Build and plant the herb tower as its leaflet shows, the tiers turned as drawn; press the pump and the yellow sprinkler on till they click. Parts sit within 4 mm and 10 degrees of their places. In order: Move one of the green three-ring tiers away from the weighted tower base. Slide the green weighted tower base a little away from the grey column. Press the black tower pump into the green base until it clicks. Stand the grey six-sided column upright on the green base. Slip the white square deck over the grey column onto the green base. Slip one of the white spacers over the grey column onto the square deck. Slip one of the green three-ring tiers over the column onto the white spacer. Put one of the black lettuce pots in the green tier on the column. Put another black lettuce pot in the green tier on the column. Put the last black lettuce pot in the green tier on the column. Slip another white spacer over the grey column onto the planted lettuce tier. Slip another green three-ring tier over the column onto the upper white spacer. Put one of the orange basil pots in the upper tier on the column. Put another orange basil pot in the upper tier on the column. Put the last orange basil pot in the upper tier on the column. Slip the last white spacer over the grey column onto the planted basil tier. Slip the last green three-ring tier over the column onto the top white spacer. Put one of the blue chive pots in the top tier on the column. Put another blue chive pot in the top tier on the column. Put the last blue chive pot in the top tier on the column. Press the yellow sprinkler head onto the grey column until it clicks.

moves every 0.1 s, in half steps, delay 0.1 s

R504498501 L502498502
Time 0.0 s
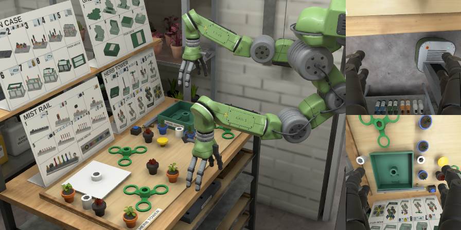C526 R517673685500600500442500419126t518426647i518574647m482574647r482426647e588636668 L523714561500600500558500581126t518574647i518426647m482426647r482574647e597670569

R505498515506500501500 L494494511502500502500
R507500537516500501500e504502501 L483486528503500506500
R509498570531500502500e504508501 L465474553506500511500
R510492600545498504500e505518503 L446462581511500514500
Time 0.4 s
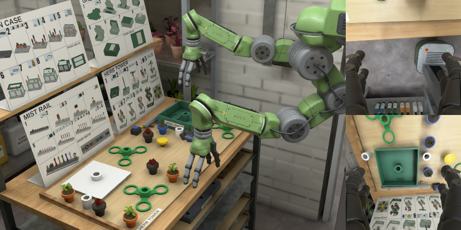C526 R518673691500600508442507419126t518426647i518574647m482574647r482426647e588636668 L519712565497600501558500581126t518574647i518426647m482426647r482574647e596670569

R511482616556498504500e509522502 L439456599513500516500
R508468621560498503500 L440452605513500518500
R507456617560496505500 L444454608513500518500
R508444610562496505500 L447454611514500520500
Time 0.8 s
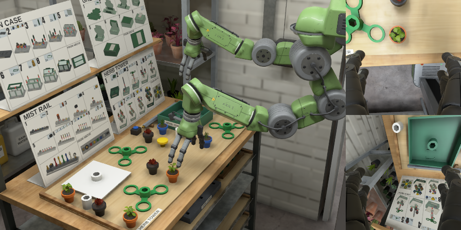C526 R518668717497589546443536426126t518426647i518574647m482574647r482426647e590640669 L506703586486599510558500582126t518574647i518426647m482426647r482574647e588667571

R508432600562496505500 L453454610514500520500
R507422592562494505500e506516499 L458452613514500520500e461498532
R503412583562490503500e506508501 L462452615514500520500e464500535
R501406573564488503500e508508501 L468454616516502519500e468496538
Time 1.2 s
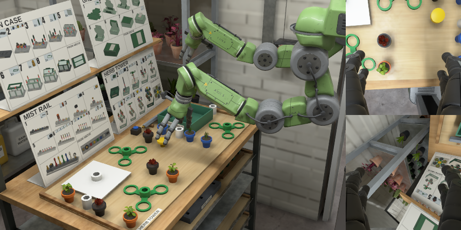C526 R519653739491561579444562446126t518426647i518574647m482574647r482426647e592645670 L495693611473595518558501582126t518574647i518426647m482426647r482574647e580665577

R499398559564486503500 L473454619515502518500e473494540
R496392545564484503500 L479454620514500520500
R491388530563484501500 L487456616514500520500
R486386515565482500500 L490454614513500518500
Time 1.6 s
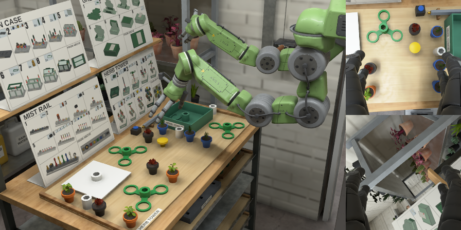C526 R517630751482521596447581473126t518426647i518574647m482574647r482426647e595649670 L488684636462588527558500581126t518574647i518426647m482426647r482574647e574664585

R483390495564478496500 L496464590511500514500
R480394481564476494500 L501474561508500511500
R475402464562474493500 L501486530505500507500
R470412449561472489500 L502494512
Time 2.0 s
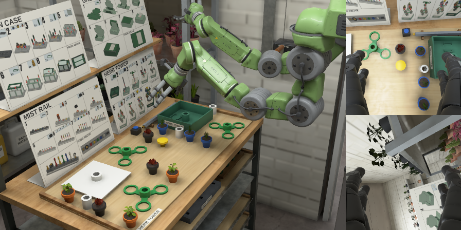C526 R511606750467478592452588503126t518426647i518574647m482574647r482426647e598653671 L486677654454583532558500581126t518574647i518426647m482426647r482574647e571662593

R465424433560470483500
R462440424559468479500
R461460418557466475500
R459480412556466472500
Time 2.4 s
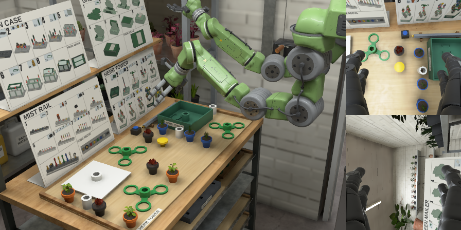C526 R502590735444450566460586531126t518426647i518574647m482574647r482426647e601658671 L486677655454582533558500581126t518574647i518426647m482426647r482574647e571662594

R462498413551470468500e521506502
R467514421543472468500
R474524423541474468500 L504498497
R478544425540474464500
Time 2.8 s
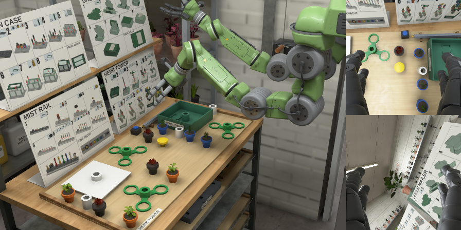C526 R493591716421449534471580552126t518426647i518574647m482574647r482426647e607657670 L486677655454582533558500581126t518574647i518426647m482426647r482574647e571661594

R481560428539476458500
R484582436536478453500e539438493 Le496502503
R490596443535478447500
R500608457532482443500e524480500 Le496498503
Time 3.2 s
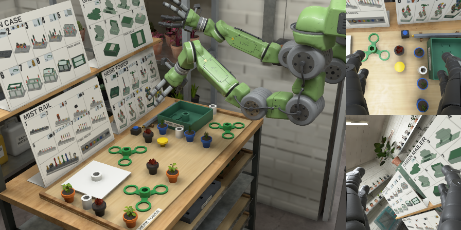C526 R488606701405470508484570570126t518426647i518574647m482574647r482426647e617643668 L487677654453582533558500581126t518574647i518426647m482426647r482574647e571662594

R513612471528486444500e520506500
R524616485526492444500e514516501 Le498498502
R533612494526494444500
R543612504524496445500
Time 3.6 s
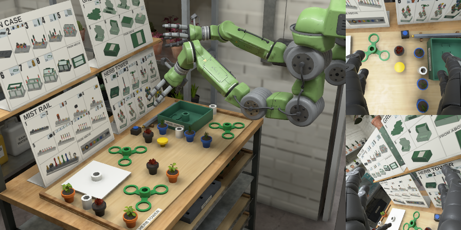C526 R491632695400509498503555583126t518426647i518574647m482574647r482426647e623642667 L486677655453582533558500581126t518574647i518426647m482426647r482574647e571661594

R554606515522500445500
R563602523520504443500
R573596531521506445500
R582586538521508445500
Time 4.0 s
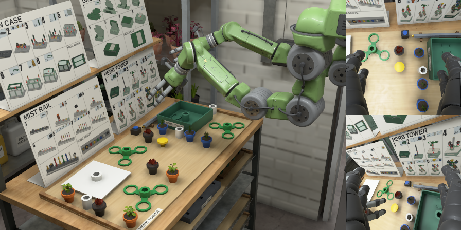C526 R503656699412548503523535591126t518426647i518574647m482574647r482426647e627643666 L487677654453582533558500581126t518574647i518426647m482426647r482574647e571661594

R589578541519510446500
R591566542517512450500
R589554541516512454500
R571536530512510465500
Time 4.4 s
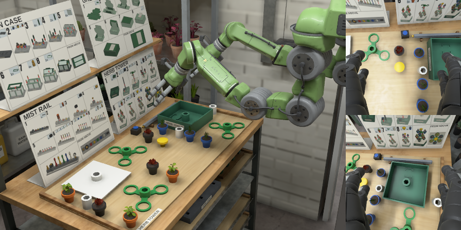C526 R523673709436575518539511592126t518426647i518574647m482574647r482426647e630646665 L486677654453582533558500581126t518574647i518426647m482426647r482574647e571661594

R546520518508506478500
R522508508504502487500
R506502501
Re483548507
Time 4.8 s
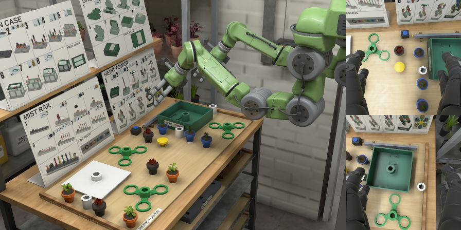C526 R531677713448582525543500590126t518426647i518574647m482574647r482426647e631647665 L487677654453582533558500581126t518574647i518426647m482426647r482574647e571661594

hold
hold
hold
R504496497 L504496499
R504496497e487548504 L504496497
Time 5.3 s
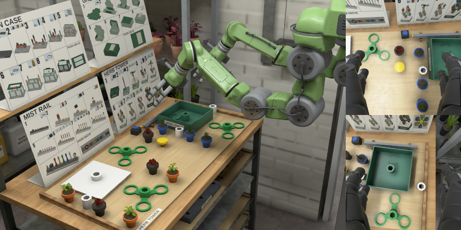C526 R531677713449582524543500590126t518426647i518574647m482574647r482426647e630647665 L487677654453582533558500581126t518574647i518426647m482426647r482574647e571661594

R504498497 L504498497
hold
hold
hold
B503501501
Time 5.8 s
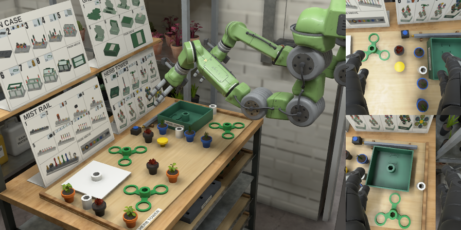C526 R531677713449582524543500590126t518426647i518574647m482574647r482426647e631647665 L487677654453582533558500581126t518574647i518426647m482426647r482574647e572661594

B512504503
B524507507
B534510510
B540512512
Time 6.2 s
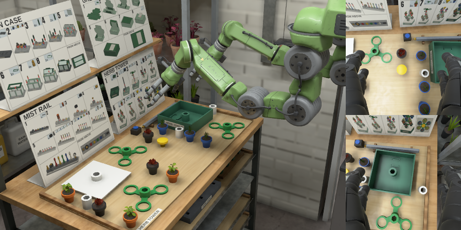C526 R525676713448582524542500591126t518426647i518574647m482574647r482426647e625647667 L481676654452582533557500582126t518574647i518426647m482426647r482574647e566661595

B543513512
B540513511
B533511509
B522507506
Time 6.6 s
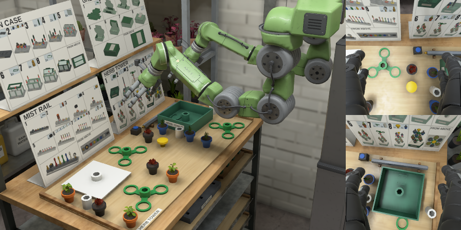C526 R500678715448583522539500592126t518426647i518574647m482574647r482426647e605647672 L458678655452582531554500584126t518574647i518426647m482426647r482574647e549661597

R517490493 B510502503
hold
L513492502
hold
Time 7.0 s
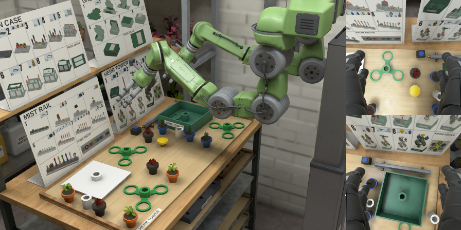C526 R497677714448582521538500593126t518426647i518574647m482574647r482426647e599647673 L456677654452582531553500585126t518574647i518426647m482426647r482574647e544662598

hold
hold
hold
hold
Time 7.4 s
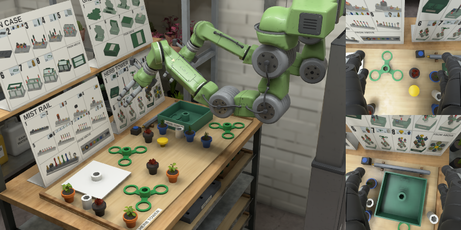C526 R496677715447582521538500593126t518426647i518574647m482574647r482426647e598647673 L455677654452582530553500585126t518574647i518426647m482426647r482574647e544661598

hold
hold
L515500505500506502500t500498500i500502500m500502500r500498500
L525508514500512502500t500492500i500508500m500508500r500492500
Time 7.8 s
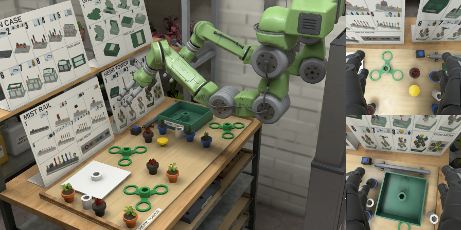C526 R497677715447582521538500593126t518426647i518574647m482574647r482426647e599647673 L456677654452582531554500584126t518574647i518426647m482426647r482574647e544661598

L545516524502524502500t500488500i500512500m500512500r500488500
L565522535502536502500t500489500i500511500m500511500r500489500
L583524542505544503500t500492500i500511500m500511500r500489500
L592528548505548505500t500494500i500511500m500511500r500489500
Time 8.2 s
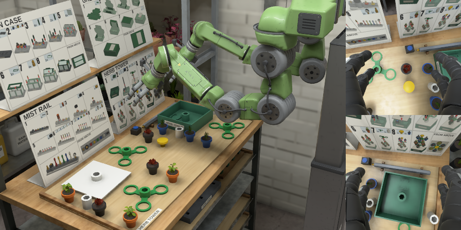C526 R496677715447582521538500593126t518426647i518574647m482574647r482426647e598647673 L467681661458581541570500571106t518561647i518439647m482439647r482561647e549665596

L596530549505550503500t500495500i500511500m500511500r500489500
L596530549506552501500t500495500i500511500m500511500r500489500
L594532550506554501500t500493500i500511500m500511500r500489500
L592534548508554501500t500492500i500511500m500511500r500489500
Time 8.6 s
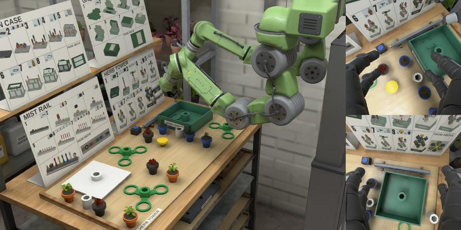C526 R497677715447582521538500593126t518426647i518574647m482574647r482426647e598647673 L488687672474578557591501541085t518554647i518452647m482452647r482548647e558670592

L595532544508554501500t500491500i500512500m500512500r500489500
L599532539508554501500t500491500i500511500m500511500r500489500
L600532535508554499500t500491500i500505500m500505500r500495500
Re498500500 L601532528508554499500t500492500i500504500m500504500r500496500e508518501
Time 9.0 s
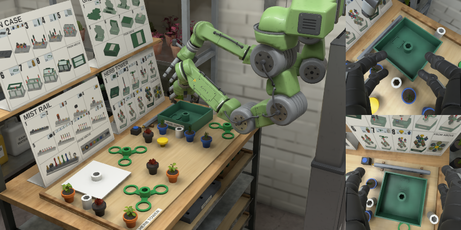C526 R497677715447582521538500593126t518426647i518574647m482574647r482426647e598647673 L508694682498574567600501503061t518543647i518466647m482466647r482535647e563674590

L601534520508556497500t500498500
L601534516508558497500t500494499i500513498m500513498r500487498
L598536511508558497500t500497500i500501500m500501500r500499500
L594534505505558495500t500495500i500498500m500498500
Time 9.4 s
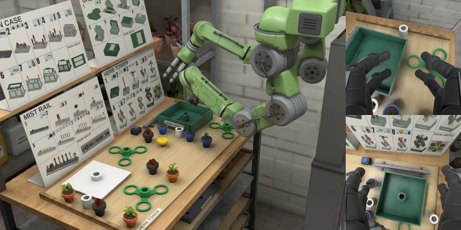C526 R497677715447582521538500593126t518426647i518574647m482574647r482426647e598647673 L531701686526571566593501462047t518536647i518473646m482473646r482528646e565677590

L590536502505560495500
L584536501507560495500
L573544499505560493500
L559550499503556493500
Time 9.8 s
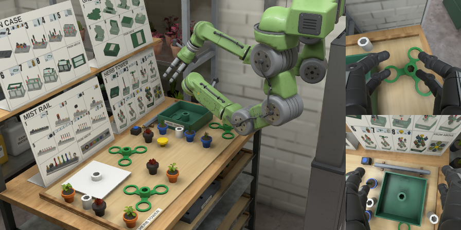C526 R497677715447582521538500593126t518426647i518574647m482574647r482426647e598647673 L550709687554567551568501427048t518532647i518468647m482468647r482532647e564678594

L541558501503540493500
L522558500501524496500
L510544498
L504524497
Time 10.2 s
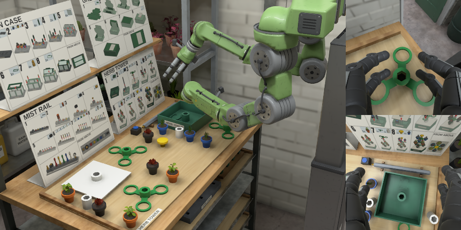C526 R497677715447582521538500593126t518426647i518574647m482574647r482426647e598647673 L558721687568564536547500412048t518532647i518468647m482468647r482532647e560678601

L502510498
L502502498
hold
hold
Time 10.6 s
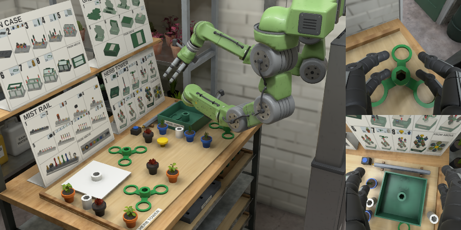C526 R497677715447582521538500593126t518426647i518574647m482574647r482426647e598647673 L558724686568564536547500412048t518532647i518468647m482468647r482532647e560679601

hold
hold
L500498498
L498498498
hold
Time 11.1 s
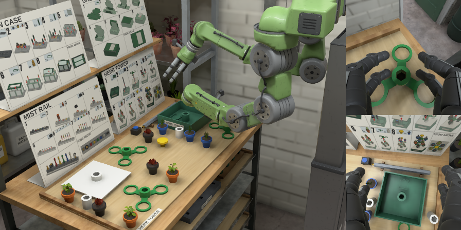C526 R497677715447582521538500593126t518426647i518574647m482574647r482426647e598647673 L558724687568564536547500412048t518532647i518468647m482468647r482532647e560679601

hold
hold
L502506500500502502500
L502512502
L502518502
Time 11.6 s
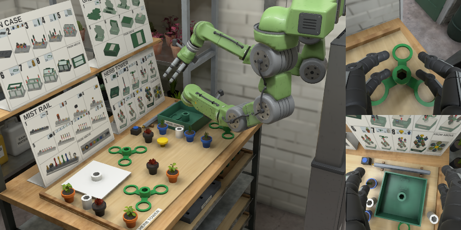C526 R497677715447582521538500593126t518426647i518574647m482574647r482426647e598647673 L557724687568564536547500412048t518532647i518468647m482468647r482532647e560679602

L500522502
L500514500
L502508500t500497500i500503500m500503500r500497500
Lt500495500i500505500m500505500r500494500
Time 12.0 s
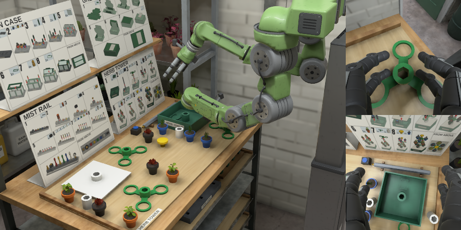C526 R497677715447582521538500593126t518426647i518574647m482574647r482426647e598647673 L557728687568564535546500411048t518532647i518468647m482468647r482532647e559679603

L502502498t500495500i500505500m500505500
Lt500494500i500505500m500505500r500494500
Lt500494500i500505500m500505500r500494500
Lt500494500i500505500m500505500r500494500
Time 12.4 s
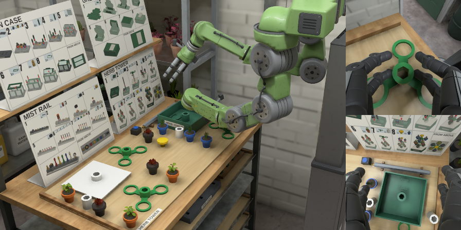C526 R497677715447582521538500593126t518426647i518574647m482574647r482426647e598647673 L557729687568564536546500411037t518526647i518473647m482473647r482526647e560680603

Lt500494500i500505500m500500499r500499500
Lt500494500i500505500m500500499r500500499
Lt500495500i500505500
Lt500495500i500505500m500500501
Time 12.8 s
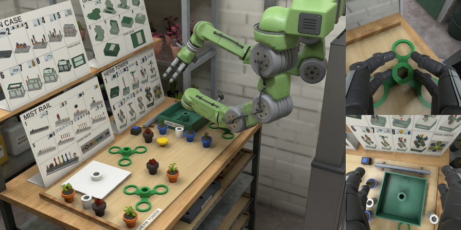C526 R497677715447582521538500593126t518426647i518574647m482574647r482426647e598647673 L557729687568564536546500411023t518519647i518479647m482473646r482525647e560680603

Lt500495500i500505500m500499500
Lt500495500i500505500
Lt500495500i500505500
Lt500495500i500505500
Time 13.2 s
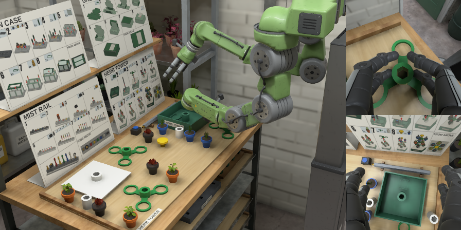C526 R497677715447582521538500593126t518426647i518574647m482574647r482426647e598647673 L557729687568564536546500411011t518512647i518485647m482473647r482525647e560680603

Lt500495500i500505500
Lt500495500i500505500
Li500505500
Li500505500
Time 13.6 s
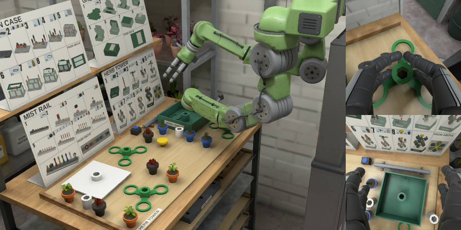C526 R497677715447582521538500593126t518426647i518574647m482574647r482426647e598647673 L557729687568564536546500411000t518506647i518491647m482472646r482525647e560680603

Lt500495498i500506497m500506499r500494499
Lt500490495i500513493m500514496r500486496
Lt500486492i500519489m500520494r500479493
Lt500486493i500520490m500520494r500479493
Lm500520494r500480493
Lt500487493i500519490
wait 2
L500486500
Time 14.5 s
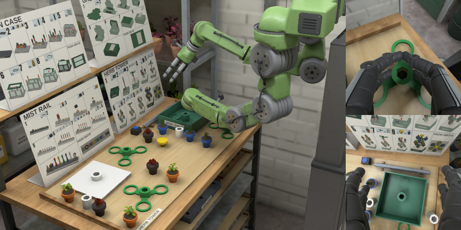C526 R497677715447582521538500593126t518426647i518574647m482574647r482426647e598647673 L557729687568564536546500411000t518503646i518493646m482475646r482522646e560680603

L498470498
L494444491
L489426476
L475420452500496498500
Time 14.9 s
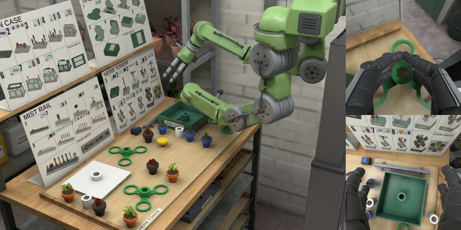C526 R497677715447582521538500593126t518426647i518574647m482574647r482426647e598647673 L556721686567565536547501412000t518503646i518493646m482475646r482522646e560678602

L460428428499494496500
L447442412500492498500e501486459
L440456407500490498500
L434472406500488498500
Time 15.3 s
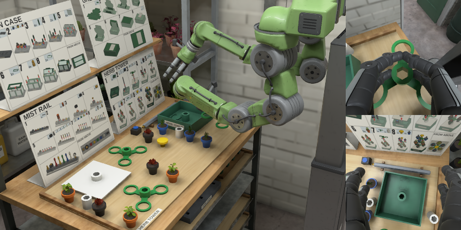C526 R497677715447582521538500593126t518426647i518574647m482574647r482426647e598647673 L547707671566564540552500415000t518503646i518493646m482475646r482522646e561674594

L432484407498486498500
R502498500 L431492409498484498500
L429496411500482498500
L425500412500478498500
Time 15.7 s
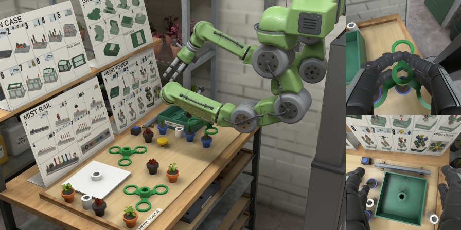C526 R497677715447582521538500593126t518426647i518574647m482574647r482426647e598647673 L531703651561563548562500422000t518503646i518493646m482475646r482522646e562670586

L423504414502474498500
L424512418504472497500
L425520424502470500500e478494480
L433544433496472503500e479504484
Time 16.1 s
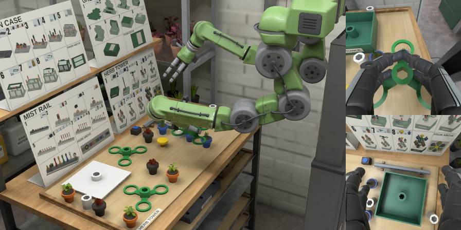C526 R497677715447582521538500593126t518426647i518574647m482574647r482426647e598647673 L515705634551561561576500435000t518503646i518493646m482475646r482522646e559667581

L446566447493478505500
L468574467493486505500
L487564486
L499546496
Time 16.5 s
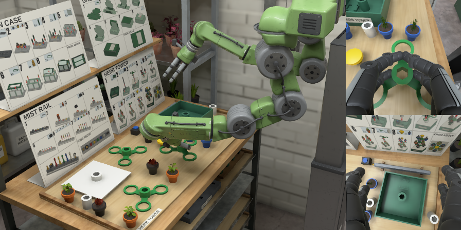C526 R497677715447582521538500593126t518426647i518574647m482574647r482426647e598647673 L504718624542564565584500446000t518503646i518493646m482475646r482522646e555671578

L502526500
L502512500
hold
hold
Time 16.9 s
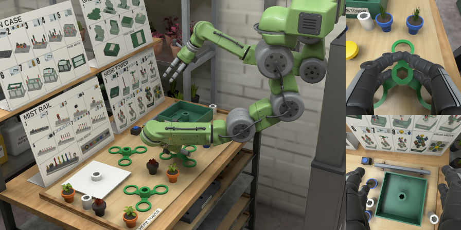C526 R497677715447582521538500593126t518426647i518574647m482574647r482426647e598647673 L504724624541564565584500446000t518503646i518493646m482475646r482522646e555674578

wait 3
L504504501
L504512501
L504518499
L504518499
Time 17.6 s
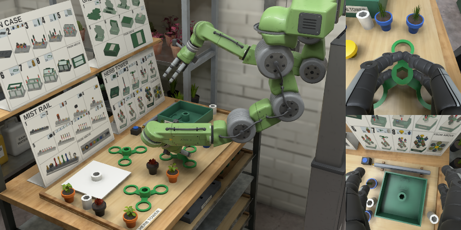C526 R497677715447582521538500593126t518426647i518574647m482574647r482426647e598647673 L504725624541564565584500446000t518503646i518493646m482475646r482522646e555675578

L504514499
L502506502r500481493
L502502502t500497497i500509495m500514497r500487496
Lt500515500i500490499m500502499r500500499
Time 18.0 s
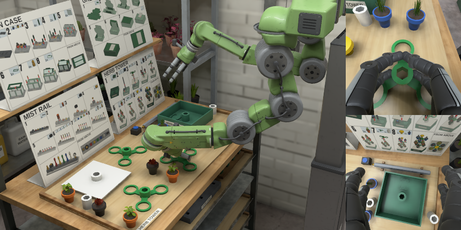C526 R497677715447582521538500593126t518426647i518574647m482574647r482426647e598647673 L505728624541564565584500446000t518503646i518493646m482475646r482522646e555676578

Lt500521500i500476500m500494500r500509500
Lt500525501i500475501m500493500r500510500
Lm500493501r500509501
Lm500497500r500504500
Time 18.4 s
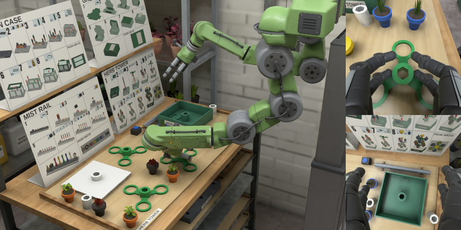C526 R497677715447582521538500593126t518426647i518574647m482574647r482426647e598647673 L504729625541564565584500446032t518524646i518475646m482471646r482529646e555676578

Lr500501500
Lr500499500
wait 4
L504498499
hold
hold
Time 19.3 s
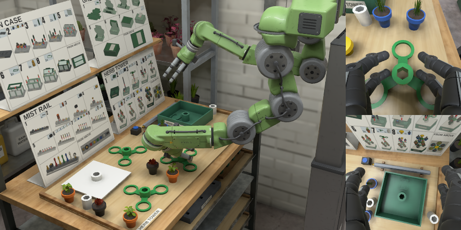C526 R497677715447582521538500593126t518426647i518574647m482574647r482426647e598647673 L505729625541564565584500446048t518532647i518468646m482468646r482532647e555676578

hold
R504510497497500494500t500505500i500495500m500495500r500505500e491506504 L502488500
R507526495496498489500t500508500i500492500m500492500r500508500e483514507 L500472502
R512550490492496479500t500511500i500489500m500489500r500511500e474520511 L491452508498494500500
R518570485486496468500t500510500i500489500m500489500r500511500e462520513 L479436516496488503500
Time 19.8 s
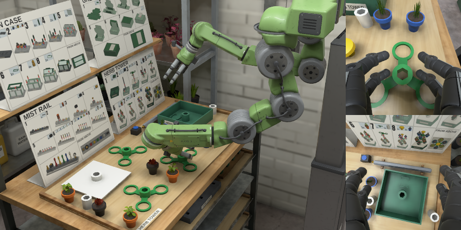C526 R497680714451585520537500593122t518431647i518569647m482569647r482431647e597649674 L505726625541564565585500447048t518532647i518468646m482468646r482532647e555675578

R523586482485494460500t500508500i500489500m500489500r500511500e456508516 L457432530494480503500
R529594480484494456500t500506500i500489500m500489500r500511500 L437436544492472503500
R531596480484494456500t500505500i500489500m500489500r500511500 L423444549491466504500
R531590480487494460500t500506500i500489500m500489500r500511500e454498515 L420452549489462506500e481492509
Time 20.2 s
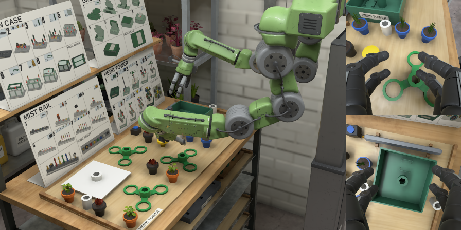C526 R502698710476597509534500594096t518443647i518555647m482555647r482445647e588650677 L495712631530568567591500459048t518532647i518468646m482468646r482532647e553671579

R526578485488496470500t500507500i500489500m500489500r500511500e475502507 L419452545487458506500e469490518
R519564492492498481500t500508500i500489500m500489500r500511500e485498507 L420452543487458504500e465486521
R510542498t500508500i500488500m500489500r500511500e487494506 L424450540486456503500e464480525
R506526499t500509500i500488500m500488500r500512500 L426450538486454503500
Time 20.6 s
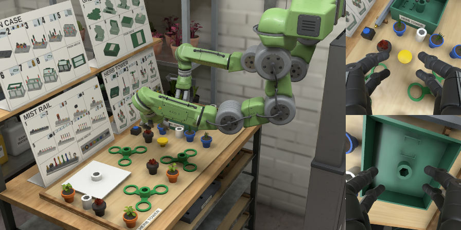C526 R508716707499600500531500595075t518451647i518542647m482542647r482458647e581650679 L476703641509575565599499487048t518532647i518468646m482468646r482532647e546668583

R504510499500500500500t500509500i500495500m500495500r500505500 L429448533486454501500
Rt500509500i500495500m500495500r500505500 L432448531484452501500
Rt500507500i500498500m500499500r500501500 L438446530484450499500
R502498500t500506498i500487497m500487497r500513497 L444446528485450497500
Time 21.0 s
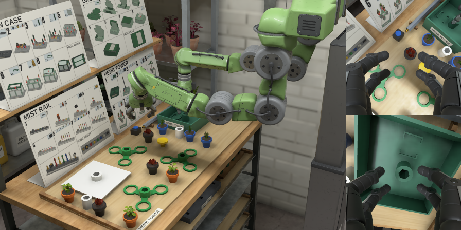C526 R508719707500600500530500595054t518462647i518532647m482533647r482467647e580650679 L460692648489582556598499521048t518532647i518468646m482468646r482532647e538661589

Rt500502500i500499500m500498500r500502500 L454444527485448495500
Rt500503499i500497499m500497499r500503499 L464442527485448495500
Rt500503501i500505501m500505501r500495501 L474442525484448493500
L484446525486450490500
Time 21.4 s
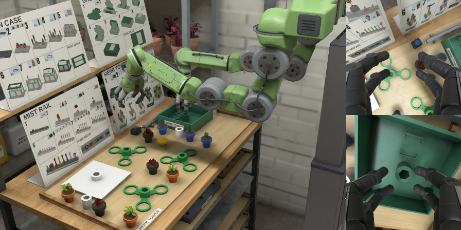C526 R508719707500600500530500595044t518467646i518527646m482527646r482473646e581650679 L449681654475588540583499555048t518532647i518468646m482468646r482532647e531651598

L496450525488454490500
Rm500501500r500499500 L502454522490460492500
L505466515493472495500
L506478509495482497500
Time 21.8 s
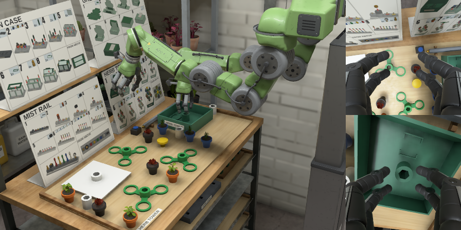C526 R508719707500600500530500595043t518470647i518530647m482530647r482470647e581650679 L446671659471593522560499580048t518532647i518468646m482468646r482532647e527638607

L507492503
hold
hold
hold
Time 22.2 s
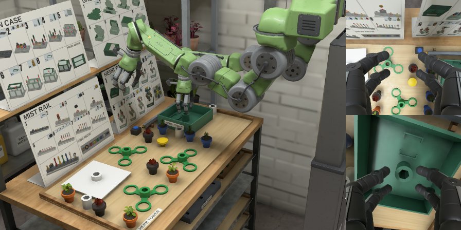C526 R508719707500600500530500595043t518470647i518530647m482530647r482470647e581650679 L447668660471594518554500584048t518532647i518468646m482468646r482532647e527635609

R502512500e494512503 L502498500e496498503
R500524502
R502534502
R502534500
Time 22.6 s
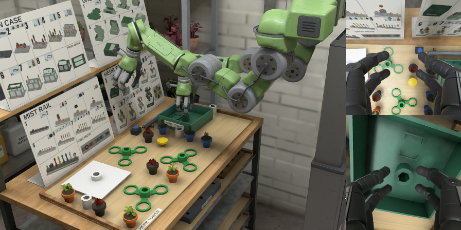C526 R508723707500600500531500595043t518470647i518530647m482530647r482470647e580652679 L446668660471594518554500584048t518532647i518468646m482468646r482532647e526635609

R504528499
R502514500t500504500i500497500m500497500r500503500
Rt500506500i500495500m500495500r500505500
Rt500506500i500495500
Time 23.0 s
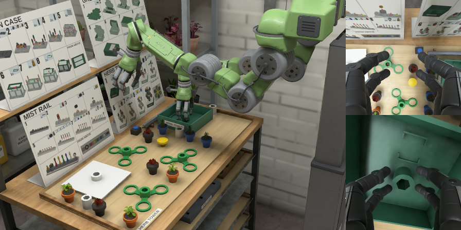C526 R508728707500600500531500595040t518472647i518528647m482529647r482471647e580654680 L446668660471594518554500584048t518532647i518468646m482468646r482532647e527634609

Rt500506500i500495500m500495500r500505500
Rt500506500i500495500m500495500r500505500
Rt500506500i500495500m500495500r500505500
Rt500506500i500495500m500495500r500505500
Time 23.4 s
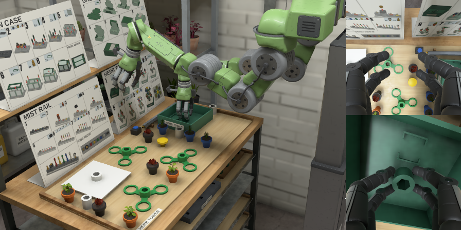C526 R508728707500600500531500595026t518480647i518522647m482523647r482477647e580654679 L446668660471594518554500584048t518532647i518468646m482468646r482532647e526634609

Rt500506500i500495500m500495500r500505500
Rt500506500i500495500m500495500r500500499
Rt500506500i500495500m500498500r500499500
Rt500504498i500494498m500494498r500507498
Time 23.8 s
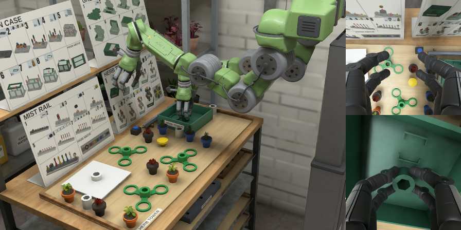C526 R508728707500600500531500595015t518486647i518518647m482519647r482479647e580654679 L446668660471594518554500584048t518532647i518468646m482468646r482532647e526634609

Rt500512494i500483493m500482493r500521493
Rt500516491i500478489m500476489r500527489
Ri500481491
Rt500515493i500482492m500475489r500526489
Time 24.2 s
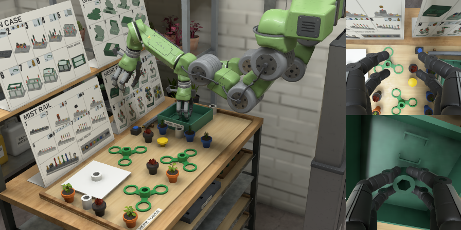C526 R508729707500600500530500595006t519490645i518512645m482517646r482482646e580654679 L446668660471594518554500584048t518532647i518468646m482468646r482532647e526634609

Rt499516492i500480490m500472486r500528487
Rt499518490i500477488m500469484r500531484
Rt499519490i500476487m500468483r500532483
hold
Rt499518490i500477488r500532484
Rm500469484
hold
R508496499
R514496497502500500500e506508497
R517496495e509516496 Le496498503
R517496495500500500500e509516496 Le496494503
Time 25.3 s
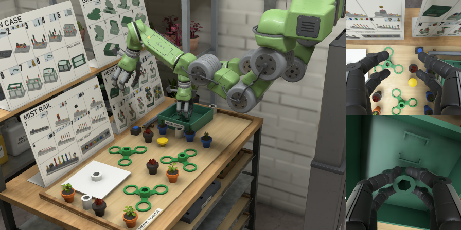C526 R508729707500600500530500595005t519491645i518512645m482517646r482482646e581655679 L446668660471594518554500584048t518532647i518468646m482468646r482532647e527635609

R517496495
R517496495
R517496493
R515496493500498500500
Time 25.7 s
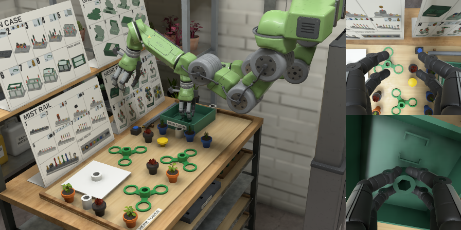C526 R511729706500600500530500595005t519491645i518512645m482517646r482482646e583658678 L446668660471594518554500584048t518532647i518468646m482468646r482532647e527634609

R515496493
R515496493
R515496493
R517496493
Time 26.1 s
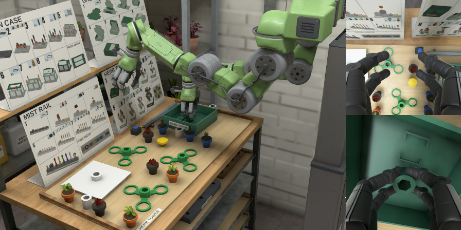C526 R513729705500600500529500596004t519491645i518512645m482517646r482482646e586658677 L446668660471594518554500584048t518532647i518468646m482468646r482532647e527634609

R517496495
R517496495
R515496495500498500500
R515496493t499517491i501477488m501469483r501532483
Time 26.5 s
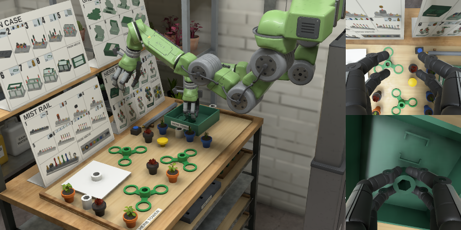C526 R516729704500600500529500596004t519491645i518512645m482517646r482482646e588659676 L446668660471594518554500584048t518532647i518468646m482468646r482532647e527634609

R515496493
R517496493
R515496495
R515496495
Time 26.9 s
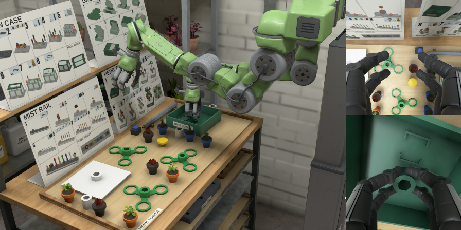C526 R518729703500600500528500596004t519491645i518512645m482517646r482482646e590660675 L446668660471594518554500584048t518532647i518468646m482468646r482532647e527634609

R511496496
hold
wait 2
R504498499t498516492i501477489m501468483r501532484
hold
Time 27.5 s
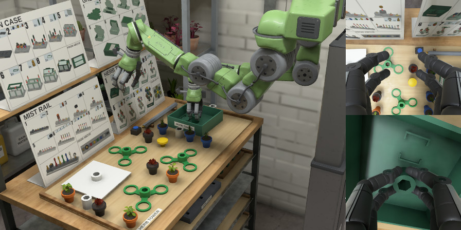C526 R519729703500600500528500596004t519491645i518512645m482517646r482482646e592660675 L446668660471594518554500584048t518532647i518468646m482468646r482532647e527634609

Ri501477489m501468483r501531484
Ri501477489m501468483r501532484
Rt499510495i501486494m501480491r501520492
Rt500502499i500498499m500496499r500504499
Rt500499500i500501500m500501500r500499500
Rt500499500i500501500m500501500r500499500
Rt500498500i500502500m500501500r500499500
Rt500498500i500503500m500502500r500498500
Rt499489501i500509501m500507500r500493500
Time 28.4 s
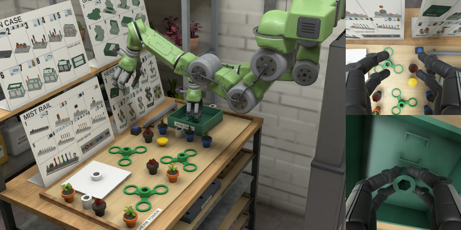C526 R519728703500600500528500596008t519489645i518513645m482519646r482480646e591660675 L446668660471594518554500584048t518532647i518468646m482468646r482532647e527634609

Rt499481501i500518501m500515500r500486500
Rt499484501i500521501m500516500r500489500
Rt500492500m500507500r500495500
Rt500498500i500503500m500499500r500501500
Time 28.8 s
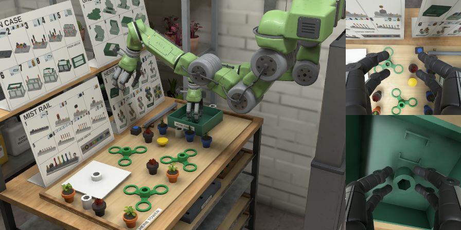C526 R520729703501600500528500596040t519472647i518528646m482532647r482469647e592660675 L446668660471594518554500584048t518532647i518468646m482468646r482532647e527634609

Ri500497500m500496500
Rr500502500
hold
R502494498
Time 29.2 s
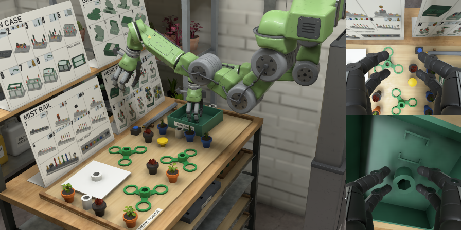C526 R520729703501600500528500596045t519470647i518531646m482531647r482469647e592660675 L446668660471594518554500584048t518532647i518468646m482468646r482532647e527634609

R504482497
R503466504500498502500
R499444516501498506500
R494434534502496510500
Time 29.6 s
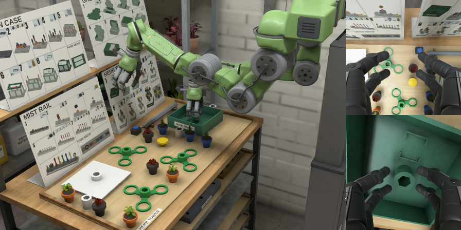C526 R520725703500600500528500596044t519470647i518530646m482531647r482470647e592659675 L446668660471594518554500584048t518532647i518468646m482468646r482532647e527634609

R489438561505492517500
R485446582507490525500
R484450592507488529500
R489450594506488531500
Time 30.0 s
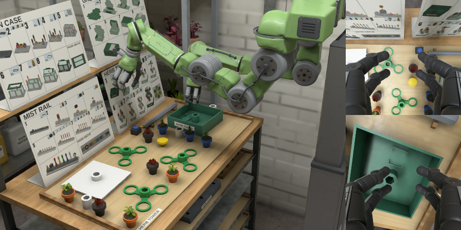C526 R516712715487599503523500597044t519470647i518530646m482530647r482470647e594656679 L446668660471594518554500584048t518532647i518468646m482468646r482532647e527634609

R492450591506488531500
R495450584506486533500
R502450575506486533500
R506454566506488531500
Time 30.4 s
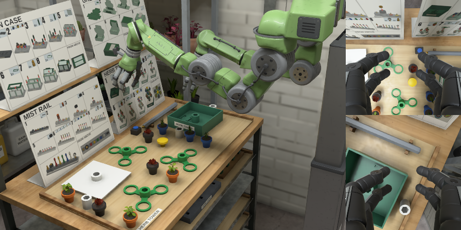C526 R513701735464593504513501599044t519470647i518530646m482530647r482470647e596656686 L446668660471594518554500584048t518532647i518468646m482468646r482532647e527634609

R510458555503490528500
R510466541502492522500
R507478527501496514500
R504488513501498508500
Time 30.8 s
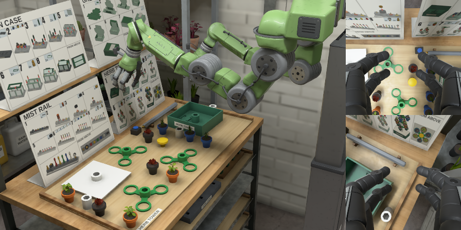C526 R514692748446584502505500600044t519470647i518530646m482530647r482470647e600656692 L447668660471594518554500584048t518532647i518468646m482468646r482532647e527634609

hold
hold
hold
hold
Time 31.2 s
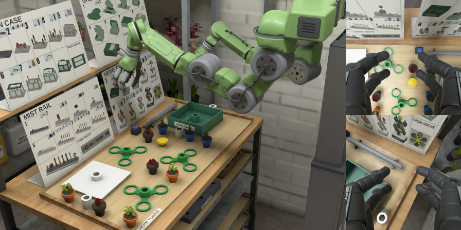C526 R514691750443582502504500600044t519470647i518530646m482530647r482470647e601656692 L446668660471594518554500584048t518532647i518468646m482468646r482532647e527634609

R504500497 L504500497
R504508497e497516505 L502510498e496510503
R502522498e497530505 L502524498e496524503
R502538498e497540505 L502536498e496538503
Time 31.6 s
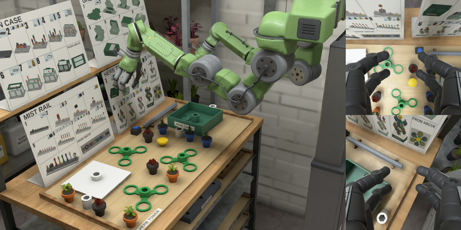C526 R514693750443582503504500600044t519470647i518530646m482530647r482470647e601658692 L447670660471594518554500584048t518532647i518468646m482468646r482532647e527635609

R500546500e497546505 L502546498e496546503
R502556500e498552502 L502556498e498552502
R502554498e498550502 L502556498e498552502
R502548498e498548502 L504548497e498548502
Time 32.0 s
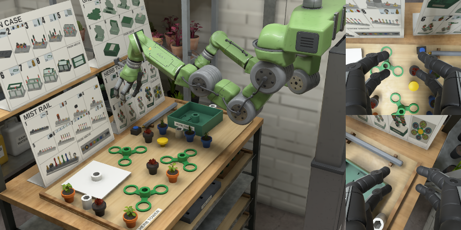C526 R514704750443582502504500600044t519470647i518530646m482530647r482470647e601668692 L446681660471594518554500584048t518532647i518468646m482468646r482532647e527645609

R502544498e496546503 L504544497e498546502
R502542498e498544502 L502544498e496544503
R502542498e498542502 L502544498e496542503
R502540498e498540502 L502538498e496540503
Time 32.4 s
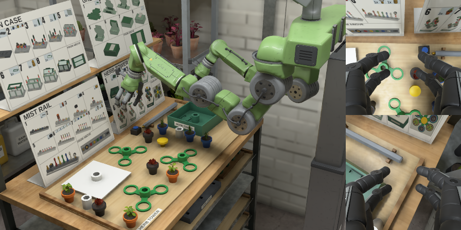C526 R514714750443582502504500600044t519470647i518530646m482530647r482470647e601678692 L447691660471594518554500584048t518532647i518468646m482468646r482532647e527655609

R502538498e498540502 L502536500e496538503
R502534498e497540505 L502536500e496538503
R502526498e497536505 L504528497e496534503
R502512500 L504512497
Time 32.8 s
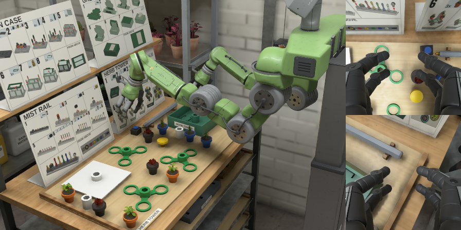C526 R514722750443582502504500600044t519470647i518530646m482530647r482470647e601687692 L447700660471594518554500584048t518532647i518468646m482468646r482532647e527664609

L502500498
hold
hold
R502500498
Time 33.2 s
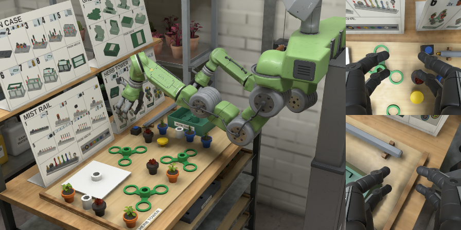C526 R514723750443582502504500600044t519470647i518530646m482530647r482470647e601689693 L447700660471594518554500584048t518532647i518468646m482468646r482532647e527666609

Lt500499500r500499500
L503502504500508500500t500498500i500502500m500502500r500497500
Re496498503 L504506513498518500500t500494499i500508499m500508499r500491498e488512510
L505512526496536501500t500498500i500502500m500503500r500498500e482514515
Re496500503 L506518535496552499500r500501500e479506516
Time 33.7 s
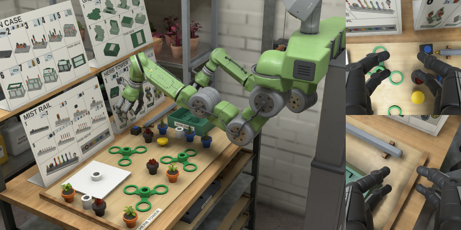C526 R514723750443582502504500600044t519470647i518530646m482530647r482470647e601689693 L447701661472594519559501581043t518530646i518470646m482470646r482529646e526667610

L509518539494562499500i500498501m500498501r500503501
L509520539494566501500
L510522535494568503500
L512522532496568503500
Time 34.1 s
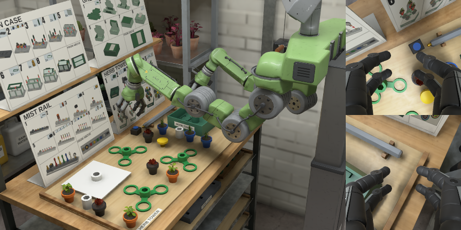C526 R514723750443582503504500600044t519470647i518530646m482530647r482470647e601689693 L448705670483595525588504548042t518529646i518470646m482471647r482529646e521667614

L512522530497570505500
L509522527497570505500
L507524525497570505500
L506526521497568507500
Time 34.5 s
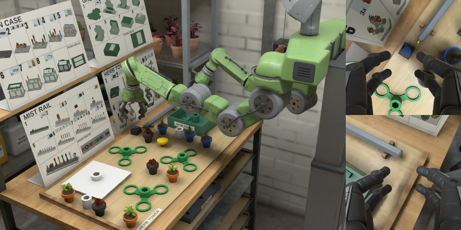C526 R514723750443582503504500600044t519470647i518530646m482530647r482470647e601689692 L450711677494596527600507497042t518529647i518470647m482470647r482529647e517666617

L505538515499554506500
L503550508499536504500
L502546502500518502500
L502530500500506502500
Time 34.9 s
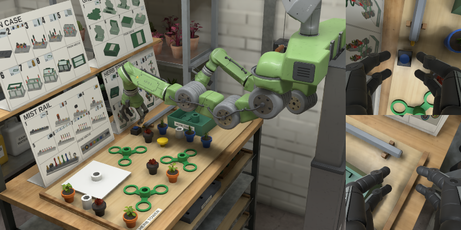C526 R514723750443582502504500600044t519470647i518530646m482530647r482470647e601689692 L451719681502597526590509458042t518529647i518470647m482470647r482529647e514665621

L504514497
hold
hold
hold
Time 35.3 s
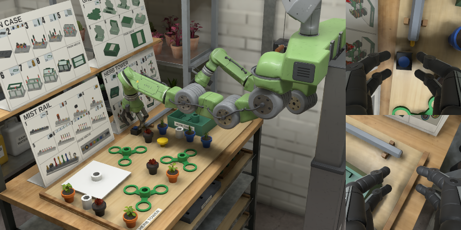C526 R514723750443582502504500600044t519470647i518530646m482530647r482470647e601689692 L451724682502597526589510456042t518529647i518470647m482470647r482529647e514667621

hold
L503498495
L503498493
hold
hold
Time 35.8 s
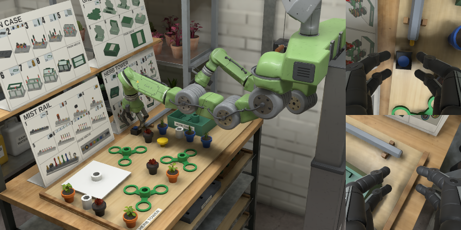C526 R514723750443582502504500600044t519470647i518530646m482530647r482470647e601689692 L451724681502597526589510456042t518529647i518470647m482470647r482529647e514668621

L502508498508500497500
L502520500515500491500
L502532498515500491500
L502536498509498496500
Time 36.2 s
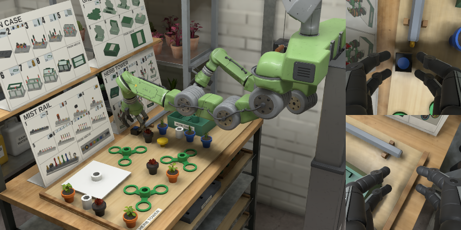C526 R514723750443582502504500600044t519470647i518530646m482530647r482470647e601689692 L451726682506595532590509457042t518529647i518470647m482470647r482529647e513669619

L501528496506498499500
L504516497502500500500t500497500i500503500m500503500r500497500
Lt500495500i500505500m500505500r500495500
L504500497i500505500m500505500r500495500
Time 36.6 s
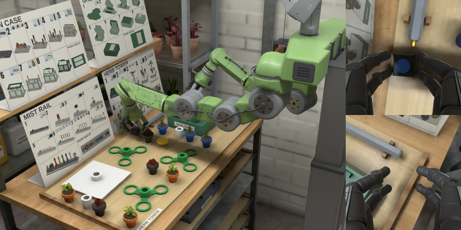C526 R514723750443582502504500600044t519470647i518530646m482530647r482470647e601689692 L451732682507593535590510457039t518527646i518472647m482472647r482528647e512672618

Lt500495500i500505500m500505500r500495500
Lt500495500i500505500m500505500r500495500
Lt500499500i500501500m500501500r500499500
Lt500494498i500510497m500511497r500490497
Lt500487495i500520493m500520493r500481493
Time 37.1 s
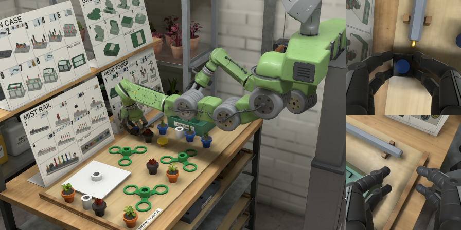C526 R514723750443582502504500600044t519470647i518530646m482530647r482470647e601689692 L451732682507593535590510457031t518523647i518476647m482476647r482524647e512672618

Lt500482493i500526490m500526490r500475490
hold
Lt500484494i500524491
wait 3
R502494498e498496502 L504494497e498494500
R502480498e498484502 L504480497e498484500
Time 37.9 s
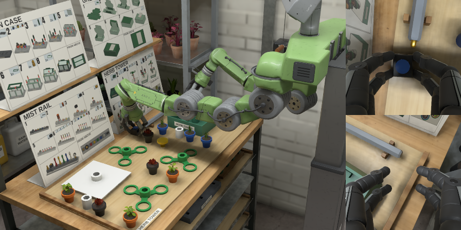C526 R514723750443582502504500600044t519470647i518530646m482530647r482470647e601689692 L451732682507593535590510457029t518522646i518477646m482477646r482523646e512672618

R502464498e497472505 L504462497e496470501
R502460498e497468505 L504458497e496464501
R502468498e496470503 L504466497e496468501
R502472498e498474502 L504472497e496470501
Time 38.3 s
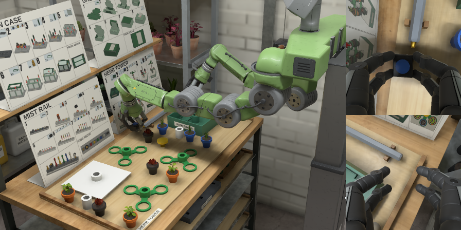C526 R514717750443582502504500600044t519470647i518530646m482530647r482470647e601685693 L451726682506593535590510457029t518522646i518477646m482477646r482523646e513668618

R502476498e498476502 L504474497e496470501
R502472498e498472502 L502472498e498470500
R502472498e496472503 L504474497e496470501
R502482498e498478502 L504482497e498474500
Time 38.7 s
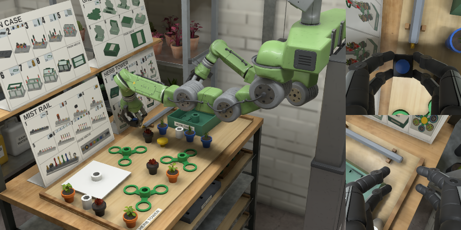C526 R514712750443582502504500600044t519470647i518530646m482530647r482470647e601679692 L451721682507593535590510457029t518522646i518477646m482477646r482523646e512662618

Re498488502 Le498484500
hold
hold
hold
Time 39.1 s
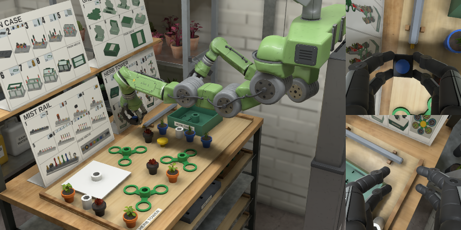C526 R514710750443582502504500600044t519470647i518530646m482530647r482470647e601676692 L451719682507593535590510457029t518522646i518477646m482477646r482523646e512659618

L511492504500492498500
L523488514497484496500
L538484528495470493500
L552482539492458491500
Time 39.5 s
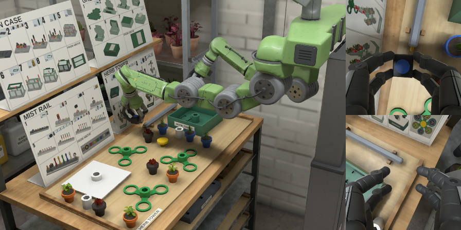C526 R514710749443582502504500600044t519470647i518530646m482530647r482470647e601676692 L453718683506594535592508463029t518522646i518477646m482477646r482523646e514660619

L563482543491450494500
L567482545491448496500
L573486542491448496500
L576488537492448499500
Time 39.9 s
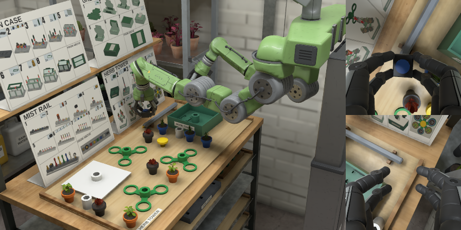C526 R514710750443582502504500600044t519470647i518530646m482530647r482470647e601676692 L465714693499595530600502497029t518522646i518477646m482477646r482523646e524661623

R502498498 L577490535492448503500
L579490534495448505500
L581492534497448505500e559510520
L583494530499448506500e556514518
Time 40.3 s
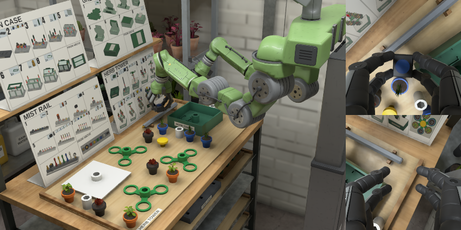C526 R514710750443582502504500600044t519470647i518530646m482530647r482470647e601676692 L481712701487597522594504535028t518522646i518477646m482477646r482523646e537663627

L582496528501450508500
L582500524504450509500
L581514520504452509500
L574526517506458509500
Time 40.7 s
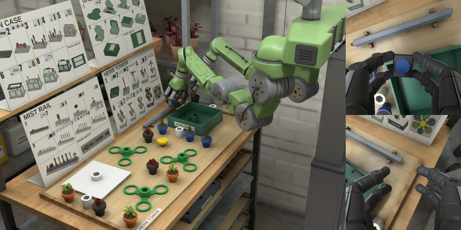C526 R514710750443582502504500600044t519470647i518530646m482530647r482470647e601676692 L498712708474595516573509567028t518522646i518478646m482477646r482523646e550666630

L551542513505470507500
L527552505503484504500
L510542498
L504526497
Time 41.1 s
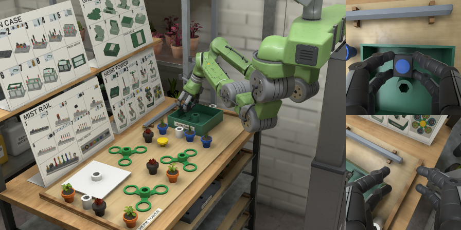C526 R514710750443582502504500600044t519470647i518530646m482530647r482470647e601676692 L509720711466593511555510583028t518522646i518478646m482477646r482523646e558670632

L502510498
hold
hold
hold
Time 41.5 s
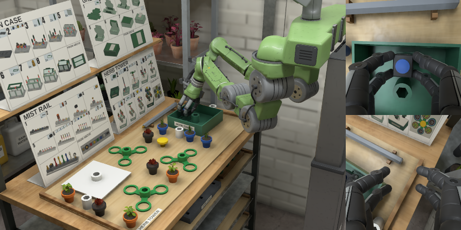C526 R514710750443582502504500600044t519470647i518530646m482530647r482470647e601676692 L509724711466593511555510583028t518522646i518478646m482477646r482523646e558671632

L500500498502500502500
L498504498
L498506498502500502500
L500504498502500502500
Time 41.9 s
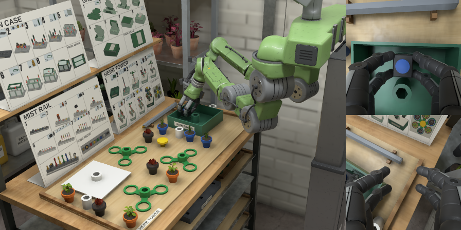C526 R514710750443582502504500600044t519470647i518530646m482530647r482470647e601676692 L509725711465593512555510583028t518522646i518478646m482477646r482523646e558672631

L502506498
L502508498
L502508498
L500508498
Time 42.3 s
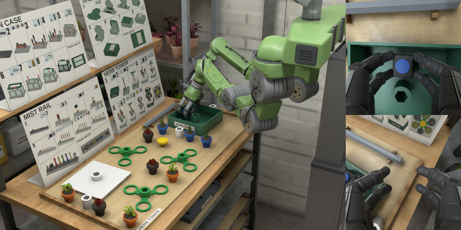C526 R514710750443582502504500600044t519470647i518530646m482530647r482470647e601676692 L509727712465593513555509583028t518522646i518478646m482477646r482523646e558673631

L499508496
L501506496
L501506496
hold
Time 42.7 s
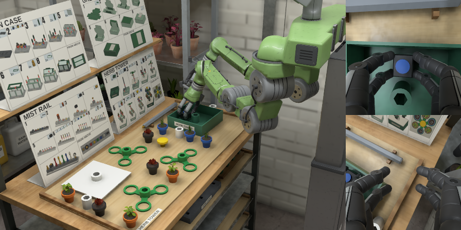C526 R514710750443582502504500600044t519470647i518530646m482530647r482470647e601676692 L509728712465593513555510583028t518522646i518478646m482477646r482523646e558674631

hold
L500506498
L500508498
L500512498
hold
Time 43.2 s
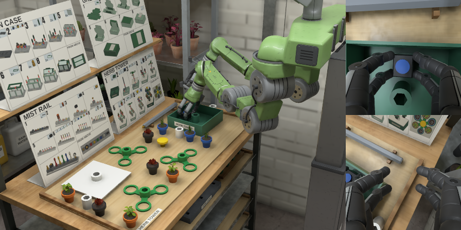C526 R514710750443582502504500600044t519470647i518530646m482530647r482470647e601676693 L509729711464592513555510583028t518522646i518478646m482477646r482523646e558674631

L500514498
hold
L500516498
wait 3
L499514496
L499512496
L499510496
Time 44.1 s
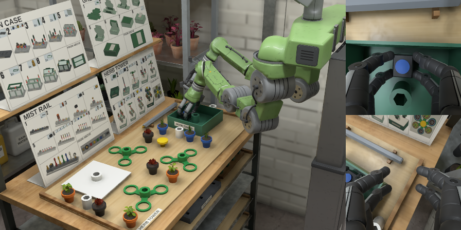C526 R514710749443582502504500600044t519470647i518530646m482530647r482470647e601676693 L509729711464592513555509583028t518522646i518477646m482477646r482522646e558674631

L501508496
hold
L501506496
L499504496
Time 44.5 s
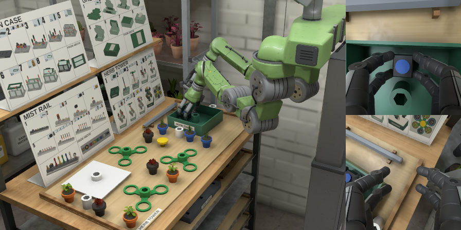C526 R514710750443582502504500600044t519470647i518530646m482530647r482470647e601676693 L509729711464592513555510583028t518522646i518477646m482477646r482522646e558674631

L500504498
L502502500
L502500498
hold
L504500497
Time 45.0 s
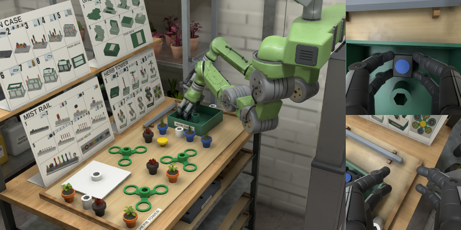C526 R514710750443582502504500600044t519470647i518530646m482530647r482470647e601676693 L509729711465593513555509583028t518522646i518477646m482477646r482523646e558674631

L502498498
L499500496
L501502496
L501504496m500525490r500477492
hold
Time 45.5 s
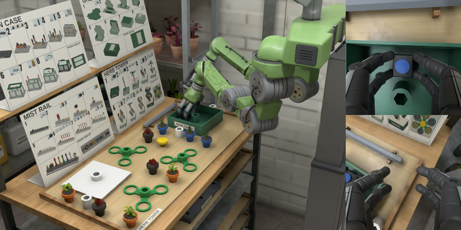C526 R514710750443582502504500600044t519470647i518530646m482530647r482470647e601676692 L509729711465593513555509583028t518522646i518477646m482477646r482523646e558674631

L501506496
L499504496
L498502498
hold
hold
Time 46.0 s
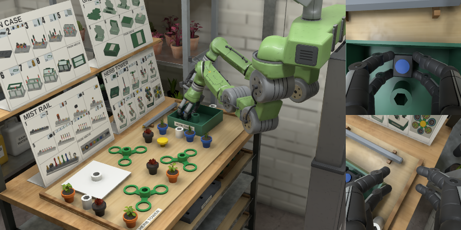C526 R514710750443582502504500600044t519470647i518530646m482530647r482470647e601676693 L509729711465593513555509583028t519522646i518477646m482477646r482523646e558674631

L498498500
L496500501
L496500503
L500498502
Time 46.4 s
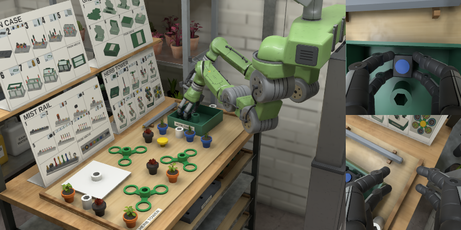C526 R514710750443582502504500600044t519470647i518530646m482530647r482470647e601676693 L509729711465593513555509583028t518522646i518478646m482477646r482523646e558674631

L502500500
L502502498
L502502498
L502504498
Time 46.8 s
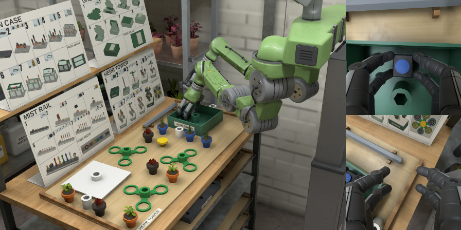C526 R514710750443582502504500600044t519470647i518530646m482530647r482470647e601676693 L509729711465593513555509583028t518522646i518478646m482477646r482523646e558674631

hold
L502502502
L504500501
L505500503
L506500501
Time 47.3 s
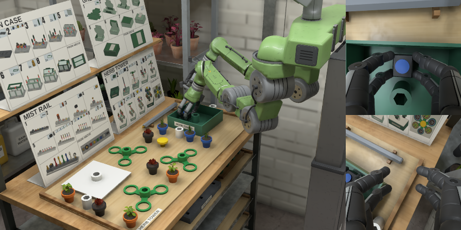C526 R514710750443582502504500600044t519470647i518530646m482530647r482470647e601676693 L509729711465593513555510583028t518522646i518477646m482477646r482523646e558674631

L504498499
L502502498
hold
L502504498
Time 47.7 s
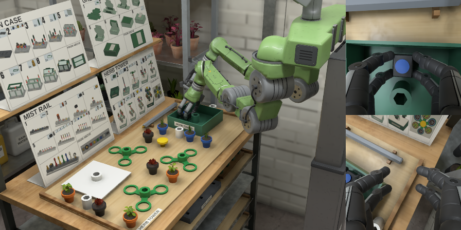C526 R514710750443582502504500600044t519470647i518530646m482530647r482470647e601676692 L509729711465593513555510583028t518522646i518477646m482477646r482523646e558674631

hold
L504506499
L506504499
L506502497
L502502498
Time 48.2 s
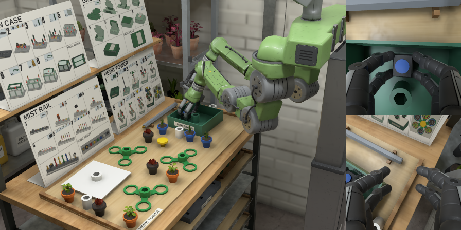C526 R514710750443582502504500600044t519470647i518530646m482530647r482470647e601676693 L509729711464593513555509583028t519522646i518477646m482477646r482523646e558674631

L502504498
hold
L502506498
hold
L501506496
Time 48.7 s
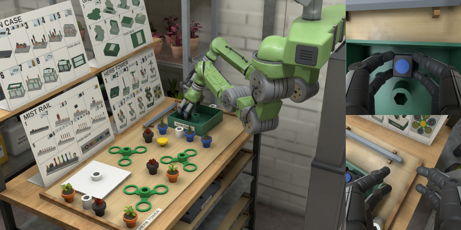C526 R514710750443582502504500600044t519470647i518530646m482530647r482470647e601676693 L509729711464593513555509583028t519521646i518477646m482477646r482523646e558674631

L501504496
hold
L501500494
L499500496
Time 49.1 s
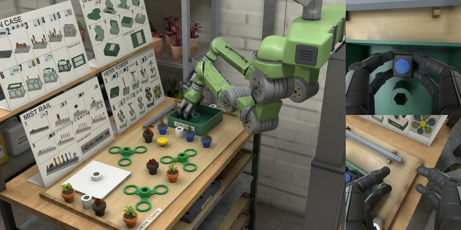C526 R514710750443582502504500600044t519470647i518530646m482530647r482470647e601676693 L509729711465593513555509583028t519522646i518478646m482477646r482523646e558674630

hold
L499500496
L500502498
L500504498
L499506496502500500500
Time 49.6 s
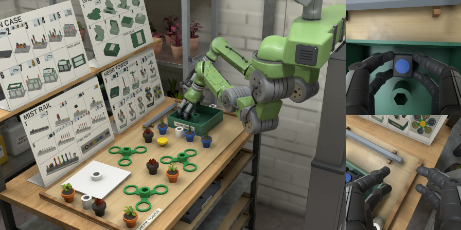C526 R514710750443582502504500600044t519470647i518530646m482530647r482470647e601676692 L509729711465593513555509583028t518522646i518478646m482477646r482523646e558674630

L499508496504502497500
L499510496503502493500
L499512496501502492500
L499512496502502491500
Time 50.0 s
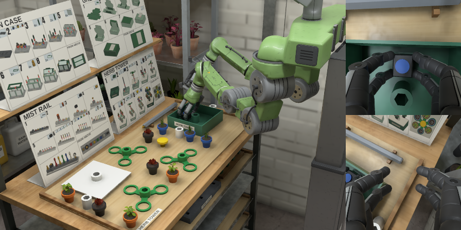C526 R514710750443582502504500600044t519470647i518530646m482530647r482470647e601676693 L509729711467593515556506583028t518522646i518478646m482477646r482523646e558675629

L501514496503500493500
hold
hold
L502516498500500500500
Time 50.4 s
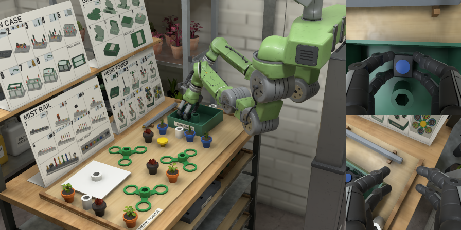C526 R514710749443582502504500600044t519470647i518530646m482530647r482470647e601676693 L509729711470594517556503583028t518522646i518478646m482478646r482523646e557674629

L502514498500500502500
L501512496
L502510498
L502508498
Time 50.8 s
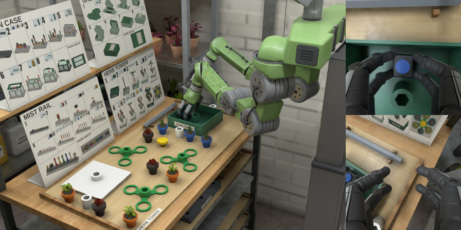C526 R514710750443582502504500600044t519470647i518530646m482530647r482470647e601676693 L509729711469593518556503583028t518522646i518478646m482478646r482523646e557675629

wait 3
L502506498
hold
hold
L502504498
hold
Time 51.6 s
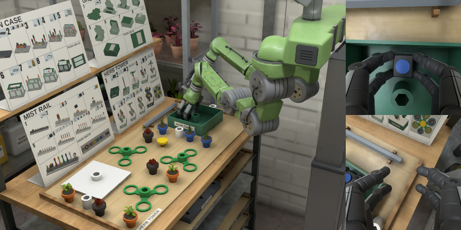C526 R514710750443582502504500600044t519470647i518530646m482530647r482470647e601676693 L509729711469593517556503583028t518522646i518478646m482478646r482523646e557675629

L502502498
L502500500
L504500497i500522492m500525489r500476491
hold
L503498495
L501498496
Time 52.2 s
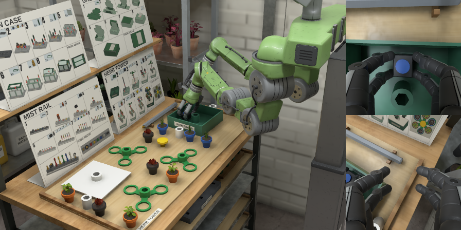C526 R514710750443582502504500600044t519470647i518530646m482530647r482470647e601676693 L509729711469594517556503583028t518522646i518478646m482478646r482523646e557675628

L501502496
L501504496
hold
L501506496
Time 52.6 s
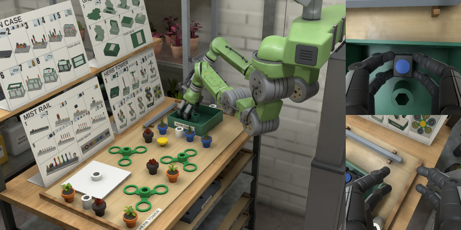C526 R514710750443582502504500600044t519470647i518530646m482530647r482470647e601676692 L509729711469594517556503583028t518522646i518478646m482478646r482523646e557675628

L501506494
L497502494
L497502496
hold
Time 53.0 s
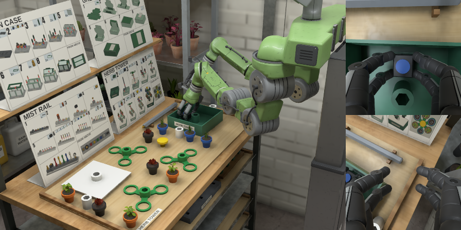C526 R514710750443582502504500600044t519470647i518530646m482530647r482470647e601676692 L509729711469594517556503583028t518522646i518478645m482478646r482523646e557675628

L498500498
L496500499
L498500498
L502498500
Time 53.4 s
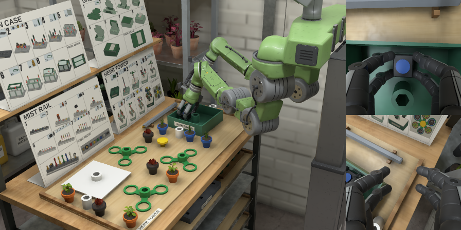C526 R514710750443582502504500600044t519470647i518530646m482530647r482470647e601676692 L509729711470594517556503583028t518522646i518478645m482478646r482523646e557675629

L502500502
L500502500
hold
L504504499
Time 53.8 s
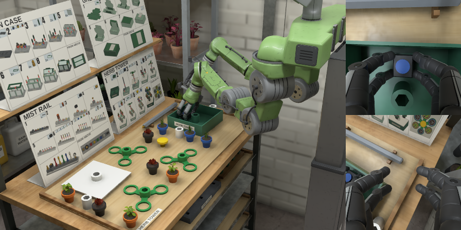C526 R514710749443582502504500600044t519470647i518530646m482530647r482470647e601676692 L509729711469594517556503583028t518522646i518478645m482478646r482523646e557674629

L504506499
hold
L502508498
hold
L504506499
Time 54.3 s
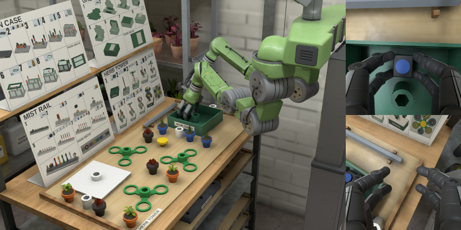C526 R514710750443582502504500600044t519470647i518530646m482530647r482470647e601676693 L509729711469593517556503583028t518522646i518478645m482478646r482523646e557675629

L506504499
L506504501
L508502501
L508500499
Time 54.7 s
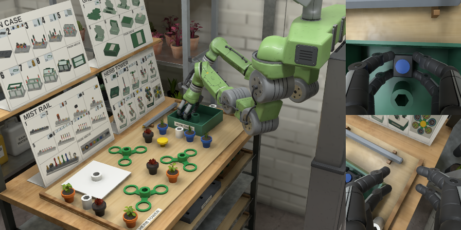C526 R514710750443582502504500600044t519470647i518530646m482530647r482470647e601676693 L509729711469593517556504583028t518522646i518478645m482477646r482523646e557675629

L506500497
L504502497
L504504497t500484494i500521493
L504506497
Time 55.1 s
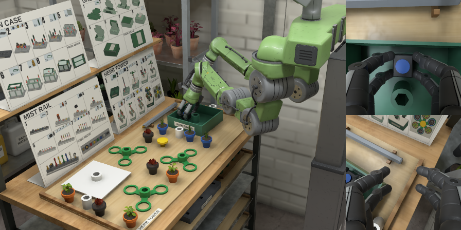C526 R514710750443582502504500600044t519470647i518530646m482530647r482470647e601676692 L509729711469593517556504583028t518522646i518478645m482477646r482523646e558675628

L502506498
L503504495
L505502495
hold
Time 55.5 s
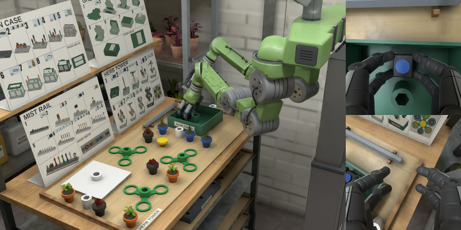C526 R514710750443582502504500600044t519470647i518530646m482530647r482470647e601676693 L509729711469593517556503583028t518522646i518478645m482478646r482523646e558675628

L505500493
L503500495
L501502496
L501504496
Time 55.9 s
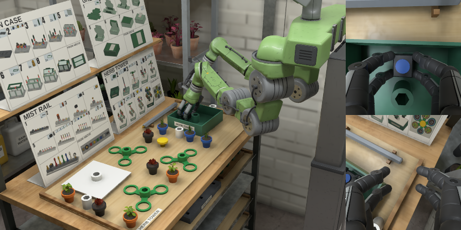C526 R514710750443582502504500600044t519470647i518530646m482530647r482470647e601676692 L509729711469593517556503583028t519522646i518478645m482478646r482523646e558675628

L501506496
hold
hold
L501504492
L499504492
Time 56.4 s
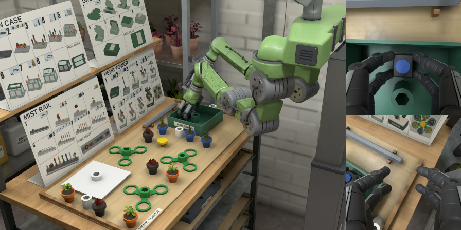C526 R514710750443582502504500600044t519470647i518530646m482530647r482470647e601676692 L509729711469593517556503583028t519522646i518478645m482478646r482523646e558675628

L499504492
L497500492
hold
L499504492
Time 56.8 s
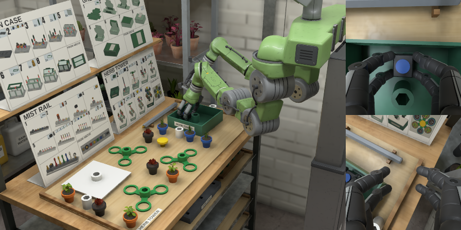C526 R514710750443582502504500600044t519470647i518530646m482530647r482470647e601676692 L509729711469594518556503583028t519522646i518478645m482478646r482523646e557675628

L499506494
L501506496
L501508496
Li500520494m500524490r500475490
L497506494
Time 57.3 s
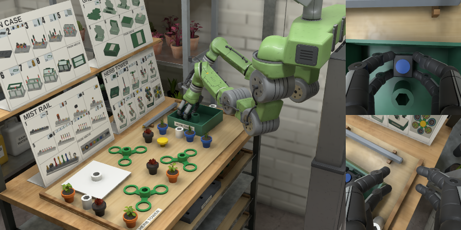C526 R514710750443582502504500600044t519470647i518530646m482530647r482470647e601676692 L509729711469593518556503583028t519522646i518478645m482478646r482523646e557675628

L495504497
L495504495
L493502497
L497502496
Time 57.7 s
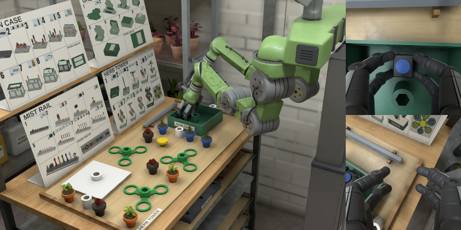C526 R515710750443582502504500600044t519470647i518530646m482530647r482470647e601676693 L509729711469594517556503583028t519522646i518478646m482478646r482523646e557675628

hold
L501504496
L501506496
hold
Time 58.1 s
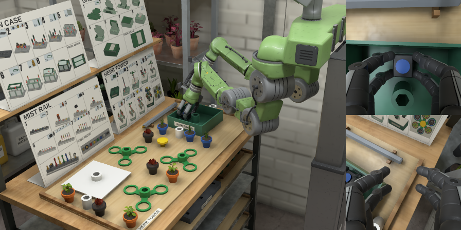C526 R514710750443582502504500600044t519470647i518530646m482530647r482470647e601676692 L509729711469594517556503583028t518522646i518478646m482478646r482523646e557675628

L499506496
L498504500
hold
L500502500
L500500502
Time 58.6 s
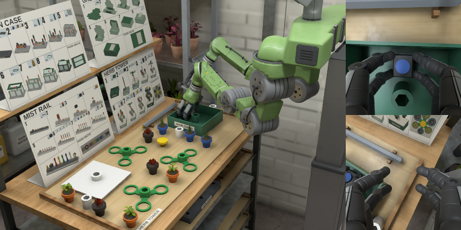C526 R514710750443582502504500600044t519470647i518530646m482530647r482470647e601676693 L509729711469594517556503583028t518522646i518478646m482478646r482523646e557674629

L500502500
L502502498
L502504498
L502506498
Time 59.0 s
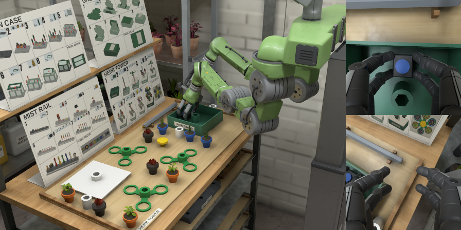C526 R514710750443582502504500600044t519470647i518530646m482530647r482470647e601676693 L509729711469594517556503583028t518522646i518478646m482477646r482523646e557674629

hold
L502504500
L504502501
L507502503
L507500503
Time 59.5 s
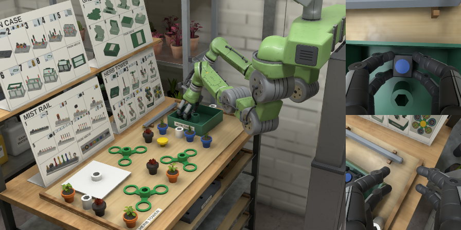C526 R514710750443582502504500600044t519470647i518530646m482530647r482470647e601676693 L509729711469594517556504583028t518522646i518478646m482477646r482522646e557674629

L506500499
L504502497
hold
L504504497
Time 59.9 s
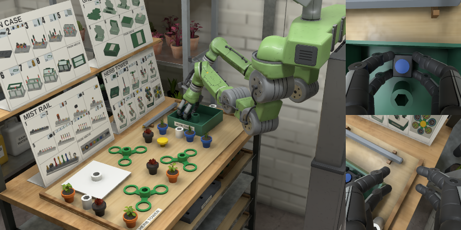C526 R514710750443582502504500600044t519470647i518530646m482530647r482470647e601676692 L509729711469594517556504583027t518521646i518478646m482477646r482522646e557674629

hold
hold
L502498498500500502500
L504498497496500503500
L506496497497500505500
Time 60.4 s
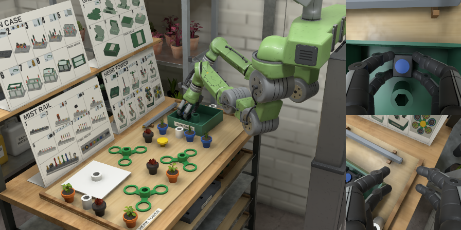C526 R514710750443582502504500600044t519470647i518530646m482530647r482470647e601676693 L509729711468593517556504583027t518521646i518478646m482477646r482523646e558675629

L506494497497500507500
L506496497497500505500
L504500497
L504506497
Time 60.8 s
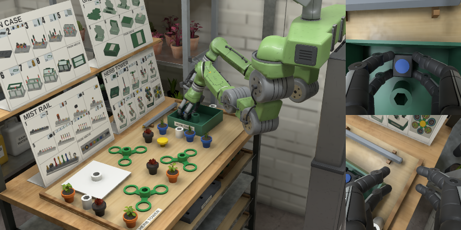C526 R514710750443582502504500600044t519470647i518530646m482530647r482470647e601676692 L509729711465592514555509583027t518521646i518478646m482477646r482523646e559674630

L504510497500500500500
L504512497
L504516497
L501518496
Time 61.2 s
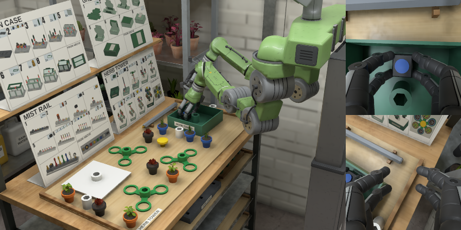C526 R514710749443582502504500600044t519470647i518530646m482530647r482470647e601676692 L509729711464592514555509583027t518521646i518477646m482477646r482522645e559674630

L501518496i500522493
L500500498500500500500
L502500498
L502500498
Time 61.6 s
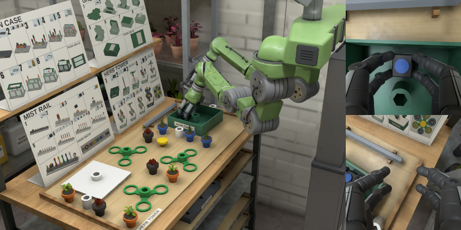C526 R514710750443582502504500600044t519470647i518530646m482530647r482470647e601676693 L509729711464592515555508583027t518521646i518477646m482476646r482522645e558674630

hold
hold
hold
Lt500486494i500521493r500478492
L504500497498500500500t500493497i500510497m500513496r500489497
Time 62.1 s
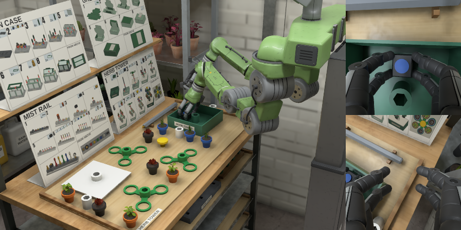C526 R514710750443582502504500600044t519470647i518530646m482530647r482470647e601676692 L509729711464592514555508583027t518521646i518477646m482476646r482522645e559675630

Lt500501500i500500501m500500501r500500501
Li500499500m500499500r500501500
Lt500501500i500499500m500499500r500502500
Lt500502500i500499499m500499499r500502499
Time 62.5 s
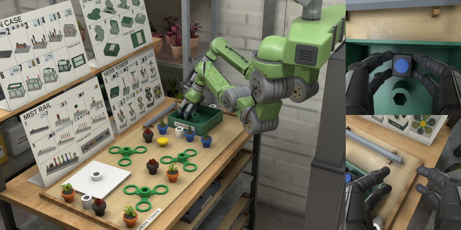C526 R514710750443582502504500600044t519470647i518530646m482530647r482470647e601676692 L510729711464592514555509583031t518522646i518475647m482474647r482523646e559674630

Lt500503500i500497500m500498499r500503500
L499500496t500505500i500495500m500496499r500504500
Lt500505500m500496500r500504501
Lm500498500
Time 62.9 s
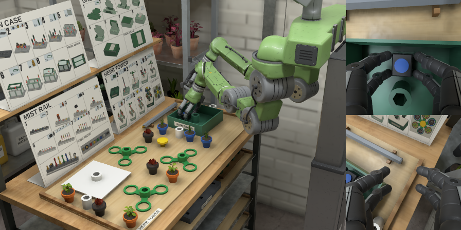C526 R514710750443582502504500600044t519470647i518530646m482530647r482470647e601676692 L510730711464592513555509583039t518527646i518472646m482471646r482527646e559674630

Lm500500501r500502501
Li500501500
Li500501500
L502498498499500496500
L499498496498500488500
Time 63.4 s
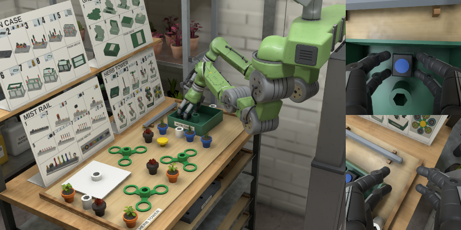C526 R514710750443582502504500600044t519470647i518530646m482530647r482470647e601676692 L510729711464592513555509583042t518529646i518471646m482470647r482529647e559674630

L497498496497502482500
L497496494496502476500
Re498498502 L497496494496502476500e471482518
L497494496499502482500m500501500r500499500
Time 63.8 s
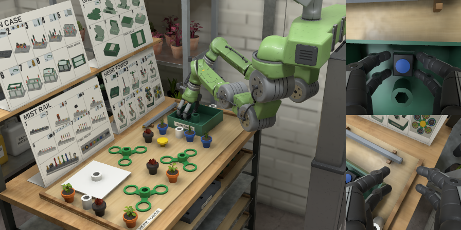C526 R514710750443582502504500600044t519470647i518530646m482530647r482470647e601676692 L509729711478597511557504582042t518529646i518471646m482470647r482529647e555670632

L499496496500500490500t500496501i500505500m500505500r500495500
L501496496499500496500
Lt500496500m500506500r500495500
Lt500494500i500504500m500506500r500495500
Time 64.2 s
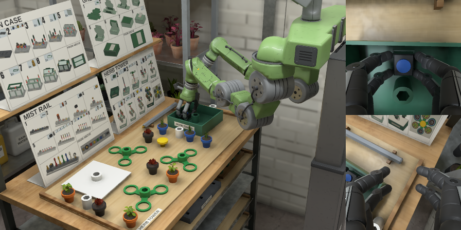C526 R514710750443582502504500600044t519470647i518530646m482530647r482470647e601676692 L509729711484598510557501582035t518526647i518475646m482474647r482525647e552669634

Lt500494500i500504500m500506500r500499500
Lt500499500i500501500m500502500r500498500
Lt500493497i500511497m500512496r500488496
Lt500486494i500520493m500521492r500479492
Lt500482493i500525490m500526489r500473489
Lr500474490
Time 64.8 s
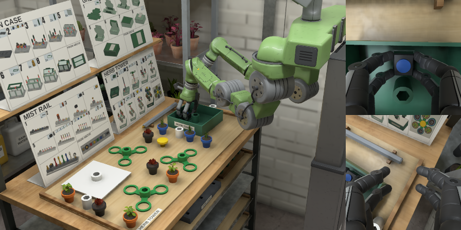C526 R514710750443582502504500600044t519470647i518530646m482530647r482470647e601676692 L509729711484598510558501582029t518523646i518477646m482478646r482523646e552669634

Lr500475490
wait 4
L499498496
L497498496
hold
hold
hold
L502500498
L502504498
L499506496
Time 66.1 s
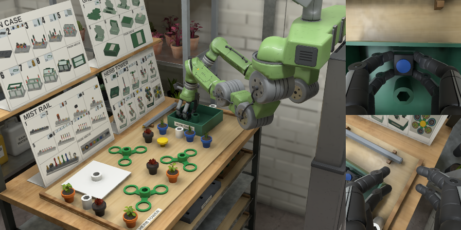C526 R514710750443582502504500600044t519470647i518530646m482530647r482470647e601676692 L509729711484598510557501582029t518523646i518477646m482478646r482523646e552669634

L499510496
hold
hold
L500500498500500500500
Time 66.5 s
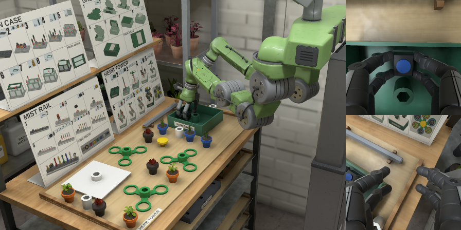C526 R515710750443582502504500600044t519470647i518530646m482530647r482470647e601676692 L509729711484598511557500582029t518522646i518477646m482478646r482523646e552669634

hold
hold
hold
hold
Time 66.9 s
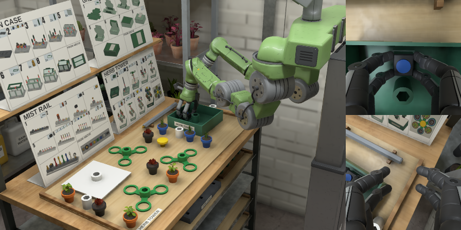C526 R514710750443582502504500600044t519470647i518530646m482530647r482470647e601676693 L509729711484598511558500582029t518522646i518477646m482478646r482523646e552669634

L500498498
hold
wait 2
R502502498 Lt500489496i500516495m500517494r500483495
R501506496 Lt500497499i500504499m500504499r500496499
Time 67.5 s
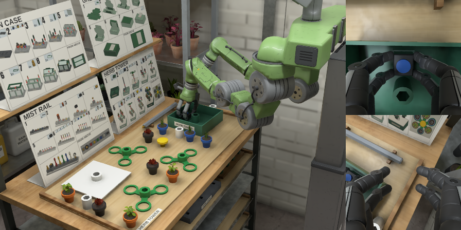C526 R514710750443582502504500600044t519470647i518530646m482530647r482470647e601676692 L509729711484598511557500582029t518522646i518477646m482478646r482523646e552669634

R501508496 Lt500501500i500499500m500499500r500501500
R502506498 Lt500501500i500499500m500499500r500501500
L499494496t500502500i500499500m500499500r500501500
L499484496500502500500t500502500i500498500m500498500r500502500e496498501
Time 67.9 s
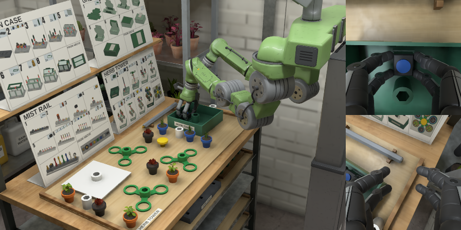C526 R514712750443582502504500600044t519470647i518530646m482530647r482470647e601677692 L509729711484598511557500582033t518524646i518475646m482476647r482525646e552669634

L502460502500512498500t500504500i500496500m500495500r500504500
Re498498502 L509442506501528496500r500504500e493486507
L518446511501546496500e493488507
L525464512501558494500t500497500i500503500m500504500r500497500
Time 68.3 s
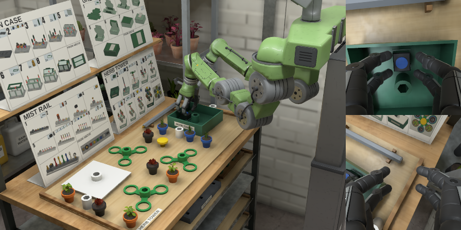C526 R514712750443582502504500600044t519470647i518530646m482530647r482470647e601677692 L510722712487598513566499576040t518528646i518472646m482472647r482528647e551667634

L526476509501566492500t500495500i500504500r500495500
L527486503499568492500i500504500m500505500r500495500
L528492497497568492500t500499500i500501500m500502500r500498500
L527494491497566492500t500495499i500508498m500508498r500492498
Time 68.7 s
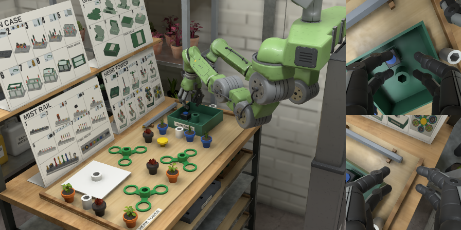C526 R515712750443582502504500600044t519470647i518530646m482530647r482470647e601677692 L516716714498599516593496537033t518524646i518475646m482475647r482525647e550665635

R501498496 L525498483497568492500t500498500i500501500m500502500r500498500
L523498480497568492500t500496499i500505499m500506499r500494499
L518498474497566494500t500501501i500499501m500498501r500502501
L513498469495566495500i500499501
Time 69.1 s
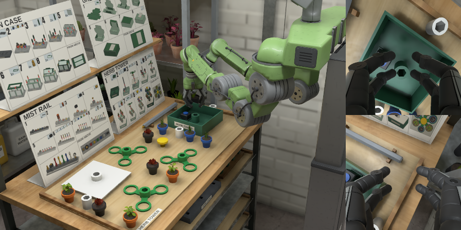C526 R515712750443582502504500600044t519470647i518530646m482530647r482470647e601677692 L521716712510599511599491488026t518521646i518479646m482480646r482521646e549663636

L506498466493568495500
L500498465493568497500
L495498462493566497500
L491498461491566498500
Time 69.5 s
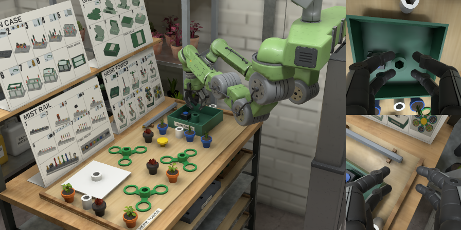C526 R515712750443582502504500600044t519470647i518530646m482530647r482470647e601677692 L523716705516599500580487442028t518523647i518478646m482478647r482522647e548662636

L483498460492566499500
L477498464492566501500
L472498467492566501500
L468498469492566501500
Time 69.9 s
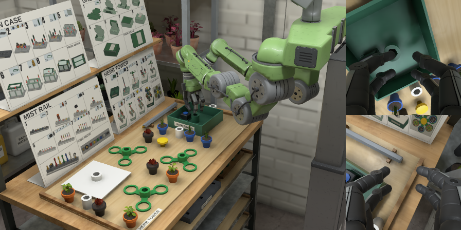C526 R515712750443582502504500600044t519470647i518530646m482530647r482470647e601677692 L519716697513598487542483411028t518523647i518478647m482478647r482522647e547661637

L462498472492566503500
L457498477495566505500e493508505
L452498484495566505500
L452498491495566505500e491506506
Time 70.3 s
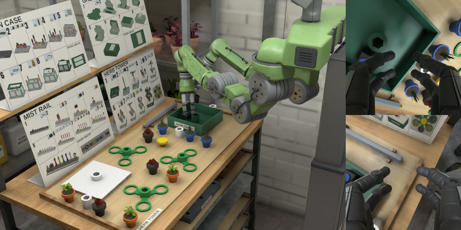C526 R515712750443582502504500600044t519470647i518530646m482530647r482470647e601677692 L510716692503598478495478402028t518523647i518478647m482478647r482522647e545662637

L451498497497566507500
L450498503497566507500
L449498509497566507500
Re496498503 L450496517499566508500e493522505
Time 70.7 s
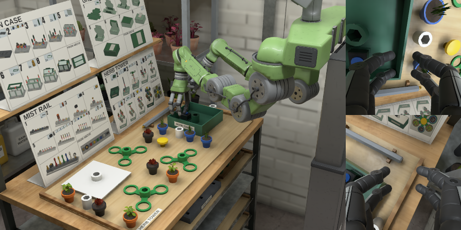C526 R515712750443582502504500600044t519470647i518530646m482530647r482470647e601676692 L499716692488597477450474417028t518523647i518478647m482478647r482522647e544666639

L454498525501566508500
L457498530502566510500
L462498535502568510500
L467498541503566508500
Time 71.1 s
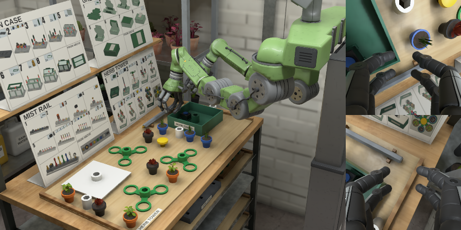C526 R514712750443582502504500600044t519470647i518530646m482530647r482470647e601676692 L488715697474596486418471450028t518523647i518478647m482478647r482522647e542670640

L472498546505566507500
L478500549505566507500
L485502552507566507500
L494504554507566507500
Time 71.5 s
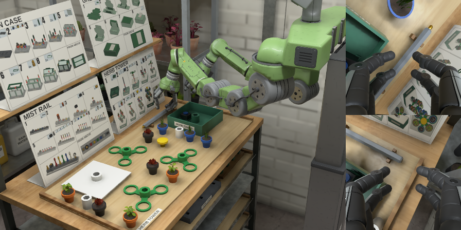C526 R515712750443582502504500600044t519470647i518530646m482530647r482470647e602676692 L481716708467594502406467494028t518523647i518478647m482478647r482522647e541672641

L501508553507566507500
L509514549509562504500
L511524539509550502500
L511534526507536503500
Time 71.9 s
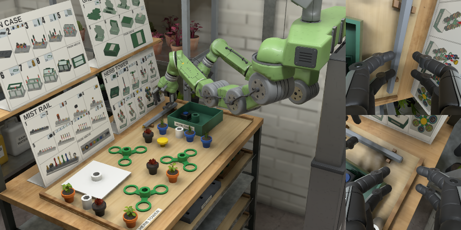C526 R515712750443582502504500600044t519470647i518530646m482530647r482470647e602676692 L481718720469593521415463537028t518523647i518478647m482478647r482522647e540672641

L508530513504520501500
L505522503
hold
hold
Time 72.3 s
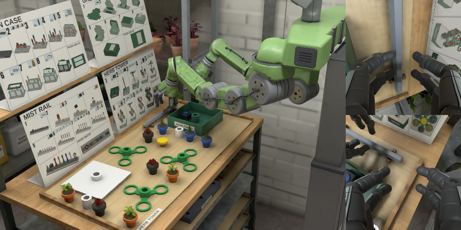C526 R514712750443582502504500600044t519470647i518530646m482530647r482470647e602676692 L482724724472592528423461550028t518523647i518478647m482478647r482522647e540674640

hold
hold
hold
R499498496
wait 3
Re498490502 L496506489e497492494
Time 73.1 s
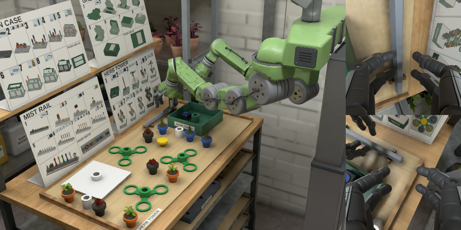C526 R514712749443582502504500600044t519470647i518530646m482530647r482470647e601676692 L482724724472592529423461550028t518523647i518478647m482478647r482522647e540675640

L491514481
L492526481
L495534485
L496524491500498502500
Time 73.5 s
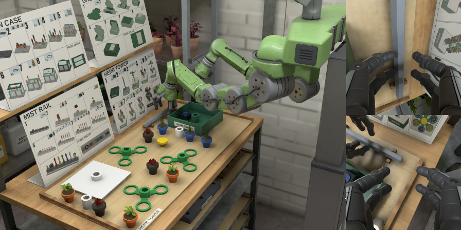C526 R514712749443582502504500600044t519470647i518530646m482530647r482470647e602675692 L481728722473592529423461550028t518523647i518478647m482478647r482522647e539676638

L499514494t500496500i500503500m500503500r500497500
Lt500494500i500505500m500505500r500495500
Lt500494500m500505500r500495500
Lt500494500i500505500m500505500r500495500
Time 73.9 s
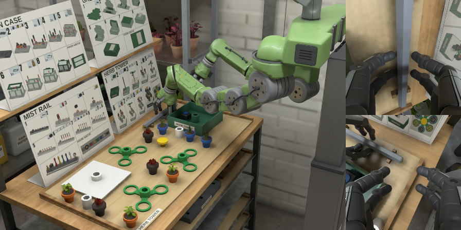C526 R514712750443582502504500600044t519470647i518530646m482530647r482470647e602675692 L480732721472592528422461549023t518519647i518480647m482480647r482520647e539677638

Lt500494500i500505500m500505500r500495500
Lt500499499i500501500m500501500r500495500
Lt500493497i500507497m500508497r500493497
Lt500484493i500521491m500522490r500480491
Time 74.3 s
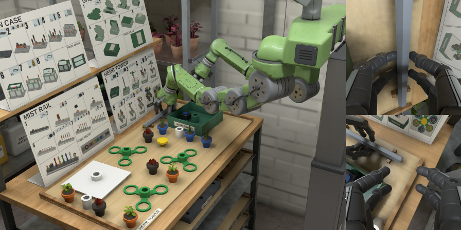C526 R514712749443582502504500600044t519470647i518530646m482530647r482470647e602675692 L480732721471592528423461549017t518516647i518482647m482482647r482516647e540677638

Lt500475487i500533482m500534481r500469482
Lt500473486i500536479m500537479r500466480
Lm500536480r500466480
Li500535480m500535480
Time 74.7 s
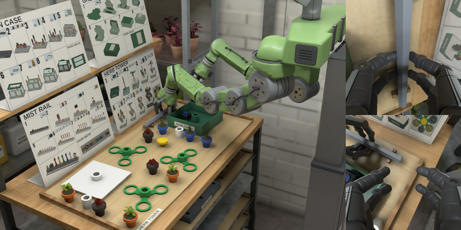C526 R514712750443582502504500600044t519470647i518530646m482530647r482470647e602675692 L480732721471592528422461549013t518514646i518484646m482485646r482514646e540677638

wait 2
L502484498
L502468498
L502440498
L503418495502498498500
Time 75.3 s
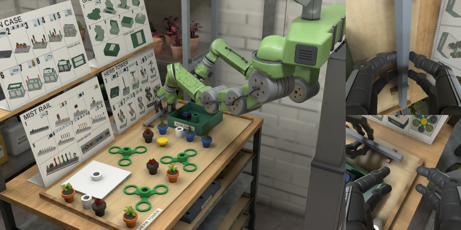C526 R514712750443582502504500600044t519470647i518530646m482530647r482470647e602675692 L480729721471591529423460549013t518514646i518484646m482485646r482514646e539677638

L507398495506490491500
L513396492511478482500
L519410492517466472500
L523430494522456465500
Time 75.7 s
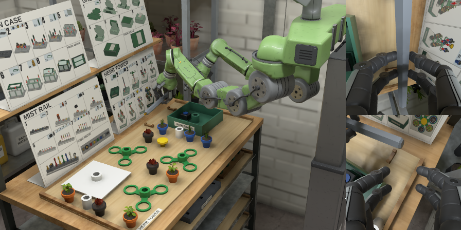C526 R514712749443582502504500600044t519470647i518530646m482530647r482470647e602675692 L481710721475592531416463541013t518514646i518484646m482485646r482514646e538671638

L525452493523452459500
L527468491520450456500
L527480491520450454500
L529488493520452454500
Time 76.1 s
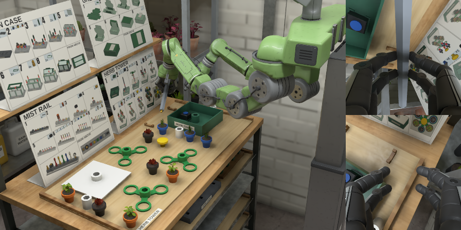C526 R514712749443582502504500600044t519470647i518530646m482530647r482470647e602675692 L487698720488591540401485505013t518514646i518484646m482485646r482514646e536668636

L529490493518452452500
L529490493515452450500
L527490493515454448500
L527492493513454447500
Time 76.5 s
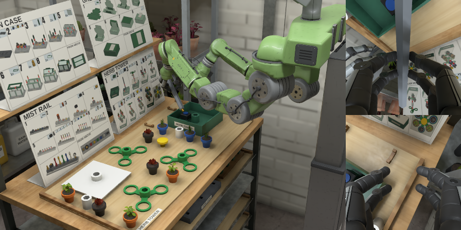C526 R514712749443582502504500600044t519470647i518530646m482530647r482470647e602675692 L493696720503587550407521469013t518514646i518484646m482485646r482514646e536671631

L527492493510456445500e496516480
L527492491510458445500
L526490489508460444500
L526490489506462444500
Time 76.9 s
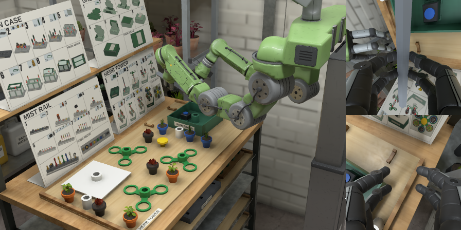C526 R514712749443582502504500600044t519470647i518530646m482530647r482470647e602676692 L500695719517578561437556446013t518514646i518484646m482485646r482514646e536675626

L526492487506464442500
L526492487503466440500
L524492485501468439500
L523492484501470439500
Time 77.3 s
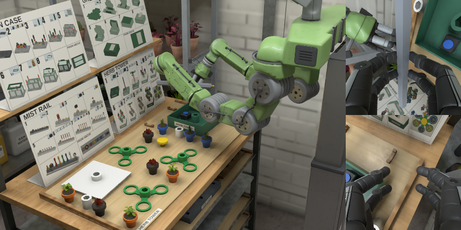C526 R514712749443582502504500600044t519470647i518530646m482530647r482470647e602676692 L506692717529565570483576437013t518514646i518484646m482485646r482514646e537678620

L523492482501472437500
L523492480498476435500
L522492478496480436500
L522492476496482436500
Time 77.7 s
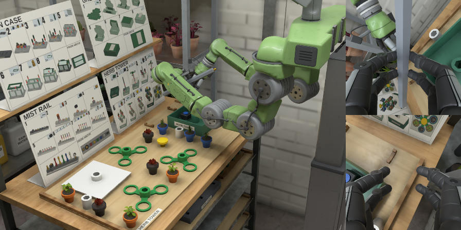C526 R514712749443582502504500600044t519470647i518530646m482530647r482470647e601676692 L511690714540549577533571438013t518514646i518484646m482485646r482514646e539682614

L521492472494484434500
L521492470492486434500
L519494468492490434500
L518498466492494434500
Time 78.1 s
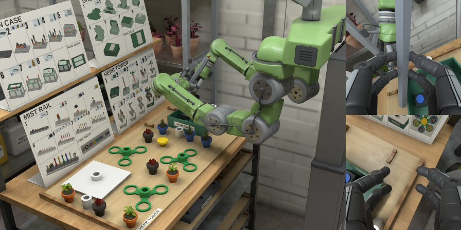C526 R514712749443582502504500600044t519470647i518530646m482530647r482470647e601676692 L515688709549530582570543442013t518514646i518484646m482485646r482514646e542685608

L516504465493498438500
L514510467493500448500
L511516480494502469500
L504514491
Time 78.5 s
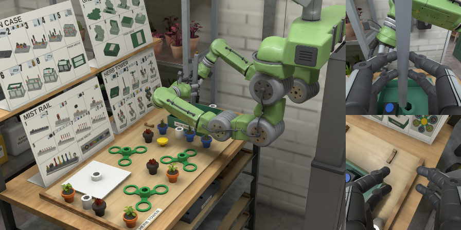C526 R514712749443582502504500600044t519470647i518530646m482530647r482470647e601676692 L519689702556511582582504443013t518514646i518484646m482485646r482514646e544689603

L502508498
hold
hold
hold
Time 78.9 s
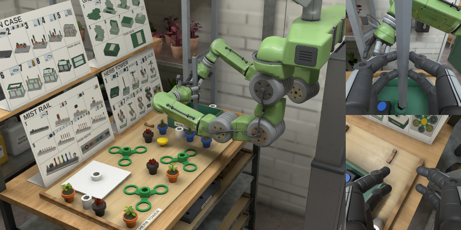C526 R514712749443582502504500600044t519470647i518530646m482530647r482470647e601676692 L519691701557509582582500443013t518514646i518484646m482485646r482514646e544689603

hold
L502500498502498500500
L502504498504492499500
L502508498506488501500
L502508498504490501500
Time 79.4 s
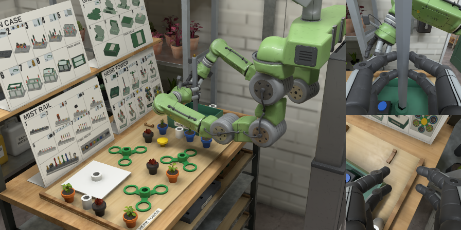C526 R514712749443582502504500600044t519470647i518530646m482530647r482470647e601676692 L519692702554508584584501446013t518514646i518484646m482485646r482514646e546690602

L502508498
L502510498
L502510498
L502510498
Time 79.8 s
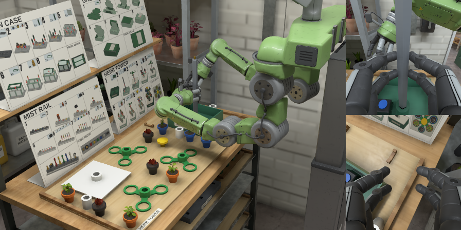C526 R514712749443582502504500600044t519470647i518530646m482530647r482470647e601676692 L519694702551507586586502449013t518514646i518484646m482485646r482514646e548692600

L502508498
L502508498
L502508498
L502510498
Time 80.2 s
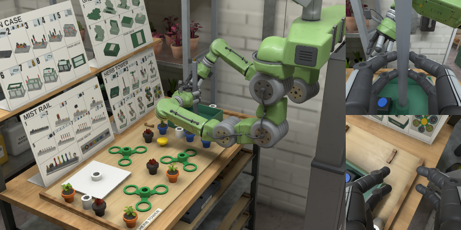C526 R514712749443582502504500600044t519470647i518530646m482530647r482470647e601676692 L519696702551507586586501449013t518514646i518484646m482485646r482514646e548693600

L502510498
L502510498
L502510498
L502508498
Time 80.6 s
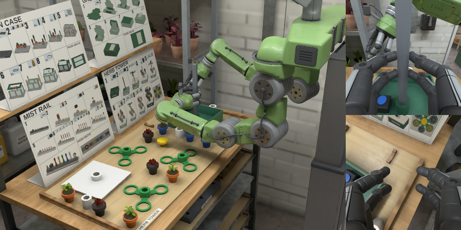C526 R514712749443582502504500600044t519470647i518530646m482530647r482470647e601676692 L519699702551507586586501449013t518514646i518484646m482485646r482514646e548694600

L502508498
L502510498
L502510498
L502510498
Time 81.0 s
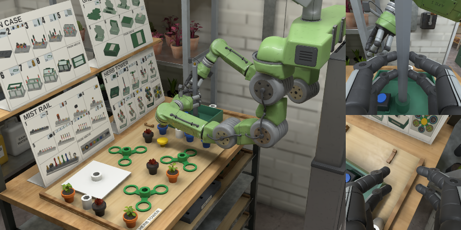C526 R514712749443582502504500600044t519470647i518530646m482530647r482470647e601676692 L519701702551507586586502449013t518514646i518484646m482485646r482514646e548694600

L502510498
L502508498
L502512498
L502498498500500500500
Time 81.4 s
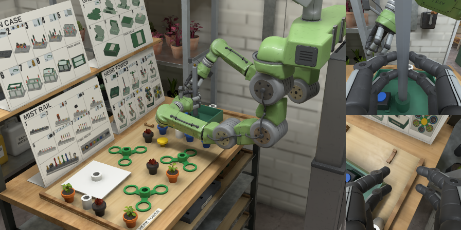C526 R514712749443582502504500600044t519470647i518530646m482530647r482470647e601675692 L519702702551506586586502449013t519514646i518484646m482485646r482514646e548695600

hold
hold
hold
hold
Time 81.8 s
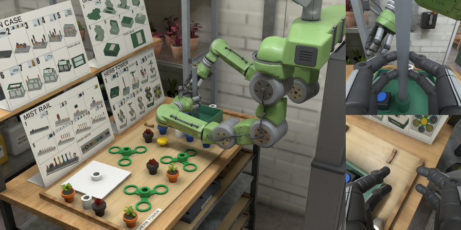C526 R514712749443582502504500600044t519470647i518530646m482530647r482470647e601676692 L519702702551507586586502449013t518514646i518484646m482485646r482514646e548695600

hold
R504496497500502500500 Lt500476487i500534481m500533482r500467481
R508492501500508500500 Lt500488495i500518493m500517493r500483493
R519484503500516500500 Lt500501500i500501500m500501500r500499500
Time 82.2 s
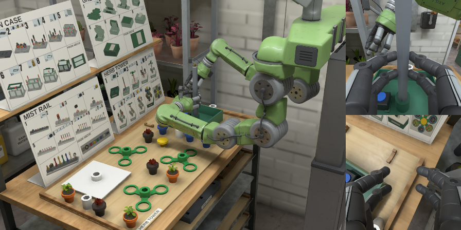C526 R515711749443582503505500600044t519470647i518530646m482530647r482470647e602676692 L519702702551507586586502449013t518514646i518484646m482485646r482514646e548695600

R535470504500530500500 Li500499500m500499500r500501500
R552460505500542500500e525516471 L501498496t500501500i500499500m500499500r500501500e498498502
R562454505500550500500 L496496487t500501500i500498500m500498500r500501500
R570452505500552500500 L487492476t500503500i500497500m500497500r500502500
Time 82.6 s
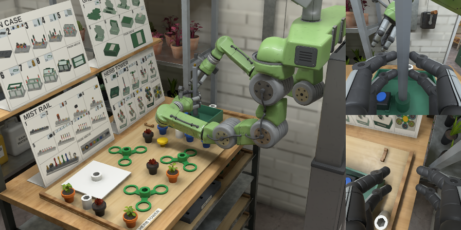C526 R523705751445582517530500595044t519470647i518530646m482530647r482470647e606677687 L519702701551507586586502448018t518517647i518482647m482482647r482517646e548694600

R574452503500552498500 L472486456498494500500t500510500i500491500m500491500r500509500
R575456498500548498500 L457486441494486503500t500512500i500489500m500489500r500512500
R566462496500542498500 L443492433491476506500i500492500
R556470496500534498500 L433500433489466506500t500500499i500499500m500499500r500501500
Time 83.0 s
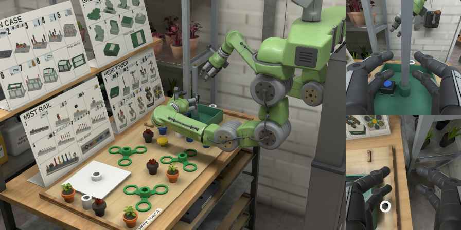C526 R539695752455582535562500578044t519470647i518530646m482530647r482470647e613678680 L511700691545510589589502455038t518527647i518473647m482474647r482526647e548695595

R540480497500524498500 L423506435487460504500t500503500i500497500m500497500r500504500
R524490498500514500500 L418508440484458503500t500507500i500493500m500493500r500507500
L414510442482458503500i500493500
R504498499500502498500 L412512443482458503500
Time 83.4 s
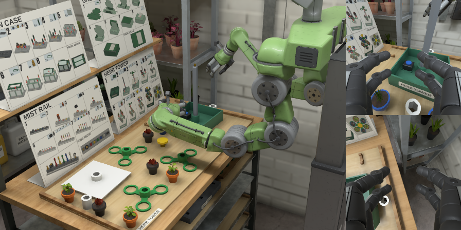C526 R546692752461582542573500568044t519470647i518530646m482530647r482470647e615680677 L494702678517521596598501482048t518533647i518468647m482468647r482532647e553696587

R502498500 L414510439484458501500
L412510433486458499500
L416510430486460499500
L417508426486460499500
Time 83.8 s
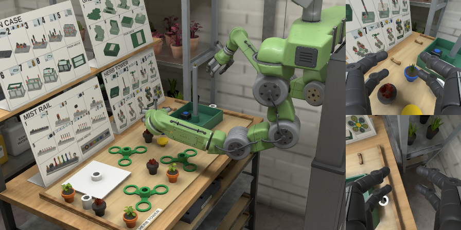C526 R546692752462582542574500568044t519470647i518530646m482530647r482470647e615680678 L474705664488532594599500513053t518535647i518465647m482465647r482535647e555695583

L421508421485460497500
L422510417485462497500
L427510414485462495500
L429508411487462494500
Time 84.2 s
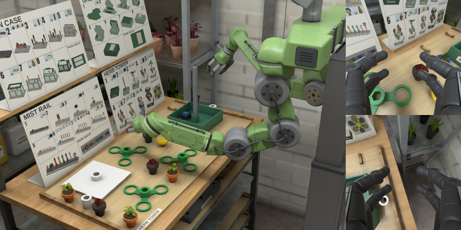C526 R546692752462582542574500568044t519470647i518530646m482530647r482470647e615680678 L456708646465542583592500539054t518535647i518465647m482465647r482535647e553694581

L432508407487462494500
L436510406486464492500
L438510404488464492500
L436508404488464492500
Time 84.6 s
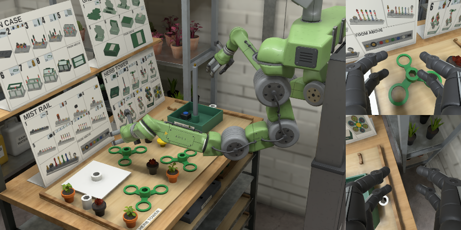C526 R546692752462582542574500568044t519470647i518530646m482530647r482470647e615680678 L441710626447552567579500562054t518535647i518465647m482465647r482535647e550692578

L437510402490464490500
L441512401490466490500
L446518406492468491500
L450524416493472493500
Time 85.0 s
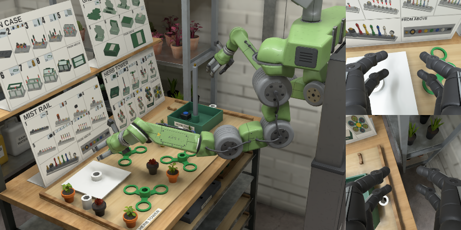C526 R546692752462582542574500568044t519470647i518530646m482530647r482470647e615680678 L427713604437560549561500579054t518535647i518465647m482465647r482535647e544689575

L464532435493478493500
L476536458495486495500
L491530481498492498500
L499518496
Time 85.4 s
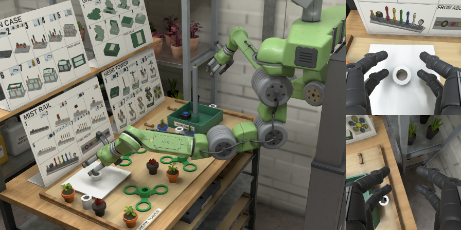C526 R546691752462582542574500568044t519470647i518530646m482530647r482470647e615680678 L420720591434565538550500587054t518535647i518465647m482465647r482535647e538688573

hold
L502500502
hold
hold
hold
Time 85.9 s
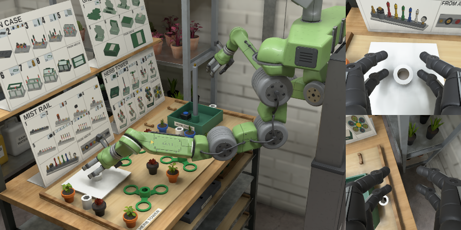C526 R546692752462582542574500568044t519470647i518530646m482530647r482470647e615680678 L420722591433564537549500587054t518535647i518465647m482465647r482535647e538689573

hold
R504500501 L502498502
L505498503
hold
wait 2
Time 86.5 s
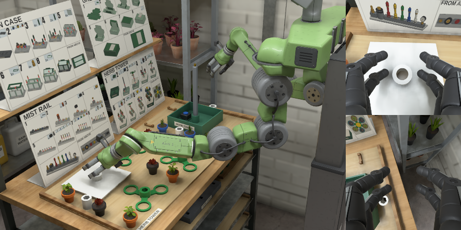C526 R546692752462582542574500568044t519470647i518530646m482530647r482470647e615680678 L420722592433564537549500587054t518535647i518465647m482465647r482535647e539689573

Re502490498 L500504498e500490500
L500512498500498500500
L500518498
L502522500500498502500
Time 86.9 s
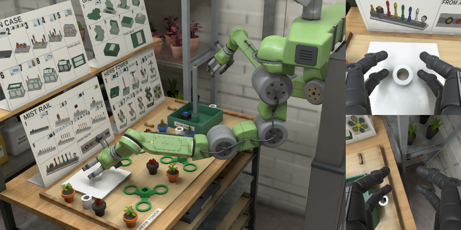C526 R546691752462582542574500568044t519470647i518530646m482530647r482470647e615679677 L420723591433564537549500587054t518535647i518465647m482465647r482535647e538688573

L500514500500498502500
Lt500497500i500503500m500503500r500497500
L502502500t500495500i500505500m500505500r500495500
Lt500495500i500505500
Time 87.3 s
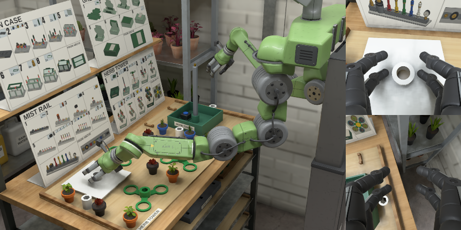C526 R546692752462582542574500568044t519470647i518530646m482530647r482470647e615679677 L419727591433564537548500588053t518535647i518466647m482465647r482534647e539689573

Lt500495500i500505500m500505500r500495500
Lt500495500i500505500m500505500r500495500
Lt500494500i500505500m500505500r500495500
Lt500494500i500505500m500505500r500499500
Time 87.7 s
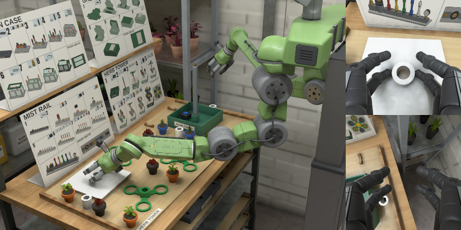C526 R546692752462582542574500568044t519470647i518530646m482530647r482470647e615679677 L419728591433564536548500588040t518528647i518472647m482471647r482529647e539689573

Lt500494500i500505500m500501500
Lt500494500i500505500m500500499
Lt500494500i500505500
Lt500494500i500505500
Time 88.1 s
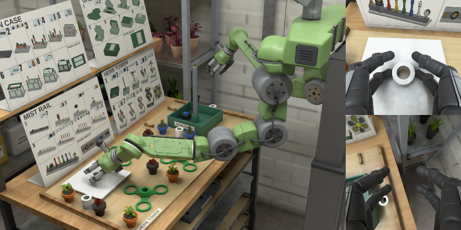C526 R546692752462582542574500568044t519470647i518530646m482530647r482470647e615679677 L419728591433564536548500588026t518520647i518478647m482472647r482529647e539689573

Lt500494500i500505500
Lt500494500i500505500m500499501
Lt500495500i500505500
Lt500495500i500505500
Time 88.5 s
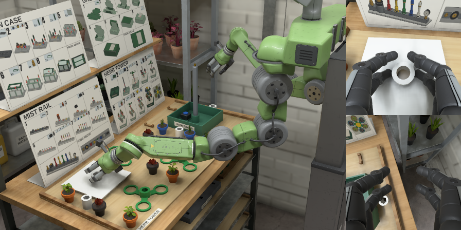C526 R546692752462582542574500568044t519470647i518530646m482530647r482470647e615679677 L419728591433564537548500588013t518513647i518483647m482472646r482529647e539689573

Lt500495500i500505500
Lt500495500i500505500
Lt500496500i500505500
Li500505500
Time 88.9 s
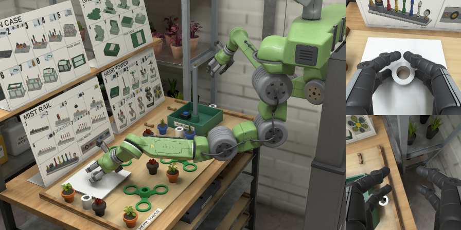C526 R546692752462582542574500568044t519470647i518530646m482530647r482470647e615679677 L419728591433564536548500588001t518506647i518489647m482471647r482529647e539689573

Li500506500
Lt500495497i500507497m500508498r500493498
Lt500489494i500514492m500517495r500484495
Lt500484491i500522487m500525492r500476492
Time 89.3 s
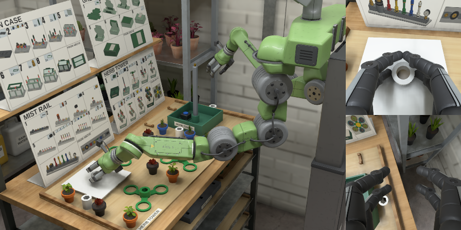C526 R546692752462582542574500568044t519470647i518530646m482530647r482470647e615679677 L419728591433564536548500588000t518505647i518492648m482472647r482528647e539689573

Lt500483491i500523486m500525491r500475491
Lt500484491i500523487
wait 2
L502496500
L502484500
L505470503
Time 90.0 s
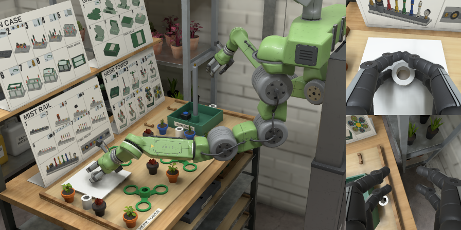C526 R546692752462582542574500568044t519470647i518530646m482530647r482470647e615679677 L419728591433564536548500588000t518503646i518493646m482474646r482526646e539689573

L509448519500508500500
L515434538500518500500
L523426559500528500500
L532426575500534500500
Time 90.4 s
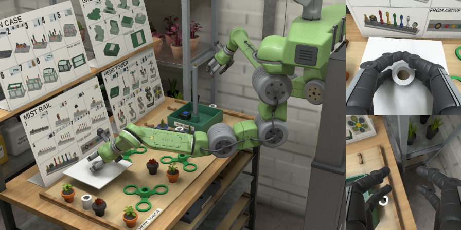C526 R546692752462582542574500568044t519470647i518530646m482530647r482470647e615679677 L421716597436564542555500584000t518503646i518493646m482474646r482526646e539686574

R502500502 L540426584500538500500
L544430587502540500500
L550434586502542500500r500476492
L554436584500544500500
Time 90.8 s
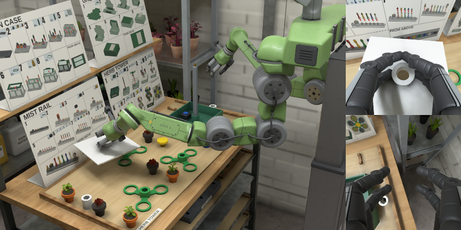C526 R546692753462582542574500568044t519470647i518530646m482530647r482470647e615679677 L430702616449564558575500566000t518503646i518493646m482474646r482526646e537681577

L559438581500544498500
L563442580500544498500
L569444577500546500500
L572444572502546500500
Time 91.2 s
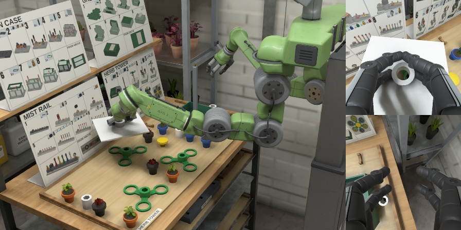C526 R546692753462582542574500568044t519470647i518530646m482530647r482470647e615679677 L443690633470564570592501539000t518503646i518493646m482474646r482526646e535674580

L576444570502546498500
L577446567500546498500
L581446565500546498500
Re498498502 L584446560500546498500e485476529
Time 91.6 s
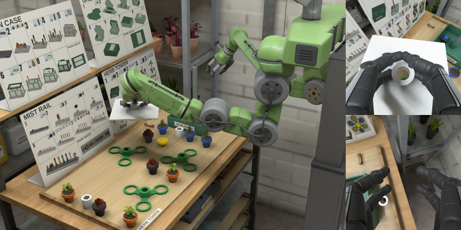C526 R546692753462582542574500568044t519470647i518530646m482530647r482470647e615679677 L459679648495564576600500507000t518503646i518493646m482474646r482525646e533667585

L585448556500546500500
L585448554502546500500
L589446553502544498500e494462534
L589444553500542498500e493466538
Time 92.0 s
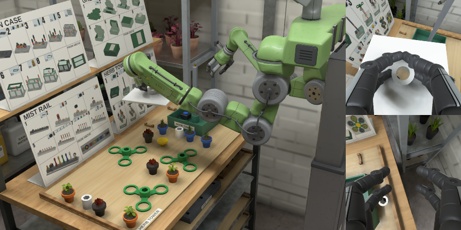C526 R546692753462582542574500568044t519470647i518530646m482530647r482470647e615679677 L477668661519564574597500475000t518503646i518493646m482474646r482525646e532661591

Re500500500 L587444553500540500500e495462542
L586442558500538500500
L581444565500530498500e498462547
Re496504503 L574444574500522498500e501468551
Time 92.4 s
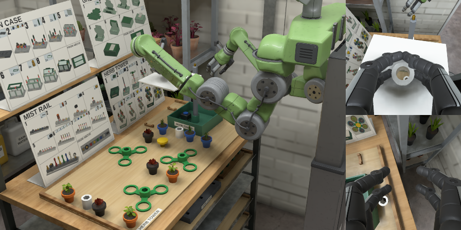C526 R546692753462582542574500568044t519470647i518530646m482530647r482470647e615679677 L496656673539564566586500449000t518503646i518493646m482474646r482525646e532653599

L568452583
L565460588
L564474586502500500500
L563486580
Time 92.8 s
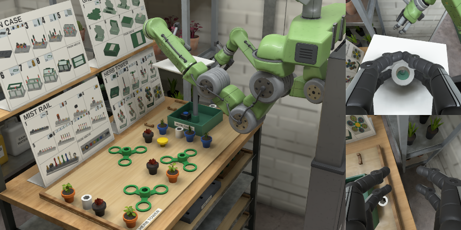C526 R546692753462582542574500568044t519470647i518530646m482530647r482470647e615679677 L510647691544565562582499443000t518503646i518493646m482474646r482525646e534647610

L557502565
L545514547
L525518524
L509514506
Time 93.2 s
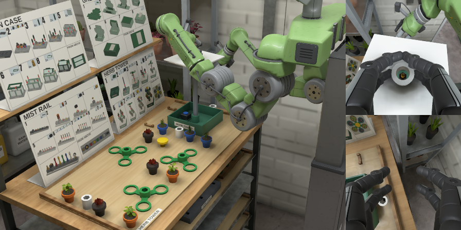C526 R547692753462582542574500568044t519470647i518530646m482530647r482470647e615679677 L521648705544564562582499443000t518503646i518493646m482474646r482525646e538649618

L502508498
hold
hold
hold
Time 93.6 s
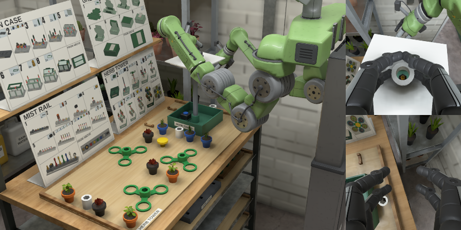C526 R546692753462582542574500568044t519470647i518530646m482530647r482470647e615679677 L521650705544564563582499443000t518503646i518493646m482474646r482525646e539651618

hold
hold
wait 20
L501498496
L501502496500494502500
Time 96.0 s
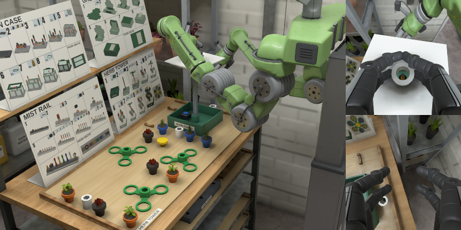C526 R546692753462582542574500568044t519470647i518530646m482530647r482470647e615679677 L521650705544564563582500443000t518503646i518493646m482474646r482525646e539651618

L501504496500488502500
L501506496500486502500
L501504496500486502500
L501506496500486500500
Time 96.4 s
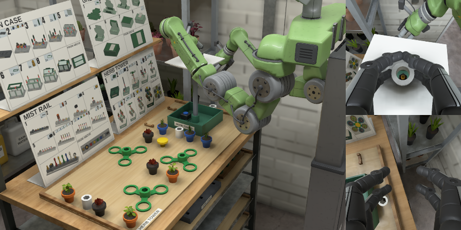C526 R546692753462582542574500568044t519470647i518530646m482530647r482470647e615679677 L521651705539564566586501449000t518503646i518493646m482474646r482525646e540654617

L501506496500488500500
L501508496
L501508496500498502500
L502508498
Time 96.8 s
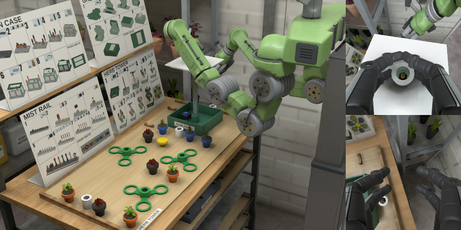C526 R546692753462582542574500568044t519470647i518530646m482530647r482470647e615679677 L521653705533565569590501456000t518503646i518493646m482474646r482525646e543658615

L502508498
L501508496
L501508496
L501508496
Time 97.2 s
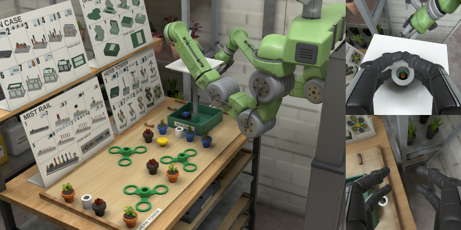C526 R546692753462582542574500568044t519470647i518530646m482530647r482470647e615679677 L521656705533565569590501456000t518503646i518493646m482474646r482525646e543659615

L502508498
L502508498
L502508498
hold
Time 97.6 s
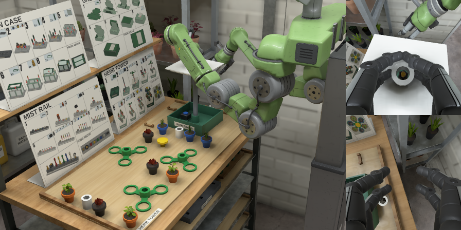C526 R546692753462582542574500568044t519470647i518530646m482530647r482470647e615679677 L521658705533565569590501456000t518503646i518493646m482474646r482525646e543661615

hold
hold
L501508496
L503522495502498498500
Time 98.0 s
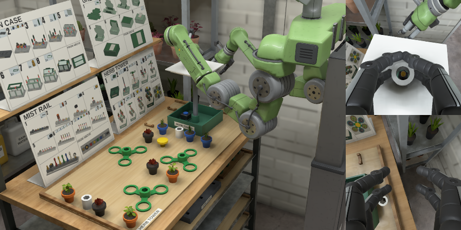C526 R546692753462582542574500568044t519470647i518530646m482530647r482470647e615679677 L521659705533565569590501456000t518503646i518493646m482474646r482525646e543661614

L501542496
L501560496
L501576496
L502586498
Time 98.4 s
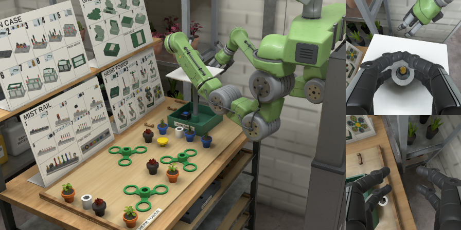C526 R546692753462582542574500568044t519470647i518530646m482530647r482470647e615679677 L521668705533564570590501457000t518503646i518493646m482474646r482525646e545667612

L502590498
L502590498
L501588496
Re498498502 L501586496e508546490
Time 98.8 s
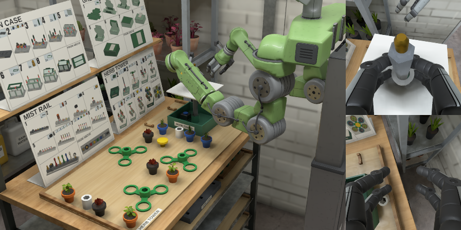C526 R546692753462582542574500568044t519470647i518530646m482530647r482470647e615679677 L521687705533564569590500457000t518503646i518493646m482474646r482525646e548677609

L501580496
L502570498
L502552498
L501542496
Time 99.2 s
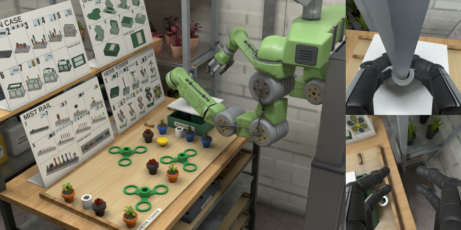C526 R546692753462582542574500568044t519470647i518530646m482530647r482470647e615679677 L521705705533564570590501457000t518503646i518493646m482474646r482525646e551686606

L501526496
L502512498
hold
hold
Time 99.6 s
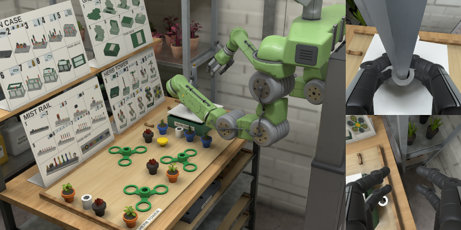C526 R546692753462582542574500568044t519470647i518530646m482530647r482470647e615679677 L521711705533564570590501457000t518503646i518493646m482474646r482525646e551689606

L500498498
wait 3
L502502498
L502506498
L502508498
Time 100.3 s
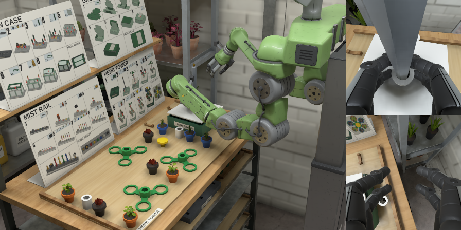C526 R546692753462582542574500568044t519470647i518530646m482530647r482470647e615679677 L521712705533564570590501457000t518503646i518493646m482474646r482525646e551689606

L500506498
L500506498
L500506498
L501508496498502500500
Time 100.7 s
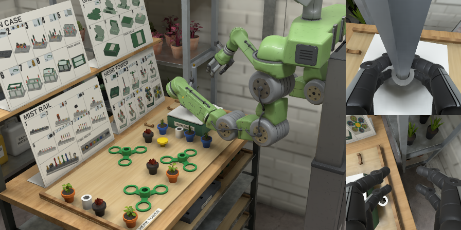C526 R546692753462582542574500568044t519470647i518530646m482530647r482470647e615679677 L521714705533564570590501457000t518503646i518493646m482474646r482525646e551689606

L501506496
hold
hold
hold
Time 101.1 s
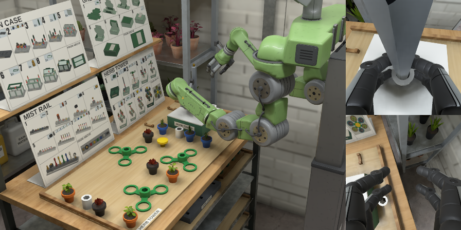C526 R547692753462582542574500568044t519470647i518530646m482530647r482470647e615679677 L521716705533565569590500456000t518503646i518493646m482474646r482525646e551690606

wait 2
Lt500485492i500522487
Lt500494496i500513493m500517495r500484495
Lt500514500i500492499m500503499r500497499
Lt500529501i500475501m500493501r500508501
Li500472502m500491501r500510501
Lt500519500i500479501m500490500r500511500
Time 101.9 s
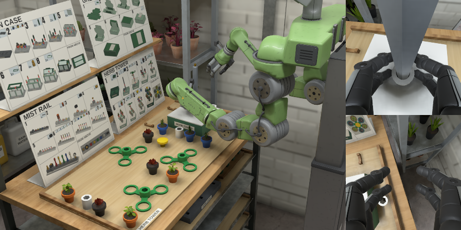C526 R546692753462582542574500568044t519470647i518530646m482530647r482470647e615679677 L521716705533565569590500456027t518523647i518480646m482471646r482528646e551690606

Lm500495500r500505500
Lt500503500
Lr500499500
Lm500501500
hold
L496492491
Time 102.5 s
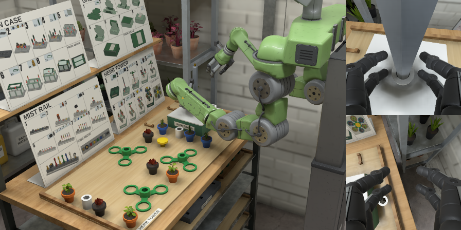C526 R546692753462582542574500568044t519470647i518530646m482530647r482470647e615679677 L521716705533565569590500456053t518535647i518465647m482464647r482535646e551690606

L492484481
L481470463500498502500
L469458443500496502500
L452458425498492500500
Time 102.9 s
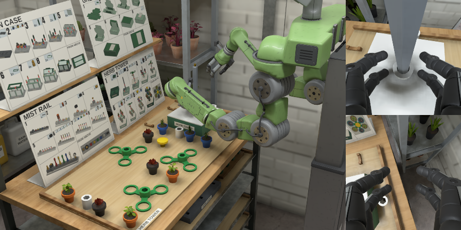C526 R546692753462582542574500568044t519470647i518530646m482530647r482470647e615679677 L519712701533565569590501457053t518535647i518465647m482465647r482535646e551689604

L437468414498488500500t500498500i500502500m500502500r500498500
L427480412496484501500t500495500i500505500m500505500r500495500
L421492413494480501500
L417500415494478501500t500495499i500507499m500507499r500493499
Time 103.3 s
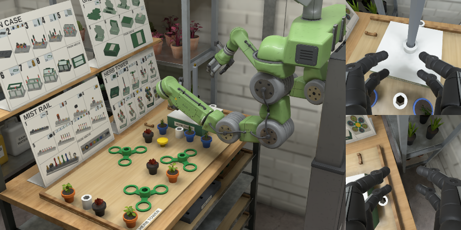C526 R546692753462582542574500568044t519470647i518530646m482530647r482470647e615679677 L506706684526566571594501465050t518533647i518467647m482467647r482534646e550687596

L414504416494478501500t500499500i500501500m500502500r500499500
L414506416494478501500
Re498498500 L414506416494478501500e472500479
L415506414494478501500m500499500
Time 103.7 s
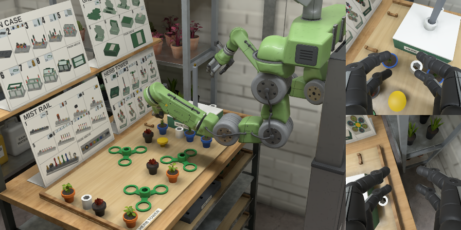C526 R546692753462582542574500568044t519470647i518530646m482530647r482470647e615679677 L487706666514569571598500480042t518530646i518471646m482471647r482530646e546685591

L417504413494478501500
L419506411494478501500
L422506408494478503500
L426506406494478501500
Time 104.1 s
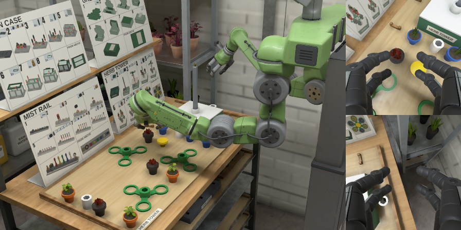C526 R546692753462582542574500568044t519470647i518530646m482530647r482470647e615679677 L468708647503571570600500496043t518530647i518470647m482470647r482530646e539684586

L429504403494478501500
L433504400494478501500
L435504400494480501500
L439506397494480501500
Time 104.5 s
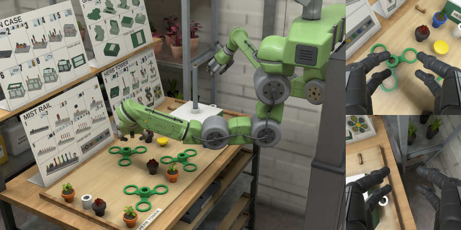C526 R546692753462582542574500568044t519470647i518530646m482530647r482470647e615679677 L452709626492574567599500512043t518530647i518470647m482470647r482530646e532682579

Re498498502 L442504395494480501500e465492464
L444504394494480501500
L446504394496482499500
L448504394496482499500
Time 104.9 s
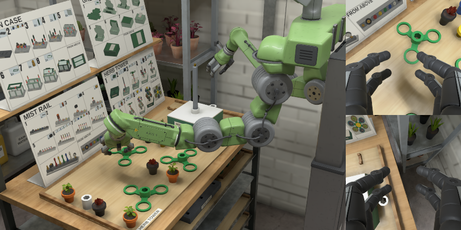C526 R546692753462582542574500568044t519470647i518530646m482530647r482470647e615679677 L439711604483576563597500526043t518530647i518470647m482470647r482530646e525679571

L450502393494482501500
L454504391494482501500
L456506390496482501500
L458508394496484501500
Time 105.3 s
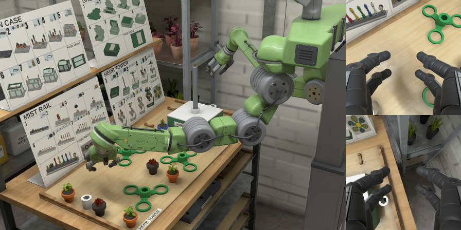C526 R546692753462582542574500568044t519470647i518530646m482530647r482470647e615679677 L428712580477578558593500537043t518530647i518470647m482470647r482530646e517673561

L462510401494486501500
L471514420496488501500
L479516439496490501500
L490518465
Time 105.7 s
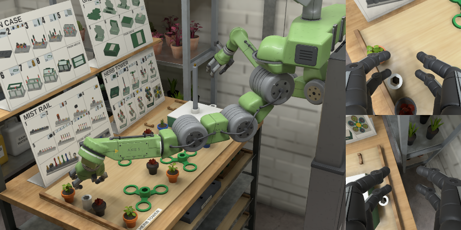C526 R546692752462582542574500568044t519470647i518530646m482530647r482470647e615679677 L419715559472579555589500546043t518530647i518470647m482470647r482530646e510665551

L498514490
L502508502498498500500
L503502504
hold
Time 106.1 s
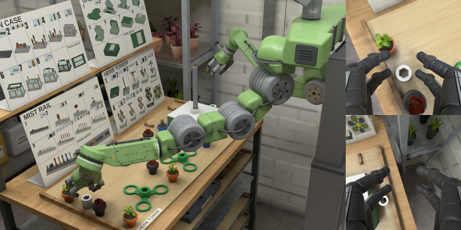C526 R546692753462582542574500568044t519470647i518530646m482530647r482470647e615679677 L418719554471580553587500549043t518530647i518470647m482470647r482530646e508664549

hold
L504508501
L506518501
L506526501
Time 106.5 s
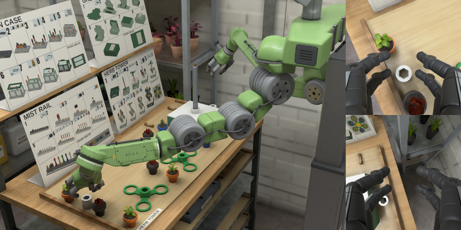C526 R546692752462582542574500568044t519470647i518530646m482530647r482470647e615679677 L417720554470580552587500549043t518530647i518470647m482470647r482530646e508665549

L504528501
L504520501500500500500
L504510501t500497500i500503500m500503500r500498500
Lt500495500i500505500m500505500r500495500
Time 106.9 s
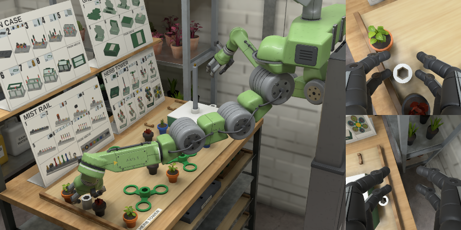C526 R546692753462582542574500568044t519470647i518530646m482530647r482470647e615679677 L418726554471580553587500549043t518530647i518470647m482470647r482530646e508667549

L504500501t500495500m500505500
Lt500495500i500505500m500505500r500495500
Lt500495500i500505500m500505500r500495500
L502498502t500495500i500505500m500505500r500495500
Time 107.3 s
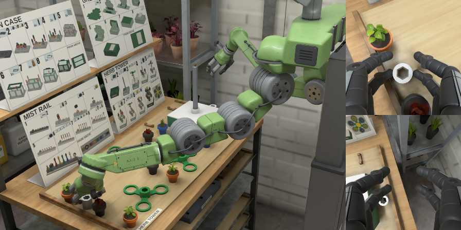C526 R546692753462582542574500568044t519470647i518530646m482530647r482470647e615679677 L418726554471580552587500549033t518524647i518475647m482475647r482526646e508667549

Lt500495500i500505500m500501500r500499500
Lt500495500i500505500r500501500
Lt500495500i500505500
Lt500495500i500505500
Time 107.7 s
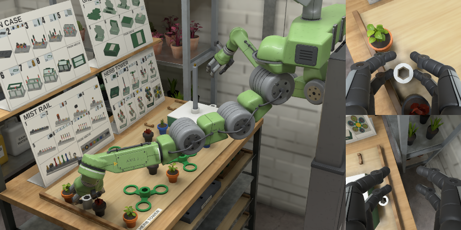C526 R546692753462582542574500568044t519470647i518530646m482530647r482470647e615679677 L418726555471580552587500549020t518518647i518481647m482477647r482524647e508667549

Lt500495500i500505500
Lt500495500i500505500r500499500
Lt500495500i500505500
Lt500495500i500505500
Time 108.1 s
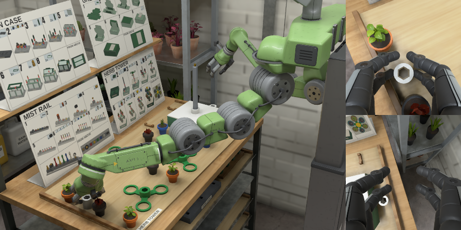C526 R546692753462582542574500568044t519470647i518530646m482530647r482470647e615679677 L418727555471580552587500549008t518511647i518487647m482477647r482525647e508667549

Lt500495500i500505500
Lt500496500i500505500
Li500505500
Lt500497498i500505497m500506498r500494498
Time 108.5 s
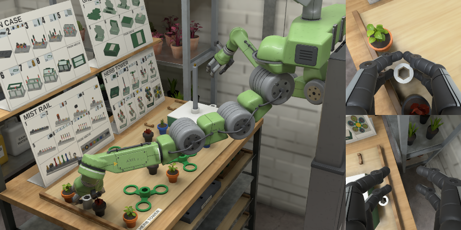C526 R546692753462582542574500568044t519470647i518530646m482530647r482470647e615679677 L418727555471580552587500549000t518506647i518492647m482477647r482525647e508667549

Lt500493496i500510494m500512496r500488496
Lt500489494i500515491m500518494r500482494
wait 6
L504496501
hold
hold
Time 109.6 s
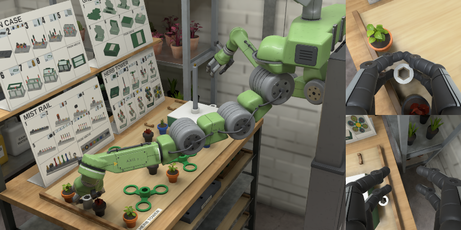C526 R546692753462582542574500568044t519470647i518530646m482530647r482470647e615679677 L418726555471580552587500549000t518504646i518493646m482479646r482523646e508667549

hold
L504484499
L505468503
L511452524500504500500e509504515
L520440551500508500500
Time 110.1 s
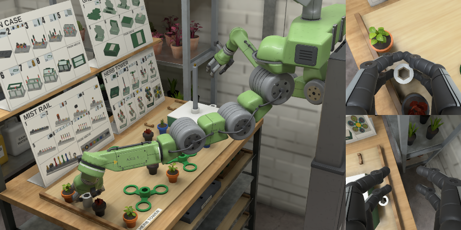C526 R546692752462582542574500568044t519470647i518530646m482530647r482470647e615679677 L418724555470580552587500549000t518504646i518493646m482479646r482523646e509666549

L527438580500512500500
L534442599500514500500
L538450609502516500500
L541452611502518498500
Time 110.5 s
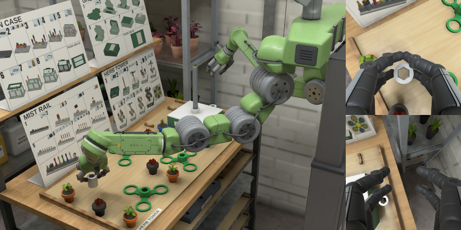C526 R546692753462582542574500568044t519470647i518530646m482530647r482470647e615679677 L423711570474580554591501542000t518504646i518493646m482479646r482523646e513669557

L544456610502520498500
L546458609502520500500
L548458609502520500500
L550456609502520498500e515492546
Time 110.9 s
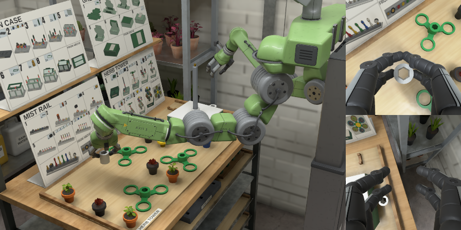C526 R546692753462582542574500568044t519470647i518530646m482530647r482470647e615679677 L432702593481580557595501531000t518504646i518493646m482479646r482523646e518669568

L552458608502520498500e512494545
L554458606500520498500
L558456603500522498500
L559456603502522500500
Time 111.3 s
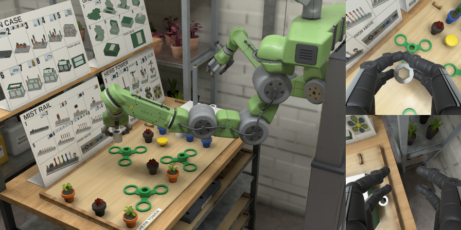C526 R546692753462582542574500568044t519470647i518530646m482530647r482470647e615679677 L442693616489580559599501517000t518504646i518493646m482479646r482523646e522668577

L563454600502522500500
L565454598500522498500
L568454595500522498500
L570454595502522500500e514480542
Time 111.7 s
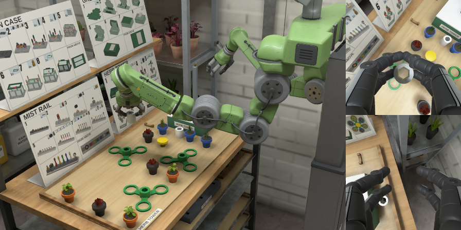C526 R546692753462582542574500568044t519470647i518530646m482530647r482470647e615679677 L455684638498580560600501502000t518504646i518493646m482479646r482523646e526663586

L573454590502522500500e511484541
L577452586502522500500
L578452581500522498500
L580452581500522498500
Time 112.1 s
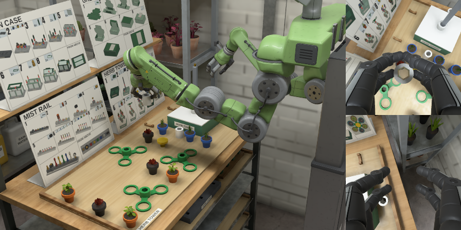C526 R546692753462582542574500568044t519470647i518530646m482530647r482470647e615679677 L470674658508580560599501486000t518504646i518493646m482479646r482523646e530659595

L581452579502520500500
L583452576502522500500
L585450574500522500500
L584450572500522500500e513470546
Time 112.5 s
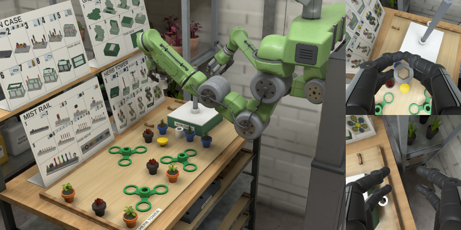C526 R546692753462582542574500568044t519470647i518530646m482530647r482470647e615679677 L488664676518580557595500470000t518504646i518493646m482479646r482523646e534652604

L584452572502522500500e510480553
L584454572502522500500e508478553
L582456570500522498500
L577460565500520500500
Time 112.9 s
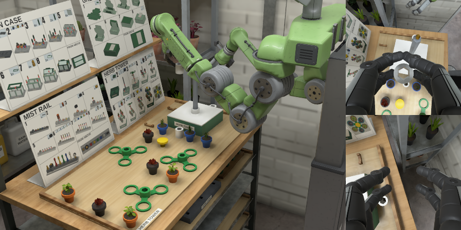C526 R546692753462582542574500568044t519470647i518530646m482530647r482470647e615679677 L506654692527580554589500455000t518504646i518493646m482479646r482523646e537646614

L567470555502516500500
L552480541502512500500
L531494523502508500500
L511506506
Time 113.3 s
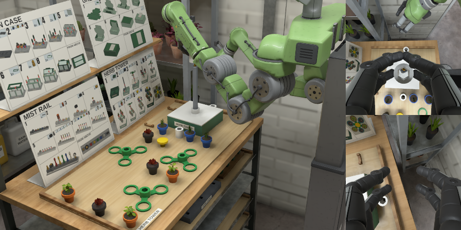C526 R547692753462582542574500568044t519470647i518530646m482530647r482470647e616679677 L521648705534580549583500444000t518504646i518493646m482479646r482523646e540639623

L502508498
hold
hold
L501498496
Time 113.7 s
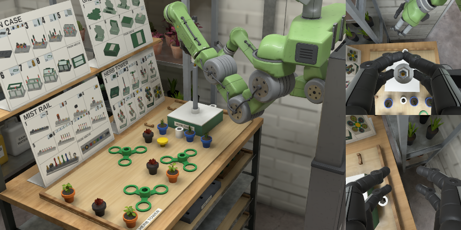C526 R546692753462582542574500568044t519470647i518530646m482530647r482470647e616679677 L522649706534580549582500443000t518504646i518493646m482479646r482523646e541640624

hold
hold
hold
L499500492
hold
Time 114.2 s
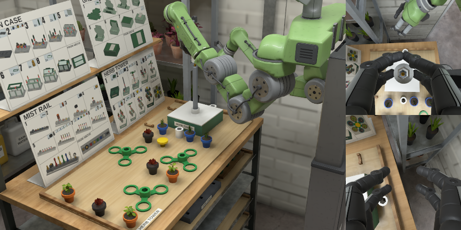C526 R546692753462582542574500568044t519470647i518530646m482530647r482470647e616679677 L522649706534580549582500443000t518504646i518493646m482479646r482523646e541640624

hold
hold
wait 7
L502502498
L502506498
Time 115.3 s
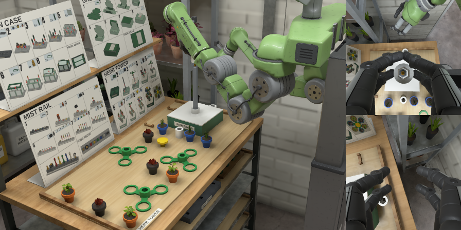C526 R546692753462582542574500568044t519470647i518530646m482530647r482470647e616679677 L522649705534580549582500443000t518504646i518493646m482479646r482523646e541640623

L500508498
L500508498
L499510496
L501510496
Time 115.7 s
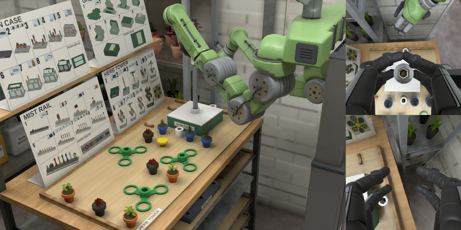C526 R546692753462582542574500568044t519470647i518530646m482530647r482470647e616679677 L521651706534580549582500443000t518504646i518493646m482479646r482523646e541642623

L502508498
L502508498
L501510496
L501510496
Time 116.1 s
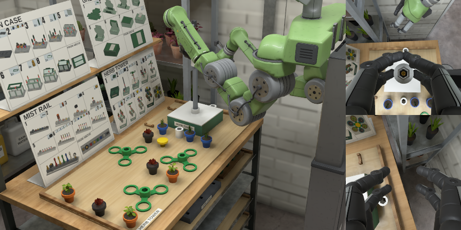C526 R546692753462582542574500568044t519470647i518530646m482530647r482470647e616679677 L521654706534580549582500443000t518504646i518493646m482479646r482523646e541644623

L502508498
L502508498
L501508496
L499508496e498512502
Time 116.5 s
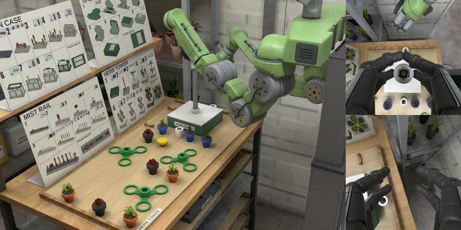C526 R546692753462582542574500568044t519470647i518530646m482530647r482470647e616679677 L521656706534580549582500443000t518504646i518493646m482479646r482523646e541645623

L500510498e498512502
L502510498e498510502
Re496500503 Le498508502
L501502496
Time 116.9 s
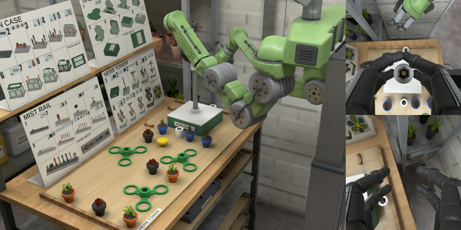C526 R546692753462582542574500568044t519470647i518530646m482530647r482470647e615679677 L521658706534580549582500443000t518504646i518493646m482479646r482523646e541648623

hold
hold
hold
L502508498
L501520496502500498500
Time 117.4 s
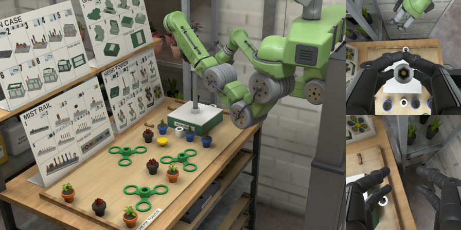C526 R546692753462582542574500568044t519470647i518530646m482530647r482470647e615679677 L521658706534580549582500443000t518504646i518493646m482479646r482523646e541648623

L499532494509500492500
L497542492516500489500
L496550491523500484500
L498552490525500481500
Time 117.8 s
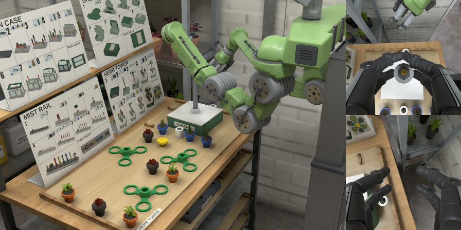C526 R547692753462582542574500568044t519470647i518530646m482530647r482470647e615679677 L521666705539573556582500443000t518504646i518493646m482479646r482523646e541656620

L499566492518500489500
L499578496
L502586500
L502586500500500498500r500484495
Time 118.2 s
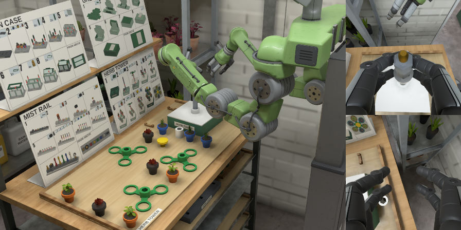C526 R546692753462582542574500568044t519470647i518530646m482530647r482470647e615679677 L521681705544564563582501443000t519504646i518494645m482478646r482523646e542670614

L502580498
L501570496
L502558498
L502546498
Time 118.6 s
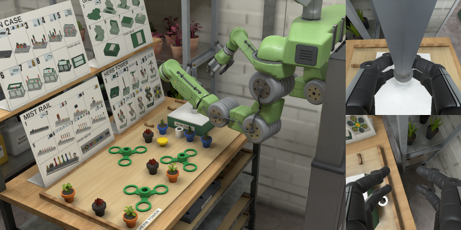C526 R546692753462582542574500568044t519470647i518530646m482530647r482470647e615679677 L521698705544564563582500443000t519504646i518494645m482478646r482523646e544678612

L502534498
L502526498
R502498498 L502516498
L502508498t500493497i500511495m500513496r500488497
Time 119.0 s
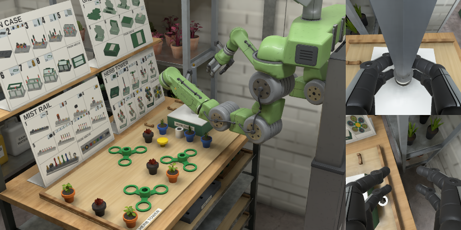C526 R546692753462582542574500568044t519470647i518530646m482530647r482470647e615679677 L521705705544564563582500443000t519504646i518494645m482478646r482523646e545682611

Lt500498499i500504499m500504499r500496499
Lt500501500i500499500m500499500r500501500
Lt500501500i500499500m500499500r500501500
Lt500502500i500498500m500499500r500502500
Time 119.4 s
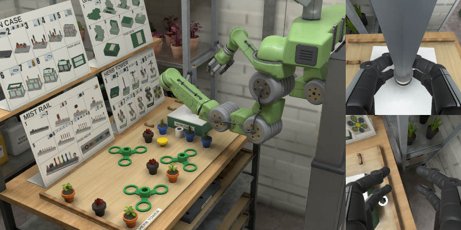C526 R546692753462582542574500568044t519470647i518530646m482530647r482470647e615679677 L521706705544564563582500443000t519506646i518492646m482477646r482524646e545683611

Lt500502500i500498500m500498500r500502500
L502498498t500507500i500493500m500495500r500505500
Lt500517500i500485500m500489500r500511500
Lt500521500i500480500m500485500r500515500
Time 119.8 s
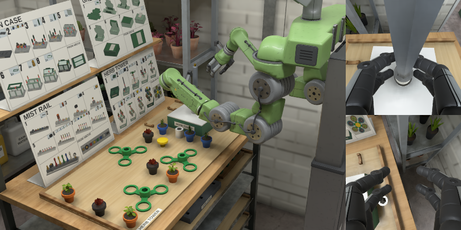C526 R546692753462582542574500568044t519470647i518530646m482530647r482470647e615679677 L521706705544564563582500443007t519511646i518488646m482473647r482528646e545683611

Lt500517500i500483500
Lm500494500r500506500
Lm500499500r500501500
Lm500503500r500498500
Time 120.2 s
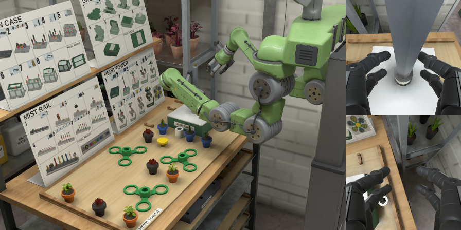C526 R546692753462582542574500568044t519470647i518530646m482530647r482470647e615679677 L521706705544564563582500443045t519531646i518469646m482461647r482540646e545683611

Lt500501500m500504500r500496500
Lm500505500r500495500
Lm500505500r500495500
Lr500495500
L501498496
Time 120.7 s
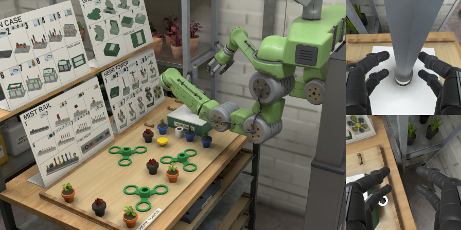C526 R546692753462582542574500568044t519470647i518530646m482530647r482470647e615679677 L521706705544564563582500443047t519532646i518468646m482466647r482536646e545683611

L496492491
L488482480
L473466462500498500500
Re498498502 L454456447500496500500e479488484
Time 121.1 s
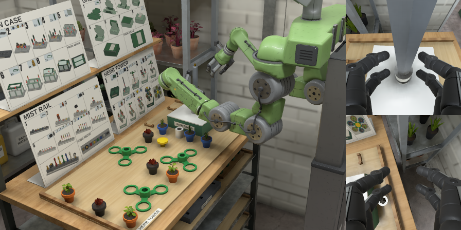C526 R546692753462582542574500568044t519470647i518530646m482530647r482470647e615679677 L520704703544564563582500443047t519532646i518468646m482468647r482533647e545682610

L432464439500492500500
L411480435500488500500
L401502437500482500500
L399516439500478500500
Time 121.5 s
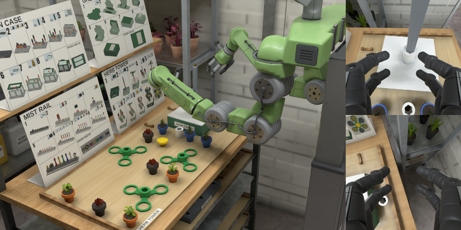C526 R547692753462582542574500568044t519470647i518530646m482530647r482470647e615679677 L505697691540564566585500448047t519532646i518468646m482468647r482532647e539679605

L399524439500476500500
L403526434500476502500
L406526430498478502500
L409526425498478502500
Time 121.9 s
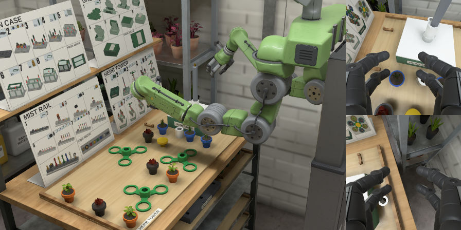C526 R546692753462582542574500568044t519470647i518530646m482530647r482470647e615679677 L483702678529564571593499463047t519532646i518468646m482468647r482532647e532679599

L412526420500476502500
L416526418500476502500
L419524415500476502500
L425526412498476502500
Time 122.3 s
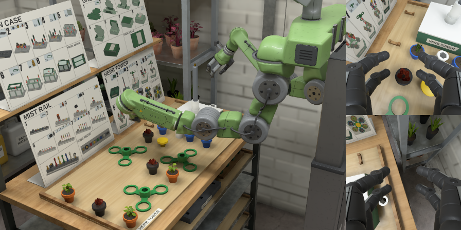C526 R546692753462582542574500568044t519470647i518530646m482530647r482470647e615679677 L463708661517564575598500479047t519532646i518468646m482468647r482532647e526680592

L434532415498478500500
L445540423498482500500
L463548444500486502500
L480552469500492502500
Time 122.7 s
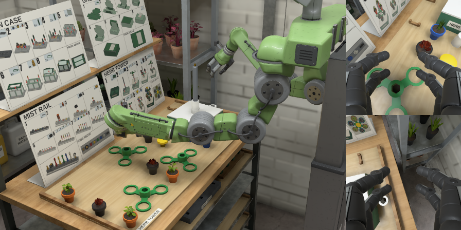C526 R546692753462582542574500568044t519470647i518530646m482530647r482470647e615679677 L448715643505564576600499494047t519532646i518468646m482468647r482532647e521680584

L494542487
L502522498
L504508499
hold
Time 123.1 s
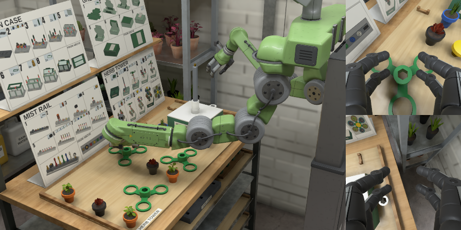C526 R546692753462582542574500568044t519470647i518530646m482530647r482470647e615679677 L445724639502564577600500497047t519532646i518468646m482468647r482532647e521683582

L502498500
L502498500500498500500
hold
hold
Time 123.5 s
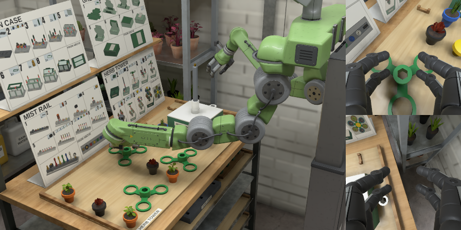C526 R546692753462582542574500568044t519470647i518530646m482530647r482470647e615679677 L445724639502564577600500497047t519532646i518468646m482468647r482532647e521683582

hold
hold
L502498502
L505498503
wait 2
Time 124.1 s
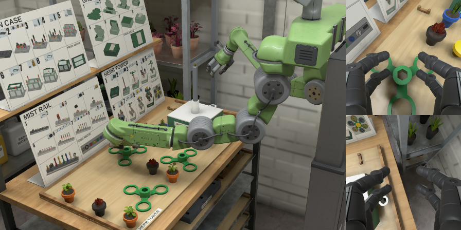C526 R546692753462582542574500568044t519470647i518530646m482530647r482470647e615679677 L445724639502564577600500498047t519532646i518468646m482468647r482532647e521683582

hold
L500504500
L500510500
L500514498
L500516498
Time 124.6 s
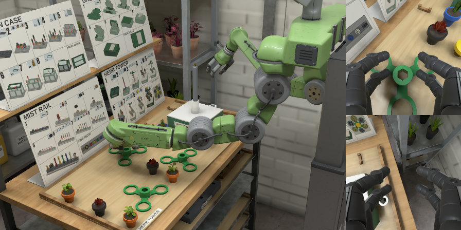C526 R546692753462582542574500568044t519470647i518530646m482530647r482470647e615679677 L445726639502564577600500498047t519532646i518468646m482468647r482532647e521684582

L502512500
L502504500t500498500i500502500m500503500r500497500
L502502500t500495500i500504500m500505500r500495500
Lm500505500r500495500
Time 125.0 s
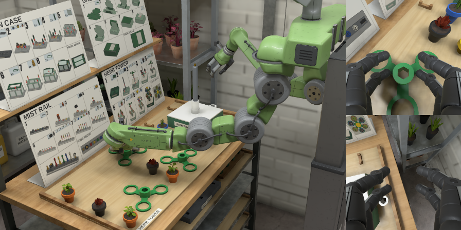C526 R546692753462582542574500568044t519470647i518530646m482530647r482470647e615679677 L445728639502564577600500498046t519531646i518469646m482469647r482531647e521684582

L502500500t500496500i500504500m500505500r500495500
Lt500496500i500504500m500505500r500495500
Lt500496500i500504500m500505500r500495500
L504498499t500496500i500504500m500505500r500499500
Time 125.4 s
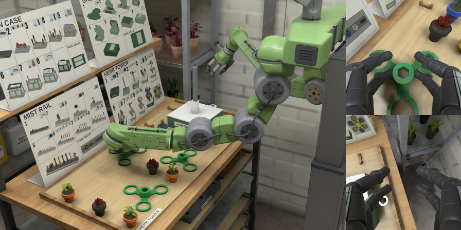C526 R546692753462582542574500568044t519470647i518530646m482530647r482470647e615679677 L445729639502564577600500498035t519525646i518474646m482475647r482526647e520684582

Lt500496501i500504501m500500499r500501500
Lt500496501i500504501
Lt500495500i500504500
Lt500494500i500506500r500499500
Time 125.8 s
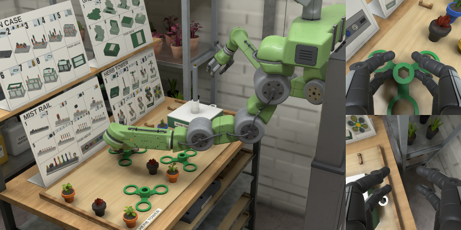C526 R546692753462582542574500568044t519470647i518530646m482530647r482470647e615679677 L445729639502564577600500498025t519520647i518478647m482475646r482527647e521684582

Lt500494500i500506500m500499501
Lt500494500i500505500
Lt500494500i500506500
Lt500494500i500506500
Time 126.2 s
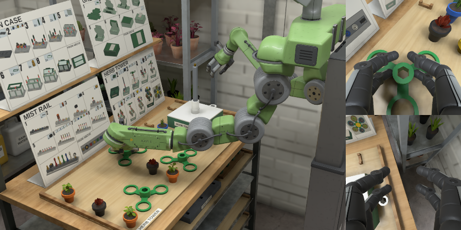C526 R546692753462582542574500568044t519470647i518530646m482530647r482470647e615679677 L445729639502564577600500498012t519513647i518485647m482473647r482526647e521684582

Lt500494500i500506500
Lt500494500i500506500
Li500506500
Lt500498499i500502499m500503499r500497499
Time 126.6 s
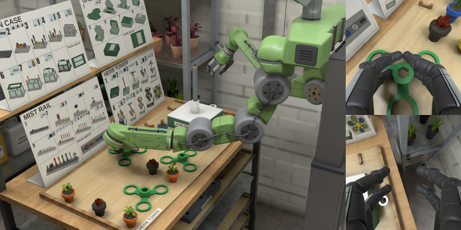C526 R546692753462582542574500568044t519470647i518530646m482530647r482470647e615679677 L445729639502564577600500498000t519506647i518491647m482473647r482526647e521684582

Lt500494497i500508496m500510498r500490498
Lt500489494i500515492m500517495r500484495
Lt500485492i500521489m500522492r500478492
L502498500t500486493
Li500520490m500521493r500479493
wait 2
L502486500
L504468499
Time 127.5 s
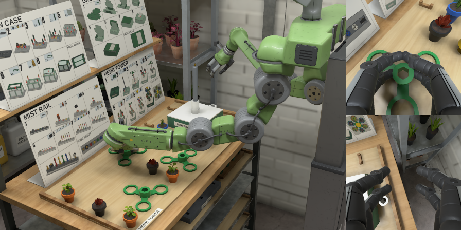C526 R546692753462582542574500568044t519470647i518530646m482530647r482470647e615679677 L445729639502564577600500498000t519503646i518493646m482476646r482524646e521684582

L506442501e500488502
L511420506500502500500e501484504
L530410519500506500500
L550408531500508500500
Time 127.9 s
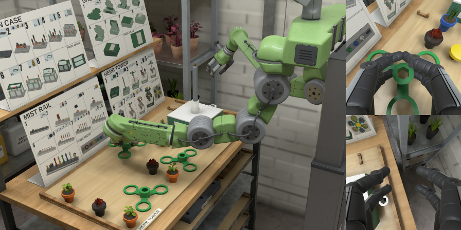C526 R546692753462582542574500568044t519470647i518530646m482530647r482470647e615679677 L446718639502564577600500498000t519503646i518493646m482476646r482524646e521682583

L569414544500510500500
L579422553500512500500
L586432558500516498500
L588440561500518498500
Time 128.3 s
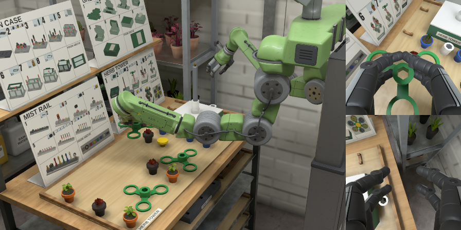C526 R546692753462582542574500568044t519470647i518530646m482530647r482470647e615679677 L459700648506565576600501492000t519503646i518493646m482476646r482524646e528679586

L589442563502518498500
L587442563502518498500
L585438564500520500500
L583438564500520500500
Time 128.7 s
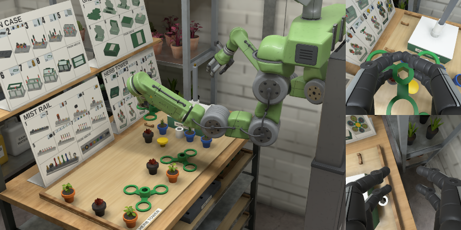C526 R546692753462582542574500568044t519470647i518530646m482530647r482470647e615679677 L477687662515565575598501480000t519503646i518493646m482476646r482524646e535676591

L583436564500520498500e510474535
L583434564502520498500e505476536
Re498502500 L581434563502520500500e507468537
Re498504502 L578434561500520500500e507460539
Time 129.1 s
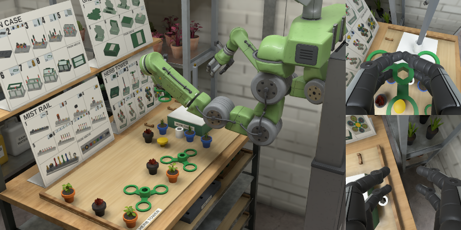C526 R546692753462582542574500568044t519470647i518530646m482530647r482470647e615679677 L495674676525565572594500466000t519503646i518493646m482476646r482524646e538670598

L576434561500520498500
L573432566502520500500
L563436568502518500500
L555442567500516500500
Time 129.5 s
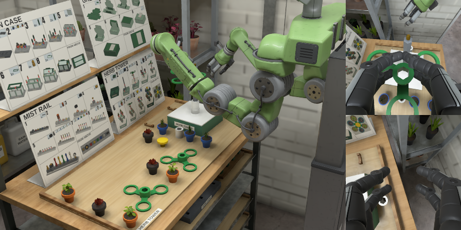C526 R546692753462582542574500568044t519470647i518530646m482530647r482470647e615679677 L511660690536565567588500453000t519503646i518493646m482476646r482524646e539661607

L542456561500514500500
L532470551502512500500
L518490529
L505506507
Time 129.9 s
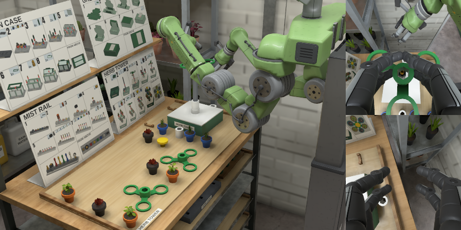C526 R546692753462582542574500568044t519470647i518530646m482530647r482470647e615679677 L521650704543565562582500443000t519503646i518493646m482476646r482524646e538652618

L500508498
hold
hold
L501500496
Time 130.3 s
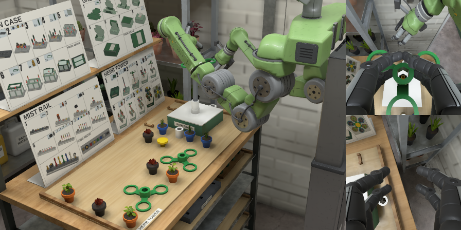C526 R547692753462582542574500568044t519470647i518530646m482530647r482470647e615679677 L521651705544565563582500443000t519503646i518493646m482476646r482524646e539652618

hold
hold
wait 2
L501498496
L499498494
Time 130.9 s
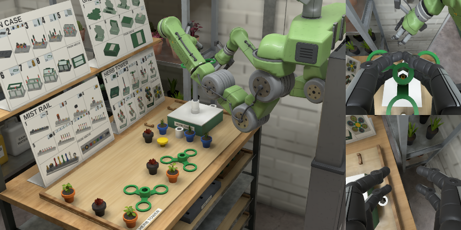C526 R546692753462582542574500568044t519470647i518530646m482530647r482470647e615679677 L521651705543565563582500443000t519503646i518493646m482476646r482524646e539653618

hold
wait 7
L501500496
L501504496
L502508498
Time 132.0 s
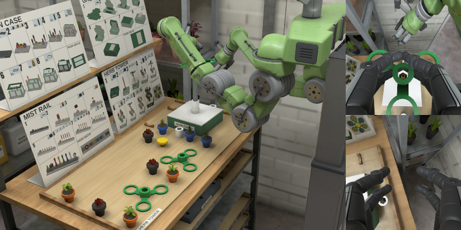C526 R546692753462582542574500568044t519470647i518530646m482530647r482470647e615679677 L521652705543565563582500443000t519503646i518493646m482476646r482524646e539653618

L502508498
L504508497
L502506498502500498500
L502508498
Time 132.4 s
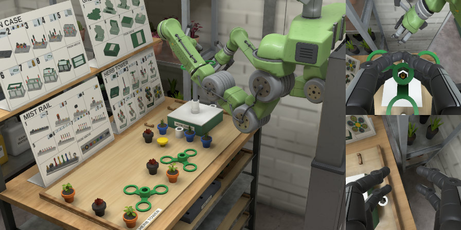C526 R546692753462582542574500568044t519470647i518530646m482530647r482470647e615679677 L521654705543565563582500443000t519503646i518493646m482476646r482524646e539654618

L501508496
L501508496
L501508496
L502510498
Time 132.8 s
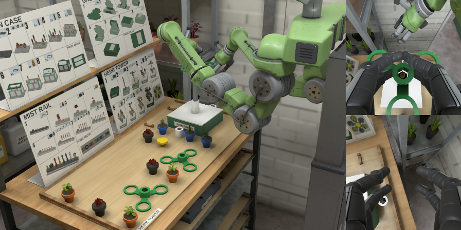C526 R546692753462582542574500568044t519470647i518530646m482530647r482470647e615679677 L521656705544564563582500443000t519503646i518493646m482476646r482524646e539656617

L502510498
L502510498
L502508498
L502508498
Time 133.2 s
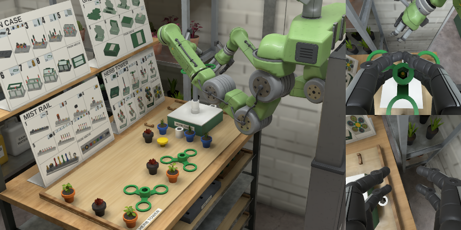C526 R546692753462582542574500568044t519470647i518530646m482530647r482470647e615679677 L521658705544564563582500443000t519503646i518493646m482476646r482524646e539657617

L501508496
L501506496
hold
L502500498
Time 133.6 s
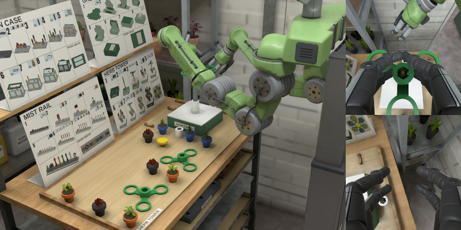C526 R546692753462582542574500568044t519470647i518530646m482530647r482470647e615679677 L521660705544564563582500443000t519503646i518493646m482476646r482524646e540659616

Le495506505
hold
hold
hold
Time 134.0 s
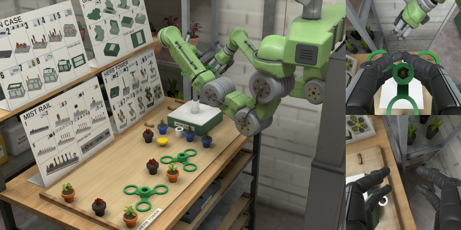C526 R546692753462582542574500568044t519470647i518530646m482530647r482470647e615680677 L521660705544564563582500443000t519503646i518493646m482476646r482524646e539660617

L501508496
L501522496500500502500
L500544498
L500562498
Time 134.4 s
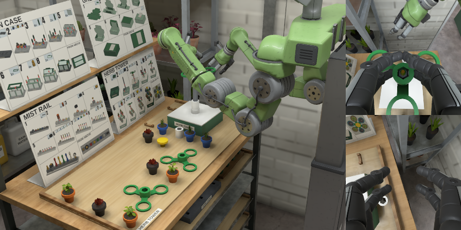C526 R546692753462582542574500568044t519470647i518530646m482530647r482470647e615680677 L521663705544564563582500443000t519503646i518493646m482476646r482524646e540661616

L502578498
L502586498
L501586496
L501578496
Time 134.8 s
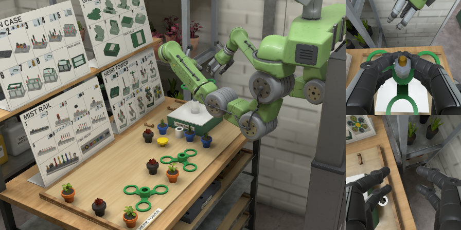C526 R546692753462582542574500568044t519470647i518530646m482530647r482470647e615680677 L521678705544564563582501443000t519503646i518493646m482476646r482523646e542670614

L502564498
L502552498
L502540498
L502528498
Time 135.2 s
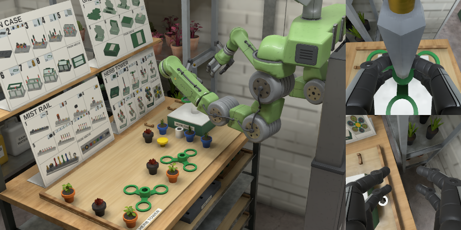C526 R546692753462582542574500568044t519470647i518530646m482530647r482470647e615680677 L521693705544564563582501443000t519503646i518493646m482476646r482523646e544678612

L502516498
L502508498t500490495i500515493m500516495r500485495
Lt500497499i500505498m500506499r500495499
Lt500501500i500499500m500499500r500501500
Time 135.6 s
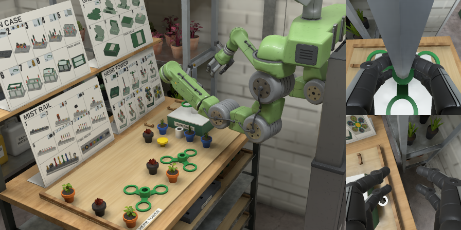C526 R546692753462582542574500568044t519470647i518530646m482530647r482470647e615680677 L521698705544564563582501443000t519503646i518493646m482476646r482524646e545680611

Lt500501500i500499500m500499500r500501500
Lt500502500i500498500m500499500r500502500
Lt500502500i500498500m500498500r500502500
Lt500507500i500493500m500495500r500505500
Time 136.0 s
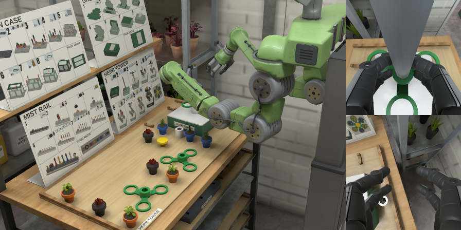C526 R546692753462582542574500568044t519470647i518530646m482530647r482470647e615680677 L521698705544564563582500443000t519506647i518491647m482474647r482526646e545680611

Lt500518500i500486500m500490500r500510500
Lt500522500i500481500m500485500r500515500
Lt500518500i500484500r500513500
Lm500493500r500507500
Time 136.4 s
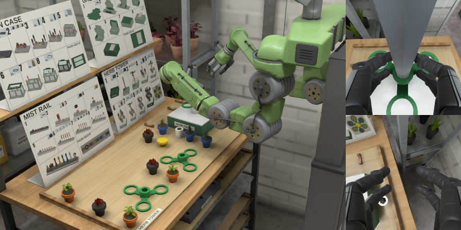C526 R546692753462582542574500568044t519470647i518530646m482530647r482470647e615680677 L521698705544564563582500443027t519522647i518478647m482465647r482535647e545680611

Lt500504500i500495500m500499500r500501500
Lm500502500r500498500
Lm500504500r500496500
Lm500505500r500495500
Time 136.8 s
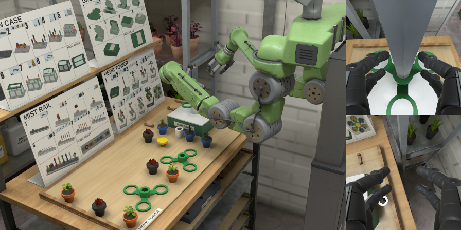C526 R546692753462582542574500568044t519470647i518530646m482530647r482470647e615680677 L521698705544564563582500443047t519532647i518468647m482459647r482541647e545680611

Lm500505500r500495500
Lm500505500r500495500
L499498496m500505500r500495500
L496492489
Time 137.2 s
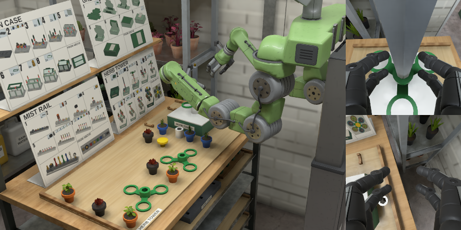C526 R546692753462582542574500568044t519470647i518530646m482530647r482470647e615680677 L521698705544564563582500443047t519532647i518468647m482465647r482535647e545680611

L488482480
L472476460498498500500
L456474439494492503500
L441480421491488506500e488492470
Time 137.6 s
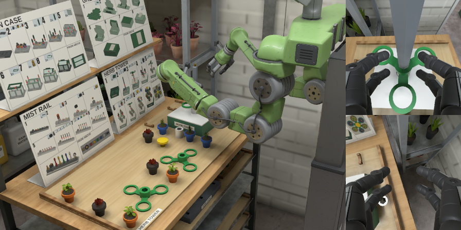C526 R546692753462582542574500568044t519470647i518530646m482530647r482470647e615680677 L516694699542565563583500444047t519532647i518468647m482467647r482532647e544679610

L429492411487484508500e484496468
L422502408485480509500
L422508408483478507500
L422514408481478508500
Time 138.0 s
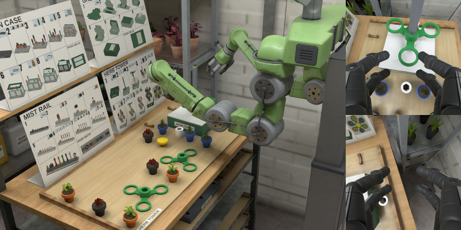C526 R546692753462582542574500568044t519470647i518530646m482530647r482470647e615680677 L501693680530572562590501456047t519532647i518468647m482467647r482532647e541677602

L420514409481478508500
L422514407481478508500
L424514404481478506500
L425514404481478506500e475492476
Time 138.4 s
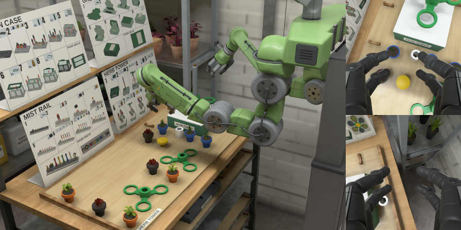C526 R546692753462582542574500568044t519470647i518530646m482530647r482470647e615680677 L483697660517581556596500471047t519532647i518468647m482467647r482532647e538675596

L427512402481478506500e474494478
L431514399481478506500e475492476
L435512398480478504500e475490476
L438514395480478502500e473492474
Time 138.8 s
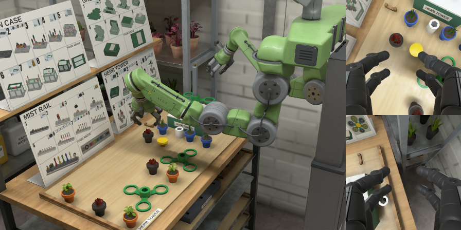C526 R546692753462582542574500568044t519470647i518530646m482530647r482470647e615680677 L467700639506589546599500486047t519532647i518468647m482467647r482532647e533673590

L442514393482480501500e473494474
L447514390482480501500e473496472
Re504494497 L451512389482480501500e475494472
L453512389482480501500e474494470
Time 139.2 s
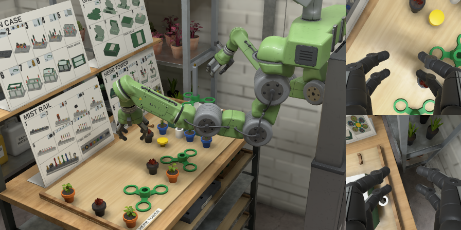C526 R546692753462582542574500568044t519470647i518530646m482530647r482470647e615680678 L455703615500594535600499501047t519532647i518468647m482467647r482532647e527671584

Re500496500 L457512386480480502500e470496471
L459514386482480499500e470498469
Re496500503 L460510383482480499500e468494467
Re498498502 L462512383482480499500e467494465
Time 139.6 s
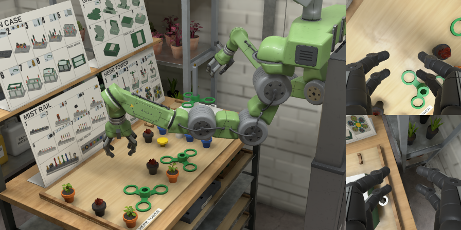C526 R546692753462582542574500568044t519470647i518530646m482530647r482470647e615679677 L445706591497597523599499516047t519532647i518468647m482468647r482532647e521670577

Re498496500 L465512384483480497500e465494464
L469512384483480497500
L471512383483482497500
L472514389486484499500
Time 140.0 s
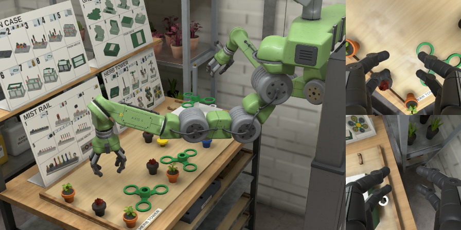C526 R546692753462582542574500568044t519470647i518530646m482530647r482470647e615679677 L437709565498599511595499530047t519532647i518468647m482468647r482532647e514668569

L475516397486484499500
L480518414487488498500
L486518435490492500500
L494516465494494501500
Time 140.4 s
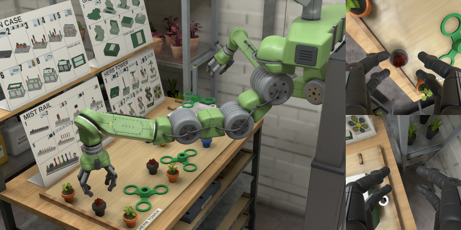C526 R546692752462582542574500568044t519470647i518530646m482530647r482470647e615679677 L432714544501600502592499539047t519532647i518468647m482468647r482532647e507664560

L500514490
L504508501
hold
L502498502
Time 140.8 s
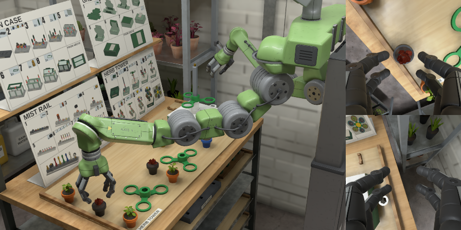C526 R546692753462582542574500568044t519470647i518530646m482530647r482470647e615679677 L432716541500600501591500541047t519532647i518468647m482468647r482532647e506664559

hold
L502500502
L502508502
L504518501
L504528501
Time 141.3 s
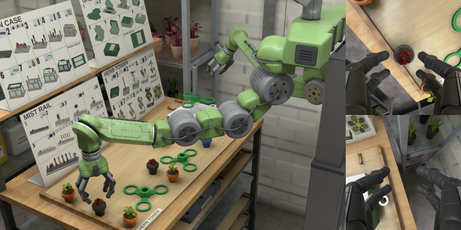C526 R546692752462582542574500568044t519470647i518530646m482530647r482470647e615679677 L431717541500600500591500541047t519532647i518468647m482468647r482532647e506665559

L504534501498500500500
L502532502
L502528502
L502518502
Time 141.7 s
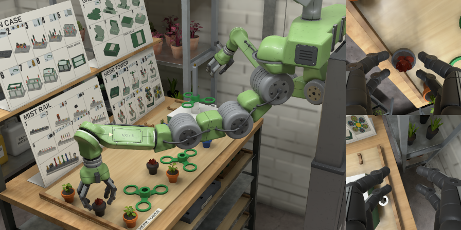C526 R546692752462582542574500568044t519470647i518530646m482530647r482470647e615679677 L432724541500600500591500541047t519532647i518468647m482468647r482532647e507668559

L504508501t500497500i500503500m500504500r500497500
L504502501t500495500i500505500m500506500r500495500
Lt500495500i500505500r500495500
Lt500495500i500505500m500506500r500495500
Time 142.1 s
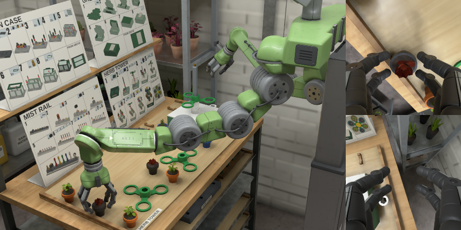C526 R546692752462582542574500568044t519470647i518530646m482530647r482470647e615679677 L432728541500600500591500541043t519529647i518470647m482470647r482530647e507670559

Lt500495500i500505500m500506500r500495500
Lt500495500i500505500m500506500r500495500
Lt500499500i500506500m500501500r500495500
Lt500496499i500505499m500506498r500495499
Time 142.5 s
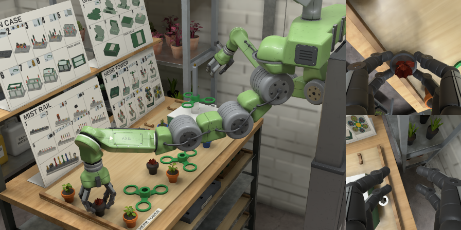C526 R546692752462582542574500568044t519470647i518530646m482530647r482470647e615679677 L432728541500600500591500541033t519524647i518475647m482476647r482525647e507670559

Lt500491497i500512496m500514495r500488496
Lt500485495i500519493m500521492r500481493
Li500520492m500521492r500480492
Li500519493m500520493r500481493
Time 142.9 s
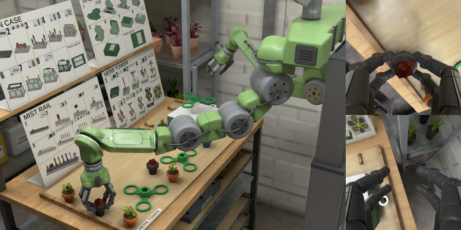C526 R546692752462582542574500568044t519470647i518530646m482530647r482470647e615679677 L432728541500600500591500541029t519523647i518477646m482478646r482523646e507670559

Lt499486495
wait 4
L505496503
L505496505
hold
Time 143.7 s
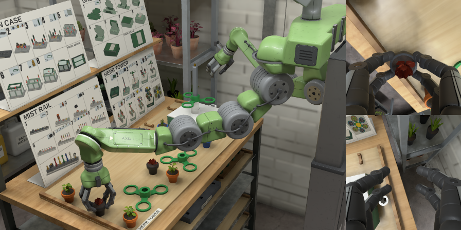C526 R546692752462582542574500568044t519470647i518530646m482530647r482470647e615679677 L432727542500600500591500541028t519522646i518478646m482478646r482523646e507670559

hold
hold
L502484500
L503470506500502500500
L507456529500510500500e503496514
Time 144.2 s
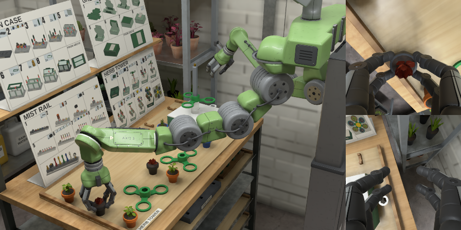C526 R546692752462582542574500568044t519470647i518530646m482530647r482470647e615679677 L432727542500600500591500541028t519522646i518478646m482478646r482523646e507670560

L513450559500520500500e505504528
L515450583500530500500
L516458601500536500500
L520466608502540500500
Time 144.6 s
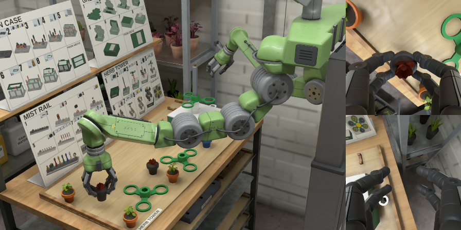C526 R546692752462582542574500568044t519470647i518530646m482530647r482470647e615679677 L433717553499600499596501528028t519522646i518478646m482478646r482523646e509670565

L520470612502542498500
L522472610500542498500
L524474609500542498500
L526474609502542498500
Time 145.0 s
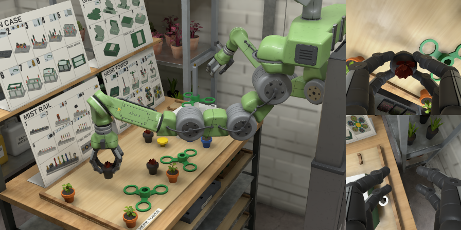C526 R546692753462582542574500568044t519470647i518530646m482530647r482470647e615679677 L437711576499600499600501499028t519522646i518478646m482478646r482523646e512669576

L528476609502542498500
L530476608502544500500
L530474606502544500500
L531474604500542500500
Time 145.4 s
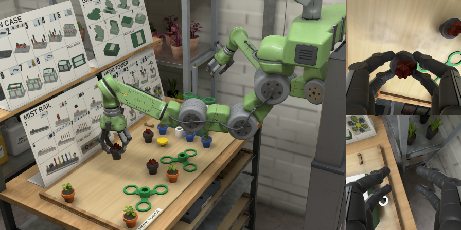C526 R546692753462582542574500568044t519470647i518530646m482530647r482470647e615679677 L442706600499600500594501467028t519522646i518478646m482478646r482523646e515667587

L535474603500542500500
L537476601502544498500
L539476601502544498500
L543474600500542500500
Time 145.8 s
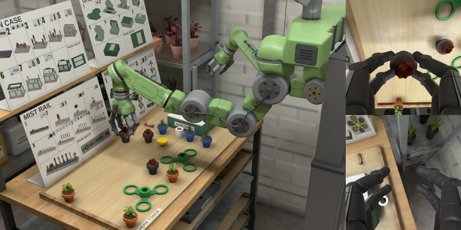C526 R546692753462582542574500568044t519470647i518530646m482530647r482470647e615679677 L449701622500600500579500439028t519522646i518478646m482478646r482523646e518663598

L546474597500542500500
L550476597502544500500
L554474596502544500500
L556476594500542500500
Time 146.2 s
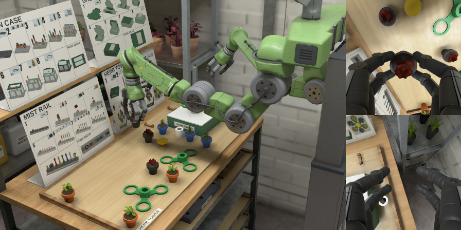C526 R546692753462582542574500568044t519470647i518530646m482530647r482470647e615679677 L458696644500600500555500417028t519522646i518478646m482478646r482523646e522659608

L557474591500542500500
L561476588502542500500
L563476586502542500500
L564476586500542498500i501519493m501519494r501482494
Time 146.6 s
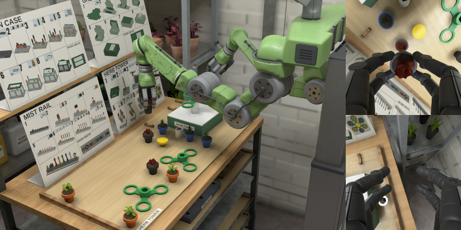C526 R546692753462582542574500568044t519470647i518530646m482530647r482470647e615679677 L470691665500600500526500403028t519522646i518478646m482478646r482523646e527654618

Re498502502 L566474585500542500500e525460546
L568476585502542500500
L570476583502540500500
L572478582502540500500
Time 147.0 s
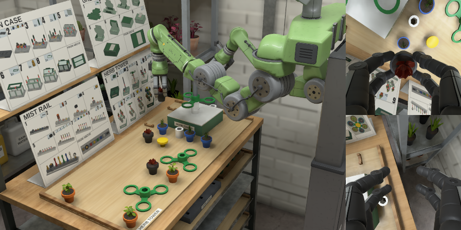C526 R546692753462582542574500568044t519470647i518530646m482530647r482470647e615679677 L484686684500600500494500400028t519522646i518478646m482478646r482523646e532647629

L572480582502540500500
L574486582502540500500
L576492580502538500500e528490554
L575504576502536500500e530498551
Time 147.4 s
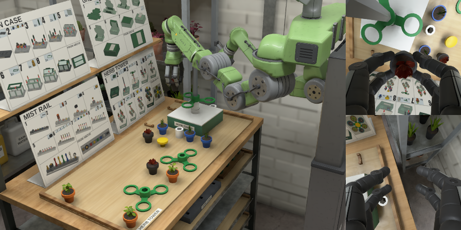C526 R547692753462582542574500568044t519470647i518530646m482530647r482470647e615679677 L499682703500600500465500406028t519522646i518478646m482478646r482523646e538642640

L567518567502534500500e528496544
L544536543502522502500
L522550518502510502500
L506544501
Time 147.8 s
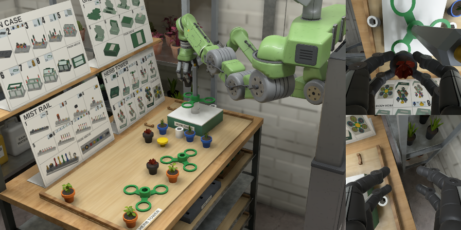C526 R547692753462582542574500568044t519470647i518530646m482530647r482470647e615680677 L513686717500600499444500417028t519522646i518478646m482478646r482523646e544642649

L499524496
L499510494
L501502496
hold
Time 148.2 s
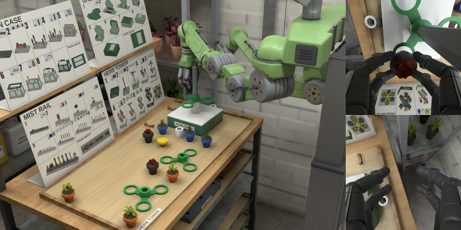C526 R546692753462582542574500568044t519470647i518530646m482530647r482470647e615680677 L513693718500600500443500418028t519522646i518478646m482478646r482523646e545647649

hold
hold
hold
L501498492
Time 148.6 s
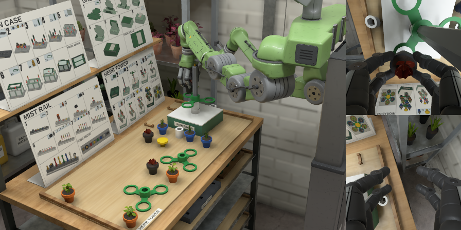C526 R547692753462582542574500568044t519470647i518530646m482530647r482470647e615680677 L513693718500600500443500418028t519522646i518478646m482478646r482523646e545647649

L500498490
hold
L499498494
hold
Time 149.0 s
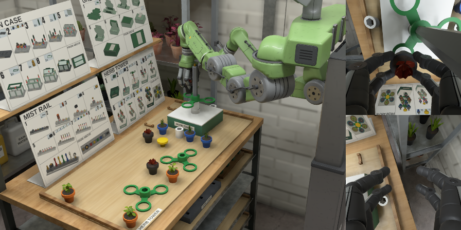C526 R547692753462582542574500568044t519470647i518530646m482530647r482470647e615680677 L513693718500600500443500418028t519522646i518478646m482478646r482523646e545647649

hold
L502506498
L504518497
L504528497
L502532498
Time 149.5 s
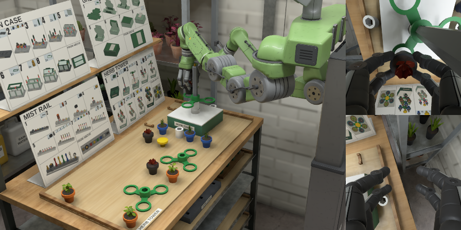C526 R547692753462582542574500568044t519470647i518530646m482530647r482470647e615680677 L513695718500600500443500418028t519522646i518478646m482478646r482523646e545649649

L501530496
L501522496
L501514496
L501508496t499489497i501514496m501514496r501486496
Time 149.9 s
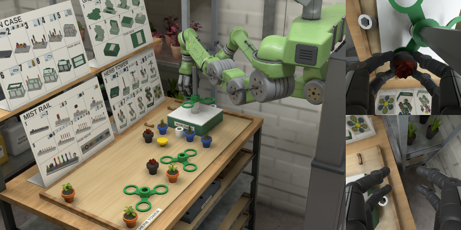C526 R546692753462582542574500568044t519470647i518530646m482530647r482470647e615680677 L513702718500600500443500418028t519522646i518478646m482478646r482523646e545653649

Lt500496499i500505499m500505499r500495499
Lt500501500i500499500m500499500r500501500
Lt500501500i500499500m500499500r500501500
Lt500502500i500499500m500499500r500502500
Lt500502500i500498500m500498500r500502500
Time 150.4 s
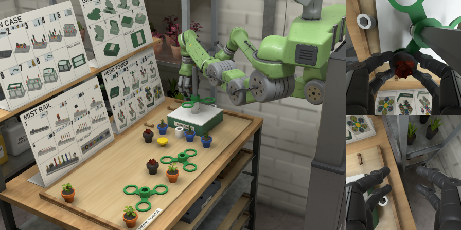C526 R547692753462582542574500568044t519470647i518530646m482530647r482470647e615680677 L513703718500600500443500418032t519524647i518476647m482476647r482525646e545654648

Lt500506500i500494500m500493500r500506500
Lt499508500i500491500m500491500r500508500
Lt499506500i500493500r500506500
Li500497500m500497500r500502500
hold
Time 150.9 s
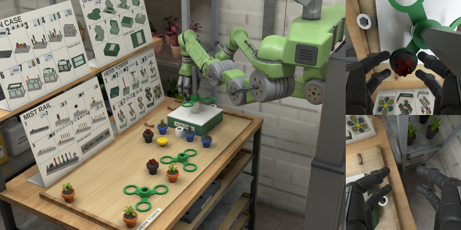C526 R547692753462582542574500568044t519470647i518530646m482530647r482470647e615680677 L513703718500600500443500418047t519532647i518468647m482468647r482532646e545654648

hold
L501486496t500499500
L501468496
L499440494
L492418487500498500500
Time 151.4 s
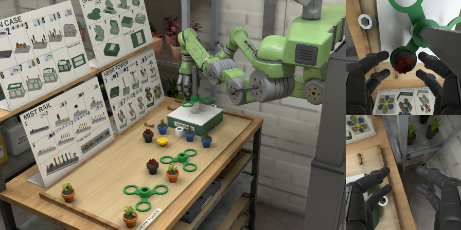C526 R546692753462582542574500568044t519470647i518530646m482530647r482470647e615680677 L513700718500600500443500418048t518532647i518468647m482468647r482532646e545652649

L466414470500492500500
L442428448500486498500e465458478
L424468430500480498500
L414506420500478500500
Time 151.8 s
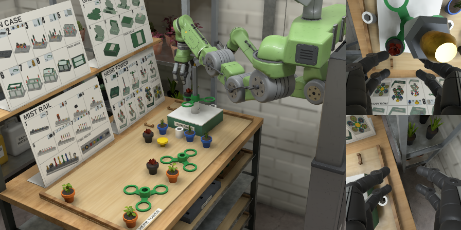C526 R547692753461582542574500568044t519470647i518530646m482530647r482470647e615680677 L506684712500600500448500415048t518532647i518468647m482468647r482532646e541641646

L415528414498476500500
L421536413498476500500
L427542414500478500500
L433546411500478500500
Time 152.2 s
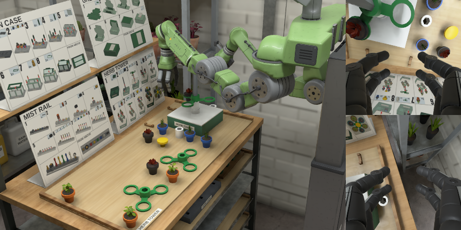C526 R546692753462582542574500568044t519470647i518530646m482530647r482470647e615680677 L488688695500600500463500407048t518532647i518468647m482468647r482532646e533647636

L437552410500478500500
L443558411498480500500
L450562414498480500500
L457566422500482500500
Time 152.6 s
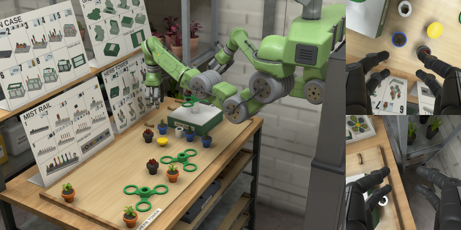C526 R547692753462582542574500568044t519470647i518530646m482530647r482470647e615680677 L474699676500600500478501402048t518532647i518468647m482468647r482532646e528657624

L469564441500486500500
L480556457498490500500
L492538477
L499522492500498502500
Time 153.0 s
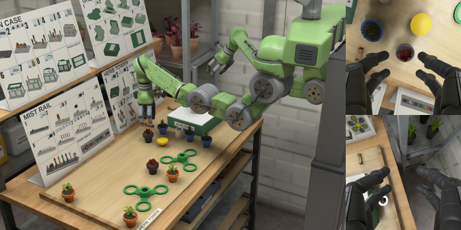C526 R546692753462582542574500568044t519470647i518530646m482530647r482470647e615680677 L466713663501600500489500401048t518532647i518468647m482468647r482532646e526667617

L504510497
L504502499
hold
hold
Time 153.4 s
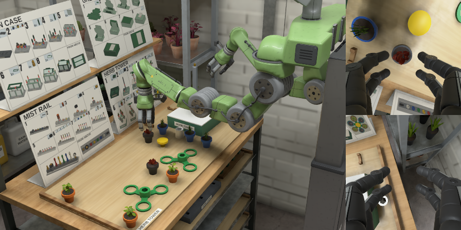C526 R546692753462582542574500568044t519470647i518530646m482530647r482470647e615680677 L466716662500600500490500400048t518532647i518468647m482468647r482532646e526669616

hold
hold
L502498500
L502498502
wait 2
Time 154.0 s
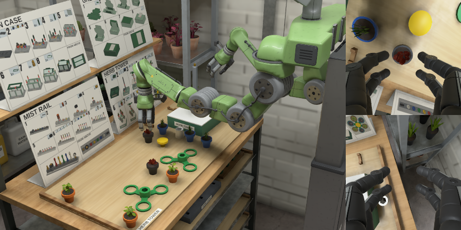C526 R546692753462582542574500568044t519470647i518530646m482530647r482470647e615680677 L466716663500600500490500400048t518532647i518468647m482468647r482532646e526669616

hold
L502512498
L502528498
L502542498
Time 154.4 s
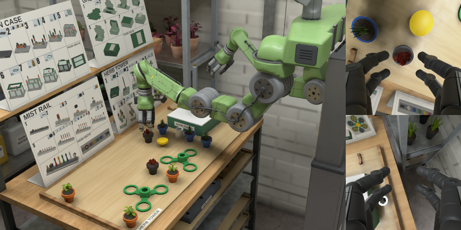C526 R546692753462582542574500568044t519470647i518530646m482530647r482470647e615680677 L466718663500600500490500400048t518532647i518468647m482468647r482532646e526670616

L502546498
L502536498
L502520500t500497500i500503500m500503500r500497500
Lt500495500i500505500m500506500r500495500
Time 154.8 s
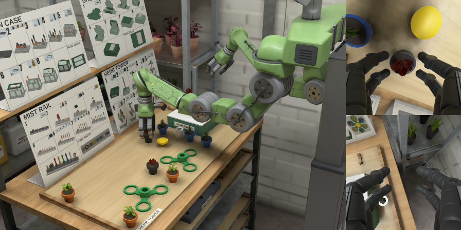C526 R546692753462582542574500568044t519470647i518530646m482530647r482470647e615680677 L466727663500600500490500400048t518532647i518468647m482468647r482532646e527674616

L504500497t500495500i500505500
Lt500495500i500505500m500506500r500495500
Lt500495500i500505500m500506500r500495500
Lt500495500i500505500m500506500r500495500
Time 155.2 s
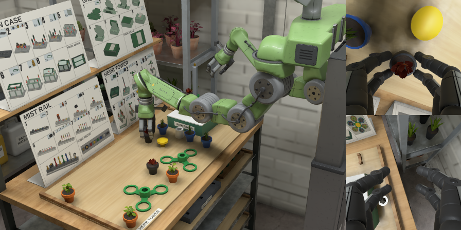C526 R546692753462582542574500568044t519470647i518530646m482530647r482470647e615680677 L466727663500600500490500400036t518525647i518474647m482474647r482526646e527675616

Lt500499500i500505500m500501500r500495500
Lt500497499i500504499m500506498r500496499
Lt500491497i500512496m500514495r500489496
Lt500485495i500519493m500521492r500482493
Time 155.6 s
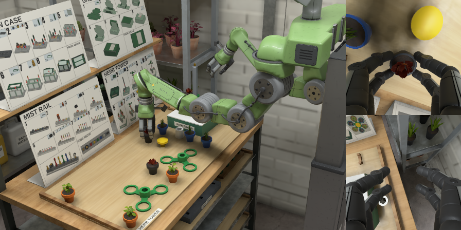C526 R546692753462582542574500568044t519470647i518530646m482530647r482470647e615680677 L466727663500600500490500400032t518524647i518476647m482476647r482524647e527675616

Lt500485495i500519493m500521493r500481493
hold
hold
R502494498 L502494498
R502486498e500486500 L502484498e496488503
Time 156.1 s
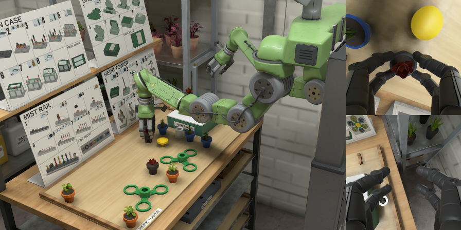C526 R546692753462582542574500568044t519470647i518530646m482530647r482470647e615680677 L466727663500600500490500400029t519522646i518477646m482478646r482522646e527675616

R502472498e500472500 L502472500e496476503
R502458498e496462503 L502458500e496464503
R502452498e497460505 L502454498e496458503
R502456498e496460503 L502456498e496458503
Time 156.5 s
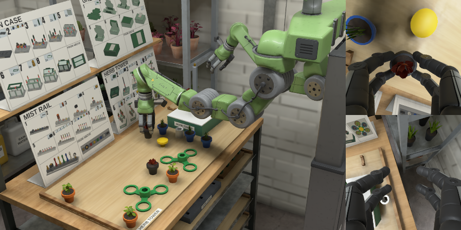C526 R546685753462582542574500568044t519470647i518530646m482530647r482470647e615674677 L466720663500600500490500400029t519522646i518477646m482478646r482522646e527671616

R502460498e498462502 L502460498e498460502
R502462498e498462502 L502460498e498460502
R502458500e498462502 L502458498e498460502
R502462500e498464502 L504462497e498462502
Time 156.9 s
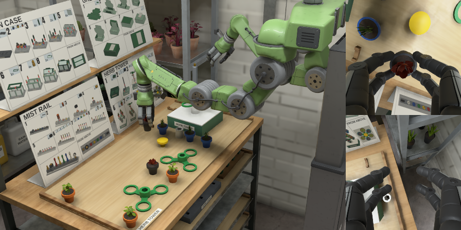C526 R546676753462582542574500568044t519470647i518530646m482530647r482470647e615666677 L466712663500600500490500400029t519522646i518477646m482478646r482522646e527662616

R504462497e498464500 L504462497e498462502
R504462497e500464500 L502462498e498460502
R502462498e498462500 L502462498e498460502
R502462498e498462500 L502460498e498460502
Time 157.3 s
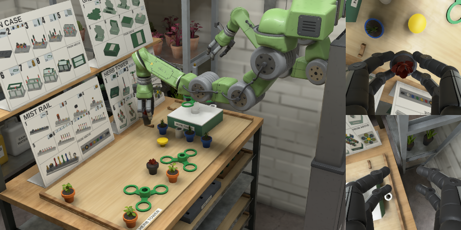C526 R547668753462582542574500568044t519470647i518530646m482530647r482470647e615658677 L466703663500600500490500400029t519522646i518477646m482478646r482522646e527654616

R502460498e498462502 L502460498e498462502
R502462498e498464500 L502464498e498462502
R502474498e500470498 L502474498e498466500
R502488498e500484498 Le500480500
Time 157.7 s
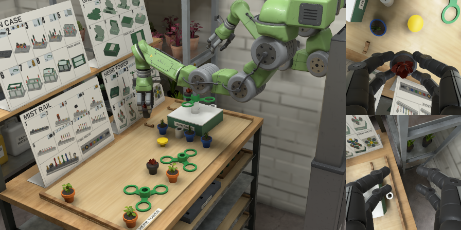C526 R546660753462582542574500568044t519470647i518530646m482530647r482470647e615649677 L466696663500600500490500400029t519522646i518477646m482478646r482522646e527646616

hold
hold
hold
hold
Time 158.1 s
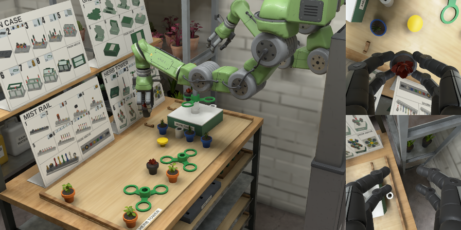C526 R546660753462582542574500568044t519470647i518530646m482530647r482470647e615647677 L466695663500600500490500400029t519522646i518477646m482478646r482522646e527643616

L504484497
L506470497
L520450498500502500500
L541436501500506500500
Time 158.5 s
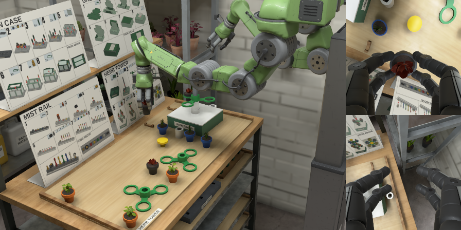C526 R546660753462582542574500568044t519470647i518530646m482530647r482470647e615647677 L467691663500600500490500400029t519522646i518477646m482478646r482522646e527642616

L565432502498508500500
L584434505498510500500
L598442511498514500500t499486495i501518494m501519494r501482494e559460489
L605454517498516500500e563454488
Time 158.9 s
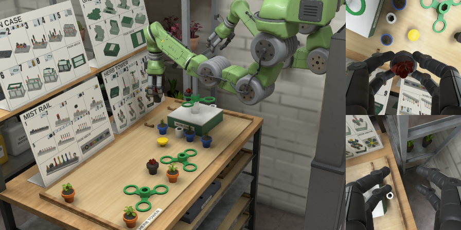C526 R546660753462582542574500568044t519470647i518530646m482530647r482470647e615647677 L481677664498600500483500401028t519522646i518478646m482478646r482522646e535638614

L607466527498518500500e560466495
L606480535498522498500e551486503
L604488544498524498500e543498511
L600498549498522500500e542504517
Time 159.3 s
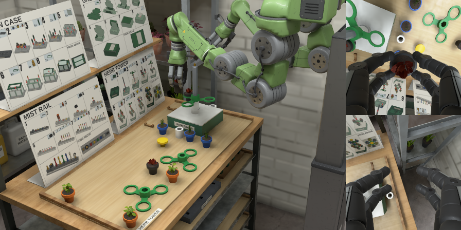C526 R547660753462582542574500568044t519470647i518530646m482530647r482470647e615647677 L504671671497600500469499405028t519522646i518478646m482478646r482522646e549632613

L595510554500522500500e538506519
L592518558500522500500i501518494m501519494r501482494
L583532564500522500500i501518494m501519494r501482494
L572542572500520502500i501518494m501519493r501482494
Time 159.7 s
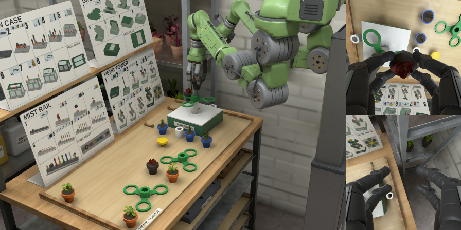C526 R546660753462582542574500568044t519470647i518530646m482530647r482470647e615647677 L523674684496600499454497411028t519522646i518478646m482478646r482522646e558634617

L556554571500516502500i501518494m501519493r501482494
L542558563502514502500i501518494m501519493r501482494
L529556550504510499500i501518494m501519493r501482494
L520550531i501518494m501519493r501482494
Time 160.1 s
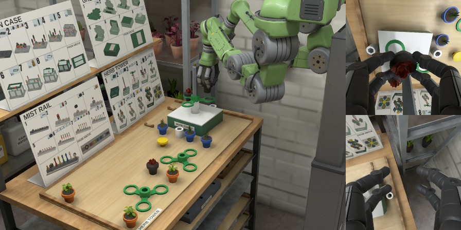C526 R547660753462582542574500568044t519470647i518530646m482530647r482470647e615647677 L535686699495600499444496417028t519522646i518478646m482478646r482522646e561639626

L510536512502502502500i502518494m502519493r502482494
L502520500i502518494m502519493r502482494
L499508496i502518494m502519493r502482494
Li502518494m502519494r502482494
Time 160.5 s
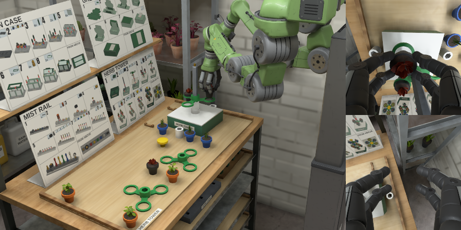C526 R547660753462582542574500568044t519470647i518530646m482530647r482470647e615647677 L536693702494600500443496418028t519522646i518478646m482478646r482522646e562642629

L500498498502500500500i502518494m502519494r502482494
Li502518494m502519493r502482494
L502500498i502518494m502519493r502482494
L501508496i502518494m502519493r502482494
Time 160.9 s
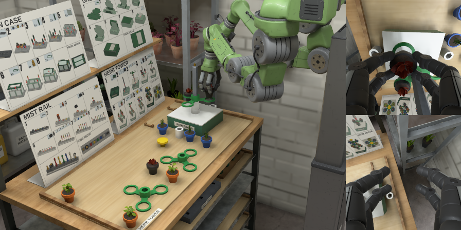C526 R547660753462582542574500568044t519470647i518530646m482530647r482470647e615647677 L536693702494600501443497418028t519522646i518478646m482478646r482522646e562643629

L501516494i502518494m502519493r502482494
L501526494i502518494m502519493r502482494
L499530496i502518494m502519493r502482494
L499526496i502518494m502519493r502482494
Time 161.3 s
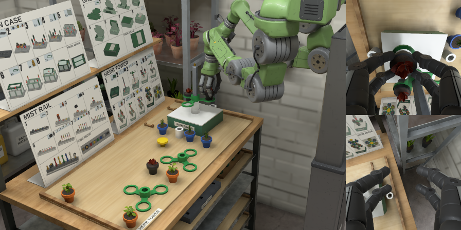C526 R547660753462582542574500568044t519470647i518530646m482530647r482470647e615647677 L536698702494600500443497418028t519522646i518478646m482478646r482522646e562645628

L500520498i502518494m502519493r502482494
L500514498i502518494m502519493r502482494
L499506496t499490497i502514496m502514496r502486496
L501500496t500497499i501505499m501505499r501495499
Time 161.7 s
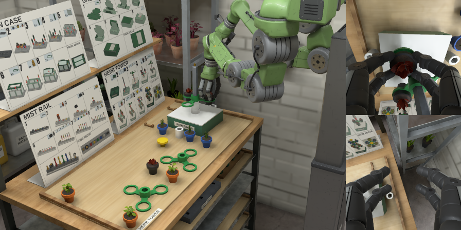C526 R547660753462582542574500568044t519470647i518530646m482530647r482470647e615647677 L536702702494600500443497418028t519522646i518478646m482478646r482522646e562647628

Lt500501500i500499500m500499500r500501500
Lt500501500i500499500m500499500r500501500
Lt500502500i500498500m500498500r500501500
Lt500502500i500498500m500498500r500502500
Lt500506500i500494500m500494500r500506500
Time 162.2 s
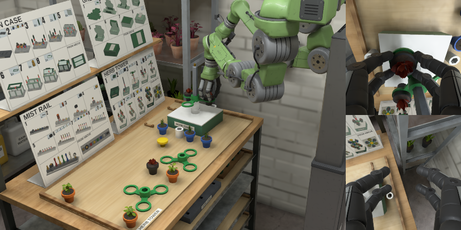C526 R547660753462582542574500568044t519470647i518530646m482530647r482470647e615647677 L536702702494600501443497418033t519525646i518475646m482475647r482524646e562647628

Lt499508500i500492500m500491500r500509500
Li500494500m500494500r500507500
Lt499503500i500497500r500503500
hold
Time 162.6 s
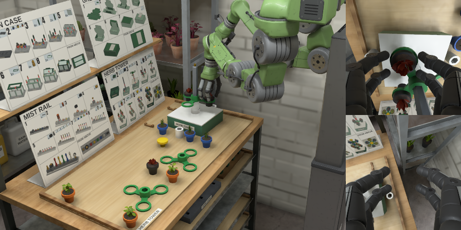C526 R547660753462582542574500568044t519470647i518530646m482530647r482470647e615647677 L536702702494600501443497418048t519532646i518468646m482468647r482532646e562647628

hold
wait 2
L499500496
hold
hold
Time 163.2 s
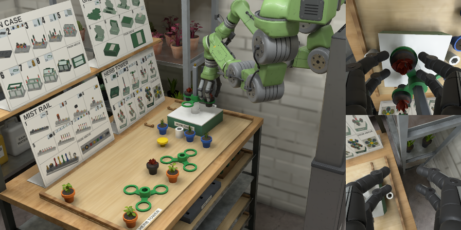C526 R547660753462582542574500568044t519470647i518530646m482530647r482470647e615647677 L536702702494600500443497418048t518532646i518468646m482468647r482532646e562647628

hold
L501486496
L501470496
L501444492500498500500
L497424484500496500500
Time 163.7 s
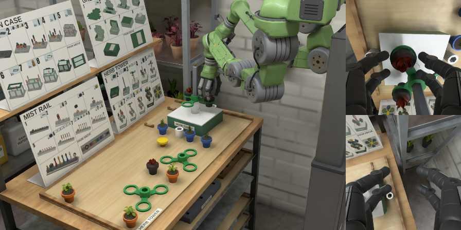C526 R547660753462582542574500568044t519470647i518530646m482530647r482470647e615647677 L536699702494600501443497418048t518532646i518468646m482468647r482532646e562646628

L483416460500486498500
L467424433500478498500
L456438415498470498500
L449454408498466498500
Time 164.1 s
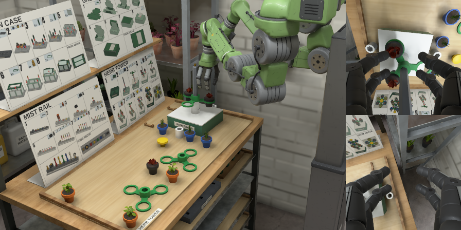C526 R547660753462582542574500568044t519470647i518530646m482530647r482470647e615647677 L532683694495600501450498413048t518532646i518468646m482468647r482532646e562639623

L446472404498462498500e488492445
L446486404498458498500e488510447
Re496502503 L446496404498456498500e489520453
Re498498502 L446504406498456498500e488524455
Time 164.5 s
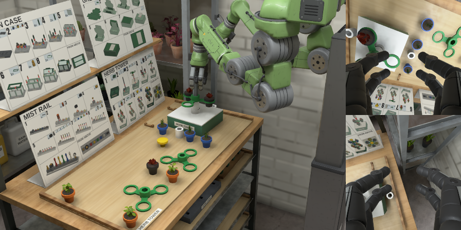C526 R546660753462582542574500568044t519470647i518530646m482530647r482470647e615647677 L521676675496600500476499403048t518532646i518468646m482468647r482532646e560637610

Re500496500 L447510408498454498500e490522457
Re500496500 L447516408500452498500e491522461
L449522410500452498500e495520462
Re498500500 L451526411500452498500e494520465
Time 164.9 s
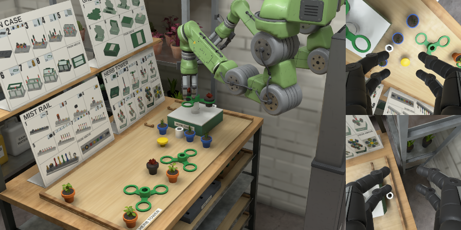C526 R546660753462582542574500568044t519470647i518530646m482530647r482470647e615647677 L510678655497600499510499400048t518532646i518468646m482468647r482532646e558643600

L454528413498452500500
L456530413498450500500
L458534414500450500500
L459538418500452500500
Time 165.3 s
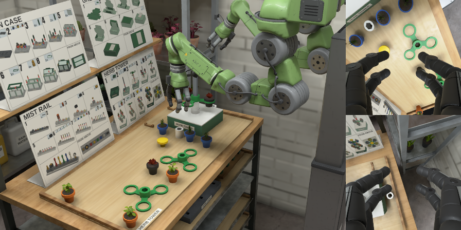C526 R546660753462582542574500568044t519470647i518530646m482530647r482470647e615647677 L499684637499600498545499411048t518532646i518468646m482468647r482532646e558647592

L455544421500454500500
L453548423500454500500
L450554428500456502500
L449558432500458502500
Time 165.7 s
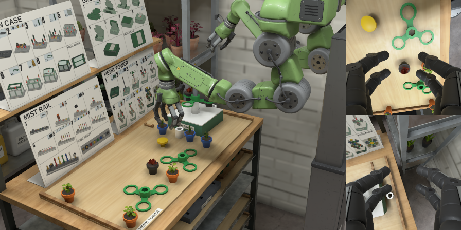C526 R546660753462582542574500568044t519470647i518530646m482530647r482470647e615647677 L490694619501600499573499432048t518532646i518468646m482468647r482532646e556652587

L450562438500462502500
L453562445500466502500
L460558457500472502500
L470550469500480502500
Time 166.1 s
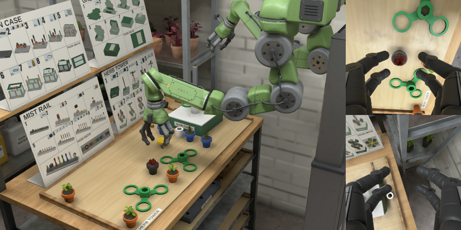C526 R546660753462582542574500568044t519470647i518530646m482530647r482470647e615647677 L479707606501600500590499456048t518532646i518468646m482468647r482532646e551657584

L485534484
L497520496
L502508500
L504502501500500502500
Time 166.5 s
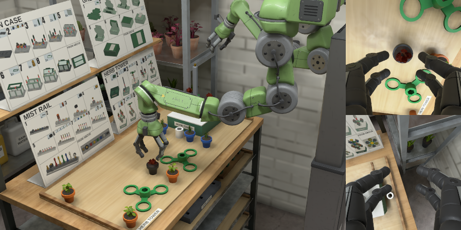C526 R546660753462582542574500568044t519470647i518530646m482530647r482470647e615647677 L474716602501600500594499465048t518532646i518468646m482468647r482532646e548660583

hold
hold
hold
hold
hold
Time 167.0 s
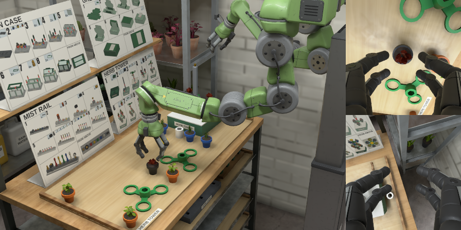C526 R546660753462582542574500568044t519470647i518530646m482530647r482470647e615647677 L474716602500600500594500465048t518532646i518468646m482468647r482532646e549661583

L502498502
hold
hold
hold
L500510498
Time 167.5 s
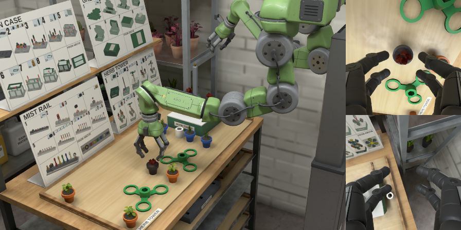C526 R546660753462582542574500568044t519470647i518530646m482530647r482470647e615647677 L475716602500600500594500465048t518532646i518468646m482468647r482532646e549661583

L500520498
L500530500
L502538500
L502536498
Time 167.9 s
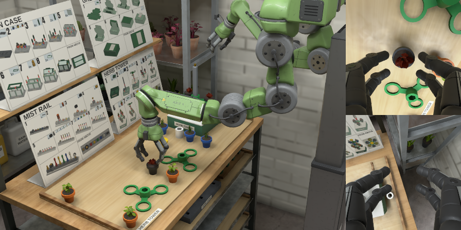C526 R546660753462582542574500568044t519470647i518530646m482530647r482470647e615647677 L474721602501600500594499465048t518532646i518468646m482468647r482532646e549662583

L502528500
L502520500
L502510500t500497500i500502500m500503499r500498500
L502504500t500495500i500505500m500506499r500495500
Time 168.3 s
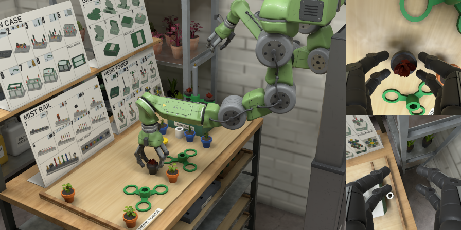C526 R546660753462582542574500568044t519470647i518530646m482530647r482470647e615647677 L474727602500600500594500465048t518532646i518468646m482468647r482532646e549664583

Lt500495500m500505500
Lt500495500i500505500m500504500r500495500
Lt500495500i500505500m500504500r500496500
Lt500495500i500504500m500505500r500496500
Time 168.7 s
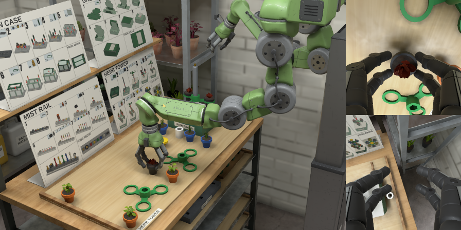C526 R546660753462582542574500568044t519470647i518530646m482530647r482470647e615647677 L474728602500600500594500465037t518526646i518473646m482473646r482527646e549665583

Lt500495500i500504500r500496500
Lt500499500i500501500m500501500r500499500
Lt500495498i500509498m500508498r500492498
Lt500489496i500516495m500516495r500485495
Lt500486495i500521493m500520493r500480493
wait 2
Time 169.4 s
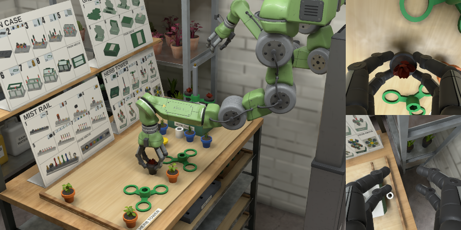C526 R546660753462582542574500568044t519470647i518530646m482530647r482470647e615647677 L474728602500600500594500465029t518522646i518477646m482477646r482524646e549665583

L502486498
L502470502
L502450522500506500500e494488509
L503436548500514500500e487482519
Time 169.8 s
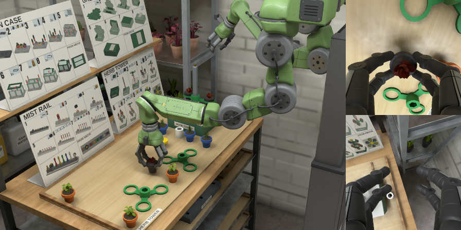C526 R546660753462582542574500568044t519470647i518530646m482530647r482470647e615647677 L474725602500600500594500465029t519522646i518477646m482477646r482524646e549664583

L504438579500520500500
L508448600500524500500
L516456609500526500500
L522458612500526500500
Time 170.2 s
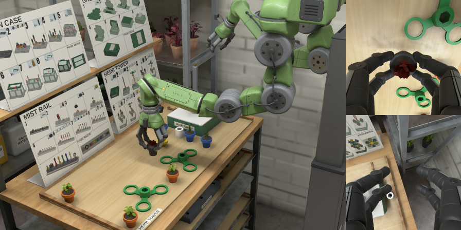C526 R546660753462582542574500568044t519470647i518530646m482530647r482470647e615647677 L475713618500600500588500452029t519522646i518477646m482477646r482524646e546659589

L528460611500526500500
L534460608502528500500
L542462606502526500500
L547462603502526500500
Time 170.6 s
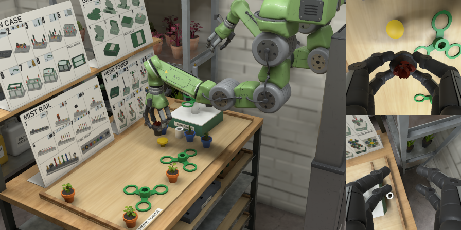C526 R546660753462582542574500568044t519470647i518530646m482530647r482470647e615647677 L480704642499600499577500436029t519522646i518477646m482477646r482524646e544653599

L551462602502526500500e501476553
L556464597502526500500e504476554
L562464596500526500500e508474553
L566464592502524500500e510474553
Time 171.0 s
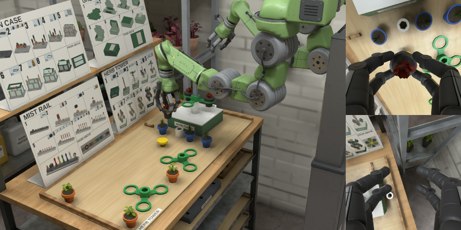C526 R546660753462582542574500568044t519470647i518530646m482530647r482470647e615647677 L491696664499600500563500422029t519522646i518477646m482477646r482524646e545648610

L569468587502522500500e513476550
L569474577502522500500e517478546
L560492560502518498500e514488534
L544506543502514500500e511498524
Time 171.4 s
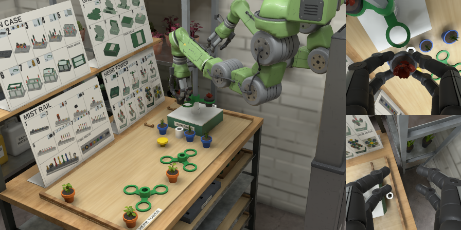C526 R546660753462582542574500568044t519470647i518530646m482530647r482470647e615647677 L505690684499600500548500412028t519522646i518477646m482477646r482524646e548642621

L524516520e507508515
L507516505
L501510496
hold
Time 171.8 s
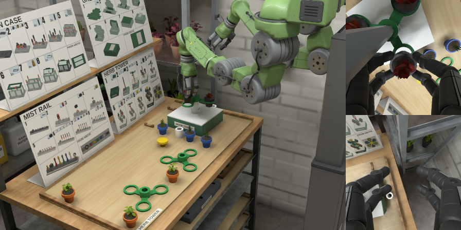C526 R547660753462582542574500568044t519470647i518530646m482530647r482470647e615647677 L511693690499600500542500409028t519522646i518477646m482477646r482524646e550643625

hold
hold
hold
hold
hold
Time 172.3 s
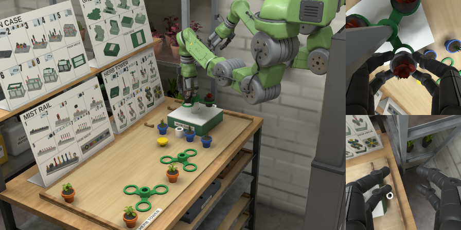C526 R547660753462582542574500568044t519470647i518530646m482530647r482470647e615647677 L511693690499600500543501410028t519522646i518477646m482477646r482524646e550643624

L499498494
hold
L501498496
hold
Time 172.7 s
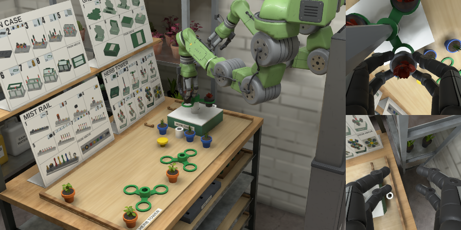C526 R546660753462582542574500568044t519470647i518530646m482530647r482470647e615647677 L511693690499600500543501410028t519522646i518477646m482477646r482524646e550644624

hold
L502508498
L502516498
L502524498
L500528498
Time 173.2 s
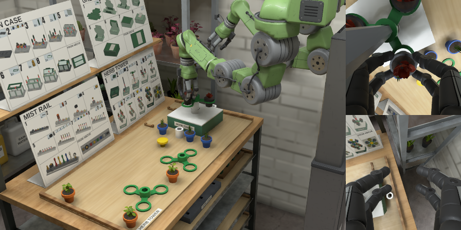C526 R547660753462582542574500568044t519470647i518530646m482530647r482470647e615647677 L511696690499600500543500410028t519522646i518477646m482477646r482524646e550644624

L500526498
L499518496
L501512496
L502506498t500491497i501514495m501514496r501486496
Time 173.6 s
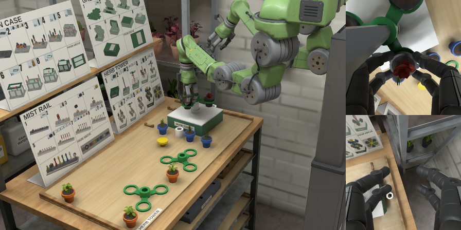C526 R546660753462582542574500568044t519470647i518530646m482530647r482470647e615647677 L511701690499600500543500410028t519522646i518477646m482477646r482524646e550647624

Lt500497499i500505499m500505499r500495499
Lt500501500i500499500m500499500r500501500
L501498496t500501500i500499500m500499500r500501500
Lt500502500i500499500m500498500r500501500
Lt500502500i500498500m500498500r500502500
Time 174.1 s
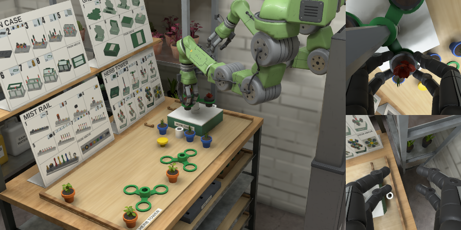C526 R547660753462582542574500568044t519470647i518530646m482530647r482470647e615647677 L511702690499600500543501410032t519524646i518475646m482476646r482526646e550648624

Lt500506500i500495500m500495500r500506500
Lt500507500i500492500m500493500r500508500
Li500495500m500495500r500505500
Lm500497500r500501500
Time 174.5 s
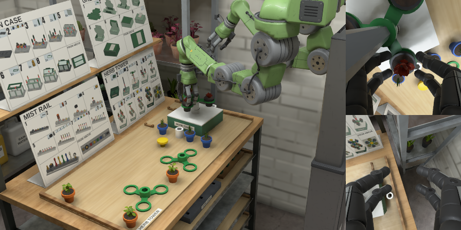C526 R547660753462582542574500568044t519470647i518530646m482530647r482470647e615647677 L511702690499600500543501410042t519529646i518471647m482471647r482531646e550648624

hold
hold
L502488498
L501472496
L499446494500502500500
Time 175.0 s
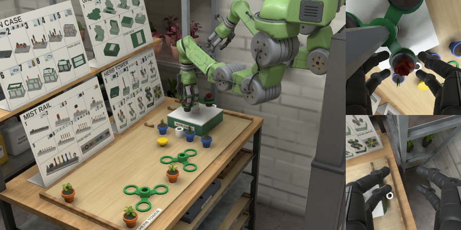C526 R546660753462582542574500568044t519470647i518530646m482530647r482470647e615647677 L511701690499600500543500410047t519532646i518468647m482468647r482532646e550647624

L491432485502508500500
L470452467504520501500
L450484446509530502500t499498500i500502500m500502500r500498500
Re498498502 L441508434511538502500t499496500i500506499m500506499r500494499e482540455
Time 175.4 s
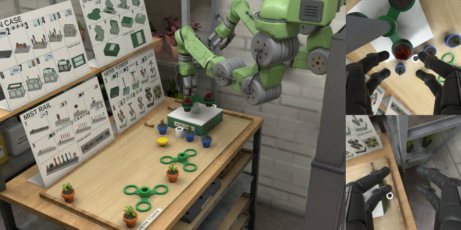C526 R547660753462582542574500568044t519470647i518530646m482530647r482470647e615647677 L508690687499600502536503407047t519532646i518468647m482468646r482532646e549643622

L447526430511540502500t500499500i500502500m500502500r500499500
L463556444508532501500t500496499i500506499m500506499r500494499
L481584461506522501500t500501500i500498500m500498500r500502500
L492596479502512502500r500502501
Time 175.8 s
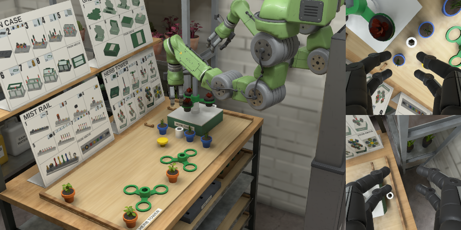C526 R546660753462582542574500568044t519470647i518530646m482530647r482470647e615647677 L497696674499599511510511401041t518529646i518472646m482472646r482528646e547653612

L498594490i500497501m500497501r500503501
L501582496500502500500
L502566498
L502542500
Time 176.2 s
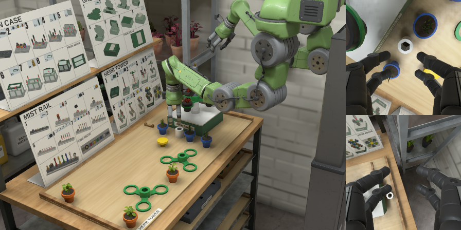C526 R547660753462582542574500568044t519470647i518530646m482530647r482470647e615647677 L496716672500599511504511401044t518530646i518470647m482470647r482530647e548662608

L502522498
L502508498
hold
hold
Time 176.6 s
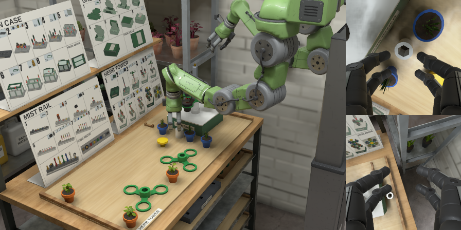C526 R546660753462582542574500568044t519470647i518530646m482530647r482470647e615647677 L496722672500599511504511401044t518530646i518470647m482470647r482530647e549664608

hold
hold
L502506500502498502500
L504514499
L504522497
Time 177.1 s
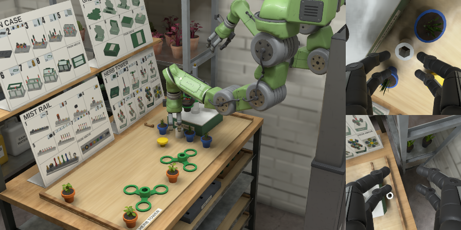C526 R546660753462582542574500568044t519470647i518530646m482530647r482470647e615647677 L496724672500599512504512401044t518530646i518470647m482470647r482530647e549664608

L502526498
L502522498
L502510498t500498500i500503500m500503500r500497500
L502504498t500496500i500506500m500505500r500495500
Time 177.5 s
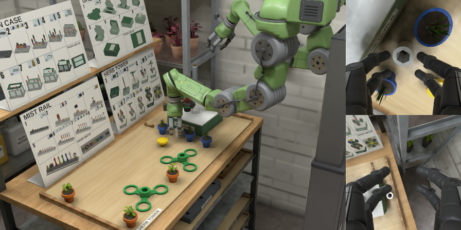C526 R546660753462582542574500568044t519470647i518530646m482530647r482470647e615647677 L496728672500599512504512401043t518530646i518470647m482470647r482530647e549666607

Lt500496500m500505500r500495500
Lt500496500i500506500m500505500r500495500
Lt500496500i500506500m500505500r500495500
Lt500496501i500506500m500505500r500495500
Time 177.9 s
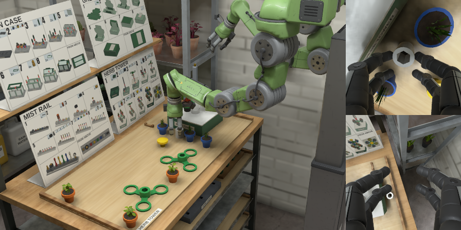C526 R546660753462582542574500568044t519470647i518530646m482530647r482470647e615647677 L496729672499599512504512401032t518525646i518476647m482476647r482524647e549666607

Lt500501500i500501500m500505500r500495500
Lm500505500r500495500
Li500500499m500505500r500495500
Lm500505500r500495500
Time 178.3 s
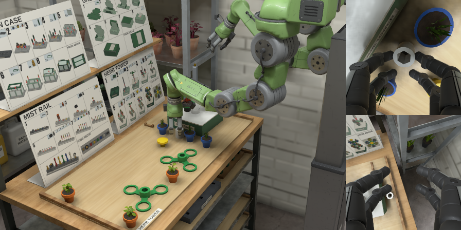C526 R546660753462582542574500568044t519470647i518530646m482530647r482470647e615647677 L496729672499599512504512401032t518526647i518477647m482482647r482518647e549666607

Lm500505500r500495500
Lm500505500r500495500
Lm500506500r500495500
Lm500506500r500495500
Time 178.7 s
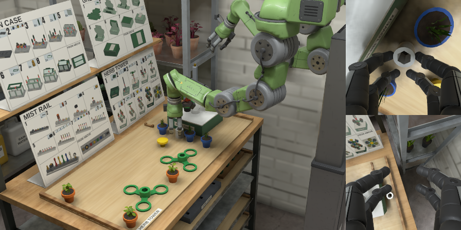C526 R546660753462582542574500568044t519470647i518530646m482530647r482470647e615647677 L496729672499599512504512401033t518526646i518477647m482488647r482512647e549666607

Lm500506500r500495500
Lm500506500r500495500
Lt500498499i500504499m500503498r500497498
Lt500493498i500511497m500509495r500491495
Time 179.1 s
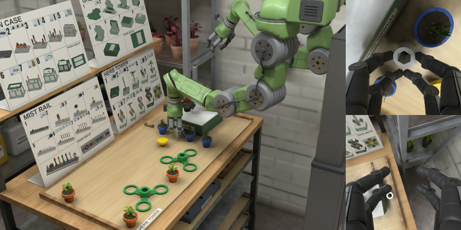C526 R546660753462582542574500568044t519470647i518530646m482530647r482470647e615647677 L496729672499599512504512401033t518526646i518477647m482494647r482508647e549666607

Lt500489497i500517494m500515492r500485492
Lt500488497i500517494m500516492r500484492
Lt500488497r500485493
L502496498
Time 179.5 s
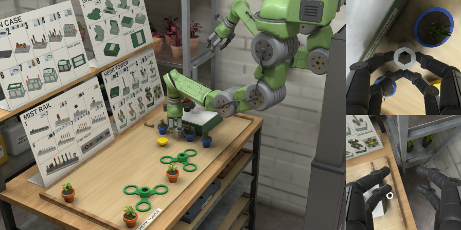C526 R546660753462582542574500568044t519470647i518530646m482530647r482470647e615647677 L496729672499599512504512401028t518524646i518480646m482495646r482506645e549666607

L502486498
L502472498
L502448498
L502426500
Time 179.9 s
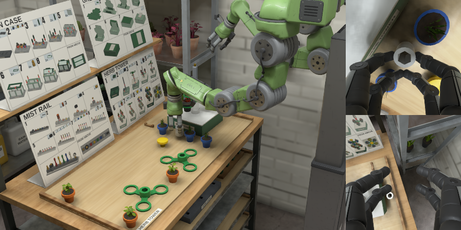C526 R546660753462582542574500568044t519470647i518530646m482530647r482470647e615647677 L496725672499599512504512401028t518524646i518480646m482495646r482506645e549665607

L502406502500498500500
L503394504500496500500
L505388507500492498500
L508390513500488498500e490448524
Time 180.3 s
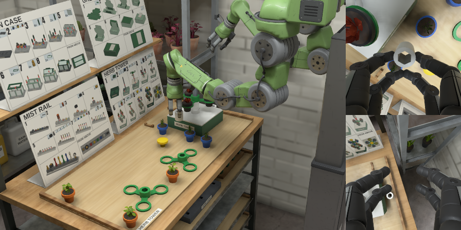C526 R546660753462582542574500568044t519470647i518530646m482530647r482470647e615647677 L497704673498599513507513401028t518524646i518480646m482495646r482506645e549659608

L512392522498482498500e487448529
L516394530498476498500e492436532
Re496506503 L523402536500468500500
L528406540500464500500
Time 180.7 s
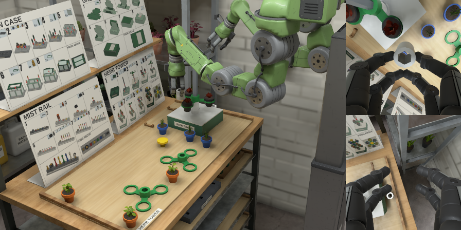C526 R546660753462582542574500568044t519470647i518530646m482530647r482470647e616646677 L499681678497599512522513403028t518524646i518480646m482495646r482506645e547647613

L530412541500462498500
L532414543500458500500
L536418542500458500500
L540420541502456500500
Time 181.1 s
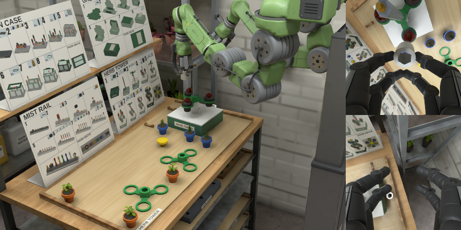C526 R546660753462582542574500568044t519470647i518530646m482530647r482470647e615647677 L505663688493599510550512414028t518524646i518480646m482495646r482506645e549632620

L542430539502456500500
L543442535500458500500e514450532
L540468531500462500500e514478532
L535494524502468500500e514492522
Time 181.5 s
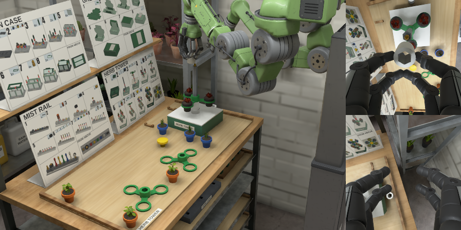C526 R547660753462582542574500568044t519470647i518530646m482530647r482470647e615647677 L514649697490599508574512434028t518524646i518480646m482495646r482506645e552618627

L520510511502482500500e508504511
L508512501502494500500
L501508496
hold
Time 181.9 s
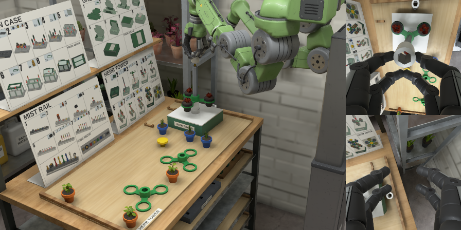C526 R547660753462582542574500568044t519470647i518530646m482530647r482470647e615648677 L518651700490599507581513443028t518524646i518480646m482495646r482506645e554618630

L499500496500500500500
Lt500488496i500515495
hold
L501502494
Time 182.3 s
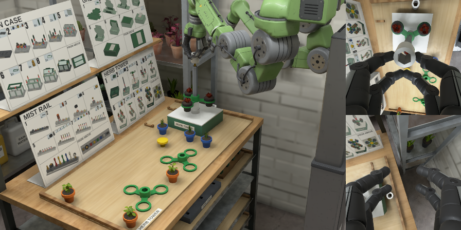C526 R547660753462582542574500568044t519470647i518530646m482530647r482470647e615648677 L517652700490599507581513443028t518524646i518480646m482495646r482506645e554618630

L498506490498500500500
L496508491
L496508491498500500500
L498508490498500498500
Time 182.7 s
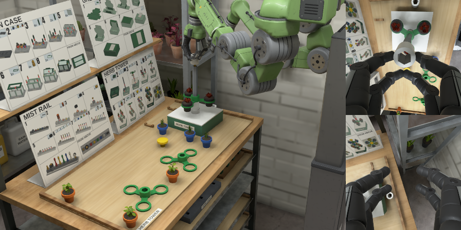C526 R547660753462582542574500568044t519470647i518530646m482530647r482470647e615648677 L517653699489599506581512443028t518524646i518480646m482495646r482506645e554619630

L499508492498500498500
L499508494
L501508496
L501508496
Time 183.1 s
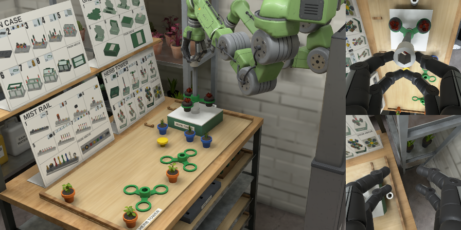C526 R547660753462582542574500568044t519470647i518530646m482530647r482470647e615648677 L516655698490599505582511443028t518524646i518480646m482495646r482506645e554620629

L501510496
L501510496
L501510496
L499512496
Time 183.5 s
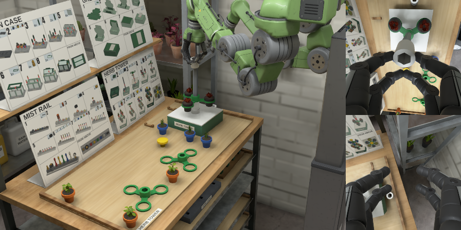C526 R547660753462582542574500568044t519470647i518530646m482530647r482470647e615648677 L517657698490599505581511443028t518524646i518479646m482495646r482506645e554621629

L500512498
L500510498
L501508496
hold
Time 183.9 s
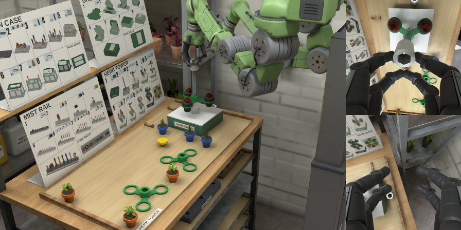C526 R546660753462582542574500568044t519470647i518530646m482530647r482470647e615648677 L516660698490599504581511443028t518523646i518479646m482495646r482506645e554623629

hold
hold
hold
L502508498
L502520498502502500500
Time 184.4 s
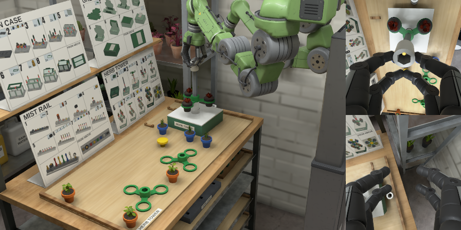C526 R547660753462582542574500568044t519470647i518530646m482530647r482470647e615648677 L516660698490599505581511443028t518523646i518479646m482495646r482506645e554624629

L499532496508502497500
L499542494515502491500
L499542494523504484500
L497540492529504479500
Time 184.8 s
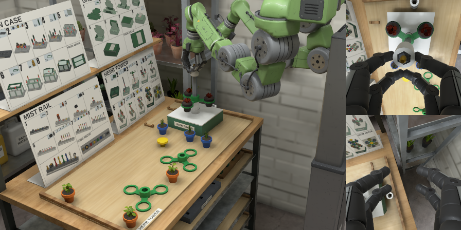C526 R547660753462582542574500568044t519470647i518530646m482530647r482470647e615648677 L517668698495599512581511443028t518523646i518479646m482495646r482506645e553630626

L497538492531504478500
Re498498502 L497540494533504478500e487558460
L499540496533506478500
L499540496531504478500
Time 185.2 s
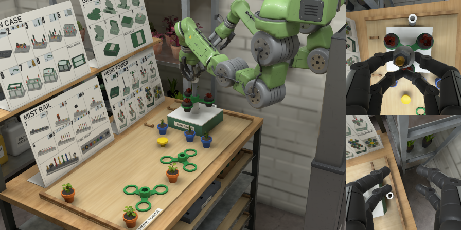C526 R546660753462582542574500568044t519470647i518530646m482530647r482470647e615647677 L516677698511593534581511442026t518522646i518480646m482495646r482506645e551641617

L500542498525502483500
L502550498516502489500
L502548498509502494500
L502544500
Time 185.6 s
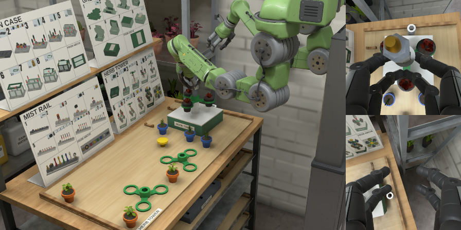C526 R546660753462582542574500568044t519470647i518530646m482530647r482470647e615647677 L516687698522585548581511442027t518523646i518479646m482495646r482506645e550650611

L502536500
L502526498
L502516498
L502508498t500492498i500513496m500512495r500488495
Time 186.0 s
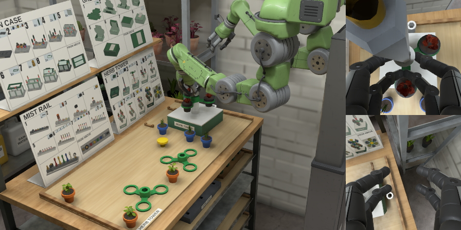C526 R546660753462582542574500568044t519470647i518530646m482530647r482470647e615647677 L516694699523585548581511442028t518523646i518479646m482495646r482506645e551654610

Lt500497499i500505499m500504498r500496498
Lt500501500i500499500m500499500r500501500
Lt500501500i500499500m500499500r500501500
Lt500502500i500498500m500498500r500502500
Lt500502500i500498500m500498500r500502500
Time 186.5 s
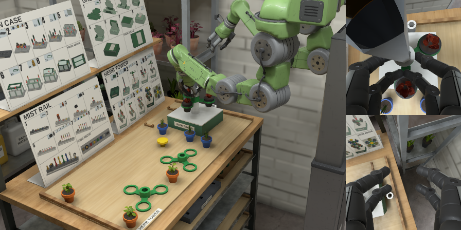C526 R546660753462582542574500568044t519470647i518530646m482530647r482470647e615647677 L516695699522585548581511443031t518525646i518477647m482493646r482508646e551654609

Lt500506500i500495500m500493500r500507500
Lt500511500i500490499m500482500r500519500
Lm500478500r500521500
Lt500504501i500496500
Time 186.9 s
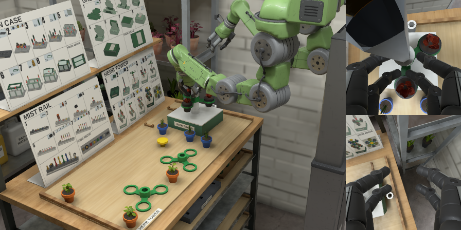C526 R546660753462582542574500568044t519470647i518530646m482530647r482470647e615647677 L516694699522585548581511443043t518531646i518472647m482486646r482515646e551654609

Lt500499500m500490500r500509500
Lt500497500
Lt500497500
hold
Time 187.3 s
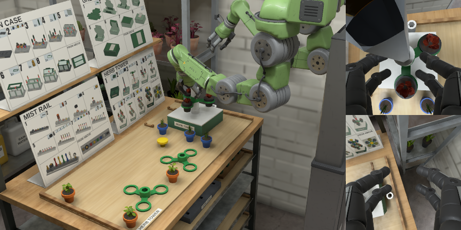C526 R546660753462582542574500568044t519470647i518530646m482530647r482470647e615647677 L516694699522585548581511443050t518534646i518468647m482469646r482531646e551654609

hold
hold
L499488492
L492476481
L482468459500498500500
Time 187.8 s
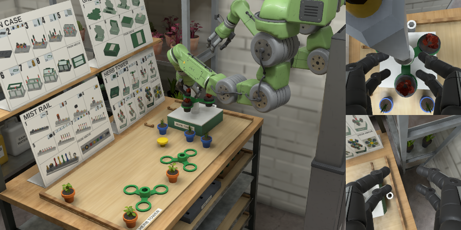C526 R546660753462582542574500568044t519470647i518530646m482530647r482470647e615647677 L516693698522585548581511443048t518532647i518468647m482469646r482532646e551654609

L472468434500496498500
L461480410499492496500
L454496395499488496500
L451510389499488496500
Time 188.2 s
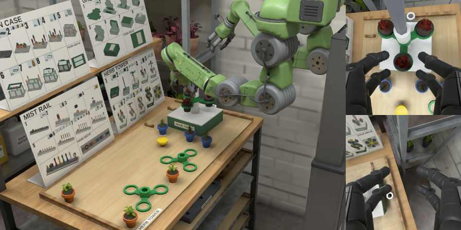C526 R547660753462582542574500568044t519470647i518530646m482530647r482470647e615647677 L509688683521584550584510447048t518532647i518468647m482469646r482532646e551653602

L450520391501486496500
Re498498500 L450526391499486496500e502520457
L450528393499486496500
L450530393499484496500
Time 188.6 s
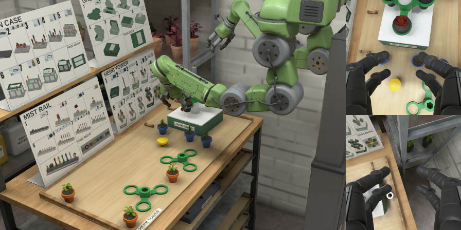C526 R546660753462582542574500568044t519470647i518530646m482530647r482470647e615647677 L498692660518583552589509456048t518532647i518468647m482469646r482532646e553656591

L452530393499484496500
L454530391499484496500
L456530390499484496500
L461528389501484496500
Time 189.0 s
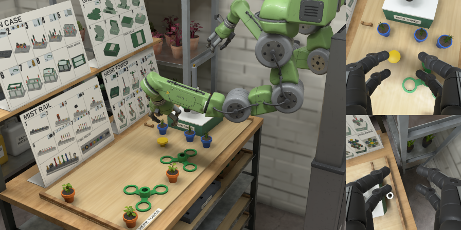C526 R546660753462582542574500568044t519470647i518530646m482530647r482470647e615647677 L487699637514582555594506467048t518532647i518468647m482469646r482532646e553658584

L465528388500484498500
L467528388500484498500
L469528388500484498500
L471528387499484496500
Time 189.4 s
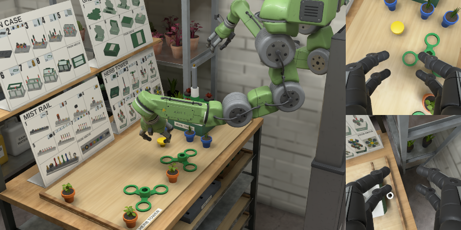C526 R546660753462582542574500568044t519470647i518530646m482530647r482470647e615647677 L480705613510581557598504478048t518532647i518468647m482469646r482532646e551659577

L473526387502484498500
Re498498500 L473528385502486498500e473508462
L473530385500486498500
L474534391500486498500
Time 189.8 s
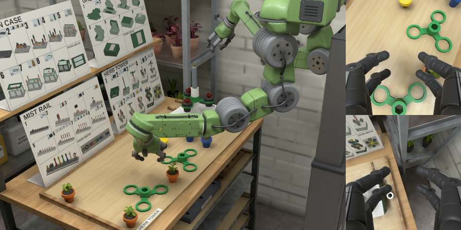C526 R546660753462582542574500568044t519470647i518530646m482530647r482470647e615647677 L473711588506580560599501489048t518532647i518468647m482469646r482532646e546659569

L478540402500488498500
L485546430
L492548457498496500500
L498538480
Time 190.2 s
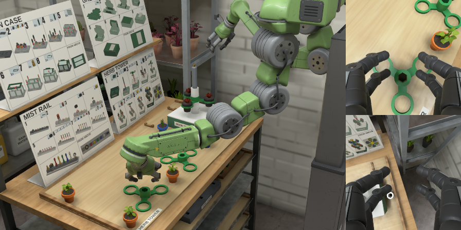C526 R546660752462582542574500568044t519470647i518530646m482530647r482470647e615647677 L469720570503579561600500496048t518532647i518468647m482469646r482532646e539660561

L501522496
L502508502
hold
hold
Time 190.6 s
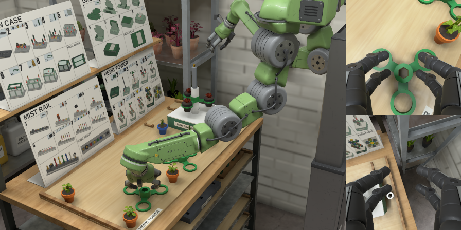C526 R546660753462582542574500568044t519470647i518530646m482530647r482470647e615647677 L469725568502580561600500496048t518532647i518468647m482469646r482532646e538662559

hold
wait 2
L503498504
hold
hold
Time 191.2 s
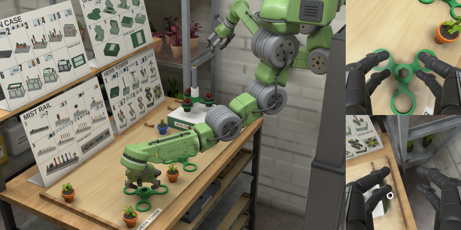C526 R546660752462582542574500568044t519470647i518530646m482530647r482470647e615647677 L469725569502580560600500496048t518532647i518468647m482469646r482532646e538662559

hold
L504504501500498500500
L504510501
L504516499
L504516499
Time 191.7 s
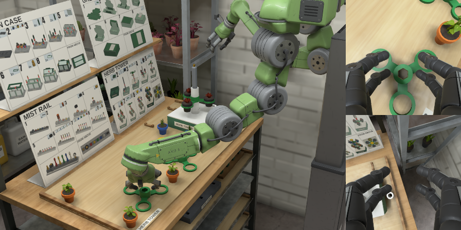C526 R546660753462582542574500568044t519470647i518530646m482530647r482470647e615647677 L469726569502580560600500497048t518532647i518468647m482469646r482532646e538662560

L504514499
L502506500t500497500i500503500m500502501r500498501
Lt500495500i500505500m500504501r500496501
L502500502t500495500i500505500m500505500
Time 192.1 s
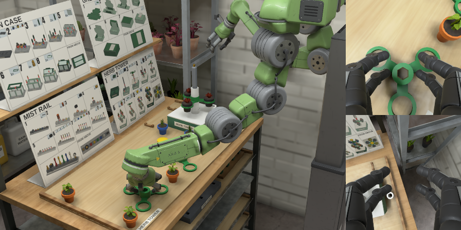C526 R546660753462582542574500568044t519470647i518530646m482530647r482470647e615647677 L469729569502580560600500497047t518532647i518468647m482469646r482532646e538663559

Lt500495500i500505500m500506500r500495500
Lt500495500i500505500m500506500r500494500
Lt500495500i500505500m500505500r500494500
Lt500495500i500505500m500501500r500499500
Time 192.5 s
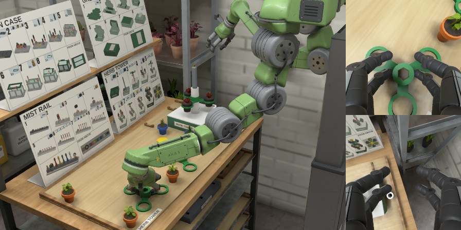C526 R546660753462582542574500568044t519470647i518530646m482530647r482470647e615647677 L469729569502580560600500497034t518525647i518474647m482475647r482526647e538663560

Lt500495500i500505500
Lt500495500i500505500
Lt500495500i500505500
Lt500495500i500505500
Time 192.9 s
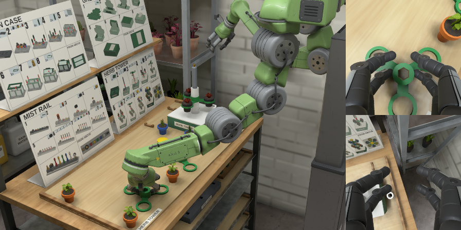C526 R546660753462582542574500568044t519470647i518530646m482530647r482470647e615647677 L469729569502580560600500497022t518519647i518480647m482475647r482526647e538663560

Lt500495500i500505500
Lt500495500i500505500
Lt500495500i500505500
Lt500495500i500505500
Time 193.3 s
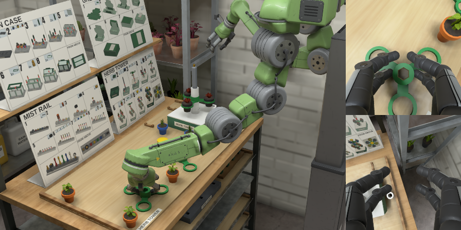C526 R546660753462582542574500568044t519470647i518530646m482530647r482470647e615647677 L469729569502580560600500497010t518512647i518486647m482475647r482526647e538663560

Lt500495500i500505500
Lt500495500i500505500
Li500506500
Lt500498498i500505497m500507498r500493498
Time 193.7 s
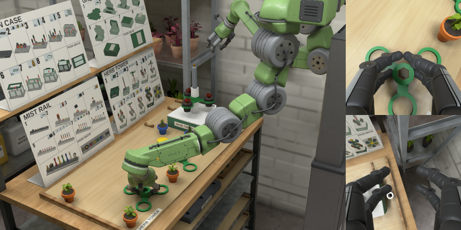C526 R546660753462582542574500568044t519470647i518530646m482530647r482470647e615647677 L469729569502580560600500497000t518506647i518491647m482475647r482526647e538663560

Lt500493496i500511494m500514496r500486496
Lt500488493i500517490m500521493r500479493
Li500518490m500522492r500478492
Lt500488494i500517491
Lr500479493
Lt500489494
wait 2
L504496499
L504484499
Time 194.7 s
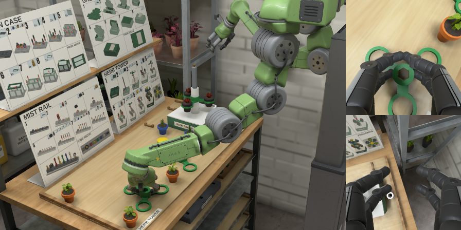C526 R546660753462582542574500568044t519470647i518530646m482530647r482470647e615647677 L469729569502580560600500497000t518505645i518494646m482477647r482524646e538663560

L502470500
L502442500
L503418504
L505398517500498500500
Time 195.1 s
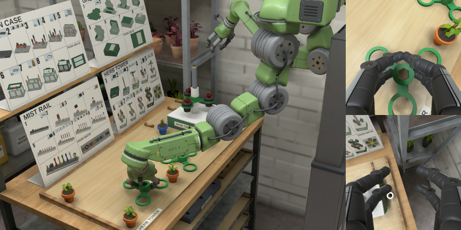C526 R546660752462582542574500568044t519470647i518530646m482530647r482470647e615647677 L469720569501580560600500498000t518505645i518494646m482477647r482524646e539661560

L506390535e513466518
L508392553500498500500
L508400568500496500500
L510408579502494498500
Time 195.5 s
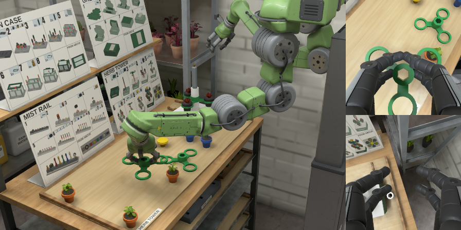C526 R546660752462582542574500568044t519470647i518530646m482530647r482470647e615647677 L470698577499581559600501500000t518505645i518494646m482477647r482524646e543654564

L512414587502494498500
L513422595502494500500e516484530
Re498502502 L516430599502494500500e512506530
Re498498502 L519438604502494500500e510512531
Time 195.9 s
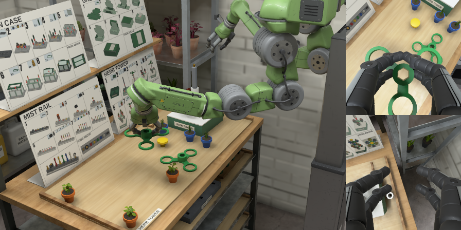C526 R546660753462582542574500568044t519470647i518530646m482530647r482470647e615647677 L472681597496581559600501505000t518505645i518494646m482477647r482524646e548648570

Re500496500 L519442606502492500500e508510531
L522446608502492500500e507506529
Re498500502 L524448607502490500500e502508532
L528450607502490500500e504502532
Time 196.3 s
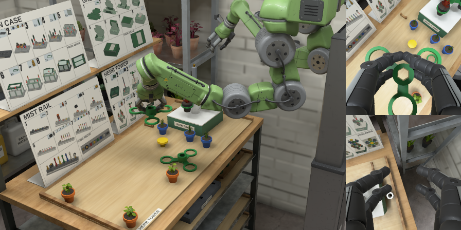C526 R546660753462582542574500568044t519470647i518530646m482530647r482470647e615647677 L475669619493581559599501511000t518505645i518494646m482477647r482524646e550650577

L530452606502490500500e504494534
Re500500500 L534456606502490500500e500500535
L537456605502490500500e497504539
Re498500502 L543456604502490502500e499500541
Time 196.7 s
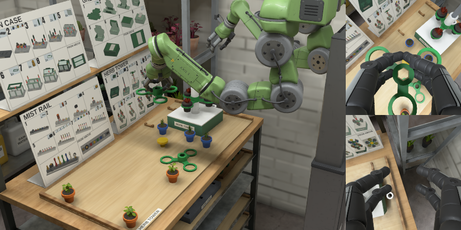C526 R546660753462582542574500568044t519470647i518530646m482530647r482470647e615647677 L481659643488581558598500520000t518505645i518494646m482477647r482524646e550650584

L549458601502490502500e506494542
L554462596502488500500e510490541
L560464595502488500500e512488543
L562468594502488500500e513488546
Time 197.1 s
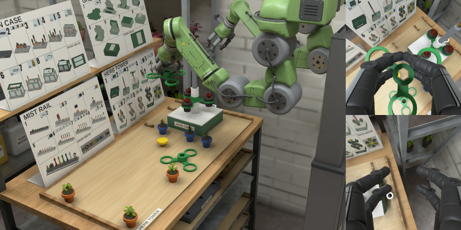C526 R546660753462582542574500568044t519470647i518530646m482530647r482470647e615647677 L491651665483580557596500528000t518505645i518494646m482477647r482524646e551649593

L564474594500490500500
L566484594500490500500
L568490591502488502500
L567500587502488502500
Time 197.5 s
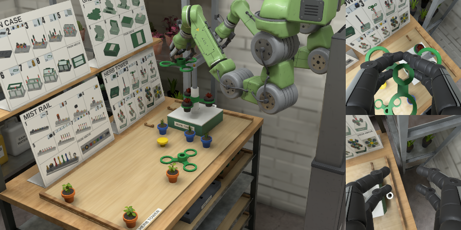C526 R546660753462582542574500568044t519470647i518530646m482530647r482470647e615647677 L505647686478581555593500536000t518505645i518494646m482477647r482524646e554646604

L564508582502490500500
Re498498502 L553514568502494500500e517506540
L540518550500496502500
L523518528
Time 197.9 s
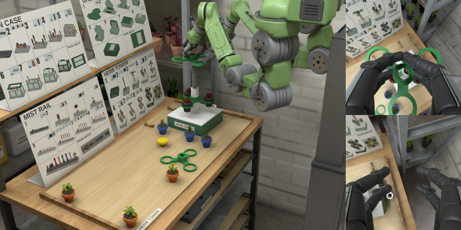C526 R547660753462582542574500568044t519470647i518530646m482530647r482470647e615647677 L517649703475580554591500542000t518505645i518494646m482477647r482524646e559646613

L509516506502498500500
L501508496
hold
L501500496
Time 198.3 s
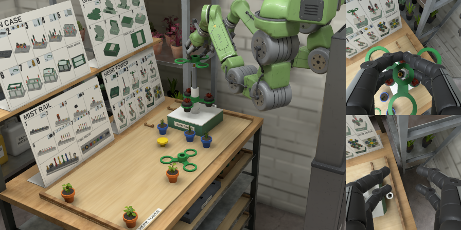C526 R546660753462582542574500568044t519470647i518530646m482530647r482470647e615647677 L519652706474580554590500544000t518505645i518494646m482477647r482524646e561647615

hold
hold
hold
hold
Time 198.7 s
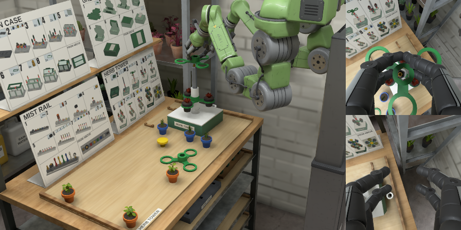C526 R547660753462582542574500568044t519470647i518530646m482530647r482470647e615647677 L519652706474580554590500543000t518505645i518494646m482477647r482524646e561647615

L499496494
hold
L501498494
hold
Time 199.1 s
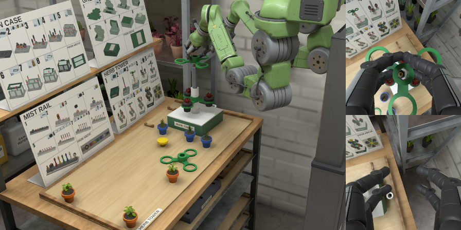C526 R547660753462582542574500568044t519470647i518530646m482530647r482470647e615647677 L519652705474580554590500543000t518505645i518494646m482477647r482524646e561647615

hold
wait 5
L499500496
L499504496
L497508496
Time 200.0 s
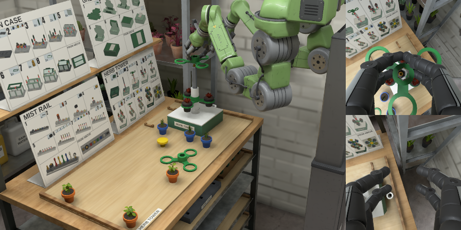C526 R547660753462582542574500568044t519470647i518530646m482530647r482470647e615647677 L519652705474580554590500543000t518505645i518494646m482477647r482524646e561647615

L497508494
L497508494500502500500
L497508494
L497508494
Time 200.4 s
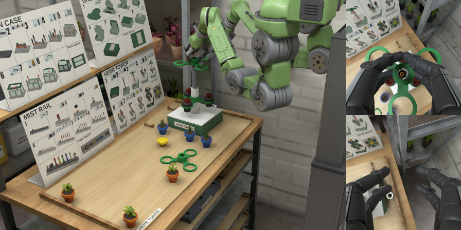C526 R547660753462582542574500568044t519470647i518530646m482530647r482470647e615647677 L518654705474580554590500543000t518505645i518494646m482477647r482524646e561649614

L499508496502500500500
L501508496
L501510496
L502510498
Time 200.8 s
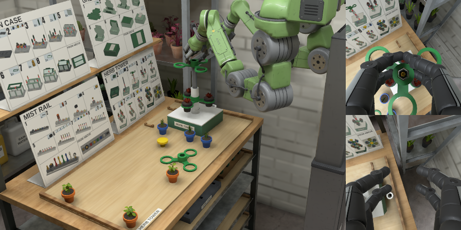C526 R546660753462582542574500568044t519470647i518530646m482530647r482470647e615647677 L518656705474580555590500543000t518505645i518494646m482477647r482524646e561650613

L502508498
L502508498
L501508496
L501510496
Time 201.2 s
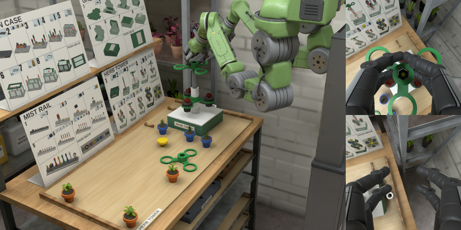C526 R547660753462582542574500568044t519470647i518530646m482530647r482470647e615647677 L518659705474580555590500543000t518505645i518494646m482477647r482524646e561651612

L501510496
hold
L502500498
hold
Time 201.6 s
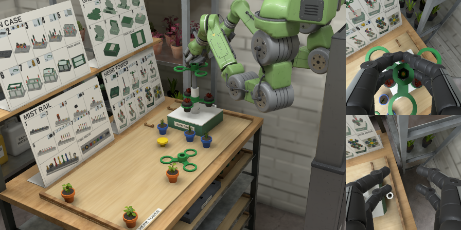C526 R547660753462582542574500568044t519470647i518530646m482530647r482470647e615647677 L518661705474580555590500543000t518505645i518494646m482477647r482524646e562652612

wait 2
L499506496
L499518496
L501536496
L502548498
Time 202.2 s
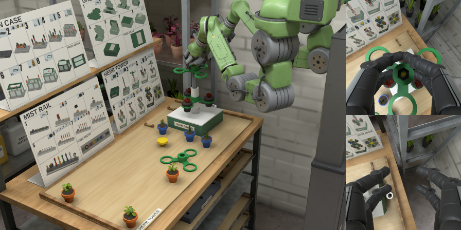C526 R547660753462582542574500568044t519470647i518530646m482530647r482470647e615647677 L517664705474580555590500543000t518505645i518494646m482477647r482524646e562653611

L502554498
L502554498500498502500
L502546498
L502538498500500500500
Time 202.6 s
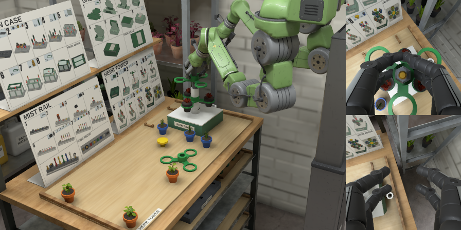C526 R546660753462582542574500568044t519470647i518530646m482530647r482470647e615647677 L518675705474580554590500543000t518505645i518494646m482477647r482524646e563658608

L502528498
L501520496
L501514496
L502508498m500521493
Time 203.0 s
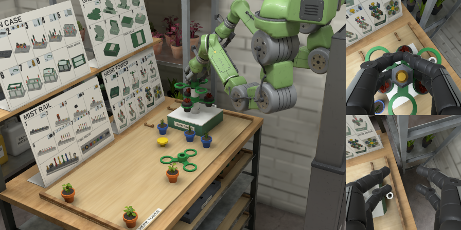C526 R547660753462582542574500568044t519470647i518530646m482530647r482470647e615647677 L518681705474580554590500543000t518505645i518494646m482477647r482524646e564661606

L502502498t500498497i500507495m500514495r500486495
Lt500515501i500488500m500501499r500498499
Lt500521501i500475501m500493500r500507500
Lt500524502i500475502m500491500r500508500
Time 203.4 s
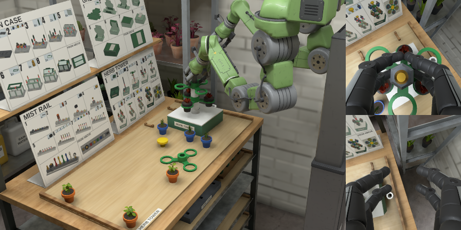C526 R546660753462582542574500568044t519470647i518530646m482530647r482470647e615647677 L518682705474580554590500543006t518512645i518490644m482475647r482525646e564661606

Lm500491500r500508500
Lm500496500r500503500
hold
Lm500501500
hold
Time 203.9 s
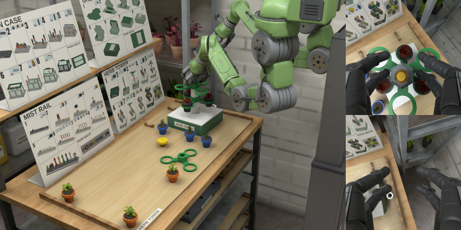C526 R547660753462582542574500568044t519470647i518530646m482530647r482470647e615647677 L518682705474580554590500543047t518532647i518469646m482467647r482532646e564661606

hold
L500488490
L503478481
L511466461498506498500
L519460440493512497500
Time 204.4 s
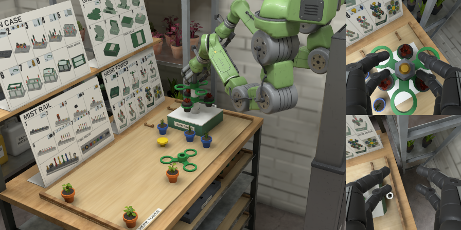C526 R546660753462582542574500568044t519470647i518530646m482530647r482470647e615647677 L518679702474580554590500543047t518532647i518468646m482468647r482532646e565661605

L509472413489512496500e503496463
L489492394485508495500e501500461
L469508386480502491500
L457518388480496491500
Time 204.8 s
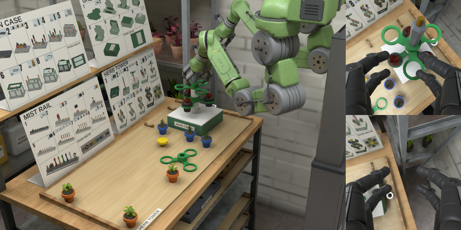C526 R547660753461582542574500568044t519470647i518530646m482530647r482470647e615647677 L518675683480585549593501536047t518532647i518468646m482468647r482532646e566660597

L450524391480492491500
L448526392480490491500
L448528394480488491500
L448528394480486493500
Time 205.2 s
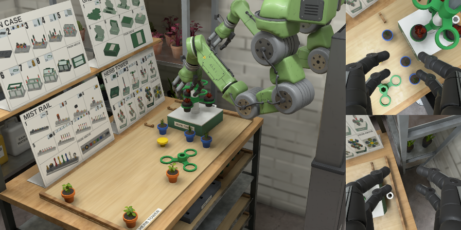C526 R546660753462582542574500568044t519470647i518530646m482530647r482470647e615647677 L508680660484592536591500542047t518532647i518468646m482468647r482532646e566659589

L448528392482486493500e493500483
L448526392484486493500e489502486
L450528393485486495500e490502488
L450528391485486495500e488500488
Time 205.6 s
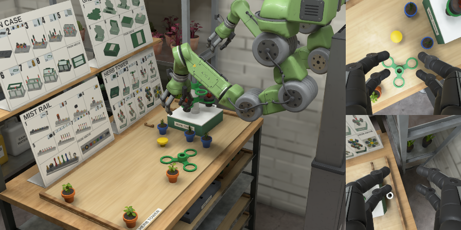C526 R547660753462582542574500568044t519470647i518530646m482530647r482470647e615647677 L496686637486596524586500551047t518532647i518468646m482468647r482532646e565658585

L454526391485486495500e484502489
L456522390487486494500
L457522388489486496500
L459522388489486496500
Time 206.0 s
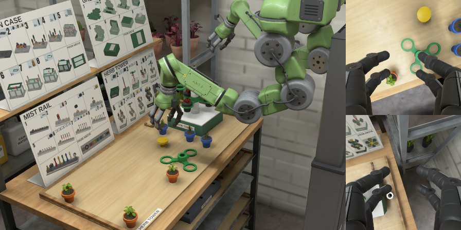C526 R546660753462582542574500568044t519470647i518530646m482530647r482470647e615647677 L486692613489598514581501559047t518532647i518468646m482468647r482532646e562659582

L461522387489488496500
L463522387491488496500
Re498500498 L463520389491486496500e466510482
L463520387491486498500
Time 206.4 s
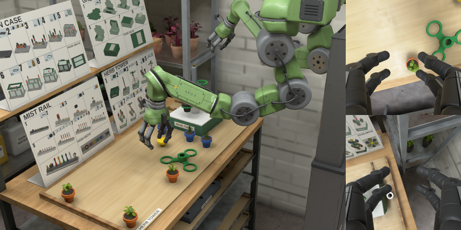C526 R546660753462582542574500568044t519470647i518530646m482530647r482470647e615647677 L478697589492599508575501566047t518532647i518468646m482468647r482532646e557658578

L465518386493488497500
L467518388495488497500
L467518388495488497500
L467520388495488497500
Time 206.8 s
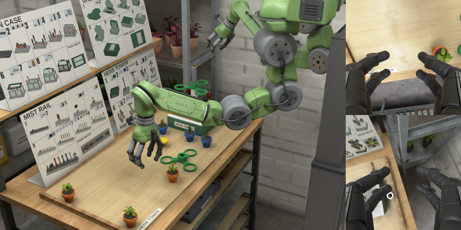C526 R546660753462582542574500568044t519470647i518530646m482530647r482470647e615647677 L471701565495600504569501573047t518532647i518468646m482468647r482532646e549659573

L469520388495488497500
Re498500500 L470520390495490497500e450500458
L473522395495490497500e453498456
Re498500502 L474524403496490499500e458496457
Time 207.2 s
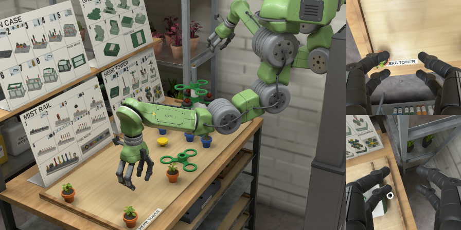C526 R546660753462582542574500568044t519470647i518530646m482530647r482470647e615647677 L464706542498600501563500578047t518532647i518468646m482468647r482532646e538658564

L482528422498492498500
L488528445
L497526470498498500500
L500516490
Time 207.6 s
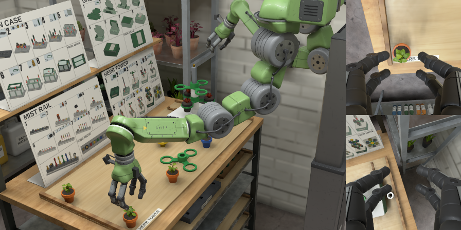C526 R546660752462582542574500568044t519470647i518530646m482530647r482470647e615647677 L460712527501600501559499581047t518532647i518468646m482468647r482532646e531657556

L502508500
L502500502
hold
hold
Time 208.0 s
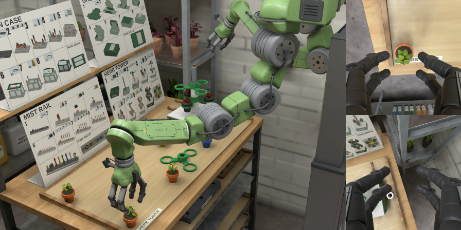C526 R546660753462582542574500568044t519470647i518530646m482530647r482470647e615647677 L460714526500600500559500581047t518532647i518468646m482468647r482532646e531658556

hold
hold
L504498501
L505498503
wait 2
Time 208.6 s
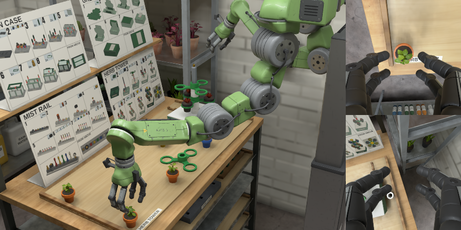C526 R546660752462582542574500568044t519470647i518530646m482530647r482470647e615647677 L460714526500600500559500581047t518532647i518468646m482468647r482532646e531658556

hold
L502508502
L502522502500498502500
L502536500
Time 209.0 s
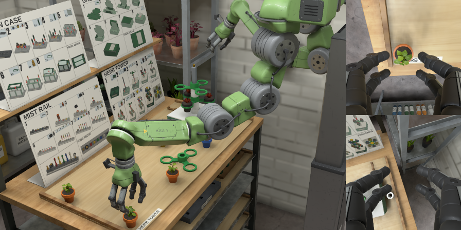C526 R546660752462582542574500568044t519470647i518530646m482530647r482470647e615647677 L460716527500600500559500581047t518532647i518468646m482468647r482532646e531658556

L502544500
L502540502
L504534501498500500500
L504522499
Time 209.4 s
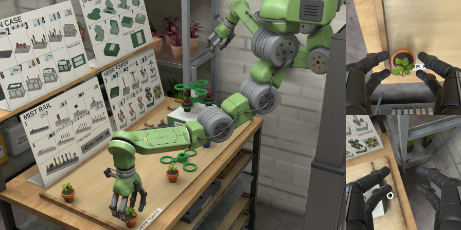C526 R546660752462582542574500568044t519470647i518530646m482530647r482470647e615647677 L460725527500600500558500581047t518532647i518468646m482468647r482532646e531661556

L504510501t500497500i500502500m500503500r500498500
L502502502t500495500i500505500m500505500r500495500
Lt500495500m500505500
Lt500495500i500504500m500505500r500495500
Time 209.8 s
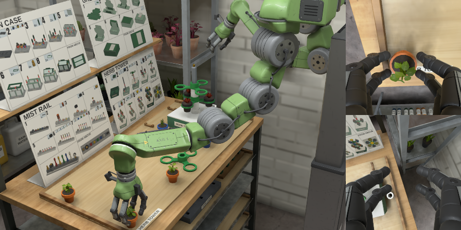C526 R546660753462582542574500568044t519470647i518530646m482530647r482470647e615647677 L460727527500600500558500581041t518528647i518471646m482471647r482529646e531662556

Lt500495500i500504500m500505500r500495500
Lt500495500i500504500m500505500r500495500
Lt500498500i500504500m500505500r500496500
Lt500500499i500499500m500499500r500499500
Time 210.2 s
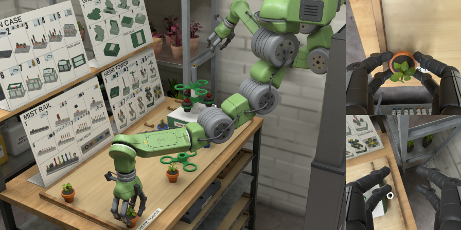C526 R546660752462582542574500568044t519470647i518530646m482530647r482470647e615647677 L460727527500600500558501581033t518524647i518475646m482475647r482525646e531662556

Lt500494498i500507498m500508498r500493498
Lt500488496i500515495m500515495r500486495
Lt500484495i500521493m500522492r500480493
hold
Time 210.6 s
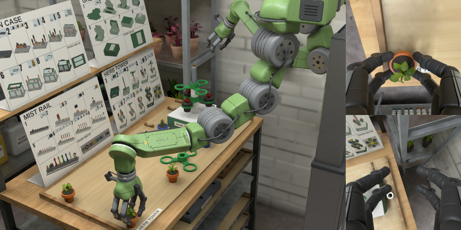C526 R546660752462582542574500568044t519470647i518530646m482530647r482470647e615647677 L460727527500600500558500581030t518523646i518476646m482476646r482523646e531662557

Li500519494m500520493r500482494
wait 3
L502486500
L503470504500502500500
L501456526500510500500
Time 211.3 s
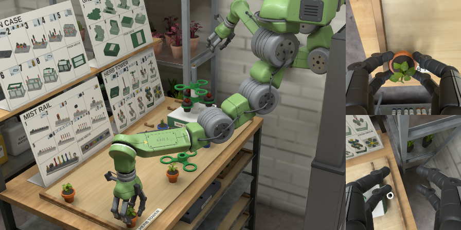C526 R546660752462582542574500568044t519470647i518530646m482530647r482470647e615647677 L460726527500600500558500581029t519522646i518477646m482477646r482522646e531662556

L500448555500518500500
L499448582500528500500
L498452598502536500500
L497460604502538500500
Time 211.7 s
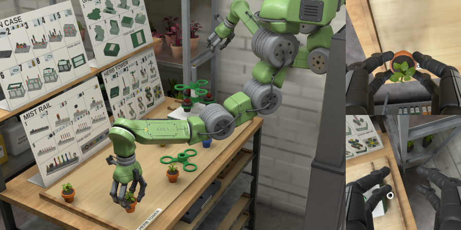C526 R546659752462582542574500568044t519470647i518530646m482530647r482470647e615647677 L459717537499600499568501573029t519522646i518477646m482477646r482522646e533660561

L497464606500540498500e501496540
L497468608500540498500e497496541
L499468608502540500500e495494540
L501468608502542500500e493492540
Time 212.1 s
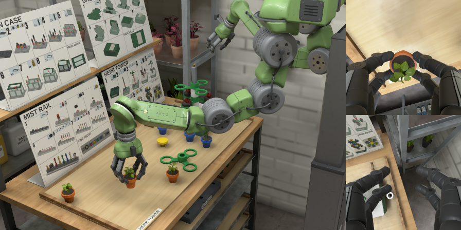C526 R546660753462582542574500568044t519470647i518530646m482530647r482470647e615647677 L458709560499600499586501550029t519522646i518477646m482477646r482522646e534660570

L504470609502542498500
L506470609502542498500
L507470606502542500500
L509468606502542500500
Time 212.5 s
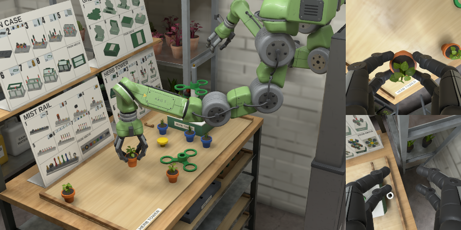C526 R546660753462582542574500568044t519470647i518530646m482530647r482470647e615647677 L458703583500600500598500521029t519522646i518477646m482477646r482522646e533657579

L513470605502540500500
L517470605502540500500
L519468604502540500500
L523468606500540500500
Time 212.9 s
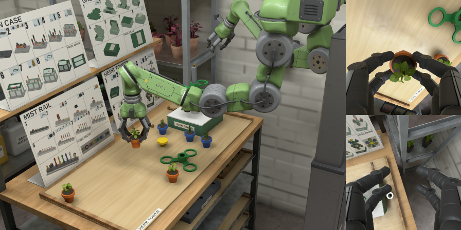C526 R546660753462582542574500568044t519470647i518530646m482530647r482470647e615647677 L460697606500600500600500491029t519522646i518477646m482477646r482522646e533654588

L527470603500540500500
L531470604502542500500
L537470601502540498500
L538470599500538500500e504468546
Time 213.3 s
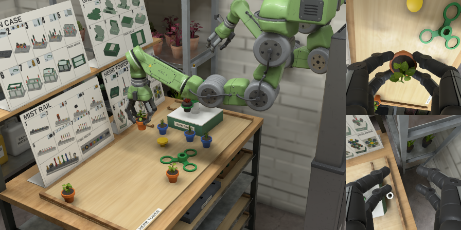C526 R546660753462582542574500568044t519470647i518530646m482530647r482470647e615647677 L465690629500600500592500461029t519522646i518477646m482477646r482522646e533649597

Re496506503 L543470600502540500500
L544470598502540500500
L546472595500538500500e507466550
L548470597502538500500
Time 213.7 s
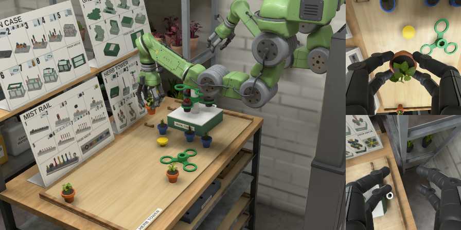C526 R547660753462582542574500568044t519470647i518530646m482530647r482470647e615648677 L474684651500600500576500435029t519522646i518477646m482477646r482522646e534643608

L552472596502538500500
L554474594502536500500
L554472594500536500500
L558474593500536500500
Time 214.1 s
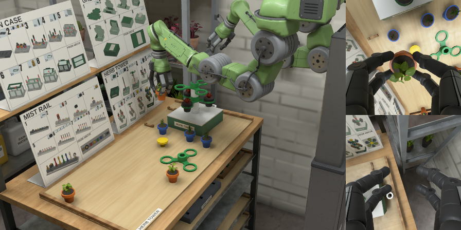C526 R546660753462582542574500568044t519470647i518530646m482530647r482470647e615647677 L484679672500600500555500417029t519522646i518477646m482477646r482522646e537636619

L557476591502534500500
L559482587502534500500e512480555
Re495504505 L557488581502532500500e514486556
L549498566502524500500
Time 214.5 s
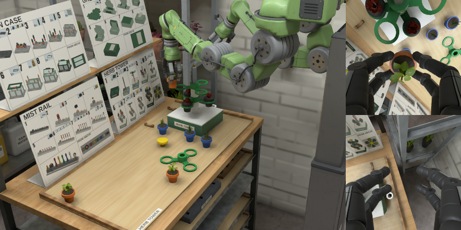C526 R547660753462582542574500568044t519470647i518530646m482530647r482470647e615647677 L496674693500600499532499405029t519522646i518477646m482477646r482522646e539629632

L535504548502518500500
L518512523
L507514503
hold
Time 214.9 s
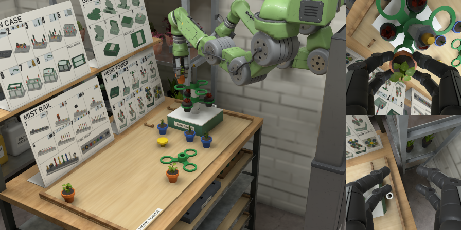C526 R547660753462582542574500568044t519470647i518530646m482530647r482470647e615648677 L504675705501600499518498402029t519522646i518477646m482477646r482522646e542628639

L499502494502500502500
hold
hold
hold
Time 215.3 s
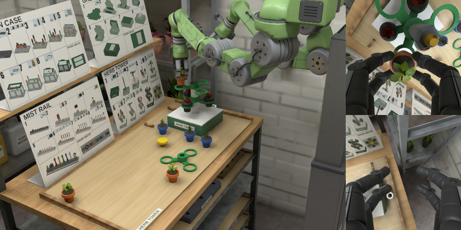C526 R546660753462582542574500568044t519470647i518530646m482530647r482470647e615648677 L504677704500600500518500402029t519522646i518477646m482477646r482522646e542629639

hold
L501498494t499487495i501519493m501520493r501482494
L501498492
hold
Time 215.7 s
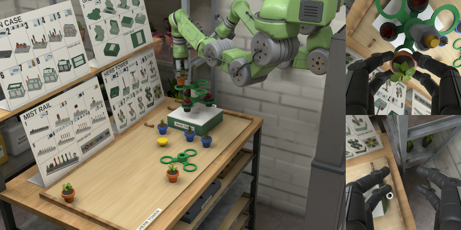C526 R547660753462582542574500568044t519470647i518530646m482530647r482470647e615648677 L504677704500600500518500402029t519522646i518477646m482477646r482522646e542629639

hold
hold
L499508494
L497518492
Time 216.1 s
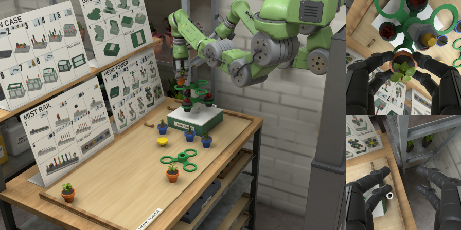C526 R547660753462582542574500568044t519470647i518530646m482530647r482470647e615648677 L504677704500600500518500402029t518522646i518477646m482477646r482522646e542630638

L497528492
L499532496t500487496i501519494m501520493r501482494
L501530496i501519494m501520493r501482494
L501522496i501519494m501520493r501482494
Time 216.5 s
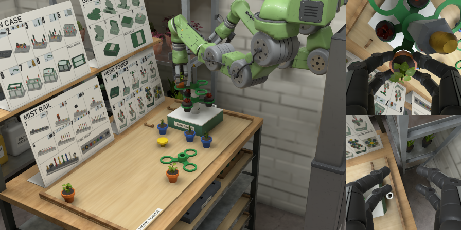C526 R546660753462582542574500568044t519470647i518530646m482530647r482470647e615648677 L503683703500600500518499402029t519522646i518477646m482477646r482522646e542633638

L501514496i501519493m501520493r501482494
L502508498t499490497i501514495m501515495r501487496
Lt500497499i500505499m500505499r500495499
L501498496t500501500i500499500m500499500r500501500
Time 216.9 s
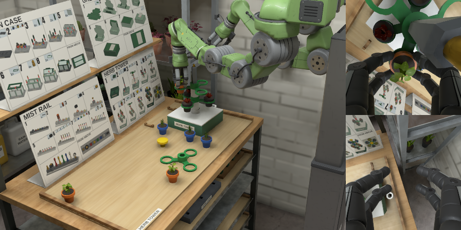C526 R547660753462582542574500568044t519470647i518530646m482530647r482470647e615648677 L503687704500600500518500402029t519523646i518477646m482477646r482523646e542635638

Lt500501500i500499500m500499500r500501500
Lt500502500i500498500m500498500r500501500
Lt500502500i500498500m500498500r500502500
Lt500506500i500494500m500494500r500506500
Lt500506500i500493500m500493500r500507500
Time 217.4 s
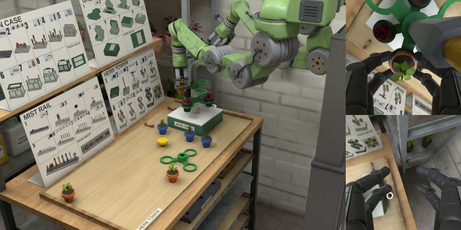C526 R547660753462582542574500568044t519470647i518530646m482530647r482470647e615648677 L503687703500600500518500402035t519525647i518474646m482474646r482525646e542635637

Li500495500m500495500
Li500498500
Lt500501500
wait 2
R496492489502494498500t500498500i500502500m500502500r500498500 L501486496
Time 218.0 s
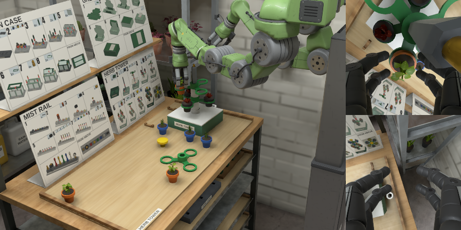C526 R547660753462582542574500568044t519470647i518530646m482530647r482470647e615648677 L503686703500600500518500402047t519532647i518468646m482468647r482532646e542635637

R488482480503486493500 L501470496
R476468468504474489500 L501444494500498498500
R465462454505464485500 L498426488502492498500
R461458442507456480500 L486430470503476493500
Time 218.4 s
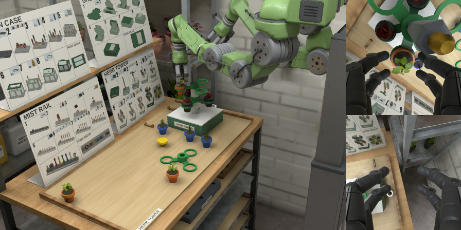C526 R544656749461583539566496575047t519469647i518532646m482532647r482468647e613646678 L503680703500600500518500402047t519532647i518468646m482468647r482532646e542632638

R460460434508450478500 L475448450504460487500e477468472
R457466433508446478500 L469476441505448485500e472488460
R459474430509446480500 L467502441507444484500
R462486428507446480500 L465520443507444484500
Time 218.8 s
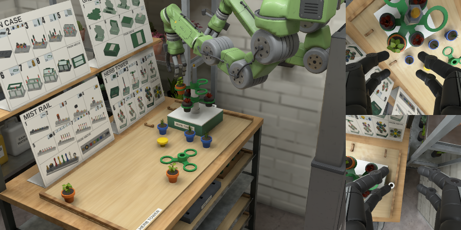C526 R535648737461587531534482593048t519468647i518532646m482532647r482468647e607640679 L499669695507600504543501410047t519532647i518468646m482468647r482532646e538625631

R466490427507444480500 L462518450510444486500
R471498428509444482500 L461522452512444488500
R472504426509442482500e461516497 L459522453514442487500e491514473
R476508425507442482500 L457522453514442489500
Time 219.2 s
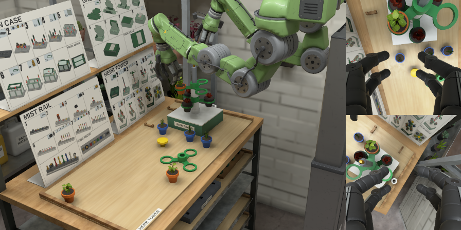C526 R527647721464591521491474596048t519468647i518532646m482532647r482468647e602638677 L490674685513598516577500436047t519532647i518468646m482468647r482532646e535630621

R476514427507444484500 L451522456515444493500
R480518424507444484500 L447520455515446495500
R484524424507442484500 L445522453516446497500
R488526425508442486500 L442520450516446499500
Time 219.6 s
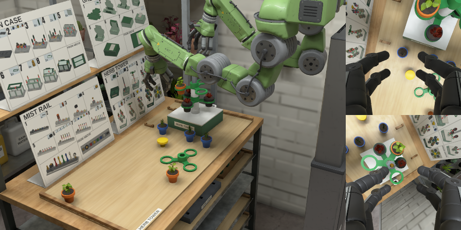C526 R522650705468594513448472581048t519468647i518532646m482532647r482468647e597640674 L480678676509594532596500474047t519532647i518468646m482468647r482532646e534635610

R491528426508442486500 L440520448516448501500
R493530426508442486500 L439522444516448501500
R495530428506444487500 L439520442515448503500
R497534429506444489500 L438518438513450506500
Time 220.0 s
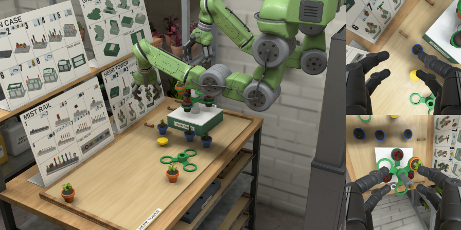C526 R519656688475597506416475549048t519468647i518532646m482532647r482468647e596641669 L466683665495590544599500513047t519532647i518468646m482468647r482532646e535642600

R501538429506444489500 L439520434513450506500
R505544430506444489500 L440520428514452508500
R506548432504444489500 L441518423512452510500
R508552433504444489500 L445518421510454510500
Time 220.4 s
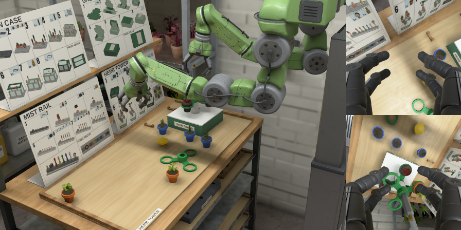C526 R519665673482598502402482508048t519468647i518532646m482532647r482468647e596644664 L451687651474584547587500549047t519532647i518468646m482468647r482532646e538648592

R510556435504444489500e507516480 L448518416510454510500
R513560437502446491500e513514481 L453518411508454511500
R513566439502448491500 L457518408508456513500
R516572442502450491500e511522484 L462518405506456513500
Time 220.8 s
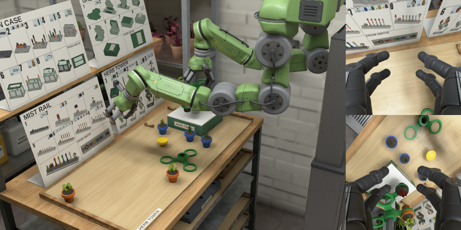C526 R521677658489599499406490467048t519468647i518532646m482532647r482468647e598648659 L438691632453579541566500575047t519532647i518468646m482468647r482532646e542654586

R517572446502450491500 L466516401504456513500
R517576450503452493500 L471516398504458511500
R516574452501456494500 L477518396504458511500
R515564461501464494500 L482516400502460512500
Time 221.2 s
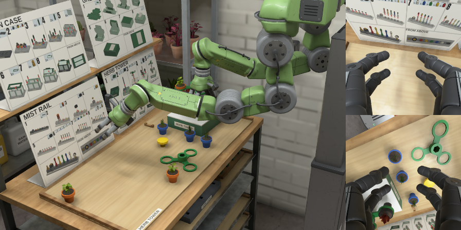C526 R524694646496600500424497435048t519468647i518532646m482532647r482468647e600654656 L430695610436572527539500592047t519532647i518468646m482468647r482532646e546658581

R515554471499472496500 L487514405500462512500
R511536482500482498500 L493510420500468510500
R508520490500490500500 L501508437499476508500
R505506495 L503506459499484506500
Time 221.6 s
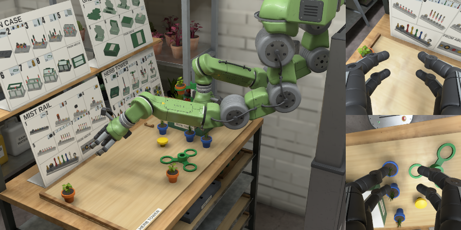C526 R527706640501600500440500420048t519468647i518532646m482532647r482468647e600660654 L426698589426566509512500599047t519532647i518468646m482468647r482532646e550661578

R504502499500498500500 L502502477499490504500
L502500489
hold
hold
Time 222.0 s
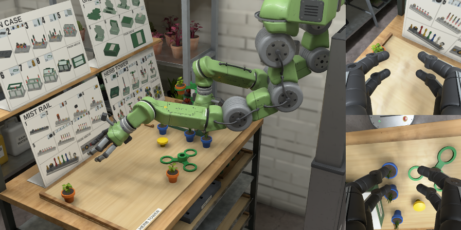C526 R527707639501600500442500418048t519468647i518532646m482532647r482468647e601661653 L426699582423564503504500600047t519532647i518468646m482468647r482532646e551662577

hold
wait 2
L505496503
L505496505
hold
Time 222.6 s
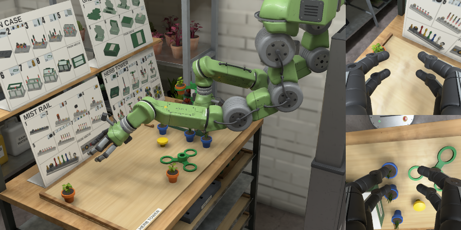C526 R527707639501600500442500418048t519468647i518532646m482532647r482468647e601661653 L426699582423564503504500600047t519532647i518468646m482468647r482532646e551663577

hold
hold
B500503500
B500511500
B500522499
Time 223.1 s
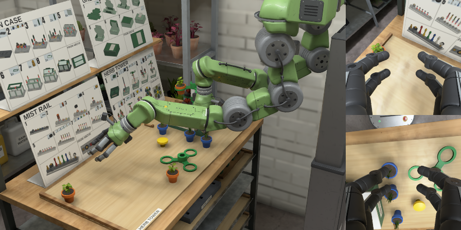C526 R527707639501600500442500418048t519468647i518532646m482532647r482468647e600661653 L426699583423564503504500600047t519532647i518468646m482468647r482532646e551662577

R499498494500500500500 B500532499
B500539499
B500546499
B501552499
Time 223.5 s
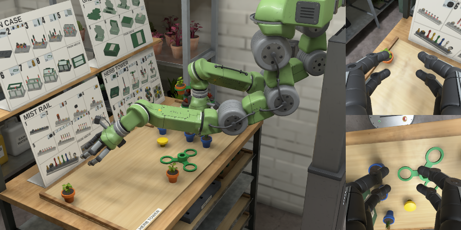C526 R521706629500600499442500419048t519468647i518532646m482532647r482468647e594661643 L420699573423564503504501600047t519532647i518468646m482468647r482532646e544662567

B501555499
B500555499
B500554498
B500551498
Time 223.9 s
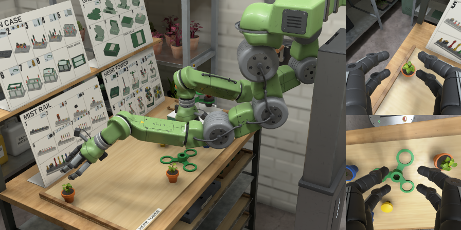C526 R507707609501600500442500419048t519468647i518532646m482532647r482468647e581661623 L406699554424564503505500600047t519532647i518468646m482468647r482532646e532662548

B500545499
B500538500
B500530499
B500522499
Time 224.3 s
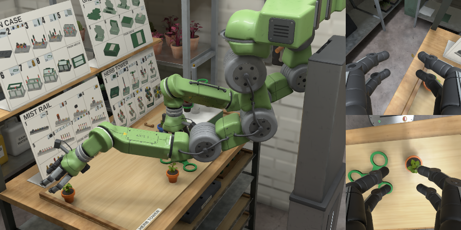C526 R497707592501600500441500419048t519468647i518532646m482532647r482468647e571661607 L395699537424564504505500600047t519532647i518468646m482468647r482532646e521662531

B500511500
hold
hold
hold
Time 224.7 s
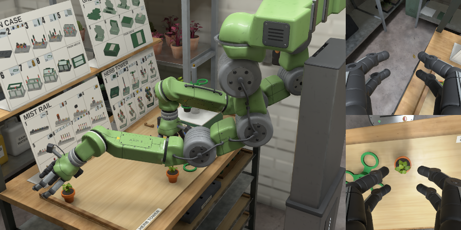C526 R494707588501600500441500419048t519468647i518532646m482532647r482468647e568661602 L392699532424564504505500600047t519532647i518468646m482468647r482532646e518662526

hold
hold
hold
hold
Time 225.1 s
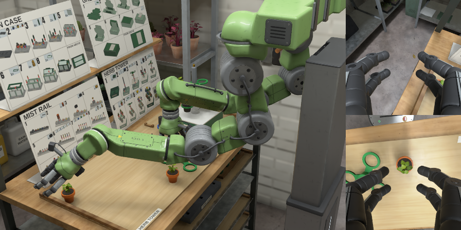C526 R494707589500600500441500419048t519468647i518532646m482532647r482468647e568661602 L393699533423564504505500600047t519532647i518468646m482468647r482532646e518662526

hold
hold
R505500503
R504506499
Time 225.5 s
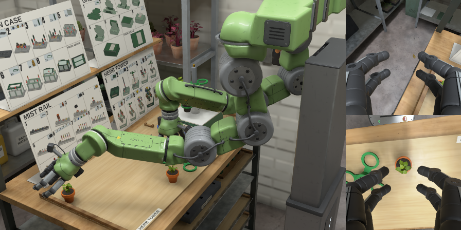C526 R494707588501600500441500419048t519468647i518532646m482532647r482468647e568661602 L392699533424564504505500600047t519532647i518468646m482468647r482532646e518662526

R504516497
R504526497
R504532497500500502500
R504526499
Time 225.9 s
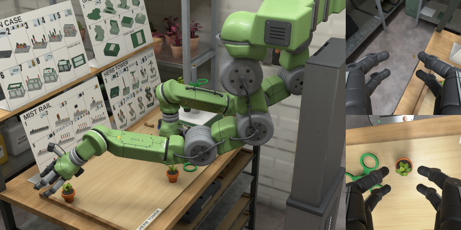C526 R494710588501600500441500419048t519468647i518532646m482532647r482468647e568663602 L393699533424564504505500600047t519532647i518468646m482468647r482532646e518662526

R504514501
R502504502
hold
hold
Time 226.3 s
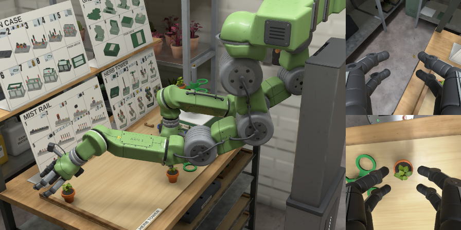C526 R494714588500600500441500419048t519468647i518532646m482532647r482468647e569664602 L393699533423564504505500600047t519532647i518468646m482468647r482532646e518662526

hold
R504510501
R505524503
R502538502500498500500
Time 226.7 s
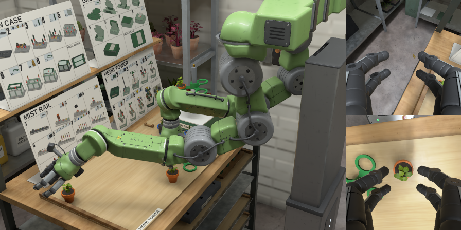C526 R494716588500600500441500419048t519468647i518532646m482532647r482468647e569665602 L392699533424564504505500600047t519532647i518468646m482468647r482532646e518662526

R502544502
R502544502
R502534500
R502522500
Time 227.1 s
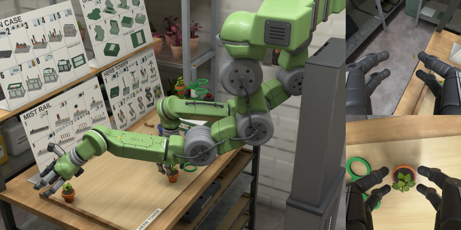C526 R494725588500600500442500418048t519468647i518532646m482532647r482468647e570668602 L393699533424564504505500600047t519532647i518468646m482468647r482532646e518662526

R504512499t500503500i500498500m500497500r500503500
R504504501t500505500i500496500m500495500r500505500
Rt500505500i500496500m500495500
Rt500505500i500496500m500495500r500505500
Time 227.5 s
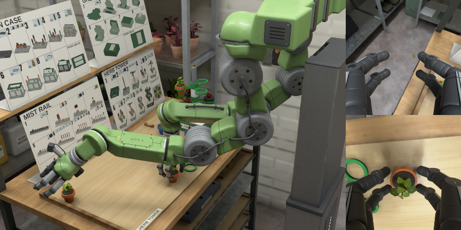C526 R494728588500600500442500418042t519472647i518530646m482529647r482471647e570669602 L393699533423564504505500600047t519532647i518468646m482468647r482532646e518662526

Rt500505500i500496500m500495500r500505500
Rt500505500i500496500m500495500r500505500
Rt499500500i500496500m500500499r500505500
Rt500499500i500496501r500500499
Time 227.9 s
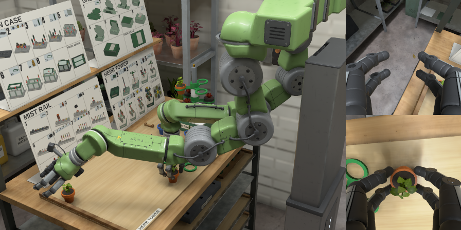C526 R494727588500600500442500418033t519477647i518525646m482526647r482475647e570669602 L393699533424564504505500600047t519532647i518468646m482468647r482532646e518662526

Ri500499501r500499500
Rt500507498i500494498m500491498r500508498
Rt500512496i500488495m500484496r500516495
Ri500487495r500516495
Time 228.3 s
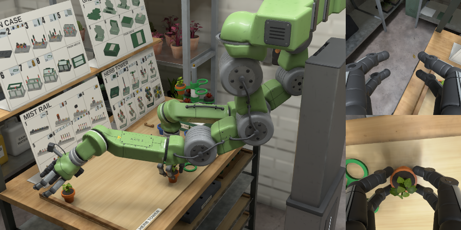C526 R494728588500600500442500418030t519477646i518523646m482526646r482476646e570669602 L393699533424564504505500600047t519532647i518468646m482468647r482532646e518662526

Rt500510497
hold
hold
R500486500
R498470502
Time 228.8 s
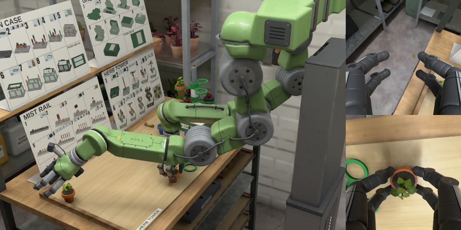C526 R494727588500600500442500419028t519479646i518523646m482525646r482477646e570669602 L393699533424564504505500600047t519532647i518468646m482468647r482532646e518662526

R501446514502502500500
R503428530504506501500
R506418556507510505500i500487496m500485496r500515495
R508416580512514508500t499511496i500485495m500482495r500517494
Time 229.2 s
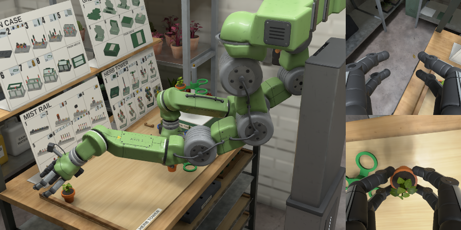C526 R494715592499600502440501420028t519479646i518523646m482525646r482477646e570666603 L392699533424564504505500600047t519532647i518468646m482468647r482532646e518662526

R509422594514516508500t499512496i500483494m500481494r500519493
R510428602514518508500t499513496i500482494m500480494r500520493
R511432604514520508500e506486519
R511434604514520508500
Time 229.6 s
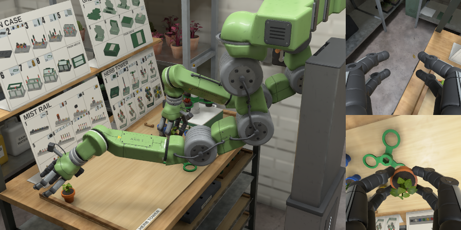C526 R495699613493599511430503428027t519479646i518522646m482525646r482478646e573661607 L393699533423564504505500600047t519532647i518468646m482468647r482532646e518662526

R513434605514520510500
R515434605514520510500
R517436605514522510500e500468520 Le498502500
R517436607512522510500e498466523 Le498504500
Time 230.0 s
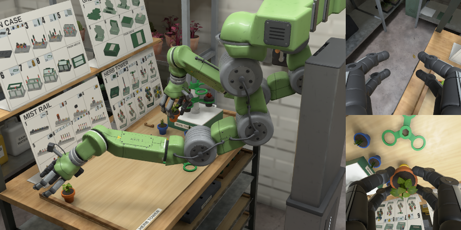C526 R497685635488597521420504440027t519479646i518522646m482525646r482478646e573658611 L392699533424564504505500600047t519532647i518468646m482468647r482532646e518663526

R517438607512522508500
R519438606512522510500
R519436606510522510500
R521438606508522511500 L502498500
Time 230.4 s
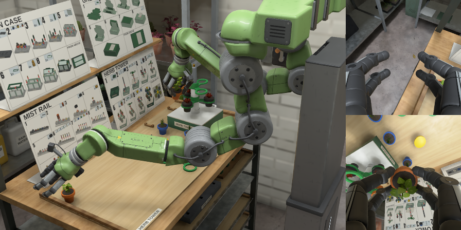C526 R500672658486594530411501454027t519479646i518522646m482525646r482478646e572652616 L393699533424564504505500600047t519532647i518468646m482468647r482532646e518663526

R523440606508522509500
R525440605508522509500
R527442605506524509500
R531448604503526508500e476476555
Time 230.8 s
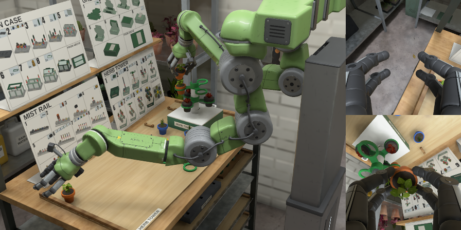C526 R504659682485592536405497469027t519479646i518522646m482525646r482478646e569646625 L393699533423564504505500600047t519532647i518468646m482468647r482532646e518663526

R535456603499528506500
R541466602495530505500
R549486593489534504500
R556510581482538501500
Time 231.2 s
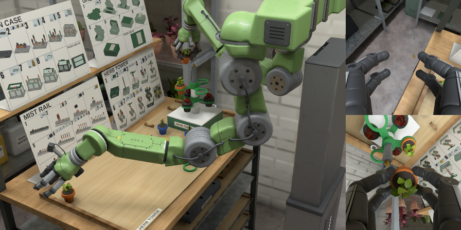C526 R512651704490593536401493490027t519479646i518522646m482525646r482478646e565639637 L392699533424564504505500600047t519532647i518468646m482468647r482532646e518664526

R558534561476540500500
R555552543469538499500
R549566524465534500500
R541570511467528500500t500511496i500484494m500482495r500518494
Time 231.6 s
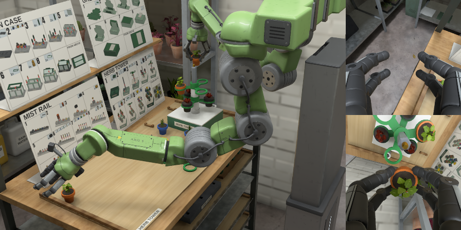C526 R524660716498598518402495520027t519479646i518522646m482525646r482478646e567631648 L393699533423564504505500600047t519532647i518468646m482468647r482532646e518664526

R529568501473520499500t500509497i500486495m500484496r500516495
R520560496482514499500t499508497i500488496m501486496r500514496
R509542494t499508498
R503524495 Le498490500
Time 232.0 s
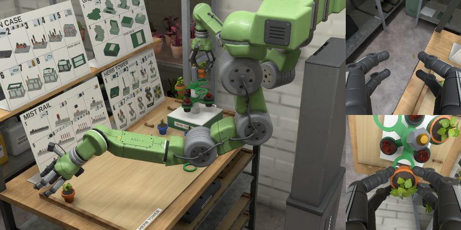C526 R529675716500600500406500534027t519479646i518522646m482525646r482477646e569631653 L393699533423564504505500600047t519532647i518468646m482468647r482532646e518664526

R502508498
hold
hold
R502498498
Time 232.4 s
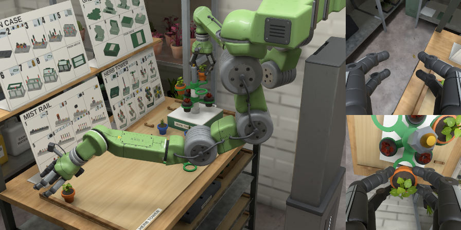C526 R529677716500600500406500534027t519479646i518522646m482525646r482477646e570633653 L393699533423564504505500600047t519532647i518468646m482468647r482532646e518663526

R502500498
R499506496
R497514494
R497524494
R500530498
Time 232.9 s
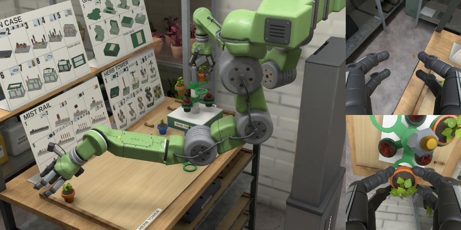C526 R529678715500600500406500534027t519479646i518522646m482525646r482477646e570634652 L393699533423564504505500600047t519532647i518468646m482468647r482532646e518663526

R502526498
R504520497
R502512498
R502506500t499506498i501491497m501489497r501511497
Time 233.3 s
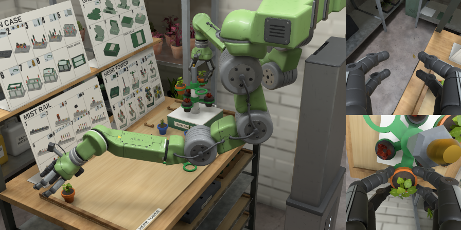C526 R528684715500600500406500534027t519479646i518522646m482525646r482477646e570637652 L393699533423564504505500600047t519532647i518468646m482468647r482532646e518663526

R502502500t500502499i500497499m500496499r500504499
Rt500499500i500501500m500501500r500499500
R502498498t500499500i500501500m500501500r500499500
Rt500498500i500502500m500502500r500498500
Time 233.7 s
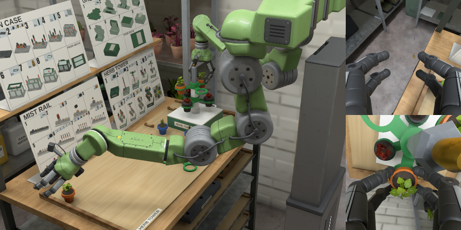C526 R528686715500600500406500534029t519478646i518523646m482526646r482476647e570638652 L393699533423564504505500600047t519532647i518468646m482468647r482532646e518663526

Rt500498500i500502500m500502500r500498500
Rt500493500i500506500m500506500r500495500
Rt500491500i500508500m500507500r500493500
Rt500493500i500505501m500504500r500495500
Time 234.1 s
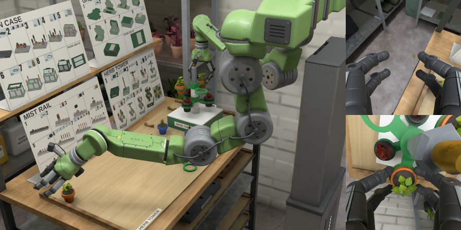C526 R528685715500600500406500534036t519474647i518526646m482529646r482473647e570638652 L393699533423564504505500600047t519532647i518468646m482468647r482532646e518663526

Rm500501500
Ri500501500m500499500
Rt499500500
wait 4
R502498498
hold
hold
R502486498 L502502510499502494500
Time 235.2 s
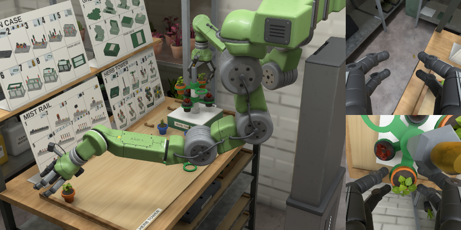C526 R528685715500600500406500534048t518468647i518532646m482532646r482468647e570638652 L393699533423564504505500600047t519532647i518468646m482468647r482532646e518663526

R502470498 L500504522499506486500
R501444496 L502508542499512472500
R499422492498504500500 L505516558497518460500
R492406481494512503500 L512518565494520454500
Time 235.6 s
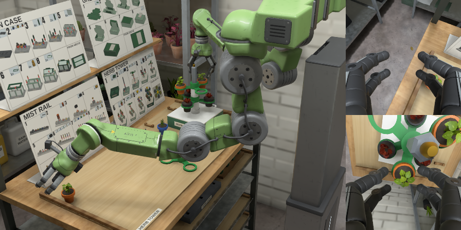C526 R528677715500600500406500535048t518468647i518532646m482532646r482468647e570634652 L393701540434575507511500599047t519532647i518468646m482468647r482532646e513660527

R484404468489522506500e492430503 L518520568491522451500e456472514
R471420454483536507500 L526518564489522449500
R457444445479546510500 L527518558487520450500
R445462443478550514500e493482497 L525522546489518459500e429436533
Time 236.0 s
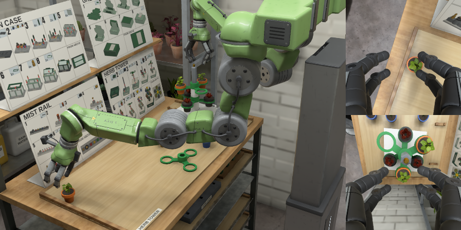C526 R523659707494600492415499553048t518468647i518532646m482532646r482468647e569620651 L398706555466594509527501596047t519532647i518468646m482468647r482532646e497652533

R439474446479552518500e491506494 L524532532490514469500e446458528
R434482453481554520500e495506497 L517526515495508483500e466486516
R430488464482556522500 L509518502
R428490474486554525500 L504506497
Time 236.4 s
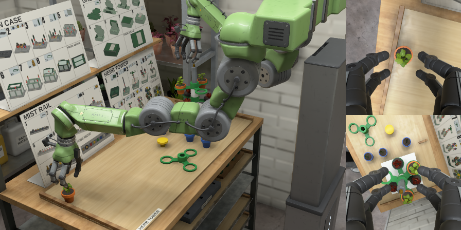C526 R508654697477596484442500581048t518468647i518532646m482532646r482468647e568618648 L402713561485599505535500594047t519532647i518468646m482468647r482532646e487643539

R426496485489554526500
R429504499491554526500
R434512508493552526500
R444518514496546523500
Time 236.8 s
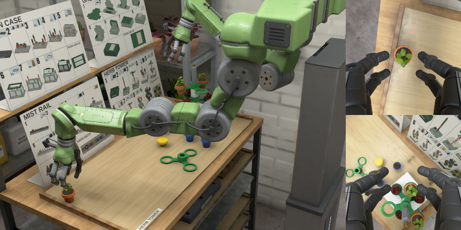C526 R492653695456589490478500598048t518468647i518532646m482532646r482468647e567624646 L402713560485599506535500594047t519532647i518468646m482468647r482532646e487644539

R457522518500540520500
R472518515501528516500
R487512508502518510500
R497506505501508506500
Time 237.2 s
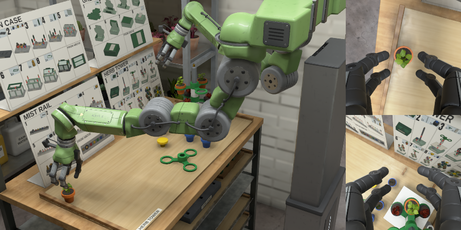C526 R483657698444583501503500600048t518468647i518532646m482532646r482468647e567631643 L402713560485599506535500594047t519532647i518468646m482468647r482532646e487644539

hold
R502500500
hold
hold
hold
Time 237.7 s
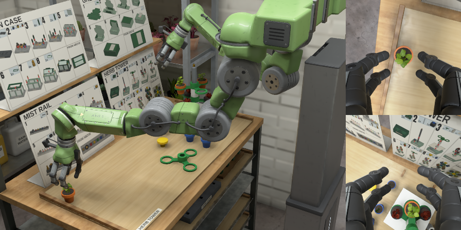C526 R482658699443582503505500600048t518468647i518532646m482532646r482468647e567633643 L402713560485599506535500594047t519532647i518468646m482468647r482532646e487644539

hold
L502500498
hold
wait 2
L502508500
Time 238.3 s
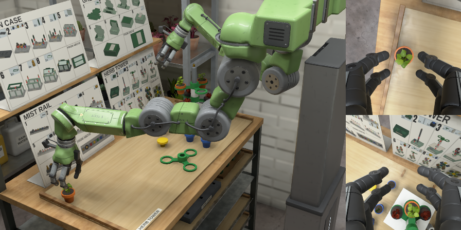C526 R482658699443582503505500600048t518468647i518532646m482532646r482468647e567633643 L402714560485599506535500594047t519532647i518468646m482468647r482532646e486644539

L502522502500500498500
L500538502
L500546502
L502546500
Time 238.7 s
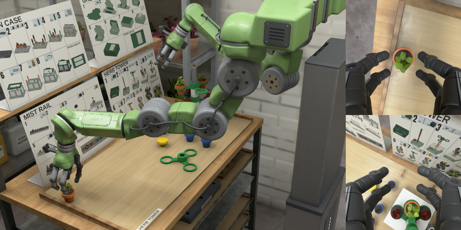C526 R482658699443582503505500600048t518468647i518532646m482532646r482468647e567633643 L401720561486599505535500594047t519532647i518468646m482468647r482532646e485645539

L502536500
L502520500
L504510499t500497500i500502500m500503500r500498500
L504504499t500495500i500504500m500505500r500495500
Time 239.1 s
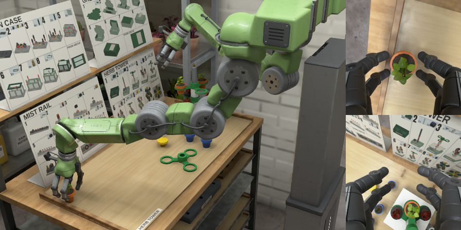C526 R482658699443582503505500600048t518468647i518532646m482532646r482468647e567633643 L401727561486599505535500594047t519532647i518468646m482468647r482532646e484647540

Li500504500
Lt500495500i500504500m500505500r500496500
Lt500495500i500504500m500505500r500496500
Lt500495500i500504500m500505500r500496500
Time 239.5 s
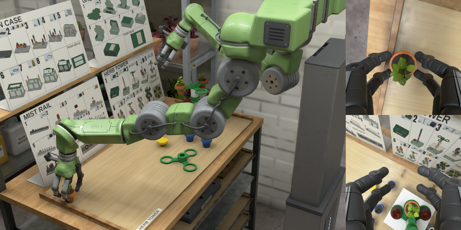C526 R482658699443582503505500600048t518468647i518532646m482532646r482468647e567633643 L401728561486599505535500594037t519526647i518472646m482474647r482527646e484647540

Lt499500500i500504500m500501500r500496500
Lt500501500i500499500r500496500
Lm500499500r500499500
Lt500492498i500507498m500508498r500494498
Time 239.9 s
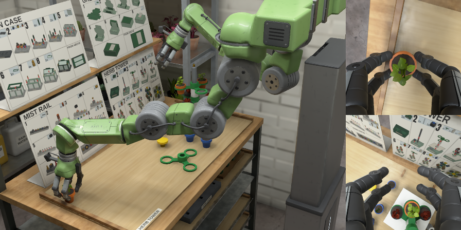C526 R482658699443582503505500600048t518468647i518532646m482532646r482468647e567633643 L401727561486599505535500594036t519526647i518473647m482474647r482524646e484647540

Lt500488497i500515496m500515496r500488496
Lt500489497i500516496m500516495r500486496
Li500514496
hold
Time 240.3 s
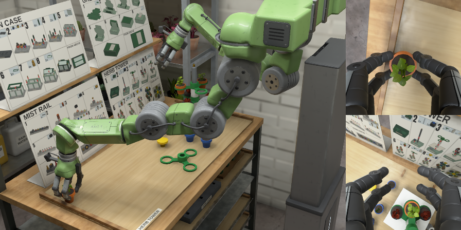C526 R482658699443582503505500600048t518468647i518532646m482532646r482468647e567633643 L401728561486599505535500594031t519523647i518476646m482477646r482522646e484647540

hold
L504488497
L504476497
Re496498503 L504456499e506504499
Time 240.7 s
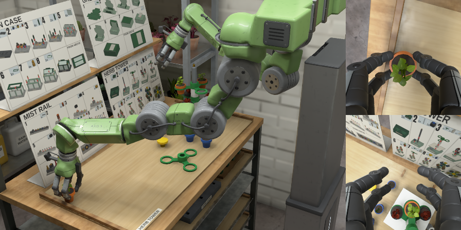C526 R482658699443582503505500600048t518468647i518532646m482532646r482468647e567633643 L401726561486599505535500594031t519523647i518476646m482477646r482522646e484647539

L502442500
L504440499t499490496
L502446500t499488496i500516495m500516495r500485495
L504464499t499487496i500518495m500518494r500483494
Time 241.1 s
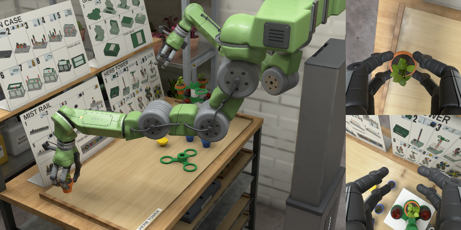C526 R482657699443582503505500600048t518468647i518532646m482532646r482468647e567632643 L401715561485599505535500594030t519523646i518476646m482477646r482522646e486646539

L502478500t500489496i500516495m500516495r500485495
L502490500t500491497i500512496m500513496r500488496
hold
hold
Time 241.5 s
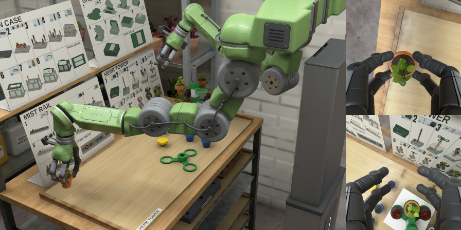C526 R482658699443582503505500600048t518468647i518532646m482532646r482468647e567633643 L401711561486599505535500594030t519522646i518476646m482477646r482522646e486644539

Lt499491497
B499494500
B498483500
B497471501
B496461501
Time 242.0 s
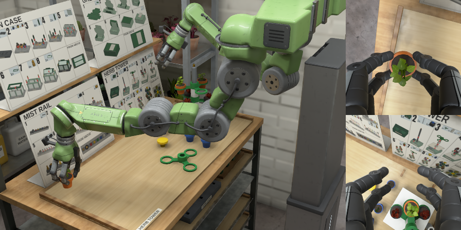C526 R483657699443582503505499600048t518468647i518532646m482532646r482468647e569633645 L402712562486599506535499594030t519523646i518476646m482477646r482522646e488644541

B495452500
B494445500
B493442501
B493442501
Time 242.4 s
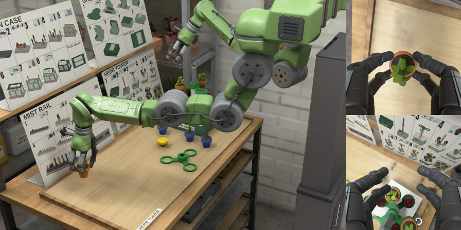C526 R497658717443582503505500600048t518468647i518532646m482532646r482468647e582633661 L416711578486599505535500594030t519523646i518476646m482477646r482522646e501644557

B494443501
B495447501
B495454500
B496463500
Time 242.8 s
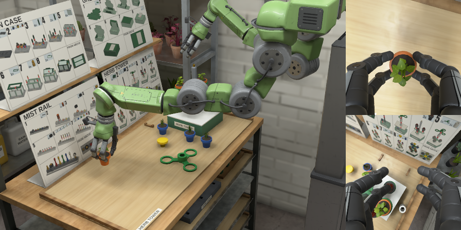C526 R512658735442582502504500600048t518468647i518532646m482532646r482468647e597633679 L432711597486599505535500594030t519523646i518476646m482477646r482522646e516644575

B497473500
B498485500
hold
hold
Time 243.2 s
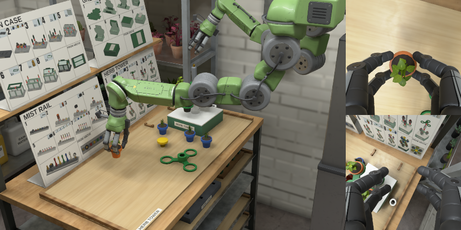C526 R520658746442582502504501600048t518468647i518532646m482532646r482468647e605632689 L440711608485599505535501594030t519523646i518476646m482477646r482522646e523644585

hold
hold
hold
hold
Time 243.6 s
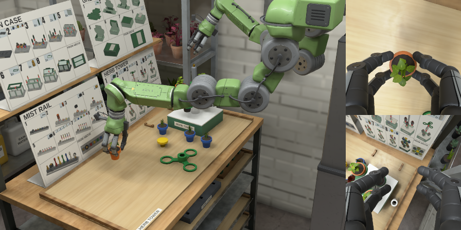C526 R519657743443582503504500600048t518468647i518532646m482532646r482468647e605633689 L439712605486599506535500594030t519523646i518476646m482477646r482522646e523644585

hold
hold
hold
hold
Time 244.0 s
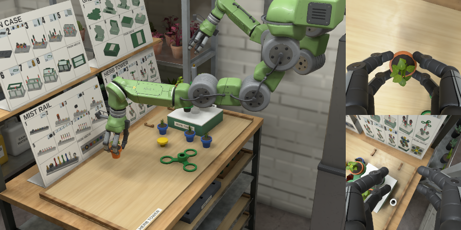C526 R520658745442582502504500600048t518468647i518532646m482532646r482468647e605633689 L440711607486599505535500594030t519523646i518476646m482477646r482522646e524644585

L506496509500502500500e499488506
L515490524500506500500
L525480546500512500500
L537474567500518500500
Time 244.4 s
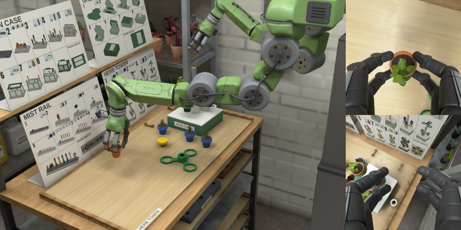C526 R519657744443582503504500600048t518468647i518532646m482532646r482468647e605632689 L440710608486599506536500593030t519523646i518476646m482477646r482522646e524643586

L546466583500522500500
L553466588500524500500t499489497i500515496m500515495r500486495
L557464591500524500500t499488496i500517495m500517494r500484494
L561464590502526500500t499486495i500519494m500519493r500482493
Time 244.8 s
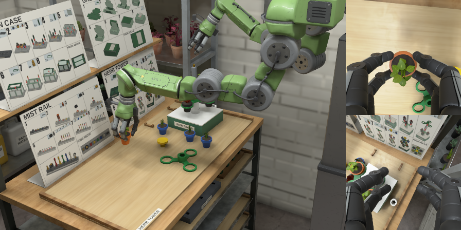C526 R520658745443582503504500600048t518468647i518532646m482532646r482468647e605632689 L449704625487599507550500586030t519523646i518476646m482477646r482522646e530642592

L567464587502526500500
L570464583500526498500e528492531
L572462580500526498500e526492532
L575462578502526498500e526492530
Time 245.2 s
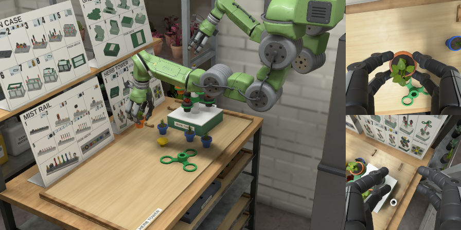C526 R520658745443582503504500600048t518468647i518532646m482532646r482468647e605632689 L462697645488599510566501575030t519522646i518476646m482477646r482521645e537640599

L581464575502526498500
L584464570500528498500
L585462566500528500500
L587462563502526500500
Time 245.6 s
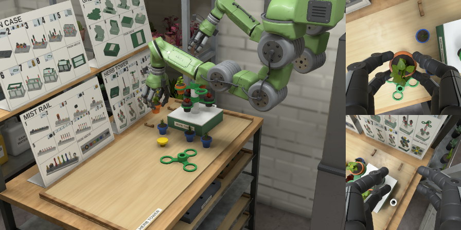C526 R520658745443582502504500600048t518468647i518532646m482532646r482468647e605632689 L479689662490599512580500561029t519522646i518476646m482477646r482521645e544638604

L590464559500526498500
L594462556500528498500
L594462550500528498500
L598462545500528498500e531488515
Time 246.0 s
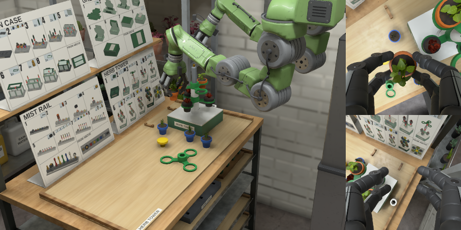C526 R520658745443582502504500600048t518468647i518532646m482532646r482468647e605632689 L498681675492599514590501543029t519522646i518476646m482477646r482521645e552635608

L595466540502526498500
L589472532502524498500
L573490523500520498500
L554508515500516498500
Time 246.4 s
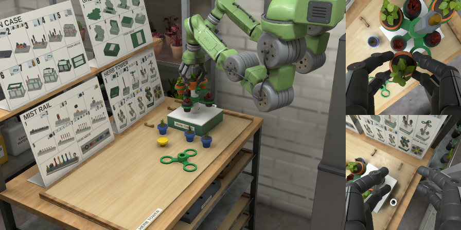C526 R520658745443582502504500600048t518468647i518532646m482532646r482468647e605632689 L519674685496599516597500525029t519522646i518476646m482477646r482521645e560633610

L527518505t500489496i500515495m500516495r500486495
L508516499t500491498i500512497m500513497r500489497
L502508498
Lt499491497
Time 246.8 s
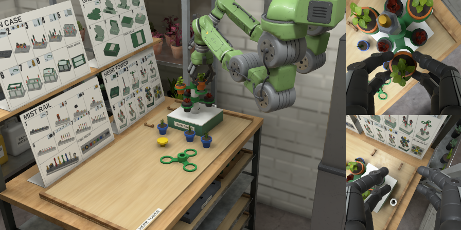C526 R520658745443582502504500600048t518468647i518532646m482532646r482468647e605632689 L526677687497599515598500518030t519522646i518476646m482477646r482521646e562634611

hold
L501498496
L501500496
L503504495
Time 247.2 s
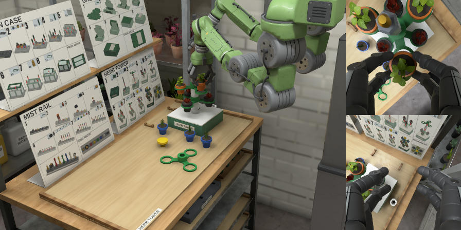C526 R520658745443582502504500600048t518468647i518532646m482532646r482468647e605632689 L526677687497599516598500518030t519522646i518476646m482477647r482521646e562634611

L503510495
L504518497
L502526498
L501524496
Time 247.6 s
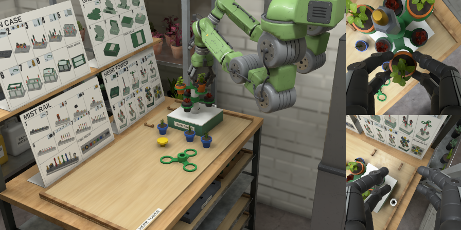C526 R520658745443582502504500600048t518468647i518532646m482532646r482468647e605632689 L526680687498599516598500518030t519522646i518476646m482477647r482521646e563635610

L502518498
L502510498
L499506496t499493498i500510497m500510497r500491497
L499502496t500498499i500503499m500503499r500497499
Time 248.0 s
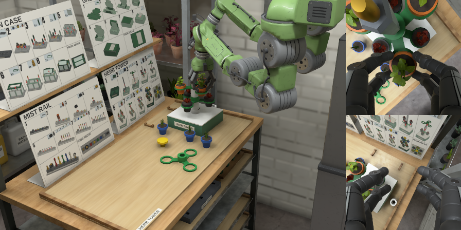C526 R520658745443582502504500600048t518468647i518532646m482532646r482468647e605632689 L526684687498599516598500518030t519522646i518476646m482477647r482521646e563638610

Lt500501500i500499500m500499500r500501500
Lt500501500i500499500m500499500r500501500
Lt500502500i500498500m500498500r500502500
Lt500502500i500498500m500498500r500502500
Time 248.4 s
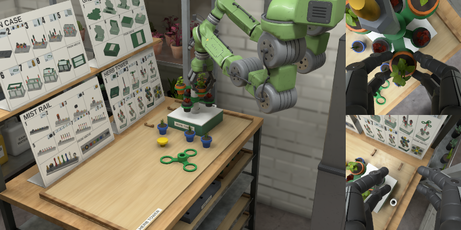C526 R520658745443582502504500600048t518468647i518532646m482532646r482468647e605632689 L526684687498599516598500518034t519524646i518474646m482475647r482523646e563638610

Lt500506500i500494500m500494500r500506500
Lt499507500i500492500m500492500r500509500
Li500495500m500494500r500507500
Li500499500m500498500
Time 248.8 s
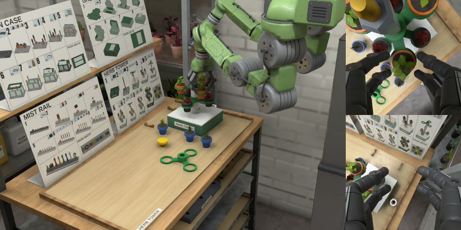C526 R520658745443582502504500600048t518468647i518532646m482532646r482468647e605632689 L526684687497599516598500518047t519531646i518468646m482469647r482530646e563638610

hold
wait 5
R507508495504494499500t500501500i500498500m500498500r500502500 L501488494
R513520492508484497500t500506499i500492499m500491499r500509498 L501474492
R522536486515472493500t500502500i500498500m500498500r500503500 L500450488
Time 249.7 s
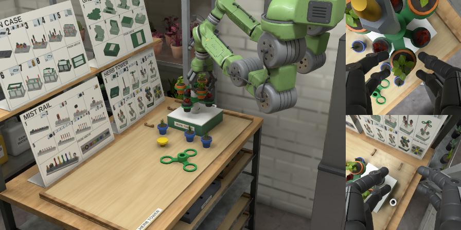C526 R520658745443582502503499600048t518468647i518532646m482532646r482469647e605632689 L526684687497599516598500518048t518532646i518468646m482468647r482532646e563637610

R527548483521460490500t500507499i500491499m500491499r500509499 L495430483502496500500
R533558480523452490500t500499501i500502501m500503501r500496501 L474430470504484501500
R533564480524448487500i500503501 L450440460509470502500
R531566478524448487500 L434454453511462504500
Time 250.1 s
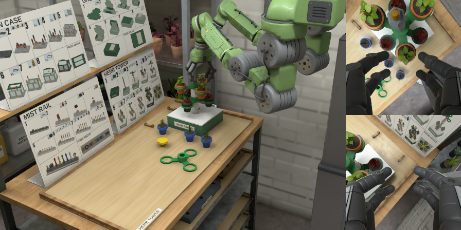C526 R526669742448585498475486596036t518473646i518525646m482525646r482475646e607638687 L524671684496598517597500523048t518532646i518468646m482468647r482532646e562632608

R531566478524446487500m500502500r500498500 L428464448513460506500
R531568478524446485500 L429474444511460506500
R529566480522446486500 L435476447509462506500
R527566481522446486500 L447478453507468507500
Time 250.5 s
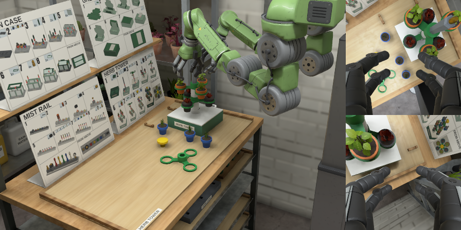C526 R533684738457590495438475574043t518471647i518530647m482530647r482470647e609645684 L509663674487596524587499550048t518532646i518468646m482468647r482532646e559634602

R527568483521446484500 L458482461505476507500
R525570483521446482500 L473488472503484506500
R521572484521448480500 L485492482502490502500
R520576486518454476500e487546494 Le484538513
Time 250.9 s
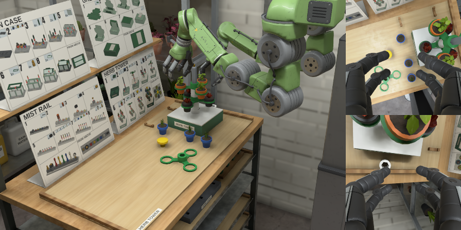C526 R539699735470595495412474539043t518471647i518530647m482530647r482470647e610651682 L499659665478594525576500565048t518532646i518468646m482468647r482532646e558636599

R516576489514462477500 Le486536515
R511572494511476484500
R508562497506488491500 Le486536515
R506542497503496495500 L502498498500500502500
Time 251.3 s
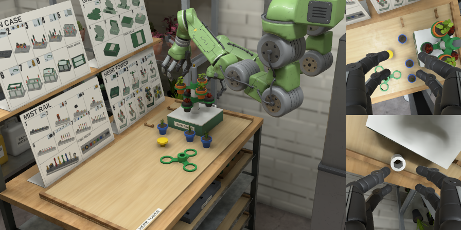C526 R542716733486599500401486510043t518471647i518530647m482530647r482470647e608659680 L498659665478594525574500567048t518532646i518468646m482468647r482532646e558636599

R501522496
R501508496
hold
hold
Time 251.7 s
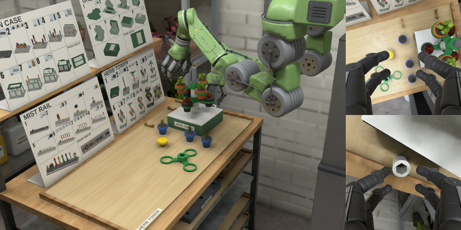C526 R543722733488599501401488508043t518471647i518530647m482530647r482470647e607661680 L498659665477594525574500567048t518532646i518468646m482468647r482532646e558636598

hold
R502506502
R503516504
R503524504500502502500
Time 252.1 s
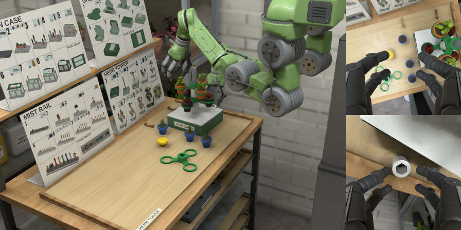C526 R543723733488599501401488508043t518471647i518530647m482530647r482470647e608661680 L498659665477594525574500567048t518532646i518468646m482468647r482532646e558636599

R502526502
R502518500502502500500
R502512498t500504500i500497500m500497500r500503500
Rt500506500i500495500m500495500r500505500
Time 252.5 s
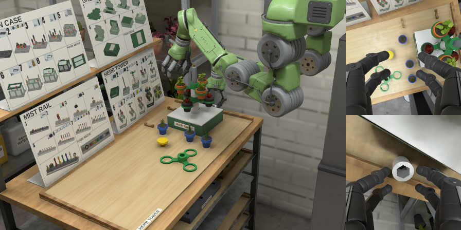C526 R543728734488599501401488509043t518471647i518530647m482530647r482470647e608663680 L498659665477594525574500567048t518532646i518468646m482468647r482532646e558636599

Rt500506500i500495500m500495500r500505500
Rt500506500i500495500m500495500r500505500
Rt500506500i500495500m500495500r500505500
Rt500501500i500499500m500495500r500505500
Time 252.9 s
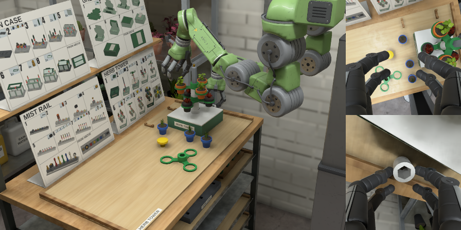C526 R543729733488599501401488509031t518477647i518525647m482524647r482476647e608663680 L498659665477594525574500567048t518532646i518468646m482468647r482532646e558636599

Rm500495500r500505500
Rm500495500r500505500
Rm500495500r500505500
Rm500495500r500505500
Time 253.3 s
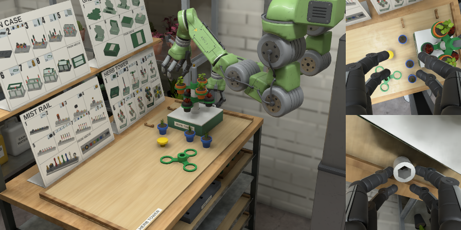C526 R543729733488599501401488509032t518477647i518525647m482518647r482482647e608663680 L498659665477594525574500567048t518532646i518468646m482468647r482532646e558636599

Rm500495500r500505500
Rm500495500r500505500
Rm500495500r500505500
Rm500495500r500505500
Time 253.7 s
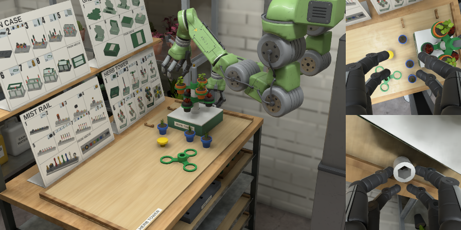C526 R543729733488599501401488509032t518477647i518525647m482512647r482488647e608663680 L498659665477594525574500567048t518532646i518468646m482468647r482532646e558636599

Rm500495500r500505500
Rm500495500r500505500
Rt500504499i500496499m500497499r500502499
Rt500508497i500489497m500492496r500507496
Rt500512496i500483495m500487493r500513493
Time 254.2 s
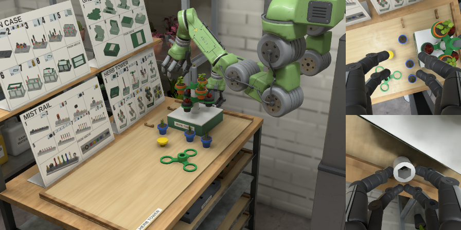C526 R543729733488599501401488509032t518478647i518525647m482507647r482493647e608663680 L498659665477594525574500567048t518532646i518468646m482468647r482532646e558636599

Rt500513495i500481494m500485492r500515492
hold
R502496498
R500486498
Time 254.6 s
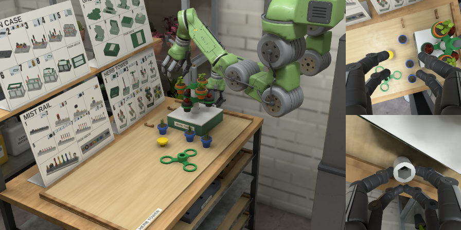C526 R543729733488599501401488509028t518479646i518524647m482505645r482494645e608663680 L498659665477594525574500567048t518532646i518468646m482468647r482532646e558636599

R498470498
R498442498502502500500
R502416498502504498500
R506394497504508497500 L503498495
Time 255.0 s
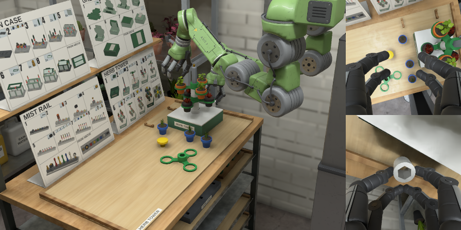C526 R542720734488599502401488510028t518479646i518524647m482505645r482494645e607661680 L498659665477594525574500567048t518532646i518468646m482468647r482532646e558636599

R507384495507514495500
R504380491508518490500
R499380486510520488500
R494382481510518488500
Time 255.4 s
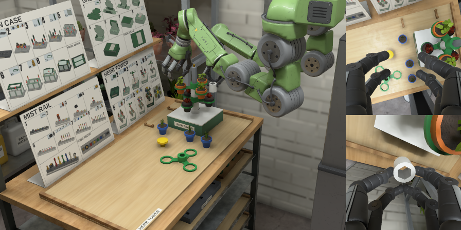C526 R544695733493599509403491520028t518479646i518524647m482505645r482494645e606652679 L498659665477594525574500567048t518532646i518468646m482468647r482532646e558637598

R490382477512518488500 L500500498
R482384471510520490500e466432494 Le498502502
R475386464509522494500
R461396452503520504500
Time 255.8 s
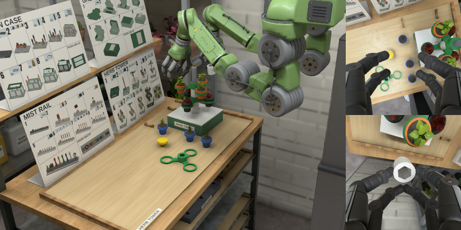C526 R541671728502598518406495534028t518479646i518524647m482505645r482494645e601638677 L498659665477594525574500567048t518532646i518468646m482468647r482532646e558637598

R448410440496518511500e464444492
R439424432491518516500
R436440430487518517500e464462492
R449464434484518515500e474480493
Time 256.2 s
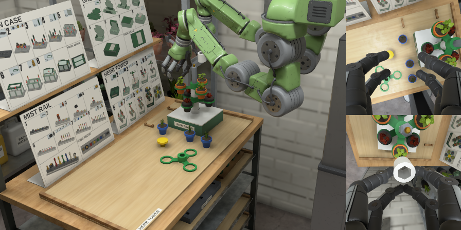C526 R529653715496599515412489547028t518479646i518524647m482505645r482494645e595625675 L498659665477594525574500567048t518532646i518468646m482468647r482532646e558637599

R465484443484516513500e489492494
R486502466489510508500e497504494
R500512488e500510498
R504510499
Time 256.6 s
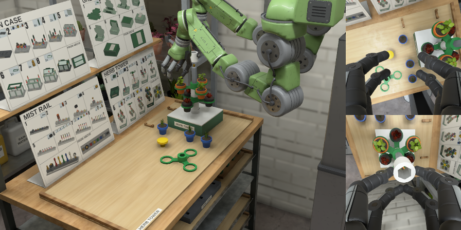C526 R522651705490599507418488556028t518479646i518524647m482505645r482494645e592622673 L498659664477594525574500567048t518532646i518468646m482468647r482532646e558637598

hold
hold
hold
hold
R502502498
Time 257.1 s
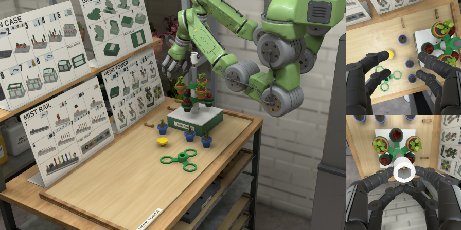C526 R522651706490599507418488556028t518479646i518524647m482505645r482494645e592623673 L498659665477594525574500567048t518532646i518468646m482468647r482532646e558637599

R502508498
R502510498
R502510498
R502510498
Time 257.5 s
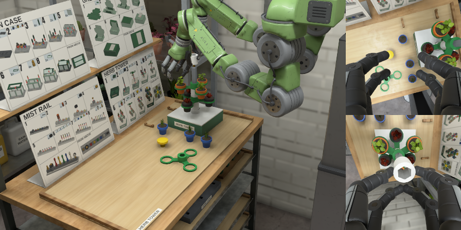C526 R522653706490599507418488556028t518479646i518524647m482505645r482494645e592625673 L498659665477594525574500567048t518532646i518468646m482468647r482532646e558637599

R502510498
R504508497502500500500
R504508497
R502508498
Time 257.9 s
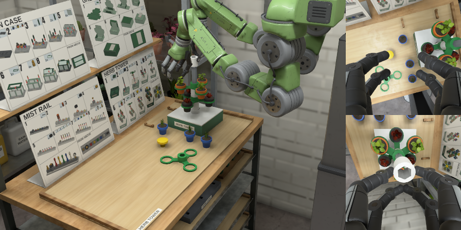C526 R522656706490599507418488556028t518479646i518524647m482505645r482494645e592626673 L498659665477594525574500567048t518532646i518468646m482468647r482532646e558637599

R502508498
R502510498
R502510500
R504510499
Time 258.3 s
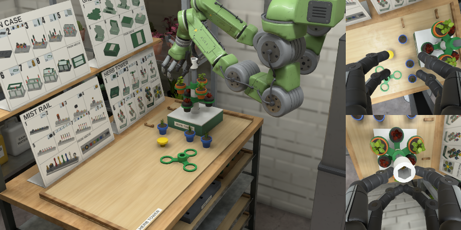C526 R522658705490599507418488556028t518479646i518524647m482505645r482494645e592628673 L498659665477594525574500567048t518532646i518468646m482468647r482532646e558637599

R504510499
R502508498
R502506498
R502504498
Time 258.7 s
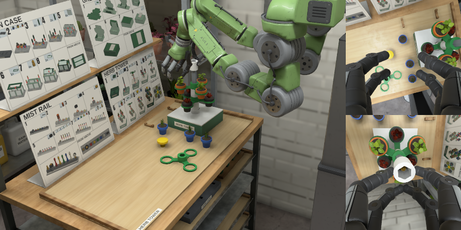C526 R522660705490599508418488556028t518479646i518524647m482505645r482494645e592630673 L498659665477594525574500567048t518532646i518468646m482468647r482532646e558637599

hold
hold
hold
R504508499
R504518499498500500500
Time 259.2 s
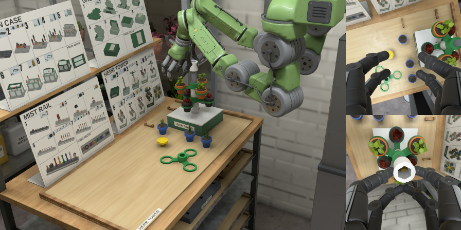C526 R522661705490599508418487556028t518479646i518524647m482505645r482494645e593631673 L498659665477594525574500567048t518532646i518468646m482468647r482532646e558637599

R504528499492500503500
R504534501485500509500
R507534503478498514500
R507530503473496517500
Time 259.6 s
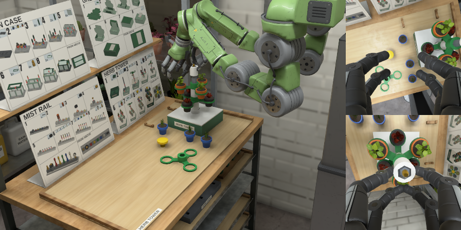C526 R522668706486599500418489557028t518479646i518524647m482505645r482494645e594635674 L498659664477594525574500567048t518532646i518468646m482468647r482532646e558637599

R505526503471496520500
R504526501471496520500
R504526501473496519500
R502524502475496519500e516530519 Le498498502
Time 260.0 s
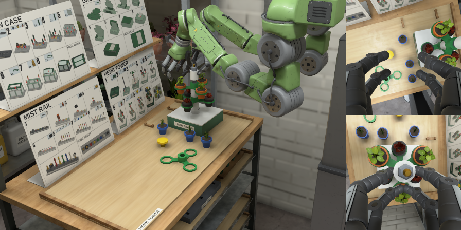C526 R522673706473594479418490556028t518479646i518524647m482505645r482494645e599639678 L498659665477594525574500567048t518532646i518468646m482468647r482532646e558637599

R502520500477496518500
R502516500479498516500
R502512500486498511500t501511496i500481493
R502508500491498506500t500509497i500486495m500490495r500511495
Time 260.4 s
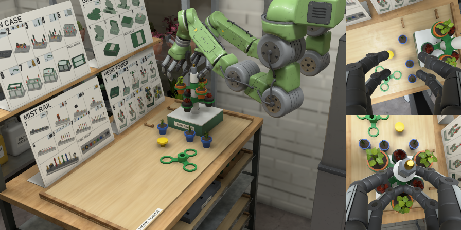C526 R522678706463585463418489556028t518480646i518524647m482505645r482494645e603645681 L498659665477594525574500567048t518532646i518468646m482468647r482532646e558637598

R502504498t500503500i500495499m500496499r500504499
Rt499500500i500501500m500501500r500499500
Rt500499500i500501500m500501500r500499500
Rt500498499i500502500m500502499r500498499
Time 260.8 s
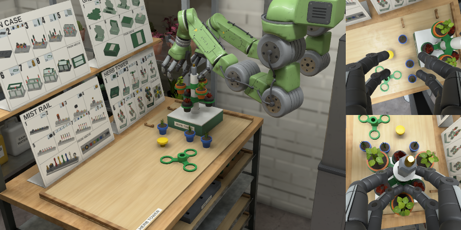C526 R522678706462584460418489556031t518478647i518525647m482507646r482493646e603645682 L498659665477594525574500567048t518532646i518468646m482468647r482532646e558637598

Ri500502500m500502500r500498500
Rt500495500i500505500m500507500r500493500
Rt500489500i500510500m500519501r500481501
Ri500509500m500522501r500478501
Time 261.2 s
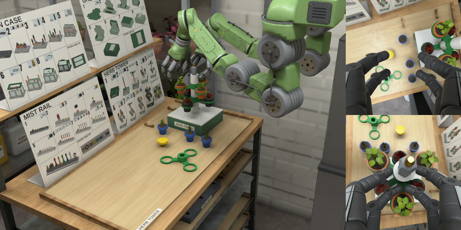C526 R522678706462584460418489556039t518474646i518529647m482511646r482488646e603645682 L498659665477594525574500567048t518532646i518468646m482468647r482532646e558637598

Ri500505500
Rt501500500i500500499m500509500
Ri500498500
Ri500497500
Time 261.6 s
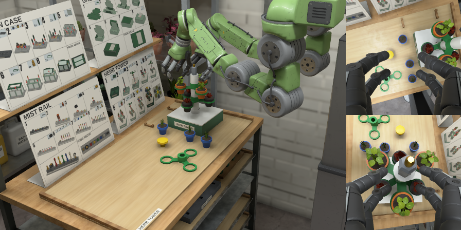C526 R522678706462584460418489556051t519467646i518534646m482531647r482469647e603645682 L498659665477594525574500567048t518532646i518468646m482468647r482532646e558637598

Rm500501500
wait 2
R507488503 L497508494500506500500
R512476508 L488520490502514502500
R516456519500504500500 L481540483507526503500
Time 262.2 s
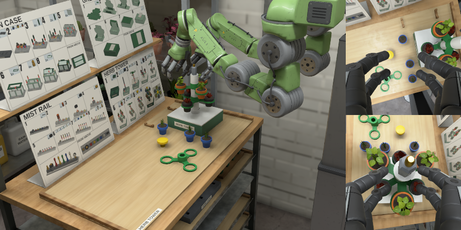C526 R522678706462584460418489556049t519468646i518532647m482532647r482468647e603645682 L497660664478594525575500566048t518532646i518468646m482468647r482532646e558637598

R518438529500510500500 L475556476509538504500
R507430537498524498500 L476568470509546506500
R494432546495540497500 L481572465511548506500
R485444552495550497500 L490574459511550504500
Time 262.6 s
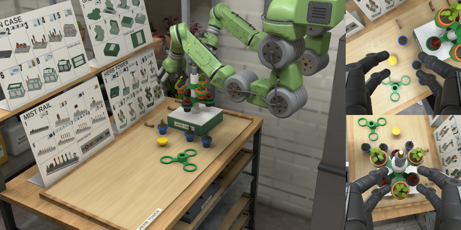C526 R525666713459583463424490564049t519468646i518532647m482532647r482468647e604638685 L493671660483592536590500544048t518532646i518468646m482468647r482532646e557646593

R482458558496554499500 L498576456511552504500
R485472562494556499500 L507574452513550502500
R490480565494558501500 L514574445512550500500
R493490564496558501500 L521574439512548500500
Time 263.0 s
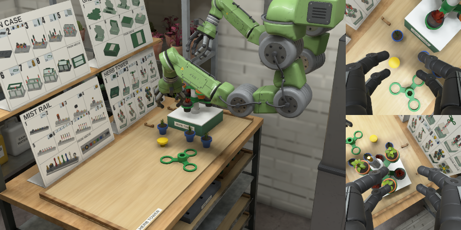C526 R520657726449583478453495588048t519468646i518532647m482532647r482468647e603634688 L492687652496588548600500508048t518532646i518468646m482468647r482532646e558655585

R499502561496554501500 L527570436512548500500
R502512555496548503500 L534568433510546498500
R504518546498540502500 L536568430508544497500
R504516532500528502500 L536572430507542495500
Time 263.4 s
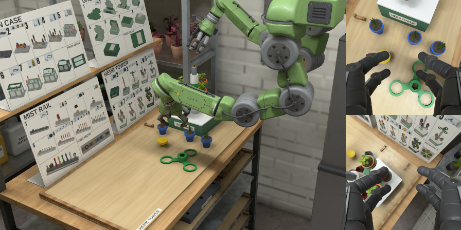C526 R519656740443582495491499600048t519468646i518532647m482532647r482468647e603635690 L498703638515583553596500472048t518532646i518468646m482468647r482532646e561661579

R503512518500516500500 L533570437508536497500
R503506506 L525568457504524497500
L514562477500512498500
L506544489
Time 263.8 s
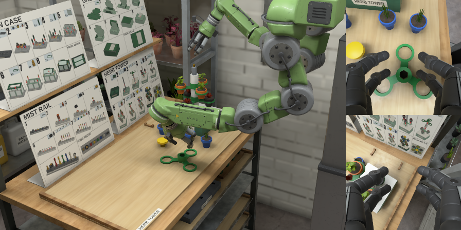C526 R520659745443582503505500600048t519468646i518532647m482532647r482468647e604636690 L505718626531580552586500449048t518532646i518468646m482468647r482532646e561665576

L503524495
L502508500
hold
hold
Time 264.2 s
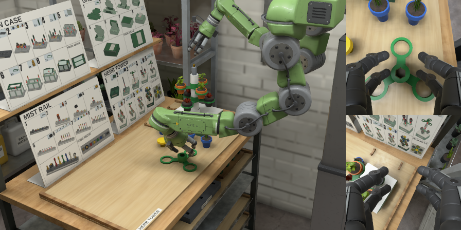C526 R520659745443582503505500600048t519468646i518532647m482532647r482468647e604637690 L506725625532580551585499447048t518532646i518468646m482468647r482532646e561667576

hold
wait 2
L502500500
hold
L502498500
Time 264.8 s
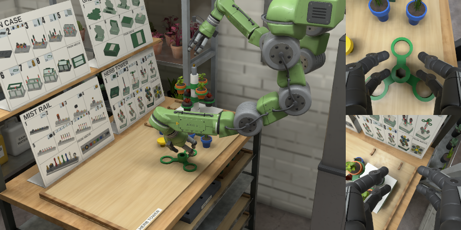C526 R520659745443582503505500600048t519468646i518532647m482532647r482468647e604637690 L506725625532580551585499448048t518532646i518468646m482468647r482532646e561667576

hold
hold
L498504500502502500500
L496510501
L496516501502502502500
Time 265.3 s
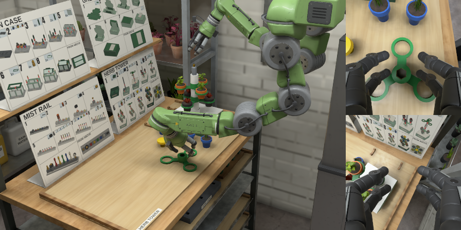C526 R520659745443582503505500600048t519468646i518532647m482532647r482468647e604637690 L505725625532580551585500447048t518532646i518468646m482468647r482532646e561667576

L498520500
L500514500
L502506500500500500500t500498500i500502500m500503499r500498500
L502502500t500495500i500504500m500505499r500496500
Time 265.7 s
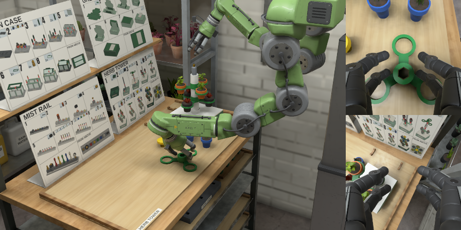C526 R519659745443582503505500600048t519468646i518532647m482532647r482468647e604637690 L505729625532580551584500446048t518532646i518468646m482468647r482532646e559668576

L502502498i500504500m500505500
Lt500495500i500504500m500504500r500496500
Lt500495500i500504500m500504500r500496500
L502498500i500504500m500504500r500496500
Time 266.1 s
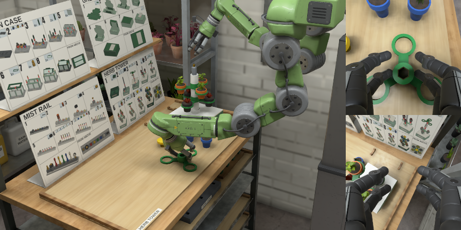C526 R520659745443582503505500600048t519468646i518532647m482532647r482468647e604637690 L505729625532580551584500446037t518526646i518472646m482474646r482528646e559669576

Lt500495500i500504500m500504500r500496500
Lt500496500i500504500m500499500r500501500
Lt500496500i500504500m500499500r500501500
Lt500496500i500504500
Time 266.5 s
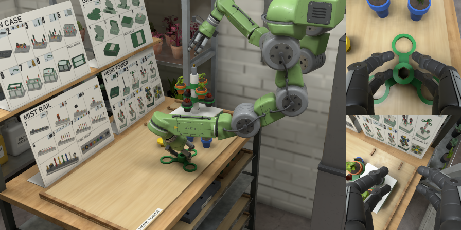C526 R520659745443582503505500600048t519468646i518532647m482532647r482468647e604637690 L505729625532580551584500446027t518520646i518477646m482475647r482527646e559669576

Lt500496500i500504500
Lt500496500i500504500
Lt500496500i500504500
Lt500496500i500504500
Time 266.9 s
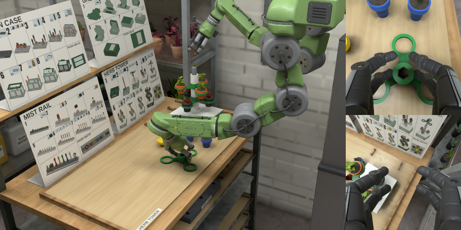C526 R520659745443582503505500600048t519468646i518532647m482532647r482468647e604637690 L505729625532580551584500446017t518516646i518482646m482474647r482527646e559669576

Lt500496500i500504500
Lt500496500i500504500
Lt500496500i500504500
Lt500496500i500504500
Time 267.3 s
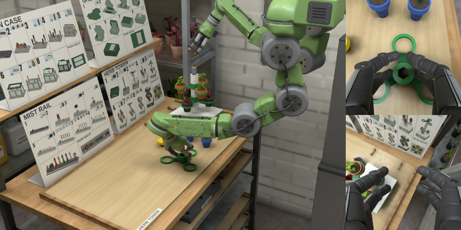C526 R520659745443582503505500600048t519468646i518532647m482532647r482468647e604637690 L505729625532580551584500446008t518510646i518486646m482474647r482527646e559669576

Lt500496500i500504500
Lt500496500i500504500
Lt500497500i500504500
Li500504500
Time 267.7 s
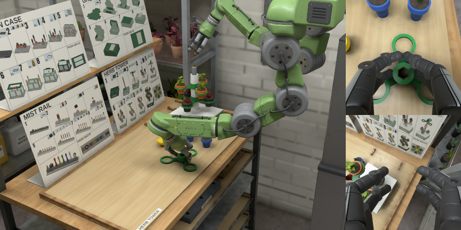C526 R520659745443582503505500600048t519468646i518532647m482532647r482468647e604637690 L505729625532580551584500446000t518505647i518491647m482474647r482527646e559669576

Li500505500
Lt500497498i500504498m500504499r500496499
Lt500492496i500510495m500511497r500489497
Lt500498500i500504499m500505500r500496500
Lt500496498i500507497m500505499r500495499
Lt500491496i500515494m500513497r500487497
Lt500486493i500521489m500520493r500480494
Lt500487493m500519493
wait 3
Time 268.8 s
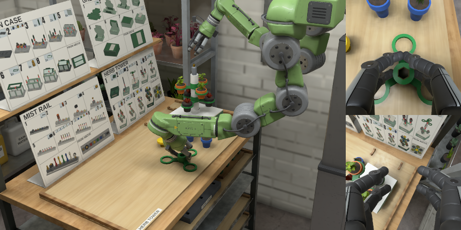C526 R520659745443582503505500600048t519468646i518532647m482532647r482468647e604637690 L505729625532580551584500446000t518504646i518494646m482477646r482525646e559669576

hold
L502488500
Re497510505 L502472500
L499446508500498500500
L498426521500494500500
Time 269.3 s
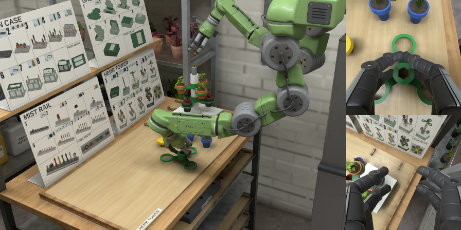C526 R519659745443582503505500600048t519468646i518532647m482532647r482468647e603637690 L505725626532580551584500446000t518504646i518494646m482477646r482525646e560668576

L497410537500490500500
L495404550500486500500
L493404560500484498500
L494406566502482498500
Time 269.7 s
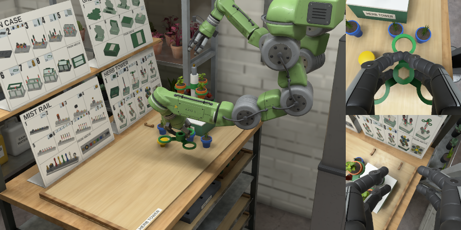C526 R520659745443582503505500600048t519468646i518532647m482532647r482468647e603638690 L503706635527580553589501454000t518504646i518494646m482477646r482525646e560662578

L495408570502480500500
L495414574500480500500
L498416578502478500500
L500418579502476500500
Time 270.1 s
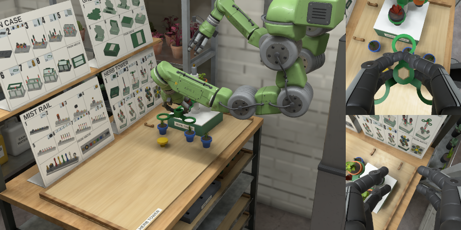C526 R520659745443582503505500600048t519468646i518532647m482532647r482468647e603638690 L501687651519580557595500468000t518504646i518494646m482477646r482525646e558655582

L504422579500474500500
L507424580500474502500
L511424581502472502500
L514428579502472500500
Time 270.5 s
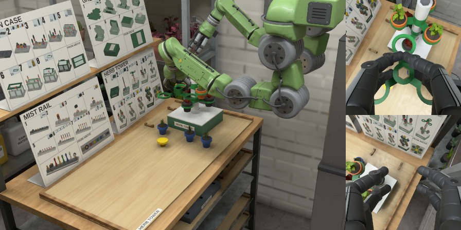C526 R520659745443582503505500600048t519468646i518532647m482532647r482468647e603638690 L501671669508580559599500487000t518504646i518494646m482477646r482525646e556648589

L520430578502470500500
L524432577500468502500
L530436576500468502500
L538442572502466502500
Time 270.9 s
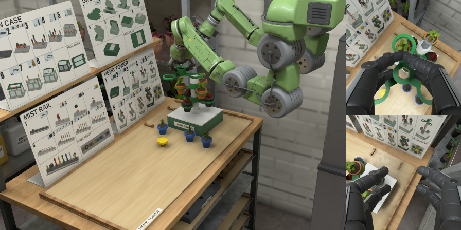C526 R520659745443582503505500600048t519468646i518532647m482532647r482468647e603638690 L505656687495580559600500509000t518504646i518494646m482477646r482525646e556642598

L545456567502464500500
R502498498 L550472562500464500500
L547496548500470502500
L541512533500476502500
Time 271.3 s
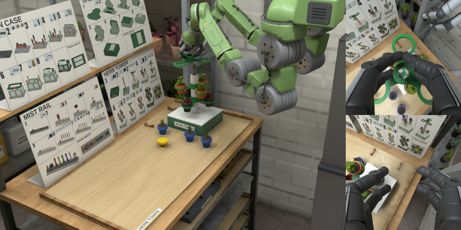C526 R520659745443582503505500600048t519468646i518532647m482532647r482468647e603638690 L514648701480580556594500534000t518504646i518494646m482477646r482525646e560636607

L525520516502486500500
L509516502502494500500
L499510496
hold
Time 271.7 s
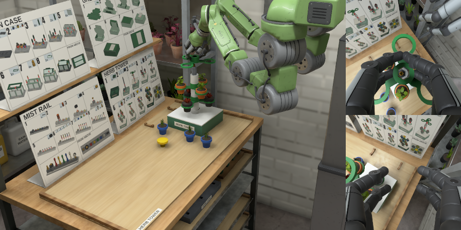C526 R520659745443582503505500600048t519468646i518532647m482532647r482468647e603638690 L518652705474580554590500543000t518504646i518494646m482477646r482525646e564638609

hold
hold
hold
hold
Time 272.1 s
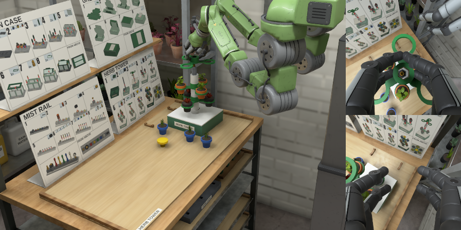C526 R520659745443582503505500600048t519468646i518532647m482532647r482468647e603638690 L518652705474580554590500543000t518504646i518494646m482477646r482525646e564638609

L501498494
hold
L501498494
hold
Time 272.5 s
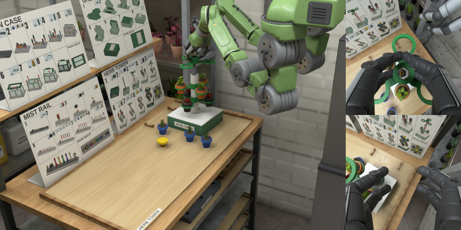C526 R520659745443582503505500600048t519468646i518532647m482532647r482468647e603638690 L518652705474580554590500543000t518504646i518494646m482477646r482525646e564638609

hold
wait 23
L501502496
L499504496
L499506496502500502500
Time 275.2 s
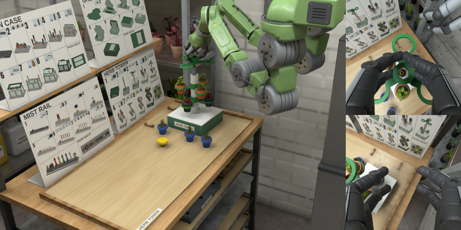C526 R520659745443582503505500600048t519468646i518532647m482532647r482468647e603638690 L518653705474580554590500543000t518504646i518494646m482477646r482525646e564638609

L499506496
L499508494
L497506494
L499508496
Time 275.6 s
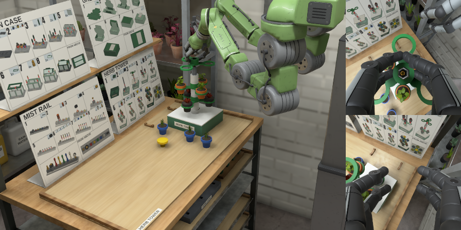C526 R520659745443582503505500600048t519468646i518532647m482532647r482468647e603638690 L518654704474579555590500543000t518504646i518494646m482477646r482525646e565640608

L501508496502500502500
L501510496
L501508496
L501508496
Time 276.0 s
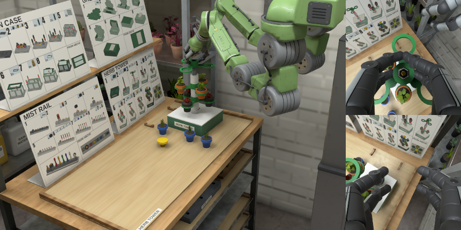C526 R520659745443582503505500600048t519468646i518532647m482532647r482468647e603638690 L517657704473579556590500543000t518504646i518494646m482477646r482525646e565641607

L502508498
L502510498
L501510496
L499508496
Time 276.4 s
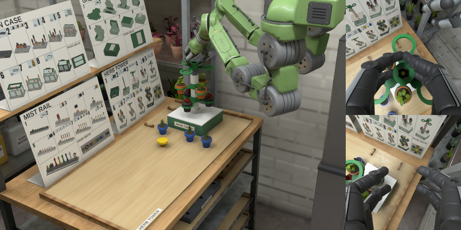C526 R520659745443582503505500600048t519468646i518532647m482532647r482468647e603638690 L518659704473579556590500543000t518504646i518494646m482477646r482525646e565642607

L499506496500500500500
L501504496
hold
hold
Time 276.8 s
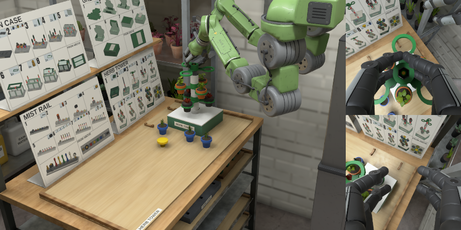C526 R520659745443582503505500600048t519468646i518532647m482532647r482468647e603638690 L517661704473579556590500543000t518504646i518494646m482477646r482525646e565643606

Le494512511
Re498498502 L502500498e494514509
L500506498
L499512496
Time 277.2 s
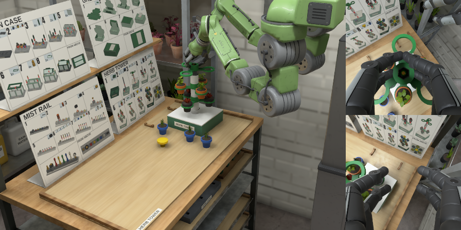C526 R520659745443582503505500600048t519468646i518532647m482532647r482468647e603638690 L518661704473579556590500543000t518504646i518494646m482477646r482525646e565645607

L501518496
L501520496500500498500
L502512498
L502506498t500489494i500519490m500518494r500482494
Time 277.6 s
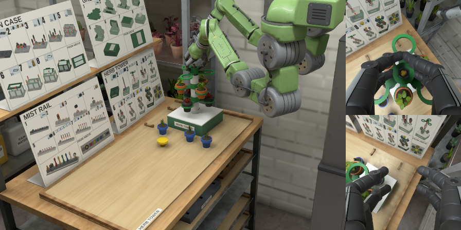C526 R520659745443582503505500600048t519468646i518532647m482532647r482468647e603638690 L517665704474579555590499543000t518504646i518494646m482477646r482525646e565647606

Lt500499497i500507494m500511496r500488496
L501500496t500516500i500488499m500499499r500500499
Lt500525501i500475501m500492501r500507501
Li500475503m500491501r500508501
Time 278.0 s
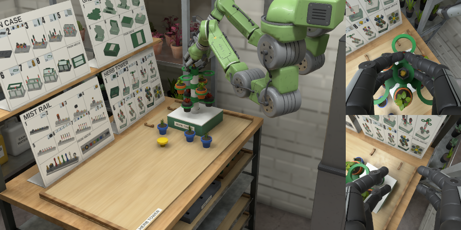C526 R520659745443582503505500600048t519468646i518532647m482532647r482468647e603638690 L518666705474579555590499543007t518513645i518490645m482475646r482526646e565647606

Lt500514501i500483502m500492501
Li500493500m500497500r500503500
hold
Lr500499500
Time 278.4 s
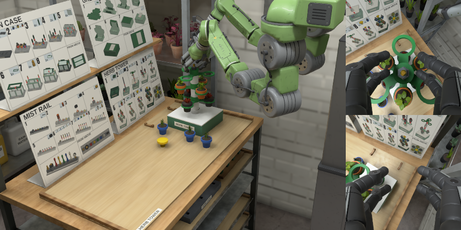C526 R520659745443582503505500600048t519468646i518532647m482532647r482468647e603638690 L518665704474579555590499543047t518532647i518469647m482468647r482533647e565647606

Lr500499500
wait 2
L504488489
L509476480
L518456464500502500500
L527446448496508499500
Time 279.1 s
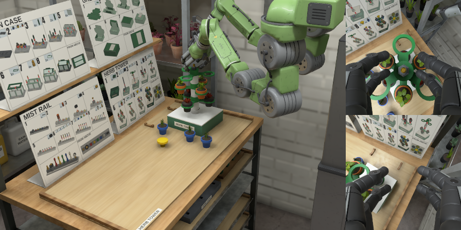C526 R520659745443582503505500600048t519468646i518532647m482532647r482468647e603638690 L518663703474579556590499543047t518532647i518468647m482468647r482532647e566647605

L540464432485518495500
L549498424474530491500
L545536425470538491500
L534564429468540492500
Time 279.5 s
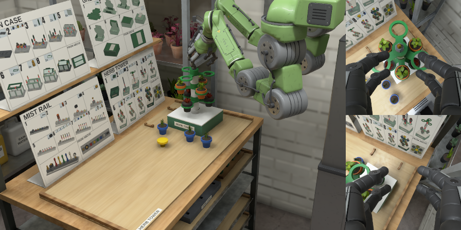C526 R520659745443582503505500600048t519468646i518532647m482532647r482468647e603638690 L527657690483585551595500531047t518532647i518468647m482468647r482532647e568643599

L524580429466538494500
L517584428467538496500
L511588425469536498500
L504590424469534499500
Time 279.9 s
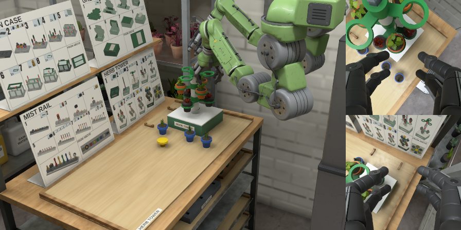C526 R520659745443582503505500600048t519468646i518532647m482532647r482468647e603638690 L533673674498595532600501503048t518532647i518468647m482468647r482532647e569647594

L499592427472534503500
L493594430474532505500
L489596439476526504500
L486592448478522504500
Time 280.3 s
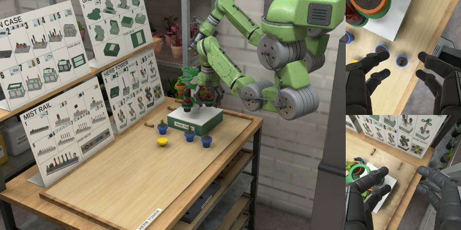C526 R520659745443582503505500600048t519468646i518532647m482532647r482468647e603638690 L533693659502599513598500478048t518532647i518468647m482468647r482532647e571653588

L487580462485518505500
L491566475492512503500
L498544488496506503500
L501524494
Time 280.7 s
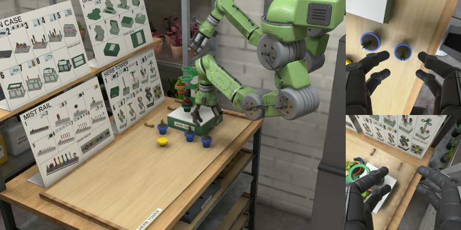C526 R519659745443582503505500600048t519468646i518532647m482532647r482468647e603638690 L530711650501600501594499465048t518532647i518468647m482468647r482532647e572660586

L502510498
Le497544505
hold
Le497544505
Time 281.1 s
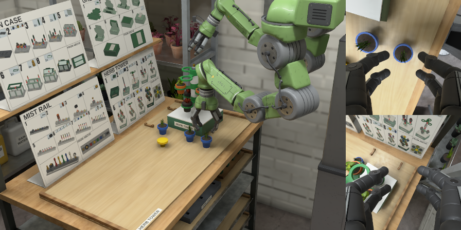C526 R520659745443582503505500600048t519468646i518532647m482532647r482468647e603638690 L530714650500600500594500465048t518532647i518468647m482468647r482532647e573661586

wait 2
L502510498500498500500e500494500
L502522498
L502536498
L502544498
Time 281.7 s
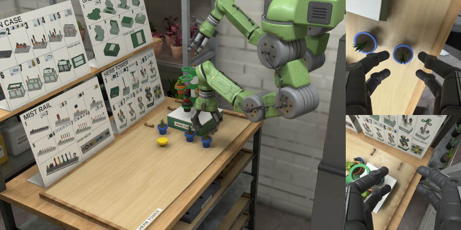C526 R520659745443582503505500600048t519468646i518532647m482532647r482468647e603637690 L530717650500600500594500465048t518532647i518468647m482468647r482532647e573661586

L502542498
L500534498
L502522498
L502512498t500496500i500503500m500503500r500497500
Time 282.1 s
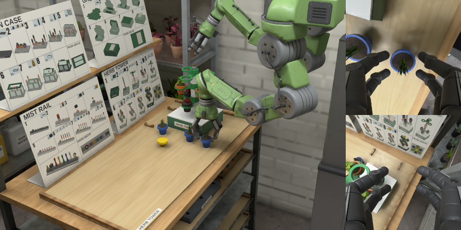C526 R520659745443582503505500600048t519468646i518532647m482532647r482468647e603637690 L530726650501600500594499465048t518532647i518468647m482468647r482532647e573664586

Lt500494500i500505500m500505500r500495500
Lt500494500i500505500m500505500r500495500
Lt500494500i500505500m500505500r500494500
Lt500494500i500505500m500505500r500494500
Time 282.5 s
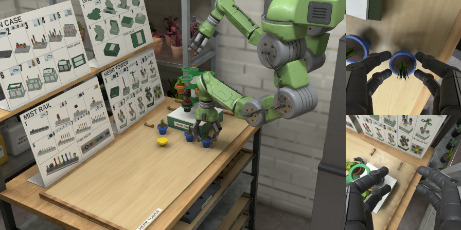C526 R520659745443582503505500600048t519468646i518532647m482532647r482468647e603637690 L530727650500600500594500465038t518527647i518472647m482472647r482528647e573665586

Lt500494500i500505500m500505500r500495500
Lt500499500i500501500m500501500r500494500
Lt500497499i500503499m500503499r500498499
Lt500491497i500511497m500511497r500491497
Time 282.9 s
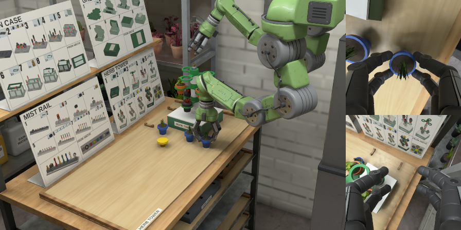C526 R520659745443582503505500600048t519468646i518532647m482532647r482468647e603637690 L530727650500600500594500465033t518523648i518474647m482474647r482523647e573665586

Lt500486495i500518494m500518494r500485494
Lt500488496i500516495m500516495r500486495
hold
Lr500487496
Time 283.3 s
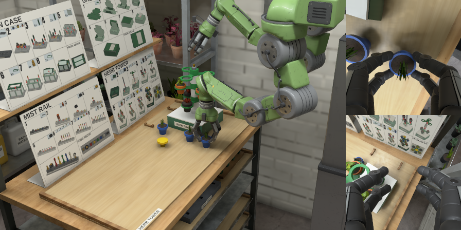C526 R520659745443582503505500600048t519468646i518532647m482532647r482468647e603637690 L530727650500600500594500465030t519522647i518476647m482476646r482521646e573665586

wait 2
L502488498
L502470498
L502444498
L500422498
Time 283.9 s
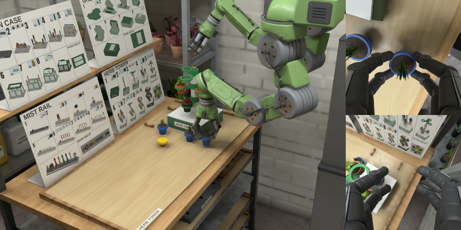C526 R520659745443582503505500600048t519468646i518532647m482532647r482468647e603637690 L530723650500600500594500465030t519522647i518476647m482476646r482521646e573664585

L497402505t500487496i500517495m500517495r500485496
L496392509t500486495i500519493m500519493r500483494
L491388518t499485494i500521492m500521492r500481493
L485388527m500521493
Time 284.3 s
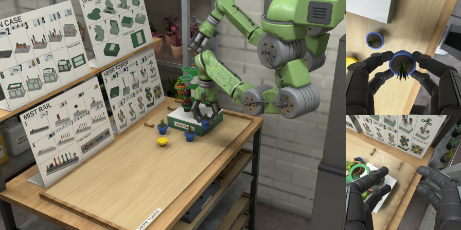C526 R520659745443582503505500600048t519468646i518532647m482532647r482468647e603637690 L529702651500600501594500465030t519522647i518476646m482476646r482521646e572655587

L477392541i500521493
L473400552t500487496i500518495m500517495r500484495
L468404561500498500500t500489497i500514496m500514496r500487496e456446571
L467410565i500515496e457442575
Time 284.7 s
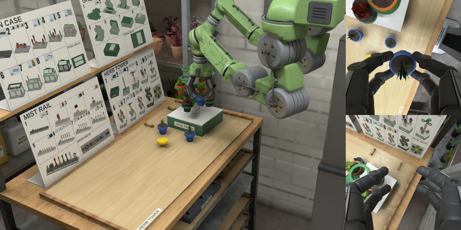C526 R520659745443582503505500600048t519468646i518532647m482532647r482468647e603637690 L523680661500600500594500466030t519522647i518476646m482476646r482521646e565642598

L466414567e458426571
L466416569t499487496i500517495m500517495r500485495
L468426571t499486495i500519494m500519494r500483494
L469440573t499485495i500521493m500521493r500481493
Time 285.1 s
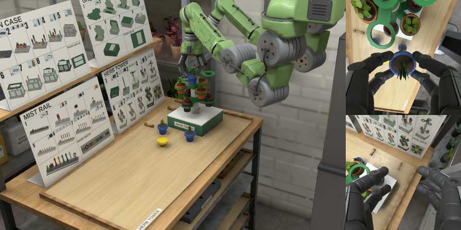C526 R520659745443582503505500600048t519468646i518532647m482532647r482468647e604636690 L516662677501600499594499466030t519522647i518476646m482476646r482521646e556626613

L472476560
L479508542503500504500
L489522520
L499518504
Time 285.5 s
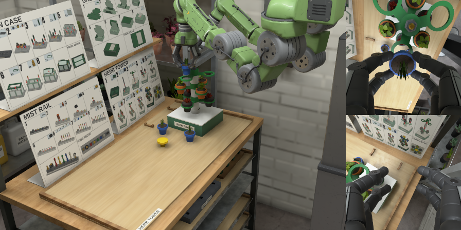C526 R520659745443582503505500600048t519468646i518532647m482532647r482468647e604636690 L510658689500600499594499466029t519522647i518476646m482476646r482521646e549618625

L501510496t499487495i501518494m501517494r501484494
Lt499489497i501515496m501514496r501487496
Lm501514496r501487496
Lt500489496i501515495r501487496
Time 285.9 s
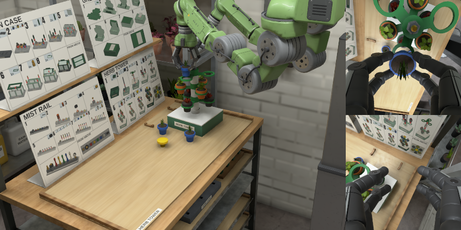C526 R520659745443582503505500600048t519468646i518532647m482532647r482468647e604636690 L510660689499600500594500466030t519522647i518476647m482476646r482521646e549620626

Li501515495m501515496r501487496
hold
L503504495
L503512493
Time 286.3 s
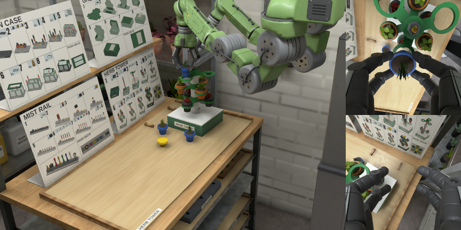C526 R520659745443582503505500600048t519468646i518532647m482532647r482468647e604636690 L510660689499600500594501466030t519522647i518476647m482476647r482521646e549621626

L503522493e496524501
Re495502505 L501530494e496532503
L501532496
L500524498
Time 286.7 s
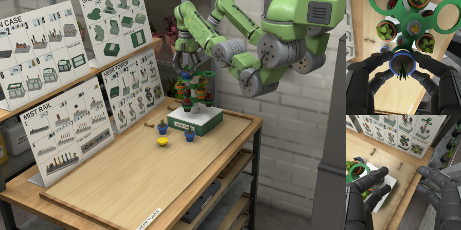C526 R520659745443582503505500600048t519468646i518532647m482532647r482468647e604637690 L510666689499600500594501466030t519522647i518476647m482476647r482521646e549625626

L501518496
L501510496e500502498
L501504496t499495498i500508498m500508498r500493498e496496501
L501500496t499500500i500501500m500501500r500499500e498496502
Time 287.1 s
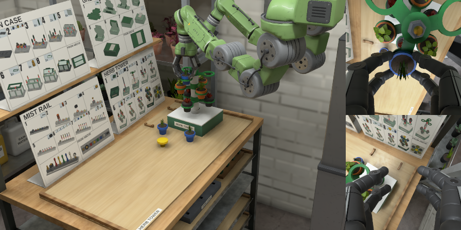C526 R520659745443582503505500600048t519468646i518532647m482532647r482468647e604637690 L510670689499600500594500466030t519522647i518476647m482476647r482521646e550628625

Lt500501500i500499500m500499500r500501500
Lt500501500i500498500m500498500r500501500
Lt500502500i500498500m500498500r500502500
Lt500502500i500498500m500498500r500502500
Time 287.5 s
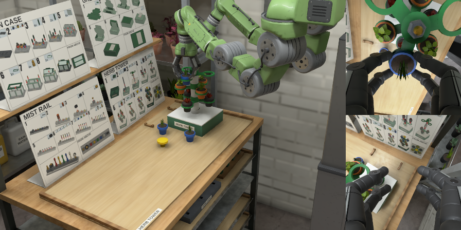C526 R520659745443582503505500600048t519468646i518532647m482532647r482468647e604636690 L510670689499600500594500466034t519524647i518473647m482474647r482523647e550628625

Lt500508500i500493500m500493500r500509500
Li500494500m500494500r500508500
Li500497500m500497500
hold
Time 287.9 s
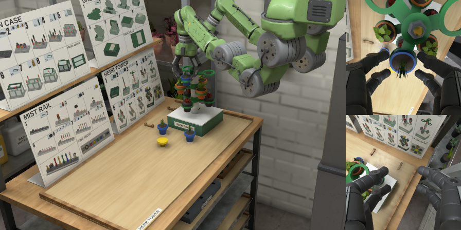C526 R520659745443582503505500600048t519468646i518532647m482532647r482468647e604636690 L510670689499600500594501466047t519532647i518468647m482468647r482531647e550628625

hold
hold
L499486496
L495470495
L496444491504498501500
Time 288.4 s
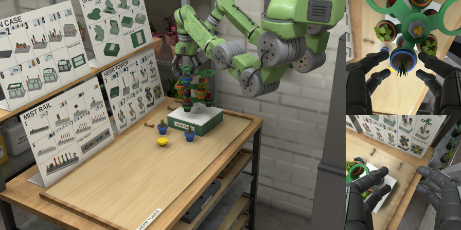C526 R520659745443582503505500600048t519468646i518532647m482532647r482468647e604636690 L510668689499600500594501466048t519532647i518468647m482468647r482532647e550627625

L496428480509498504500
L491446451517498513500
L488484425522498518500
L492536422517496515500
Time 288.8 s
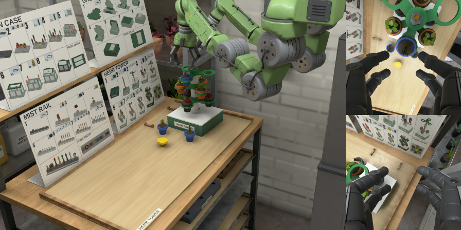C526 R520660745443582503505500600048t519468646i518532647m482532647r482468647e604636690 L508657683492599509594510468048t519532647i518468647m482468647r482532647e551623619

L496580434510496510500
L503608449505498503500
L509616462501502496500
L514618467500506490500
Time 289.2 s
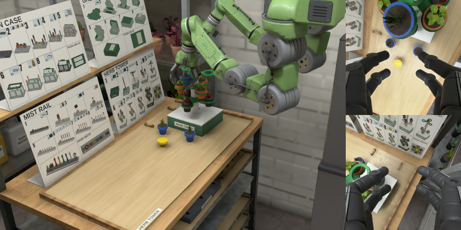C526 R520659745443582503505500600048t519468646i518532647m482532647r482468647e604636690 L507674670486598517594518471048t519532647i518468647m482468647r482532647e558642604

L519616468499510486500
L521612470499510482500
L517602472496506480500
L513590481497502484500
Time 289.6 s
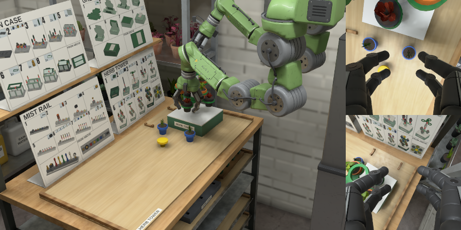C526 R520659745443582503505500600048t519468646i518532647m482532647r482468647e604636690 L511699664499599517593507465048t519532647i518468647m482468647r482532647e561654597

L504570491498498490500
L501546496499498494500
L502524498
L502508498
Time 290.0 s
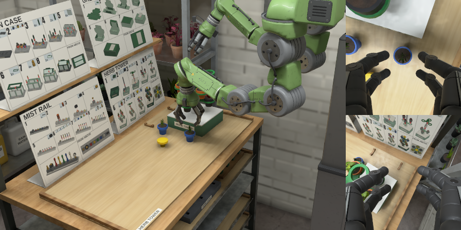C526 R519659745443582503505500600048t519468646i518532647m482532647r482468647e604636690 L512713662506599515594499465048t519532647i518468647m482468647r482532647e560659596

hold
L502498498
hold
hold
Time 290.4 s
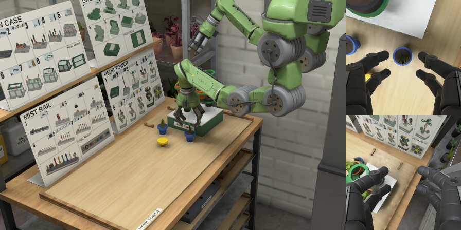C526 R520659745443582503505500600048t519468646i518532647m482532647r482468647e604636690 L512713662506599515594500465048t519532647i518468647m482468647r482532647e560659596

hold
hold
L502500500
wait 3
L499510496
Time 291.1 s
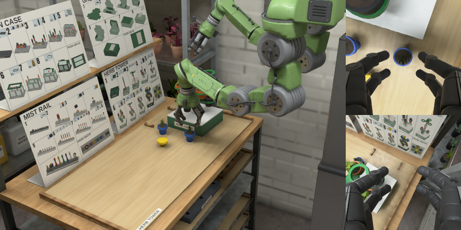C526 R520659745443582503505500600048t519468646i518532647m482532647r482468647e604636690 L512714663506599515594500465048t519532647i518468647m482468647r482532647e560659596

L499524496
L500538498498500502500
L500548498
L500546498
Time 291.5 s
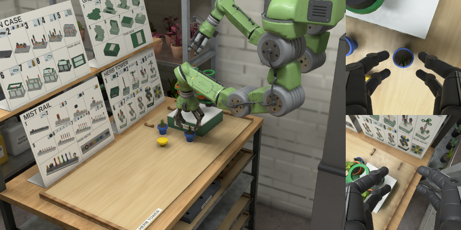C526 R520659745443582503505500600048t519468646i518532647m482532647r482468647e604636690 L512718663506599514594500465048t519532647i518468647m482468647r482532647e560661596

L502536498
L502524498
L502512498t500497500i500503500m500504500r500497500
L502504498t500494500i500506500m500506500r500495500
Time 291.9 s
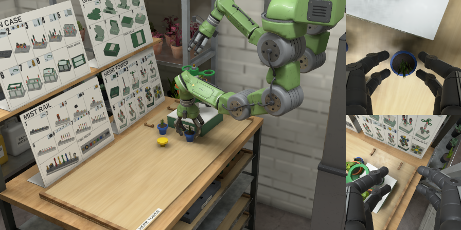C526 R520659745443582503505500600048t519468646i518532647m482532647r482468647e604636690 L512727663505599514594500465048t519532647i518468647m482468647r482532647e560664596

Lr500495500
Lt500494500i500506500m500506500r500494500
Lt500494500i500506500m500506500r500494500
Lt500494500i500506500m500506500r500495500
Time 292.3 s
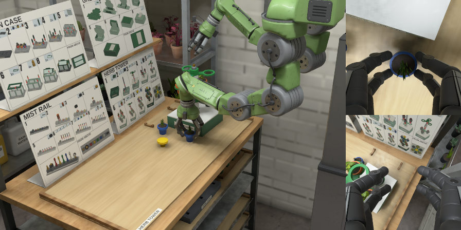C526 R520659745443582503505500600048t519468646i518532647m482532647r482468647e604636690 L512728663505599514594500465037t519526647i518473647m482474647r482527647e561664596

Lt500500499i500501499m500501499r500494499
Lt500495498i500507498m500507498r500494498
Lt500489496i500515495m500515495r500487496
Lt500486495i500520493m500520493r500483494
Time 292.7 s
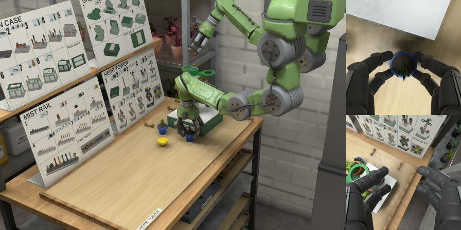C526 R520659745443582503505500600048t519468646i518532647m482532647r482468647e604636690 L512728663505599514594500465034t519525647i518475647m482476647r482523647e561664596

Lt499489497i500515495m500516495r500486496
hold
Li500514496
hold
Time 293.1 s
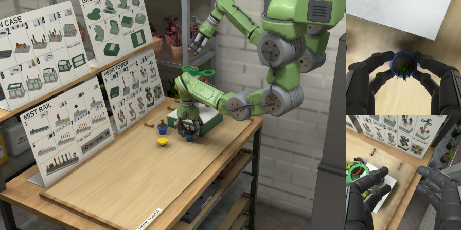C526 R520659745443582503505500600048t519468646i518532647m482532647r482468647e604636690 L512728663505599514594500465030t519524646i518477646m482478646r482523646e561664596

hold
L502486498
L502470498
L500446498
L502424498
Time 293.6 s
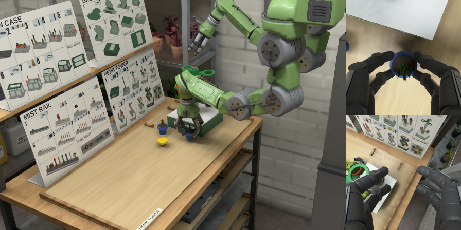C526 R520659745443582503505500600048t519468646i518532647m482532647r482468647e604636690 L512725663505599514594500465030t519524647i518477646m482478646r482523646e561663596

L509404496500504500500t500488497i500515496r500485495
L521394494500510498500t500487496i500517495m500517494r500483494
L533392494500516498500t500486495i500519493m500519493r500481493e503464504
L542396494500524498500t499485495i500520493m500520493r500480493e507460503
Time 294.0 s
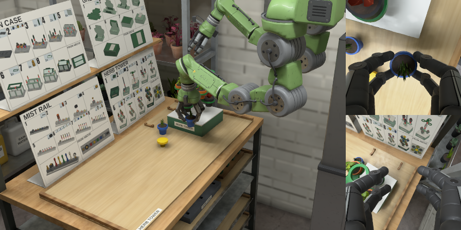C526 R520659745443582503505500600048t519468646i518532647m482532647r482468647e604636690 L514706662505599515593501462030t519523647i518477646m482478646r482522646e561656595

L549404503500534498500r500481493
L554410515498542498500t499486495
L545416526498544498500e494452534
L538414540500546498500
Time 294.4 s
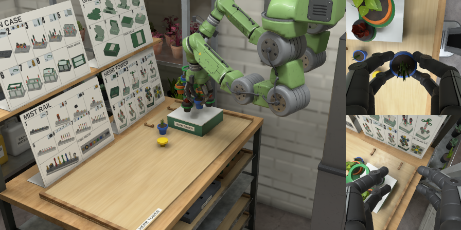C526 R520659745443582503505500600048t519468646i518532647m482532647r482468647e604636690 L524685663508599513581501442029t519523646i518477646m482478646r482522646e563647596

L533418547500546498500
L530418551500544498500t499488496i500517494m500517494r500484494
L525420557500542498500t499490497i500514496m500514496r500487496
L521422561500540500500
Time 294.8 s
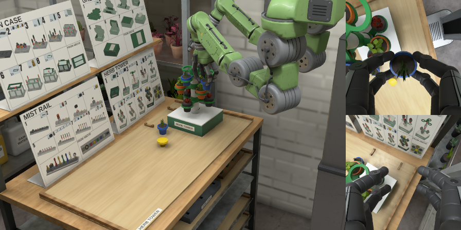C526 R520659745443582503505500600048t519468646i518532647m482532647r482468647e604636690 L531668673513599509558500418029t519523646i518477646m482478646r482522646e561633606

L517428570502538500500
L510438577502536500500i500516495m500516495
L505464582502532500500t500488496i500518494m500518494r500484495
L502496579502526500500t500487496i500520493m500520493r500482494
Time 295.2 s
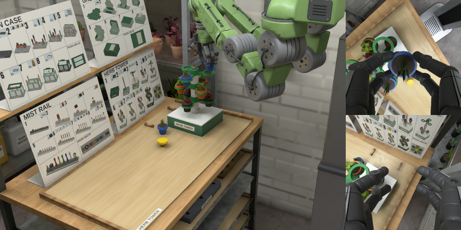C526 R520659745443582503505500600048t519468646i518532647m482532647r482468647e604636690 L535653689516599504532499405030t519523646i518477647m482477647r482522646e558617621

L501528549502516502500t499486495m500521492r500481493
L499546516504506501500i500520493
L500542498
L501524492t499490497i500514496m500514496r500487496e500522498
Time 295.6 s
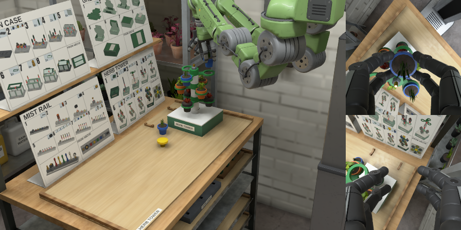C526 R520660746443582503505500600048t519468646i518532647m482532647r482468647e604636690 L535657701516599501518498402029t519523646i518477646m482478646r482522646e555618632

L501510494
hold
Lm500515495
hold
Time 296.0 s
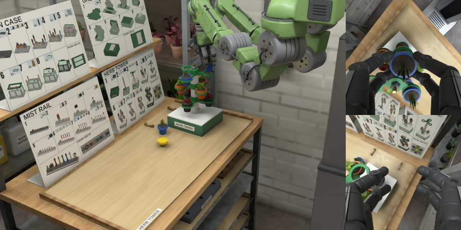C526 R520659745443582503505500600048t519468646i518532647m482532647r482468647e604636690 L535660701516599503519500402029t519523646i518477647m482478647r482522646e555621631

L501500496
L499506496
L499514496
L499522496e498508500
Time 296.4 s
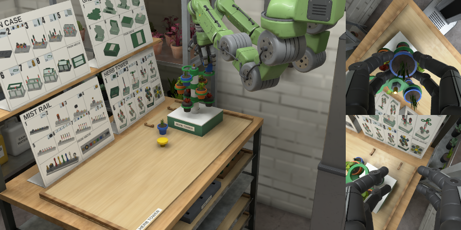C526 R520659745443582503505500600048t519468646i518532647m482532647r482468647e604636690 L534661701516599503519500402029t519523646i518477647m482478647r482522646e555622631

L501526496
L502524498
L502520498
L501512496
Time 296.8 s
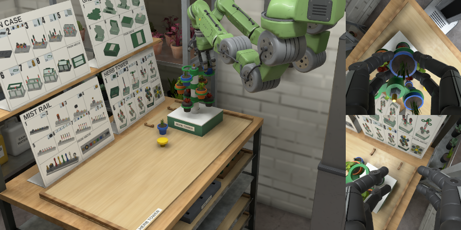C526 R520659745443582503505500600048t519468646i518532647m482532647r482468647e604636690 L534667701516599503519500402029t519523646i518477647m482478647r482522646e555625631

L503506495t499493498i500511497m500511497r500490497
Lt500498499i500504499m500504499r500497499
Lt500501500i500499500m500499500r500501500
Lt500501500m500499500r500501500
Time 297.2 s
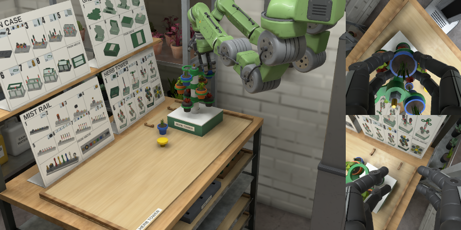C526 R520659745443582503505500600048t519468646i518532647m482532647r482468647e604636690 L535669701516599503519500402030t519524647i518477647m482477647r482523646e556626631

Lt500501500i500498500m500498500r500501500
Lt500502500i500498500m500498500r500502500
Lt500506500i500494500m500493500r500506500
Lt499508500i500492500m500491500r500509500
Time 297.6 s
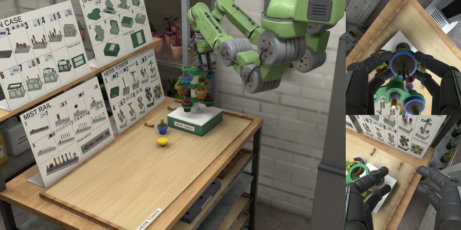C526 R520659745443582503505500600048t519468646i518532647m482532647r482468647e604636690 L535669701516599503519500402035t519526647i518474647m482475647r482525646e556626631

Lt499505500i500494500m500494500r500507500
Li500498500r500503500
hold
hold
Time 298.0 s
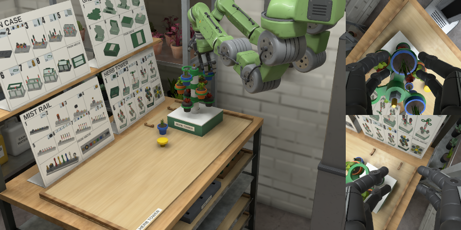C526 R520659745443582503505500600048t519468646i518532647m482532647r482468647e604636690 L535669701516599503519500402048t518532647i518468647m482468647r482532647e556626631

hold
hold
L501498494
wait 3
R510498498500508500500 L495488495
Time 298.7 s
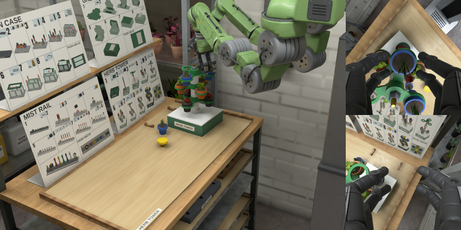C526 R520659745443582503505500600048t519468646i518532647m482532647r482468647e604636690 L535669701516599503519500402048t518532647i518468647m482468647r482532647e556626631

R520496500500520500500e510518488 L489472496
R537494501500534502500e520528478 L483448497504494499500
R551494503500544500500e528532473 L478430500506484497500
R564492503500548500500 L462434505511466496500
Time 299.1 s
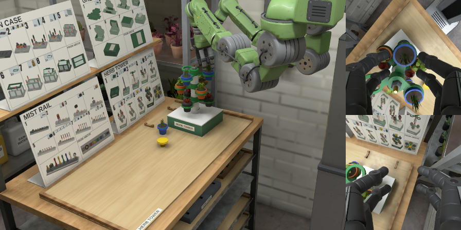C526 R525659746444582513523500597048t519468646i518532647m482532647r482468647e607639687 L531661701517598505522501402048t518532647i518468647m482468647r482532647e554622631

R569494502500550500500 L445454510513450496500
R571496499500550500500 L433474512515442495500
R571496499500548498500 L427486511515440495500
R564496496500542498500 L424498508513440494500
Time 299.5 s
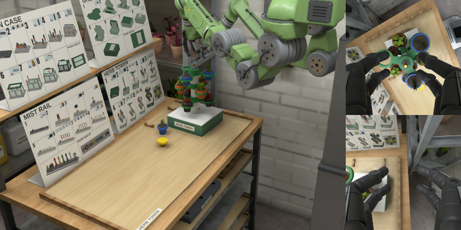C526 R540658748452581532556501583048t519468646i518532647m482532647r482468647e615644678 L519652704516597520556508418048t518532647i518468647m482468647r482532647e548617630

R554496496500534498500 L424506506513440494500
R538498495500522498500 L423514502513440496500
R524500496500512498500e504504497 L420520496511440496500e475534486
R511500496500506498500 L420534486508442497500
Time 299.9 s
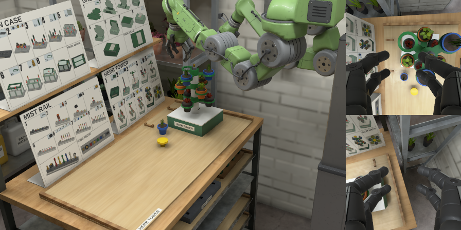C526 R551657748460582542573501569048t519468646i518532647m482532647r482468647e620646673 L502654706508594534586510451048t518532647i518468647m482468647r482532647e542619627

L422550476506444497500
L432568462500452498500
L444584449496462499500
L457594443492474499500
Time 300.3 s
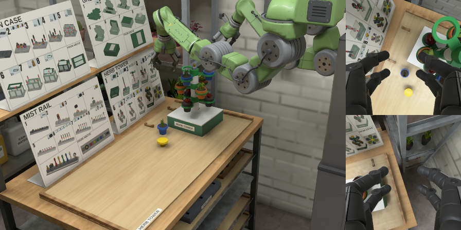C526 R551658748462582542574500567048t519468646i518532647m482532647r482468647e620646672 L486666701498593536599508486048t518532647i518468647m482468647r482532647e537627623

L471602440487484498500
L484606444483492497500
R502498498e478548522 L497608448483500495500
Re478548522 L504606453483504495500
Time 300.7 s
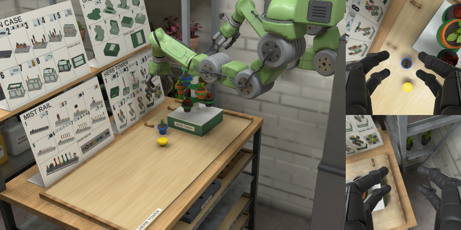C526 R552658748462582542574500567048t519468646i518532647m482532647r482468647e620646672 L480688689497597526600504496048t518532647i518468647m482468647r482532647e536636618

Re480546522 L509598458485506497500
Re480546522 L510584468489506496500
Re480546522 L508568478493506497500
Re480546522 L504542489
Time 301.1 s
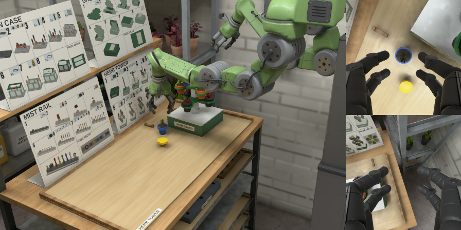C526 R551658748462582542574500567048t519468646i518532647m482532647r482468647e620646672 L482709681502599516600500491048t518532647i518468647m482468647r482532647e536644617

Re480546522 L503522493
Re480546522 L501508496
Re480546522 L502502498
Re480546522
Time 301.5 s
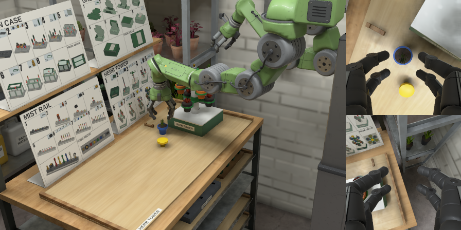C526 R551658748462582542574500567048t519468646i518532647m482532647r482468647e620646672 L482714680502599515600500490048t518532647i518468647m482468647r482532647e536646616

Re480546522
Re480546522
Re480546522
Re480546522
Re480546522
Re480546522 L504498499
Re480546522
Re480546522 L502498498
Re480546522
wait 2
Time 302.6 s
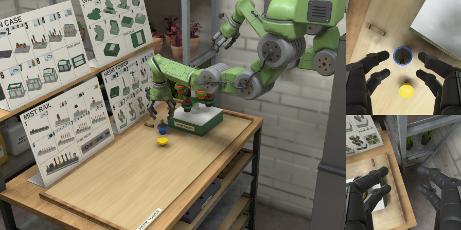C526 R551658748462582542574500567048t519468646i518532647m482532647r482468647e620646672 L482714680502599515600500490048t518532647i518468647m482468647r482532647e536646616

L502510498
L500522500500498500500
L500538500
L500546498
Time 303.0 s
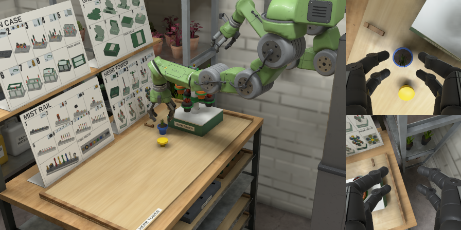C526 R552657748462582542574500567048t519468646i518532647m482532647r482468647e620646672 L482717681502599515600500491048t518532647i518468647m482468647r482532647e536646617

L502546498
L500534498
L502524498
L502512498t500497500i500503500m500504500r500497500
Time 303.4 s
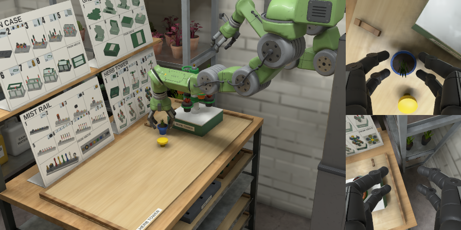C526 R551658748462582542574500567048t519468646i518532647m482532647r482468647e620646672 L481726681502599515600499491048t518532647i518468647m482468647r482532647e535648618

Lt500495500i500506500m500506500r500495500
Lt500495500r500495500
Lt500495500i500506500m500506500r500495500
Lt500495500i500506500m500506500r500495500
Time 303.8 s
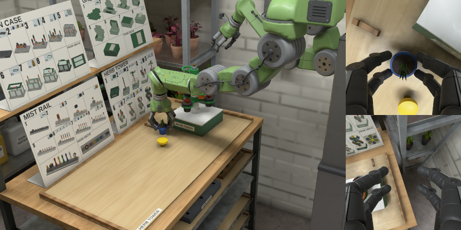C526 R552658748462582542574500567048t519468646i518532647m482532647r482468647e620646672 L482728681502599515600500491038t518527647i518473647m482473647r482528647e535648618

Lt500495500i500506500m500506500r500495500
Lt500499500i500501500m500501500r500495500
Lt500496499i500505498m500506498r500496499
Lt500491497i500513496m500514496r500489497
Lt500485495i500521492m500521492r500482493
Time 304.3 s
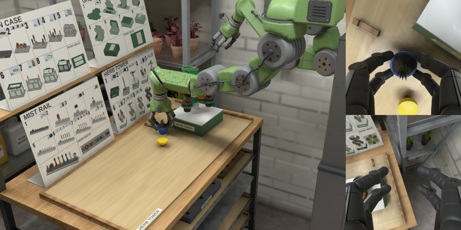C526 R551658748462582542574500567048t519468646i518532647m482532647r482468647e620646672 L482727681502599515600500491033t518525647i518476647m482475647r482524647e535648618

Lt500485495i500521493m500522492r500480493
Lt500485495i500520493
Lm500520493
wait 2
L499488496
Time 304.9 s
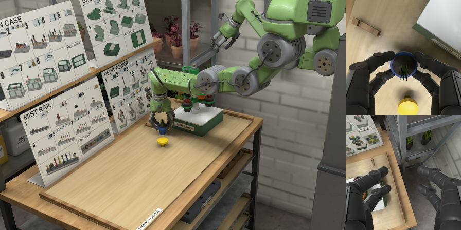C526 R551658748462582542574500567048t519468646i518532647m482532647r482468647e620646672 L482728681502599515600500491029t519524647i518478646m482478647r482523646e535648618

L499472496
L500446498500498502500
L503424504499496506500
L504408511499492514500
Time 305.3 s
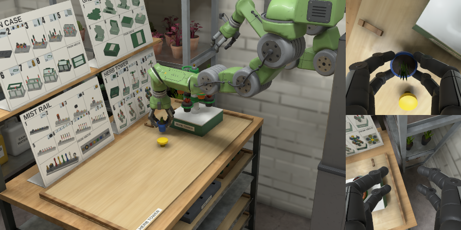C526 R551658748462582542574500567048t519468646i518532647m482532647r482468647e620646672 L481722681501599516600501492029t519524647i518478646m482478647r482523646e536647617

L504402520498488521500
L501398526498480521500
L498398531502474520500
L494400534504470513500e505460528
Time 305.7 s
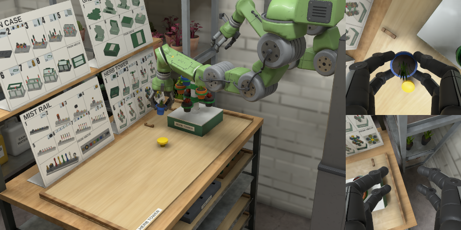C526 R552657748462582542574500567048t519468646i518532647m482532647r482468647e620646672 L481701685486598514599514501029t519524647i518478646m482478647r482523646e541643618

L494400536507468505500e494450534
L510400543508472499500
L529406548505480495500
L550414552502490491500
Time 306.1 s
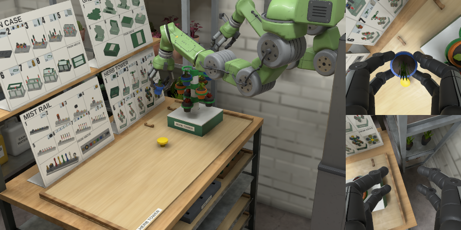C526 R551658748462582542574500567048t519468646i518532647m482532647r482468647e620646672 L480680693478596514595518524029t519524646i518478646m482478647r482523646e541633624

L566424551502498489500
L578430551502506487500e515444536
L584436550499510486500e515452538
L584448548499510486500e515460538
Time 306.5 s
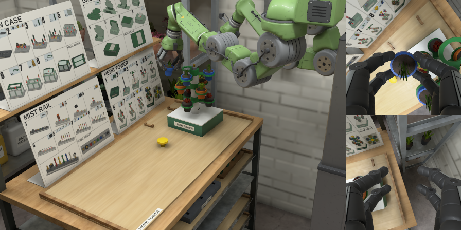C526 R552658748462582542574500567048t519468646i518532647m482532647r482468647e620646672 L493664705484598515596511527029t519524646i518478646m482478647r482523646e544620632

L579462543499510486500e516468534
L562490529500510488500
L542514519501508492500
L520524507
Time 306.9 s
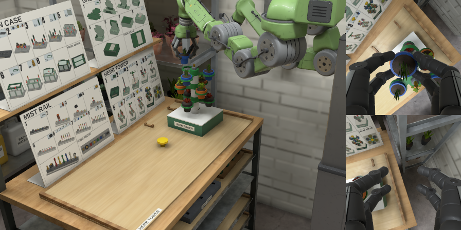C526 R552658748462582542574500567048t519468646i518532647m482532647r482468647e620646672 L510656715495599515598502520029t519524646i518478646m482478647r482523646e548613639

L506518497
L501510494
hold
hold
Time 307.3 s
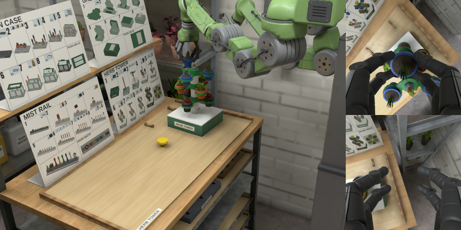C526 R551658748462582542574500567048t519468646i518532647m482532647r482468647e620646672 L512660717497599515598501518029t519524646i518478646m482478647r482523646e549615639

hold
L501506494
L501514492
L501522494i501519493m501520493r501480493
L499524496
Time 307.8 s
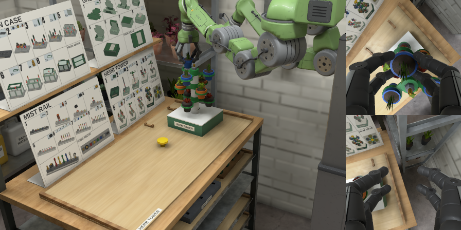C526 R552658748462582542574500567048t519468646i518532647m482532647r482468647e620646672 L512662716497599515598501518029t519524646i518478646m482478647r482523646e549617639

L501524496
L501518496
L501510496
L501504496t499489496i501515495m501515495r501485495
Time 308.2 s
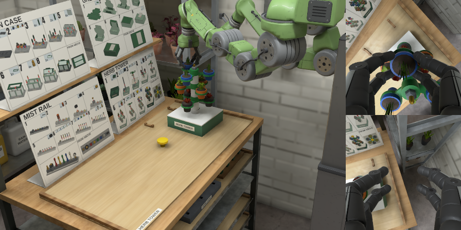C526 R551658748462582542574500567048t519468646i518532647m482532647r482468647e620646672 L512667716497599515598500518029t519524646i518478646m482478647r482523646e549620639

L501502496t500496499i500505499m500505499r500495499
Lt500501500i500499500m500499500r500501500
Lt500501500i500499500m500499500r500501500
Lt500502500i500499500m500499500r500502500
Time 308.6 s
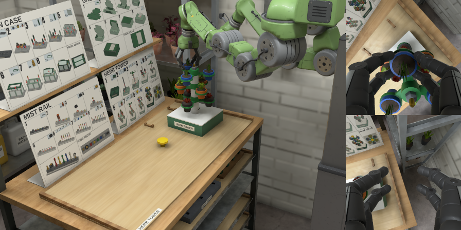C526 R552658748462582542574500567048t519468646i518532647m482532647r482468647e620646672 L512668716497599515598501518032t519525647i518477647m482477647r482524647e549621638

Lt500502500i500498500m500498500r500502500
Lt500506500i500494500m500493500r500505500
Lt500506500i500492500m500492500r500507500
Li500494500m500494500r500505500
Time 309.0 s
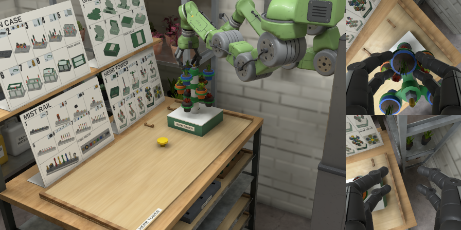C526 R552658748462582542574500567048t519468646i518532647m482532647r482468647e620646672 L512668716497599515598501518038t519528647i518474647m482473647r482527647e549621638

hold
hold
Lt499500500
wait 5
L501498494
hold
hold
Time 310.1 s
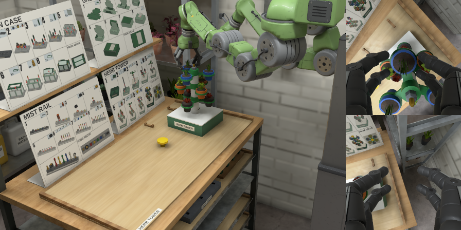C526 R552658748462582542574500567048t519468646i518532647m482532647r482468647e620646672 L512668716497599515598501518048t518532647i518468647m482468647r482532647e549621638

hold
L499486496
L497472492
L491448485504496499500
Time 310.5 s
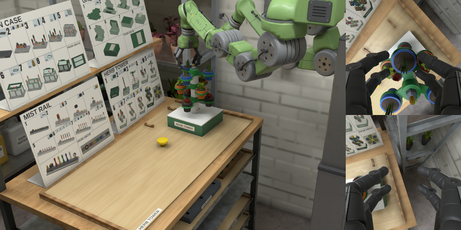C526 R552658748462582542574500567048t519468646i518532647m482532647r482468647e620646672 L512667716497599515598501518048t518532647i518468647m482468647r482532647e549620638

L483432475508490499500
L458444461511476502500e485498472
Re497502505 L431470447513462504500e477522465
L421502437511458504500
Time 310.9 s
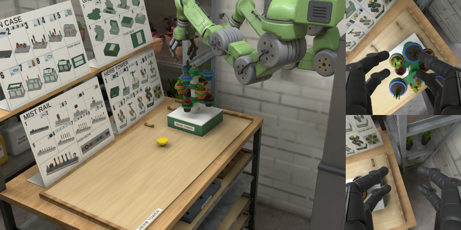C526 R552658748462582542574500567048t519468646i518532647m482532647r482468647e620647672 L505655710493597521595500531048t518532647i518468647m482468647r482532647e547617634

L420524431507460505500
L426548428503466504500
L435560424499472504500
L451572422492482503500
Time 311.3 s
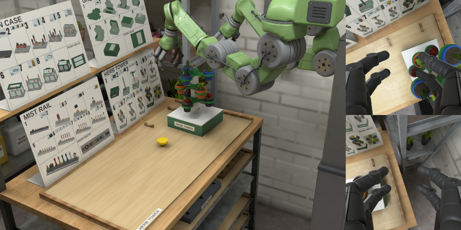C526 R551658748462582542574500567048t519468646i518532647m482532647r482468647e620647672 L488662696484596523583500556048t518532647i518468647m482468647r482532647e543626625

L467582421488492500500
L481588420487502498500
Re498498502 L490592421485508497500e502558465
L496590423484512493500e502552467
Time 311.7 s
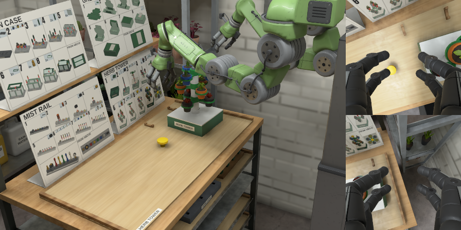C526 R552658748462582542574500567048t519468646i518532647m482532647r482468647e620647672 L481680679484598514581505559048t518532647i518468647m482468647r482532647e542637616

L500592425486514490500e500544467
Re496500503 L503594426486516488500e499542470
L505594428487516486500
L505590436490514488500
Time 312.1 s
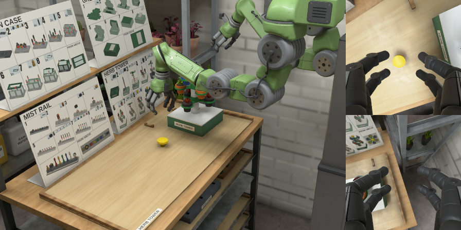C526 R551657748462582542574500567048t519468646i518532647m482532647r482468647e620647672 L481701663493600505587504549048t518532647i518468647m482468647r482532647e543648609

L504590444492512489500
L503578463495508493500
L504564479
L502542491
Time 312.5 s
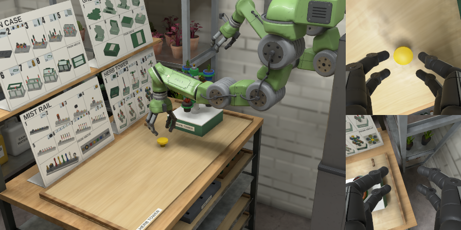C526 R551657748462582542574500567048t519468646i518532647m482532647r482468647e620647672 L482719653500600500591500542048t518532647i518468647m482468647r482532647e542655604

L502524498500500500500
hold
L502502498
hold
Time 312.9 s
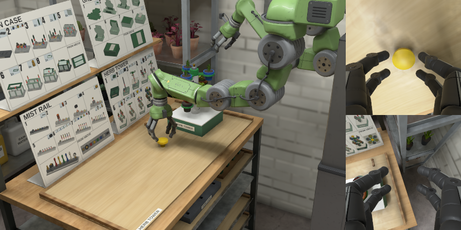C526 R551658748462582542574500567048t519468646i518532647m482532647r482468647e620647672 L482724653501600500591499542048t518532647i518468647m482468647r482532647e542657604

L502498498
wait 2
L502498500
L502498502
hold
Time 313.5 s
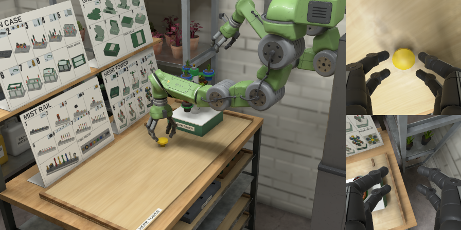C526 R551658748462582542574500567048t519468646i518532647m482532647r482468647e620647672 L482724653500600500591500542048t518532647i518468647m482468647r482532647e542657604

hold
hold
L502506498
L503514495
L503520495
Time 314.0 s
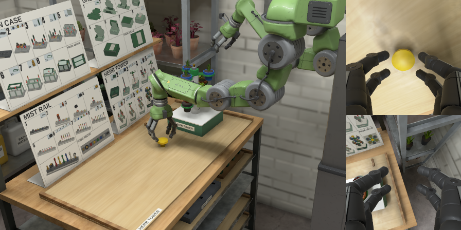C526 R551658748462582542574500567048t519468646i518532647m482532647r482468647e620647672 L482725653500600500591499542048t518532647i518468647m482468647r482532647e542657604

L504524497500502502500
L502518498
L502510498t500497500i500503500m500504500r500497500
Lt500495500i500505500m500506500r500495500
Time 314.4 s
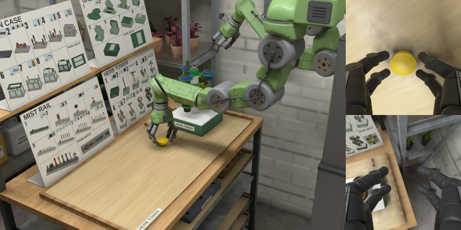C526 R551658748462582542574500567048t519468646i518532647m482532647r482468647e620647672 L482729653500600500591500541048t518532647i518468647m482468647r482532647e543659604

Lt500495500i500505500r500495500
Lt500495500i500505500m500506500r500495500
L502500498t500495500i500505500m500506500r500495500
Lt500495500i500505500m500506500r500495500
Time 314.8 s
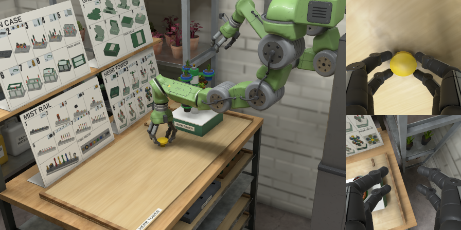C526 R551658748462582542574500567048t519468646i518532647m482532647r482468647e620647672 L483730653500600500591500541036t518526647i518474647m482475647r482526647e543659604

Lt500498500i500505500m500503500r500495500
Lt501500500i500501500m500501500r500498500
Lt500490497i500513496m500514495r500488496
Lt500481493i500525490m500526489r500476490
Lt500475490i500533485m500534484r500467485
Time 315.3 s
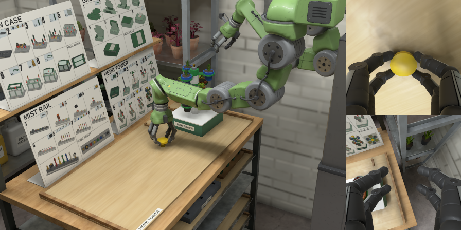C526 R551658748462582542574500567048t519468646i518532647m482532647r482468647e620647672 L483730652500600500591500541030t519523647i518477647m482478647r482523646e543659604

Li500532485r500469486
Lt500477490
hold
hold
hold
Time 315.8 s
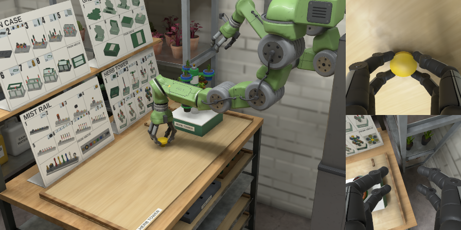C526 R551658748462582542574500567048t519468646i518532647m482532647r482468647e620647672 L483730652500600500591500541028t519522646i518478646m482479646r482521646e543659604

L502486498
L502470498
L502446500
L502422500
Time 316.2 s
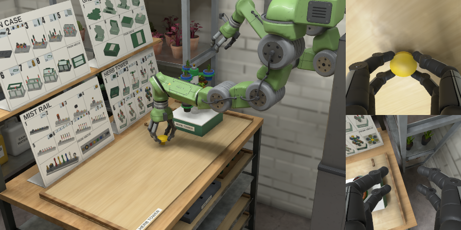C526 R551658748462582542574500567048t519468646i518532647m482532647r482468647e620647672 L483726652500600500591500541028t519522646i518478646m482479646r482521646e543658603

L504402501
L505390505e492460510
L508386511498504498500
L509386517498506498500
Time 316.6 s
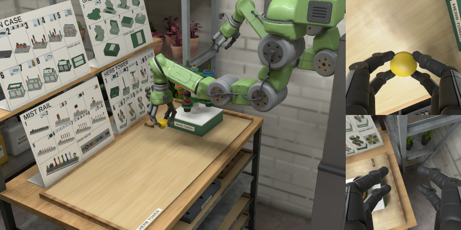C526 R552657748462582542574500567048t519468646i518532647m482532647r482468647e620647672 L483705653499600501591501541027t519522646i518478646m482479646r482521646e543652604

L514386522500508498500
L519388527500508498500
L525392536500512498500
L530396543500514498500
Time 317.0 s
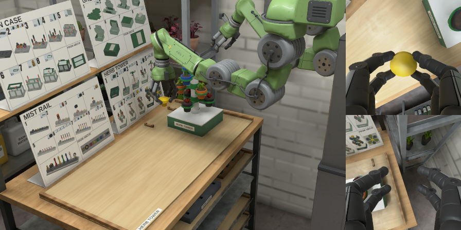C526 R551658748462582542574500567048t519468646i518532647m482532647r482468647e620647672 L486681659499600500594500535027t520522646i518478646m482479646r482521646e542639607

L537402548498516498500e499432537
L542408553498518500500t498478491i501532485m501531485r501470486
L549414558500520500500i501532485m501531485r501470486
L554420559500522498500i501532485m501531485r501470486
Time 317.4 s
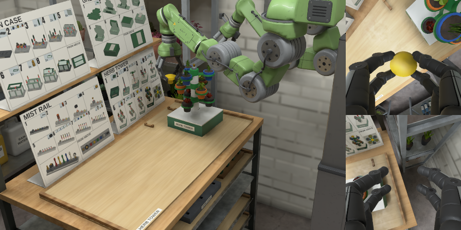C526 R551658748462582542574500567048t519468646i518532647m482532647r482468647e620646672 L494661670499600500597501523027t519522646i518478646m482479646r482521646e543624615

L560428562500524498500i501532485m501531485r501470486e514446542
L564438563502524500500i501532485m501532485r501470486
L568462561502524500500i502532485m502532486r502470487
L570484558500522500500i502532485m502531486r502470487
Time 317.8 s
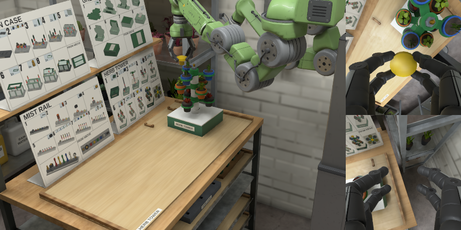C526 R551658748462582542574500567048t519468646i518532647m482532647r482468647e620646672 L507647685500600500600500506028t519522646i518478646m482479646r482521646e547611623

L559510546500518500500i502532485m502531485r502470486
L542528529502514500500i502532485m502532485r502470486
L523530512i502532485m502532486r502470487
L506520501i502532485m502532486r502470487
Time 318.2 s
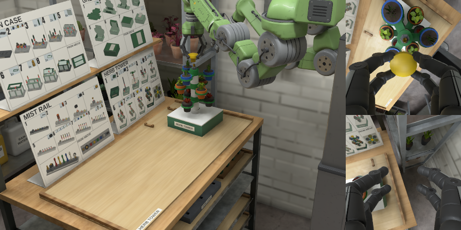C526 R552658748462582542574500567048t519468646i518532647m482532647r482468647e620646672 L518650694500600499600500493028t519522646i518478646m482479646r482521646e552611629

L501510496i502532485m502532486r502470487e496514503
Li502532485m502532485r502470486e496508503
Li502532485m502532485r502470486
Li502532485m502532485r502470486
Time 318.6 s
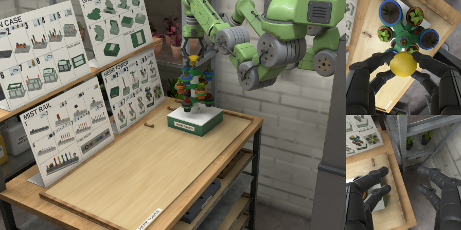C526 R551658748462582542574500567048t519468646i518532647m482532647r482468647e620647672 L518652694500600500600500493028t519522646i518478646m482479646r482521646e552614629

Li502532485m502532486r502470487
Li502532485m502532486r502470487
L499498494i502532485m502532486r502470487
L499498492i502532485m502532485r502470486
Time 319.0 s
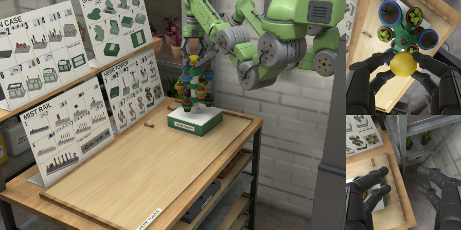C526 R552658748462582542574500567048t519468646i518532647m482532647r482468647e620647672 L519652695500600500600500493028t519522646i518478646m482479646r482521646e552614629

Li502532485m502532485r502470486
Li502532485m502532486r502470487
Li502532485m502532486r502470487
Li502532485m502532486r502470487
L502500498i502532484m502532485r502470486
L502500502i502532484m502532485r502470486
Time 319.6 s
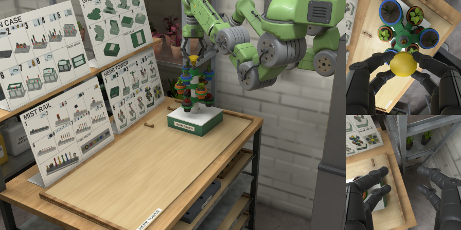C526 R552658748462582542574500567048t519468646i518532647m482532647r482468647e620647672 L518652694500600500600500493028t519522646i518478646m482479646r482521646e552614629

L503500506i502532485m502532485r502470486
L503498506i502532485m503532485r503470486
L501498506i503532485m503532485r503470486
L501500506i503532485m503532485r503470486
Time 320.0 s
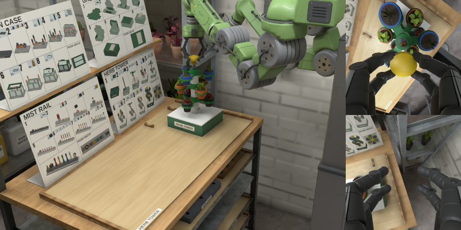C526 R552658748462582542574500567048t519468646i518532647m482532647r482468647e620647672 L519652696500600500600500493027t519522646i518478646m482479646r482521646e552614630

L503500506i503532485m503532485r503470486
L503498506i503532485m503531486r503470487
L501498506i503532485m503531486r503470487
L501500506i503532485m503532485r503470486
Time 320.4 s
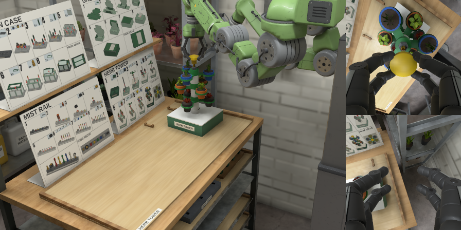C526 R552658748462582542574500567048t519468646i518532647m482532647r482468647e620647672 L519652698500600500600500493027t519522646i518478646m482479646r482521646e552614632

L503500506i503532485m503532485r503470486
L503500504i503532485m503532485r503470486
L501500504i503532485m503531486r503470487
L501502504i503532485m503531486r503470487
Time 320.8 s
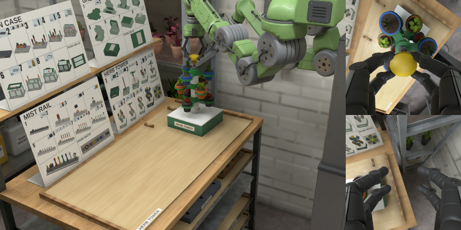C526 R552658748462582542574500567048t519468646i518532647m482532647r482468647e620647672 L519653700500600500600500493027t519522646i518478646m482479646r482521646e552614634

L503502504i503532485m503532486r503470487
L503504504i503532485m503532485r503470486
L502504502i503532485m503532485r503470486
L502506498i503532485m503531486r503470487
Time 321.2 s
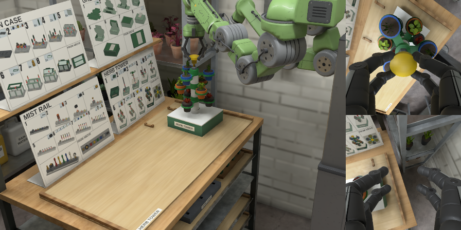C526 R552658748462582542574500567048t519468646i518532647m482532647r482468647e620647672 L519654702500600500600500493027t519522646i518478646m482479646r482521646e552614635

L501508496i503532485m503531486r503470487
Re498498502 L501508496i503532485m503531486r503470487e497514505
L501508496i503532485m503532486r503470487
L501508496i503532485m503532486r503470487
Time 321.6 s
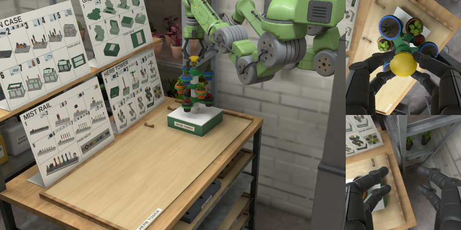C526 R552658748462582542574500567048t519468646i518532647m482532647r482468647e620646672 L519655702500600500600500493027t519522646i518478646m482479646r482521646e552616635

L501510496i503532485m503531486r503470487
L501512496i503532485m503531486r503470487
L501514496t498478491i503532485m503531486r503470487
L501516496i504532485m504531486r504470487
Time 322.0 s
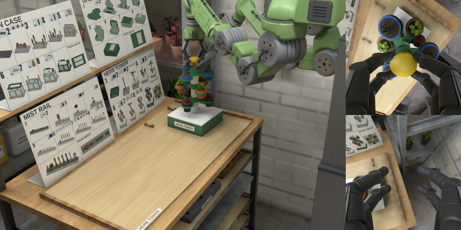C526 R552657748462582542574500567048t519468646i518532647m482532647r482468647e620646672 L519657702500600500600500493027t519522646i518478646m482479646r482521646e552617635

L499516496i504532485m504532486r504470487
Li504532485m504532486r504470487
Li504532485m504532486r504470487
Li504532485m504532486r504470487
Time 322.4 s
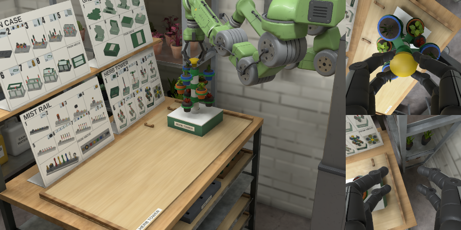C526 R552658748462582542574500567048t519468646i518532647m482532647r482468647e620646672 L519658702500600500600500493027t519522646i518478646m482479646r482521646e551618635

Li504532485m504532486r504470487
L503508495i504532485m504532486r504470487
L504508497i504532485m504532486r504470487
L506508499i504532485m504532486r504470487
Li504532485m504532486r504470487
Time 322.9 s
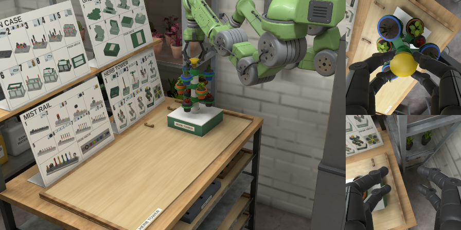C526 R552657748462582542574500567048t519468646i518532647m482532647r482468647e620646672 L519658702500600500600500493027t519522646i518478646m482479646r482521646e552618635

L504508497i504532485m504532486r504470487
L504508497i504532485m504532486r504470487
Li504532485m504532486r504470487
Li504532485m504532486r504470487
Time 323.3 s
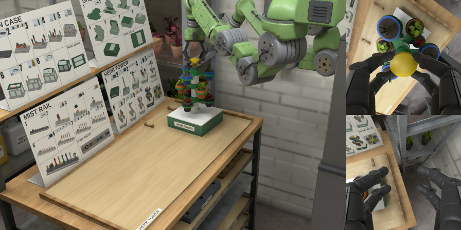C526 R552658748462582542574500567048t519468646i518532647m482532647r482468647e620646672 L520658703500600500600500493027t519522646i518478646m482479646r482521646e552618636

Li504532485m504532486r504470487
L499498496500500500500i504532485m504532486r504470487
Li504532485m504532486r504470487
L502500498i504532484m504532485r504470486
Li504532484m504532485r504470486
Li504532485m504532486r504470487
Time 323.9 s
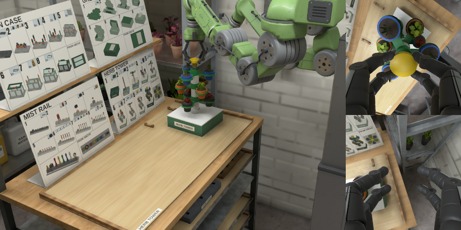C526 R551658748462582542574500567048t519468646i518532647m482532647r482468647e620646672 L520658703500600500600500493027t519522646i518478646m482479646r482521646e552618636

Li504532485m504532486r504470487
L501498496i504532485m504532486r504470487
Li504532485m504532486r504470487
Li504532484m504532485r504470486
Li504532484m504532485r504470486
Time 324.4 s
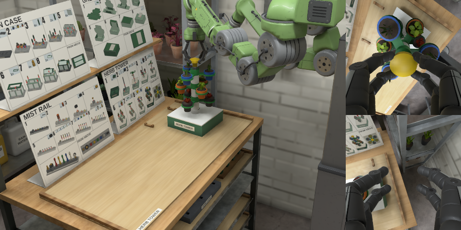C526 R551658748462582542574500567048t519468646i518532647m482532647r482468647e620646672 L520658703500600500600500493027t519522646i518478646m482479646r482521646e552618636

Lt499480492i503529487m503529487r503473488
Lt499491497i502514496m502514496r502487496
Lt500501500i500500501m500500501r500500501
Lt500501500i500499500m500499500r500501500
Lt500501500i500499500m500499500r500501500
Lt500501499i500498499m500498499r500501499
Lt500503500i500497500m500497500r500503500
Lt500509500i500492500m500490500r500509500
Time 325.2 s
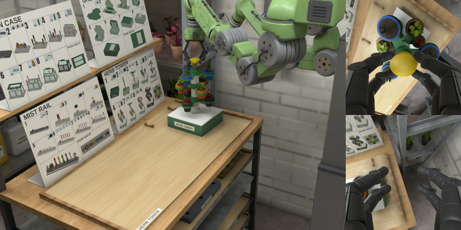C526 R552658748462582542574500567048t519468646i518532647m482532647r482468647e620646672 L520658703500600500600500493033t519525646i518475647m482476647r482524646e552618636

Lt500507500m500490499
Lt500504500i500495500m500494500r500506500
Lm500499500r500502500
hold
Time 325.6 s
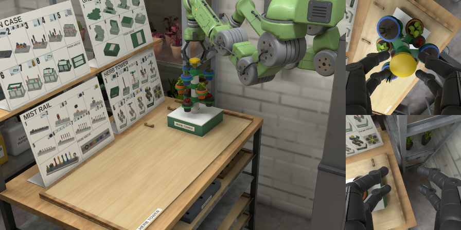C526 R552658748462582542574500567048t519468646i518532647m482532647r482468647e620646672 L520658703500600500600500493047t519532646i518468647m482467646r482532646e552618636

hold
L501494496
L503486495
L517470495502502502500
L535454494507502503500
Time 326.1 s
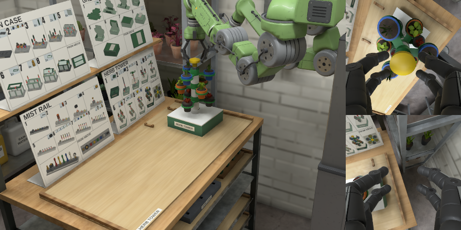C526 R551658748462582542574500567048t519468646i518532647m482532647r482468647e620646672 L520656703500600500600501493048t519532646i518468647m482468647r482532646e552617635

L561456489514500508500
L583468485520498511500
L591480477524500510500
L589482474524500510500e556538439
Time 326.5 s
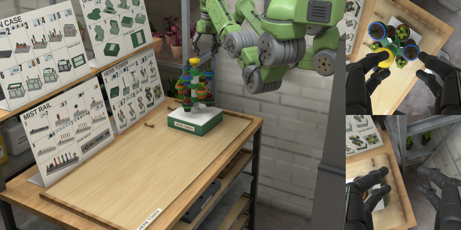C526 R552658748462582542574500567048t519468646i518532647m482532647r482468647e620646672 L534648701493599513599508493048t519532646i518468647m482468647r482532646e561618629

Re499500504 L574484472520500511500e548534449
Re498500502 L560486473518500509500e536540461
Re498500500 L541490478513500506500e524538475
L523494484507500503500e512522486
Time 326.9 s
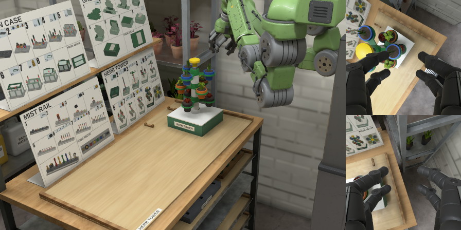C526 R552657748462582542574500567048t519468646i518532647m482532647r482468647e620646672 L549644696486595529598516495048t519532646i518468647m482468647r482532646e572628617

L512498490e505510495
L505500495500500500500
L502498498
hold
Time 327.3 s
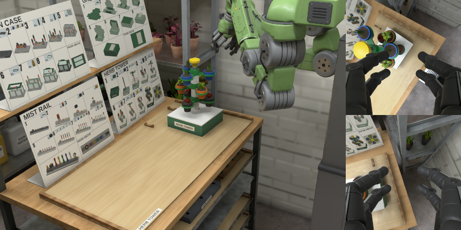C526 R551658748462582542574500567048t519468646i518532647m482532647r482468647e619647673 L551644695485594530598518495048t519532646i518468647m482468647r482532646e574631616

hold
hold
hold
hold
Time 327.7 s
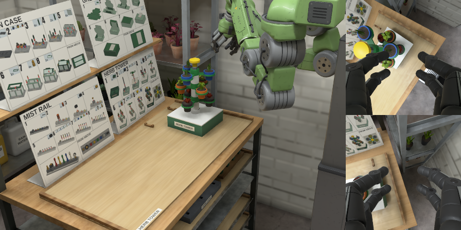C526 R552658748462582542574500567048t519468646i518532647m482532647r482468647e619647673 L551644695485594530598517495048t519532646i518468647m482468647r482532646e574631616

hold
hold
hold
hold
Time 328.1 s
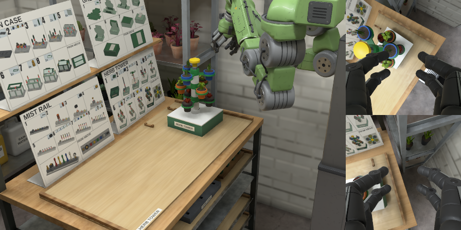C526 R552658748462582542574500567048t519468646i518532647m482532647r482468647e619647673 L551644695485594530598517495048t519532646i518468647m482468647r482532646e574631616

done
